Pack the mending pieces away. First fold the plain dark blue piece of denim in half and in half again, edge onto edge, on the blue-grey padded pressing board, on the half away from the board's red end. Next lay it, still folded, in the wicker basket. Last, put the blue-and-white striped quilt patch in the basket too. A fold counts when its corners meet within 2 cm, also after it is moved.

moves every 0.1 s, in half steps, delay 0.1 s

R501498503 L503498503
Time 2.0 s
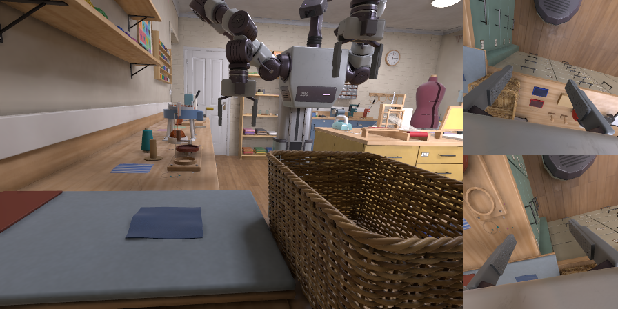C513 R506516457500600500599500512104e475410498 L589476432500600500599500512104e625391491

R499496497495500496500
R492496486488502491494
R484494475480502486500
R476492463471502480495
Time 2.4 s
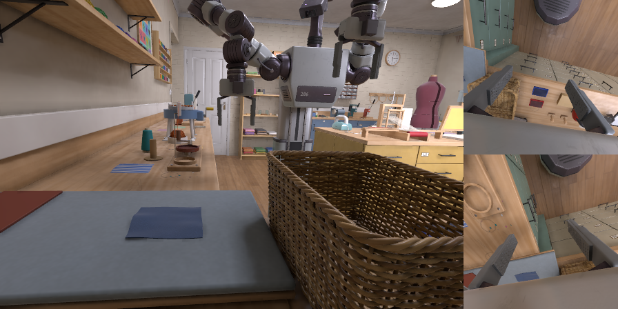C513 R505516455504600495599496511098e472411500 L589476432500600500599500512104e625391491

R473490458466502476500
R471488457466504476497
R474490456468504477500e453586568
R477490453465504478496e470558561
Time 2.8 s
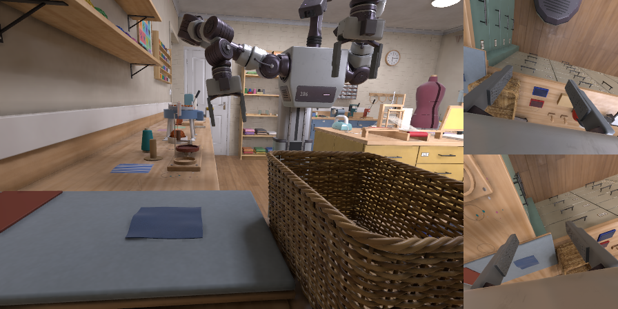C513 R499514446520594473598483511092e459427516 L588476432500600500599500512104e625391491

R478488451465504478500e483530556
R476486450466504476496e489518545
R471486446467502479500
R467484434468502482495
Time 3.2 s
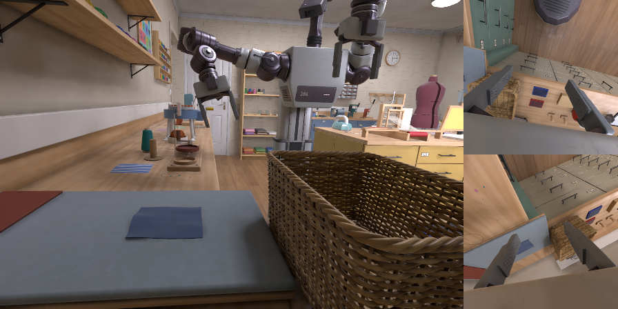C513 R494512435534581452594470515084e454435527 L589476432500600500599500512104e625391491

R469484424479504492500
R472480417490504505500e491590450
R474478411497506514497
R476476412501506515500
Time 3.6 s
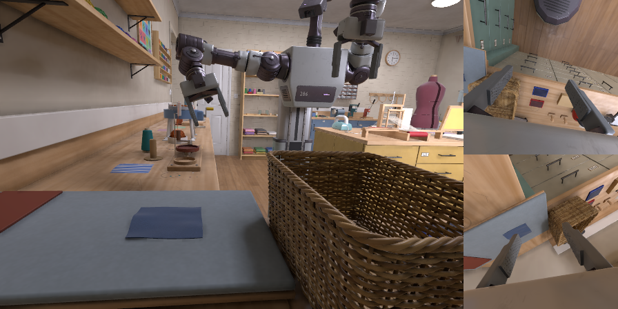C513 R488509419535573442593469517078e453445524 L589476432500600500599500512104e625391491

R475480418503504514496
R479480413505502515500
R479474402504502519496e562508363
R478470395503502520500e565466373
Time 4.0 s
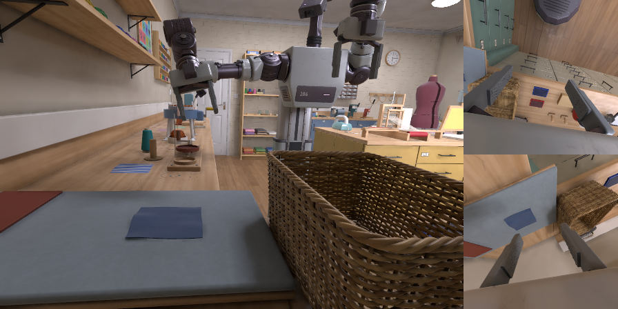C513 R482505400527577442596477515071e459470501 L588476432500600500599500511104e625391491

R474470394503504520496e567440391
R475472403502506518500e567430401
R475476418501506515500e567428419 Le494508493
R478480429501504515500e575426426
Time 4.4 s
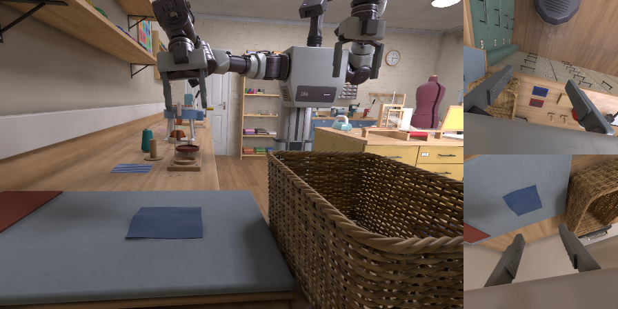C513 R478500379517580443598488513065e472460478 L589476431500600500599500512104e625390492

R481482444499504513497
R487486465
R493490485500502506500
R500496489
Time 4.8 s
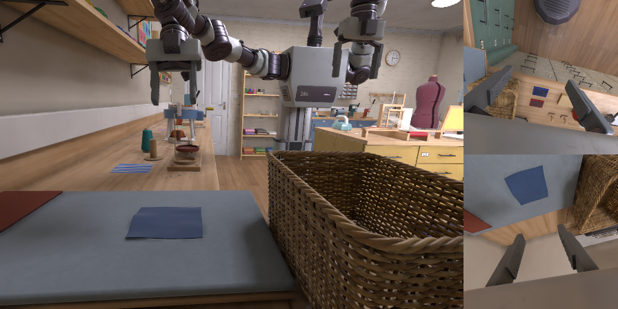C513 R474498368511581443599494511062e486447465 L589476432500600500599500511104e625390491

R502498490
R499494491499502504500e549482473 Le494506493
R495488492e534494483
R495490496503502503500e526500488
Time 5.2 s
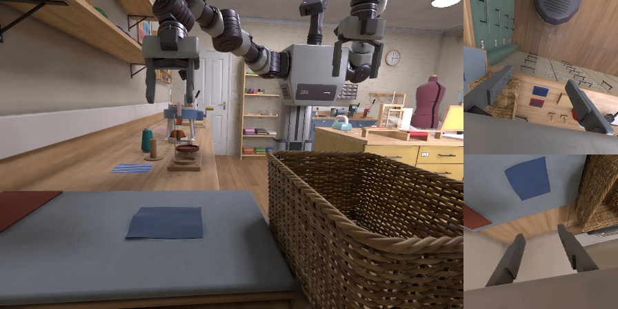C513 R473498365509581442599497511062e495441460 L589477432500600500599500512104e625389491

R498484499e518494492
R501496509504500501500e511500493
R503502510
hold
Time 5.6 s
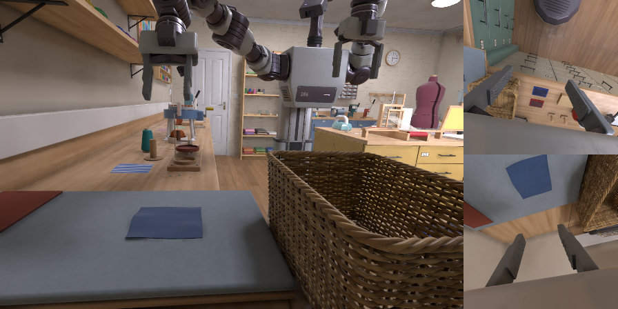C513 R472496363508582443599497510062e499441458 L589476432500600500599500512104e625390492

hold
hold
hold
R505500508 L503502503
R505512508e501518498 L503512503e493520495
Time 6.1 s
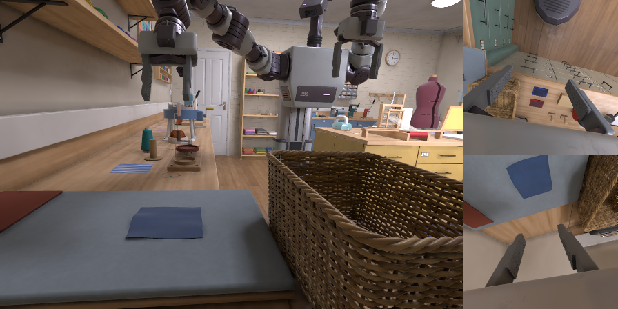C513 R472496363508582443599498510062e499441458 L589476432500600500599500512104e625390491

R505528508e501534498 L503528503e493536495
R505544508e501548498 L501542503e494550493
R503552508e501554498 L501552503e495554492
R503552508e501554498 L501554503e497554492
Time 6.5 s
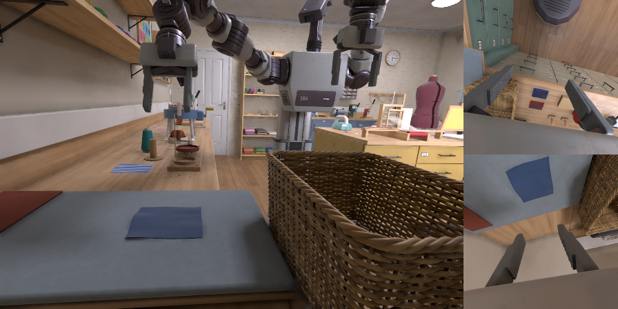C513 R472503363508582443599498510062e499446458 L589483432500600500599500512104e625395491

R505546508e501550498 L503546503e496552494
R505540508e501548498 L503542503e496550494
R505538508e503548499 L502540505e496550494
R505542508e503550497 L502544505e496552494
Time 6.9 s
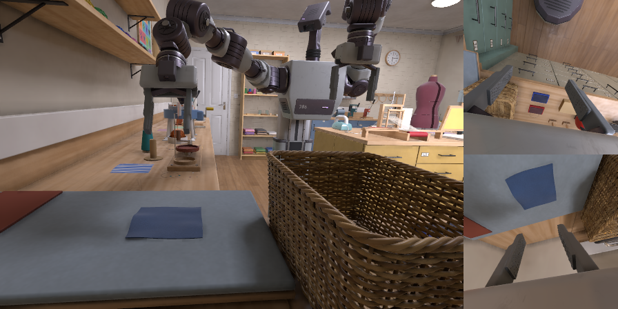C513 R472513363508582443599497510062e498456458 L589493432500600500599500512104e625405491

R506542507e503548497 L501542503e495552496
R505542508e503548497 L502542501e493550495
R505532508e505542498 L501532503e494546498
R505518508e505530498 L503518503e494536500
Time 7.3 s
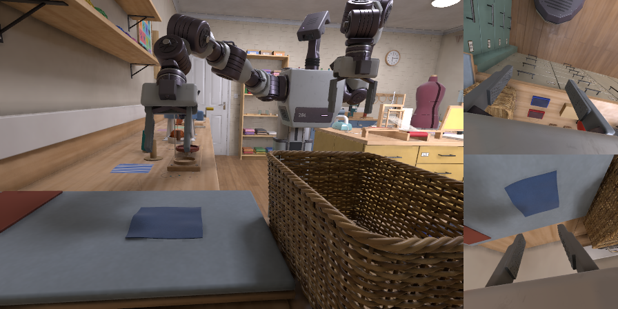C513 R472522363508582443599497510062e498465458 L589502432500600500599500512104e625414491

hold
R505496508
hold
hold
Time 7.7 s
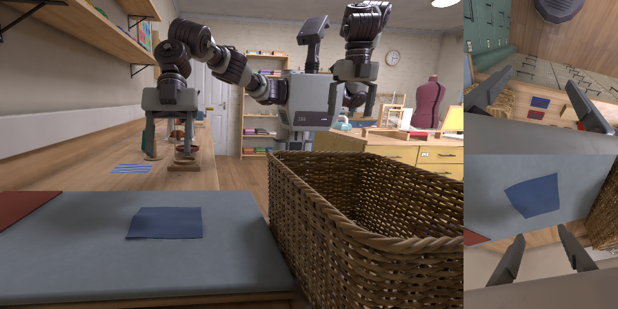C513 R472523363508582443599498510062e499468458 L589503432500600500599500512104e625417492

hold
R504520501497500501500e479514509
R506538496493500502497e455528522
R504560489487500501500e441550531
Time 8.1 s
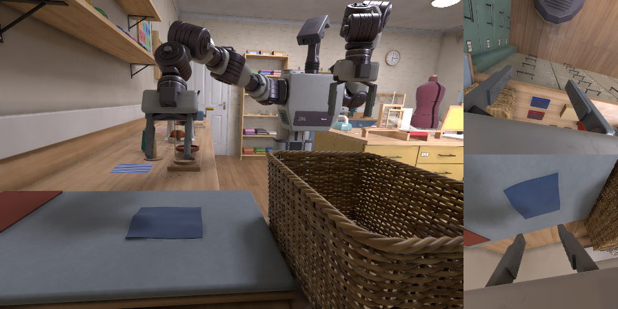C513 R473526362507582443599498510062e498468459 L589503432500600500599500512104e625417492

R505568482484498503496e453562523
R504576478485498501500e478564509
R508576478487500501500e499564497
R507564481489500500500e513556488
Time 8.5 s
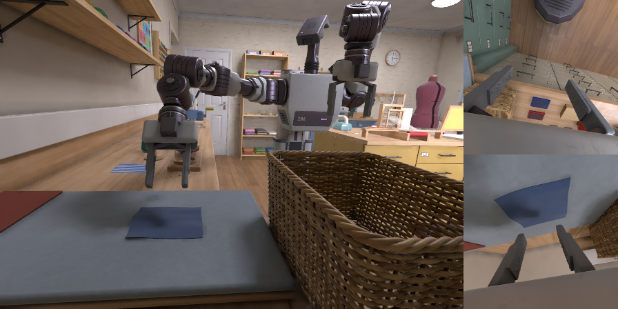C513 R473542357507575434599500511057e487482464 L589503432500600500599500512104e625417492

R507550488e523540483
R504528495e522524483
R504506501e514512490 Le495508496
hold
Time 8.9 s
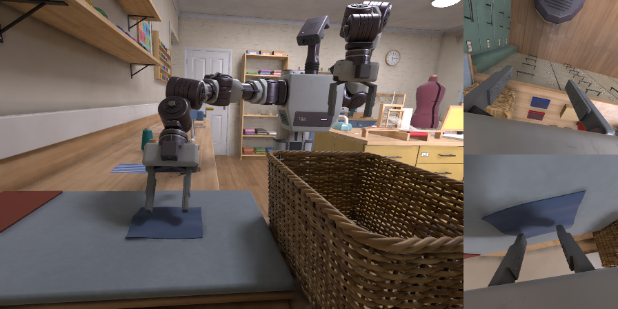C513 R473549355507574433599500511057e489486463 L589504432500600500599500512104e625418492

hold
hold
hold
R505506498498500499500
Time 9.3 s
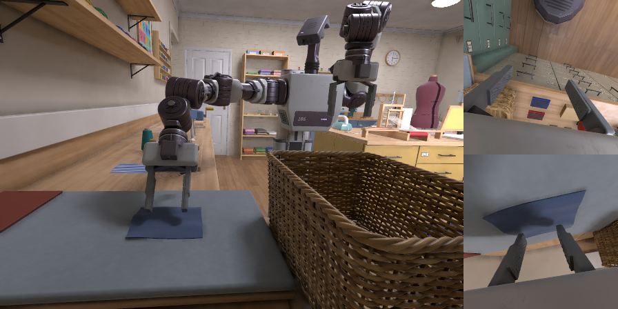C513 R473549355507573432599500511057e489487463 L589503432500600500599500512104e625417492

R505514491
R507520494498500499500
R507516498
R505508504
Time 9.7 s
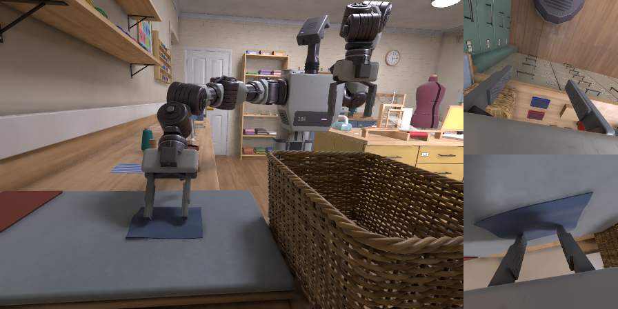C513 R474552352508572431599500511056e495489459 L589503431500600500599500512104e625418492

R503506508
hold
hold
R503508508500500500490
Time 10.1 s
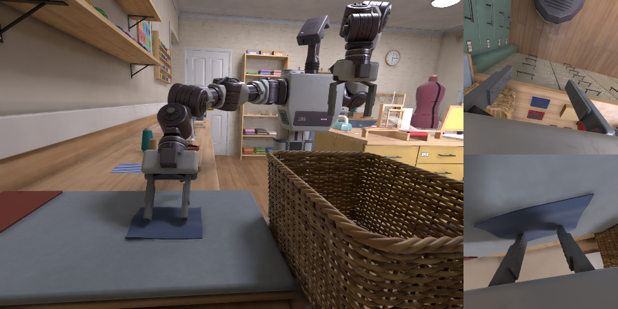C513 R474552352508572431599500511056e496490458 L589503432500600500599500512104e625418492

R504510506500500500490
R504510506498500499490
R505510504500500500490
R504510506500500500490
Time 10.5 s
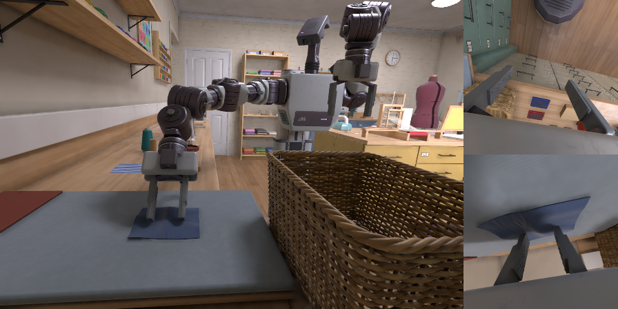C513 R474552352508571430599500511045e495491459 L589503432500600500599500512104e625418491

R507510505500500500490
R504510506498502499490
R504510506500502500490
R504508506500500500490
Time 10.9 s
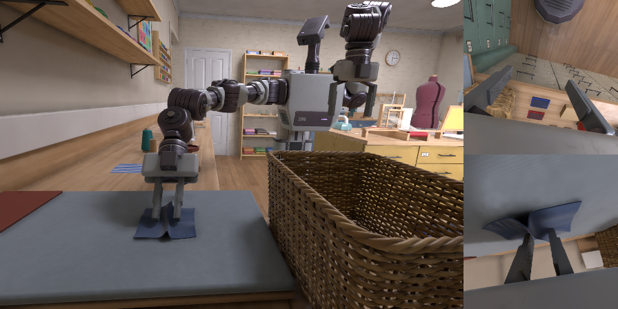C513 R474553351508570429599500511024e495492459 L589503432500600500599500512104e625418491

R504504506500500500490
R504500506500500500491
R504494506500500500493
R505488508500500500495
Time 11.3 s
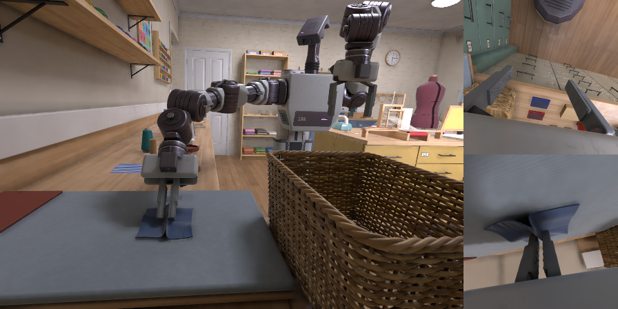C513 R474554350508569428599500511007e495492459 L589503432500600500599500512104e625418491

R505480508
R503464516502500501500
R503448520504500501500
R501434526506500500500
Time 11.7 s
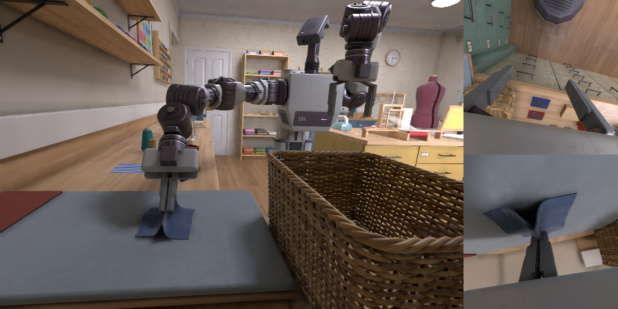C513 R474549351508570429599500511002e493490460 L589503432500600500599500512104e625418492

R502436529506500500500
R502458522
R503482514
hold
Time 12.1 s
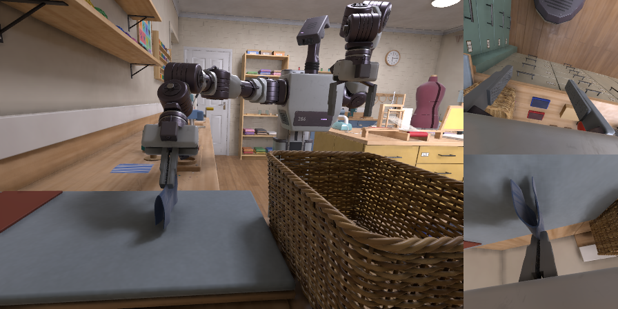C513 R473539355507572431599500511002e487482464 L589503432500600500599500512104e625418492

hold
hold
hold
hold
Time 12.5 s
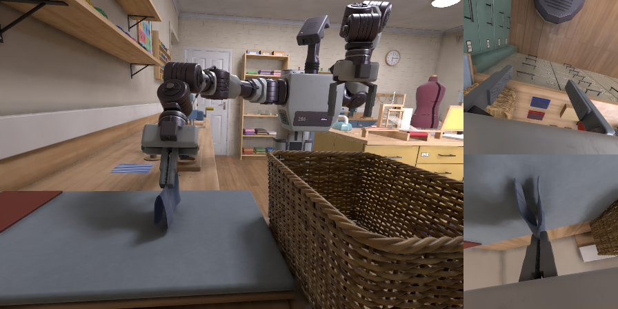C513 R473539355507572431599500511002e487482464 L589503432500600500599500512104e625418492

hold
hold
hold
hold
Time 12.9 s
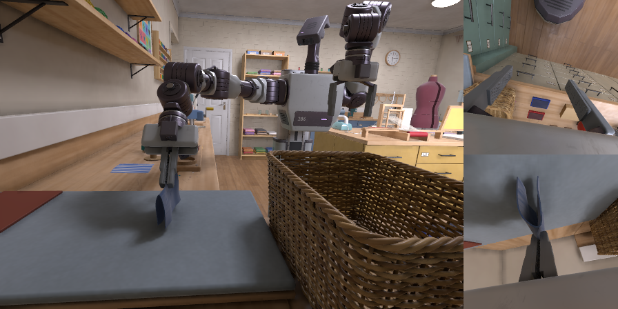C513 R473539355507572431599500511002e487482464 L589503432500600500599500512104e625418492

hold
hold
hold
hold
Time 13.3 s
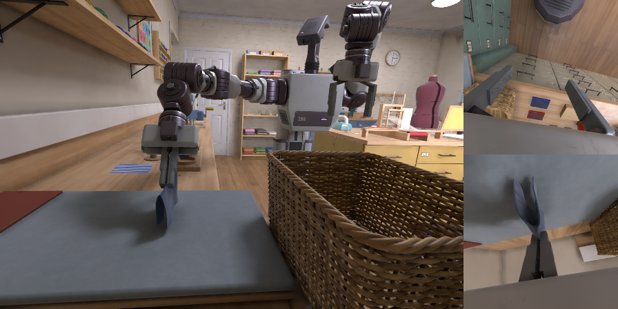C513 R473539355507572431599500511002e487482464 L589503432500600500599500512104e625418492

hold
hold
hold
hold
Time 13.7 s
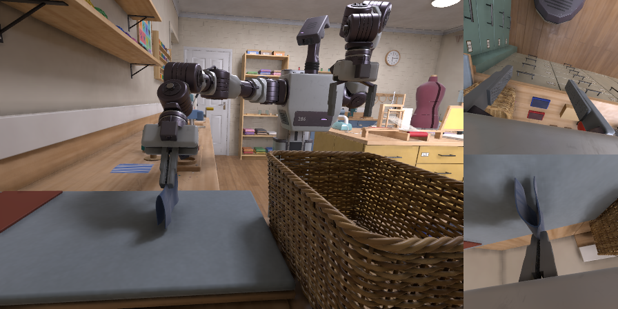C513 R473539355507572431599500511002e487482464 L589503432500600500599500512104e625418492

hold
R507498511499496508500
R512500519496492516500
R515500529495490524500
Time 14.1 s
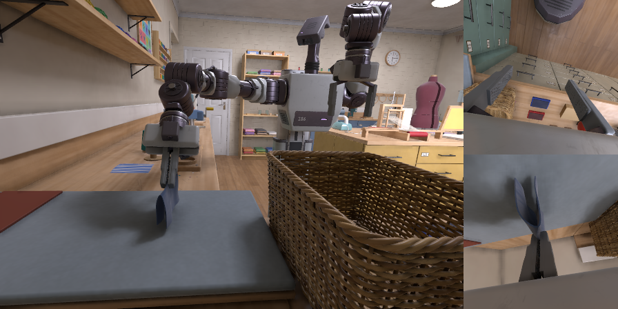C513 R474539356505572431599505513002e483482467 L589503431500600500599500512104e625418492

R516498536493488529500
R520496538492484533500e460500543
R521498536492484533500e467496537
R521498534492484533500e472500530
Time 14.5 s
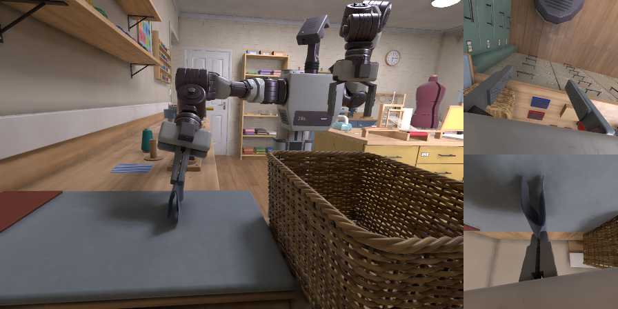C513 R477539362498569428595524521002e475483475 L589503432500600500599500512104e625417491

R521500536494484534500
R521498536492484533500 L501498503
R519498535492484531500
R519500535492484531500
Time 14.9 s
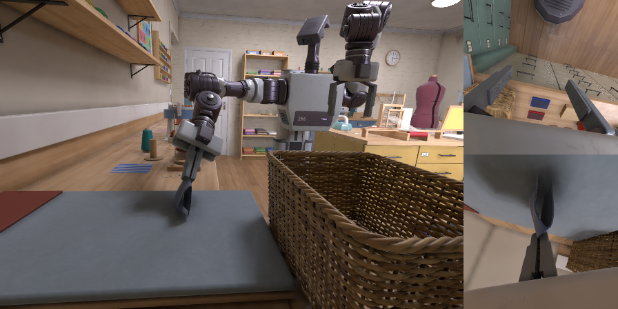C513 R480539368490563423584547528002e469483482 L589503432500600500599500512104e625417491

R519500535494484534500
R521500536494486534500
R522500532492486531500
R528518523494490521500
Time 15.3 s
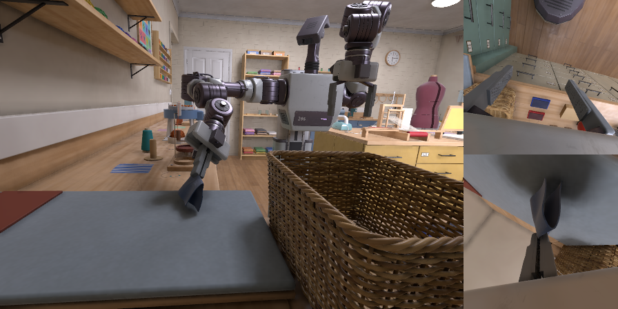C513 R484540375485557419567566534002e465484487 L589503432500600500599500512104e625418491

R534534513
R540546507
R540544507e516510476
R536536512e516508480
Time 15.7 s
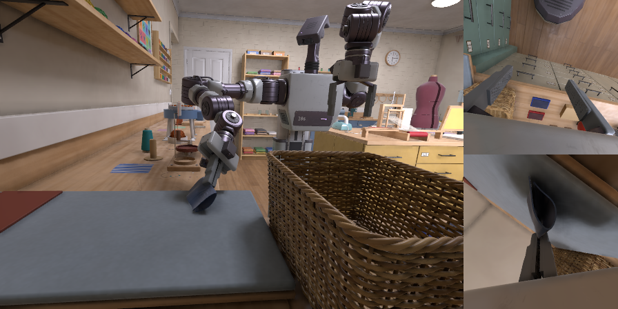C513 R490547377483554418562571534002e466487487 L589503432500600500599500512104e625418491

R529520513500500500508e511510487
R514506509e505506493
R502494505500500500515
R497488501
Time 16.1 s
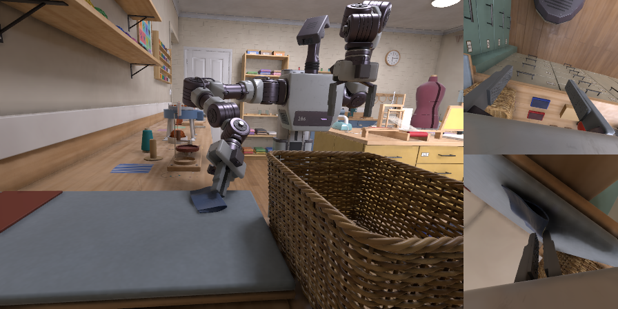C513 R495551379483554418562571534012e467488485 L589503432500600500599500512104e625418491

R495488502
hold
hold
hold
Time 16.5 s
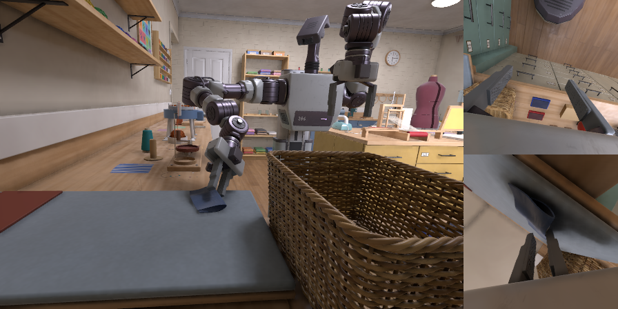C513 R494550379484554418562571534020e467488485 L589503432500600500599500512104e625418491

hold
hold
R503494503
hold
hold
R501496503
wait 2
R510496508
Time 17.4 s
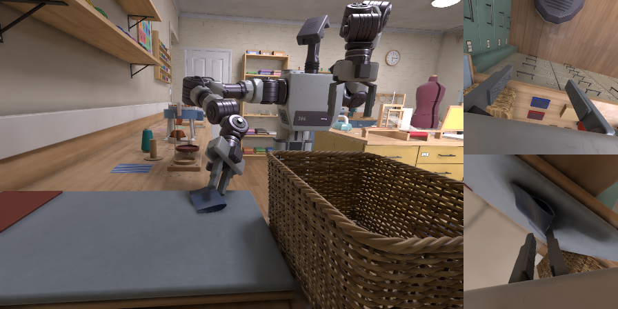C513 R494549379483554418562571534020e467487486 L589503432500600500599500512104e625417491

R518494513500500500503
R529492520
R535484522501502498517
R528462517505510491500
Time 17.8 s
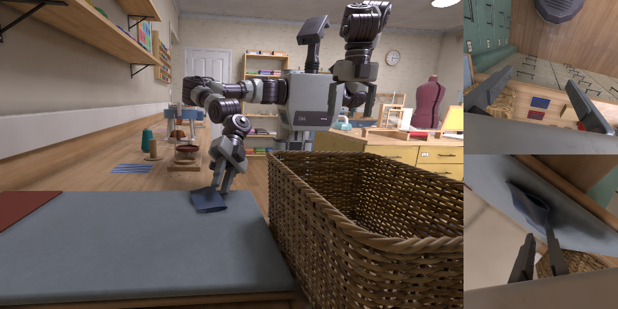C513 R497549381484555418562571534023e467487485 L589503432500600500599500512104e625417491

R514440509510520485517
R497442497510532478500
R484464485509544476506
R474482473508550473500e554476437
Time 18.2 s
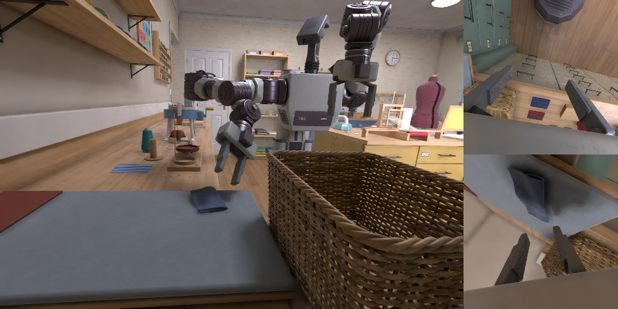C513 R500540383479560423572563529045e470483481 L589503432500600500599500512104e625417491

R470490467505552474507
R466492466505554474500
R468492466505554474507
R470490465504554474500
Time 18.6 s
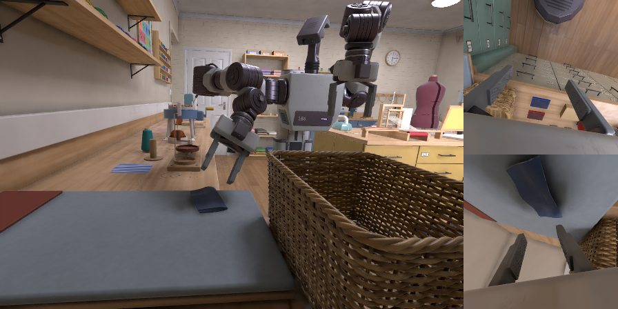C513 R494537376466568435588547503056e481479470 L589504432500600500599500512104e625418491

R472492466504554474507
R473494469503550475500
R476494474505548476510
R483494483503538482500
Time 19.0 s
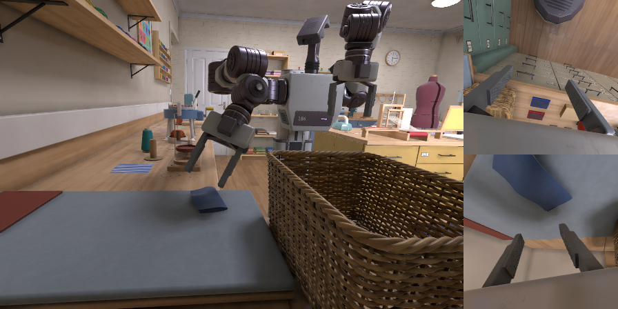C513 R487536368459577452591530471067e495477459 L589503432500600500599500512104e625417492

R493492495501524487500
R499494504501514492500
R500496506500512494500
R500498504500512494500
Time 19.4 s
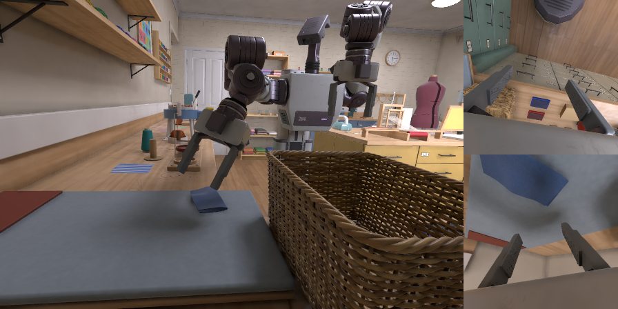C513 R485536366459583462586521454076e508475453 L589503432500600500599500512104e625417492

R504504506501512492500e558496481
R505512510503512493500
R501500509500514494509
R503488514498518489500e564504484
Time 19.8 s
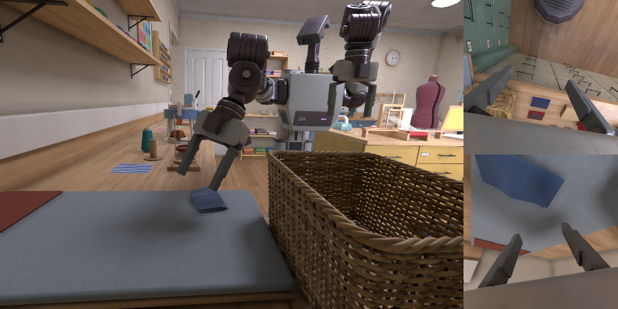C513 R485537366461586467582517446076e521474449 L589503432500600500599500512104e625417492

R508484524498528482500e542500490
R512492543505536476513e520498497
R510498553508538473500e509496499
R506500547507528481500e502498501
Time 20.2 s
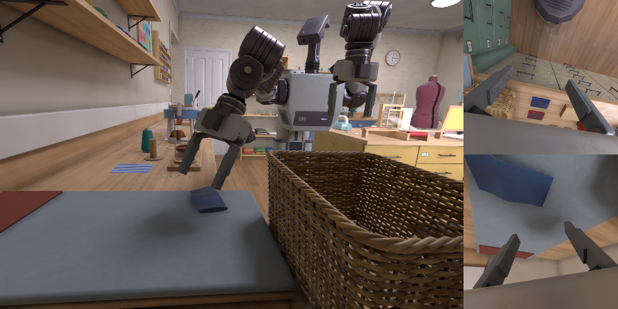C513 R487535366464588468577509437089e526473448 L589503432500600500599500512104e625417492

hold
hold
R501500509502500501500
hold
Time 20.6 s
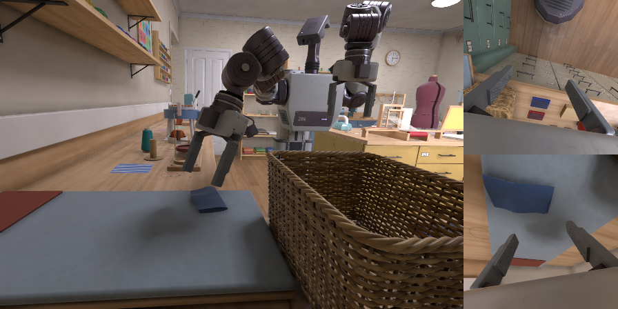C513 R487536371468591475569505428093e526473448 L589503432500600500599500512104e625418492

hold
hold
hold
R499500504493500497511e469486508
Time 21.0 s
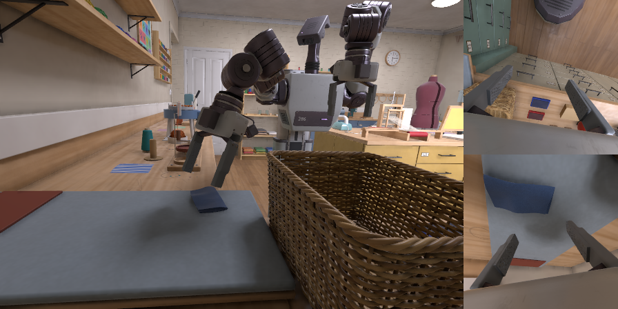C513 R487536371468592476569505428093e527473448 L589503432500600500599500512104e625417492

R494502498486500492500e431472519
R491498490477498487500
R489496485471496485500
R491492484471498485500
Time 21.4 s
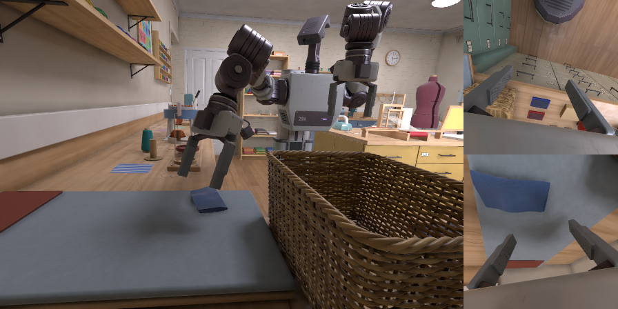C513 R485536368474590466570493429104e514467452 L589503432500600500599500512104e625417492

R496494488479498488500
R502496494488498493500
hold
hold
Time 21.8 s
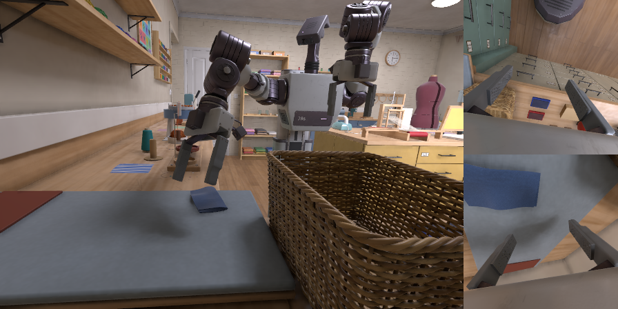C513 R484536365480587454570479431104e498467459 L589503432500600500599500512104e625417491

hold
hold
R500498504
Re510514491
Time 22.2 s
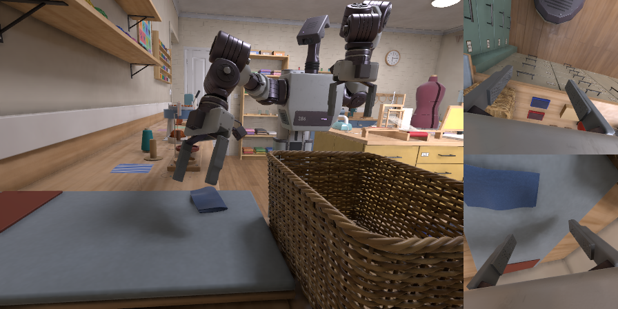C513 R484536365480586454570479431104e497467459 L589503432500600500599500512104e625417491

Re508524490
Re505530491
Re505530491
Re507528492
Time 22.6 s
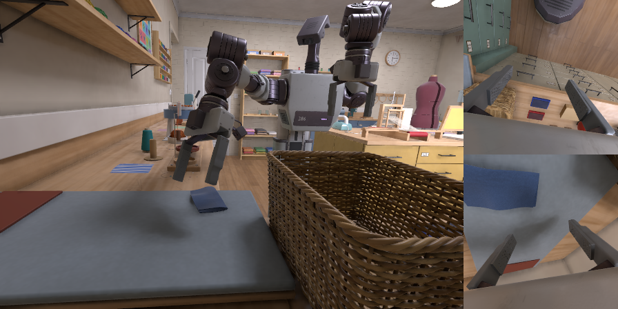C513 R484536365480586454570479431104e497470459 L589503432500600500599500512104e625417492

Re507530492
hold
Re509524493
Re509528493
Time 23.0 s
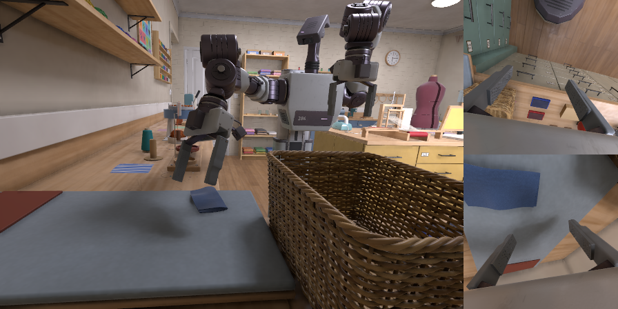C513 R484536365480587454570479431104e496475458 L589503432500600500599500512104e625417491

Re509530493
Re508524495
Re507524492
Re507524494
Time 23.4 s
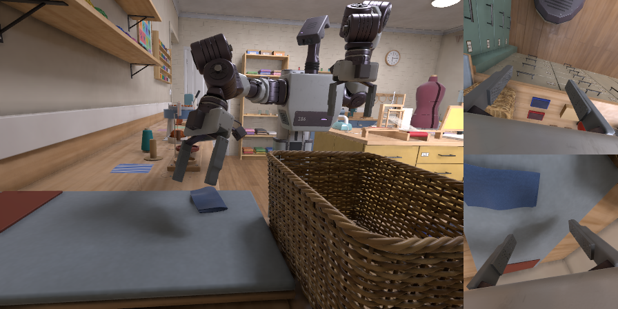C513 R484536365480587454570479431104e497481458 L589503432500600500599500512104e625418492

Re505526493
Re506526496
Re506528496
Re506528496
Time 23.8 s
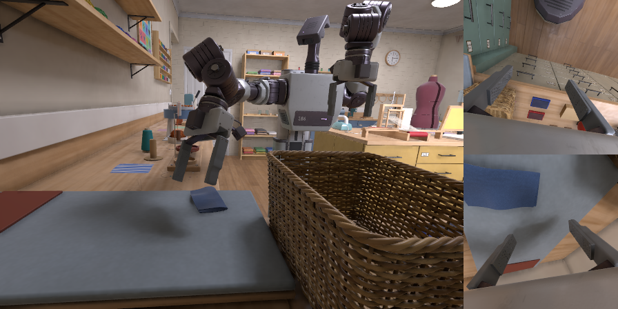C513 R484536365480587454570479431104e497485458 L589503432500600500599500512104e625417492

Re510532497
Re510532497
Re511536498
Re511534498
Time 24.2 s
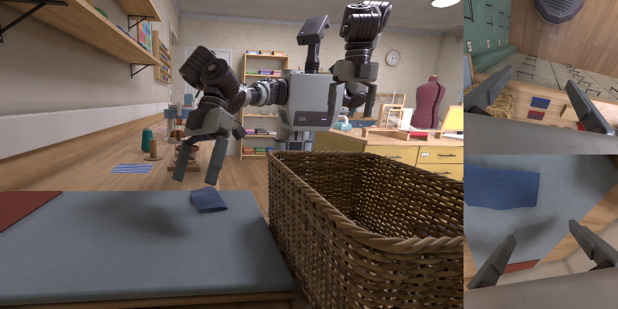C513 R484536365480587454570479431104e498492457 L589503432500600500599500512104e625418492

Re513536499
Re513538499
Re518538498
Re520538499
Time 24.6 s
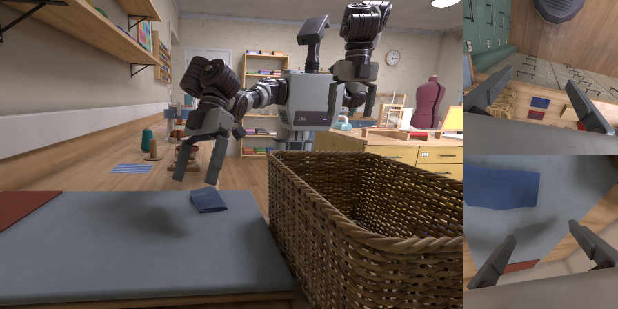C513 R484536365481587454570479432104e500499457 L589503432500600500599500512104e625417492

hold
hold
hold
hold
R504498512506506496500
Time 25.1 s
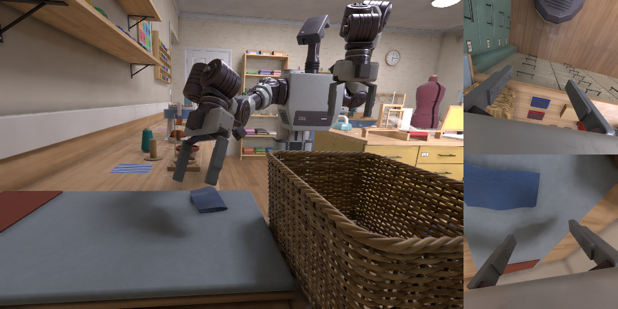C513 R484536365480587454570479431104e503504457 L589503432500600500599500512104e625417491

R507502522514512492500
R511504534522518487500
R514506542526522482500
R515504544529526479500
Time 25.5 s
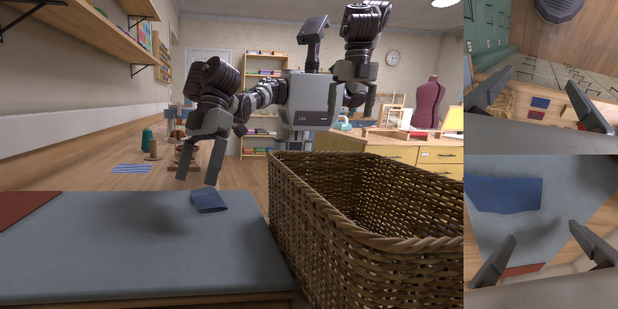C513 R485537369483592465562483423104e505498455 L589503432500600500599500512104e625417491

R515506546531526480500
R513506545531526480500
R513506545529524481500
R510504540525522484500
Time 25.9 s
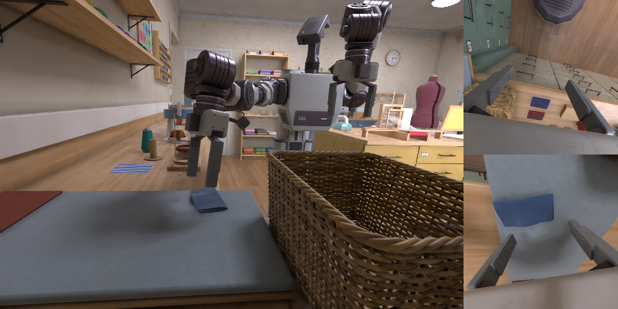C513 R487539376491599485547491412104e506489454 L589503432500600500599500512104e625417491

R511502532519516488500
R509500521511508493500
hold
hold
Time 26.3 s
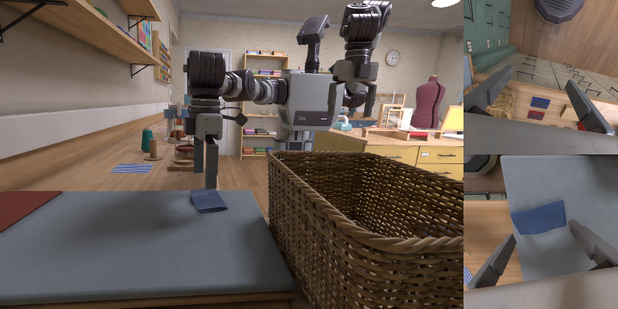C513 R488540382500600500536500407104e506483453 L589503432500600500599500512104e625417491

hold
hold
R505510508
R507522511498502499500
R506536513
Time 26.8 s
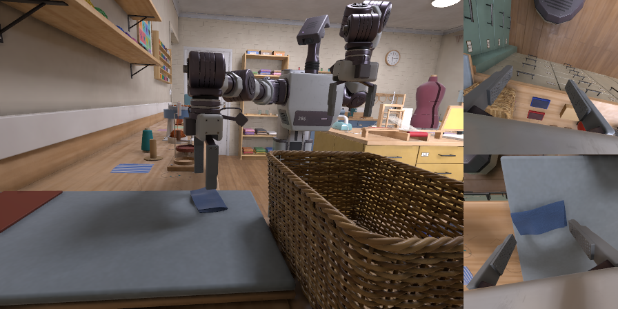C513 R488540382499600500536500407104e506483453 L589503432500600500599500512104e625417491

R507544511498502499500
R505542510
R505532508
R503524508
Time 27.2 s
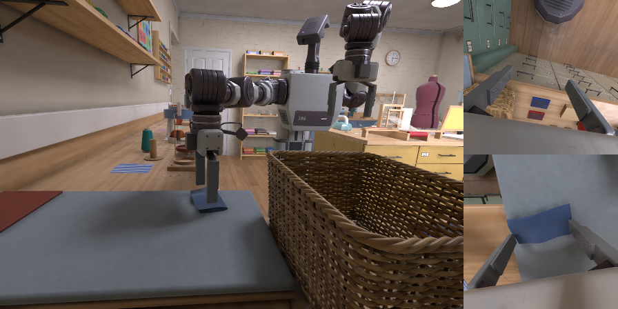C513 R489550382500600499535500406104e505490454 L589503432500600500599500512104e625417491

R503518508500500500487
R503514508
R504512506500500500490
R502512505500500500490
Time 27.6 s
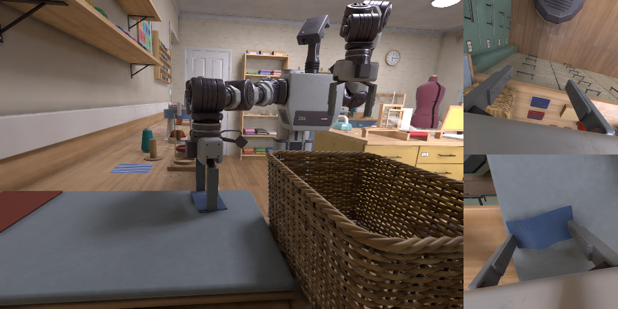C513 R489552383500600500535500406096e506491454 L589503432500600500599500512104e625417491

R503514503500500500490
R502516505500500500490
R504514506500500500490
R504516506500500500490
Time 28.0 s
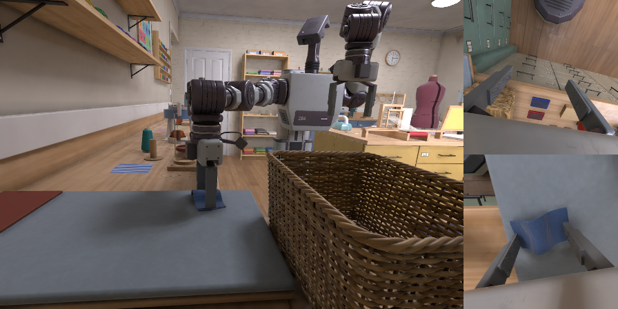C513 R489553383500600500535500406080e506491454 L589503432500600500599500512104e625417491

R502516505500500500490
R502516505500500500490
R502518505500500500490
R504518506500500500490
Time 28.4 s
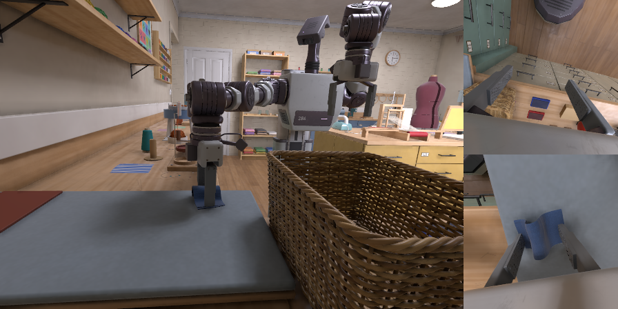C513 R489554383500600499535500406060e506492454 L589503432500600500599500512104e625418491

R504518506500500500490
R502516505500500500490
R502512505500500500490
R502510505500500500490
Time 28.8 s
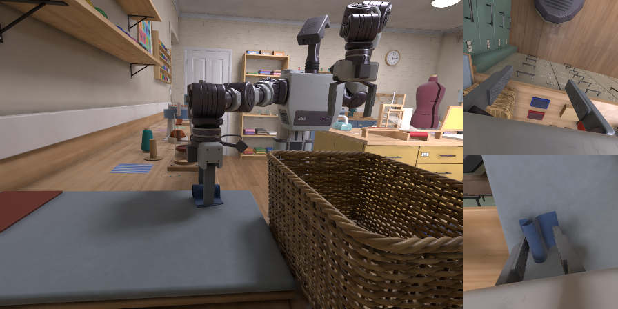C513 R489555383500600499535499406041e506492454 L589503432500600500599500512104e625418491

R504508506500500500490
R504506506500500500490
R503504508500500500490
R503502508500500500490
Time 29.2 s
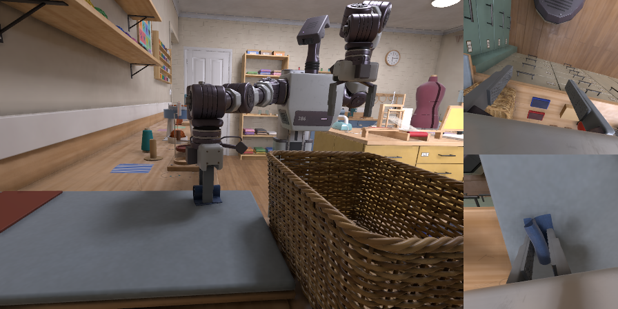C513 R489556382500600499535499406020e506493454 L589503432500600500599500512104e625417491

R502502505500500500491
R502500505500500500492
R504500506500500500493
R503500508500500500493
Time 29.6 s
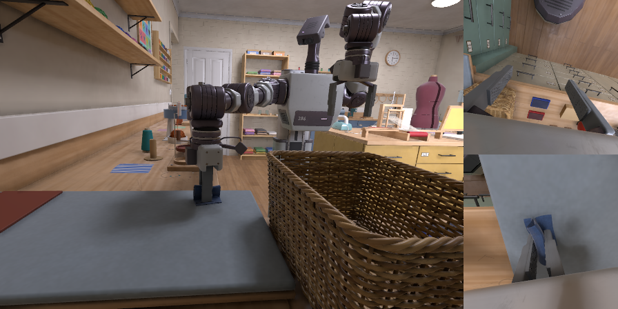C513 R489556382500600499535499406014e506493454 L589503432500600500599500512104e625417491

hold
R503498508
R504496506500500500510
R504492506
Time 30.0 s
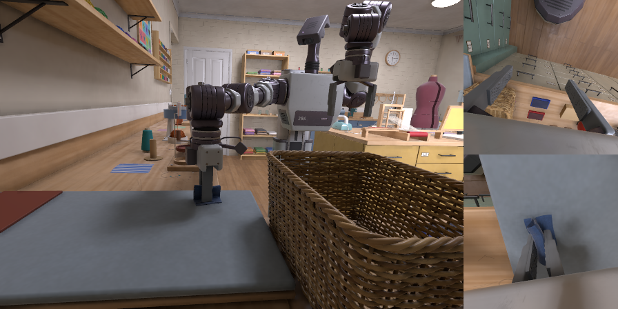C513 R489556383500600499535499406014e506493454 L589503432500600500599500512104e625417491

R503490508500500500514
R503488508
R502486507500500500516
R504484506
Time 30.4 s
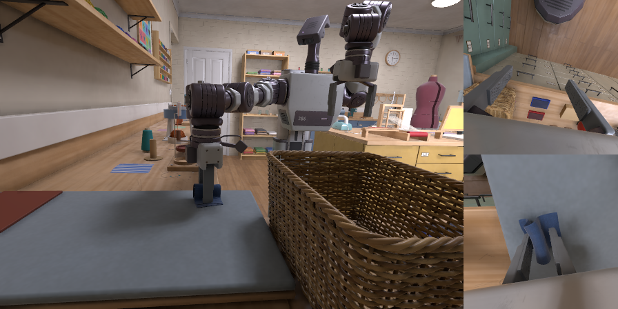C513 R489555383500600500535500406031e506492454 L589503432500600500599500512104e625417491

R503482508499500502526
R503484508
R503484508500500500524
R504486506
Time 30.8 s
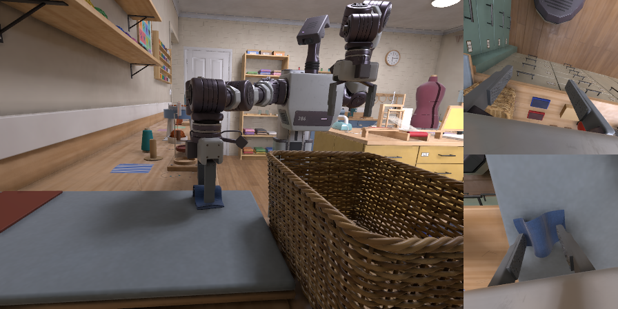C513 R489552383499600499535500406061e506491454 L589503432500600500599500512104e625417491

R504486506500500500524
R503486508
R503486508500500500522
R503488508
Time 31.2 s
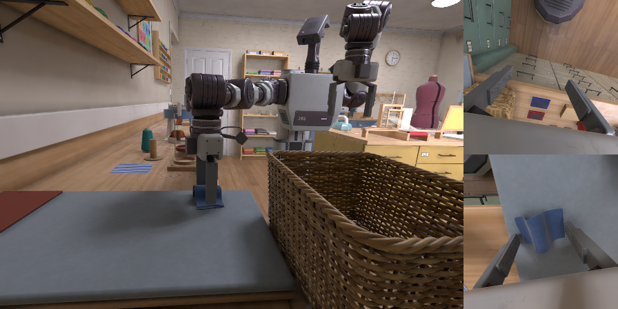C513 R489550382500600500535500406091e506489454 L589503432500600500599500512104e625417491

hold
hold
hold
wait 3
Re507526498
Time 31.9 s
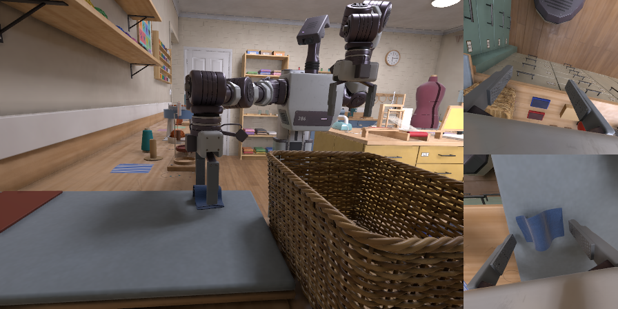C513 R489549382500600500535500406104e506489453 L589503432500600500599500512104e625417491

Re513548499
Re518554498
Re517542500
Re516536502
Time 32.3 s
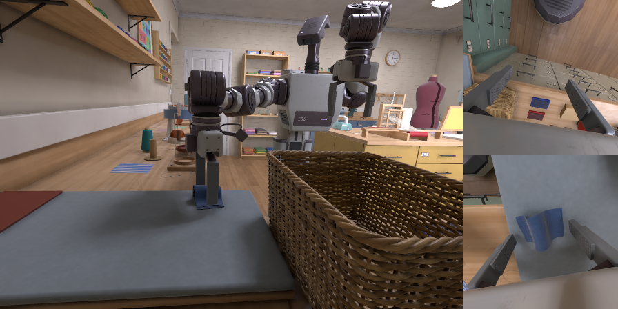C513 R489549382500600500535500406104e508496453 L589503432500600500599500512104e625418492

Re517528500
hold
hold
hold
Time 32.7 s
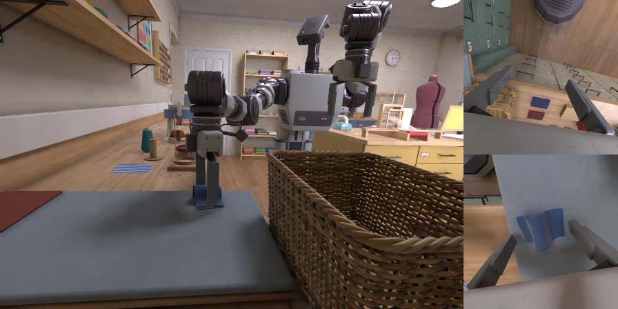C513 R489549383500600500535500406104e511503454 L589503432500600500599500512104e625417492

R501508503
R500516500
R499520502
R501516503499500502487
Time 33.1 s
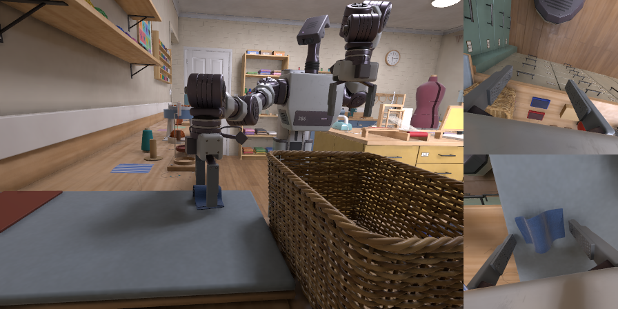C513 R489551382500600500535500406104e510502454 L589503432500600500599500512104e625417491

R502510505
R504506506500500500475
R504506506
R504506506500500500490
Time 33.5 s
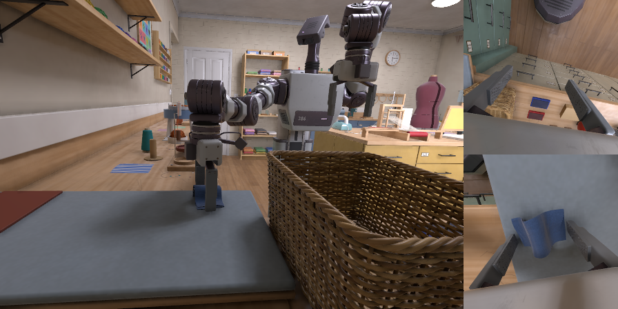C513 R488553382499600500535500406092e510503454 L589503432500600500599500512104e625417491

R502504505500500500490
R502506507500500500490
R502508507500500500490
R502508505500500500490
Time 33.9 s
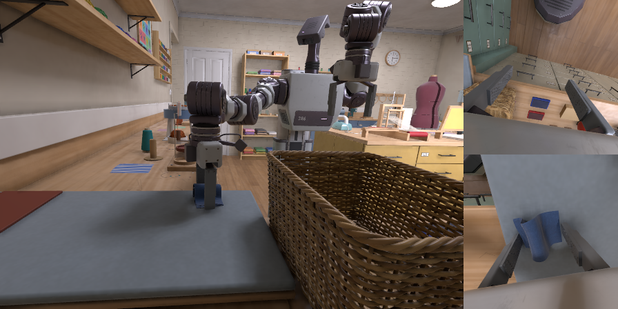C513 R488554382500600500535500406072e510502454 L589503432500600500599500512104e625417491

R502508505500500500490
R502510505499500502490
R504510506499500502490
R505510504500500500490
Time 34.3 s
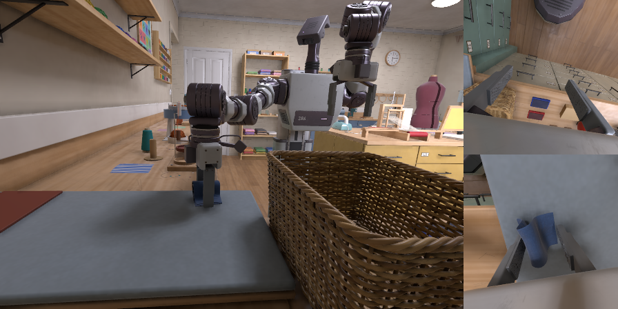C513 R488555382500600500535500406056e510503454 L589503432500600500599500512104e625417491

R505512504500500500490
R503510503500500500490
R503508503500498500490
R502504505500500500490
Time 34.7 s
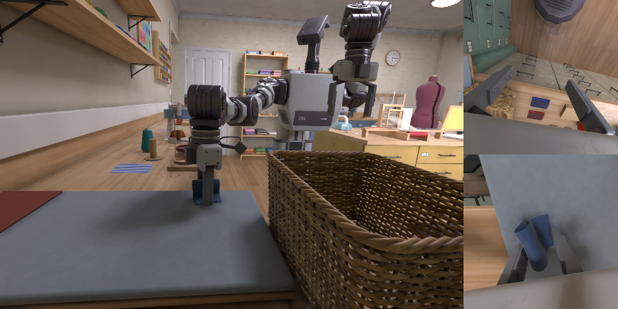C513 R488556382500600500535500406037e510503454 L589503432500600500599500512104e625418491

R502500505500500500490
R502496505500500500490
R502494505499500502490
R503492508497500501491
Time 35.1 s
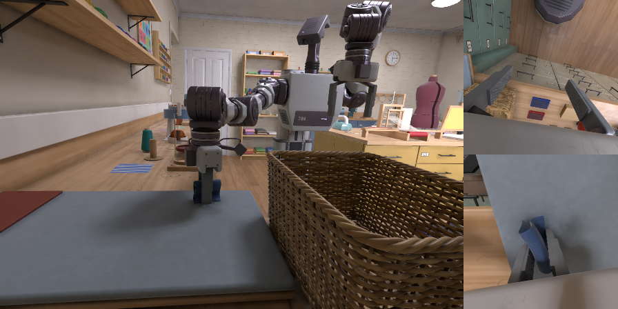C513 R488557382500600500535500406019e510503454 L589504431500600500599500512104e625417491

R504494506500500500492
R504496506500500500493
R502496505500500500494
hold
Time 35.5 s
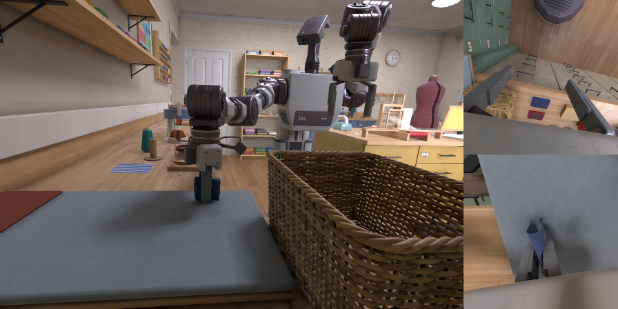C513 R488555382500600500535500406008e510503454 L589503432500600500599500512104e625417492

hold
R504500506
R505500504496500499500
R507498498483498494500
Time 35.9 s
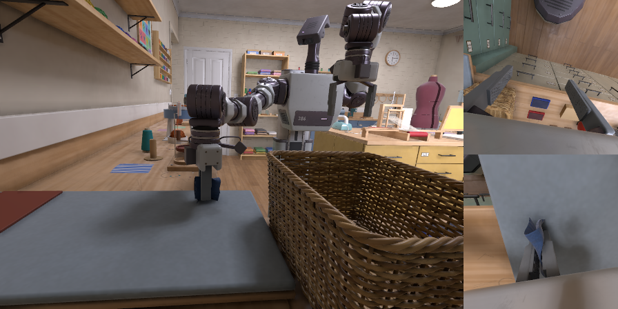C513 R488556382500600500535500406007e510504454 L589503432500600500599500512104e625417491

R508498495470500489500
R507496494462500488500
R507494492458500486500
R508494490457500484500
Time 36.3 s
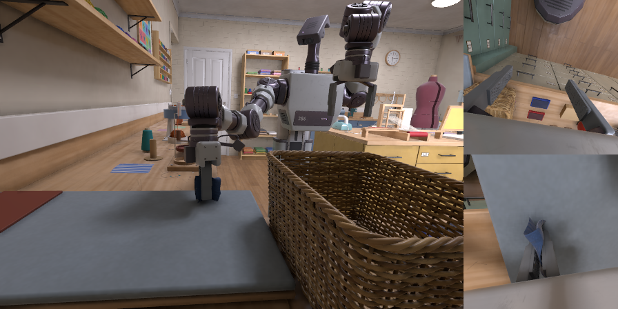C513 R489555380506598483535482408007e513517457 L589503432500600500599500512104e625417491

R506492489457500484500
R506492489457500484500
R505492491457500484500
R505492491459500484500
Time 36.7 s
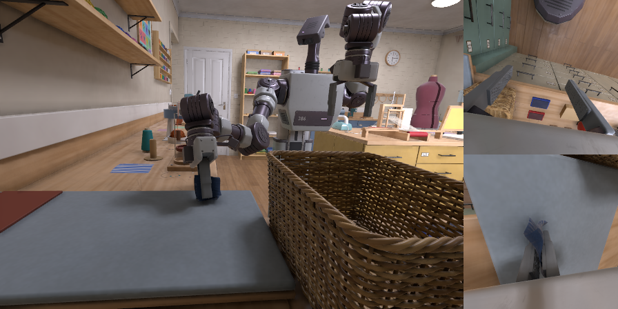C513 R490554378517588455531452418007e522528460 L589503432500600500599500512104e625417491

R505490493466502489511
R504486495481502495500
R503484497493500497524
R503482497500500500500
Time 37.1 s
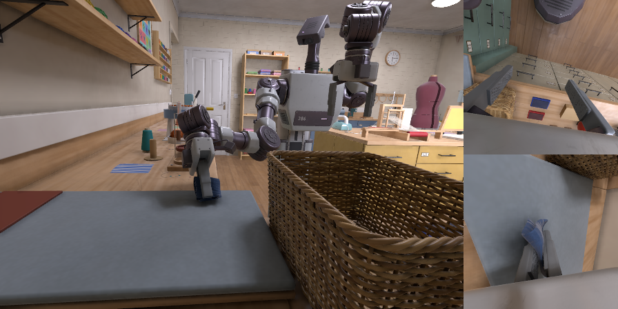C513 R491553376523573436526432431013e530531460 L589503432500600500599500512104e625417491

R503482497502500501524
R503484499
R500488504
R497494514
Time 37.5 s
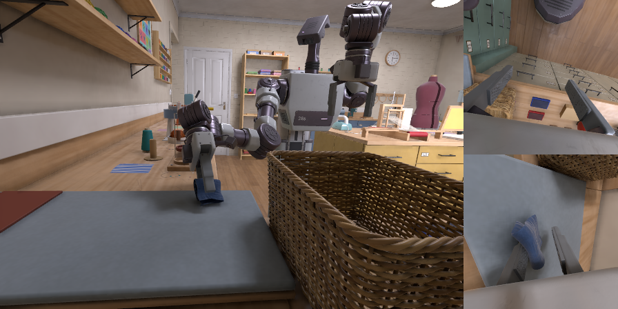C513 R491549375524573436525432432043e530529459 L589503432500600500599500512104e625417491

R494496521500500500496
R492498531
R490500537500500500488
R488504543
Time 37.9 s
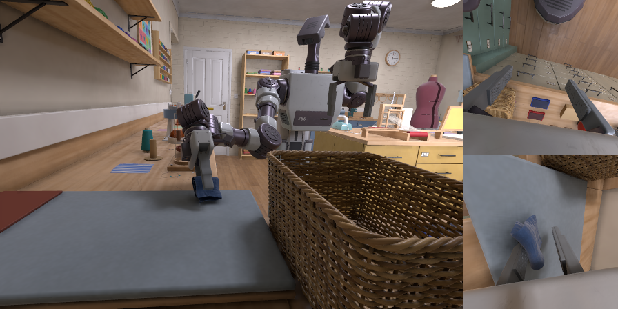C513 R490549378524573436525432431040e531529459 L589503432500600500599500512104e625417491

R487506546
R485502546
R487498540
R493498523
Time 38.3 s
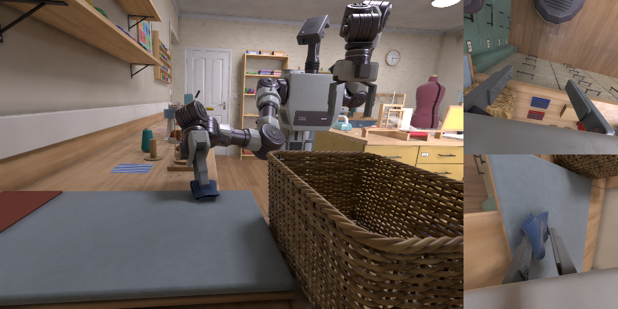C513 R487550387524573436525432432032e533529459 L589503432500600500599500512104e625417491

hold
hold
R503498503
hold
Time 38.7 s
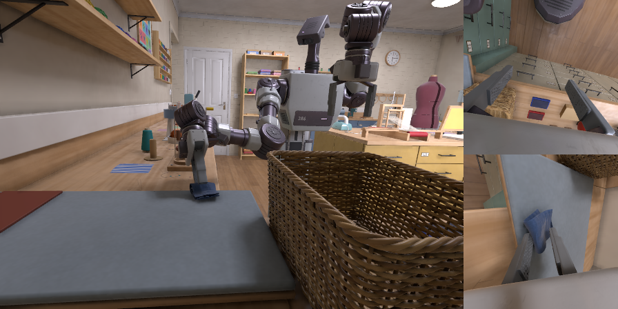C513 R486550389524573436525432431032e534529459 L589503432500600500599500512104e625417491

R504496500
R505496491500500500491
R505500491
R504504495499500502482
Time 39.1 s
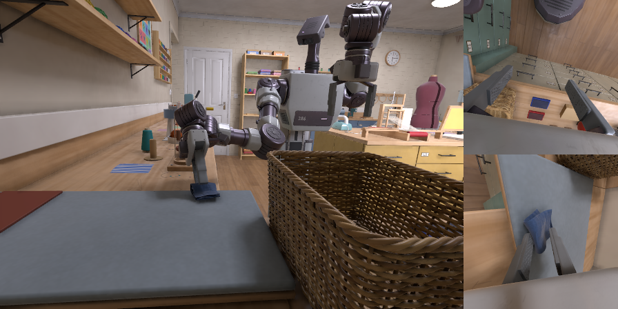C513 R486550388524573436525432431028e534529459 L589503432500600500599500512104e625417491

R502506501
R500508504
R500504506
R500498504
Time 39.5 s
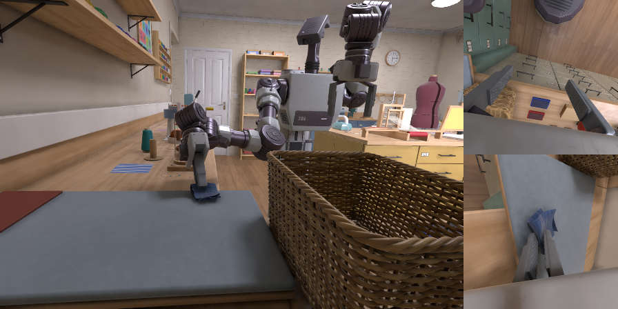C513 R486552388523573436526432431013e534530459 L589503432500600500599500512104e625417491

hold
hold
hold
R503500503500500500493
R503504503500500500493
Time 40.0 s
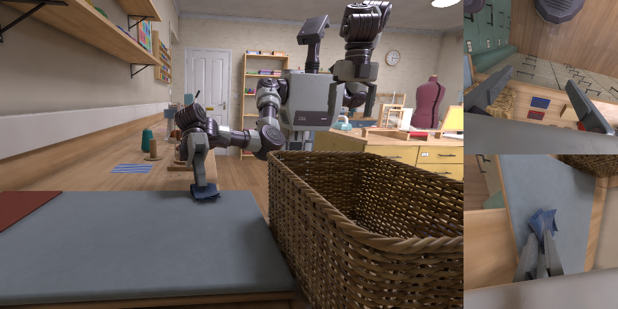C513 R486552388523573436526432431013e534530459 L589503432500600500599500512104e625417491

R501500503500500500494
R501492503
R502482501504500501500
R505476498511500504500
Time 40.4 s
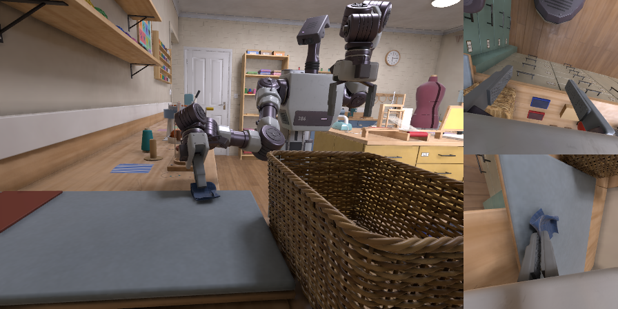C513 R486552388523573436526432431005e534530460 L589503432500600500599500512104e625417491

R505468493519500507490
R506464489526500510500
R507470488530498511500
R507480488532498512500
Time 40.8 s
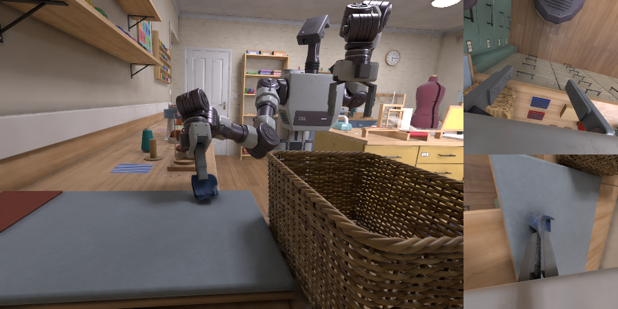C513 R487546386518585451530447420004e526527459 L589503432500600500599500512104e625417491

R507488488532500512500
R507488488534500513500
R507490488534500513500
R506490489534500513500
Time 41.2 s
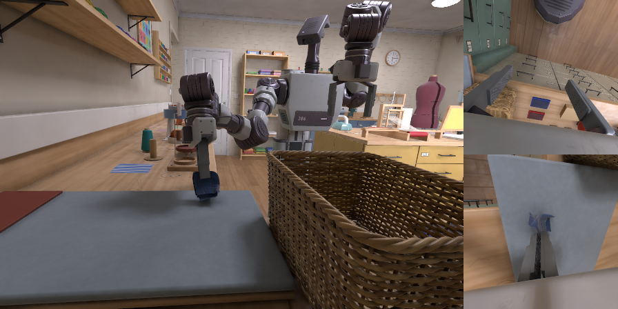C513 R488544383511595470534468412004e519521458 L589503432500600500599500512104e625417491

R507494494534500513500
R505494498534500513500
R504496501528500511500
R501496503521500508500
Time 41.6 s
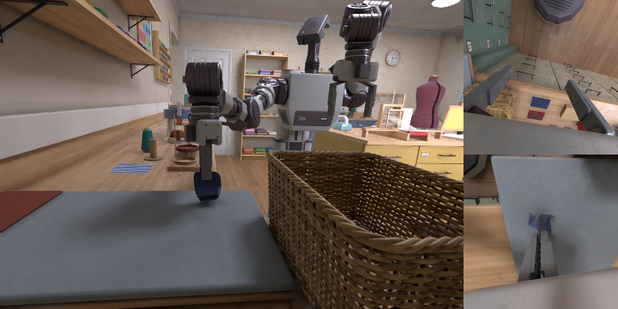C513 R489544381503600493536493407004e512506454 L589503432500600500599500512104e625417491

hold
R502496507
R503498508500500500500
hold
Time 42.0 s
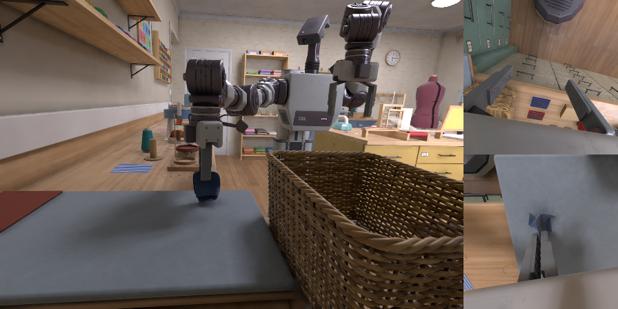C513 R488544381500600500535500407004e510495452 L589503432500600500599500512104e625417492

hold
hold
hold
R506508513499500502500
R506518517
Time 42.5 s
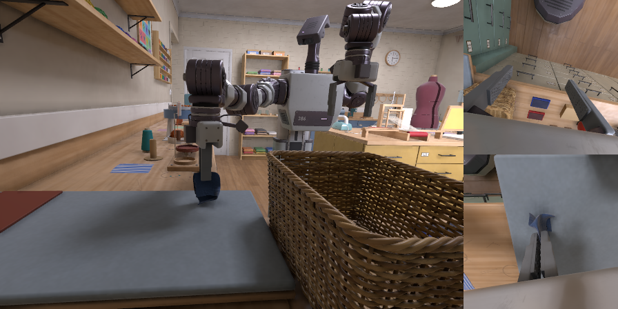C513 R489544381500600500535500406004e510494452 L589503432500600500599500512104e625417492

R507524515
R505520508
R505516504
R506512502
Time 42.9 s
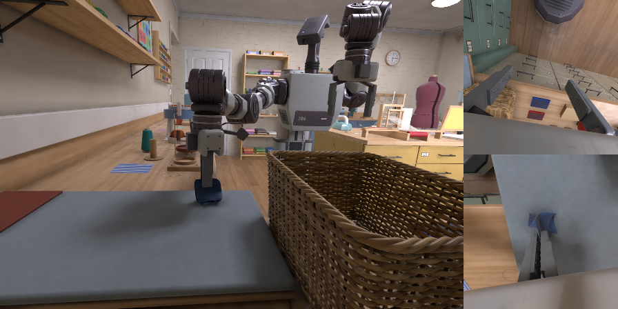C513 R489548382500600500535500406004e511501453 L589503432500600500599500512104e625417491

R506508500500502500500
R504504500500502500511
R504498501
R505494504500500500524
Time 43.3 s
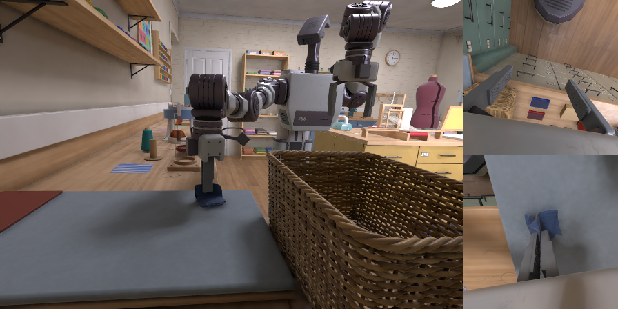C513 R489550381500600500535500406007e511500453 L589503432500600500599500512104e625417491

R504492506
R504492506500500500526
R504492506
R504492506497500501524
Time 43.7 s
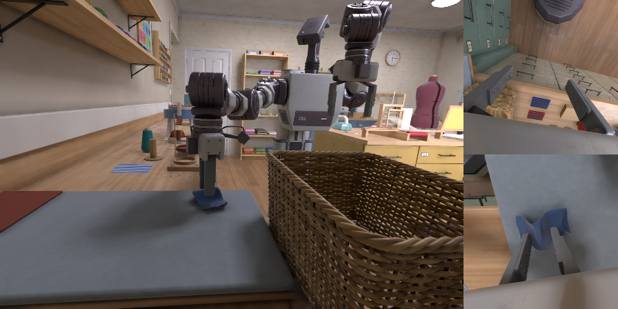C513 R490550381500600500535501406041e511498453 L589503432500600500599500512104e625417492

R503494508
R503496510500498500525
hold
R502494507500500500500
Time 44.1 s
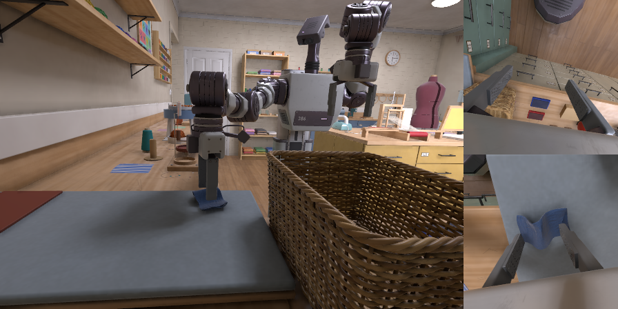C513 R490549381500600500535500406071e511500453 L589503432500600500599500512104e625417492

hold
R504496506500500500515
R504496506
R503496508500500500525
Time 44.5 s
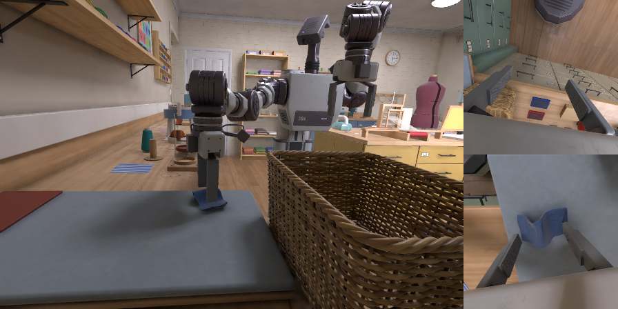C513 R490549381500600500535500406083e511499453 L589503432500600500599500512104e625417492

hold
R503496508
hold
hold
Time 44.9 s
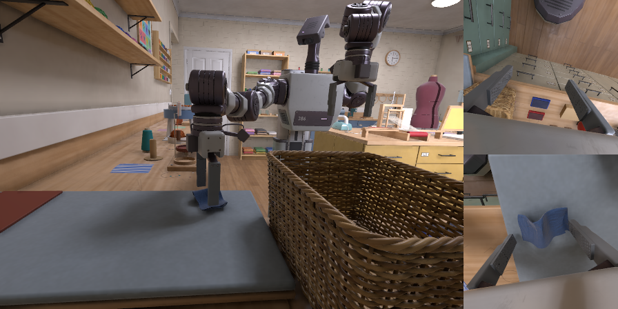C513 R489548381500600500535500406104e511499453 L589503432500600500599500512104e625417492

hold
hold
hold
R505498510
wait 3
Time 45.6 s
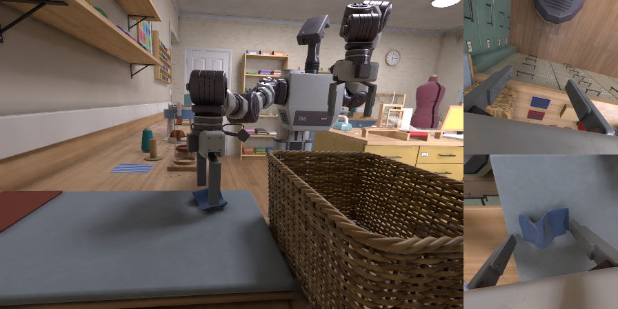C513 R490549382500600500535500406104e511501453 L589503432500600500599500512104e625417492

R513496505500506500488
R522498504500512500474
R531502503498516499500
R529508502500514500477
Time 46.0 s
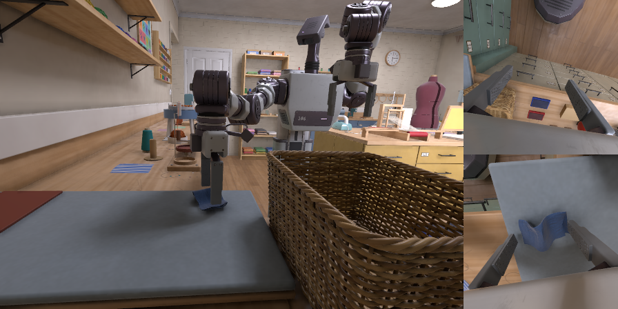C513 R492549381500600500530500405095e512502453 L589503432500600500599500512104e625417491

R521516501500510500500
R509520504
R502522505
R502518505500500500488
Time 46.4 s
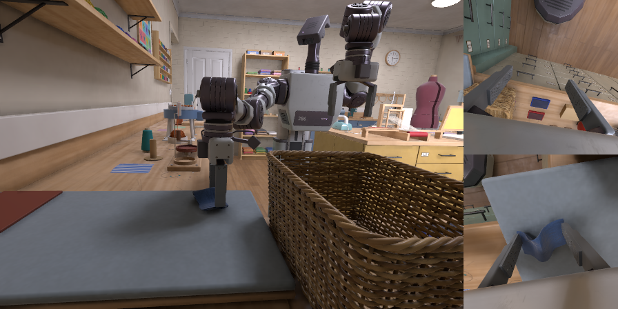C513 R495552381500600500524500403076e515506453 L589503432500600500599500512104e625417491

R502512505
R502510507500500500490
R502510507500500500490
R502510505500500500490
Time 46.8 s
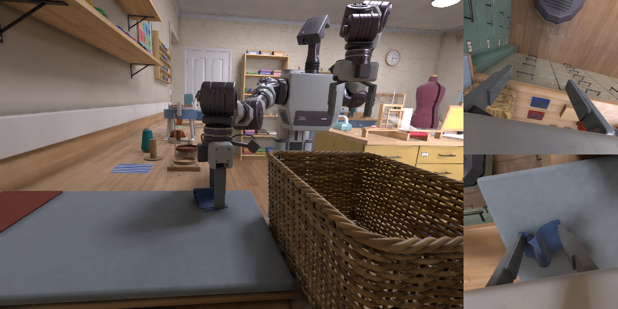C513 R495554381500600500524500403059e515506453 L589503432500600500599500512104e625417491

R502512505500498500490
R502512505500498500490
R502512505500500500490
R502512505500500500490
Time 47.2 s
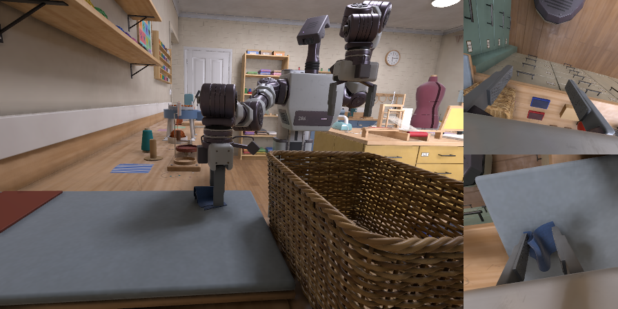C513 R495555381500600499525499403039e515507453 L589503432500600500599500512104e625417491

R502510505500500500490
R502506505501500498490
R502504505501500498490
R502502505500500500490
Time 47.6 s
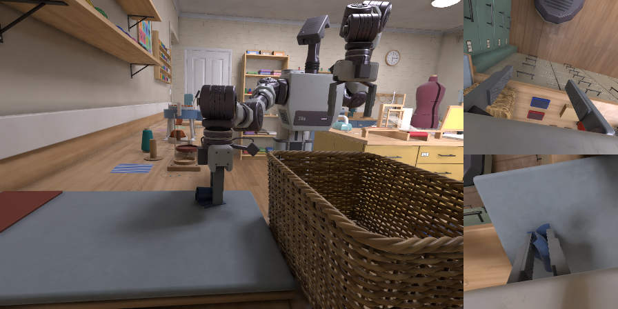C513 R495556381500600500524499403018e514507453 L589504432500600500599500512104e625418491

R502500505500500500491
R504500506500500500493
R504500506500500500494
hold
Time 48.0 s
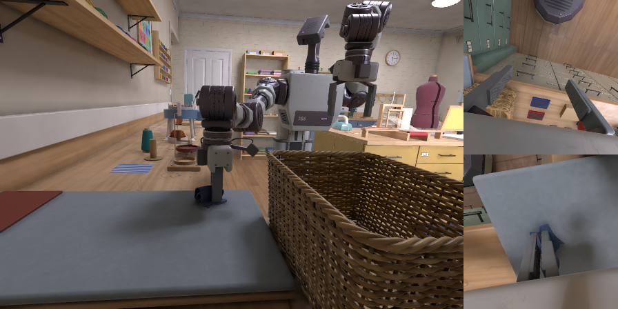C513 R495556381500600500524500403005e515508454 L589503432500600500599500512104e625417491

hold
R503498503
hold
R502498505500500500490
hold
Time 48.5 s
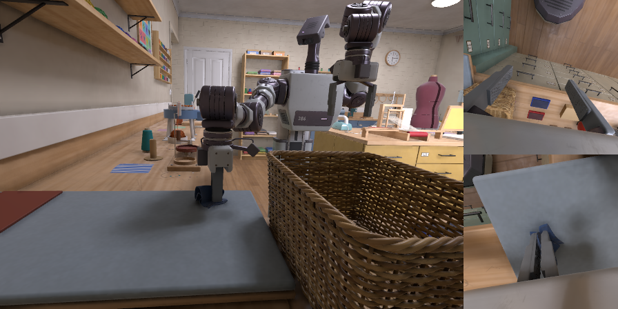C513 R495556381500600500524500403005e515508453 L589503432500600500599500512104e625417491

hold
hold
R502496505
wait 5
R503496503
Re493480495
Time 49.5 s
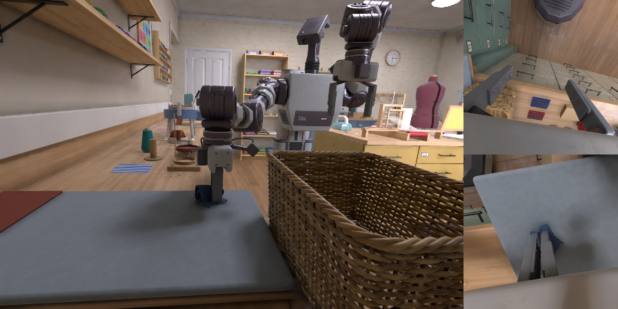C513 R495556381500600500524500403005e515508453 L589503432500600500599500512104e625417492

hold
R502496505
hold
hold
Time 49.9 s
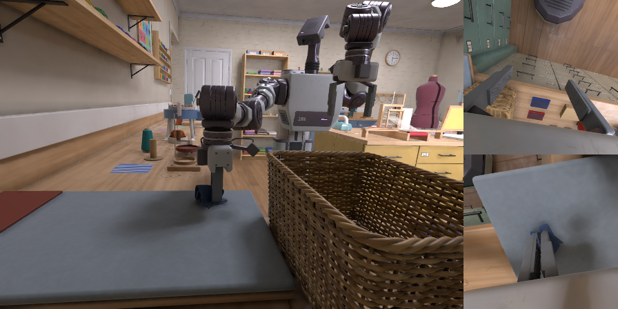C513 R495556381500600500524500403005e514506453 L589503432500600500599500512104e625418492

R502494505500500500511
R502490505500500500526
R502486505
R504484506499500502535
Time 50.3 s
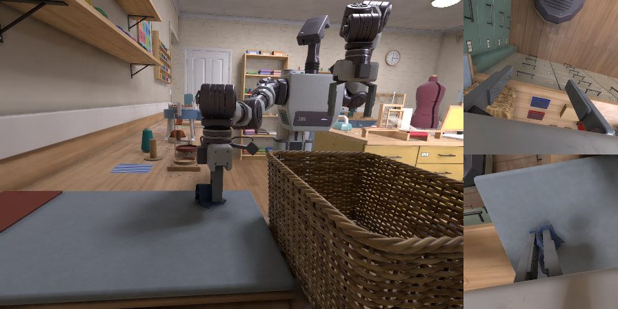C513 R495555381500600500524500403014e514506453 L589503432500600500599500512104e625418492

R504484506
R504486506500498500534
R500484504
R500484504500500500531
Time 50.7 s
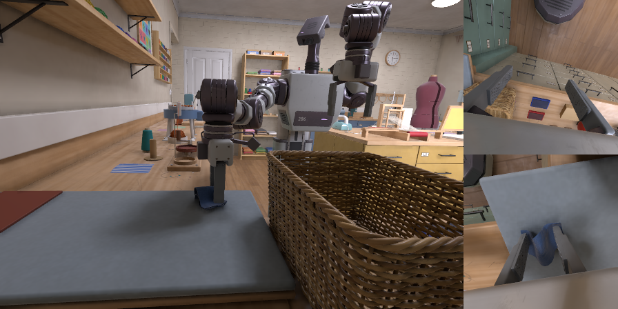C513 R495552381500600500525500403049e514505453 L589503432500600500599500512104e625418492

R498486506
R496486505500500500528
R494486504
R495486502500500500523
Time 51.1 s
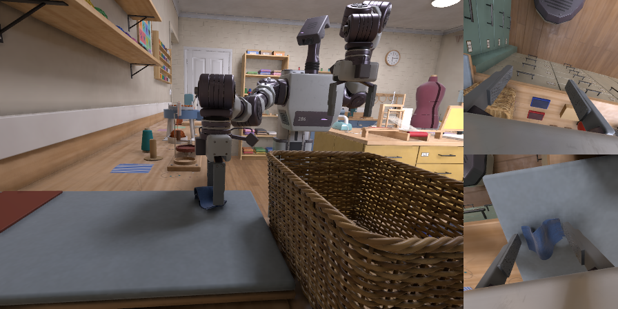C513 R494550381500600500524500403090e513502452 L589503432500600500599500512104e625418492

R495490502
R494494504
R496496505
hold
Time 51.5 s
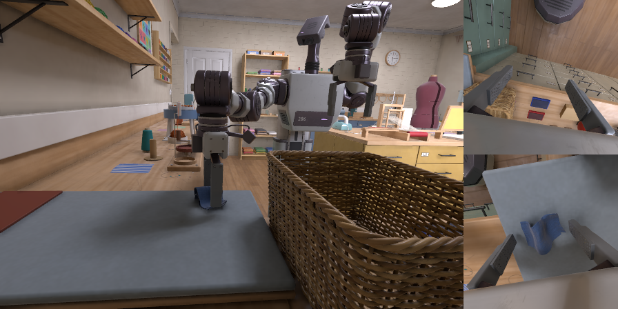C513 R492549380500600500524500403104e512499452 L589503432500600500599500512104e625418492

hold
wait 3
R505498508
hold
hold
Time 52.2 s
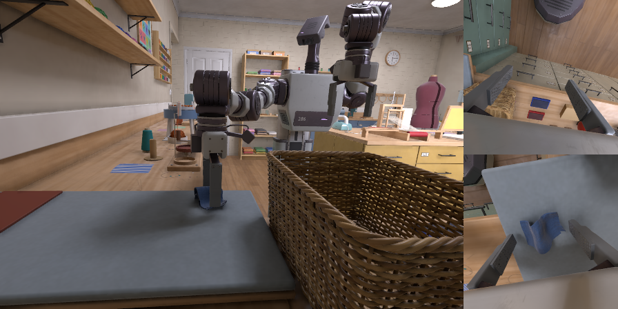C513 R492549380500600500524500403104e512499452 L589503432500600500599500512104e625418492

hold
R509506505500494500496
R515516506500488500488
R514522508500488500500
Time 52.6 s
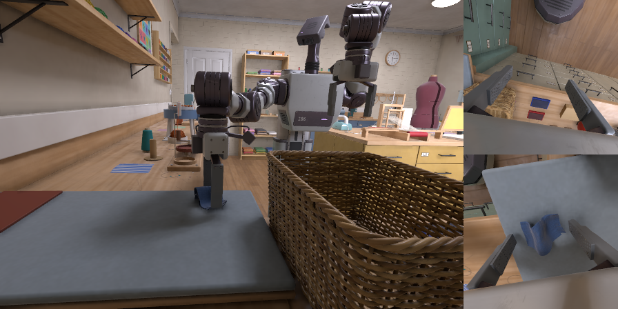C513 R493550380500600500527500404102e512500452 L589503432500600500599500512104e625418492

R511518506498494499481
R508514507
R506508507500500500481
R504502506
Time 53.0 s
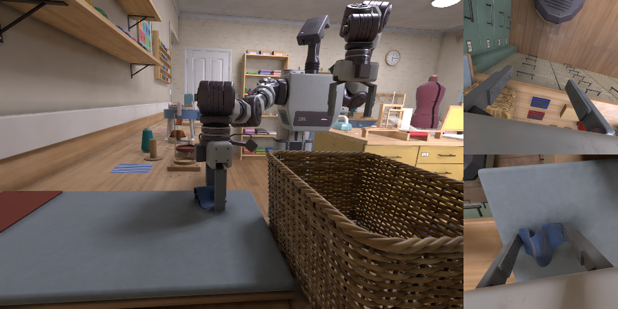C513 R494554381500600500531500405078e513504453 L589503432500600500599500512104e625418492

R502502505499500502490
R502502507499500502490
R503504508500500500490
R504504506500500500490
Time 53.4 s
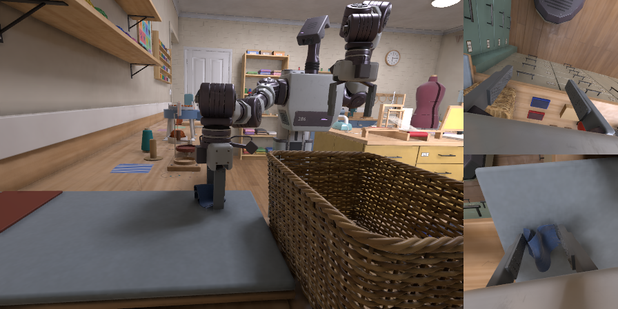C513 R494555381499600500531500405056e513504453 L589503432500600500599500512104e625418492

R502504505500500500490
R502504505500500500490
R502504505500500500490
R502502505500500500490
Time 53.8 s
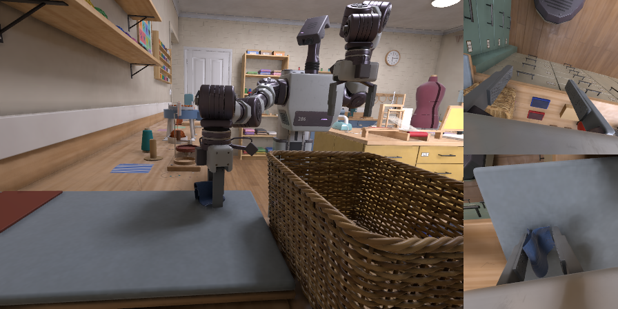C513 R494556380500600500531500405040e513504453 L589503432500600500599500512104e625418492

hold
hold
hold
R503500508500500500490
R503502508500500500490
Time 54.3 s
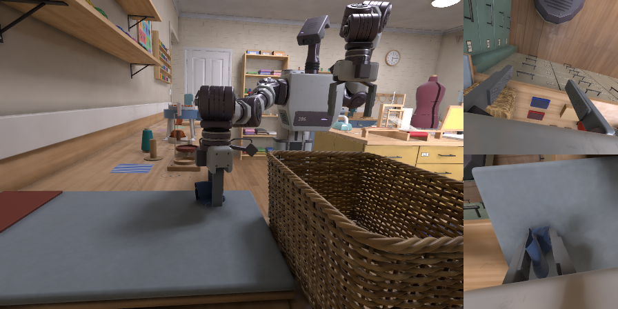C513 R494556380500600500531500405031e513504453 L589503432500600500599500512104e625418492

R504502506500500500490
R502500505500500500490
R502498505500500500491
R502496505500500500493
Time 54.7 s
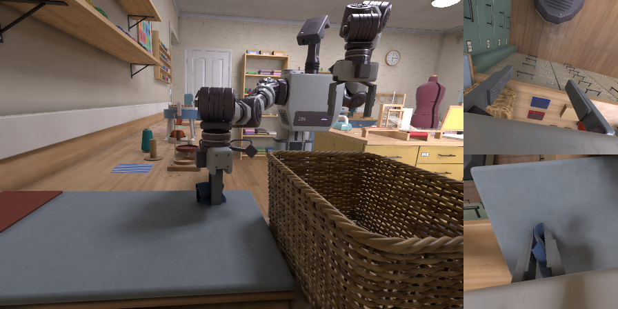C513 R494557381500600500531500405014e513504453 L589503432500600500599500512104e625418492

R504492506499500502495
R503490508
hold
hold
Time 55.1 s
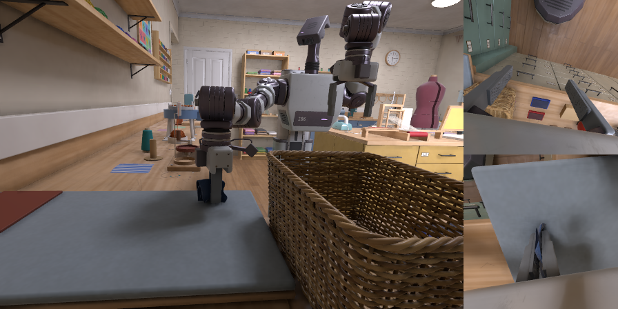C513 R494556381499600500531500405007e513505453 L589503432500600500599500512104e625418492

hold
R506494500485500494500
R508492497470500489500
R506496496462500488500
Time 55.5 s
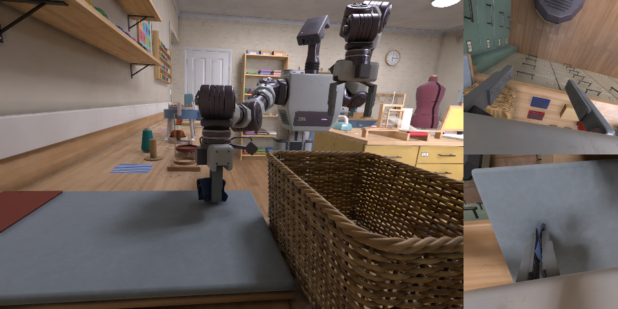C513 R495556380502600494530494405007e514507454 L589503432500600500599500512104e625418492

R504494495462500488500
R505494493462500488500
R505494491462500488500
R505494491461500490500
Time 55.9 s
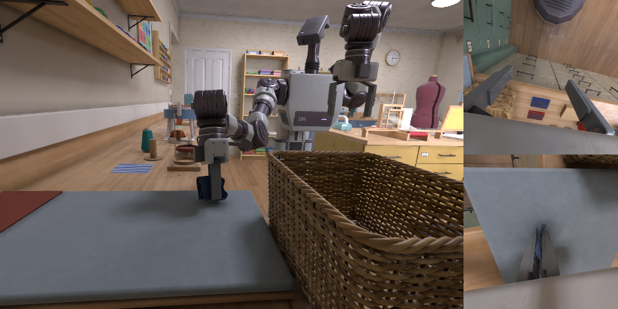C513 R495555378511594468529466410007e520524458 L589503432500600500599500512104e625418492

R505494491461500490500
R505492491464500488500
R505492493467500490511
R504488495479500494500
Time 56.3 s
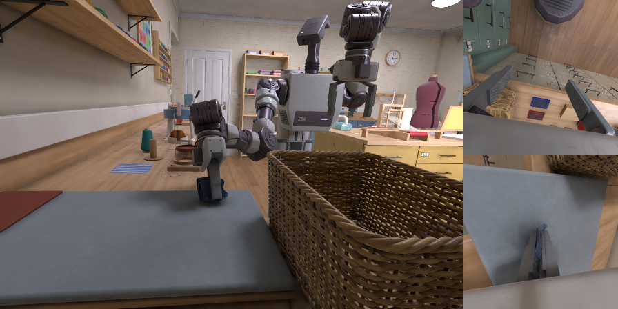C513 R496554376518581445525442422007e528532461 L589503432500600500599500512104e625418492

R504486495492500499524
R504482495
R504484495502500501524
R503484497
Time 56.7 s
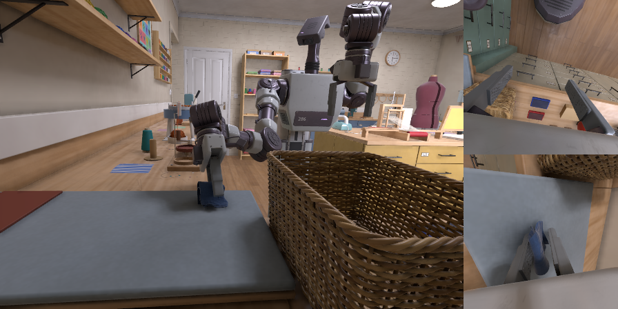C513 R497551374519577440524437426032e531532461 L589503432500600500599500512104e625418492

R503488499500500500509
R500490506496500499500
R497490514493500497497
R495492526489500496500
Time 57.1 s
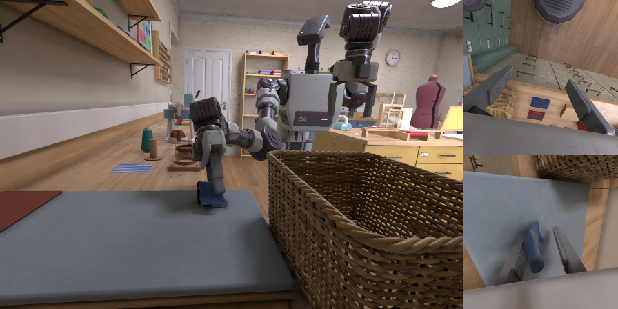C513 R496549375520576438523435428044e532531460 L589503432500600500599500512104e625418492

R493496536486500497490
R489500545488500498500
R487502551491500496495e524488492
R485502552494500498500
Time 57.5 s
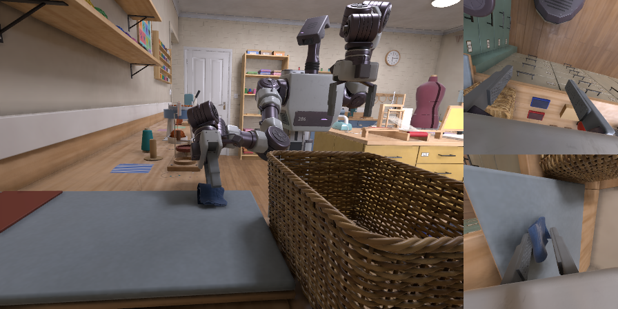C513 R494549381521571432522429433033e538531459 L589503432500600500599500512104e625418492

R485502550
R489500541
R492498531
R497498518
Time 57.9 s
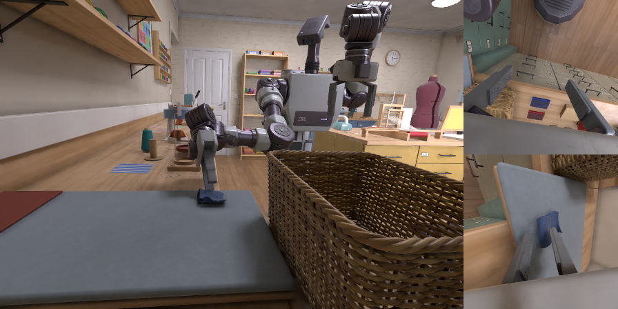C513 R491550390522569431521428434032e542527457 L589503432500600500599500512104e625418492

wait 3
R501496503
hold
R498494499
hold
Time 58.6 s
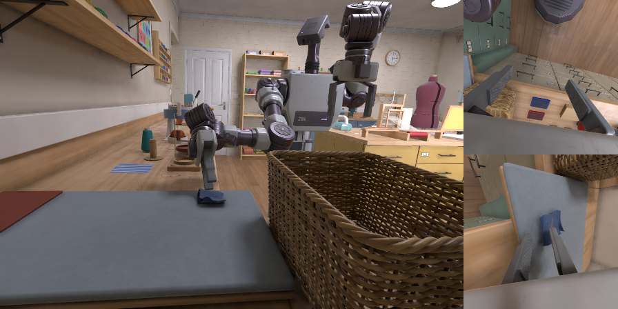C513 R491550391522569431521428434032e542527457 L589503432500600500599500512104e625418491

hold
hold
R502478494510512495500
R504462484521524491503
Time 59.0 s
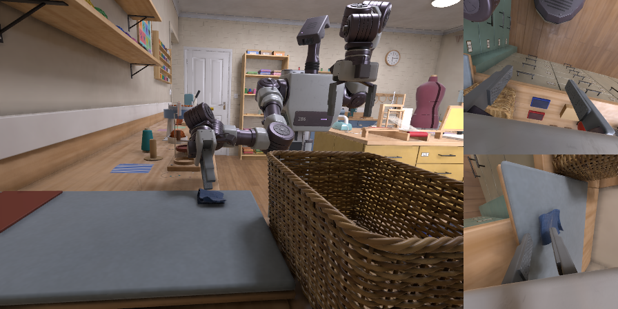C513 R491550391522569431521428434032e542527457 L589503432500600500599500512104e625418491

R505460476531536486500
R505472474539546483504
R504484478539556481500
R504490484535560481500
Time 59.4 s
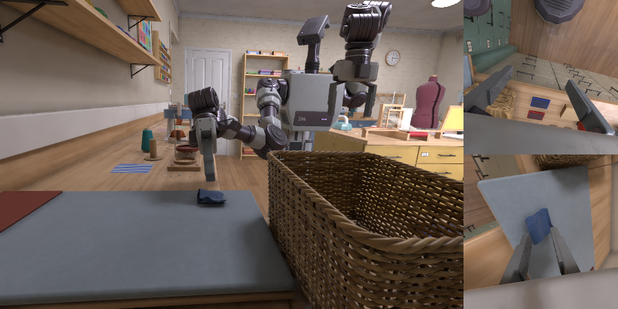C513 R491543386514581442498442418037e534529459 L589503432500600500599500512104e625418491

R502496488530564482500
R503496493526566482503
R501498496525566484500
R501498496525566486500
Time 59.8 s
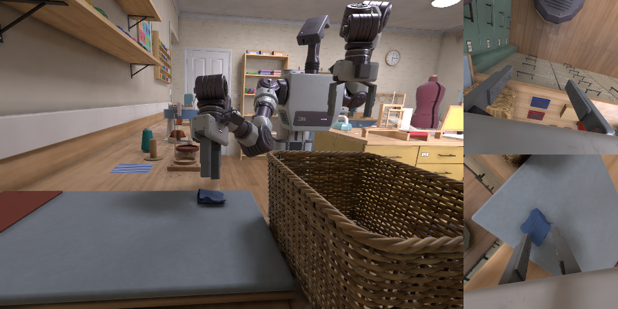C513 R492542383502592461450467420040e522527460 L589503432500600500599500512104e625418492

R501498496525566486500
R502498494525566486503
R504498495525566486500
R503498497525564486500
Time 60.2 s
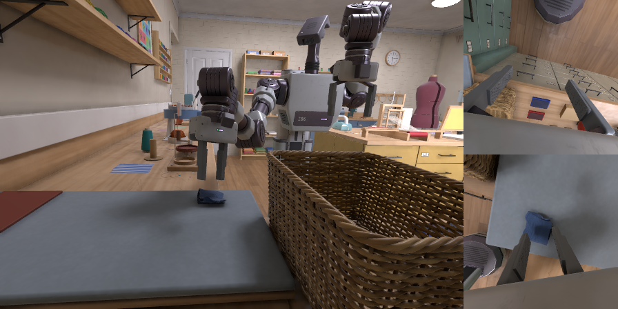C513 R492543382498597477419484443043e517521458 L589503432500600500599500512104e625418492

R503498497519554488500
R503496499514540490500
R504496501508522495500
R503496503503508499500
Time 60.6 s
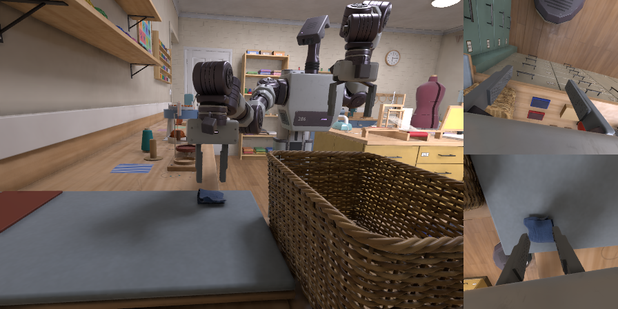C513 R492543380500600492403498476043e515508453 L589503432500600500599500512104e625418492

hold
hold
hold
hold
hold
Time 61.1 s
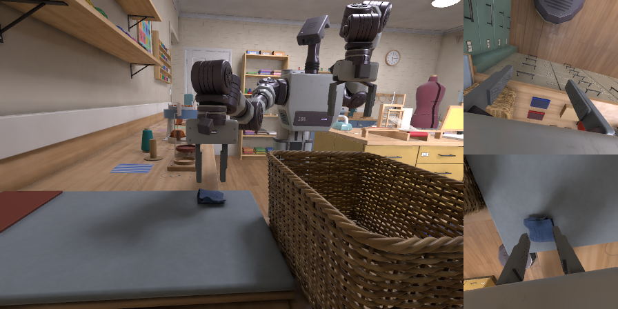C513 R492543380501600494402499480043e514506453 L589503432500600500599500512104e625417492

R505498504
hold
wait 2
R504510501498504499490
R506522496498508499481
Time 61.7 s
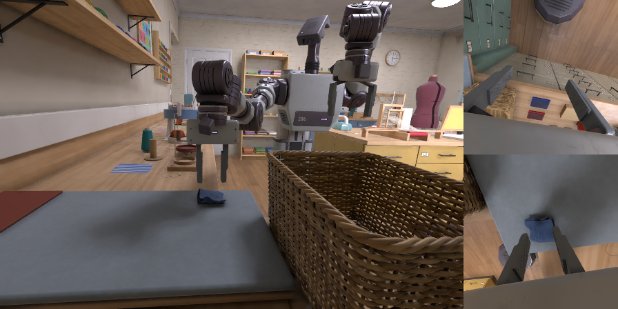C513 R492543380501600493402499480043e515507453 L589503432500600500599500512104e625418492

R505532493
R505532493500502500500
R503528493
R503522493
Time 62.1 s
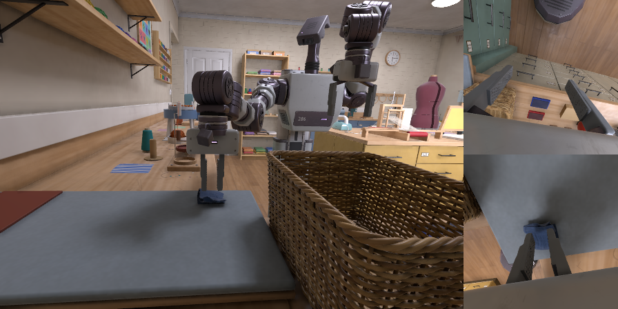C513 R493549379501600493401500483024e515507453 L589503432500600500599500512104e625418492

R504518495
R504516500
R504510501
R501506503
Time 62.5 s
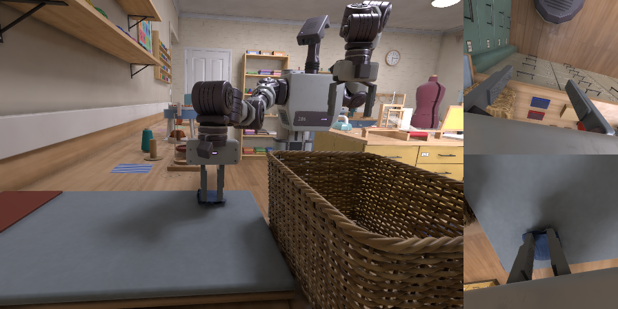C513 R493554376501600493401500483024e516505452 L589503432500600500599500512104e625417492

R502502507
R500500511
R499500513
R497500514
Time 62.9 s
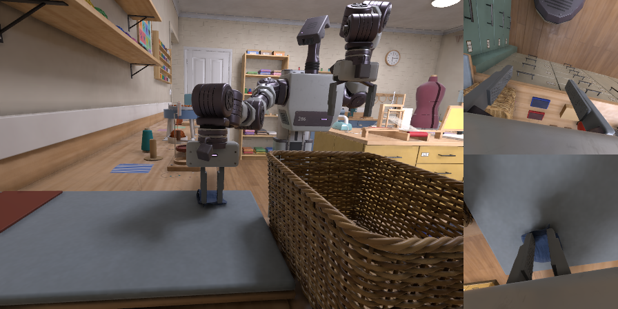C513 R493555377501600493401500483023e516506453 L589503432500600500599500512104e625418492

hold
hold
hold
R501500509
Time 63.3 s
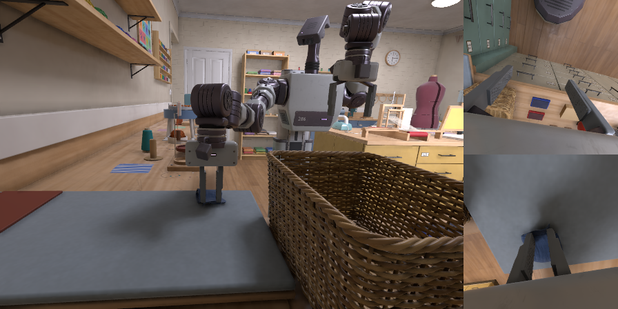C513 R492555378501600493401500483023e515508453 L589503432500600500599500512104e625418492

R500500511
R499500513
R498500512
hold
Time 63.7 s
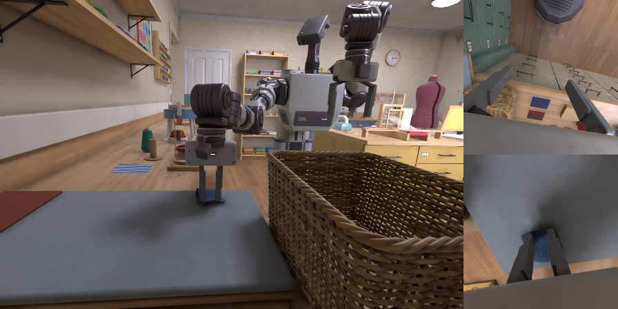C513 R492555379501600493401500483023e515510454 L589503432500600500599500512104e625418492

hold
hold
R496500509
R489500513
R476500519
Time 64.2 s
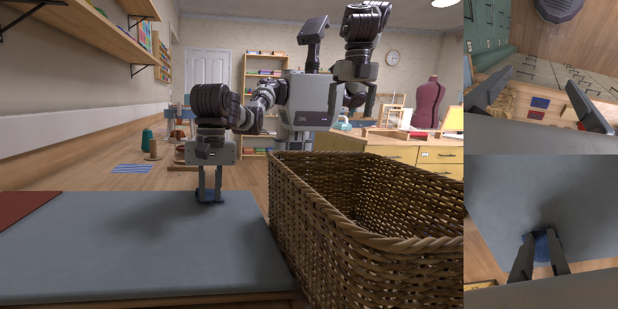C513 R491555379501600493401500483023e515511454 L589503432500600500599500512104e625418492

R466500523
R460500527
R457500529
R457500529
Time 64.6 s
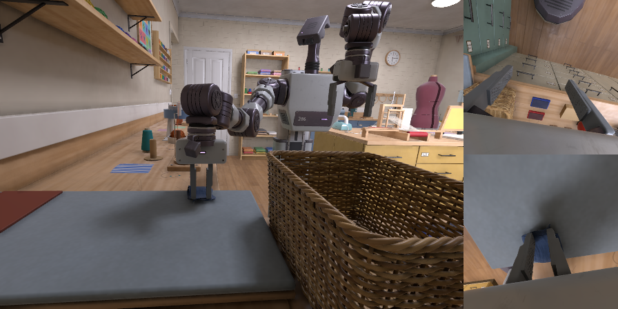C513 R485555383501600493401500483023e512513456 L589503432500600500599500512104e625418492

R462500526
R473500522
R481498516
R492492510
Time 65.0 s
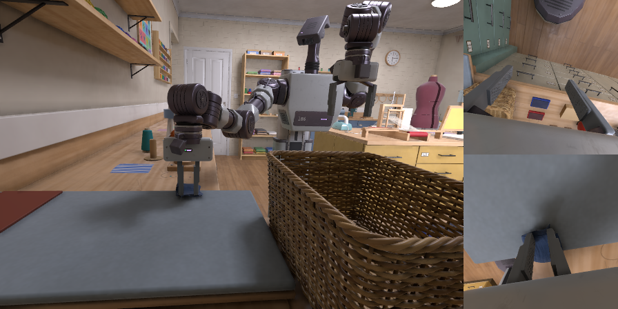C513 R477555387501600493401500483023e507514458 L589503432500600500599500512104e625418492

R498482506500500500506
R501466503495494502500
R502454501487486506511
R501458503476468512500
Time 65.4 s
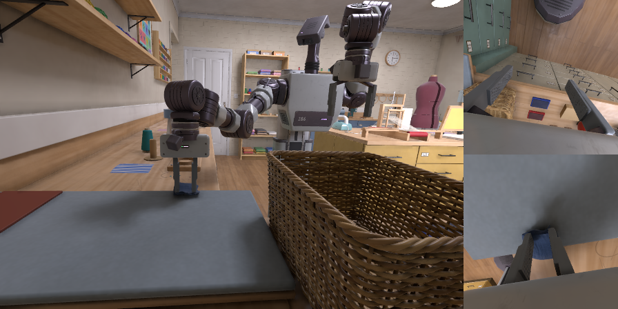C513 R476552388501600492402499482029e507514459 L589504432500600500599500512104e625418492

R500468504470452518508
R498474510466442521500
R498478512465440525505
R495486518463442529500
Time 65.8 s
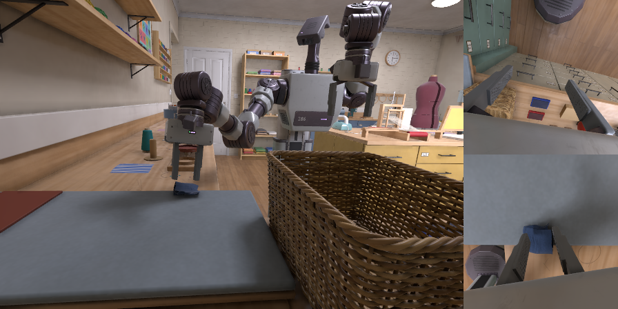C513 R475545388495596472412483456042e510525463 L589503432500600500599500512104e625418492

R496492522464444533504e554562522
R496494528465446536500e564552518
R497496531465448536504e574536509
R497496531467448537500
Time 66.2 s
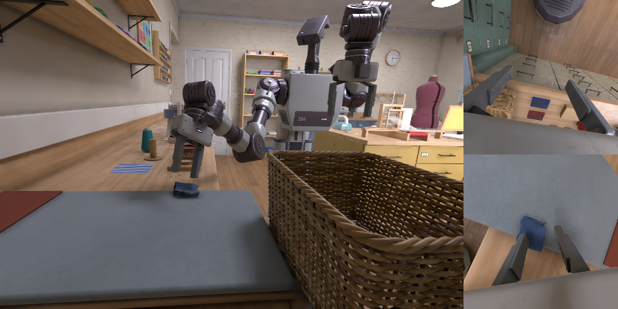C513 R474543392492584446442452434050e521538467 L589503432500600500599500512104e625418492

R497496531467448537504
R495496530465448536500
R498502527468450535500
R502516518477464526500
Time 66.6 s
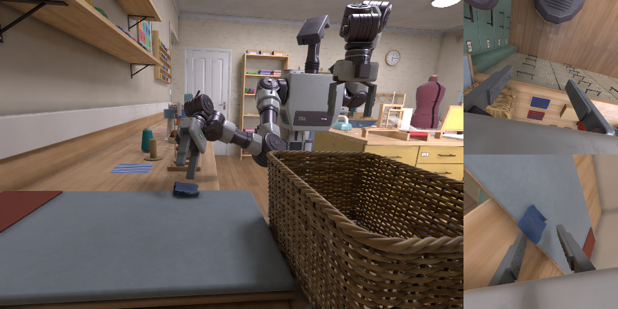C513 R473543398497566425482426435057e538535463 L589503432500600500599500512104e625418491

R502530511489482513500
R502524507497494503500
R500508504
hold
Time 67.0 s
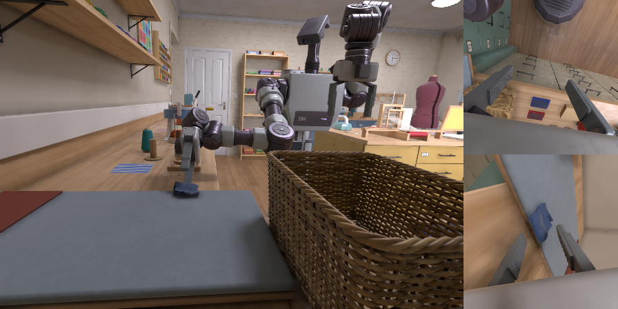C513 R473548401503557418501418443057e543527457 L589503432500600500599500512104e625418491

hold
hold
hold
R499496502
hold
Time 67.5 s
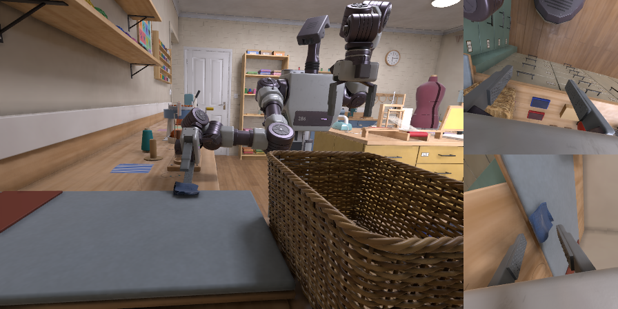C513 R473548401503558418501418442057e543527457 L589503432500600500599500512104e625418491

R499496502
hold
hold
hold
R507510492499498502500
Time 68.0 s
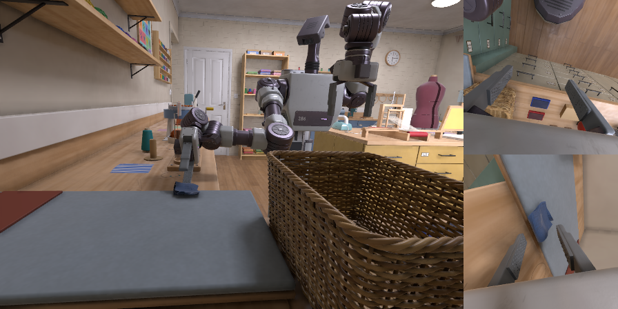C513 R473547401503558418501418442057e542527457 L589503432500600500599500512104e625418491

R510520478499498502493
R511520470
R505512470499500502487
R503504480
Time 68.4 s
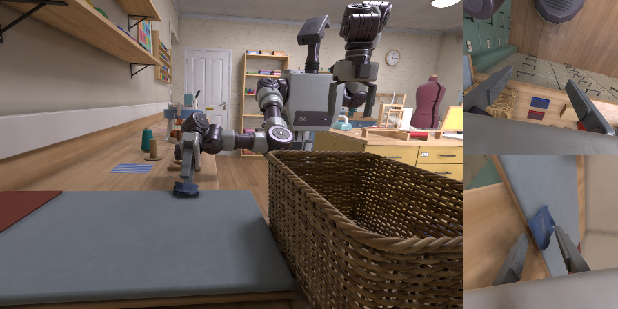C513 R474551396503558418502418442049e542530459 L589503432500600500599500512104e625418491

R501502492498502499485
R502498501498502499500
R503498503500500500482
R503498503
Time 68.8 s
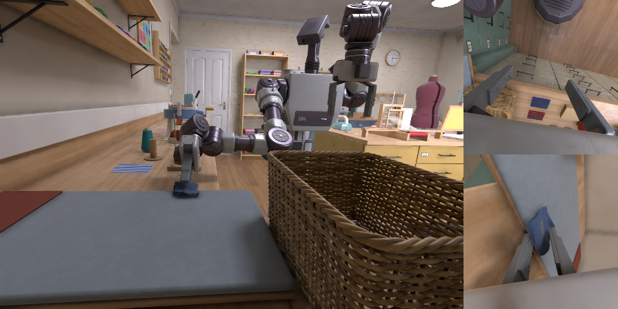C513 R474552394502557418502418443029e542532460 L589503432500600500599500512104e625418491

R501500503
hold
R501498503500500500490
hold
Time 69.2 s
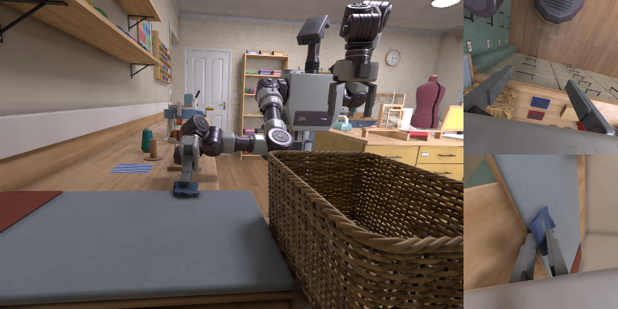C513 R474552394503557418502418443019e542532460 L589503432500600500599500512104e625418491

hold
R501498503499500502497
hold
hold
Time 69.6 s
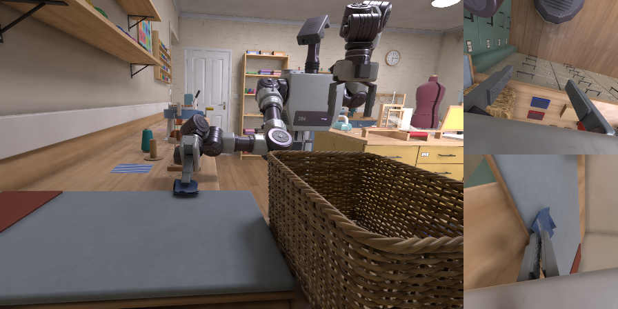C513 R474552394502557418502418443005e542532461 L589503432500600500599500512104e625418491

hold
R502494501
R503492499
R503490499
R504482495506500500500
R509470486522500504495
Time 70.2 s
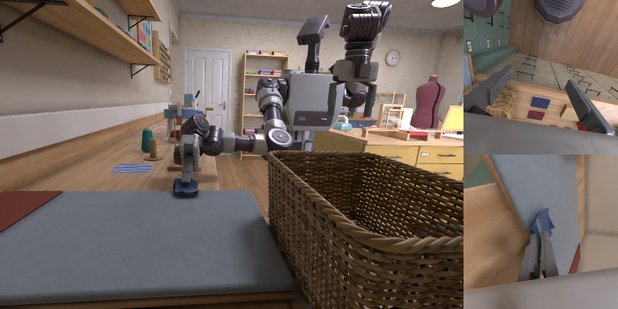C513 R474552393502557418503418443005e542532461 L589503432500600500599500512104e625418491

R516466480534500506500
R520468480538500506500
R520472480539500504500
R520480482540498502500
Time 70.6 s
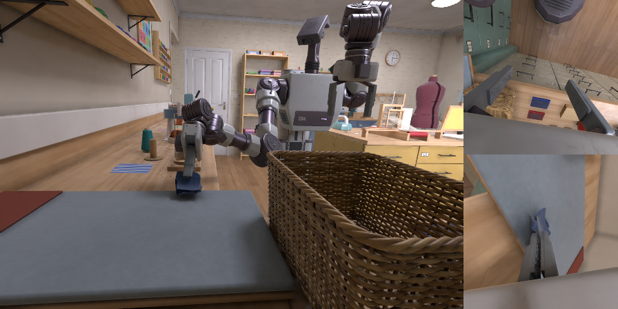C513 R476546389500573431505431427004e532538465 L589503432500600500599500512104e625418491

R521490484538498502500
R523496485536498501500
R523496485539498500500
R522496487539496500500
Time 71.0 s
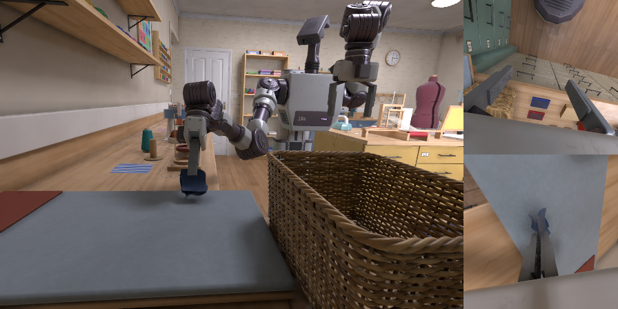C513 R481544385499589454506454412004e520531463 L589503432500600500599500512104e625417491

R521496489539496500500
R522496487539498500500
R519496490534498500500
R515496493528498500500
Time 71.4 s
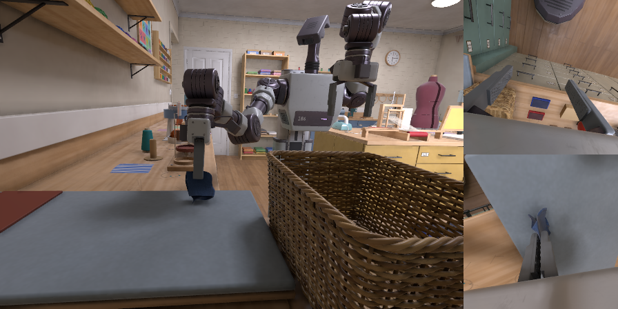C513 R485544382500598480508480402004e513516457 L589503432500600500599500512104e625417492

R511496498518500498500
R506496502509500499500
hold
hold
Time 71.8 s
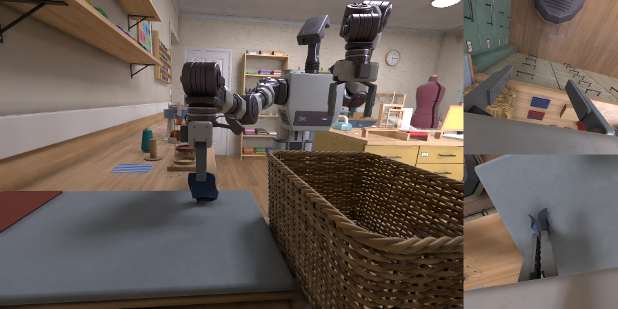C513 R486544381500600495509495401004e510501453 L589503432500600500599500512104e625417492

hold
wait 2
R508498507
hold
hold
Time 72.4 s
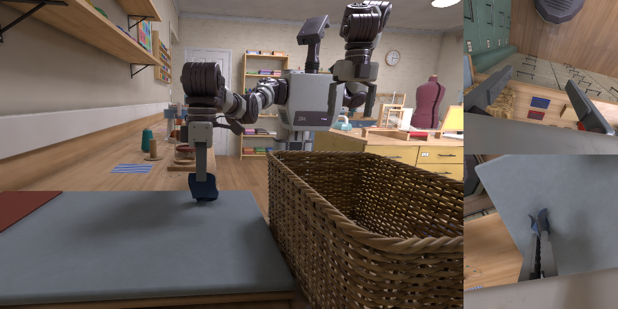C513 R487544381500600495509495401004e510502454 L589503432500600500599500512104e625417492

hold
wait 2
R499504508504502506500
R496514511507502511500
R495518513508502514500
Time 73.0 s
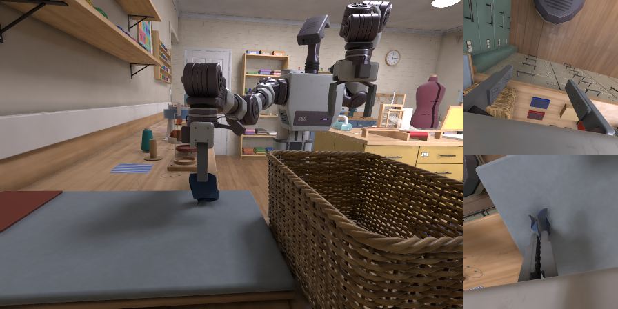C513 R487545381499600496509496400004e510502453 L589503432500600500599500512104e625417492

R498516512504500512512
R500508511
R502500507499500502525
R504494506
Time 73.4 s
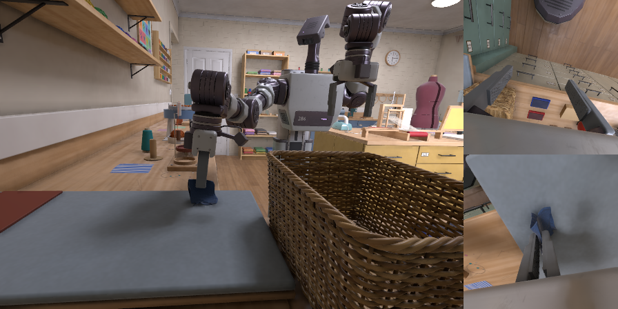C513 R486548382491600499508500400011e511505454 L589503432500600500599500512104e625417492

R505494504501500496527
R509496505501498496500
R509496505500496496524
R509500505500494496500
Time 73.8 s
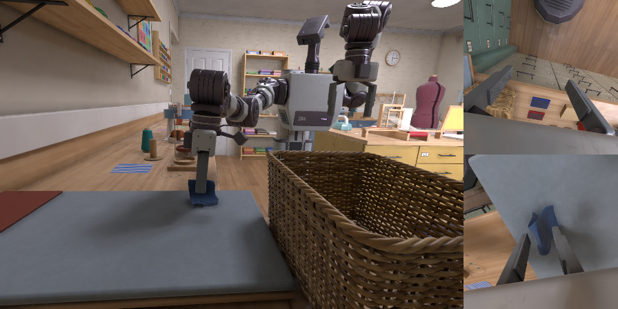C513 R486548382493600500508500400046e511504454 L589503432500600500599500512104e625417492

R509500505500494494524
R509498505500496494500
R508498507500496496524
R509496505501494496500
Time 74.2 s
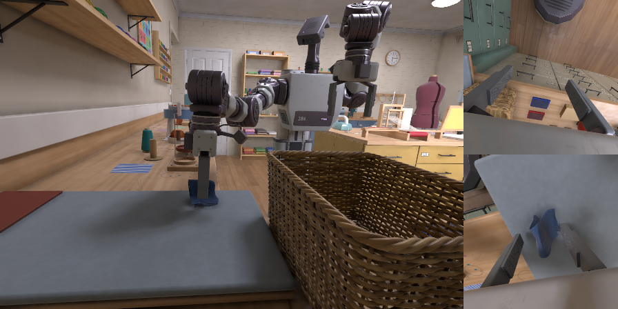C513 R487548382497600499512500401075e511504454 L589503432500600500599500512104e625417492

R509496505501494496521
R507494505499496497500
R504494506498496499500
R504496506
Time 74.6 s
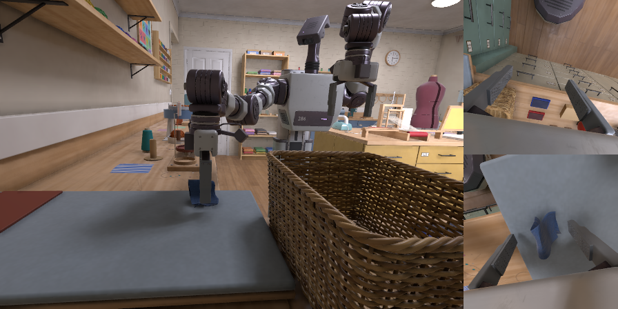C513 R488548382500600500515500401103e511503453 L589503432500600500599500512104e625417492

hold
hold
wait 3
R500496506
hold
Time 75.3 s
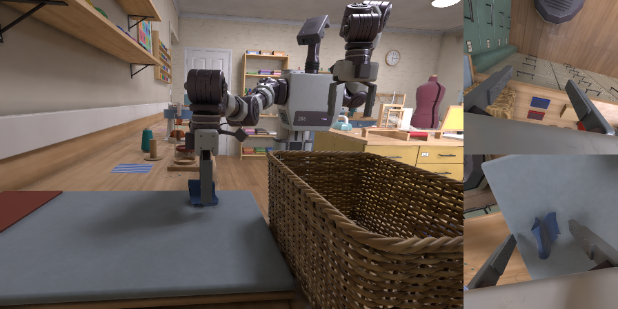C513 R488548383500600499517499401104e511503454 L589503432500600500599500512104e625417492

hold
hold
R500498506501500498486
R497500507503498499471
R493500508
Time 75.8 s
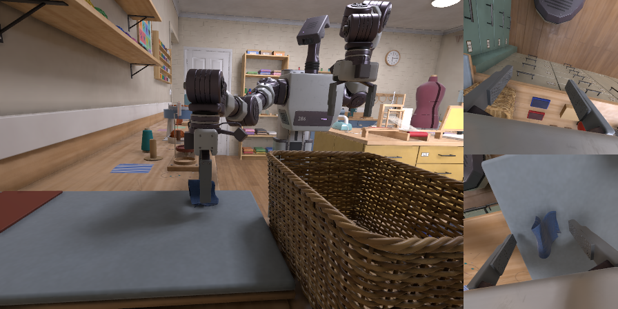C513 R488548383500600500516500401102e510503454 L589503432500600500599500512104e625417492

R491500507500500500465
R491502507
R495504509500500500467e490488503
R497504507e494492504
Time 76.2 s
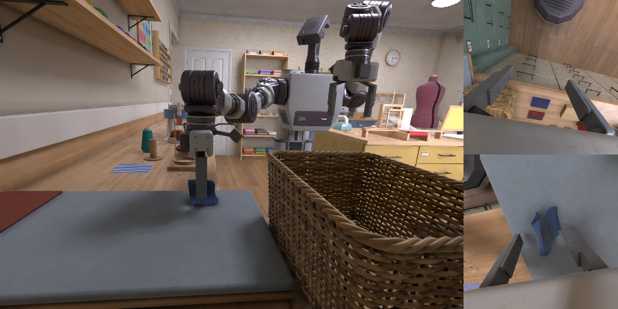C513 R485549383501600501517500401069e509501454 L589503432500600500599500512104e625417492

R502502507499500502470e496494500
R504504506e499494497
R504504506500500500474e499496502
R504504506e500494500
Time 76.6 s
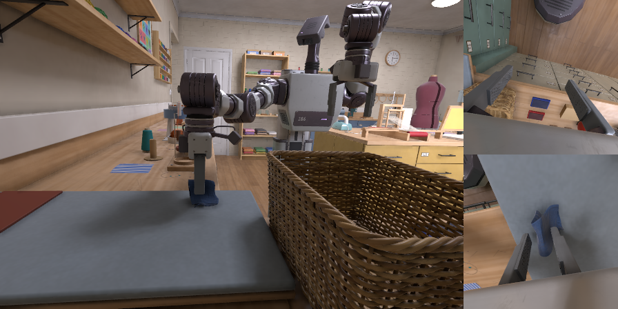C513 R485550383500600500517501401033e508501454 L589503432500600500599500512104e625418492

R504504506498500499490
R504504506500500500492
hold
R502498505
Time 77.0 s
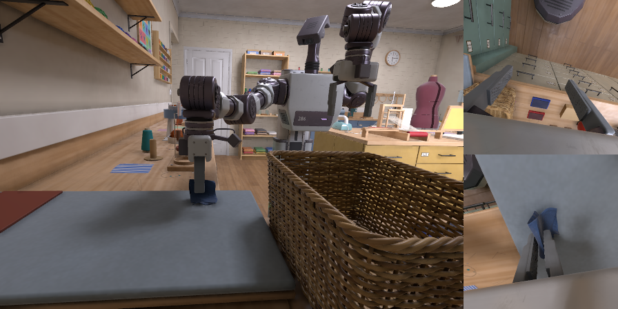C513 R485552383500600501517500401010e508501454 L589503432500600500599500512104e625417492

R502498505498500499497
R503500503
R504502500497500501500
R506502496496500500500
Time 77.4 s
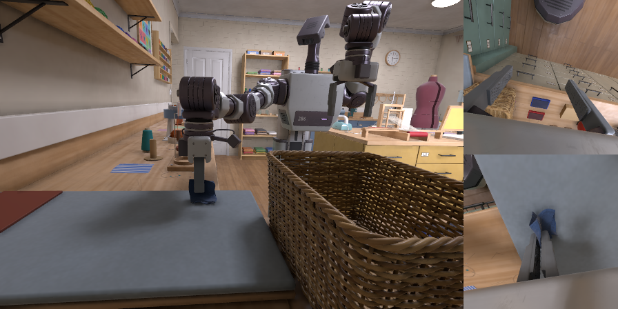C513 R485552383501600500517500401005e508501454 L589503432500600500599500512104e625417492

R507502494
R507504494494500498509
R504504495
R504502500496500500500
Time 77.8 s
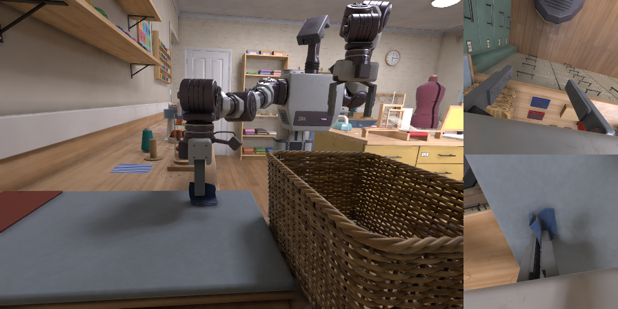C513 R485553381501600498517498401006e508499454 L589503432500600500599500512104e625417492

hold
hold
hold
hold
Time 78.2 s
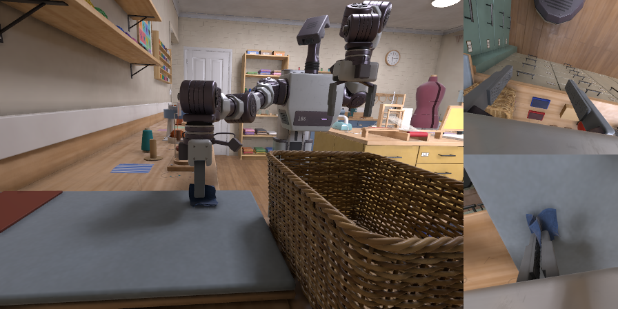C513 R485553380501600496517496402006e508501454 L589503432500600500599500512104e625417492

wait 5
R504502506496500499500
R505506504494500498510
R505510504492500499503
R504508501492500499512
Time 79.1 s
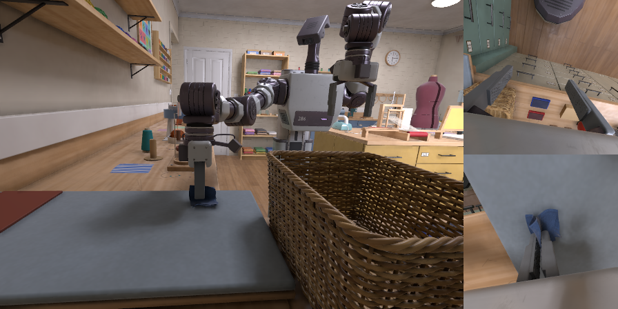C513 R486554380502600494517493402008e508503454 L589503432500600500599500512104e625417492

R504504500492500499500
R503498499490500498523
R504492501486500497500
R503490508486500497525
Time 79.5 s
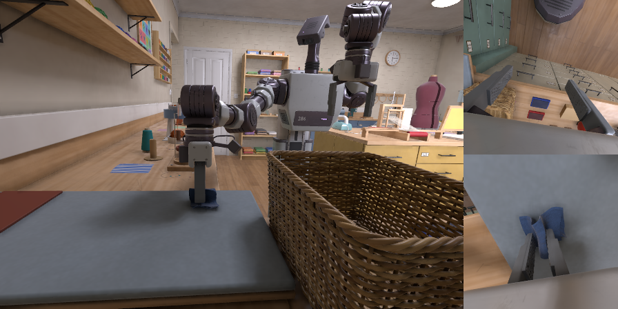C513 R486555379502599487517487402025e509509456 L589503432500600500599500512104e625417492

R502492511488500498500
R501492515490500498521
R501494515492500499500
R501494513494500500500
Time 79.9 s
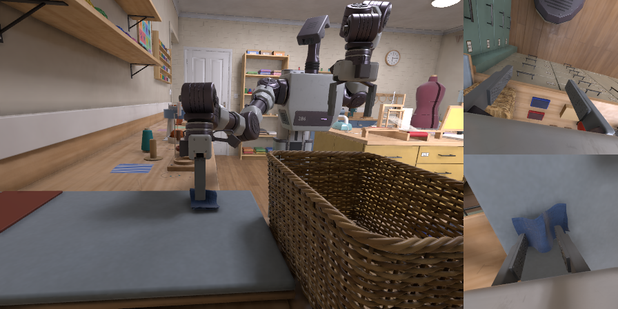C513 R486552380504598478516478404054e512517458 L589503432500600500599500512104e625417491

hold
hold
R502500505
hold
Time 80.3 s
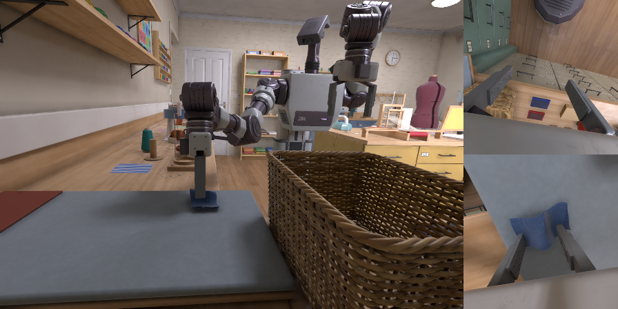C513 R485552381504597476516476404058e513520458 L589503432500600500599500512104e625418491

hold
R502500505506498500506
R503502508512498502512
R503502508516500504500
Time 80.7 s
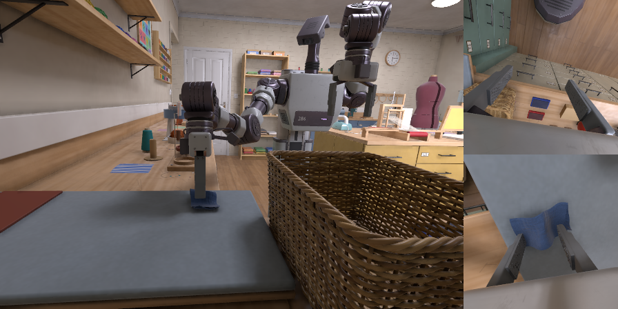C513 R485552382504598479517479404063e513519458 L589503432500600500599500512104e625417491

R502504507516500502509
R501504503516500502500
R501506503516500502506
R503506499514500503500
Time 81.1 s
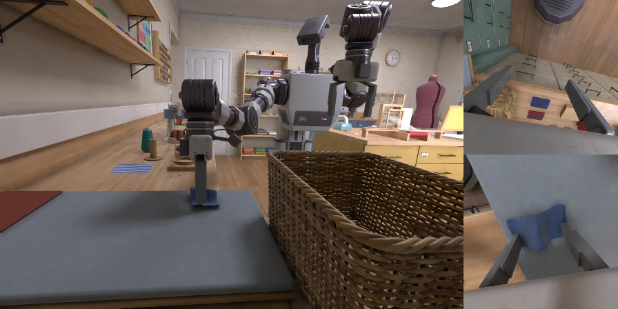C513 R486552382502600491517490402076e510511456 L589503432500600500599500512104e625417491

R504506501514500503500
R504506500510500502500
R501504503508500501500
R500502504504500501500
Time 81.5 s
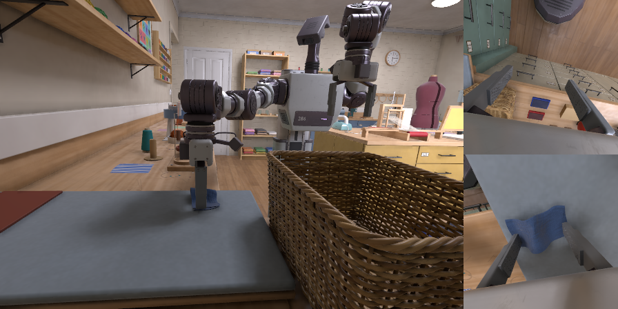C513 R486553381501600500517500402078e508498453 L589503432500600500599500512104e625417491

hold
R502504507
hold
hold
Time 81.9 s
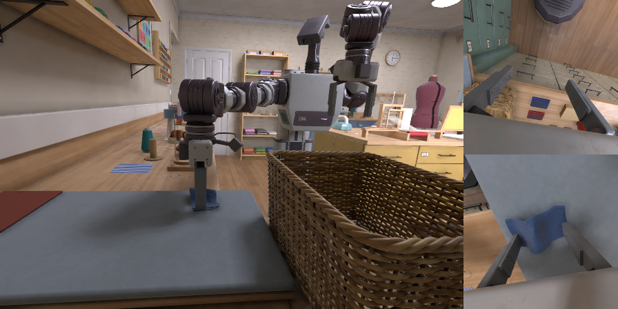C513 R486553381500600501518501402078e509492453 L589503432500600500599500512104e625418491

hold
R503506510502500501490
R502508511502500501490
R501510513502502501490
R501510513502502501490
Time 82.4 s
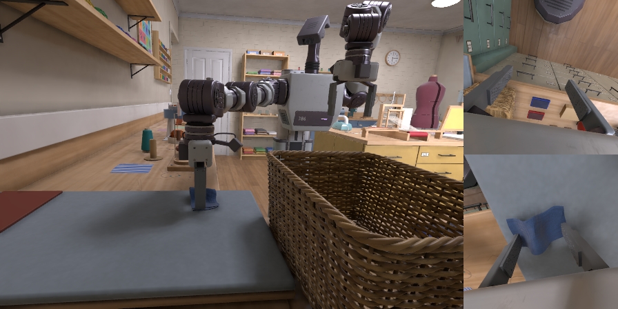C513 R485553381500600501518501402071e509492453 L589503432500600500599500512104e625418491

R503510516502500501490
R503510516502500501490
R503512514502500501490
R504512512502500501490
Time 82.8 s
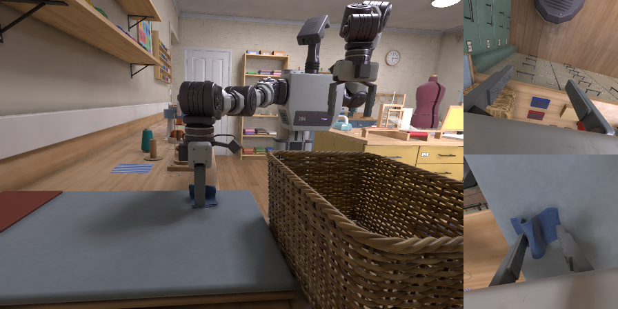C513 R485554382500600501517501401052e508496453 L589503432500600500599500512104e625418491

R504510512502500501490
R504508512502500501490
R505506510502500501490
hold
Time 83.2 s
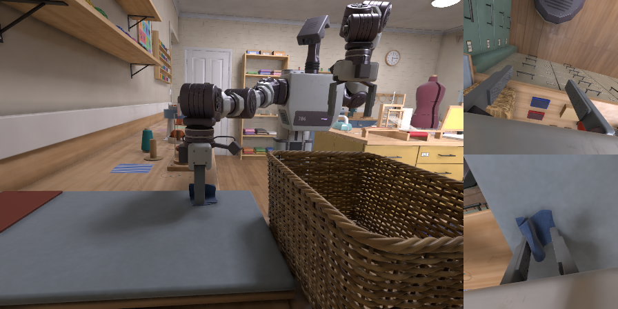C513 R485555382500600501517501401032e508497453 L589503432500600500599500512104e625418491

hold
R505504510500500500490
R505506510500500500490
R503506510500500500490
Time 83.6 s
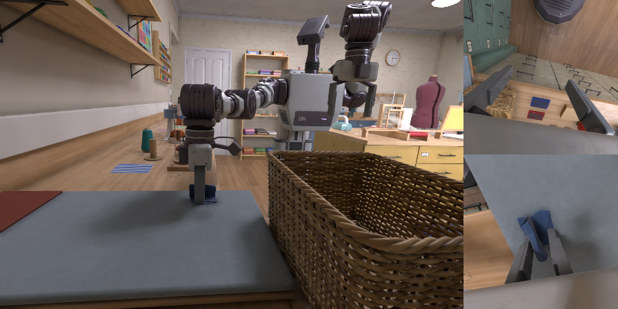C513 R485556382500600501517501401024e508498454 L589503432500600500599500512104e625417491

R503504510500500500491
hold
hold
hold
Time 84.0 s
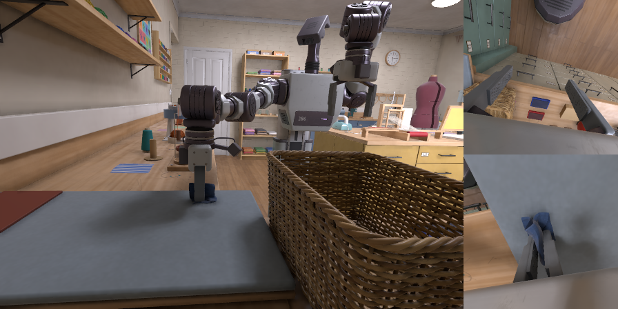C513 R485556383500600501517501401012e508500454 L589503432500600500599500512104e625417492

R505502508503500499494
R505502508503500499494
hold
R503500508
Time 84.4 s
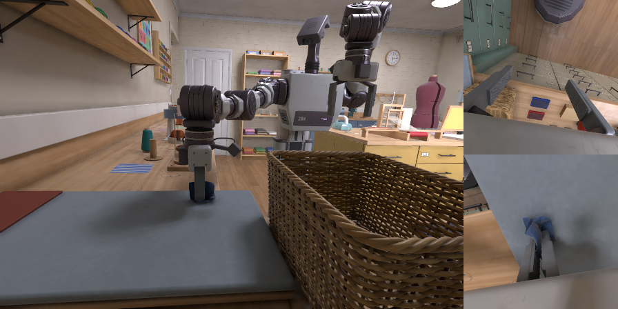C513 R485556383500600502517502401006e508498454 L589503432500600500599500512104e625417491

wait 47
R503498508
R503496508
hold
hold
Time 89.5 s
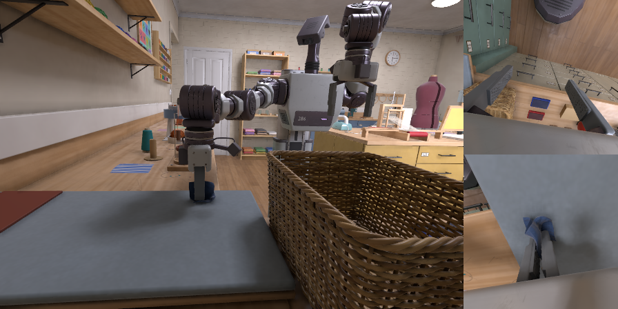C513 R485556383500600502517502401006e508498454 L589503432500600500599500512104e625417492

R504494506496498500514
R505492504495498502528
R503490503
R506488502497500501533
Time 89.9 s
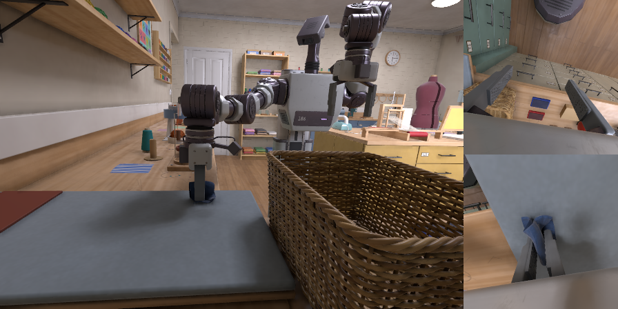C513 R485555383500600500518500402019e508502454 L589503432500600500599500512104e625417492

R504482501
R505478504500500500518
R503470503
R504468506
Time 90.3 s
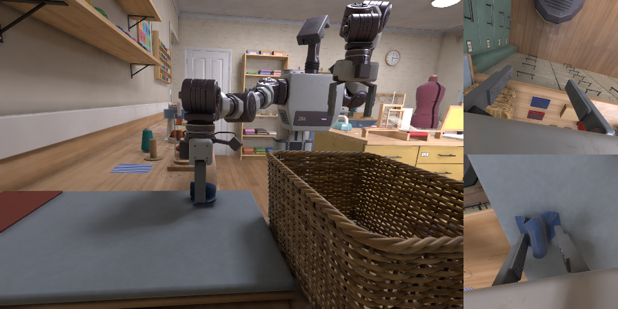C513 R485552382499600500518500402050e508500454 L589503432500600500599500512104e625417492

R503476508
hold
hold
R504498506
hold
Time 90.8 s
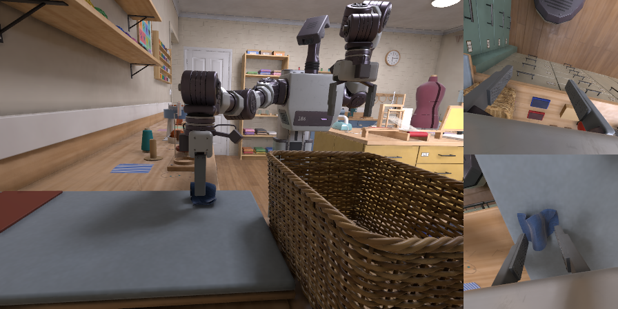C513 R485549382499600500517500402050e508498454 L589503432500600500599500512104e625417492

R506496507500500500514
R506494507501502498500
R508494507499502497526
R510494508
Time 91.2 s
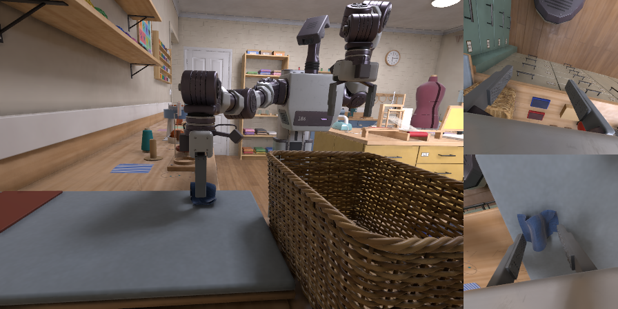C513 R486549382500600500517500401063e508497453 L589503432500600500599500512104e625417492

R512496509500500500524
R510496508
R508496507
hold
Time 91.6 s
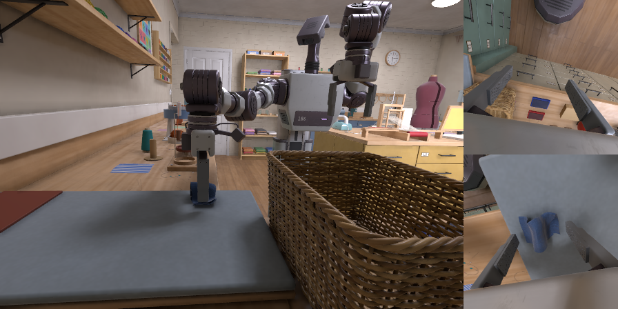C513 R487548382500600500516500401092e509499453 L589503432500600500599500512104e625417492

hold
hold
R500500506499502502486
R495504507501502503472
R495508507
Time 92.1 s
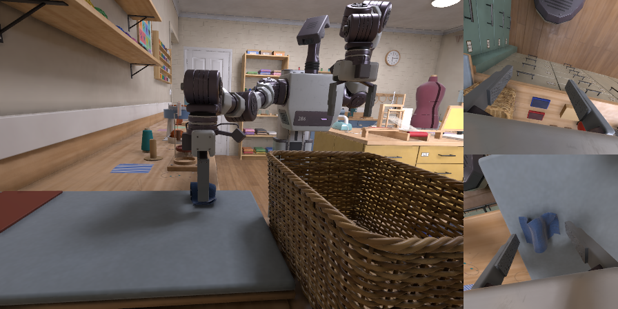C513 R487549382500600500516500401086e509499453 L589503432500600500599500512104e625417492

R496508505502500501469
R498512506502500501500
R498512506502500501481
R501516509502500501500
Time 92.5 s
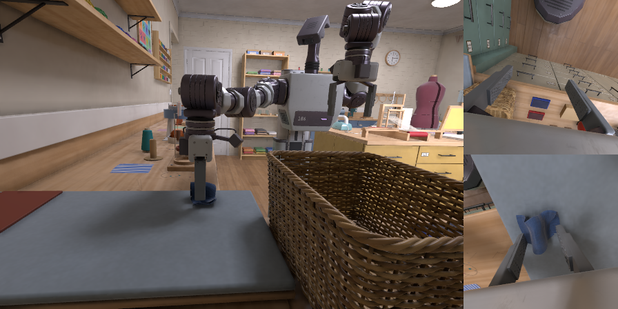C513 R485551382499600502515502401051e508496453 L589503432500600500599500512104e625417492

R501516509
R501516509
R503512508500500500500
R503508510
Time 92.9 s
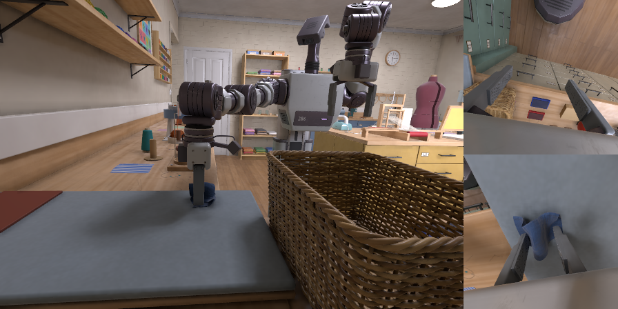C513 R485555382499600503515503401045e508494453 L589503432500600500599500512104e625417492

R505506510502500501511
R505504508e508510501
R509502510502500501523e506520500
R512502509
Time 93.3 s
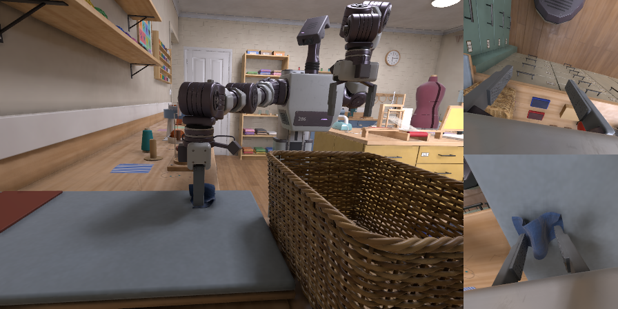C513 R485554382499600503515503401053e509493452 L589503432500600500599500512104e625418491

R515502510501500498523
R517502511
R517504511503500499516
R515504510
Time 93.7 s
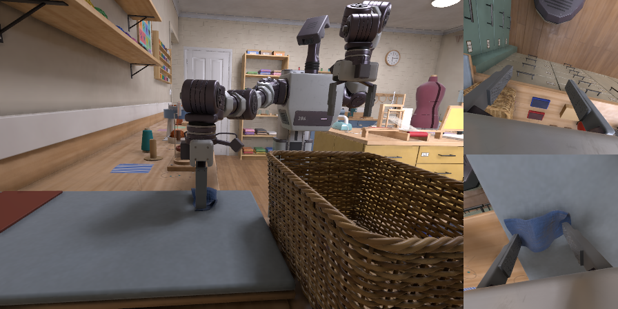C513 R486553382499600502515502401080e509498453 L589503432500600500599500512104e625418491

R515504512503500499508
R513506511
R511506511
hold
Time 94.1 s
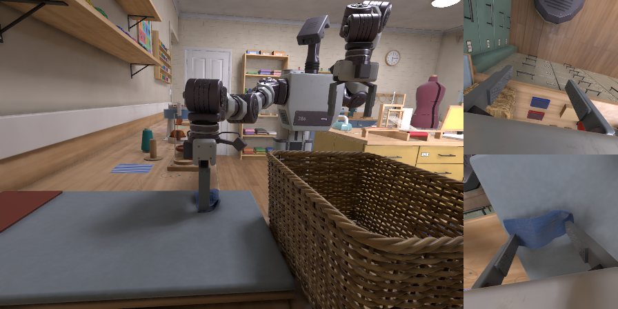C513 R488553382499600502515502401090e510501453 L589503432500600500599500512104e625418491

hold
hold
R505496508500498500500
R505488508500498500496
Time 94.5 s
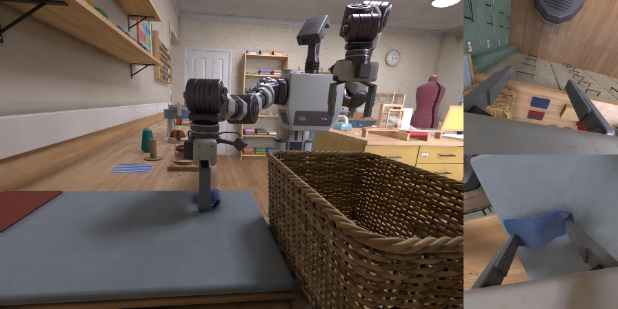C513 R488553383499600501515502401090e510501453 L589503432500600500599500512104e625417491

R509476505498500499500
R511466504496500499490
R512468502498500499490
R510474502
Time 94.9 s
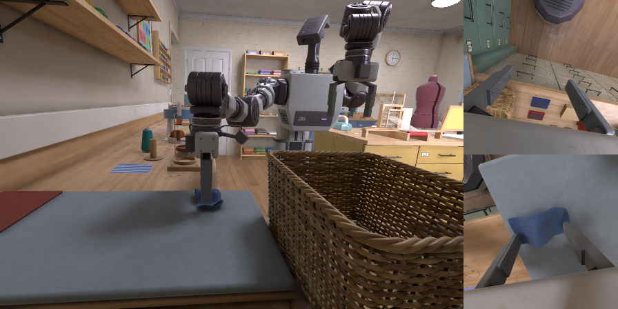C513 R489548382500600499515500401078e511503453 L589503432500600500599500512104e625417492

R508484501500500500500
hold
hold
hold
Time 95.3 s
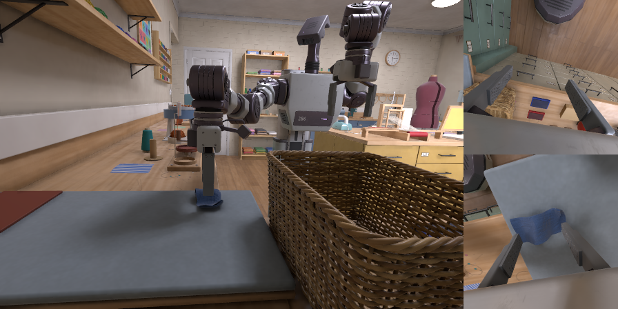C513 R490546382500600500515500401076e512501453 L589503432500600500599500512104e625417492

R503500510500498500485
R502502511498498499470
R501504513
R499504515497498501461
R500504517497496501500
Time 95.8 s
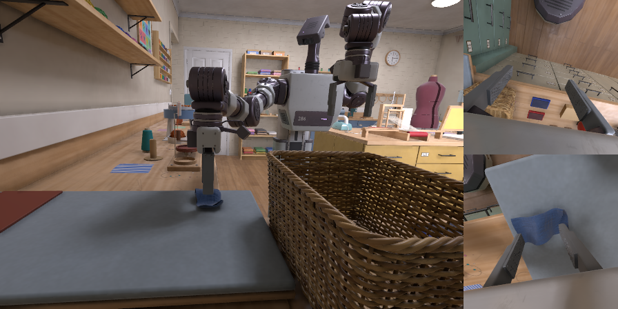C513 R489547383500600499516499401062e512504453 L589503432500600500599500512104e625417492

R500506517496494499464
R500508517
R501512515498498499474
R501518513
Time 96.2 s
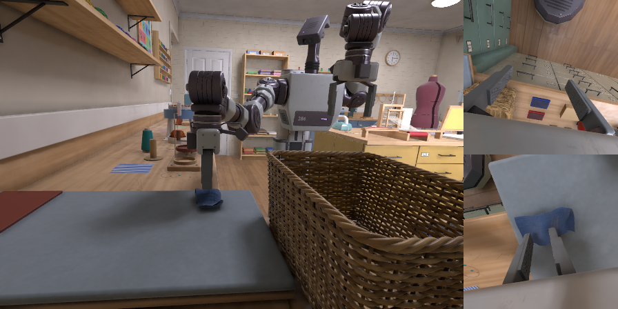C513 R489549385501600497519497402026e512511455 L589503432500600500599500512104e625417492

R501526509
R500528504
R501526503502500501500
R502518501
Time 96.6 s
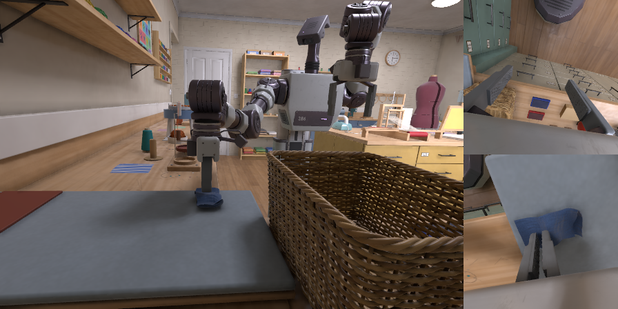C513 R489554387501600497519497402008e513515457 L589503432500600500599500512104e625417492

R502508501502502501500
R504498500502500501500
R506492496504500501509
R505492491
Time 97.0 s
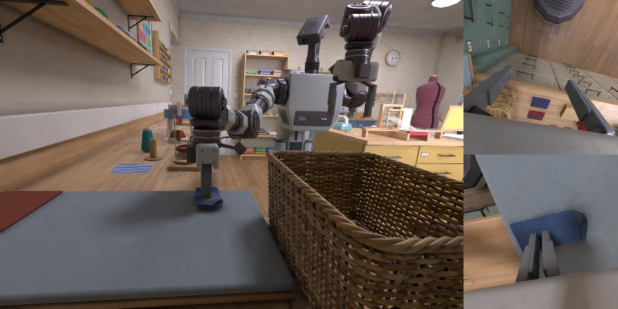C513 R489556386500600498519498402008e512514456 L589503432500600500599500512104e625417492

R504490489502500501522
R504490491
R505490491500500500523
R505490491
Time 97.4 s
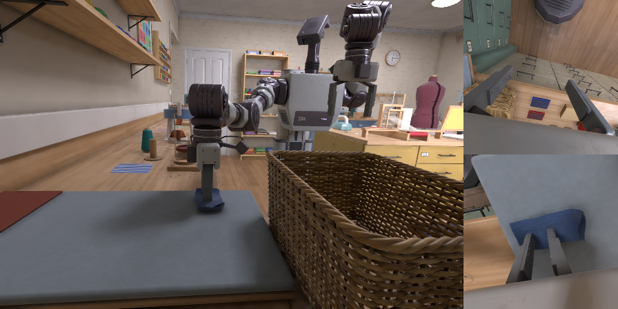C513 R489555383500600501519500402029e511507454 L589503432500600500599500512104e625417492

R505494493500500500519
R503500499
R503504503502500501500
R503506508
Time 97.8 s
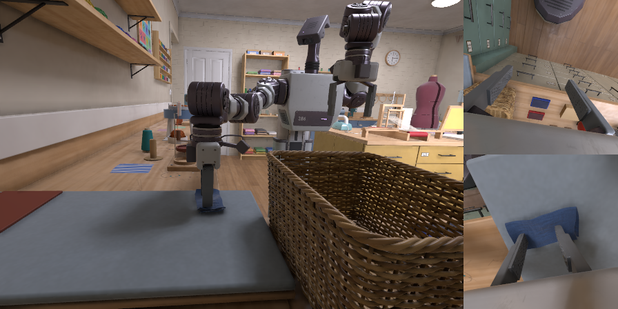C513 R489554381500600501519501402054e511500453 L589503432500600500599500512104e625417492

hold
hold
hold
hold
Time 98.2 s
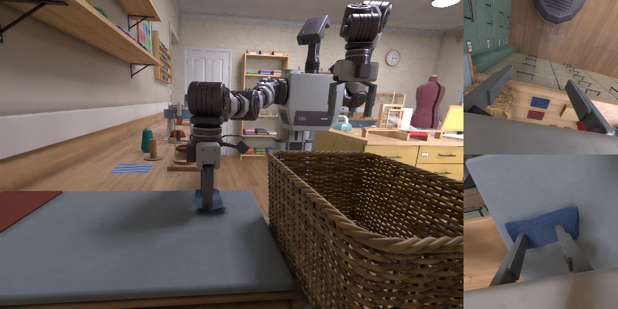C513 R489554381500600501519501402054e511498453 L589503432500600500599500512104e625417491

R500504511
R496502516500500500500
R494502521
R496500522
R498494516500500500500
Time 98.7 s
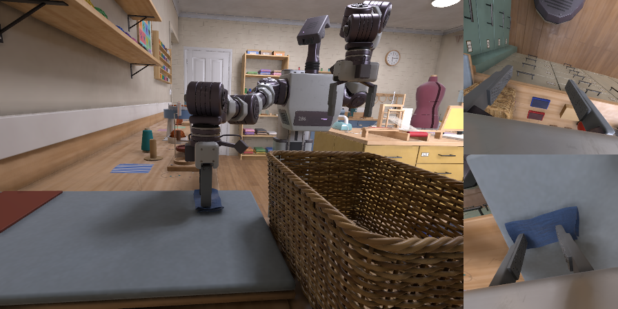C513 R488554382500600500519500402054e510503454 L589504432500600500599500512104e625418491

R503486510
R513486501498498499500
R519490496
R519498496500500500500
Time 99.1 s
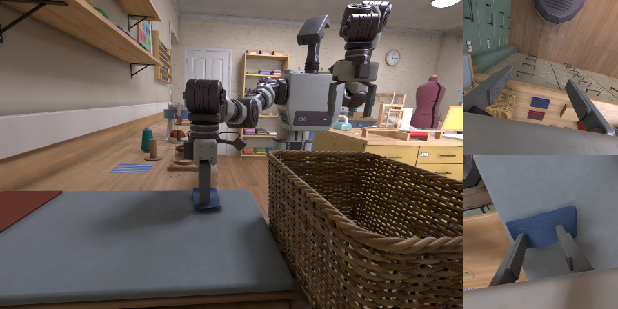C513 R488553383500600500519500402055e511505454 L589503432500600500599500512104e625417492

R511504498
R508512501502500501500
R504514506502500501500
R502506507502500501500
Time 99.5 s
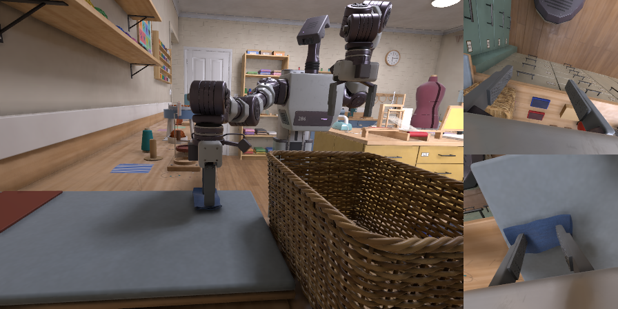C513 R490554381500600501519501402055e512502453 L589503432500600500599500512104e625417492

R503506508
hold
hold
hold
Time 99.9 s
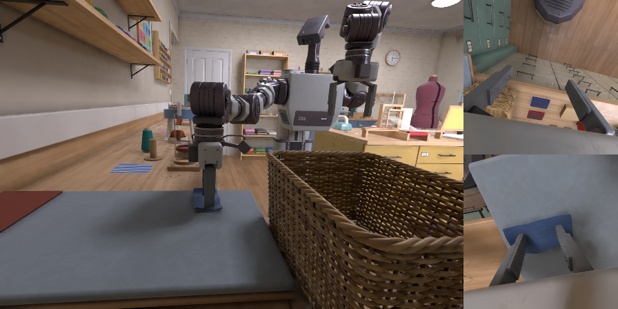C513 R490554381500600501519501402055e512502453 L589503432500600500599500512104e625417491

R503508508
R503510508502500501490
R503512510
R503512510502500501490
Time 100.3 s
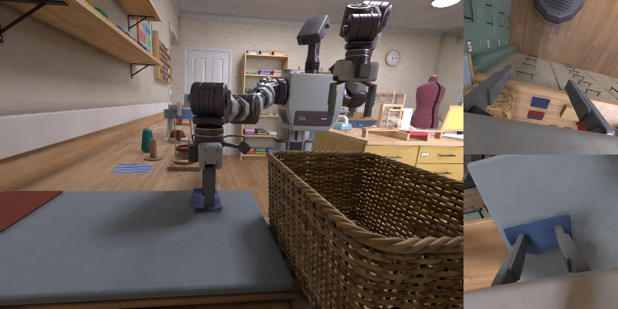C513 R490555381500600500519500402048e512502453 L589503432500600500599500512104e625418491

R502512511502500501490
R502512511503500499490
R502510511503500499490
R502508511502500501490
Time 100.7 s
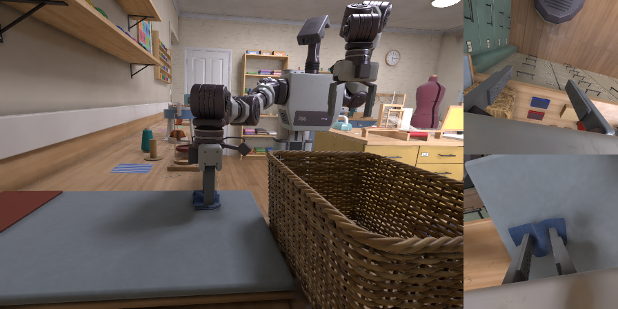C513 R490555381500600500519500402030e512503453 L589503432500600500599500512104e625418491

R503506510500498500490
R503502510500498500490
R503498510500500500491
R503494508500500500493
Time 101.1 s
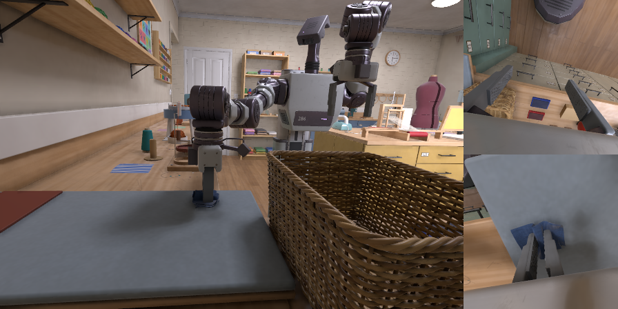C513 R490556382500600500520500402013e512505454 L589503432500600500599500512104e625418491

R504494506498500499494
R504494506498500499494
hold
hold
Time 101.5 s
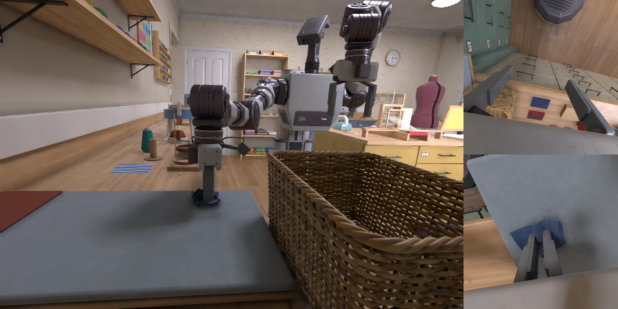C513 R490556382500600500519500402011e512506454 L589503432500600500599500512104e625417492

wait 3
R502488505
R502480505e493476495
R502466505499496502500e493472495
R501458503497486501500e494474498
R502456501494466500500
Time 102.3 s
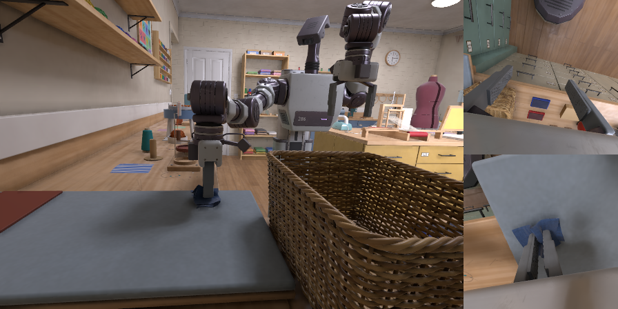C513 R490553382500600500520500402011e511504454 L589503432500600500599500512104e625417492

R503462499490446498500
R501470496487422501500
R501478496481406504500
R502486494478396509500
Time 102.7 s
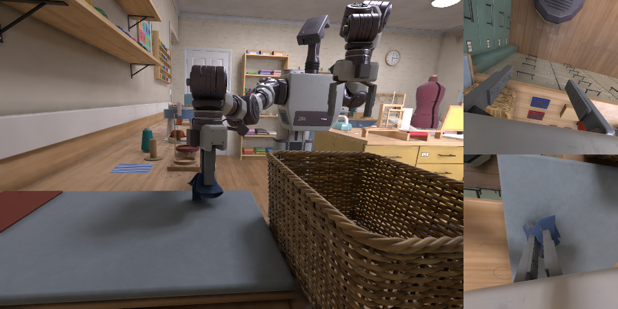C513 R490545381501600493553494415011e511503454 L589503432500600500599500512104e625417492

R503490493474394512500
R504494491470392517500e485506507
R502494490468394522500e479504509
R502496490467396526500
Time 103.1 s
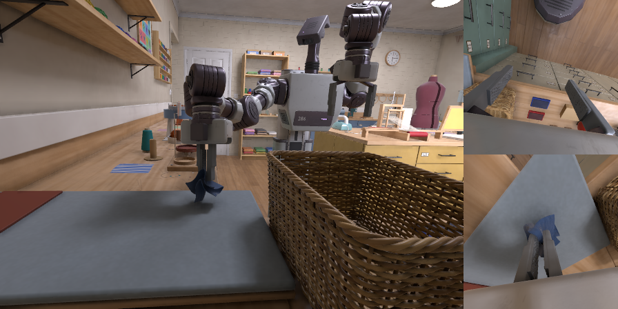C513 R490543378504597477596490474011e509505455 L589503432500600500599500512104e625417492

R504496489465398530500e484522513
R506500489462398537500e501544513
R506500489458400542500e514558514
R506498489456404548500e514564518
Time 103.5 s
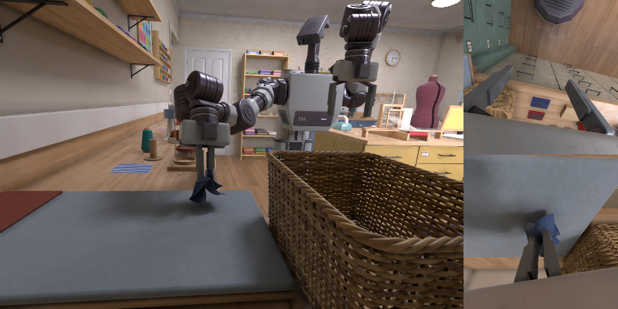C513 R490544375508589455584519551010e508513457 L589503432500600500599500512104e625417492

R504498489456408554500e513564522
R504498489455416558500e513566526
R505498491455424558500e513564528
R505500493459436553500e510558530
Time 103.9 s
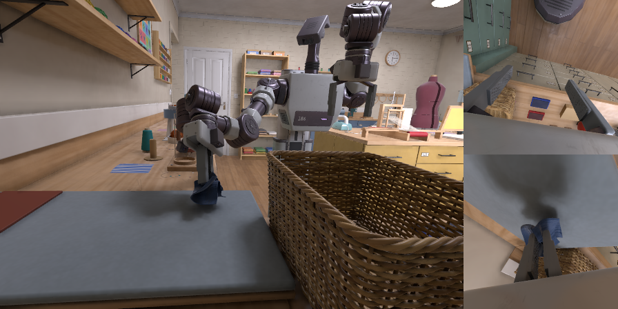C513 R490544372512577438535556575010e511522460 L589503432500600500599500512104e625417492

R504500495466452545495e497548531
R501498498479472528500
R501498503
R501496503497498501500
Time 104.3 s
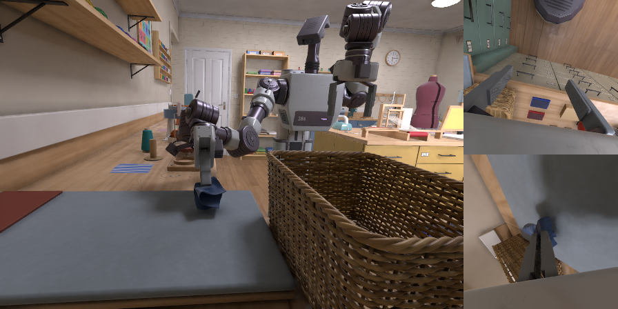C513 R490544370514565425489576564004e511531466 L589503432500600500599500512104e625418491

hold
hold
hold
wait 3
R502496501
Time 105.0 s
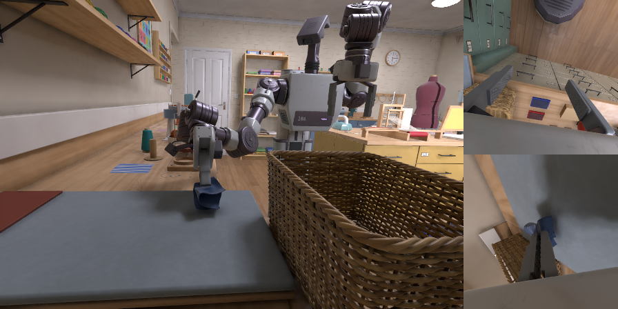C513 R490544370514564425488577563004e511532466 L589503432500600500599500512104e625417491

hold
hold
hold
R501496509508500501500
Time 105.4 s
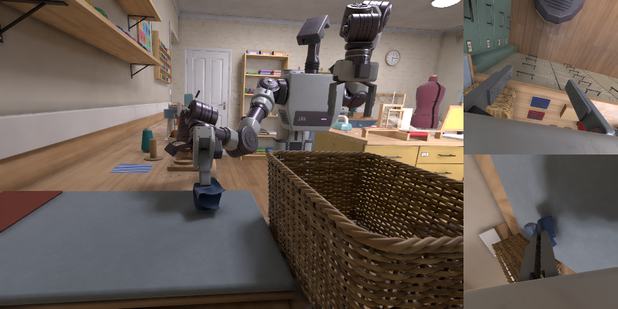C513 R490544369514564425488577563004e511531466 L589503432500600500599500512104e625417491

R501498515518500503500e506472479
R502500522529500507500e510454467
R507502526538500508500e501444468
R504500529540500509500
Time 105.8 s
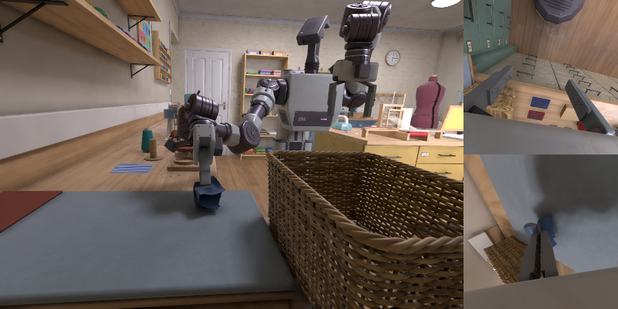C513 R490545372513575435486567573004e512526462 L589503432500600500599500512104e625418492

R499500532540500507500
R500502534540500507500
R501500537540500509500
R502502535540500509500
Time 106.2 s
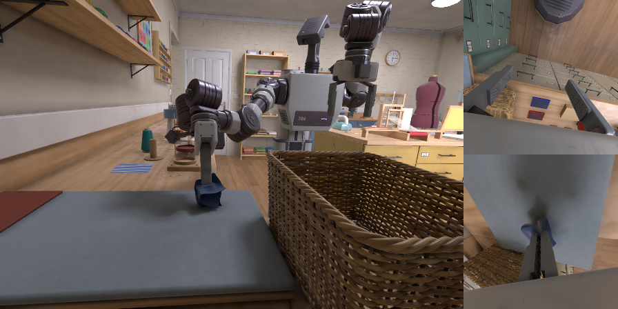C513 R490546377509590458483543589004e511514457 L589503432500600500599500512104e625417491

R502504535538500508500
R502508535538500508490
R503508531534500506500
R501508526528500506500
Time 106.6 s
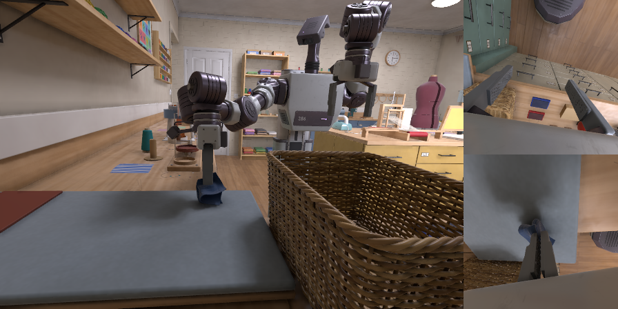C513 R490548384503599486481514597004e507503455 L589503432500600500599500512104e625417492

R500508522522500504500
R501504515514500503500
R502498511507500503512
R504492506504500501500
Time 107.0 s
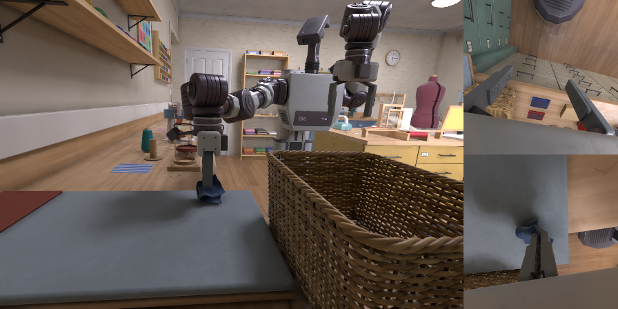C513 R489550386501600497481503598004e506499455 L589503432500600500599500512104e625417492

R505490504502500501524
R503490503502500501500e495474496
R502490505502500501526e494476500
R502488505e496480499
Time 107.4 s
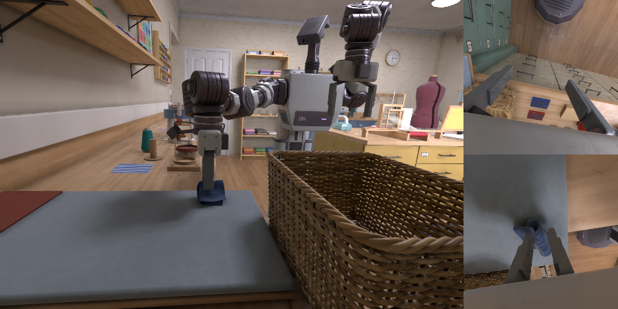C513 R489548386500600500481500598037e505495454 L589503432500600500599500512104e625417492

R505490504500500500523
R504490501
R506494502500500500524
R505494504
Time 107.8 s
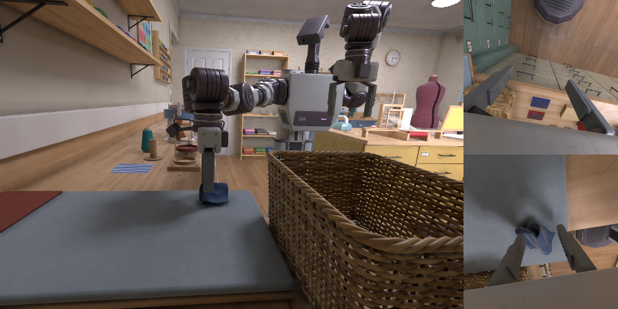C513 R489547385500600500481500598063e505494454 L589503432500600500599500512104e625417492

R505494504500500500523
hold
hold
hold
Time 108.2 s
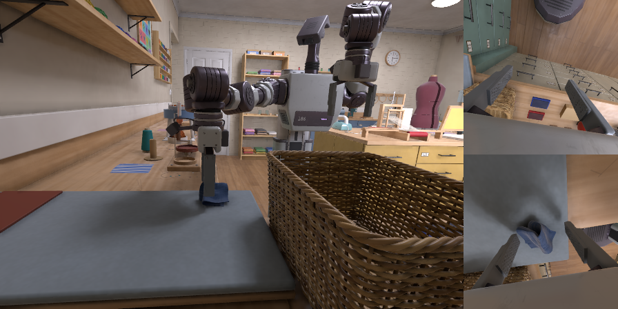C513 R489547385500600500481500598090e506493454 L589503432500600500599500512104e625417492

hold
hold
hold
hold
R505496510
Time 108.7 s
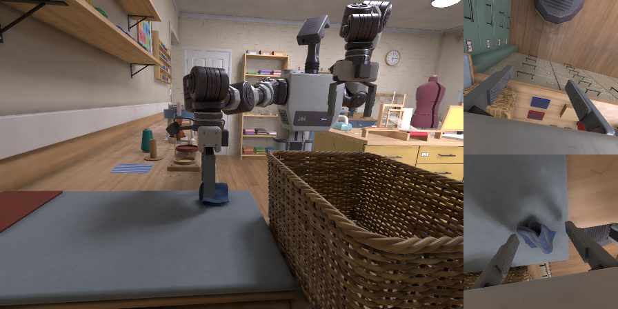C513 R489547385500600500482500598090e506493454 L589503432500600500599500512104e625417492

hold
hold
hold
R516498504500492500507
R527498502500484500500
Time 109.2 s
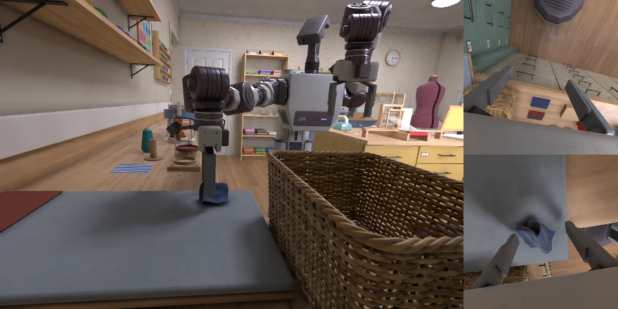C513 R490546385500600500482500598090e506493454 L589503432500600500599500512104e625417492

R535502503500482500500e512496496
R535508505498484499500e506490496
R526518505498488499500
R515526506
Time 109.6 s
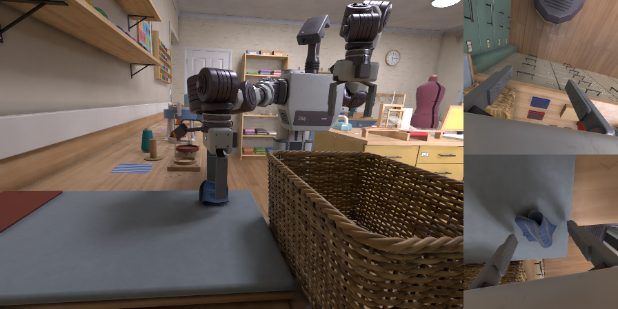C513 R496548384500600499470501595097e507492453 L589504432500600500599500512104e625418492

R509526505502498501500
R507520505
R504512506
R503506508500500500488
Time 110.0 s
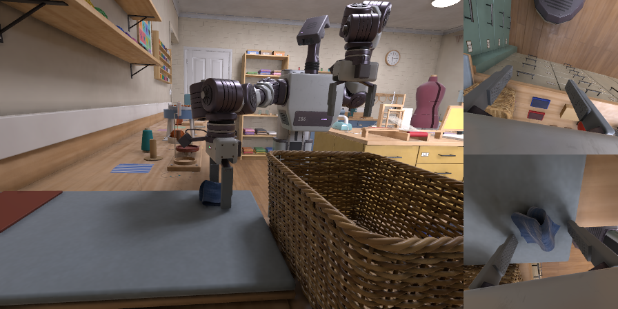C513 R497553384500600500468499595097e508494453 L589503432500600500599500512104e625418492

R503506508
R502508507500500500477
R502508505
R502508505500500500479
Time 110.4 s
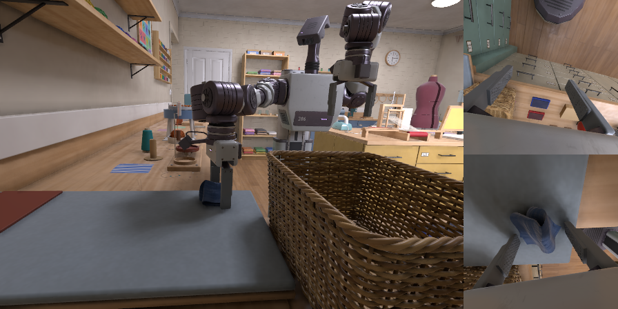C513 R497554385500600500468500595082e508495453 L589503432500600500599500512104e625418492

R502506505
R502506505500500500490
R502506505500500500490
R502508507500500500490
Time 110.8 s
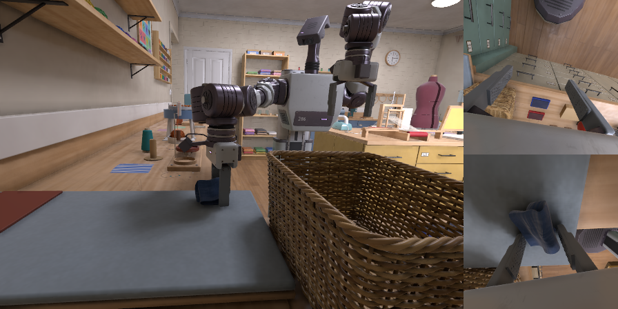C513 R497555384500600500468500595058e508496453 L589503432500600500599500512104e625418491

R502506507500498500490
R502504507500498500490
R502504505500500500490
hold
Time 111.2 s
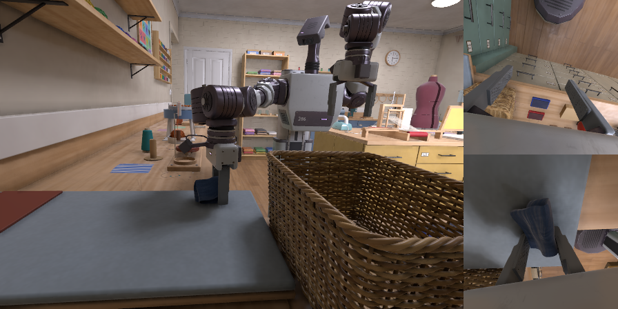C513 R497556385500600500468500595040e508496453 L589503432500600500599500512104e625418492

hold
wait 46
R502494507500500500514
R502490507500500500528
R502486505
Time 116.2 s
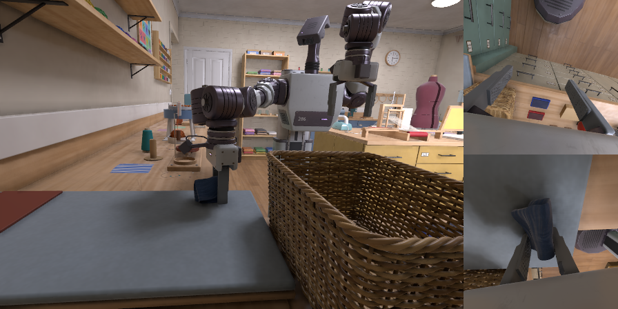C513 R497556385500600500468500595035e508496453 L589503432500600500599500512104e625418492

R504484506500500500537
R502476505498500499500
R501470503496500499534
R496460500496504499500
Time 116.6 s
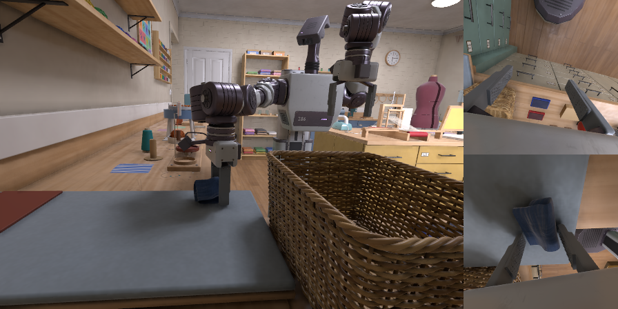C513 R497553384500600500468500595066e508495453 L589503432500600500599500512104e625418492

R491454501494510498523
R488450498491528496500
R486454497489550494500e486484508
R489464496489574489500e485488505
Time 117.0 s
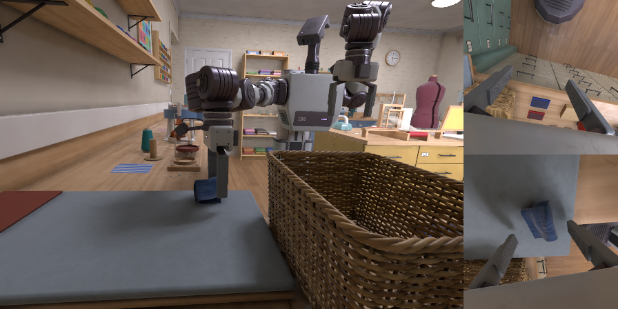C513 R495545383502600495476505597098e506490453 L589503432500600500599500512104e625417492

R493472497488590487500
R496484499489600485500e502532501
R496488500489606483500e514548497
R499494502491608484500
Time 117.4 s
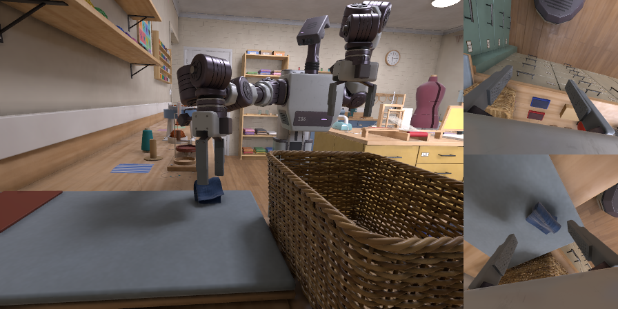C513 R492539381504599485534512593098e504491454 L589503432500600500599500512104e625418492

R500496504492610486500
R504500506491610490500
R504500506488610491500
R504502506488608493500
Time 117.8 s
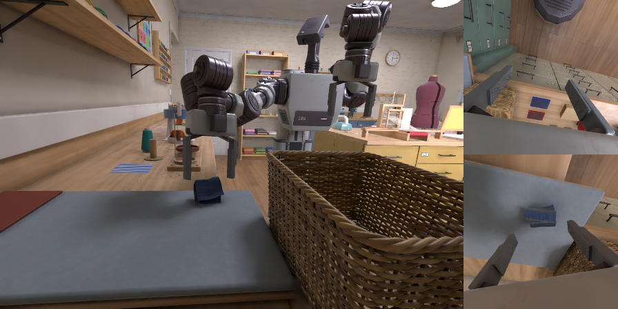C513 R491539381499597477590511542098e512503453 L589503432500600500599500512104e625417491

R502502507487606495500
R500506506486606497500
R500508504486606497500
R500510504485606499500
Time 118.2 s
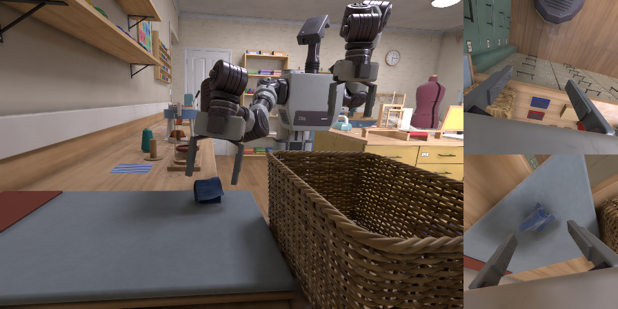C513 R492541381482595475591506459098e519518456 L589503432500600500599500512104e625417491

R500510504487602501500
R500512504485592505500
R500510504485576507500
R500506504489544507500
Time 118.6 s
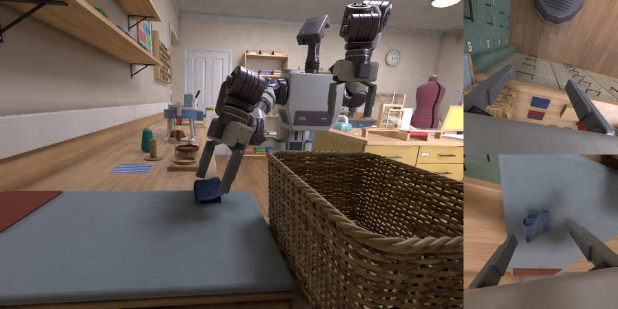C513 R491543381468593483551501414098e517520457 L589503432500600500599500512104e625417491

R501500503495518502500
hold
R503496503
hold
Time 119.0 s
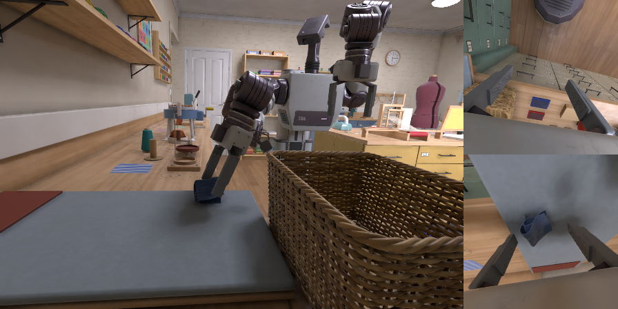C513 R491544382462591485532498405098e515520458 L589503432500600500599500512104e625417491

R500496504497498497495
R496496505495498490500
R493496508491496479488
R490498509485494471500
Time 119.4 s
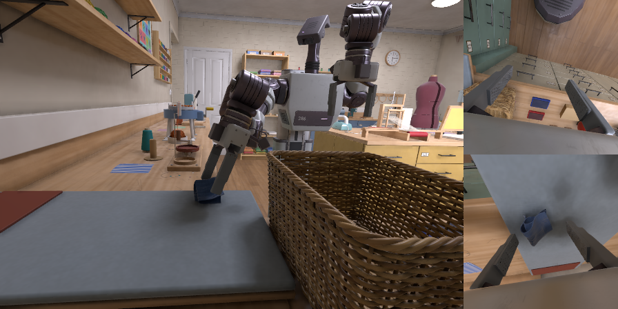C513 R491544382467593483533495406091e515521458 L589503432500600500599500512104e625417491

R488498510482494468491
R486496510481494465500
R488498510483494466489
R488498510483496466500
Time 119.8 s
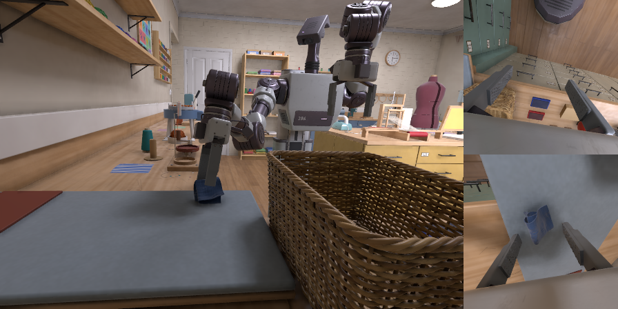C513 R487544384493595469533473410074e518525460 L589503432500600500599500512104e625417491

R488502508484496468487
R492510503485496473500
R499520497490498481488
R504526491
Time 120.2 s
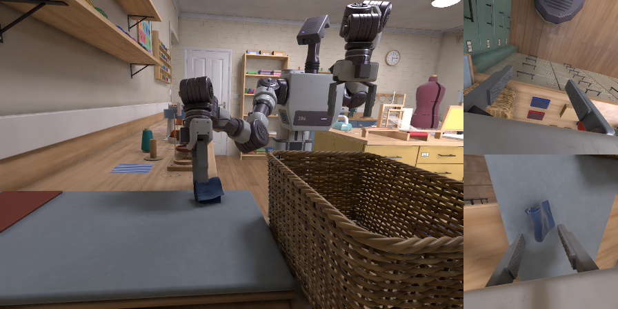C513 R485546384511591460529459414060e520525459 L589503432500600500599500512104e625417491

R505524491
R504516495
R503506499499500502488
R502502501
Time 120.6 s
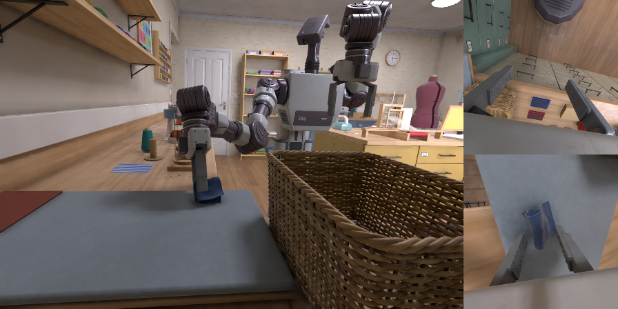C513 R486550382513591460528458414050e519526460 L589503432500600500599500512104e625417491

hold
hold
R504498501500500500488
hold
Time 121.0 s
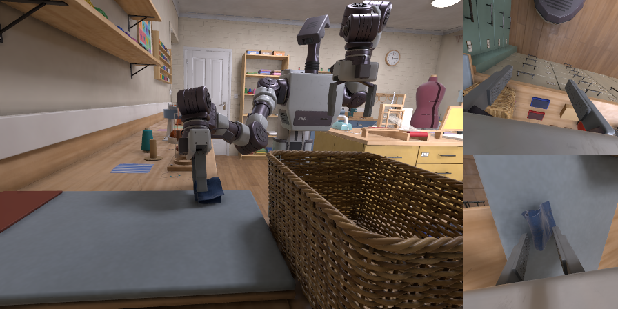C513 R486551382513591460528458414041e519526460 L589503432500600500599500512104e625417491

hold
hold
R501496503500500500490
R502496501
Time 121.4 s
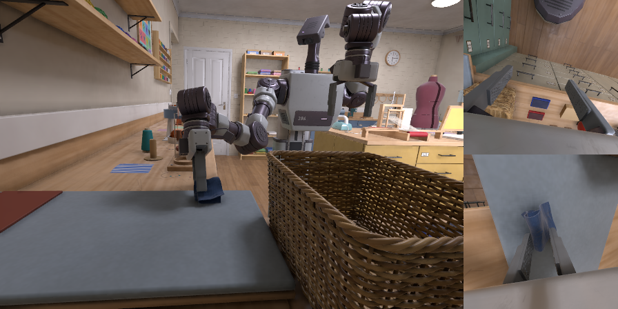C513 R486551382513591460528458414029e519526460 L589503432500600500599500512104e625417491

hold
R502498501498500499497
hold
hold
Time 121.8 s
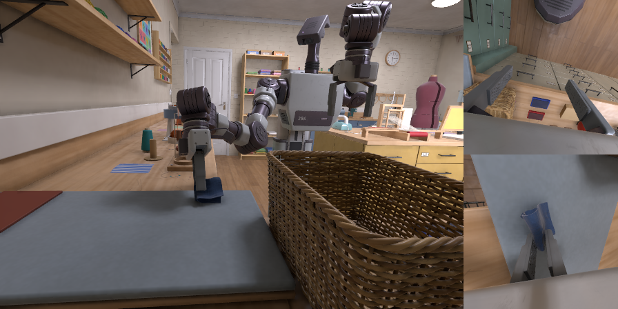C513 R486551381513590459528457414017e519526460 L589503432500600500599500512104e625417491

R503496503
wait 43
R501496503500500500491
R501496503500500500491
R501494503500500500492
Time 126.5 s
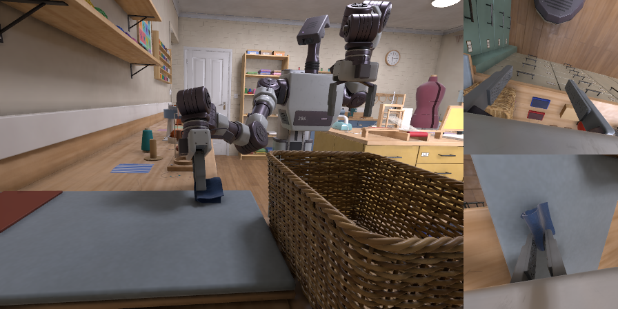C513 R486551381513590459528457414014e519526460 L589503432500600500599500512104e625417491

R503492503500500500494
R504488501
R503478497496500500500
R504470495492500499500
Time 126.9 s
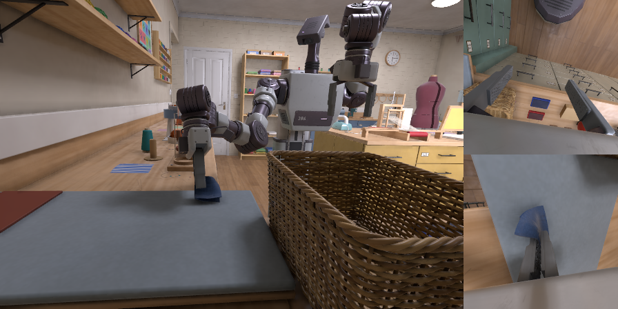C513 R486549381513590459528457414005e519525459 L589503432500600500599500512104e625417491

R505464491486500497500
R509462488483500494500e509484488
R508468486481500493490
R507476488483500494500
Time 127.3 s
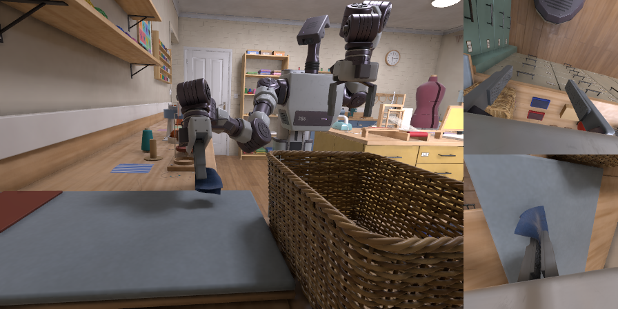C513 R487543379516586451526448419004e521524458 L589503432500600500599500512104e625417491

R505488493488500498500
hold
hold
hold
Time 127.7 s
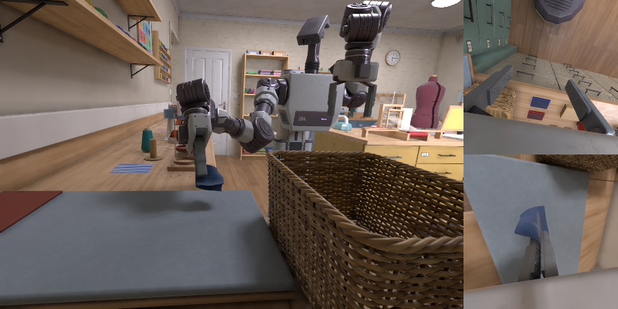C513 R487541377517582445526443422004e523523457 L589503432500600500599500512104e625418492

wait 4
R500496500
hold
hold
hold
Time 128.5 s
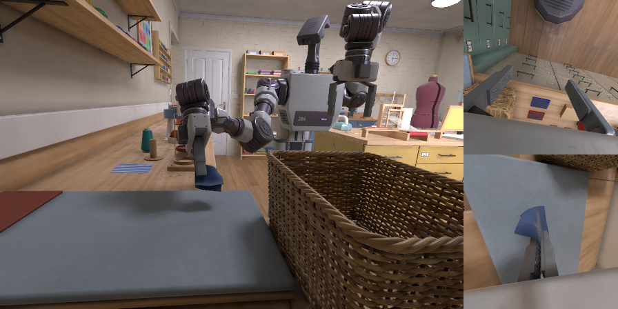C513 R487541377517582445526443422004e523523457 L589503432500600500599500512104e625417492

R505496491489500496500
R508494478478500492500
R512496464468500488500
R513496460467500490500
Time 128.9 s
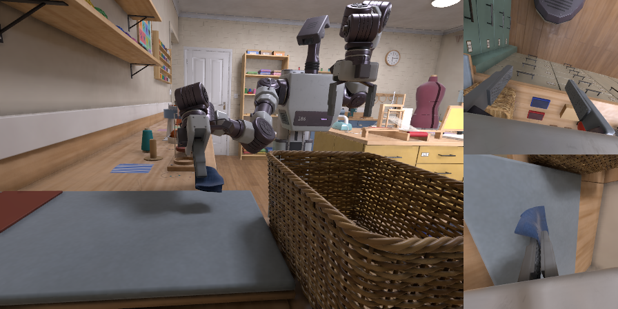C513 R488541373520576438523435428004e524523457 L589503432500600500599500512104e625418492

R514502463469500491500
R511506472475500493500
R506512489482500495500
R500516506490502498500
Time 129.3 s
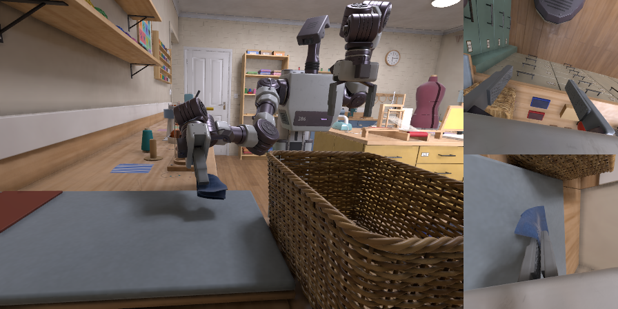C513 R490542366525561425519421442004e528525457 L589503432500600500599500512104e625418492

R497518520
R496518528502500501500
R494516534507498503500
R494518534509500504500
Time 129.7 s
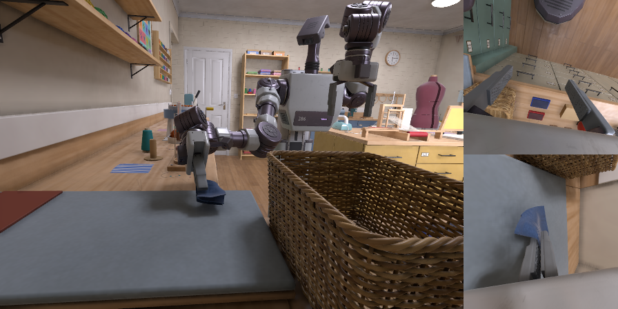C513 R489546370524560424518420443004e530527458 L589503432500600500599500512104e625417492

R493518536511500504500
R493518536514500503500
R492516533514500503500
R493514529514500503500
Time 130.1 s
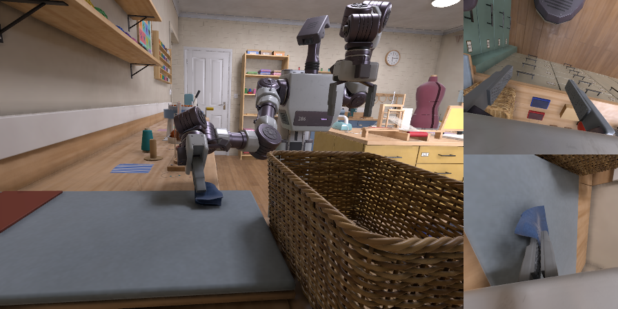C513 R487550376523566429520425437004e530529459 L589503432500600500599500512104e625418492

R494510528515500506500
R496506522513500505500
R499502515509500504500
R502500507
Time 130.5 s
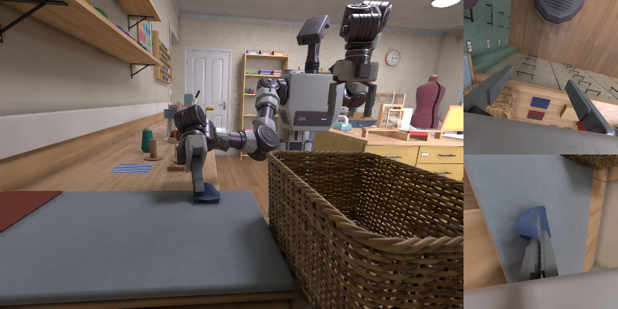C513 R486553381521574436522432430004e529531460 L589503432500600500599500512104e625418491

hold
hold
hold
R504478500493500495500
R507458498485500488500
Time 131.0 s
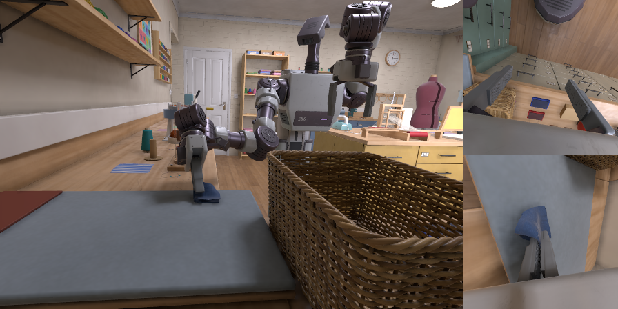C513 R486553381520574436523433429004e529531460 L589503432500600500599500512104e625418491

R511446493479500481500
R517446489476502478500
R525452484473504475500
R530464483474504473500
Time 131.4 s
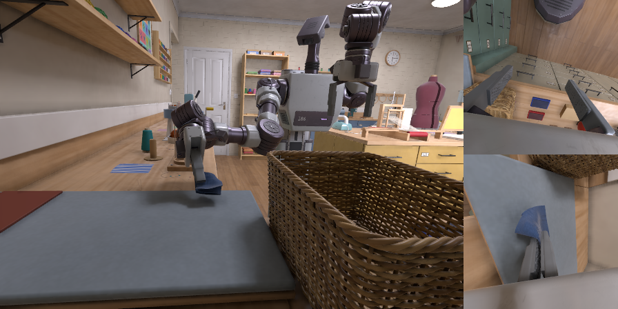C513 R487544379528562427514422439004e533523456 L589503432500600500599500512104e625418491

R536476479475504471500
R536484477475506471500
R534490479479506477500
R527492485485506484500
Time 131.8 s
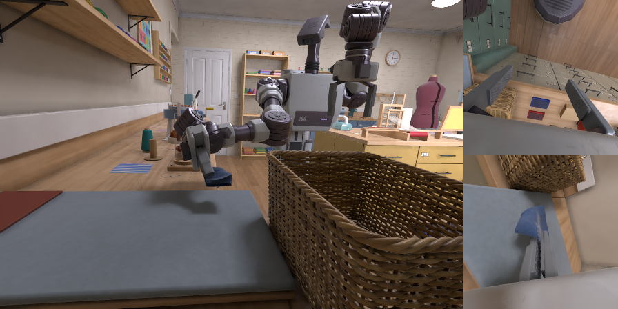C513 R494539375536542417496412454004e539515452 L589503432500600500599500512104e625418492

R515494493493502491500
R506496500
R501498503498500499500
hold
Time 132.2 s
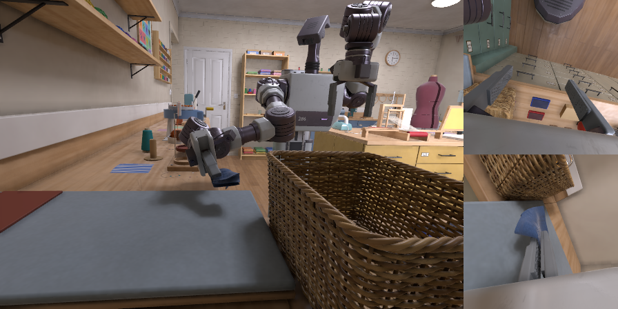C513 R497538372537533413487409460004e542512451 L589503432500600500599500512104e625418492

hold
hold
R500506504
R496516505
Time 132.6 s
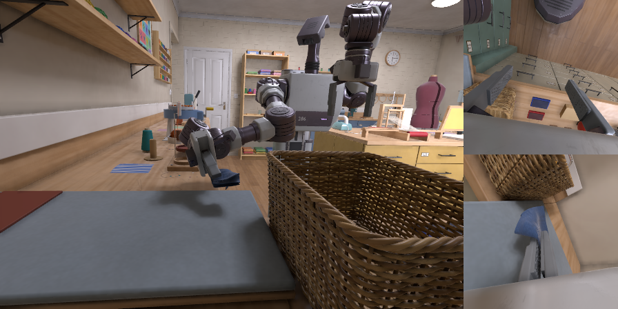C513 R497539372537533413487409460004e542512451 L589503432500600500599500512104e625418492

R490522509
R482522513
R477520517503500503500
R475518516503500508500
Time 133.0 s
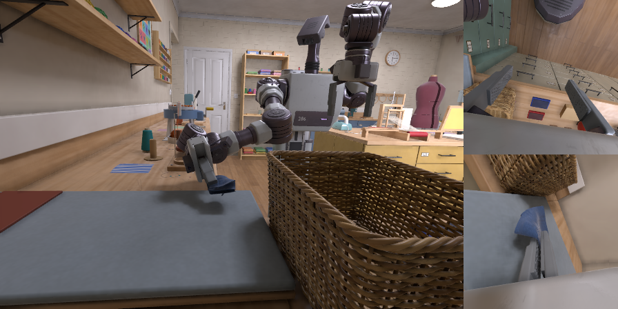C513 R495543374537533413487409460004e540514451 L589503432500600500599500512104e625418492

R474516518503500514500
R474516518503498516500
R474514518504498519500
R472514517503498520500
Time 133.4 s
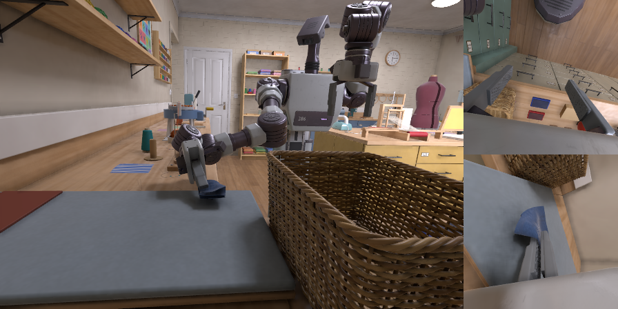C513 R489547377535538414496409458004e536517453 L589503432500600500599500512104e625418492

R474512518505498521500e477528515
R477510517507498522500e477528515
R479508516507500520500
R482504513509500516500
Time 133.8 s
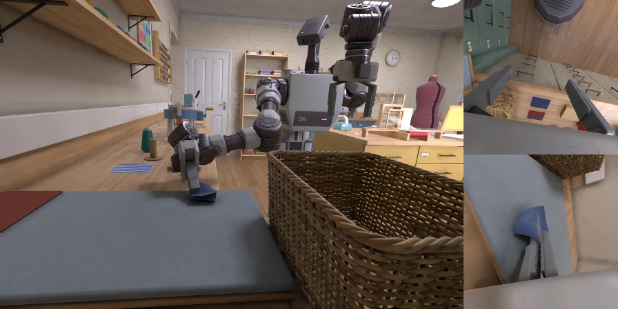C513 R483550379529547417510412454004e532522455 L589503432500600500599500512104e625418492

R490502509507500511500
hold
hold
hold
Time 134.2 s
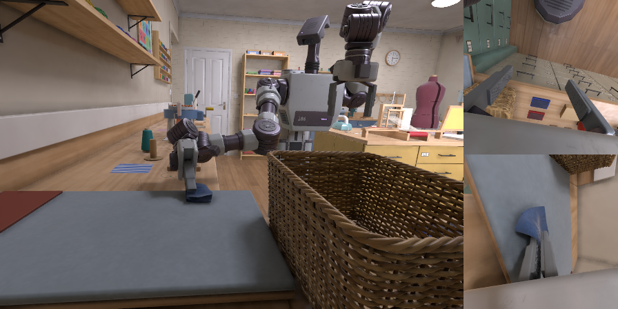C513 R481551381526552418516414451004e531524456 L589503432500600500599500512104e625418492

R502490501500500500510
R502486501
R502482501
R502482501500500500515
R502484505
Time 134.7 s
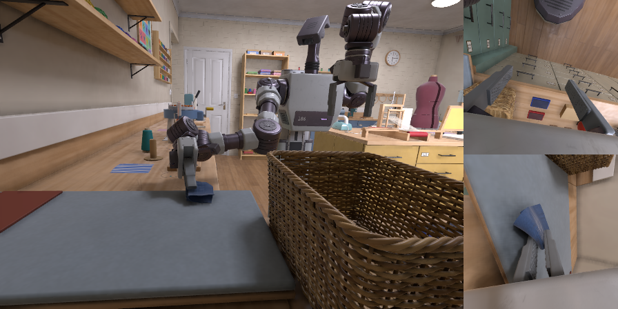C513 R481550380526552418516414451014e531524456 L589503432500600500599500512104e625418492

R500486511500500500515
R497490518
R495492526498500499505
R492496533
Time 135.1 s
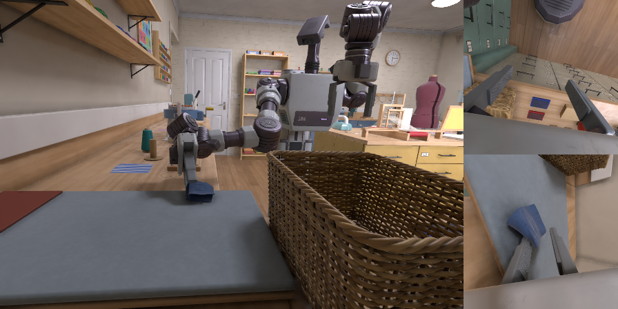C513 R481547382526552419515414451034e532522455 L589503432500600500599500512104e625418492

R490498537
R490496539
R490492539502500501500
R493482529507500503500
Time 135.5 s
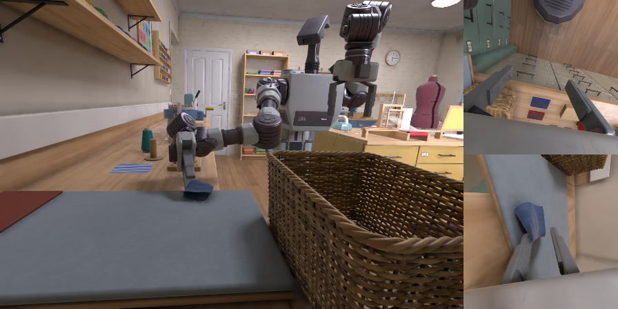C513 R479547388526551418515414451035e532518453 L589503432500600500599500512104e625418491

R497476520513500505500
R500480511511498504500
hold
hold
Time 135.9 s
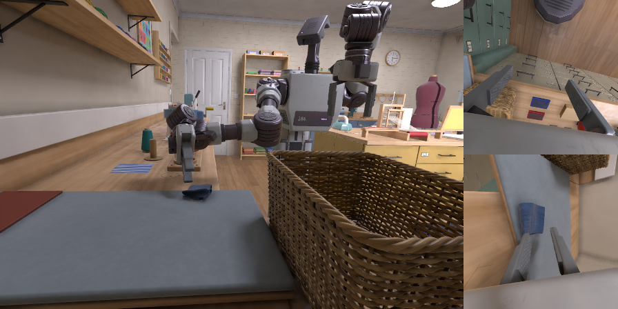C513 R477544392525557422517418446035e532517453 L589503432500600500599500512104e625418491

hold
R504494500507506505500
R507490498515514510500
R512484496522520515500
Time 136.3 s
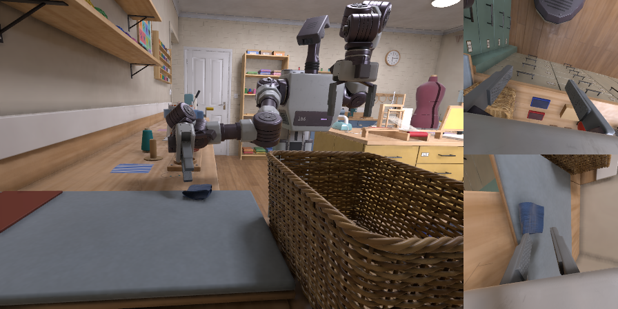C513 R477544392524559423518419444035e532518453 L589503432500600500599500512104e625418491

R514482497527524519497
R517486496531524520497
R515492493532524523500
R515500493532524523500
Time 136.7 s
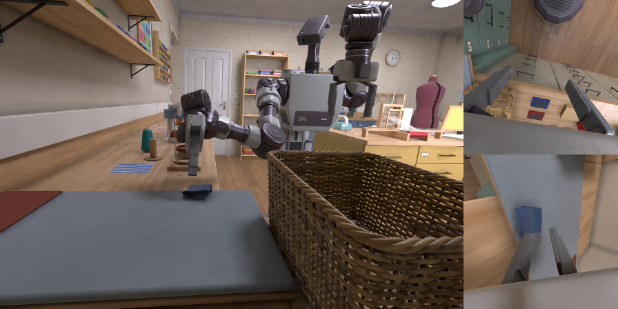C513 R480541391504574433517434427032e533530459 L589503432500600500599500512104e625418491

R515506493531522525500
R517510494531520525500
R517510494533520525497
R517510496534522524500
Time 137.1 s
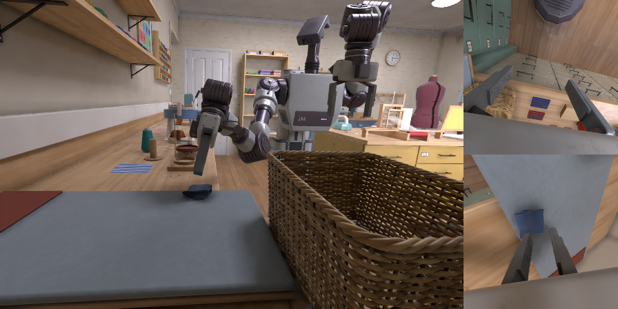C513 R483542389481586453513455412032e522536465 L589503432500600500599500512104e625418491

R514510497532522523500
R511508498526518521500
R509504499520512516500
R506500500510506508500
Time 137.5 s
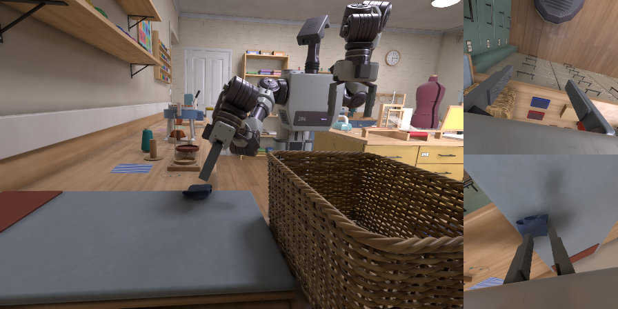C513 R485545388459589479504479402029e514528463 L589504432500600500599500512104e625418492

hold
hold
hold
hold
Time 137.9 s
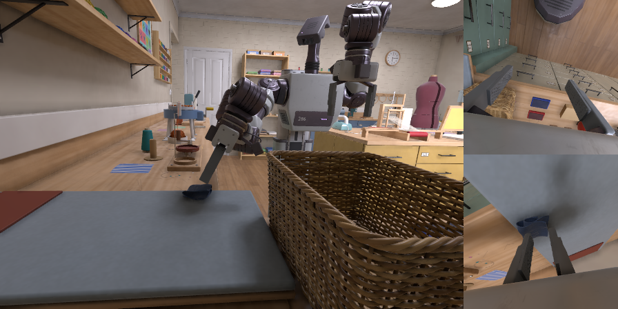C513 R486545388457589483503482402029e513527462 L589503432500600500599500512104e625418492

hold
hold
hold
R504496501
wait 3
R497496503500498511505
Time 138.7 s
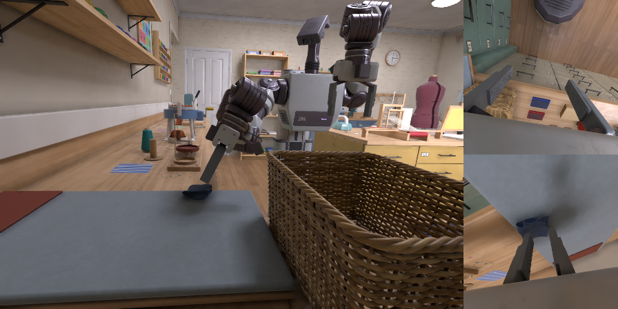C513 R486545387457589483503482402029e513527462 L589503432500600500599500512104e625418492

R490496503502496522513
R486496503502494533500
R481494504502492541516e473496509
R481492504500490545500
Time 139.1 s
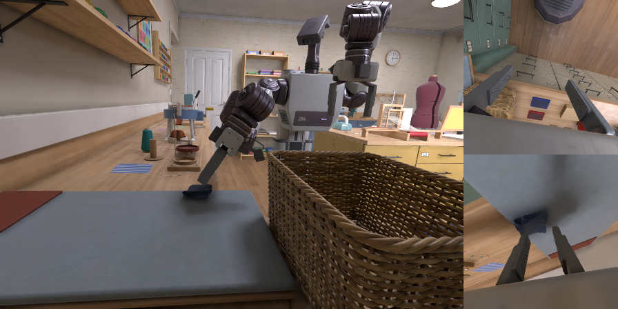C513 R484545387444581482509484402044e511527463 L589503432500600500599500512104e625418492

R482490502501490543508
R484492503501492537500
R489494502500494528500
R495496502501498515500
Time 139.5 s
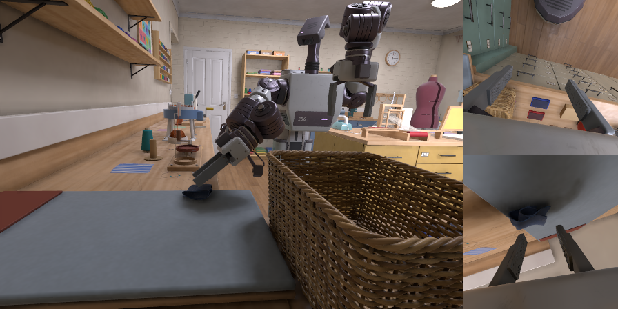C513 R480544387424562478519489402055e504526466 L589503432500600500599500512104e625418492

hold
hold
hold
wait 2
R502498505
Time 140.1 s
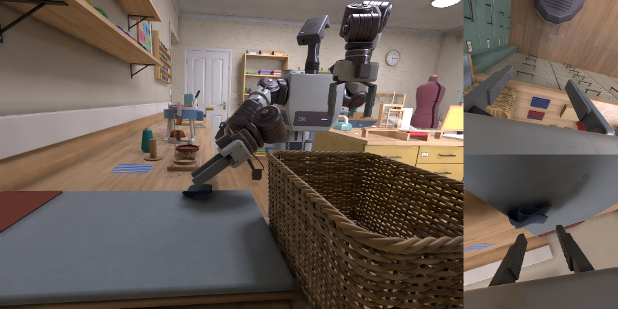C513 R479544387422558478520490402055e503525466 L589503432500600500599500512104e625418492

hold
hold
R501496503
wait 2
R506496502502500490507
R510494502504502478517
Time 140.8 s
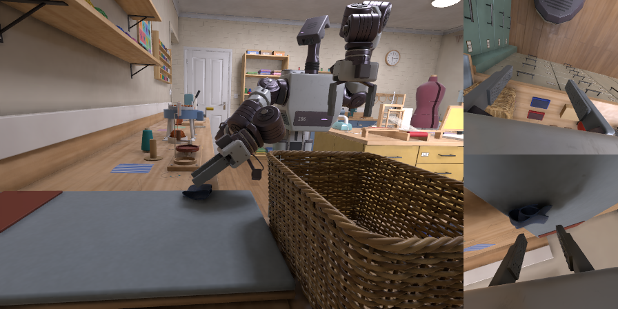C513 R479544387422559478520490402055e503526466 L589503432500600500599500512104e625418492

R513492499506504466500
R516492497507504458522
R518492498507506453500
R517494500508506452512
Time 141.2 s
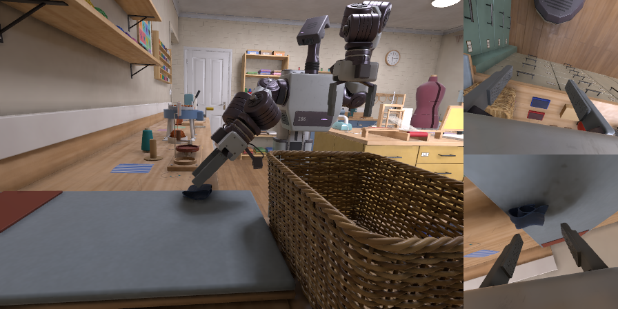C513 R481543387436575483516490402078e508525463 L589503432500600500599500512104e625418492

R516496502508508452500
R514500503509512454510
R514502503509514454500
R515504501509514454510
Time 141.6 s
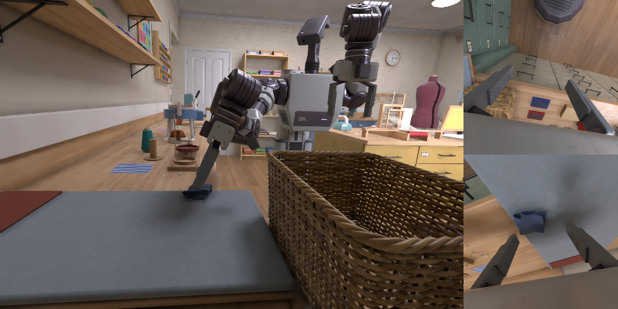C513 R484543386464593491506493400094e513518458 L589503432500600500599500512104e625418492

R515502501507514453500
R512504502507514458500
R509518505504508472500
R504532506e486490503
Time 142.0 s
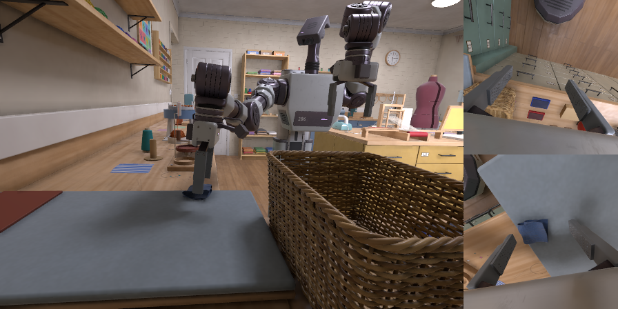C513 R486545386495600499495499400104e511506454 L589503432500600500599500512104e625418492

R503536503
R503530503
R502518505
hold
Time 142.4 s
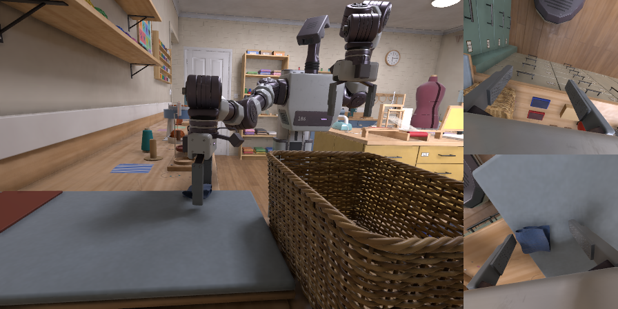C513 R487551386500600500494500400104e509507455 L589503432500600500599500512104e625417492

hold
hold
hold
R505500504501502498488
R505504504501502498476
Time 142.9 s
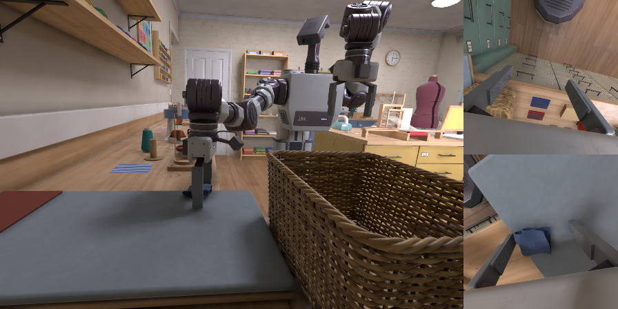C513 R486552386500600500494500400104e509507455 L589503432500600500599500512104e625417492

R502504505
R502502505500500500470
R502502505
R502502505500498500477
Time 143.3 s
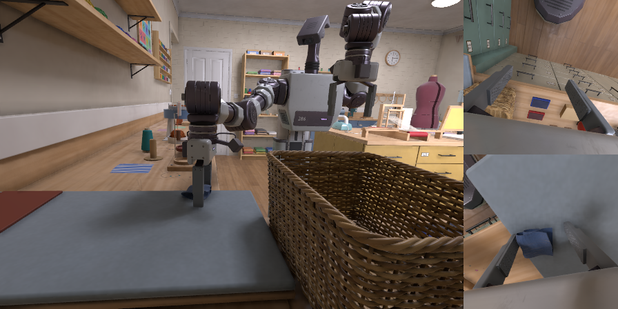C513 R487554386500600500493500400081e509507455 L589503432500600500599500512104e625417492

R502502505500496500500
R505502504500492500490
R506500502500486500500
R507500503500478500494
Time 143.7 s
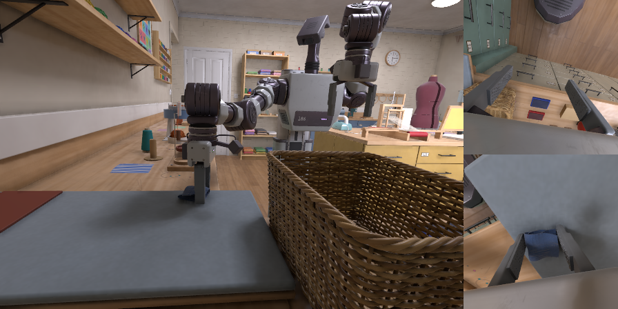C513 R487555386501600500496500400054e509507455 L589503432500600500599500512104e625417492

R507498503499472502500
R509500504500470500497
R507498503498474499500
R506498502498478499500
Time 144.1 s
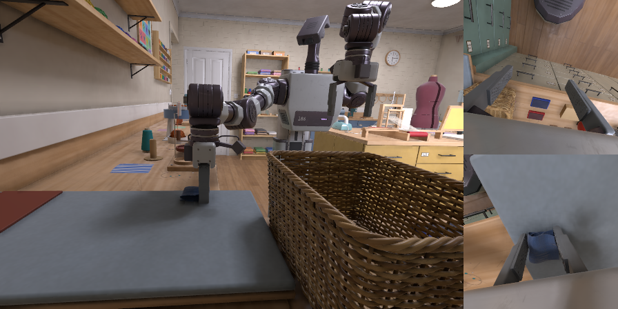C513 R488555385500600501513501401046e509505455 L589503432500600500599500512104e625417492

R505498504500486500500
hold
hold
hold
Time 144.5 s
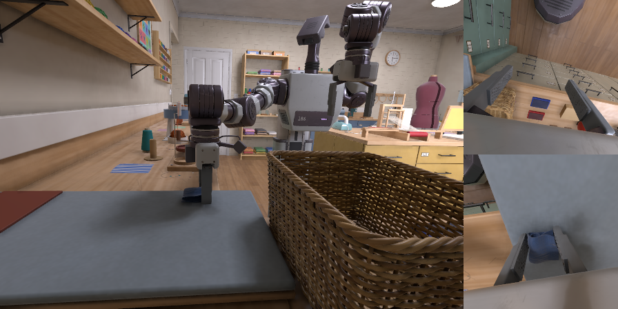C513 R488555385500600501524500403046e508504455 L589503432500600500599500512104e625417492

hold
R503496508
R505496508
hold
hold
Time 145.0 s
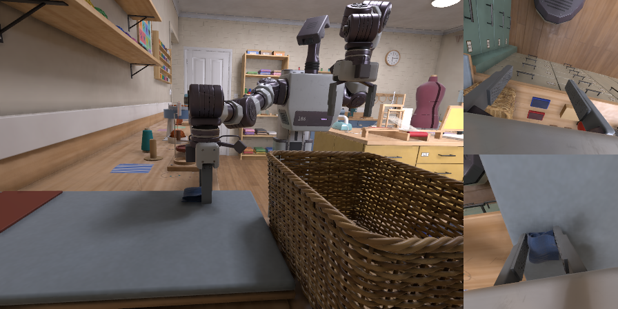C513 R488555385500600501523500403046e508505455 L589503432500600500599500512104e625417492

hold
R502496505499500502508
R502494505497500501520
R504492506
R504488506500500500526
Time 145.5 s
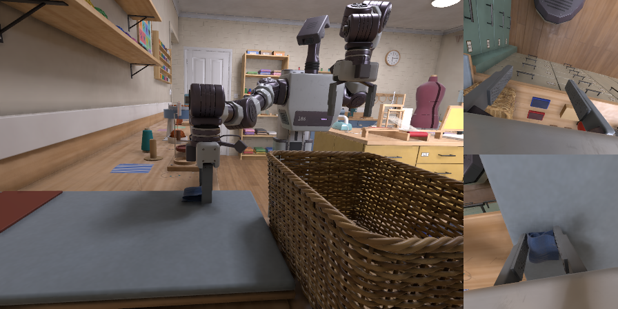C513 R488555385500600500523500403046e509506455 L589503432500600500599500512104e625417492

R504478506
R502468505499500504520
R500458504495500518500
R497454503492500531500
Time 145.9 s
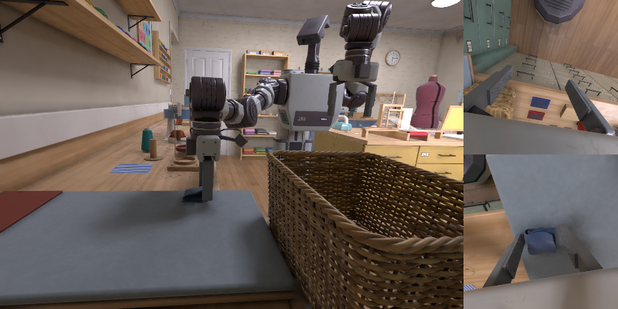C513 R488551385498600499523500403069e509505455 L589503432500600500599500512104e625417492

R493462502491500540500
R489478502490500543495
R487490501490498543500
R485494501490500543496
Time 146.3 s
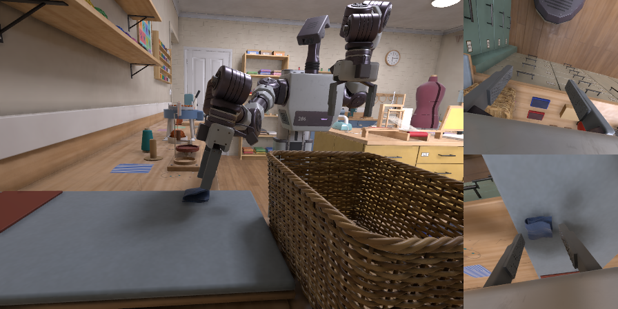C513 R486545385470595493524500403065e514512455 L589503432500600500599500512104e625417492

R485492501491500541500
R487494499491500541500
R489494500491500535500
R491496501493500525500e485500505
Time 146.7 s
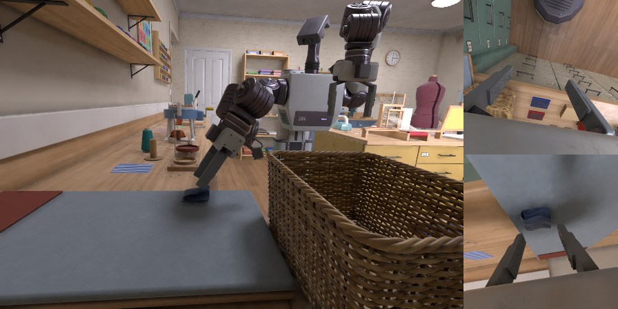C513 R483544384444582487524500403061e512519459 L589503432500600500599500512104e625417492

R495496502497500514500
hold
hold
hold
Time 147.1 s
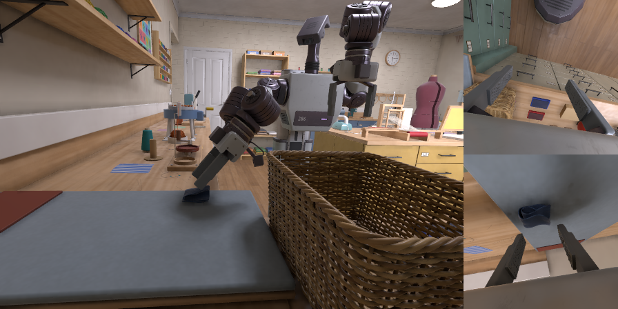C513 R482543384437577485524500403061e510520460 L589503432500600500599500512104e625417492

hold
hold
R500496500
hold
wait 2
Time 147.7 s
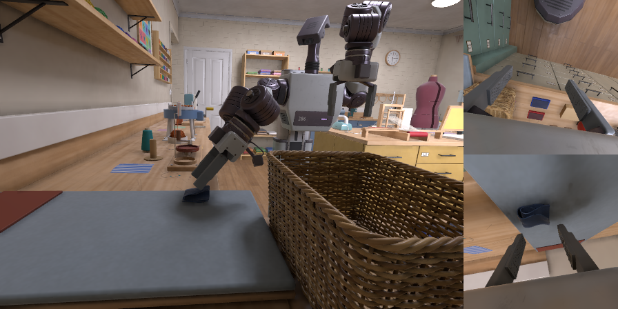C513 R481543383438577485524500403061e510519460 L589503432500600500599500512104e625417492

R504500506501500492491
R505502508503500482478
R508506512507498471500
R510508514508500462472
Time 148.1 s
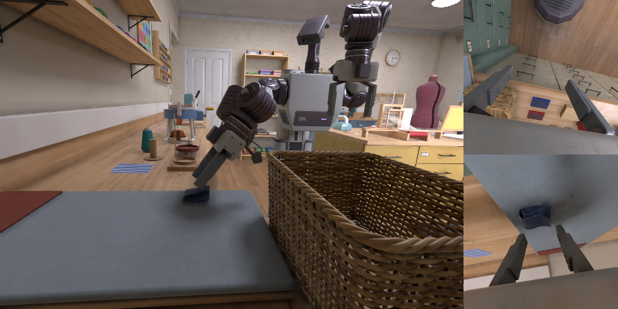C513 R482544384444582486524500403051e510519459 L589503432500600500599500512104e625417492

R511510515509500459500
R512508513509500459476
R514510514509500459500
R516508515510500457481
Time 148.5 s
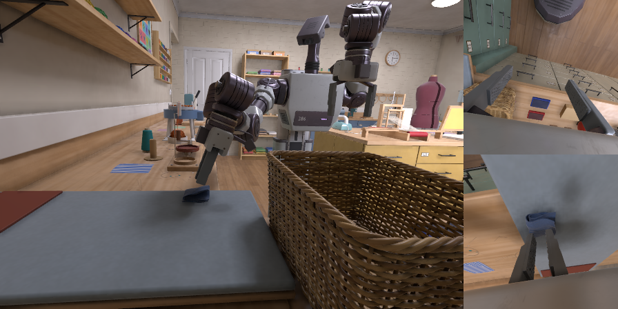C513 R484547386470595492524499403015e513516457 L589503432500600500599500512104e625417492

R515510516512500457500
R515508516510500461500
R510514512505500474500
R506518507
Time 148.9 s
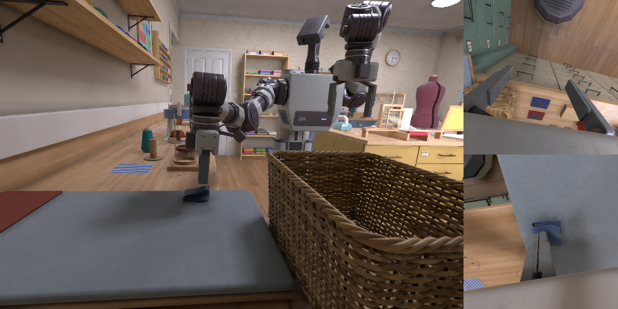C513 R486549389498600500524500403000e510509455 L589503432500600500599500512104e625417492

R502520505
R503518503
R502516505
R502514505
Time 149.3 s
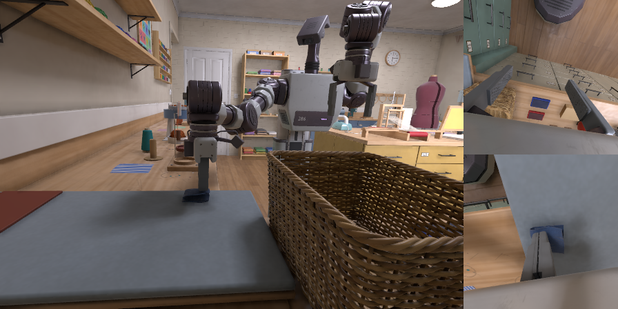C513 R486554389500600500524500403000e509510456 L589503432500600500599500512104e625417492

R502512505
R503510503
R503508503
R502506505
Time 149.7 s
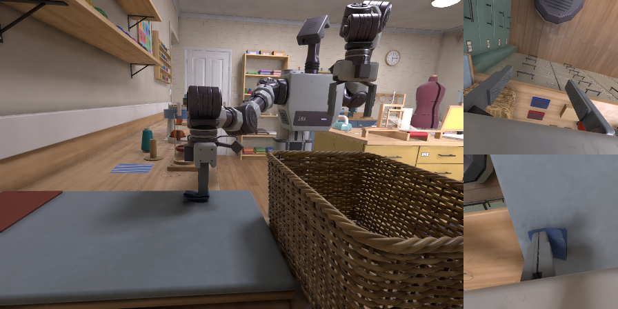C513 R486556389500600499523500403000e509511456 L589503432500600500599500512104e625417492

R502508505
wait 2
R502500505
R502494505e494486498
R503482503
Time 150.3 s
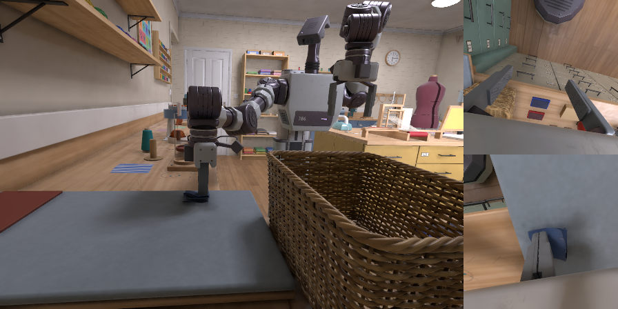C513 R486556389500600499523499403000e509511456 L589503432500600500599500512104e625418491

R503470503499500502512
R500460500496500516500
R495460496492500531521
R489468494491500541500
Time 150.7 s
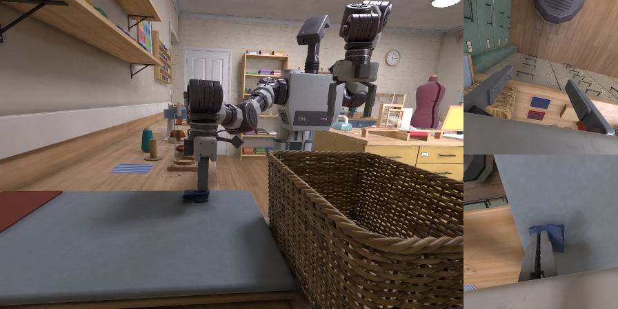C513 R486552388496600499523499403007e510510456 L589504432500600500599500512104e625417491

R489478494490500543516
R489486494490500543500
R490486492490500543516
R490484492490500543500
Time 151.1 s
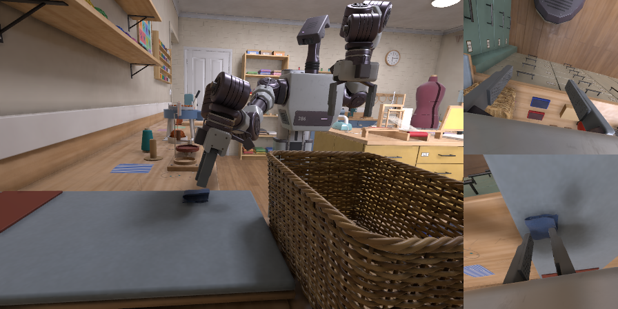C513 R484547386468594492523500403032e513516457 L589503432500600500599500512104e625417491

R494484493489500541512
R495488496491500535500
R497490497494498528500
hold
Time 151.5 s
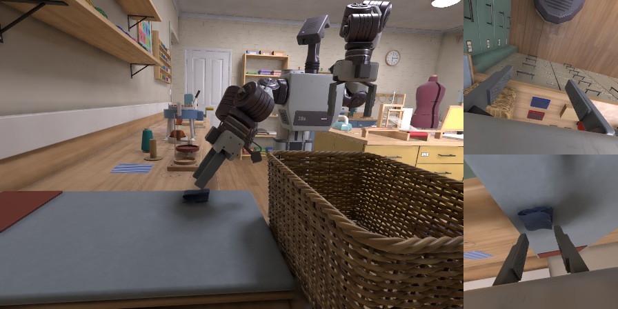C513 R482545384443581486524500403048e510520460 L589503432500600500599500512104e625417491

R499496502498500506500
R501496503
hold
hold
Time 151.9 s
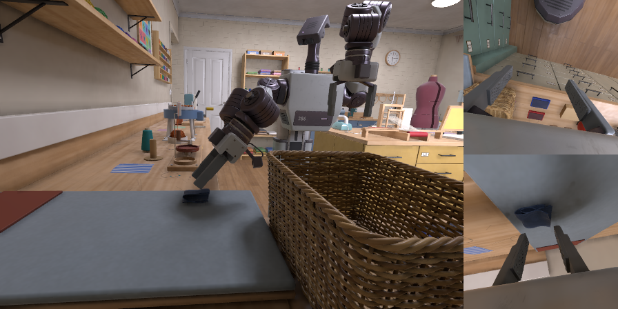C513 R481544384437576484524500403048e509521461 L589503432500600500599500512104e625417491

R501498503499508485497
R502498501497518469494
R500500500495530451500
R502502501493538444497
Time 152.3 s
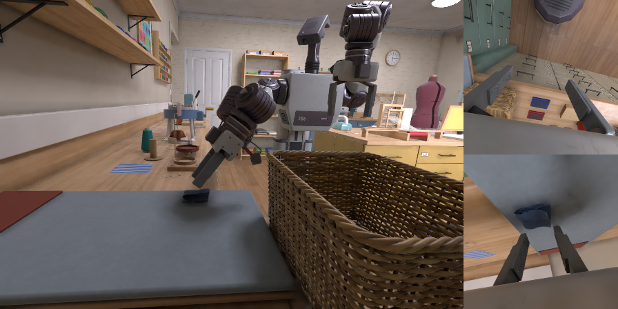C513 R481544383447584488515496401042e510516458 L589503432500600500599500512104e625417491

R504502501490550447500
R506500500488560459500
R506500502489568472500
R506500502491574479496
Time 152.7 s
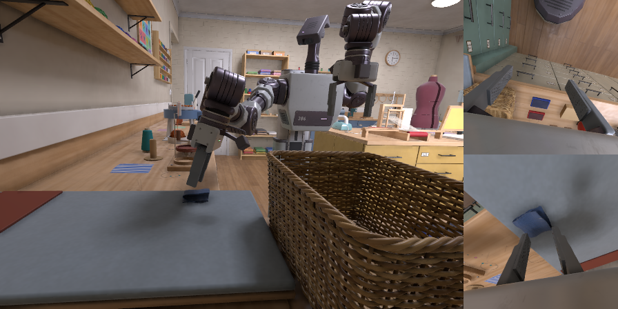C513 R481545383474596495482490402041e510509455 L589503432500600500599500512104e625417492

R506502502490576481500
R506500502490576481500
R505500504490574481500
R506500502490576481496
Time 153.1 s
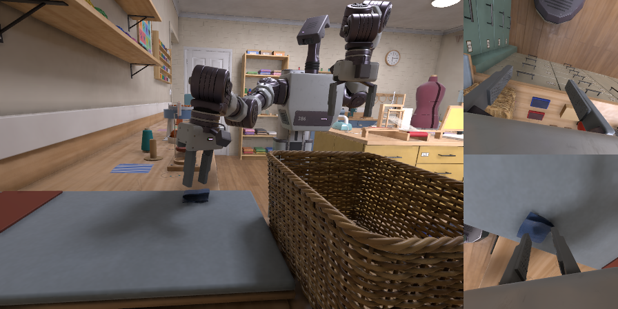C513 R482546382487599500434491425037e510503454 L589503432500600500599500512104e625417492

R506502502490576481500
R508502501491570484500
R506510500495544490500
R506520500
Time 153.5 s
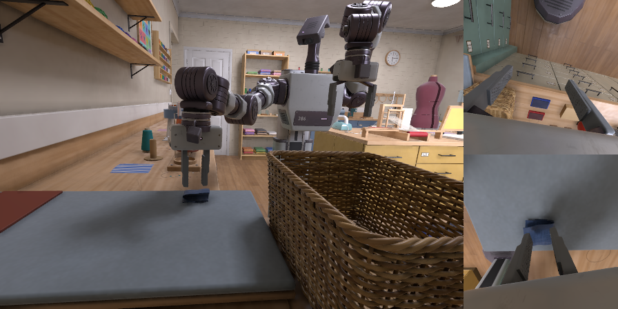C513 R483547382500600497405499469033e510502454 L589503432500600500599500512104e625417492

R504524500498502499500
R505524498e496494500
R503520497
R504516500
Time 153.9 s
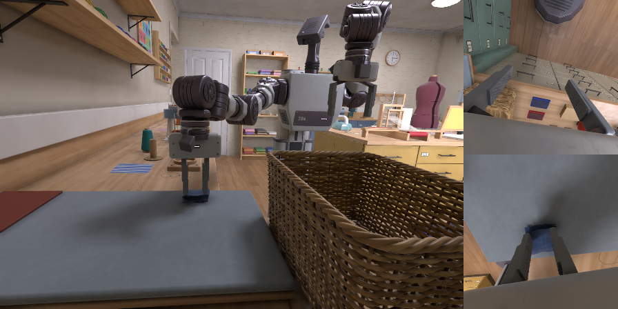C513 R483552380501600496403500477033e510502454 L589503432500600500599500512104e625417492

R504514501
R505512504
R504508506
R504506506
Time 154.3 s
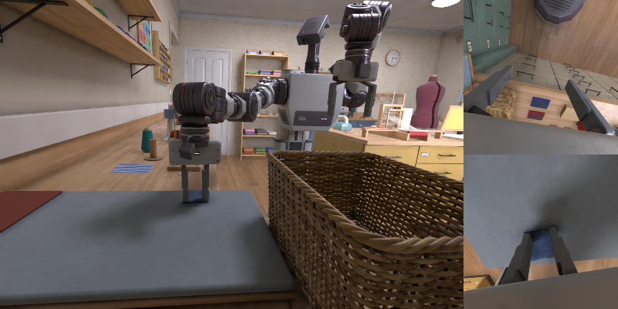C513 R483555379501600495403500477033e510499453 L589503432500600500599500512104e625417492

R502500505
R502490505502500501504
R503478508
R503466508499500502518
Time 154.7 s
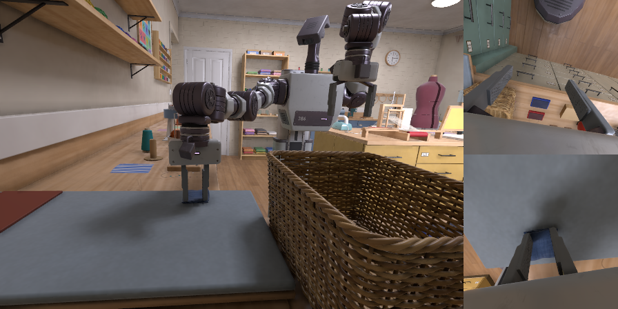C513 R483554379501600496403500476033e509498453 L589504432500600500599500512104e625418491

R503462510
R503462508498500499525
R503470508
R503476508500500500523
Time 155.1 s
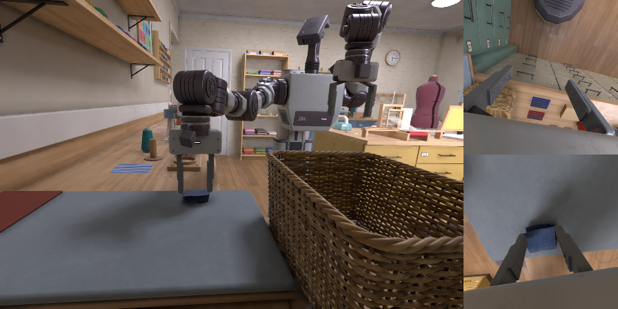C513 R483548379501600495403500476058e510498453 L589503432500600500599500512104e625417492

R503482508
R504486506
hold
hold
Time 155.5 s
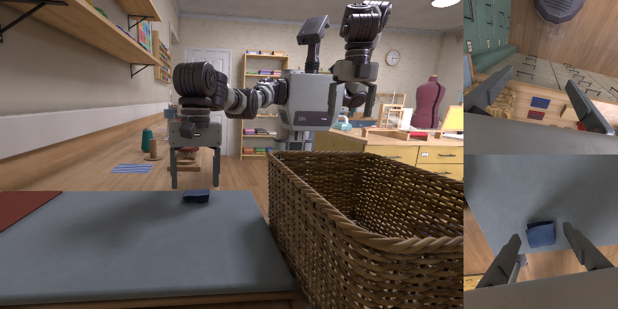C513 R483544380501600495403500476081e510497453 L589503432500600500599500512104e625417492

hold
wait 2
R503496508
hold
R503498508
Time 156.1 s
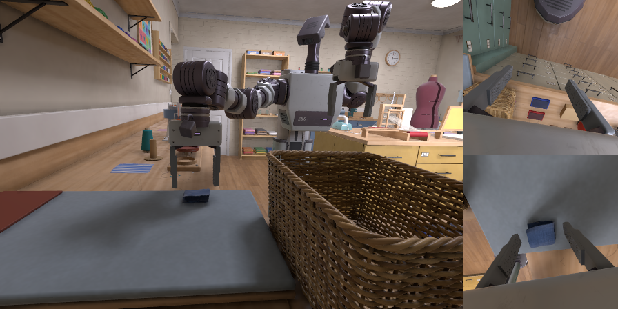C513 R483544380501600495403500476081e510497453 L589503432500600500599500512104e625417492

hold
hold
hold
R505508515502510501507
R506518524504520501500
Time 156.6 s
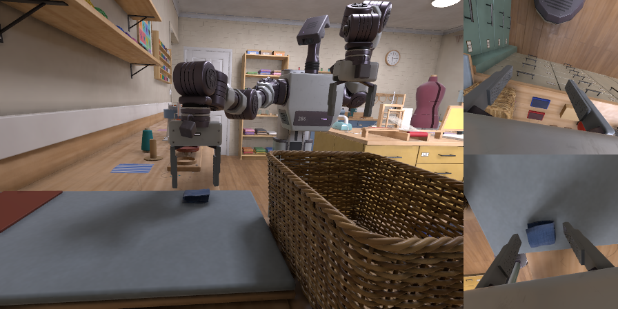C513 R483544380501600495403500476081e510497453 L589503432500600500599500512104e625417492

R504526523504516501500
R502528518
R501526513
R503524510500500500494
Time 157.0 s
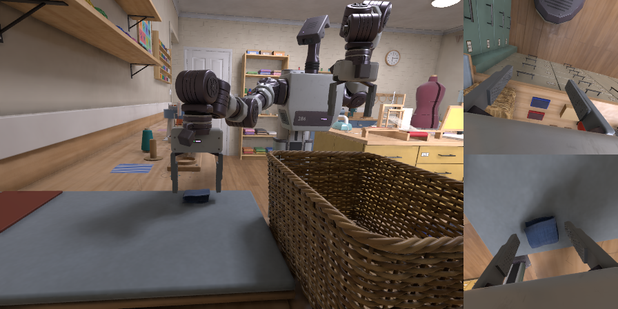C513 R484549383500600498401500486088e510505454 L589503432500600500599500512104e625417492

R502518505
R503514503500500500481
R502508505
R502504505500500500480
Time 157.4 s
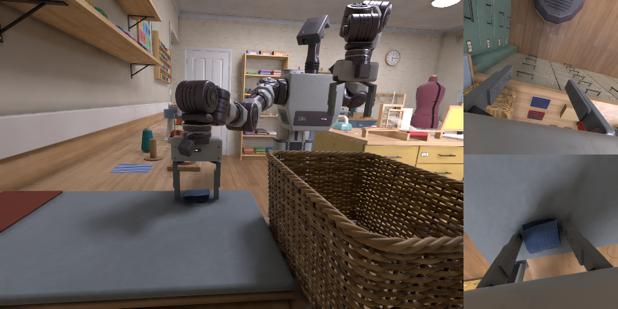C513 R483554383500600498401500486075e510507455 L589503432500600500599500512104e625417492

R502502505
R502504505500500500490
R503504503500500500490
R503504503500500500490
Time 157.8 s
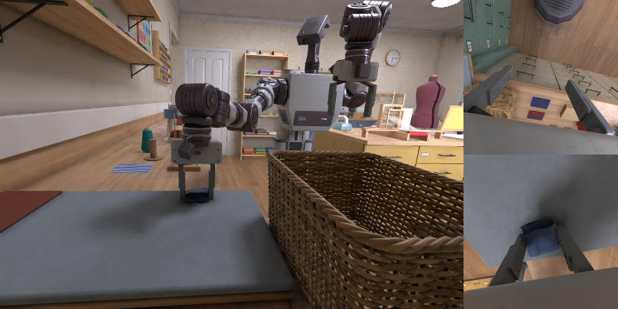C513 R483555384500600498401500486054e511508455 L589503432500600500599500512104e625417492

R505504504498500499490
R505504504498500499490
R502502505500500500490
R502496505
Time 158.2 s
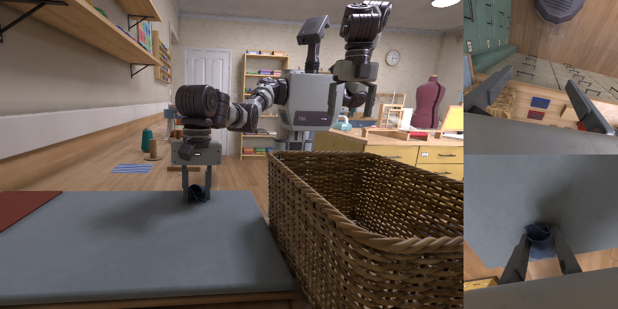C513 R483556383501600497401500486036e511508455 L589503432500600500599500512104e625417491

R502484505500500500497
R502470505
R502454505
R502448505
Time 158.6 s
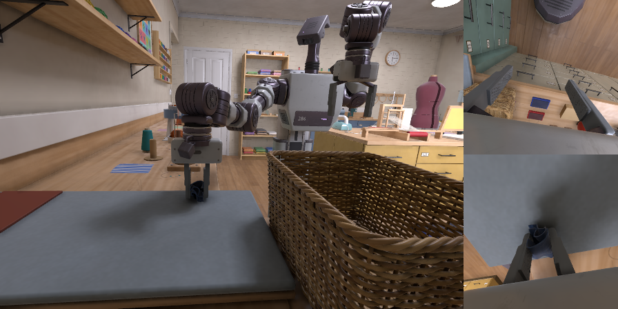C513 R483554383500600498401500486029e511507455 L589504432500600500599500512104e625417492

R502460505
hold
hold
hold
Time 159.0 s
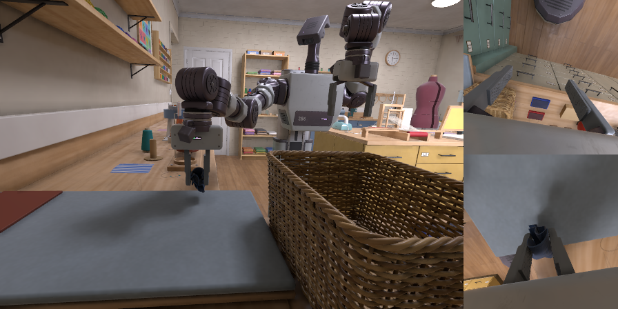C513 R484547384500600498401500486029e510504454 L589503432500600500599500512104e625417492

hold
hold
R517478496497500501500
R532458484496498500500
R549434473492496499500
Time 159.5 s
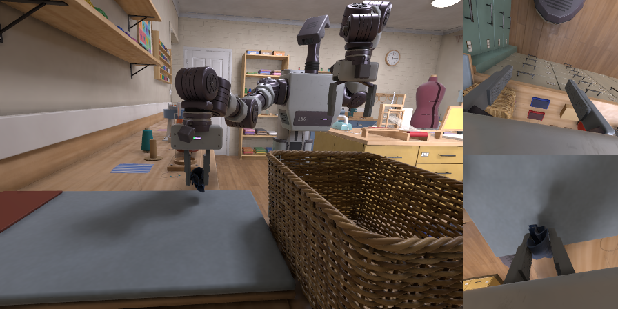C513 R484546383500600497401500486029e511504454 L589503432500600500599500512104e625417492

R559422469490496498500
R565416465490498498500
R570416462489498500500
R576424463487496501500
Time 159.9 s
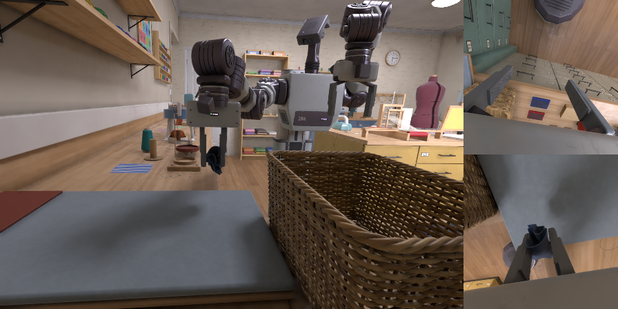C513 R496529375501600490401500484029e518492449 L589503432500600500599500512104e625417492

R583432461483494504500
R583436461483494504500
R586440460483494504500
R588446459483494506500
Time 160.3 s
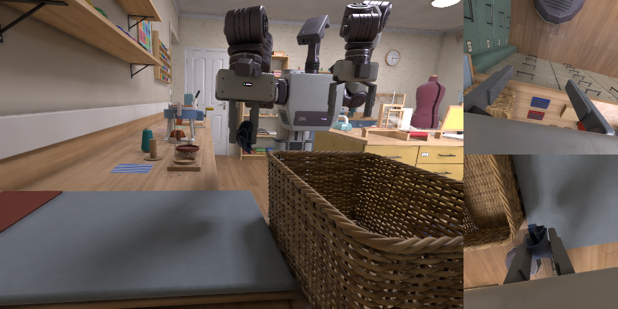C513 R510518367500598481402496480029e525487448 L589503432500600500599500512104e625417492

R592460456481492506500
R590494455479492505500
R583534456480492503500
R576564458480492501500
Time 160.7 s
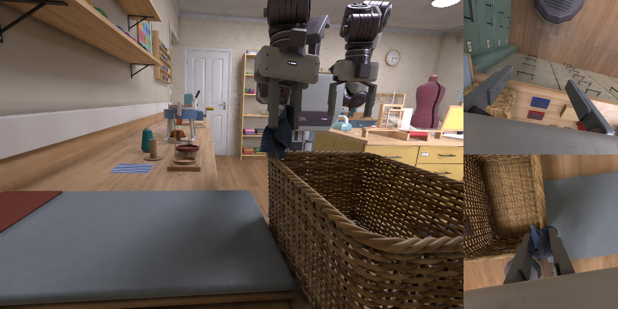C513 R528510357497595469403490476029e536481446 L589503432500600500599500512104e625417492

R569576460481490499500
R565580463481490499500
R563580464481490499500
R565582465482490497500
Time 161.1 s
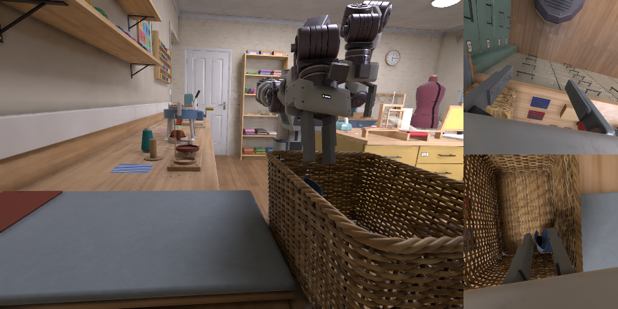C513 R542525348499590457405486472029e544492447 L589504432500600500599500512104e625417492

R562580466482490497500
R551568472484492498500
R540550479485494499500
R521524491492496499500
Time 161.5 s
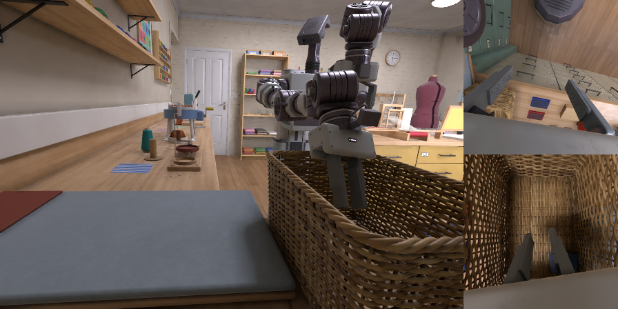C513 R555542340504584446407484467029e550497448 L589503432500600500599500512104e625417492

hold
hold
hold
hold
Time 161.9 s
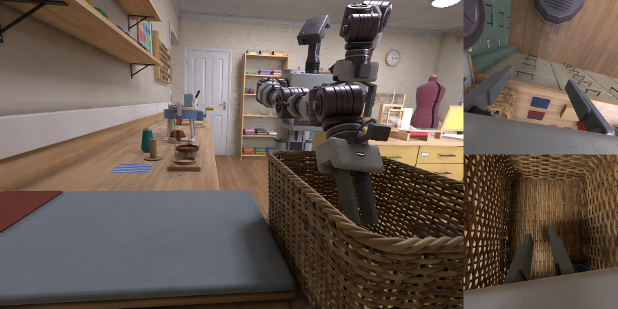C513 R557544338505583444407483467029e550495447 L589503432500600500599500512104e625417492

hold
hold
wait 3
R493494512501498503506
R485492516501498503518
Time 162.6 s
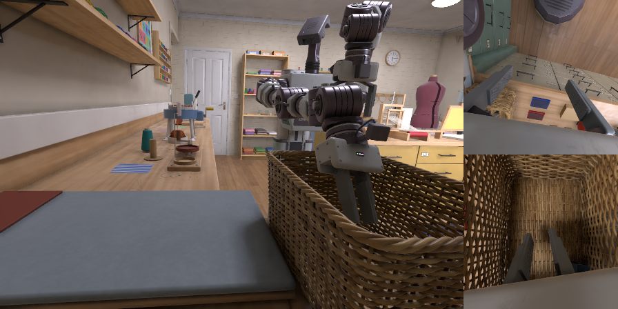C513 R557544338505583444407483466029e550495447 L589503432500600500599500512104e625417492

R473488520503496503500
R469488520506496502524
R465484519507494505500
R467484520505494504514
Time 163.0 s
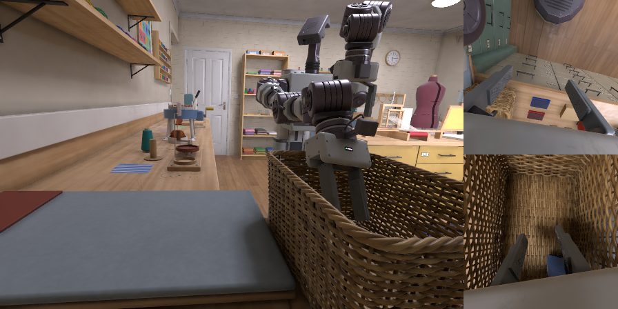C513 R551543340505585447409482463057e548499448 L589503432500600500599500512104e625417492

R471486519505496504500
R479490516504498501500
R489490511502498501500
hold
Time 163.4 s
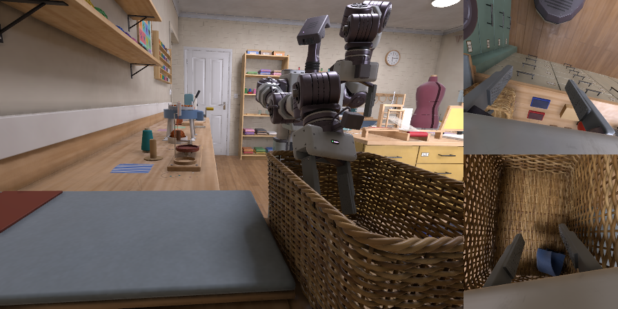C513 R546540342505586450410482460066e545499448 L589503432500600500599500512104e625417492

hold
hold
R500478511500502500500
R497458518501506498497
R495434524501508496500
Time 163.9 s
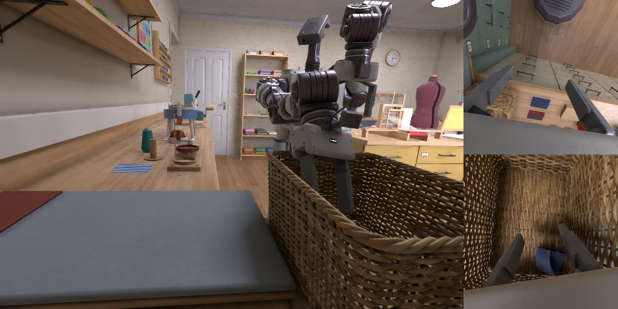C513 R546539343505586450410482460066e544499448 L589503432500600500599500512104e625417492

R491422529505512493496
R483414528505514493500
R474416529505518491500
R459426529504522489500
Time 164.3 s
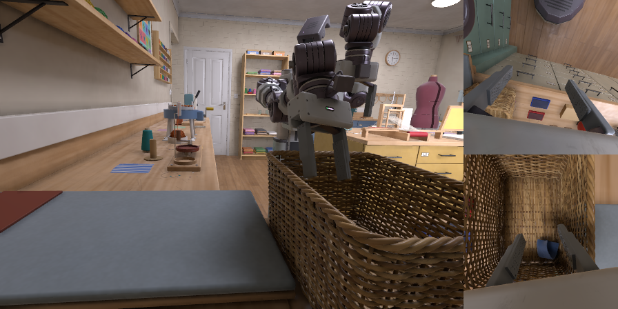C513 R543525347504587451407486467062e544497447 L589503432500600500599500512104e625417492

R443438527505524487497
R428470526505526487500
R424500520507524488500
R444540507505516493500
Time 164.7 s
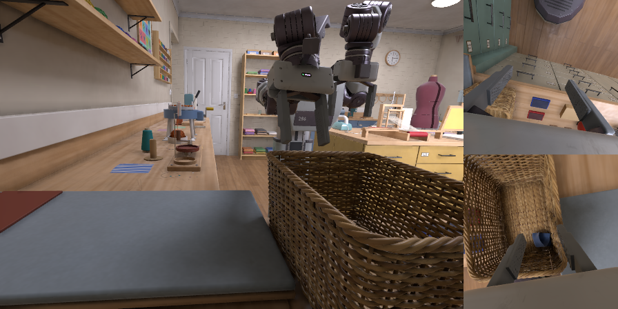C513 R532513351504588453402495482059e539492447 L589503432500600500599500512104e625417492

R471560491501508496497
R493566485
R501550485
R504526495
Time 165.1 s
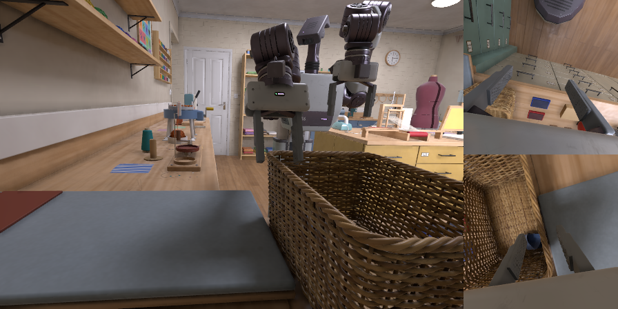C513 R524524350505589455401500490056e535494447 L589504432500600500599500512104e625417492

hold
hold
hold
hold
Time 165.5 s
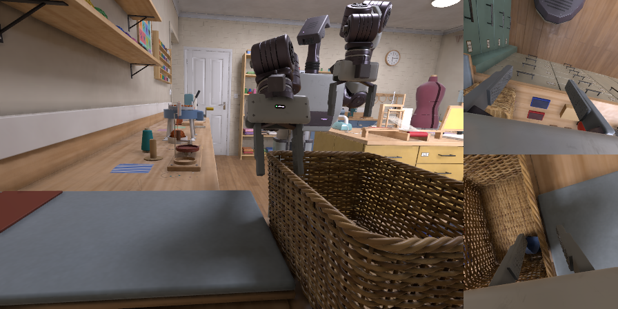C513 R524527349504589455401500490056e536494447 L589503432500600500599500512104e625417492

hold
hold
R500496504
hold
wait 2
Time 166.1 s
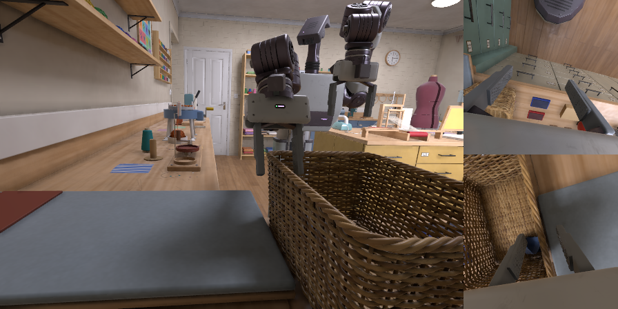C513 R524527348504589455401500490056e535493447 L589503432500600500599500512104e625417492

R502500505500500500486
R503502503500500500472
R501504503
R501504503500500500466
R501504503
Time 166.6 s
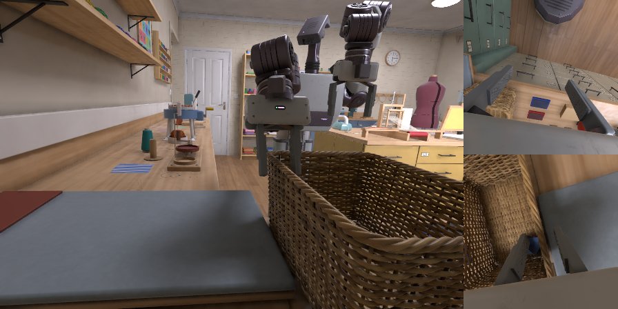C513 R524528348505589455401500490038e535493447 L589503432500600500599500512104e625417492

R503502503
hold
hold
R502498507499500502490
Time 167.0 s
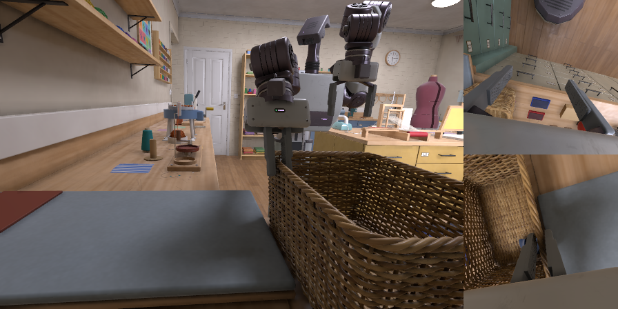C513 R524529347505589455401500490016e535492447 L589503432500600500599500512104e625417492

hold
R504498506
hold
hold
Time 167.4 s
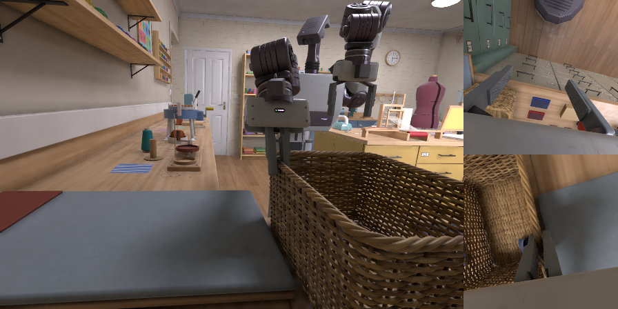C513 R524529348505589455401500489010e535492447 L589503432500600500599500512104e625417492

R502500505499502502496
hold
R502500507
R502498511
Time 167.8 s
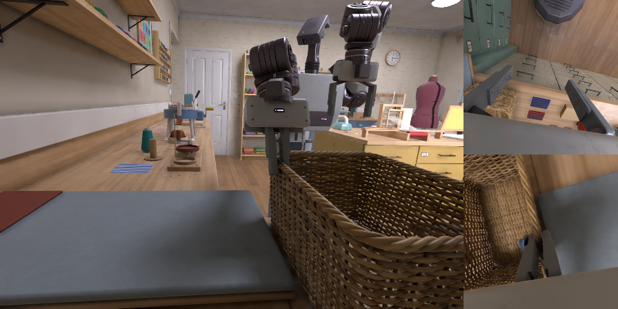C513 R524529348506589455401501490010e535492447 L589503432500600500599500512104e625417492

R501498515
R501498515
R499498513
hold
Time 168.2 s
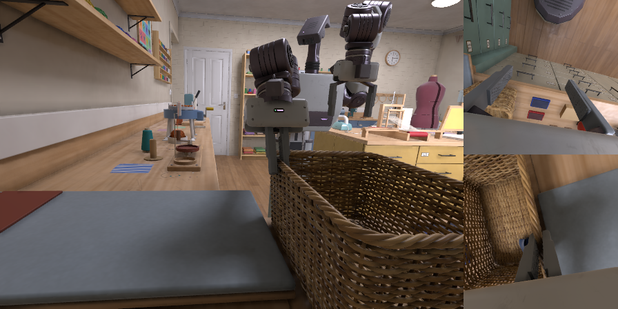C513 R524529349505589455400501491010e536496447 L589503432500600500599500512104e625417492

R500498506500498504500
hold
R500498504500498504504
hold
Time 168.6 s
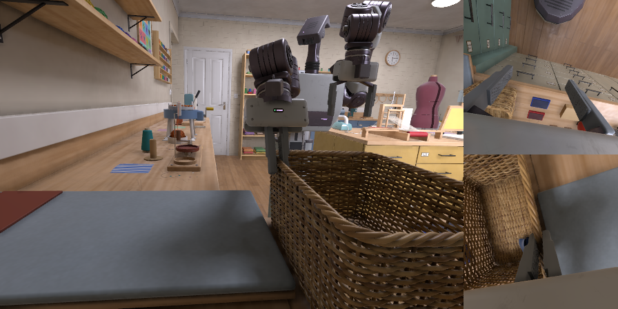C513 R524529349505589455400501491010e536497447 L589503432500600500599500512104e625417492

R501498509
R499498513
R499498521501496503500
R500498528
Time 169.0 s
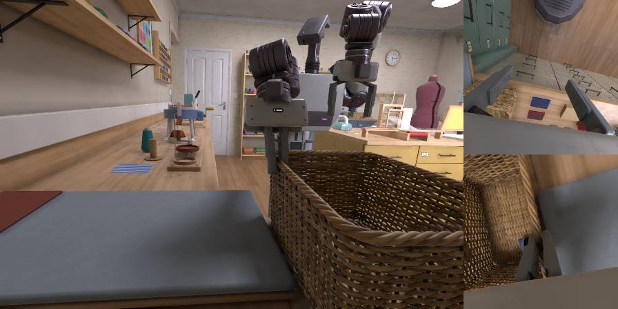C513 R524529350505589455400501490010e536498447 L589503432500600500599500512104e625417492

R499498532500496504500
R500500534500496504500
R499498532
R500498528501496503490
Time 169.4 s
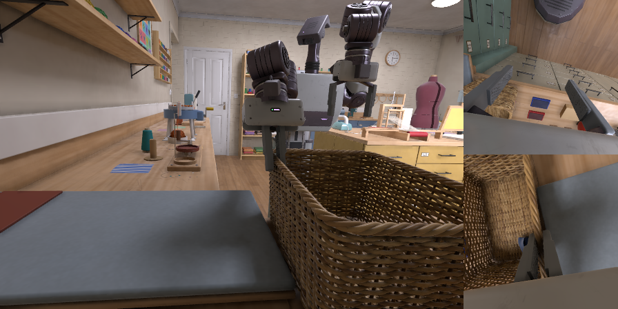C513 R524529355506589455401501488011e535505449 L589503432500600500599500512104e625417492

R499498521501498503510
hold
R497498507500502504515
hold
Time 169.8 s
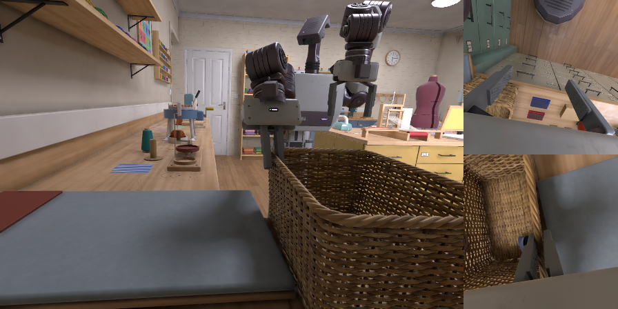C513 R524529358506589455401501487015e535509450 L589503432500600500599500512104e625417492

hold
hold
R501496503500500500514
hold
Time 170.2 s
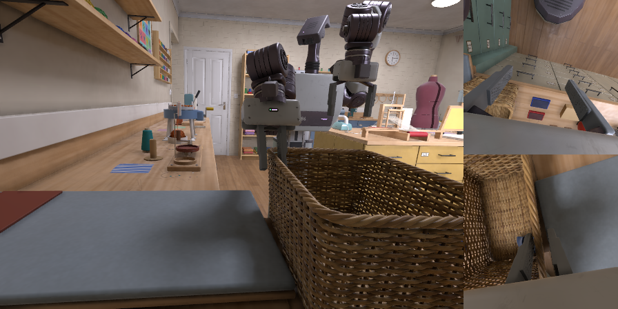C513 R523529358505589456401500488027e534509450 L589503432500600500599500512104e625417492

hold
R503498503
R502482507
R501454513
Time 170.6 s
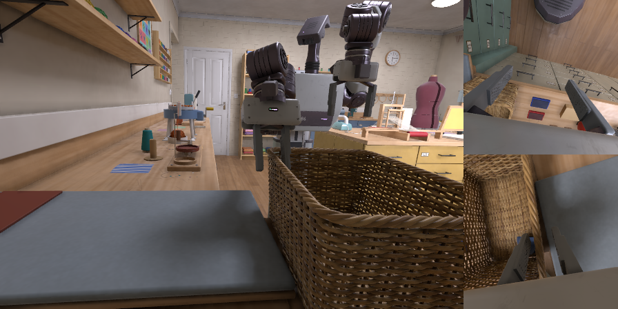C513 R523529358505589456401500488040e534509450 L589503432500600500599500512104e625417492

R506434519
R519434522504500501500
R540452519512500502503
R560476516520500503500
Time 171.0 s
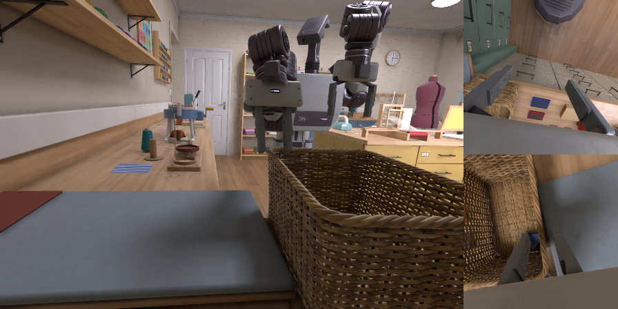C513 R524519361505590456401500488040e533505449 L589503432500600500599500512104e625417492

R567496515523500502500
R562500513518500503500
R539498510512500502500
R519496507
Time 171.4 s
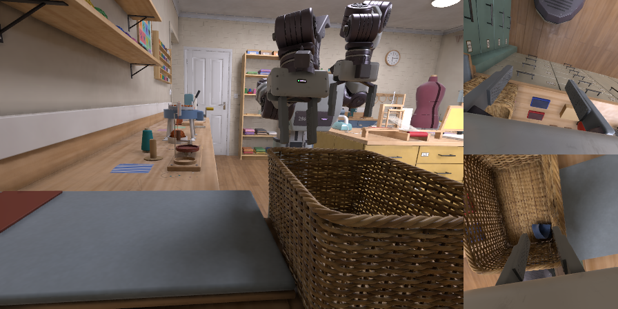C513 R536517363503595469401499489043e539496447 L589503432500600500599500512104e625417492

R504498506
hold
hold
hold
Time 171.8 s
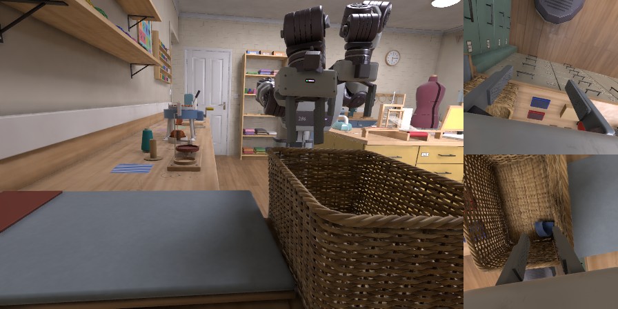C513 R538517364502596471401499488043e540494447 L589503432500600500599500512104e625417492

hold
hold
R501498503
hold
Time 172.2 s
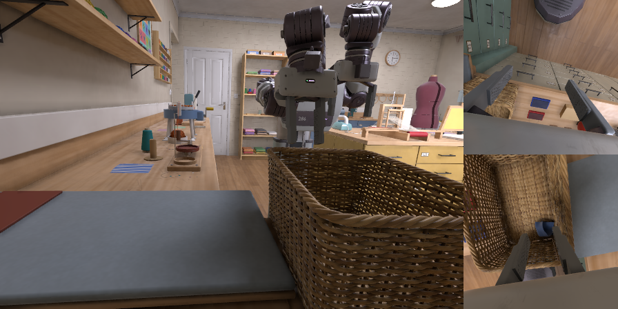C513 R538517364502596471401499488043e540494447 L589503432500600500599500512104e625417492

hold
hold
R510514502502502501495
R519534501504506501486e522488498
R529558498507510503500e534486500
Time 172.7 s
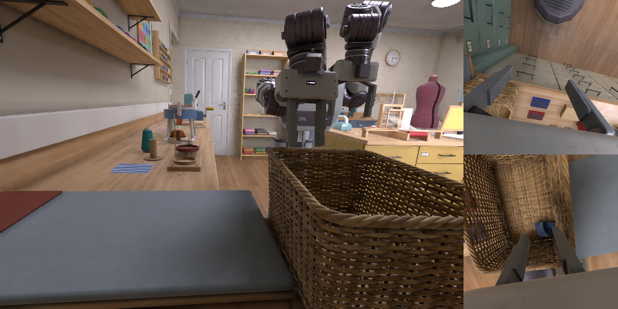C513 R540520363502596472401499490043e542493447 L589503432500600500599500512104e625417492

R531568497507510505481e539480498
R530580499509508505500e534490500
R523582500507506505478
R516584502506504502500
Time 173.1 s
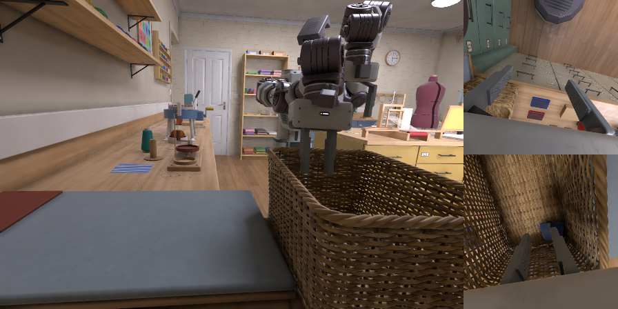C513 R545534362498597478400496495031e548492447 L589504432500600500599500512104e625417492

R509580504506502502500
R503566508507500505500
R498546512509500505500
R492528510
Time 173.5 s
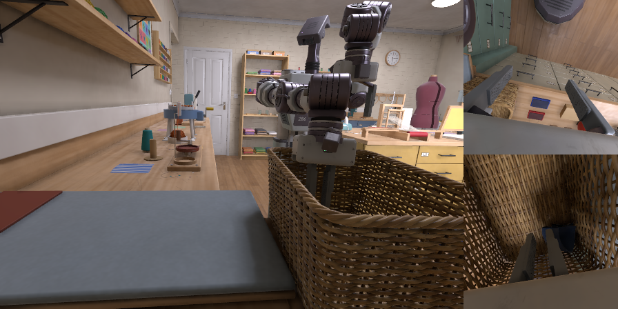C513 R546549361495598483400494496020e550491447 L589503432500600500599500512104e625418492

R488522510e482518502
R486520508
R486520510
R488518508
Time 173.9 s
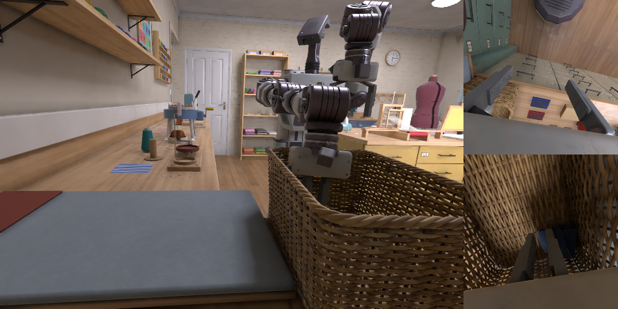C513 R544555361494599485400493497020e547492447 L589503432500600500599500512104e625417492

R490516509497500501500e496522500
R492514510e497520501
R495514509e495512502
R497510507e493504502
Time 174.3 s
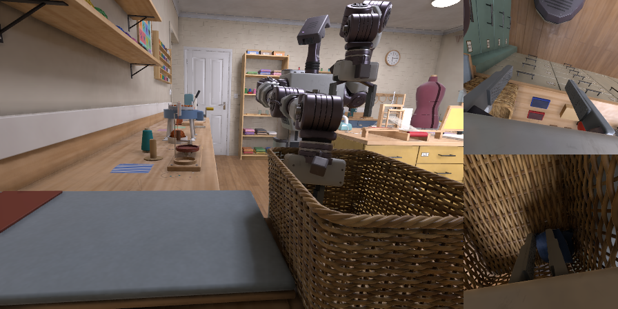C513 R542559361494598484400493497020e545495447 L589503432500600500599500512104e625417492

R498508510e496506500
Re499506502
Re501504503
hold
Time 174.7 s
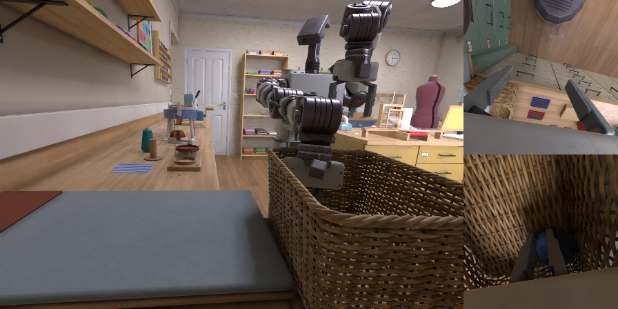C513 R542560361494598483400493497020e545496447 L589503432500600500599500512104e625417492

hold
hold
R501500509498498499500
R502500505
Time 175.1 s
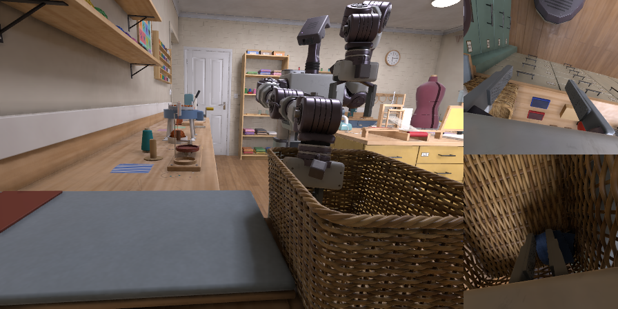C513 R541559361494598483400493497020e545496447 L589503432500600500599500512104e625418492

R506498502496498500500
R510498497496496500500
R515500493494496500500
R516498491492496499500
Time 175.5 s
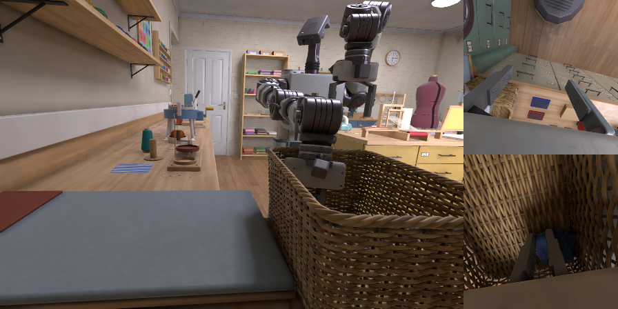C513 R542559359494598481400493495020e545497447 L589503432500600500599500512104e625418492

R515498495492498499500
R510498497494498500500
R506498502496498500500
hold
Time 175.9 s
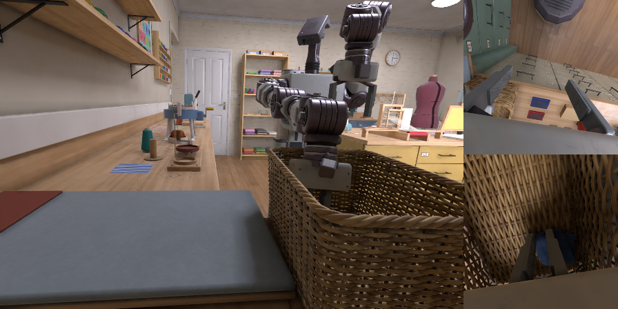C513 R545559357495597476400493493020e546496447 L589503432500600500599500512104e625418492

R503500508
hold
hold
hold
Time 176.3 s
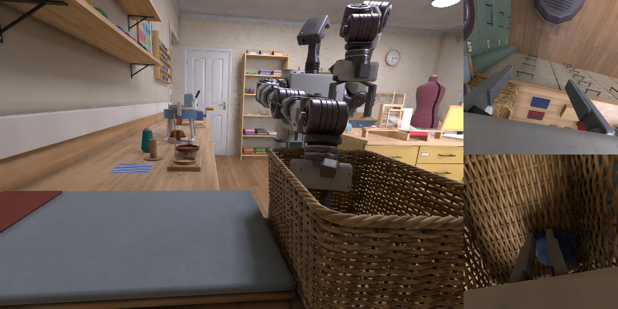C513 R545559357494597475401493493020e546496447 L589503432500600500599500512104e625418492

hold
R509498505498500499500
R515498501496498500500
R525498497493496502500
R530498494491496501500
R535498492489498500500
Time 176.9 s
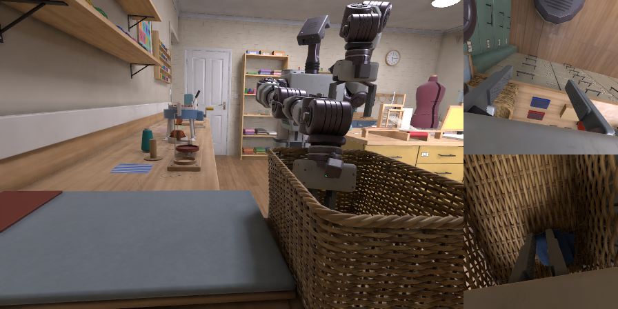C513 R547559355494596473401492492020e547496447 L589503432500600500599500512104e625418492

R535496492489498500500e518500503
R531496492489498500500e515498499
R526496493489498500500e516502502
R520498497492498499500e510508502
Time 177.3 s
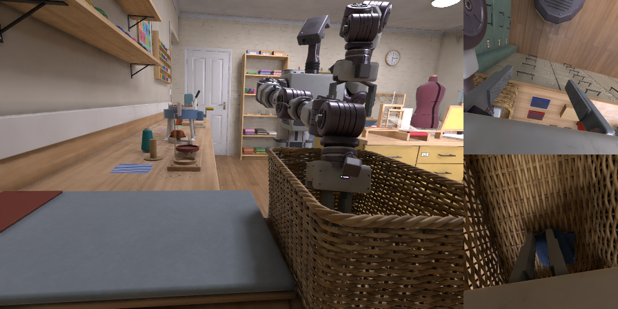C513 R554559352495594466401491491020e551496448 L589503432500600500599500512104e625417492

R515496501494498500500e508508501
R504492506498498499500e500498500
R501486509500498500504e500486496
R498474510503500499500e494488500
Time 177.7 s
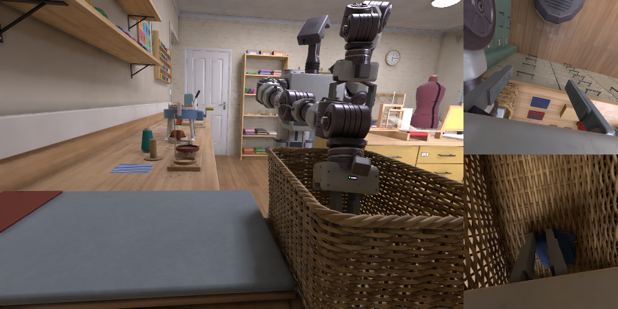C513 R557559350495593463401491490020e553497448 L589503432500600500599500512104e625418492

R498462512501500496517e497494497
R490456515503500493500e498486499
R489458517504500491526e495478496
R487464517503500493500e493488497
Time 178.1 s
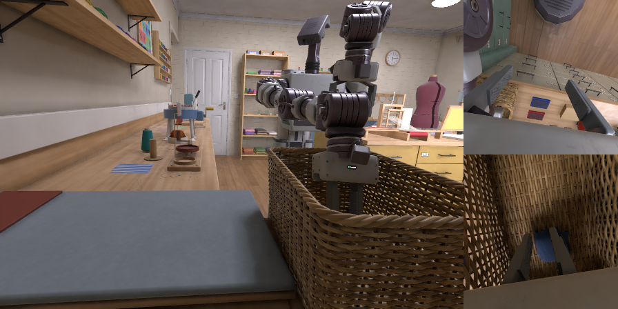C513 R556553351498593464401494489036e553495448 L589503432500600500599500512104e625417492

R486474514501500496524e490504498
R487482512501500498500
R489486511500500500522
R494490511
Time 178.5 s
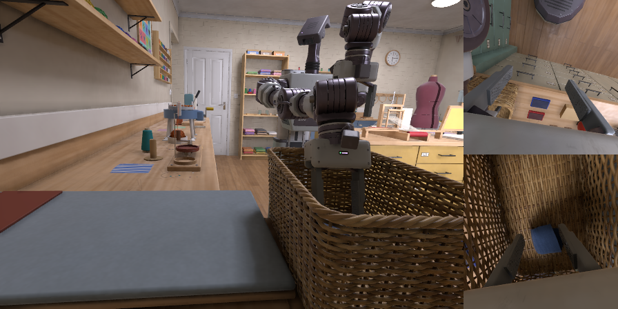C513 R553547352502594466401498489068e551496448 L589503432500600500599500512104e625418492

R498490510
hold
hold
hold
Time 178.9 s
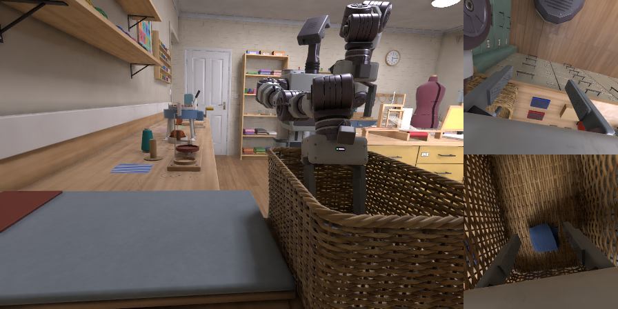C513 R552546352502594466401498489082e551497448 L589503432500600500599500512104e625417492

hold
hold
R499496508
R498496510
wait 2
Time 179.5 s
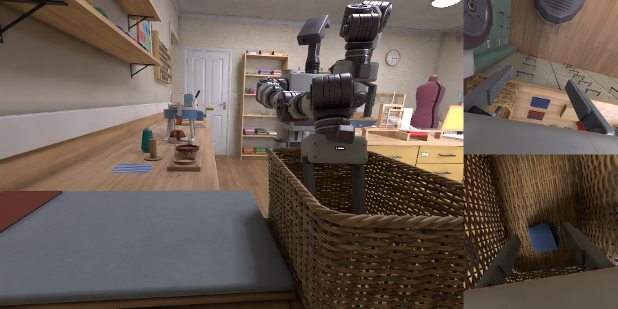C513 R552546353502594466401498489082e551498448 L589503432500600500599500512104e625417492

hold
R504512500497512501492
R507526494497522501488
R510536497497518501500
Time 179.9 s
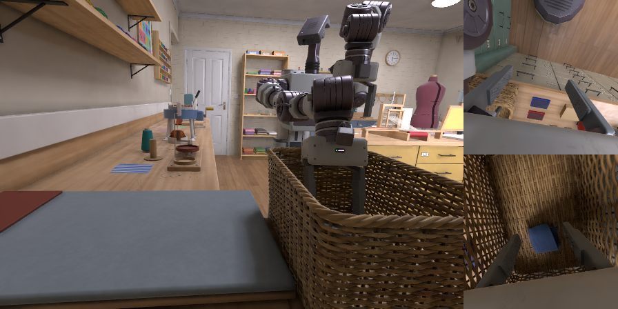C513 R552548352500594465400498494077e551498448 L589503432500600500599500512104e625417492

R506534502
R502532507
R500524506
R501516509
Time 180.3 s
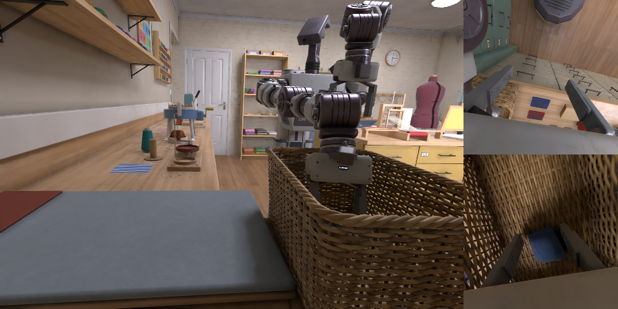C513 R553556351497593464400497500070e551494447 L589503432500600500599500512104e625417492

R501508509
R501502509
R500500511
R500500511
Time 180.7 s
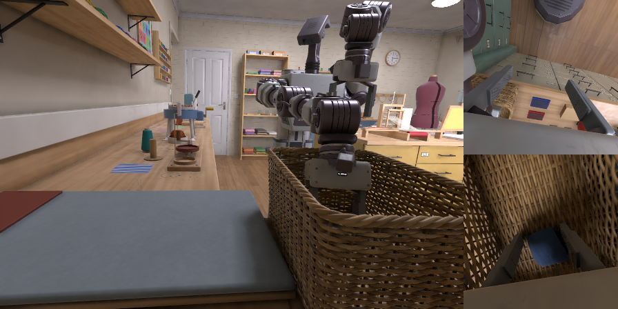C513 R553557351497593464400497500070e551494447 L589503432500600500599500512104e625417492

hold
hold
hold
R499500508498500499500
R496500509497500501495
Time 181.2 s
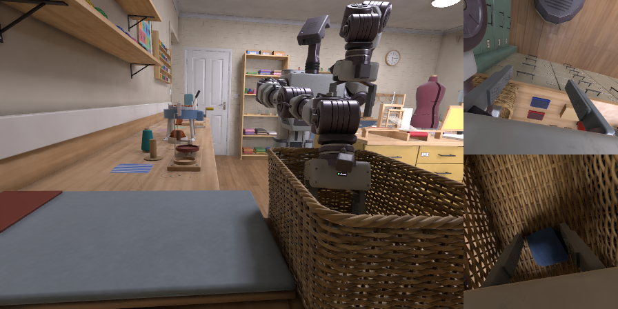C513 R553557351497593464400497500070e551494447 L589503432500600500599500512104e625418492

R496502509498500499500
R495502509499500497492
R495500509500500494500
R495498509500500489495
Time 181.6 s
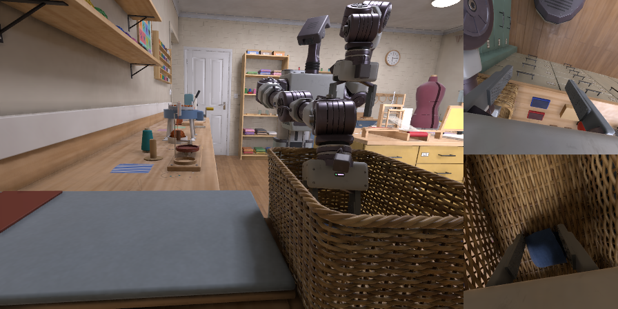C513 R552557351499593463400499500061e551498448 L589503432500600500599500512104e625418492

R495496509502500484500
R495496507501500481496
R497496507500500483500
R497496507499500487500
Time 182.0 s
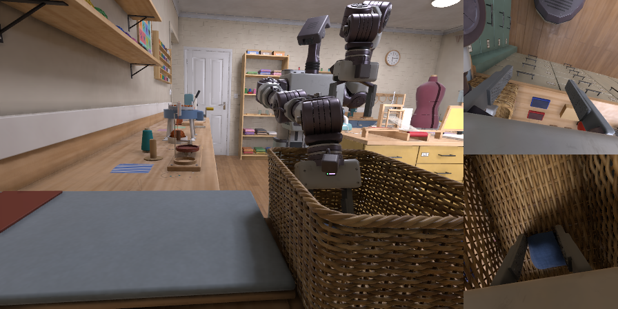C513 R551557350508593464400509500053e548498448 L589503432500600500599500512104e625418492

R497498507501500492500
hold
hold
R501500509498500499496
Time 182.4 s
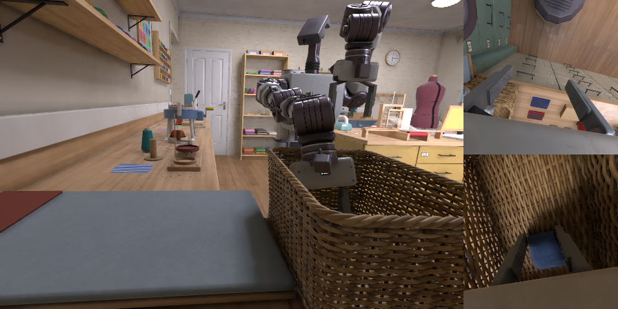C513 R550557350513592464401514500052e546497447 L589503432500600500599500512104e625418492

hold
R503500510
hold
hold
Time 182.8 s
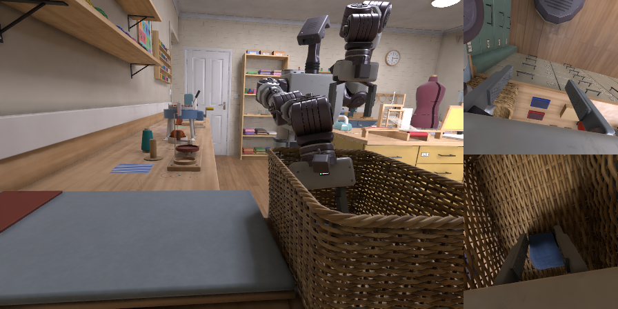C513 R550557350513592463401514500048e547499448 L589503432500600500599500512104e625418492

hold
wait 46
R503496508500500494500
R505494508501500487505
R505492508501500485500
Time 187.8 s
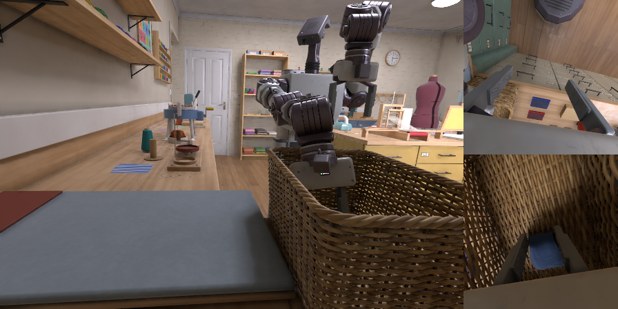C513 R551557350514592463401515500048e547499448 L589503432500600500599500512104e625418492

R505492508501500487508
R503494508501500492500
R502498507500500496500
hold
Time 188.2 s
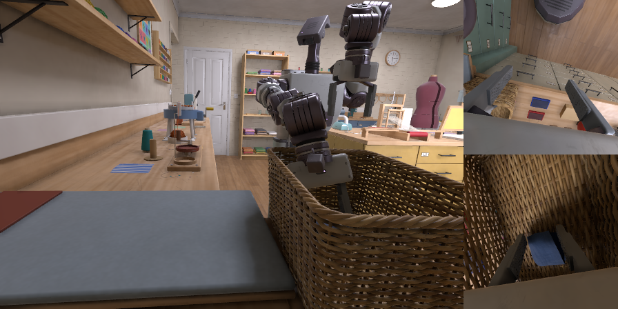C513 R551556351522591464403523500056e544498447 L589503432500600500599500512104e625418492

hold
hold
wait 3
R503502510499500508500
R501504509500500517500
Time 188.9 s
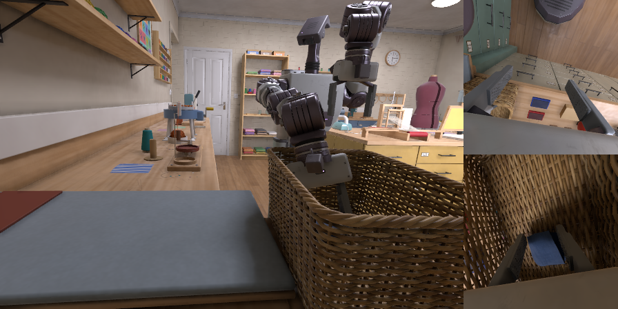C513 R551556350522591464403524500056e544498447 L589503432500600500599500512104e625418492

R502506507499500519500
R499506508500500517497
R497504507500500511500
R495504507500500506493
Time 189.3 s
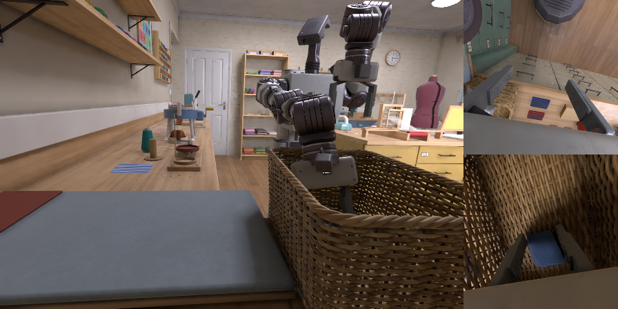C513 R551557351512592464401513500055e547498448 L589503432500600500599500512104e625418492

R495502507500500506500
R497502507499500508496e502508501
R497502507499500508500e503510503
R499502508499500508500e504504501
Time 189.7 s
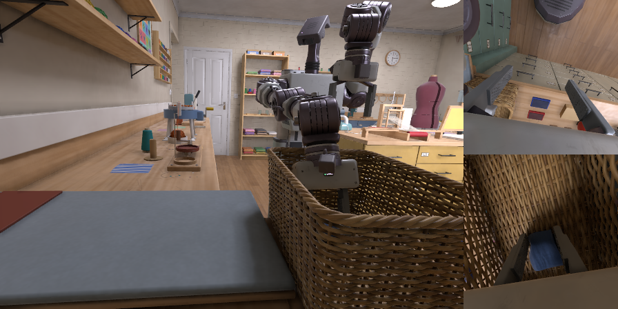C513 R550557350507593464400508500045e547497447 L589503432500600500599500512104e625418492

R501500509500500506500e504496501
R501500509e500496500
Re499500502
hold
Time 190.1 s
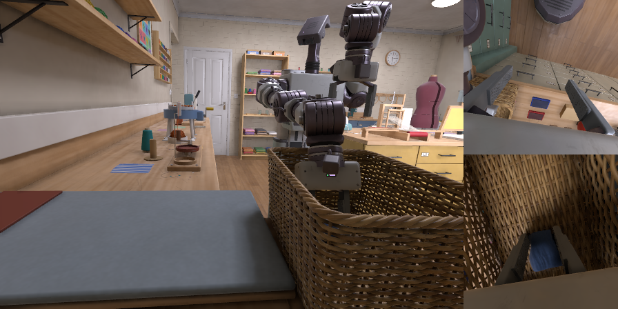C513 R550558350503593463400503500045e548498448 L589503432500600500599500512104e625417492

hold
R503498510499500502500
R507498509499500504505
R512498509500500504500
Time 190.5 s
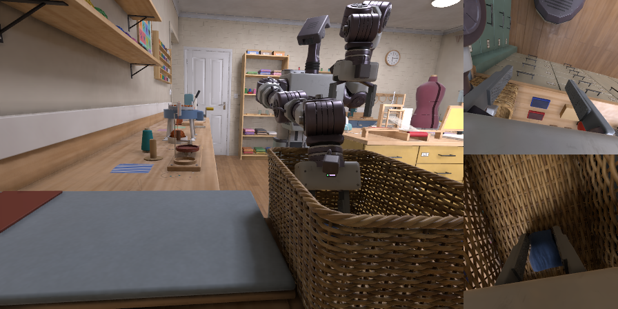C513 R550558350503593463400503500045e549498448 L589503432500600500599500512104e625418492

R515498510500500504511
R517498511500500504500
R519498512499500504506
R520498510
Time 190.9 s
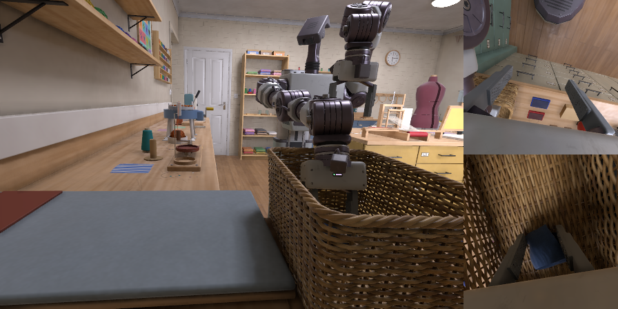C513 R552558351500593463400500500056e551497448 L589503432500600500599500512104e625418492

R518498509499500502507
hold
hold
hold
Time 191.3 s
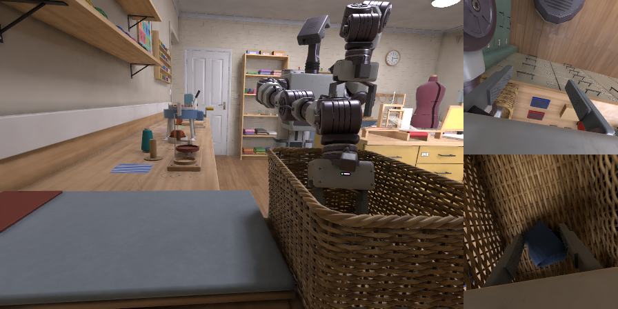C513 R555557351498593463400498500066e553497448 L589503432500600500599500512104e625418492

hold
R503500510
hold
hold
hold
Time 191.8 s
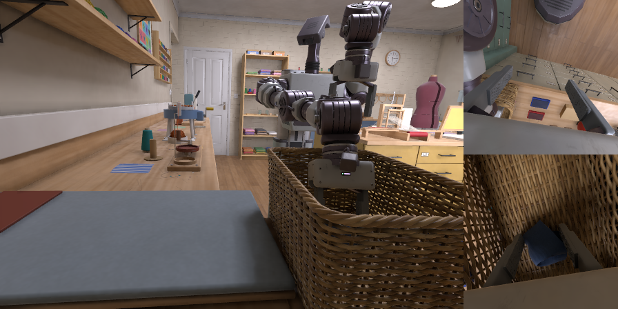C513 R555557351499593463400498500066e553497448 L589503432500600500599500512104e625418492

R501498509500500494500e493482495
R501496509501500485500
R501494509501498481500
R501492509501498481500
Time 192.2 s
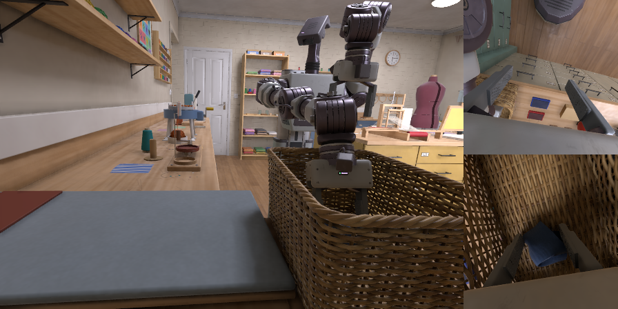C513 R556557351504593463400505500067e552495448 L589503432500600500599500512104e625418492

R503494508501500487500
R505496508500500496505
R507498509500500506500
R509500510499500513508
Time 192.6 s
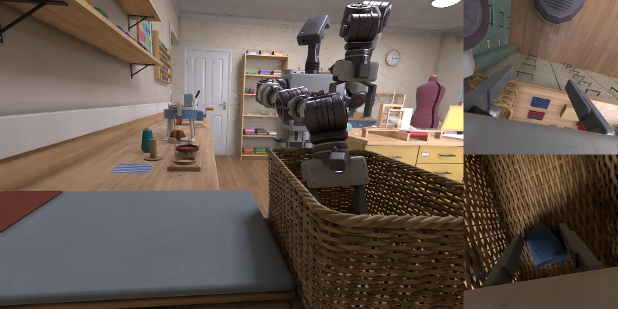C513 R556556351511592463401511499070e550496448 L589503432500600500599500512104e625418492

R505504508500500517500
R501506509499500519500e512502502
hold
hold
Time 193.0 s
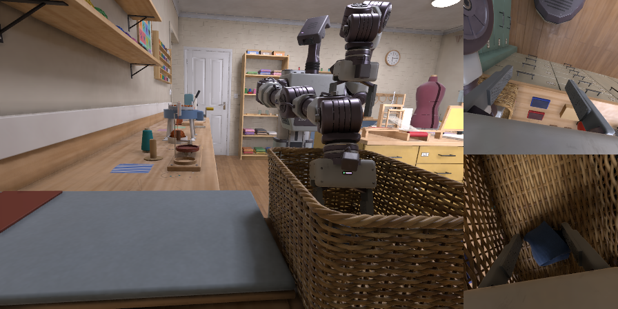C513 R557557351499593463400499499076e553494448 L589503432500600500599500512104e625418492

hold
R502500507497504501500
R500500506497506503500
hold
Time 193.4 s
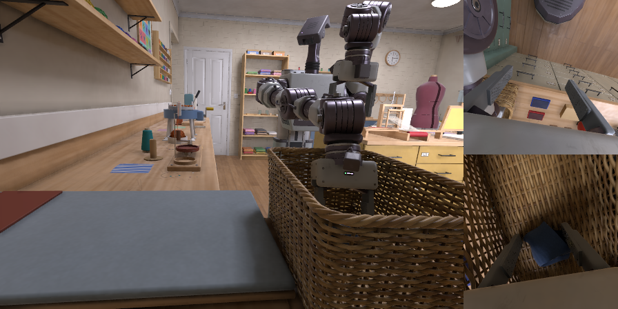C513 R557557351498593463400498501076e554495448 L589503432500600500599500512104e625418492

R497500507500502500497
R495498507500502494500
R493496506499500485493
R495494507499500480500
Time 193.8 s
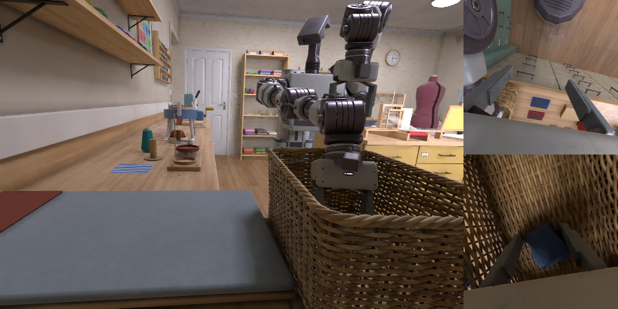C513 R556557351500593462400501502069e553496448 L589503432500600500599500512104e625418492

R495494509500500478497
R496494509501500479500
R495496507501500481496
R495496507500500483500
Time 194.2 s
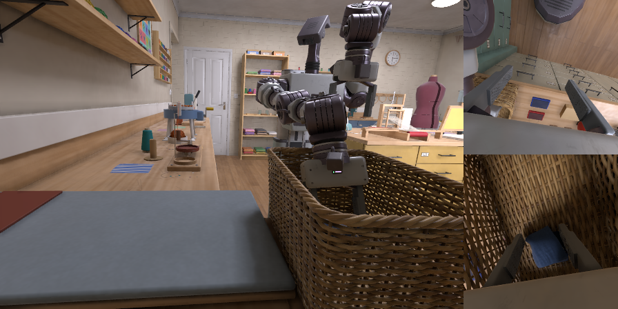C513 R555556351513592463401515502062e550498448 L589503432500600500599500512104e625418492

R495496507499500485496e481508499
R495500507501500487500e479500499
R497500507501500492500e482496497
hold
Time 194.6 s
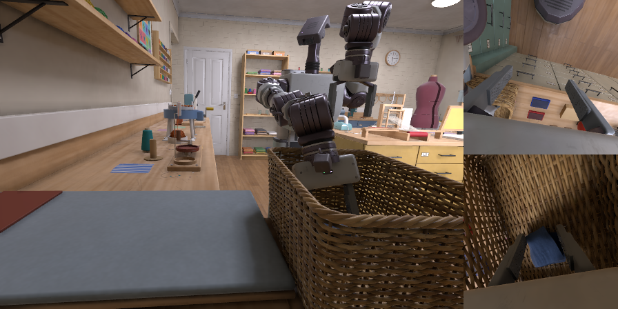C513 R554556350520591463403523502057e548499448 L589503432500600500599500512104e625418492

hold
hold
R499502508500500500496
hold
hold
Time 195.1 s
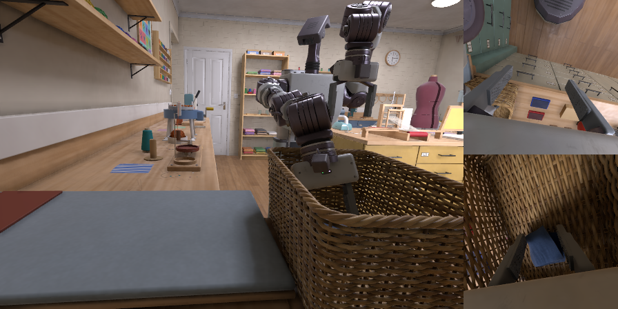C513 R554556350521590463403524502054e547499448 L589503432500600500599500512104e625418492

hold
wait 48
R500500506501500498500
R498502506501500498496
R497502507499500497500
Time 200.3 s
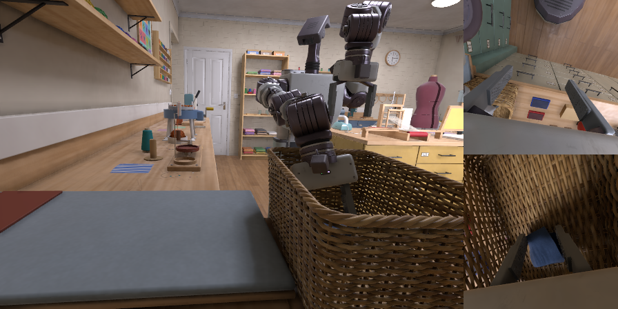C513 R553556350522590463403524502053e546499448 L589503432500600500599500512104e625418492

R497502507499500497492
R499502508
R497500507501500498500
hold
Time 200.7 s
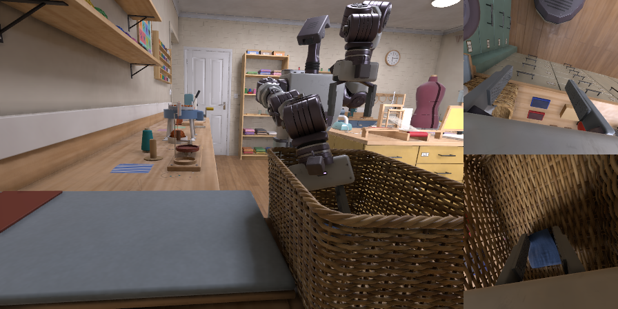C513 R553556350523590463403525502043e545499448 L589503432500600500599500512104e625418492

hold
hold
R502500507500500500497
hold
hold
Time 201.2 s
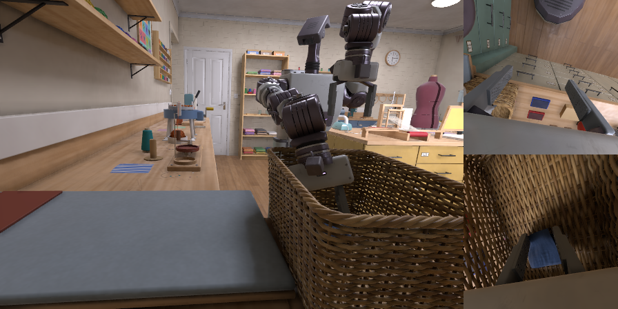C513 R552556350523590463403526502043e544498447 L589503432500600500599500512104e625418492

hold
hold
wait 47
R501500509
R499502508500500500497
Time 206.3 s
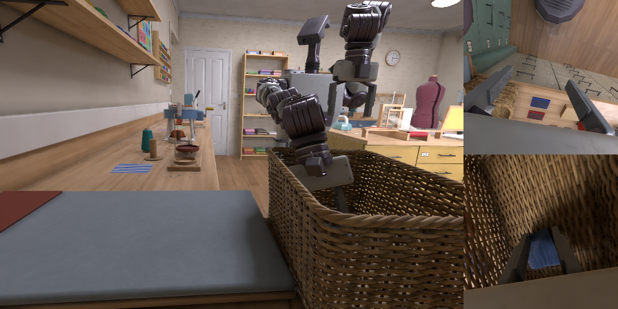C513 R552557350523590463403526502040e544498447 L589503432500600500599500512104e625418492

R497502507499500504500
R497504507499500508494
R499504508499500515500
R501504509500502523500
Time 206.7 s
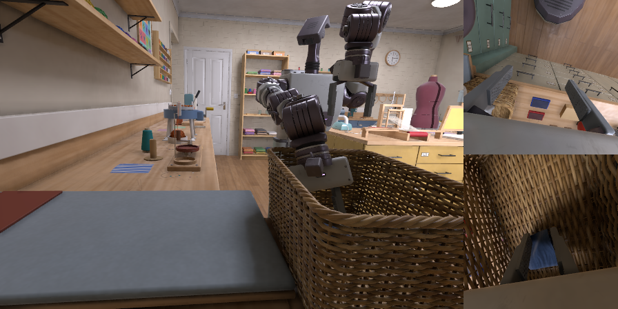C513 R552557350521590463403523502033e545498447 L589503432500600500599500512104e625418492

R501504509498500527500
R501504509499500525500
R499502508498500516500
hold
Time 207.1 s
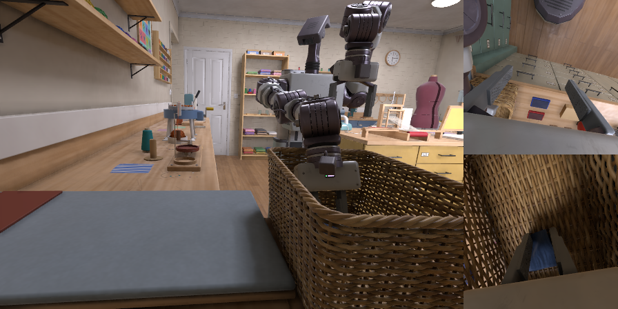C513 R551558350506592462400508502033e549498448 L589503432500600500599500512104e625418492

hold
hold
R499500508500500504500
R496498509500500511505
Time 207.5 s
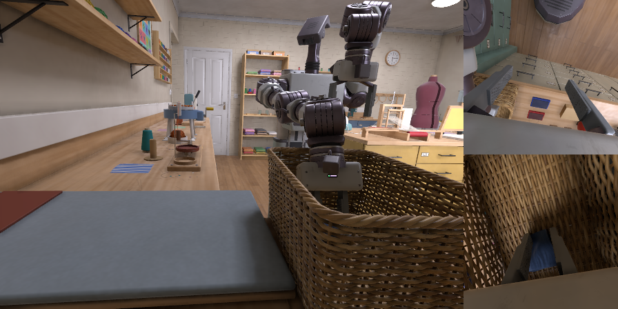C513 R551558350503592462400505502033e550498448 L589503432500600500599500512104e625418492

R495496509501500513500
R495494509499500513510e508494501
R492494510499500513500e506502500
R496496511499500513506
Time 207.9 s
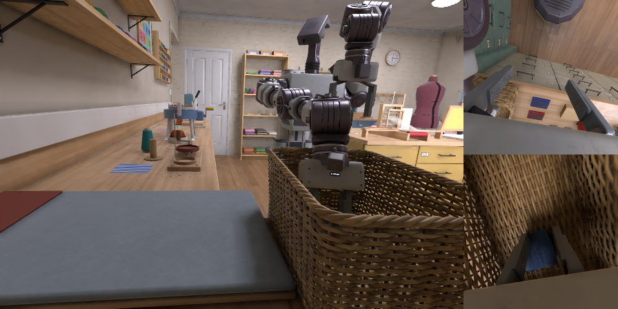C513 R550557350495592462400496502043e552497448 L589503432500600500599500512104e625418492

R494494511499500513500
R496496509500500511506
hold
R499498508
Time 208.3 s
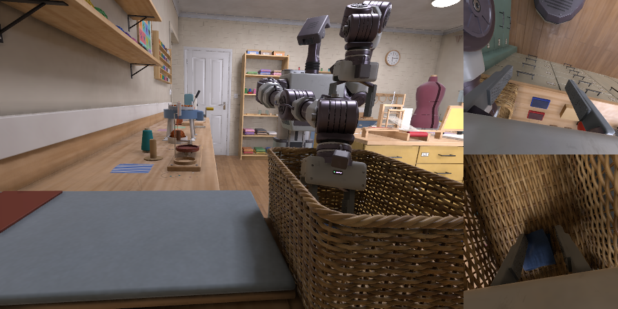C513 R549556350490592462401490502053e553497448 L589503432500600500599500512104e625418492

R499500508499500502500
hold
R501500509
hold
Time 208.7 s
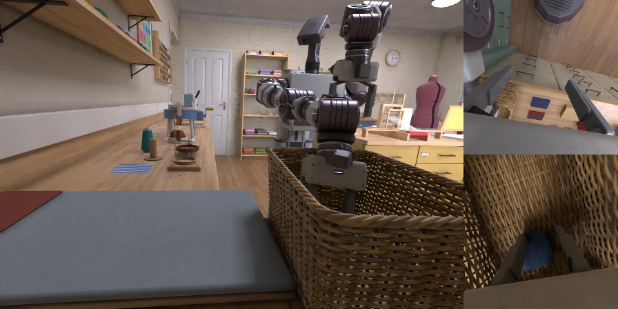C513 R549556350489592462401489502053e553496448 L589503432500600500599500512104e625418492

hold
R501492509
R501484509
R501472509
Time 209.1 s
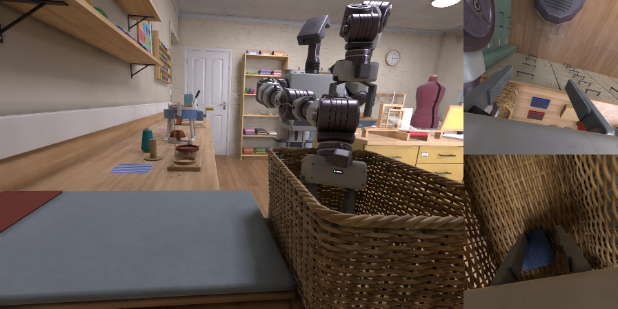C513 R549556351489592462401489502053e553496448 L589503432500600500599500512104e625418492

R501464509501498498511
R508464514504492484500
R514468518509486471523
R514470518507486471500
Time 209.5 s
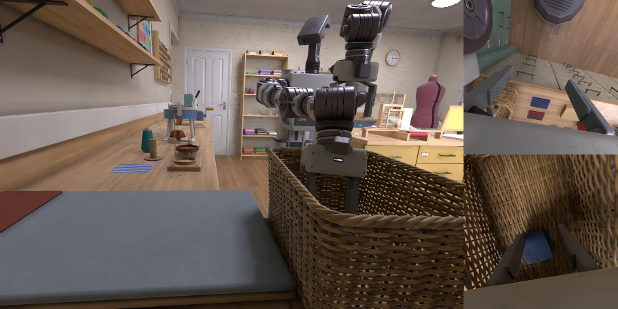C513 R550550351497593463400496499067e553495448 L589503432500600500599500512104e625417492

R511470517504490478500
R508482514501496487500
R505490510
R503496508500500500500
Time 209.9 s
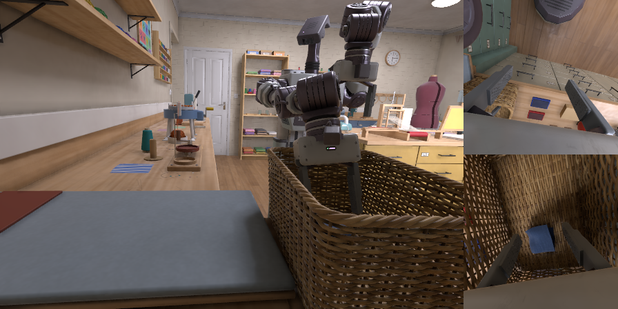C513 R551546353512593466401510493078e549494447 L589503432500600500599500512104e625417492

hold
hold
hold
hold
R506502513505498504486e494484498
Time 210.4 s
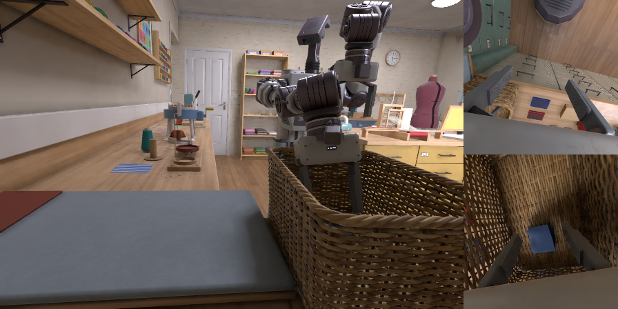C513 R552546353511593466401510493078e549494447 L589503432500600500599500512104e625417492

R507508520512498509471e489464496
R508512531515500512500e497470497
R507514539516500515466e503486497
R507516539515500512500e504504500
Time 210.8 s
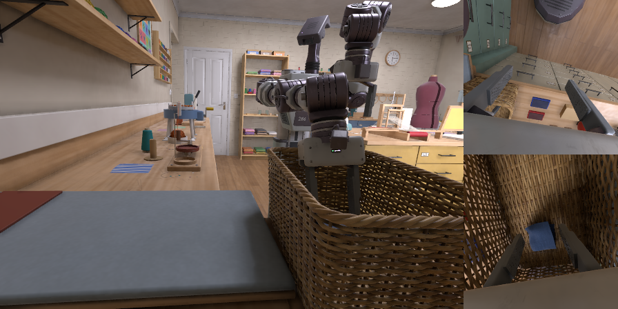C513 R552547355507596473400505493061e549489447 L589503432500600500599500512104e625417492

R506514536512500507478e504510500
R502508529507500503500e504510500
R502508522506500502500e498508499
Re497502501
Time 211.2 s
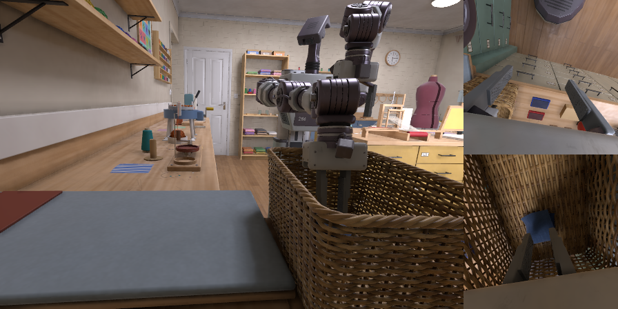C513 R553550360501598481400500493030e550491447 L589503432500600500599500512104e625417492

hold
hold
hold
hold
hold
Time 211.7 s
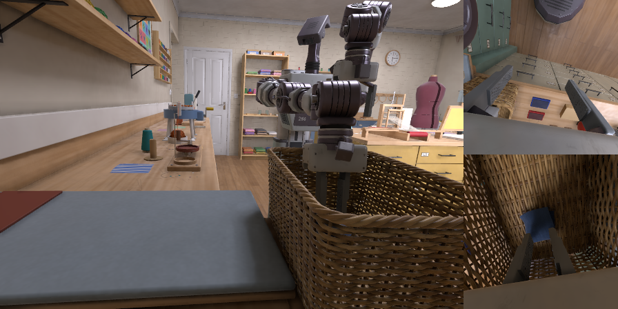C513 R554551361501598482400499493030e550491447 L589503432500600500599500512104e625417492

R500510511
R499522513
R499528513
R500526511
R500520511
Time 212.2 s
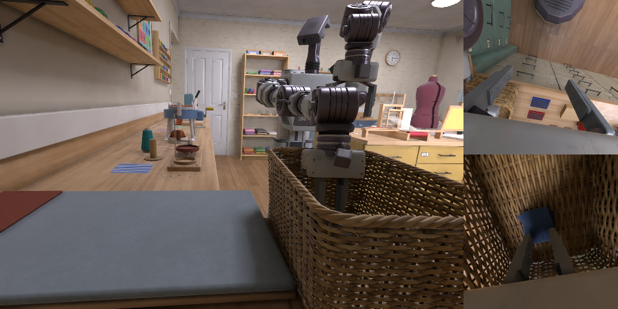C513 R553555361501598482400500493030e550494447 L589503432500600500599500512104e625417492

R500514511
R501508509
R501506509
hold
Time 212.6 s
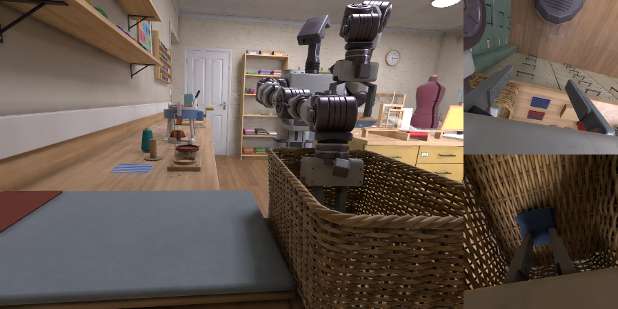C513 R553559361501598482400499493030e550495447 L589503432500600500599500512104e625417492

hold
R498496510
R498488510
R501474509
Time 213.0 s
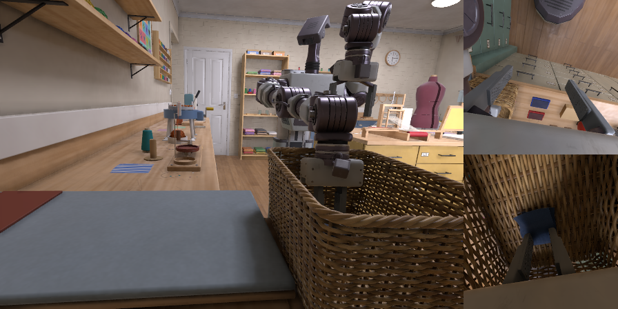C513 R553559361501598482400500493030e550495447 L589503432500600500599500512104e625418492

R502460505498500499515
R501454496493500495500e501468498
R500458489490500492529e494476498
R500466483485500488500e494498500
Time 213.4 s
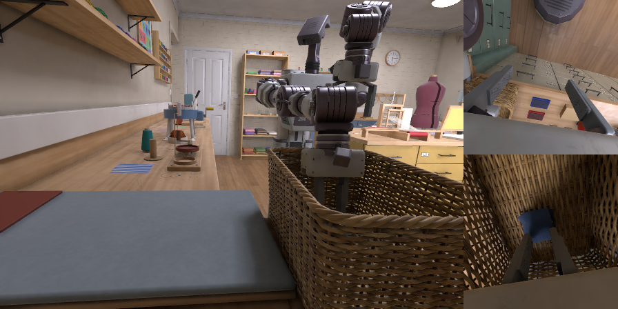C513 R553553360502598481400501493036e550493447 L589503432500600500599500512104e625417492

R498474478482500487529e490518498
R499480480484500485500e489516500
R499486487488502487500e490518503
R500488496491502490500e494508500
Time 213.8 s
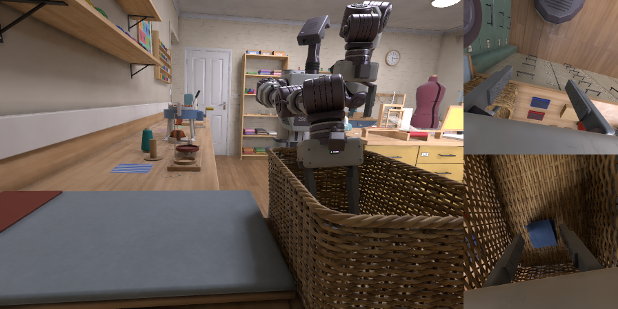C513 R553548355511595471401509493071e549494447 L589504432500600500599500512104e625418492

Re498500499
R502498507
hold
hold
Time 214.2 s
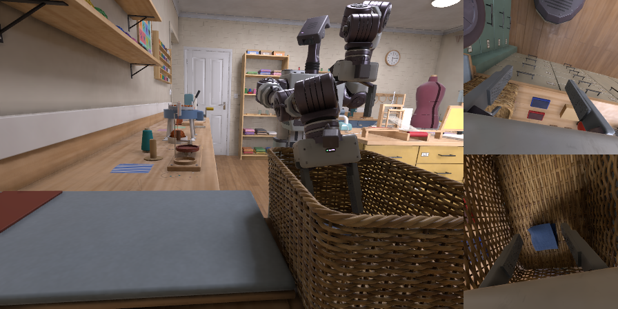C513 R553546353515593467401514493074e549496447 L589503432500600500599500512104e625418492

R503506497497508486486
R506514489495514473479
R507524492496512477500
R506526500
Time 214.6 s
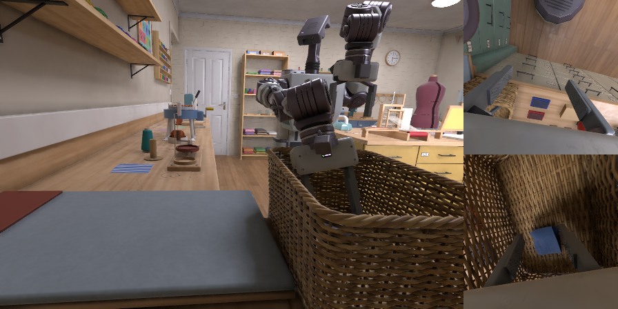C513 R553549351524590464403525499060e547496447 L589503432500600500599500512104e625418492

R506528507501502498500
R503524508
R501518509
R501514509499500502500
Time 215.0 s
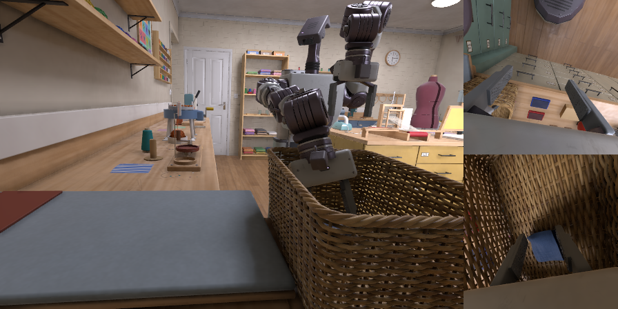C513 R554554351525590464404527500053e545496447 L589503432500600500599500512104e625418492

R499508508498500510500
R497506507498500516497
R499508508499500519500
R497508507499500519493
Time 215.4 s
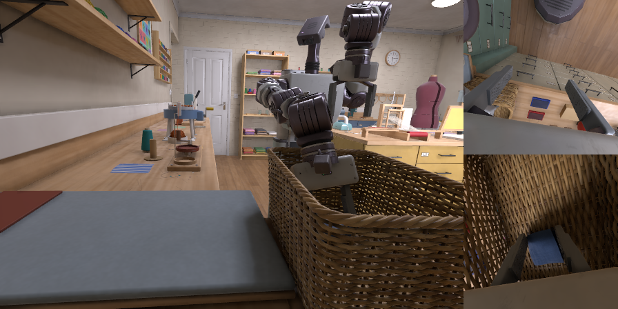C513 R553556350518591463402520500050e547497447 L589503432500600500599500512104e625418492

R499506508499500519500
R499506508499500519500
R501504509500500517500
R500502511500500511500
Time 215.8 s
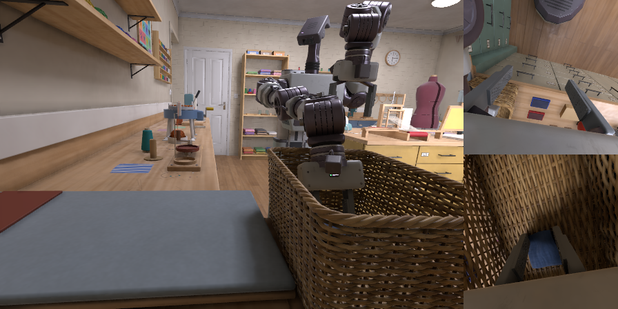C513 R553558350506593463400506500044e549495447 L589503432500600500599500512104e625418492

hold
R501502509499500502500
hold
hold
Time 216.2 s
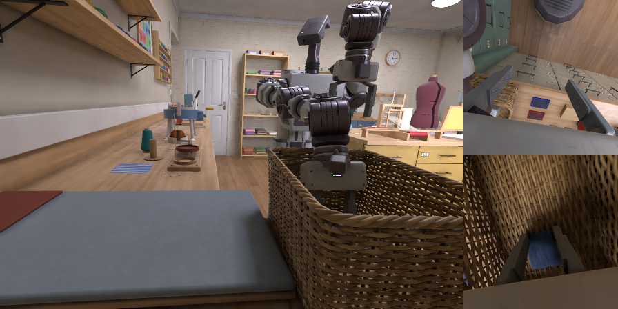C513 R553558350503593463400503500044e550495447 L589503432500600500599500512104e625418492

R498500510500500504500
R496498509500500511506e506506502
R494494511501500515500e509510504
R494494511500500517510
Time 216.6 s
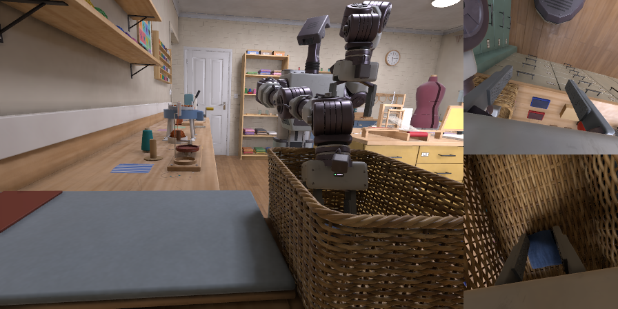C513 R552557350499593463400499500046e551495448 L589503432500600500599500512104e625418492

R492492510499500519500
R494492511499500519505e512502502
R496494509499500515500
R498498510
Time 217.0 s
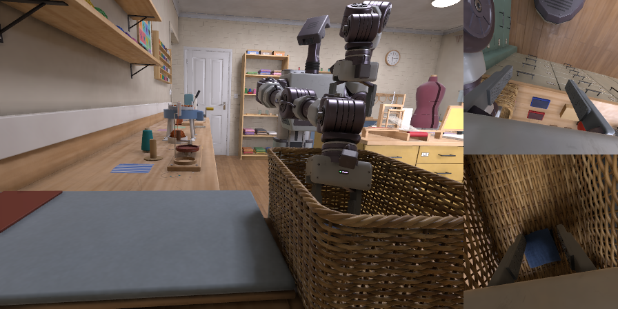C513 R551556350487592462401486500059e554496448 L589503432500600500599500512104e625417492

hold
hold
hold
R501492509
R501484509
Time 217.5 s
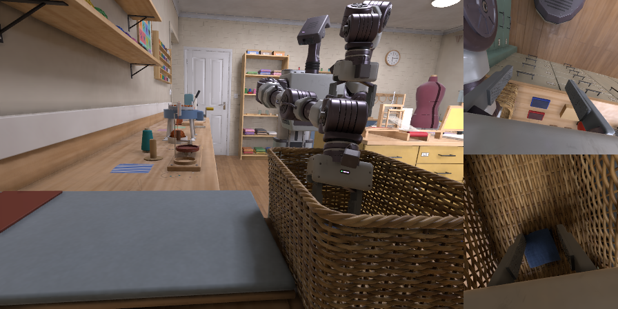C513 R551556350487591462401485500059e554497448 L589503432500600500599500512104e625417491

R501474509
R503470510501498498511
R506474513502494488500
R507482515505490476515
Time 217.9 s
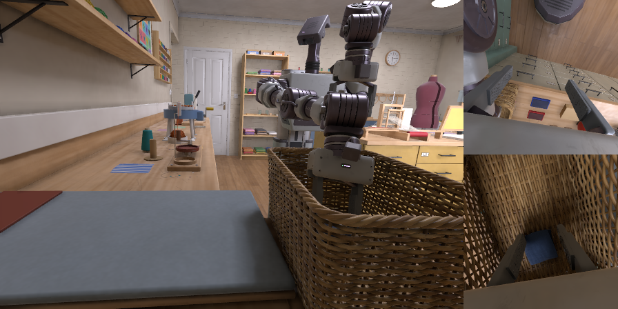C513 R551552351487592462401486499061e555495448 L589503432500600500599500512104e625417492

R505488515504492467500
R504486512503496463500
R503488510501500464500
R503488508501500470500
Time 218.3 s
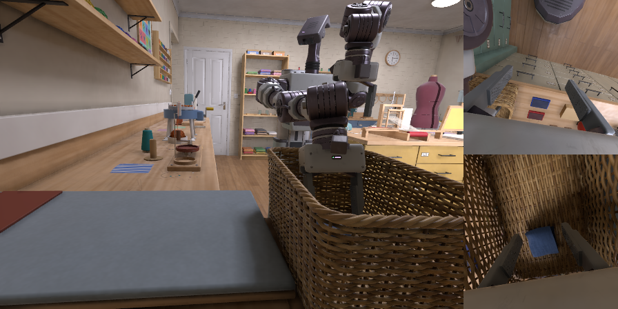C513 R552550352508593465400506494076e550498448 L589503432500600500599500512104e625417492

R505492508501500481500
R503494508500500494503
hold
hold
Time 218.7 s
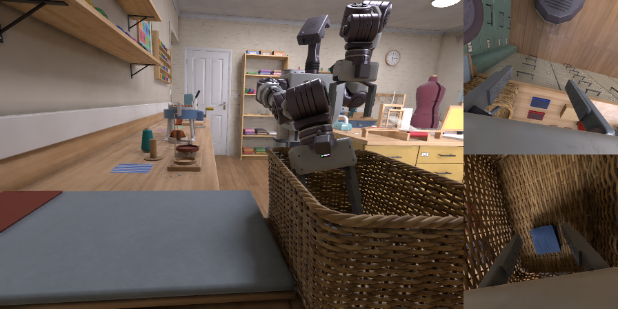C513 R552548352521591465402521495077e547498448 L589503432500600500599500512104e625417492

hold
hold
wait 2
R503496508501498509500
R507494509502496522500
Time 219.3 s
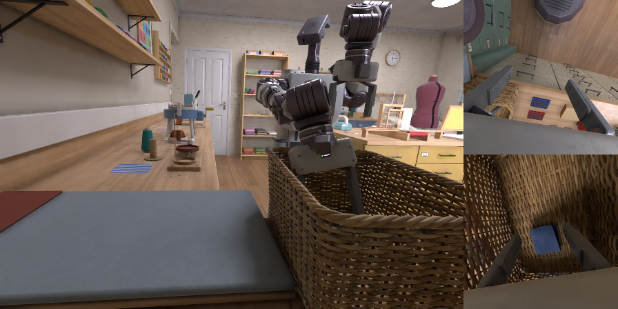C513 R552548352521591465402520495079e547498448 L589503432500600500599500512104e625417492

R511488511502494533500
R512482513502492539500
R511476515502490541500e532464499
R508470514502490539500e525472501
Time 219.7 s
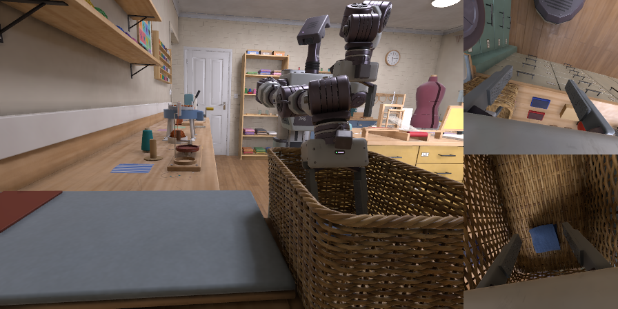C513 R554547353504594467400501491079e552493447 L589503432500600500599500512104e625417492

R504474512501492530500
R500482511500496522500
hold
hold
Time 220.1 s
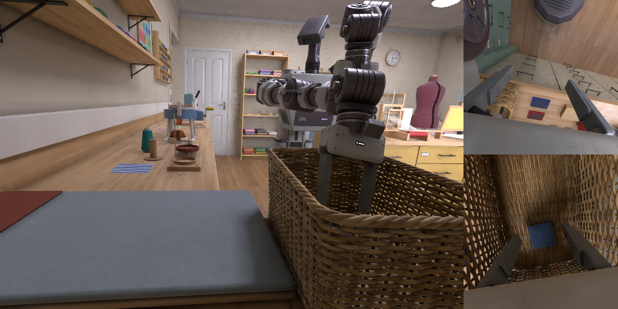C513 R555543353485593468403479485079e556488448 L589503432500600500599500512104e625417492

R501498509500498500500
hold
R500498511500500500500
R500498511
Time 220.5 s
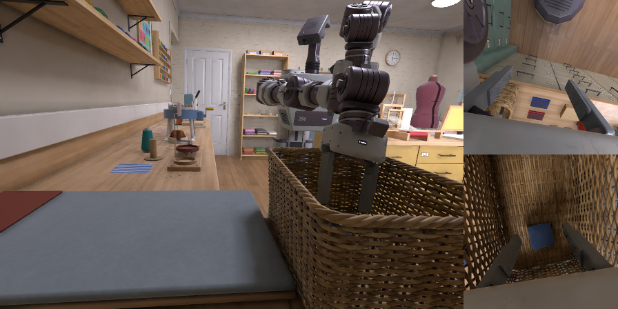C513 R555542353483593468404478485079e556487448 L589503432500600500599500512104e625417492

R500506511500502496484
R497516514502506488500
R494528517503510480470
R493530519504510478500
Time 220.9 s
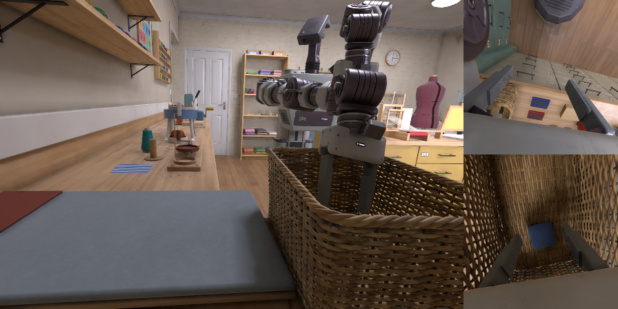C513 R555544354486594469403481486071e556489448 L589503432500600500599500512104e625417492

R495534519504510478471e478538500
R495532518501510479500e484540503
R497530514501508485485e486530503
R498526510e489512500
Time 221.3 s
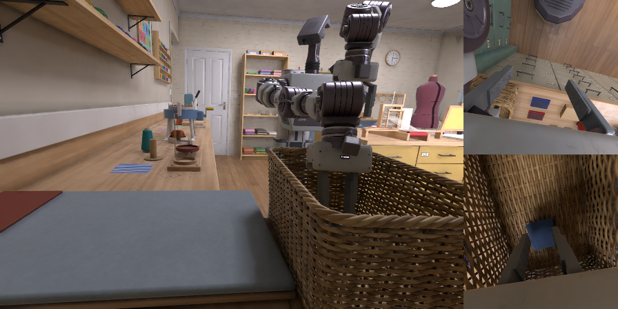C513 R554551355499596472400497493036e552496448 L589503432500600500599500512104e625417492

R499524508e494502500
R502524507e496498500
R502520507e496498500
R499514508e496494499
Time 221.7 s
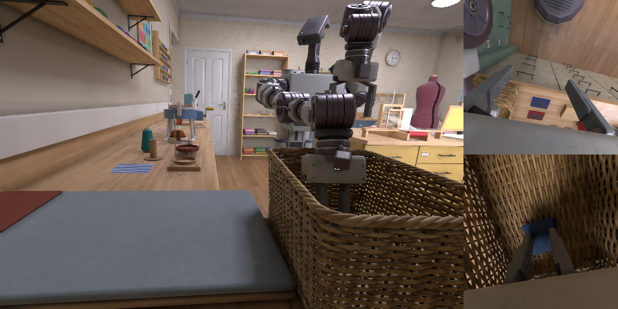C513 R553557356501596472400500495030e551499448 L589503432500600500599500512104e625418492

R501508509e499496502
Re499498502
R501500509e498496499
R501494509e500496500
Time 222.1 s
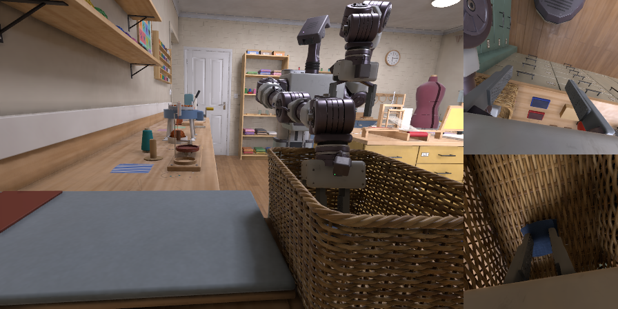C513 R553558356501596472400500495030e550498448 L589503432500600500599500512104e625417492

R501482509e502494501
R502466507e504484501
R502456505499498504515e503474497
R503452503496494509500e508466495
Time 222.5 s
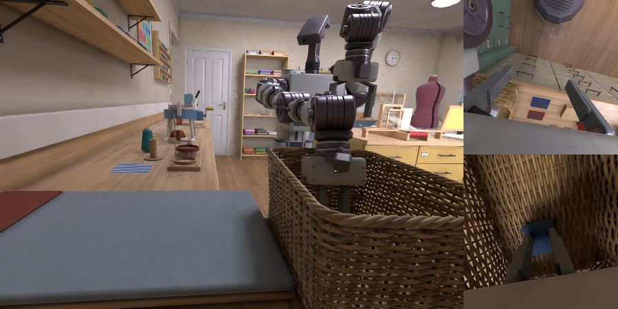C513 R553556355501596472400500495030e551498448 L589504431500600500599500512104e625418492

R504456501495490518530e516464497
R506460500495490524500e520462497
R506466500496490526530e519466501
R506474502498490523500e511478500
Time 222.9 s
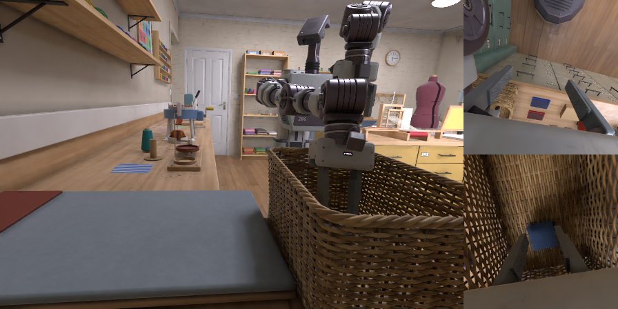C513 R554547354493595469401489490053e554492448 L589503432500600500599500512104e625418492

R504482506498492516500e507496498
hold
hold
hold
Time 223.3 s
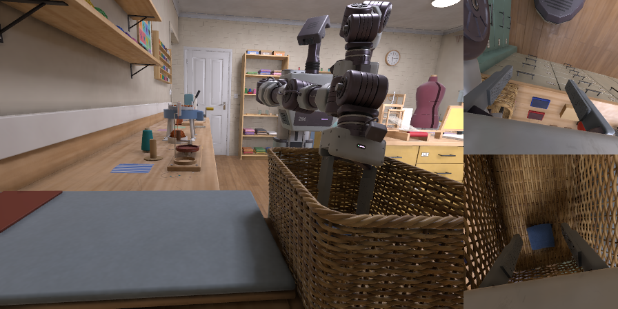C513 R555544353483593468404477485074e556490448 L589503432500600500599500512104e625418492

hold
hold
R497474507496500494496
R492446505492500488488e494516500
R483418504488500481500e487510501
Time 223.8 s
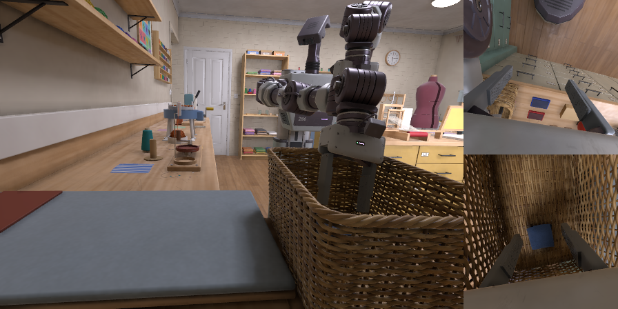C513 R554541353486593466403480485071e556491448 L589503432500600500599500512104e625417492

R476400502483502477489
R461396496479504477500
R444404490475508480494
R427420485473512481500
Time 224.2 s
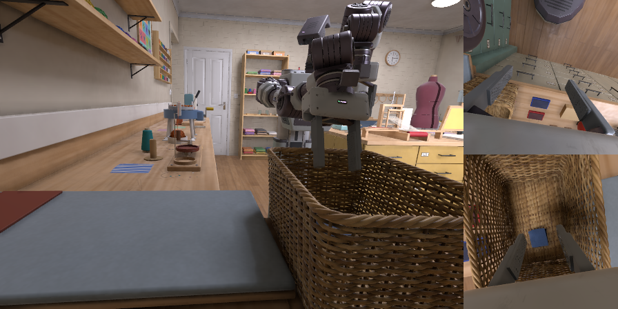C513 R548522352499589455401493488055e551494447 L589503432500600500599500512104e625417492

R414438485472516483496
R401460484473520486500
R397478484475522486500
R408488489478520490500
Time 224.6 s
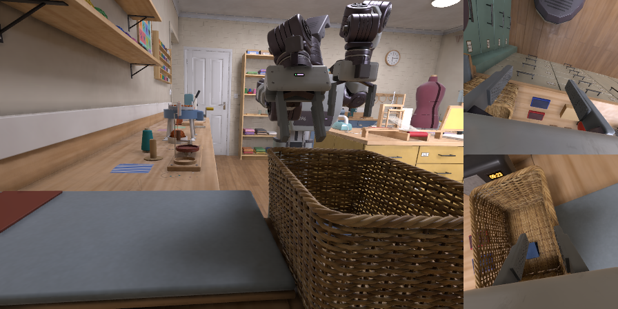C513 R530511348503579439400504500048e543497447 L589503432500600500599500512104e625417492

R432492493483514494500
R465494497491508496500
R487494499496504499497
R501496503e496502500
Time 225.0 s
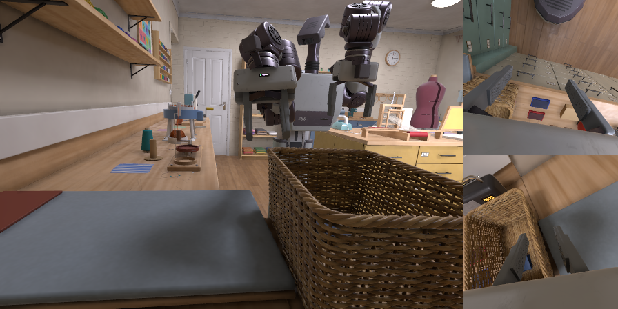C513 R518510346502573431401510508048e539500448 L589503432500600500599500512104e625417492

Re497504501
hold
hold
hold
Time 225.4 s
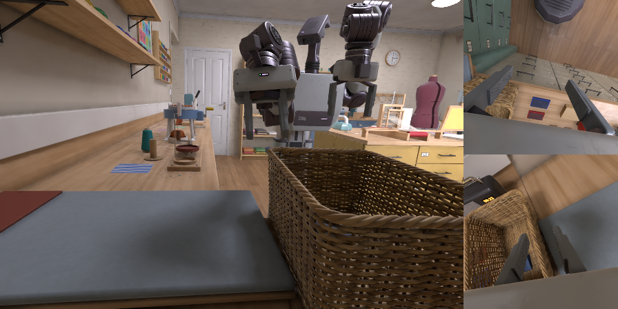C513 R517510345501572431401510509045e538501448 L589503432500600500599500512104e625417492

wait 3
R503498503
R504498501
hold
hold
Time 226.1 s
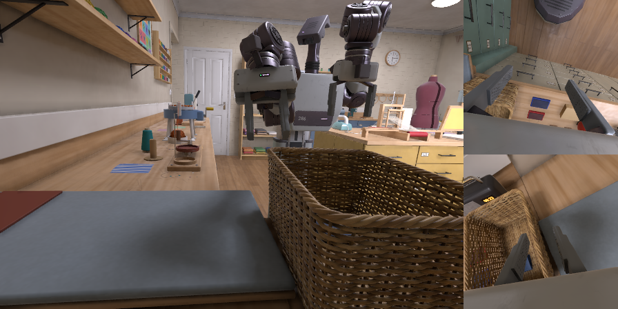C513 R518510345501573431401510509045e538501448 L589503432500600500599500512104e625417492

hold
Re505488498
Re515472495
Re517458494
Re522450493
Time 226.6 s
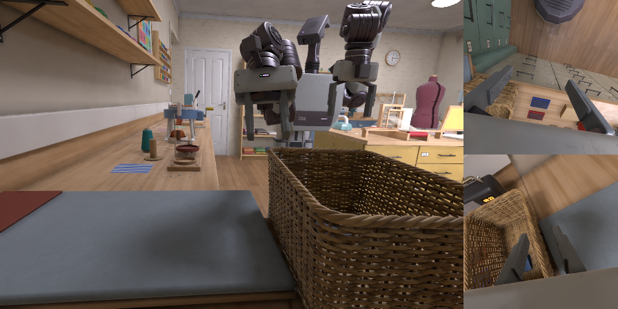C513 R518510345502572431401510508045e541497447 L589503432500600500599500512104e625417492

Re519446494
R500496504e515442495
Re512442496
Re509444499 Le498506495
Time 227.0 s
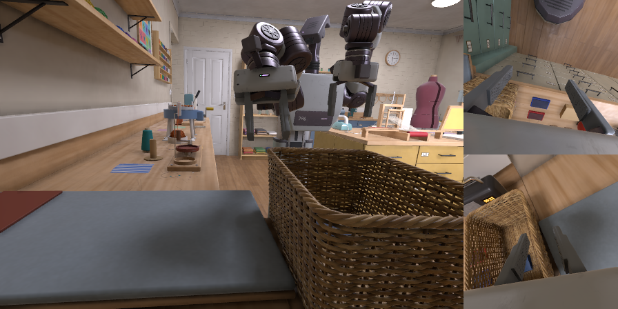C513 R518510345502572431401510508045e544489446 L589504432500600500599500512104e625417492

Re504448501
Re499452504
Re494450504
Re492456505
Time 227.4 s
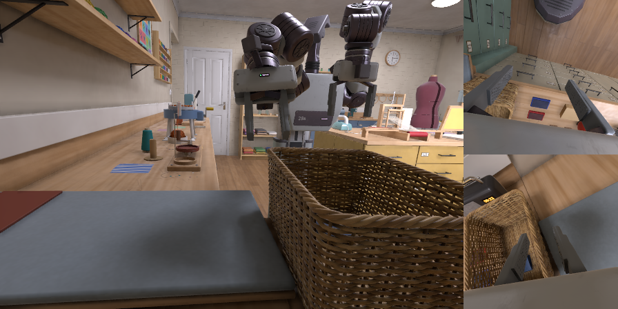C513 R518510345501572431401510508045e545479446 L589503432500600500599500512104e625417491

Re490458505
R502498505e489462507
Re487466506
Re485470505
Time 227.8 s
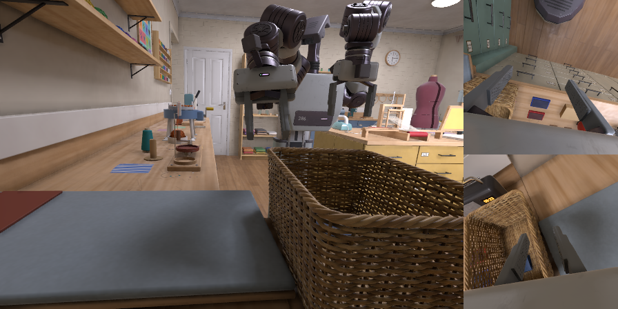C513 R518510345501572431401510508045e545469448 L589503432500600500599500512104e625417491

Re485470507
Re485472507
Re486474508
Re486474508
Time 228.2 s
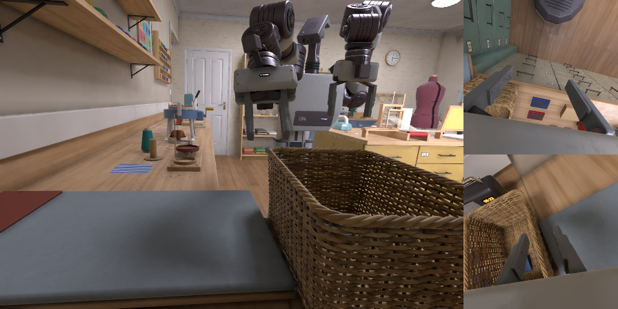C513 R518510345501572431401510508045e544464448 L589504432500600500599500512104e625417492

Re486474508
R504498506
hold
hold
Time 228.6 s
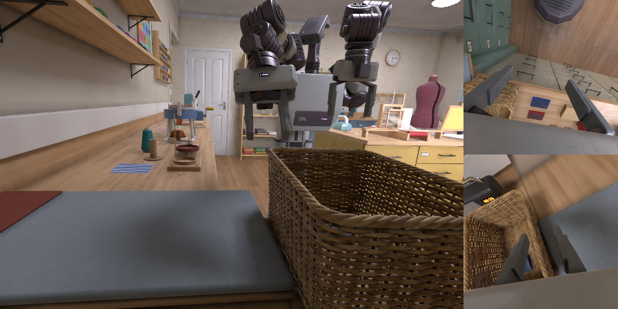C513 R518510345501572431401510509045e543459450 L589503432500600500599500512104e625417492

hold
R483498521503506499500
R461494541506512496500
R437490559511518493500
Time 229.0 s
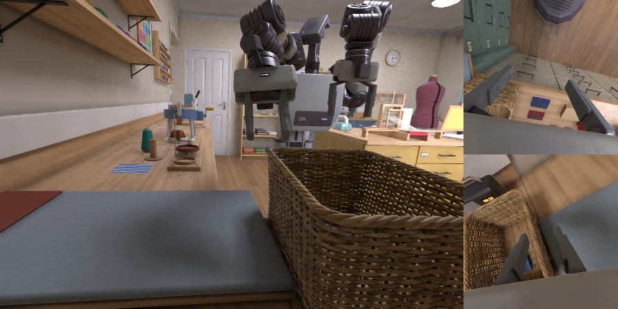C513 R517510346500573432401510510045e544458450 L589504432500600500599500512104e625417492

R422492571514522490500
R411492577517524489500
R410492579517526489500
R413492578516526491500
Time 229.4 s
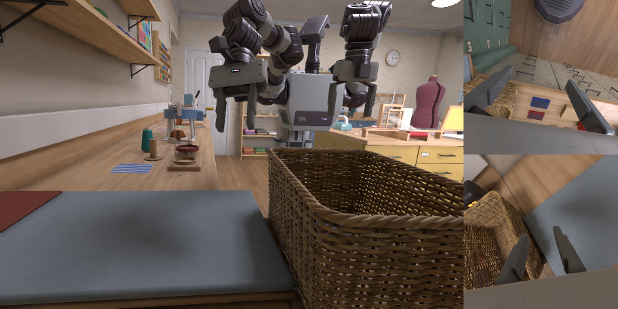C513 R502509358496579439404514525045e540453452 L589503432500600500599500512104e625417492

R415494579516526491500
R420502581516524491500e449478515
R421514585516526491500e455476517
R428524588514526492500
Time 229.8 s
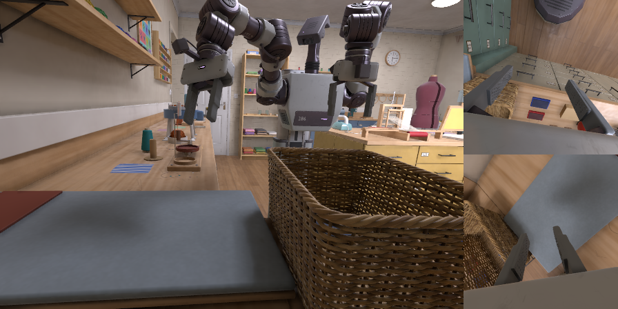C513 R482509376491586450412517545045e530447455 L589503432500600500599500512104e625417491

R430530589512526492500e473492509
R434534589512526492500e469492509
R434536589512526492500
R432534590511526493500
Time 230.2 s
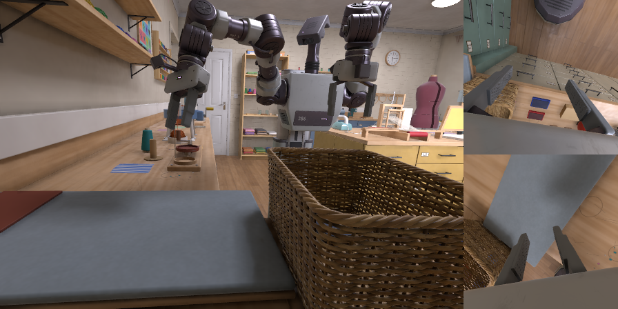C513 R469514391488590458422518560045e526445457 L589503432500600500599500512104e625417491

R432534590511526493500
R434534589512526492500
R434534589512526492500
R432534590512526492500
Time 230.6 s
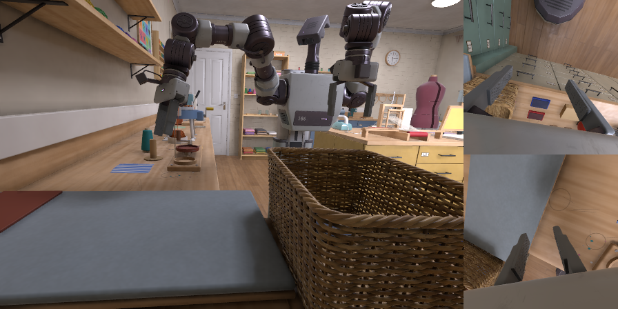C513 R455522408487594467435517574045e518446458 L589503432500600500599500512104e625417491

R433534586509526493500
R435534587509526493500
R434534589511526493500
R434532589511526493500
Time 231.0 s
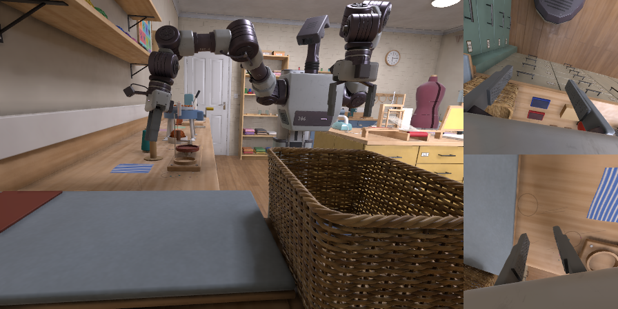C513 R441529425487596476451514586045e507448461 L589503432500600500599500512104e625417491

R434534589511526493500
R438536590511526493500
R438536590512524496500
R440536591511524498500
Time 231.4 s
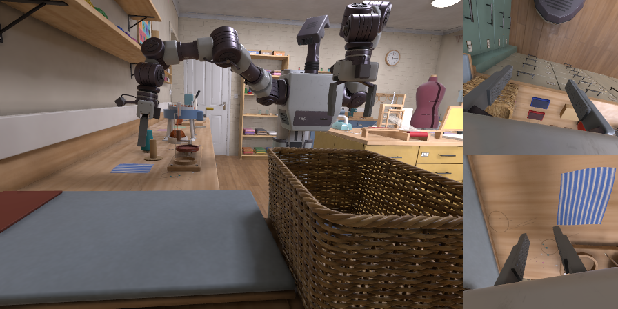C513 R427537443489598487468509594045e493452467 L589503432500600500599500512104e625417491

R441536589511526498500
R453530574510522497500
R464522557509516499500
R482510532504508500500
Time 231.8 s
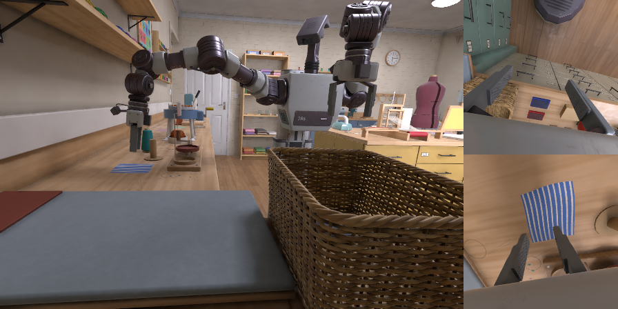C513 R415544460490599496484502599045e482458474 L589503432500600500599500512104e625417491

R495502513502504501500
hold
hold
hold
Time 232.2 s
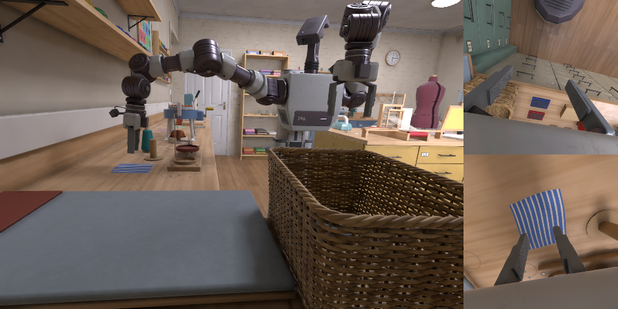C513 R412546463490599499488500599045e479459476 L589503432500600500599500512104e625417491

hold
R501514503
R499530502500500500495
R497548501
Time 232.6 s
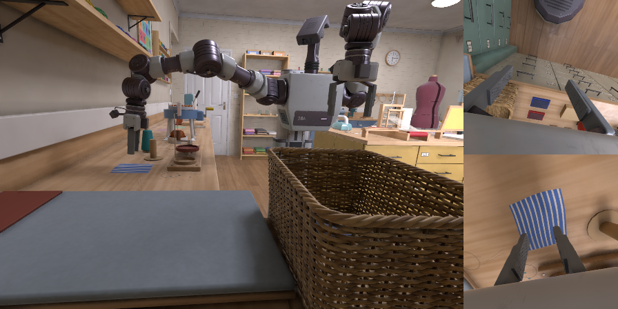C513 R412548463490599499488500599045e479460476 L589503432500600500599500512104e625417491

R497558503
R499554504
R501542503
R504528501
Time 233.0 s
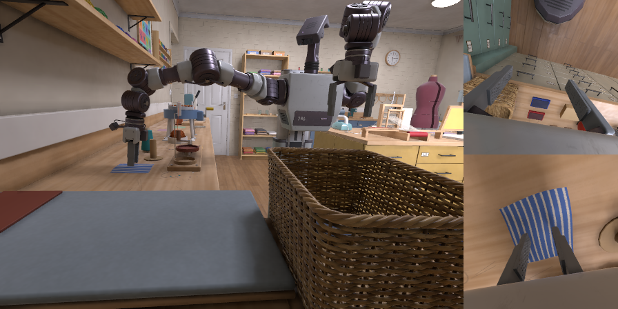C513 R411560463490599499488500599040e477468475 L589503432500600500599500512104e625417491

R504518501498500499489
R501510503
R500512504500500500490
R501510503500500500490
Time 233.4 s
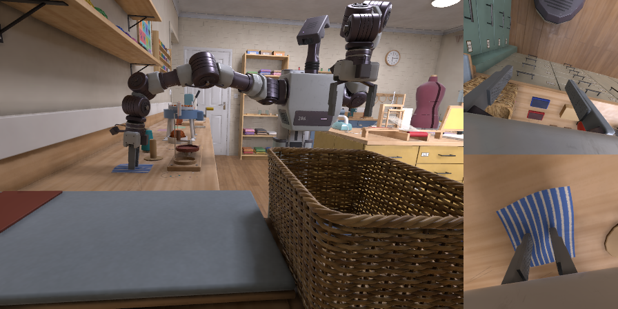C513 R412562463490599499488500599029e476470476 L589503432500600500599500512104e625417491

R502512501500500500490
R500512500500500500490
R499510502500500500491
R500508504500500500493
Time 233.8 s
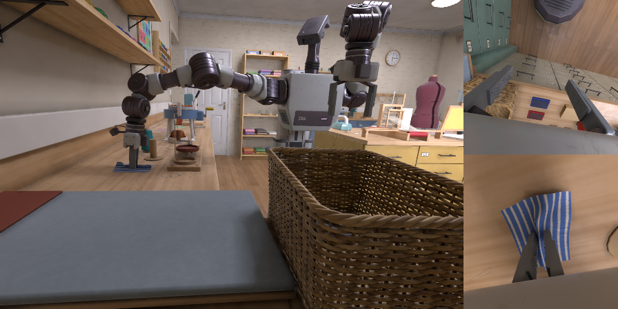C513 R412563463490599499488500599011e476471476 L589503432500600500599500512104e625418491

R500504504
R501498503
R501490503499500502500
R505472498494500500495
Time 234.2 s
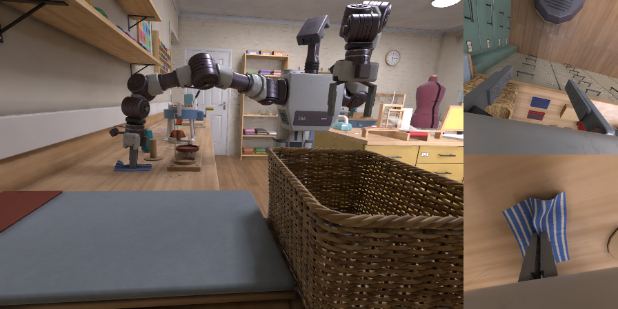C513 R411563463490600499488500599003e476471476 L589504432500600500599500512104e625418491

R510450491487500499500
R512440490485500499500
R513440488485500499500
R511450489487500499500
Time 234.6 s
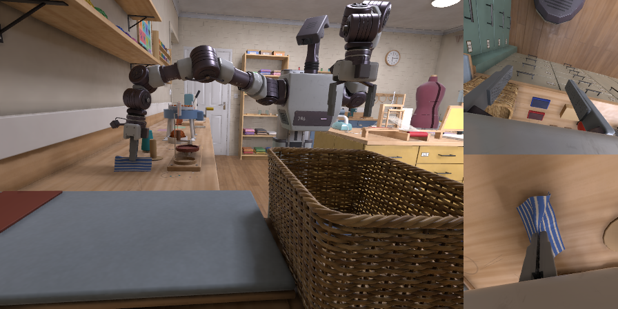C513 R413554461491599491488508599002e477464476 L589503432500600500599500512104e625417491

R509464493490500498500
R505480498
hold
hold
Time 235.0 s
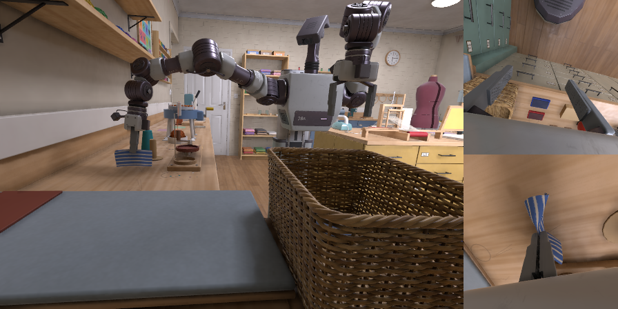C513 R414548459491599485488514598002e478459477 L589503432500600500599500512104e625418491

hold
hold
hold
hold
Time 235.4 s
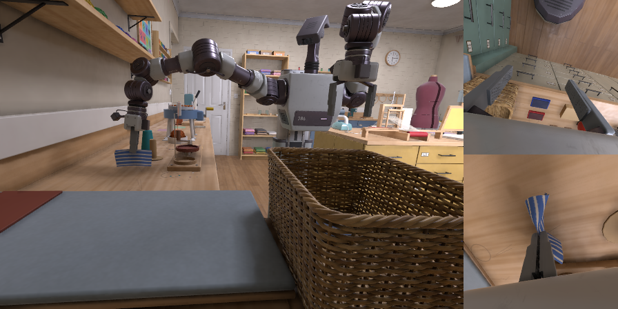C513 R414548459491599485488514598002e478459477 L589503432500600500599500512104e625417491

hold
hold
hold
hold
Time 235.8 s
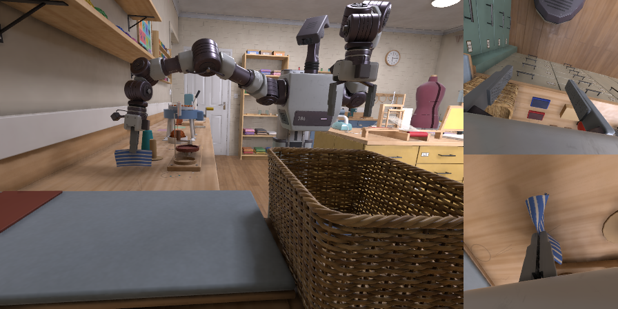C513 R414548459491599485488514598002e478459477 L589503432500600500599500512104e625417491

hold
hold
hold
hold
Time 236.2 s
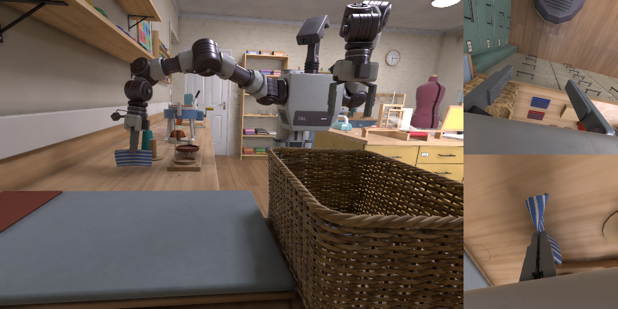C513 R414548459491599485488514598002e478459477 L589503432500600500599500512104e625417491

hold
hold
Re496488511
Re495476518
Re494472521
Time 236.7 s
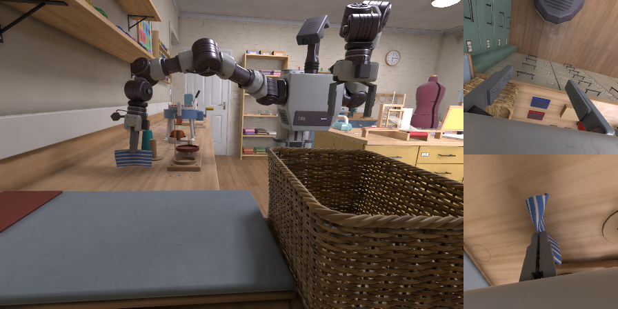C513 R414548459491599485488514598002e478458478 L589504432500600500599500512104e625418491

R505492498499498502500e496476516
R512478481497496503500
R521458461496492505500
R533440440495486507500
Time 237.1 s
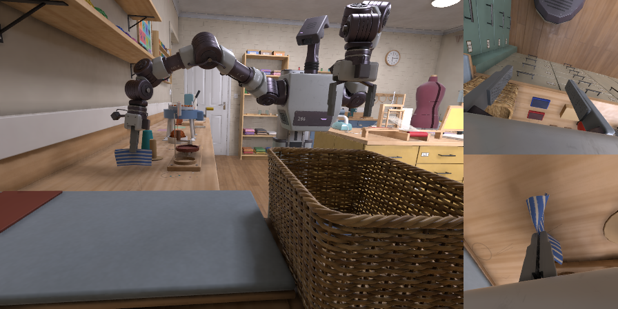C513 R414547458491598484487515598002e478451480 L589503432500600500599500512104e625418491

R541428426495482507500
R545426421495482507500
R549430422493482506500
R558438421492480510500
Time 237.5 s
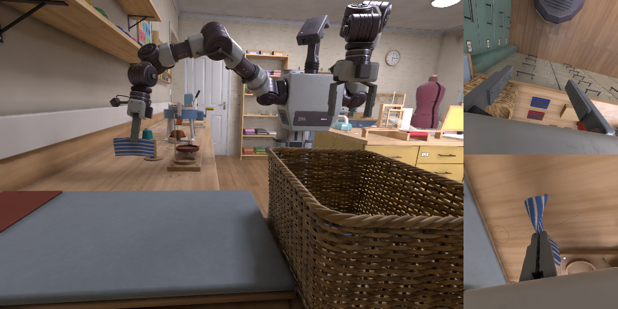C513 R422534444488597480476516596002e487444476 L589504432500600500599500512104e625418491

R568448423491476512500
R577456422491474512500
R581460422490472509500
R580462423490474509500
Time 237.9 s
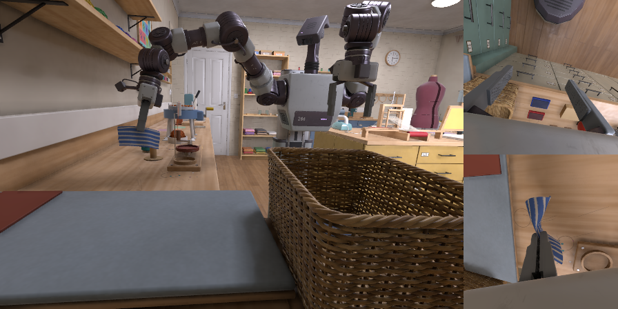C513 R434523427485595473460519589002e501438470 L589503432500600500599500512104e625418491

R580462423489474511500
R580460423491474512500
R580460423491474512500
R583460422491474512500
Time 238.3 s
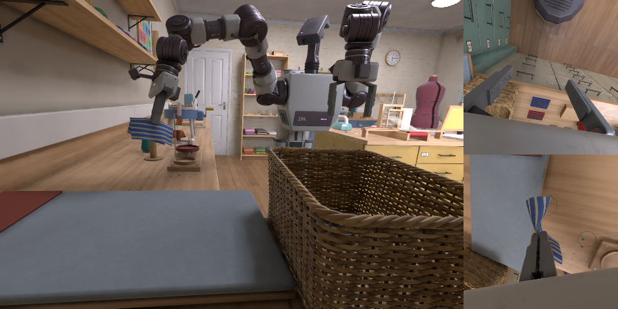C513 R450516411484592464443521579002e516435465 L589503432500600500599500512104e625418491

R583462422489474511500
R583460422490474509500
R580460423490474509500
R581460422491474512500
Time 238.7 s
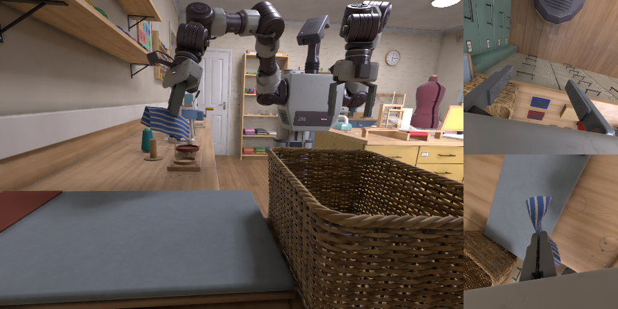C513 R467509395484588456428520566002e527434463 L589503432500600500599500512104e625418492

R583462422491474512500
R585462423489474511500
R587466428489474511500
R593474435489476511500
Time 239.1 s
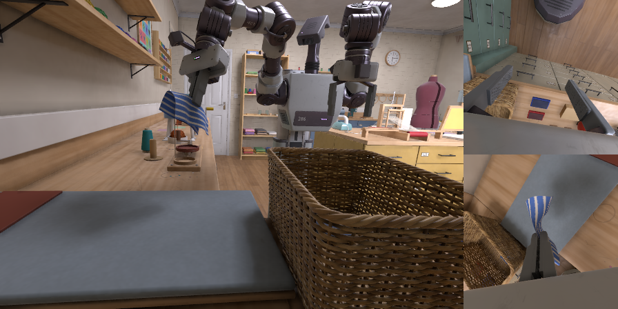C513 R483501379486584448416518551002e536435461 L589503432500600500599500512104e625418492

R601480442492478510500e541510492
R606488450493480508500
R611494456493480508500
R612500459492480510500
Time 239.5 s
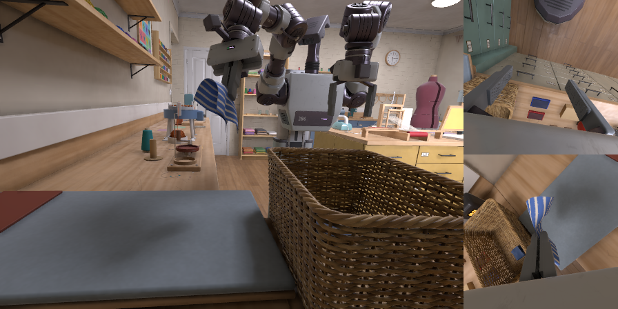C513 R503497366490580441408514536002e545436460 L589503432500600500599500512104e625417492

R611500461492480510500
R612500459493480508500
R612500459493480508500
R612500459493480508500
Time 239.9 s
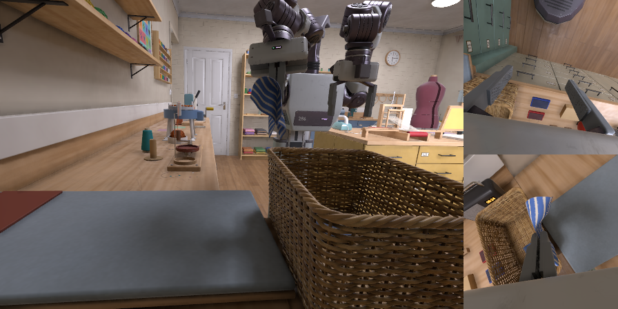C513 R525498357493577436403510522002e557440460 L589503432500600500599500512104e625417491

R611504461493478508500
R608518464495478509500
R594538472497482507500
R575570483504488506500
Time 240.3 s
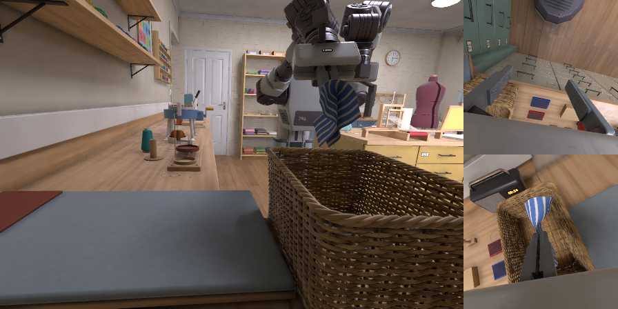C513 R547500349498574433400505507002e563446458 L589503432500600500599500512104e625417491

R551590496509492504500
R532584501509496504500
R519562505507498503500
R511532506
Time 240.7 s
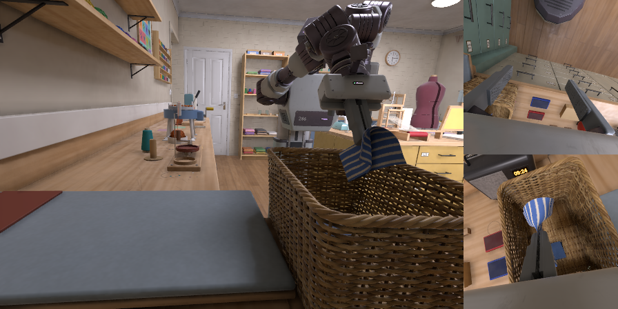C513 R558515346500577436400501501002e566456455 L589504432500600500599500512104e625417492

hold
hold
hold
hold
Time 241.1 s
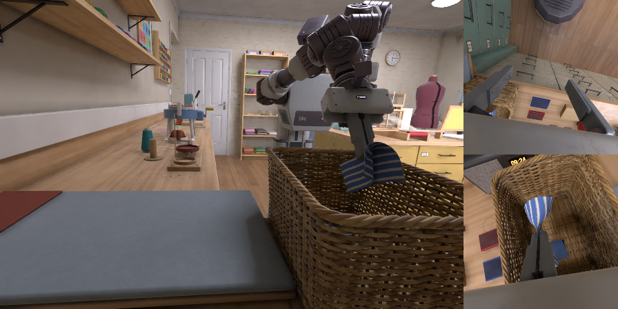C513 R560520346500578438400500501002e566459454 L589503432500600500599500512104e625417492

hold
hold
R498498506
hold
R500498504
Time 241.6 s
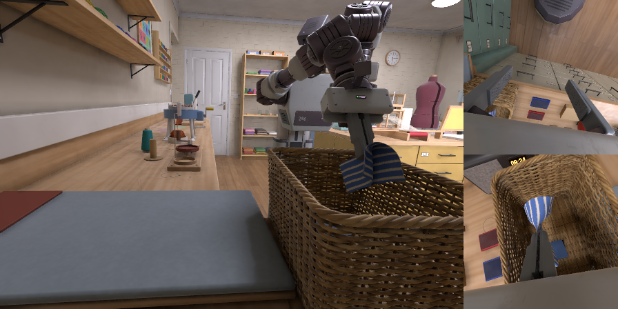C513 R559520346500578438400500501002e566458454 L589503432500600500599500512104e625417492

hold
hold
hold
hold
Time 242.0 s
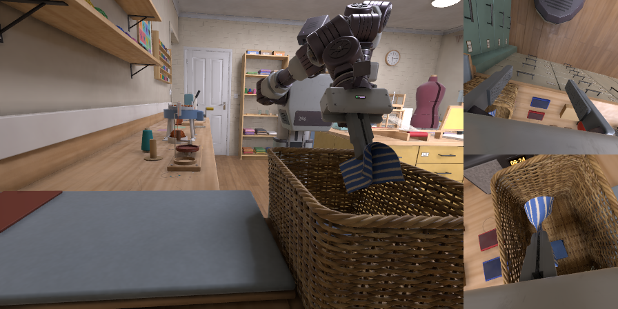C513 R559520346500578438400500501002e566459454 L589503432500600500599500512104e625417492

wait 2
Re490498498
hold
Re489494500
R502508505
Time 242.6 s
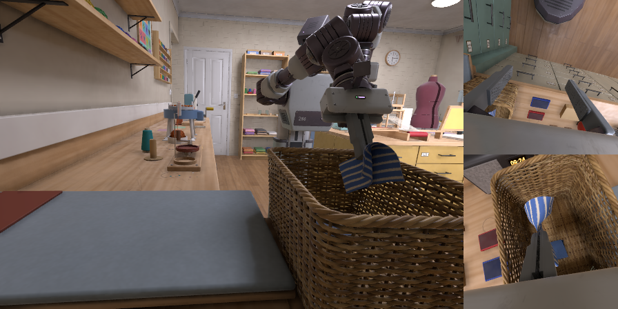C513 R559520346500578438400500501002e566457454 L589503432500600500599500512104e625417492

R504520506503500499500
R504538506504500500500
R507548505504500500500
R506556507506500500500e485532488
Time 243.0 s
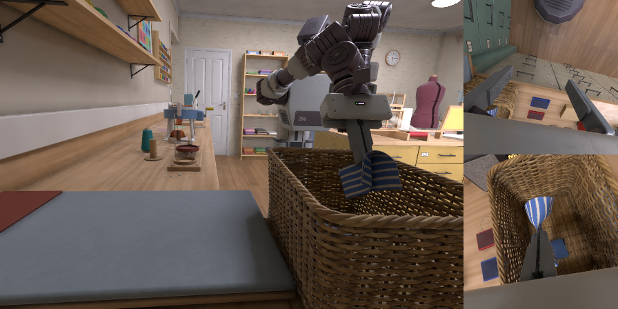C513 R560524346500579439400501501002e565458454 L589503432500600500599500512104e625417492

R508556507506500500500e482532487
R500554506506500500500e479534488
R490554505504500500500
R477550504504500500500
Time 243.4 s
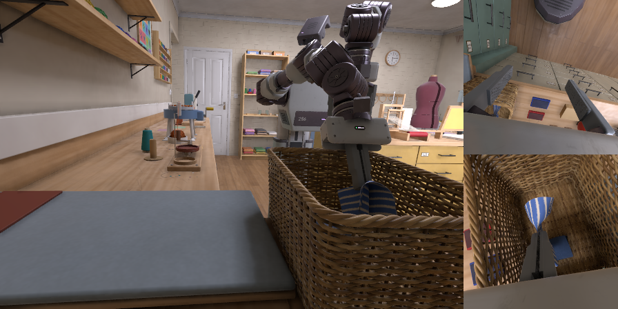C513 R560537347500582443400501501002e562465451 L589503432500600500599500512104e625417492

R473548505506500500500
R466542504e463554484
R462538505
R466530506502498501500
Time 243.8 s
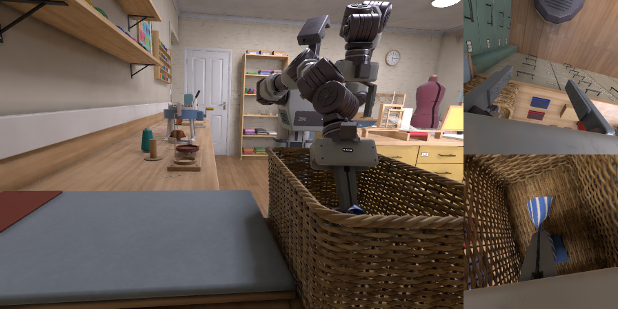C513 R555546346500584446400501502002e558471449 L589503432500600500599500512104e625418492

R472522506
R483510504502500501500e469532492
R493504506
hold
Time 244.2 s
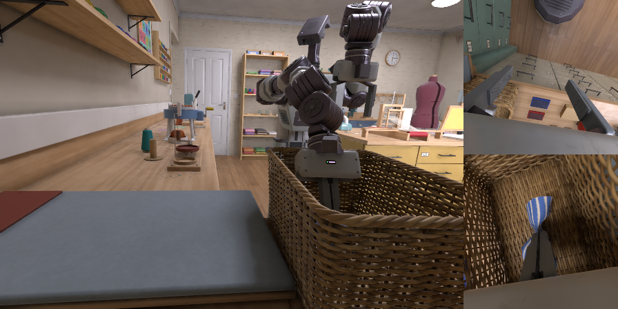C513 R549551347500585447400500501002e553476448 L589503432500600500599500512104e625417492

hold
hold
hold
hold
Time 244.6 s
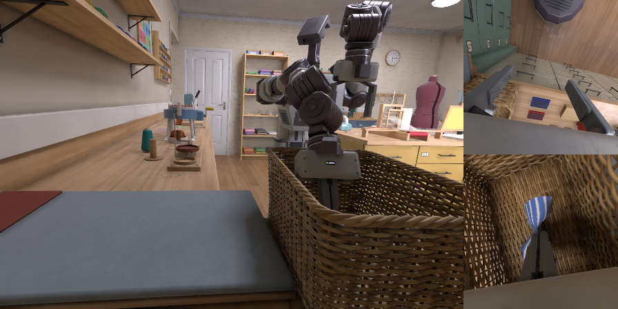C513 R549551347500585447400500501002e553477447 L589503432500600500599500512104e625417492

R502496507
hold
hold
hold
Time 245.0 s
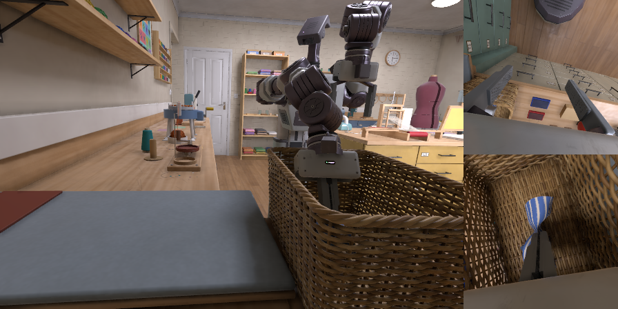C513 R549551347500585447400500501002e553476447 L589503432500600500599500512104e625417492

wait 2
R498502506
R493506506
R490510505
R492510505500500500510e480526497
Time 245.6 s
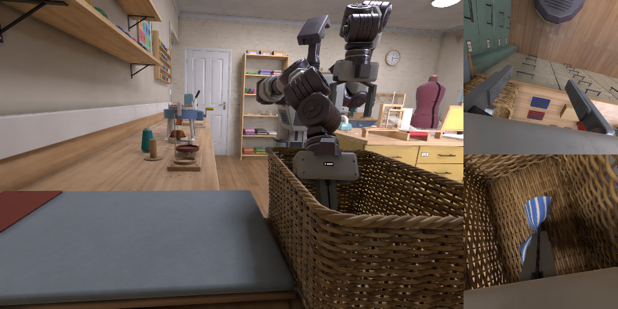C513 R548552347500585447400500501002e553477447 L589503432500600500599500512104e625417492

R495504507e484522498
R498498510500500500520
R503492510
R503492510500500500518
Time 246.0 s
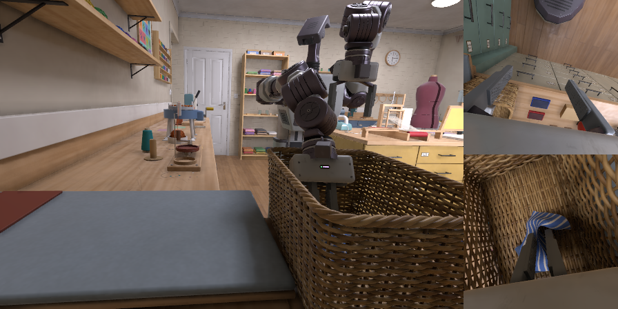C513 R546553347500585447400500501022e552479447 L589503432500600500599500512104e625418492

R501492509
R501490509500500500508
R503480508
R504466506498500499503
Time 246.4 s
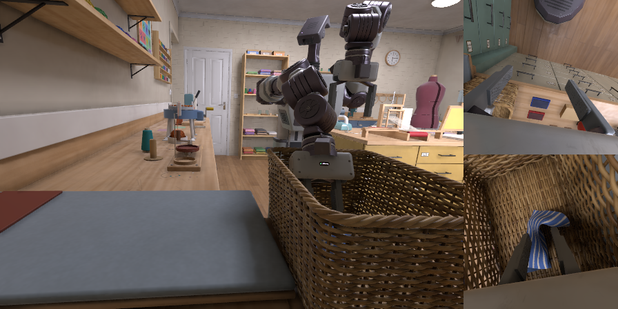C513 R547551348500585447400501501037e554476448 L589503432500600500599500512104e625418492

R504446506496500500500
R503432508496500500500
R503426508494500500500
R503426508494500500503
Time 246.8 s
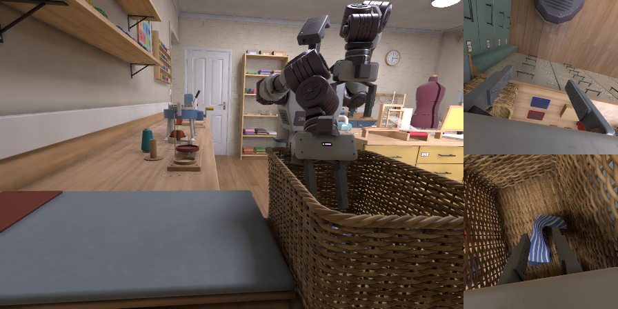C513 R547541348500583445400501501040e557470449 L589503432500600500599500512104e625418492

R502426505491500501500
R502428505493500502500
R504440506494500500500
R502452505496500500500
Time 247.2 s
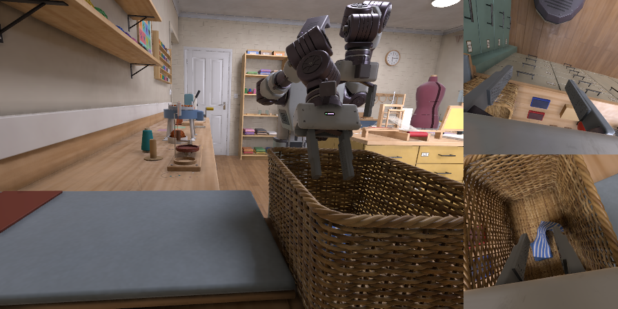C513 R547526348500580440400501501043e561461452 L589503432500600500599500512104e625418492

R502474505
hold
hold
hold
hold
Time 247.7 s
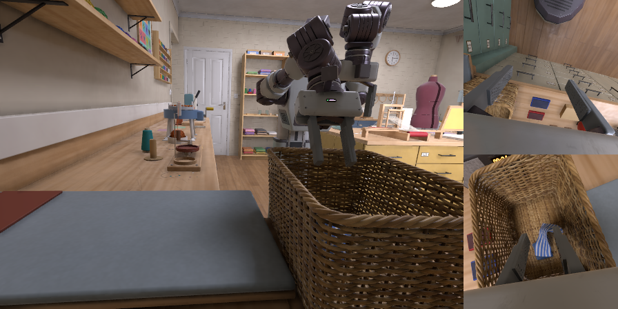C513 R547522348500579439400501501043e562458453 L589503432500600500599500512104e625418492

R499476508496500500500
R498456512494500500500
R500460511e501476509
Re490486503
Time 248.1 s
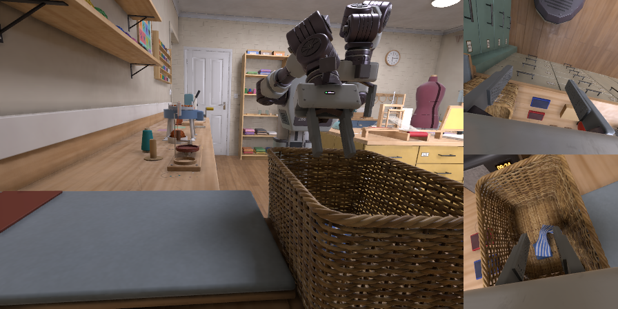C513 R547517349500578437400501501043e563455454 L589503432500600500599500512104e625418492

R500496504500500500503
R494470511496500500500
R487434523492502499500
R476414540493508497500e511438534
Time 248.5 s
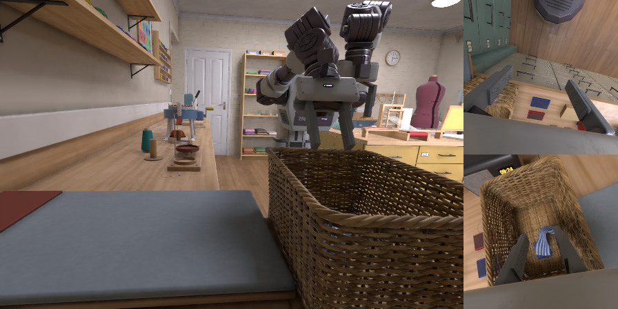C513 R546513350500577436400501501046e564451456 L589504431500600500599500512104e625417491

R462420556495514496500e505430538
R460440555498514495500e501444532
R465456542498512495500
R481478523
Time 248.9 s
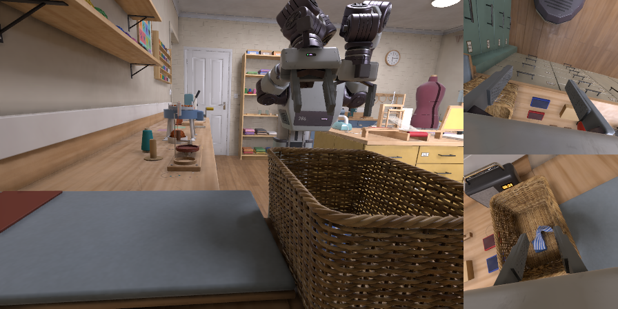C513 R539498360497574433401504509046e567438464 L589503432500600500599500512104e625417492

R492490510
hold
hold
hold
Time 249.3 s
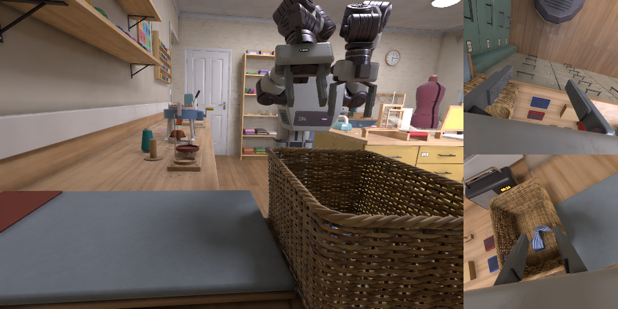C513 R537497361496574433401505511046e567435465 L589504431500600500599500512104e625418491

hold
hold
hold
hold
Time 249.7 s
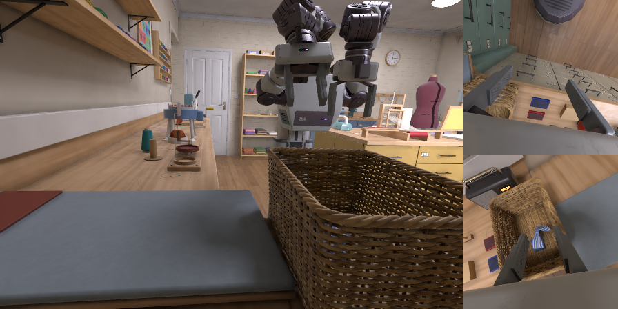C513 R537497362496574433401505511046e567435465 L589503432500600500599500512104e625418491

hold
hold
hold
hold
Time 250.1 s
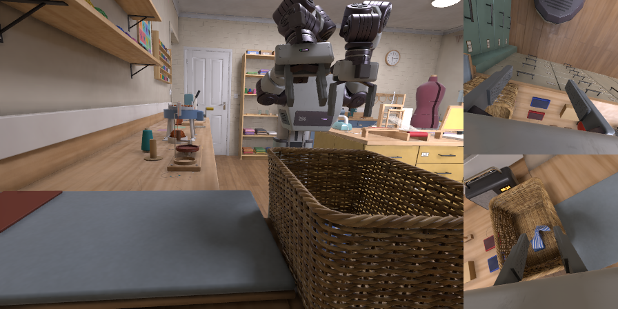C513 R537497361496574433401505511046e567435465 L589503432500600500599500512104e625418491

hold
hold
hold
hold
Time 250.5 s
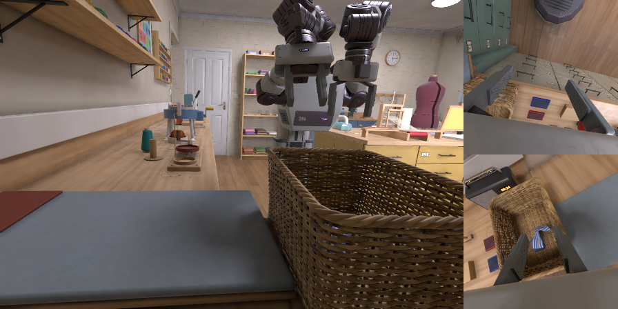C513 R537497362496574433401505511046e567435465 L589503432500600500599500512104e625418491

done
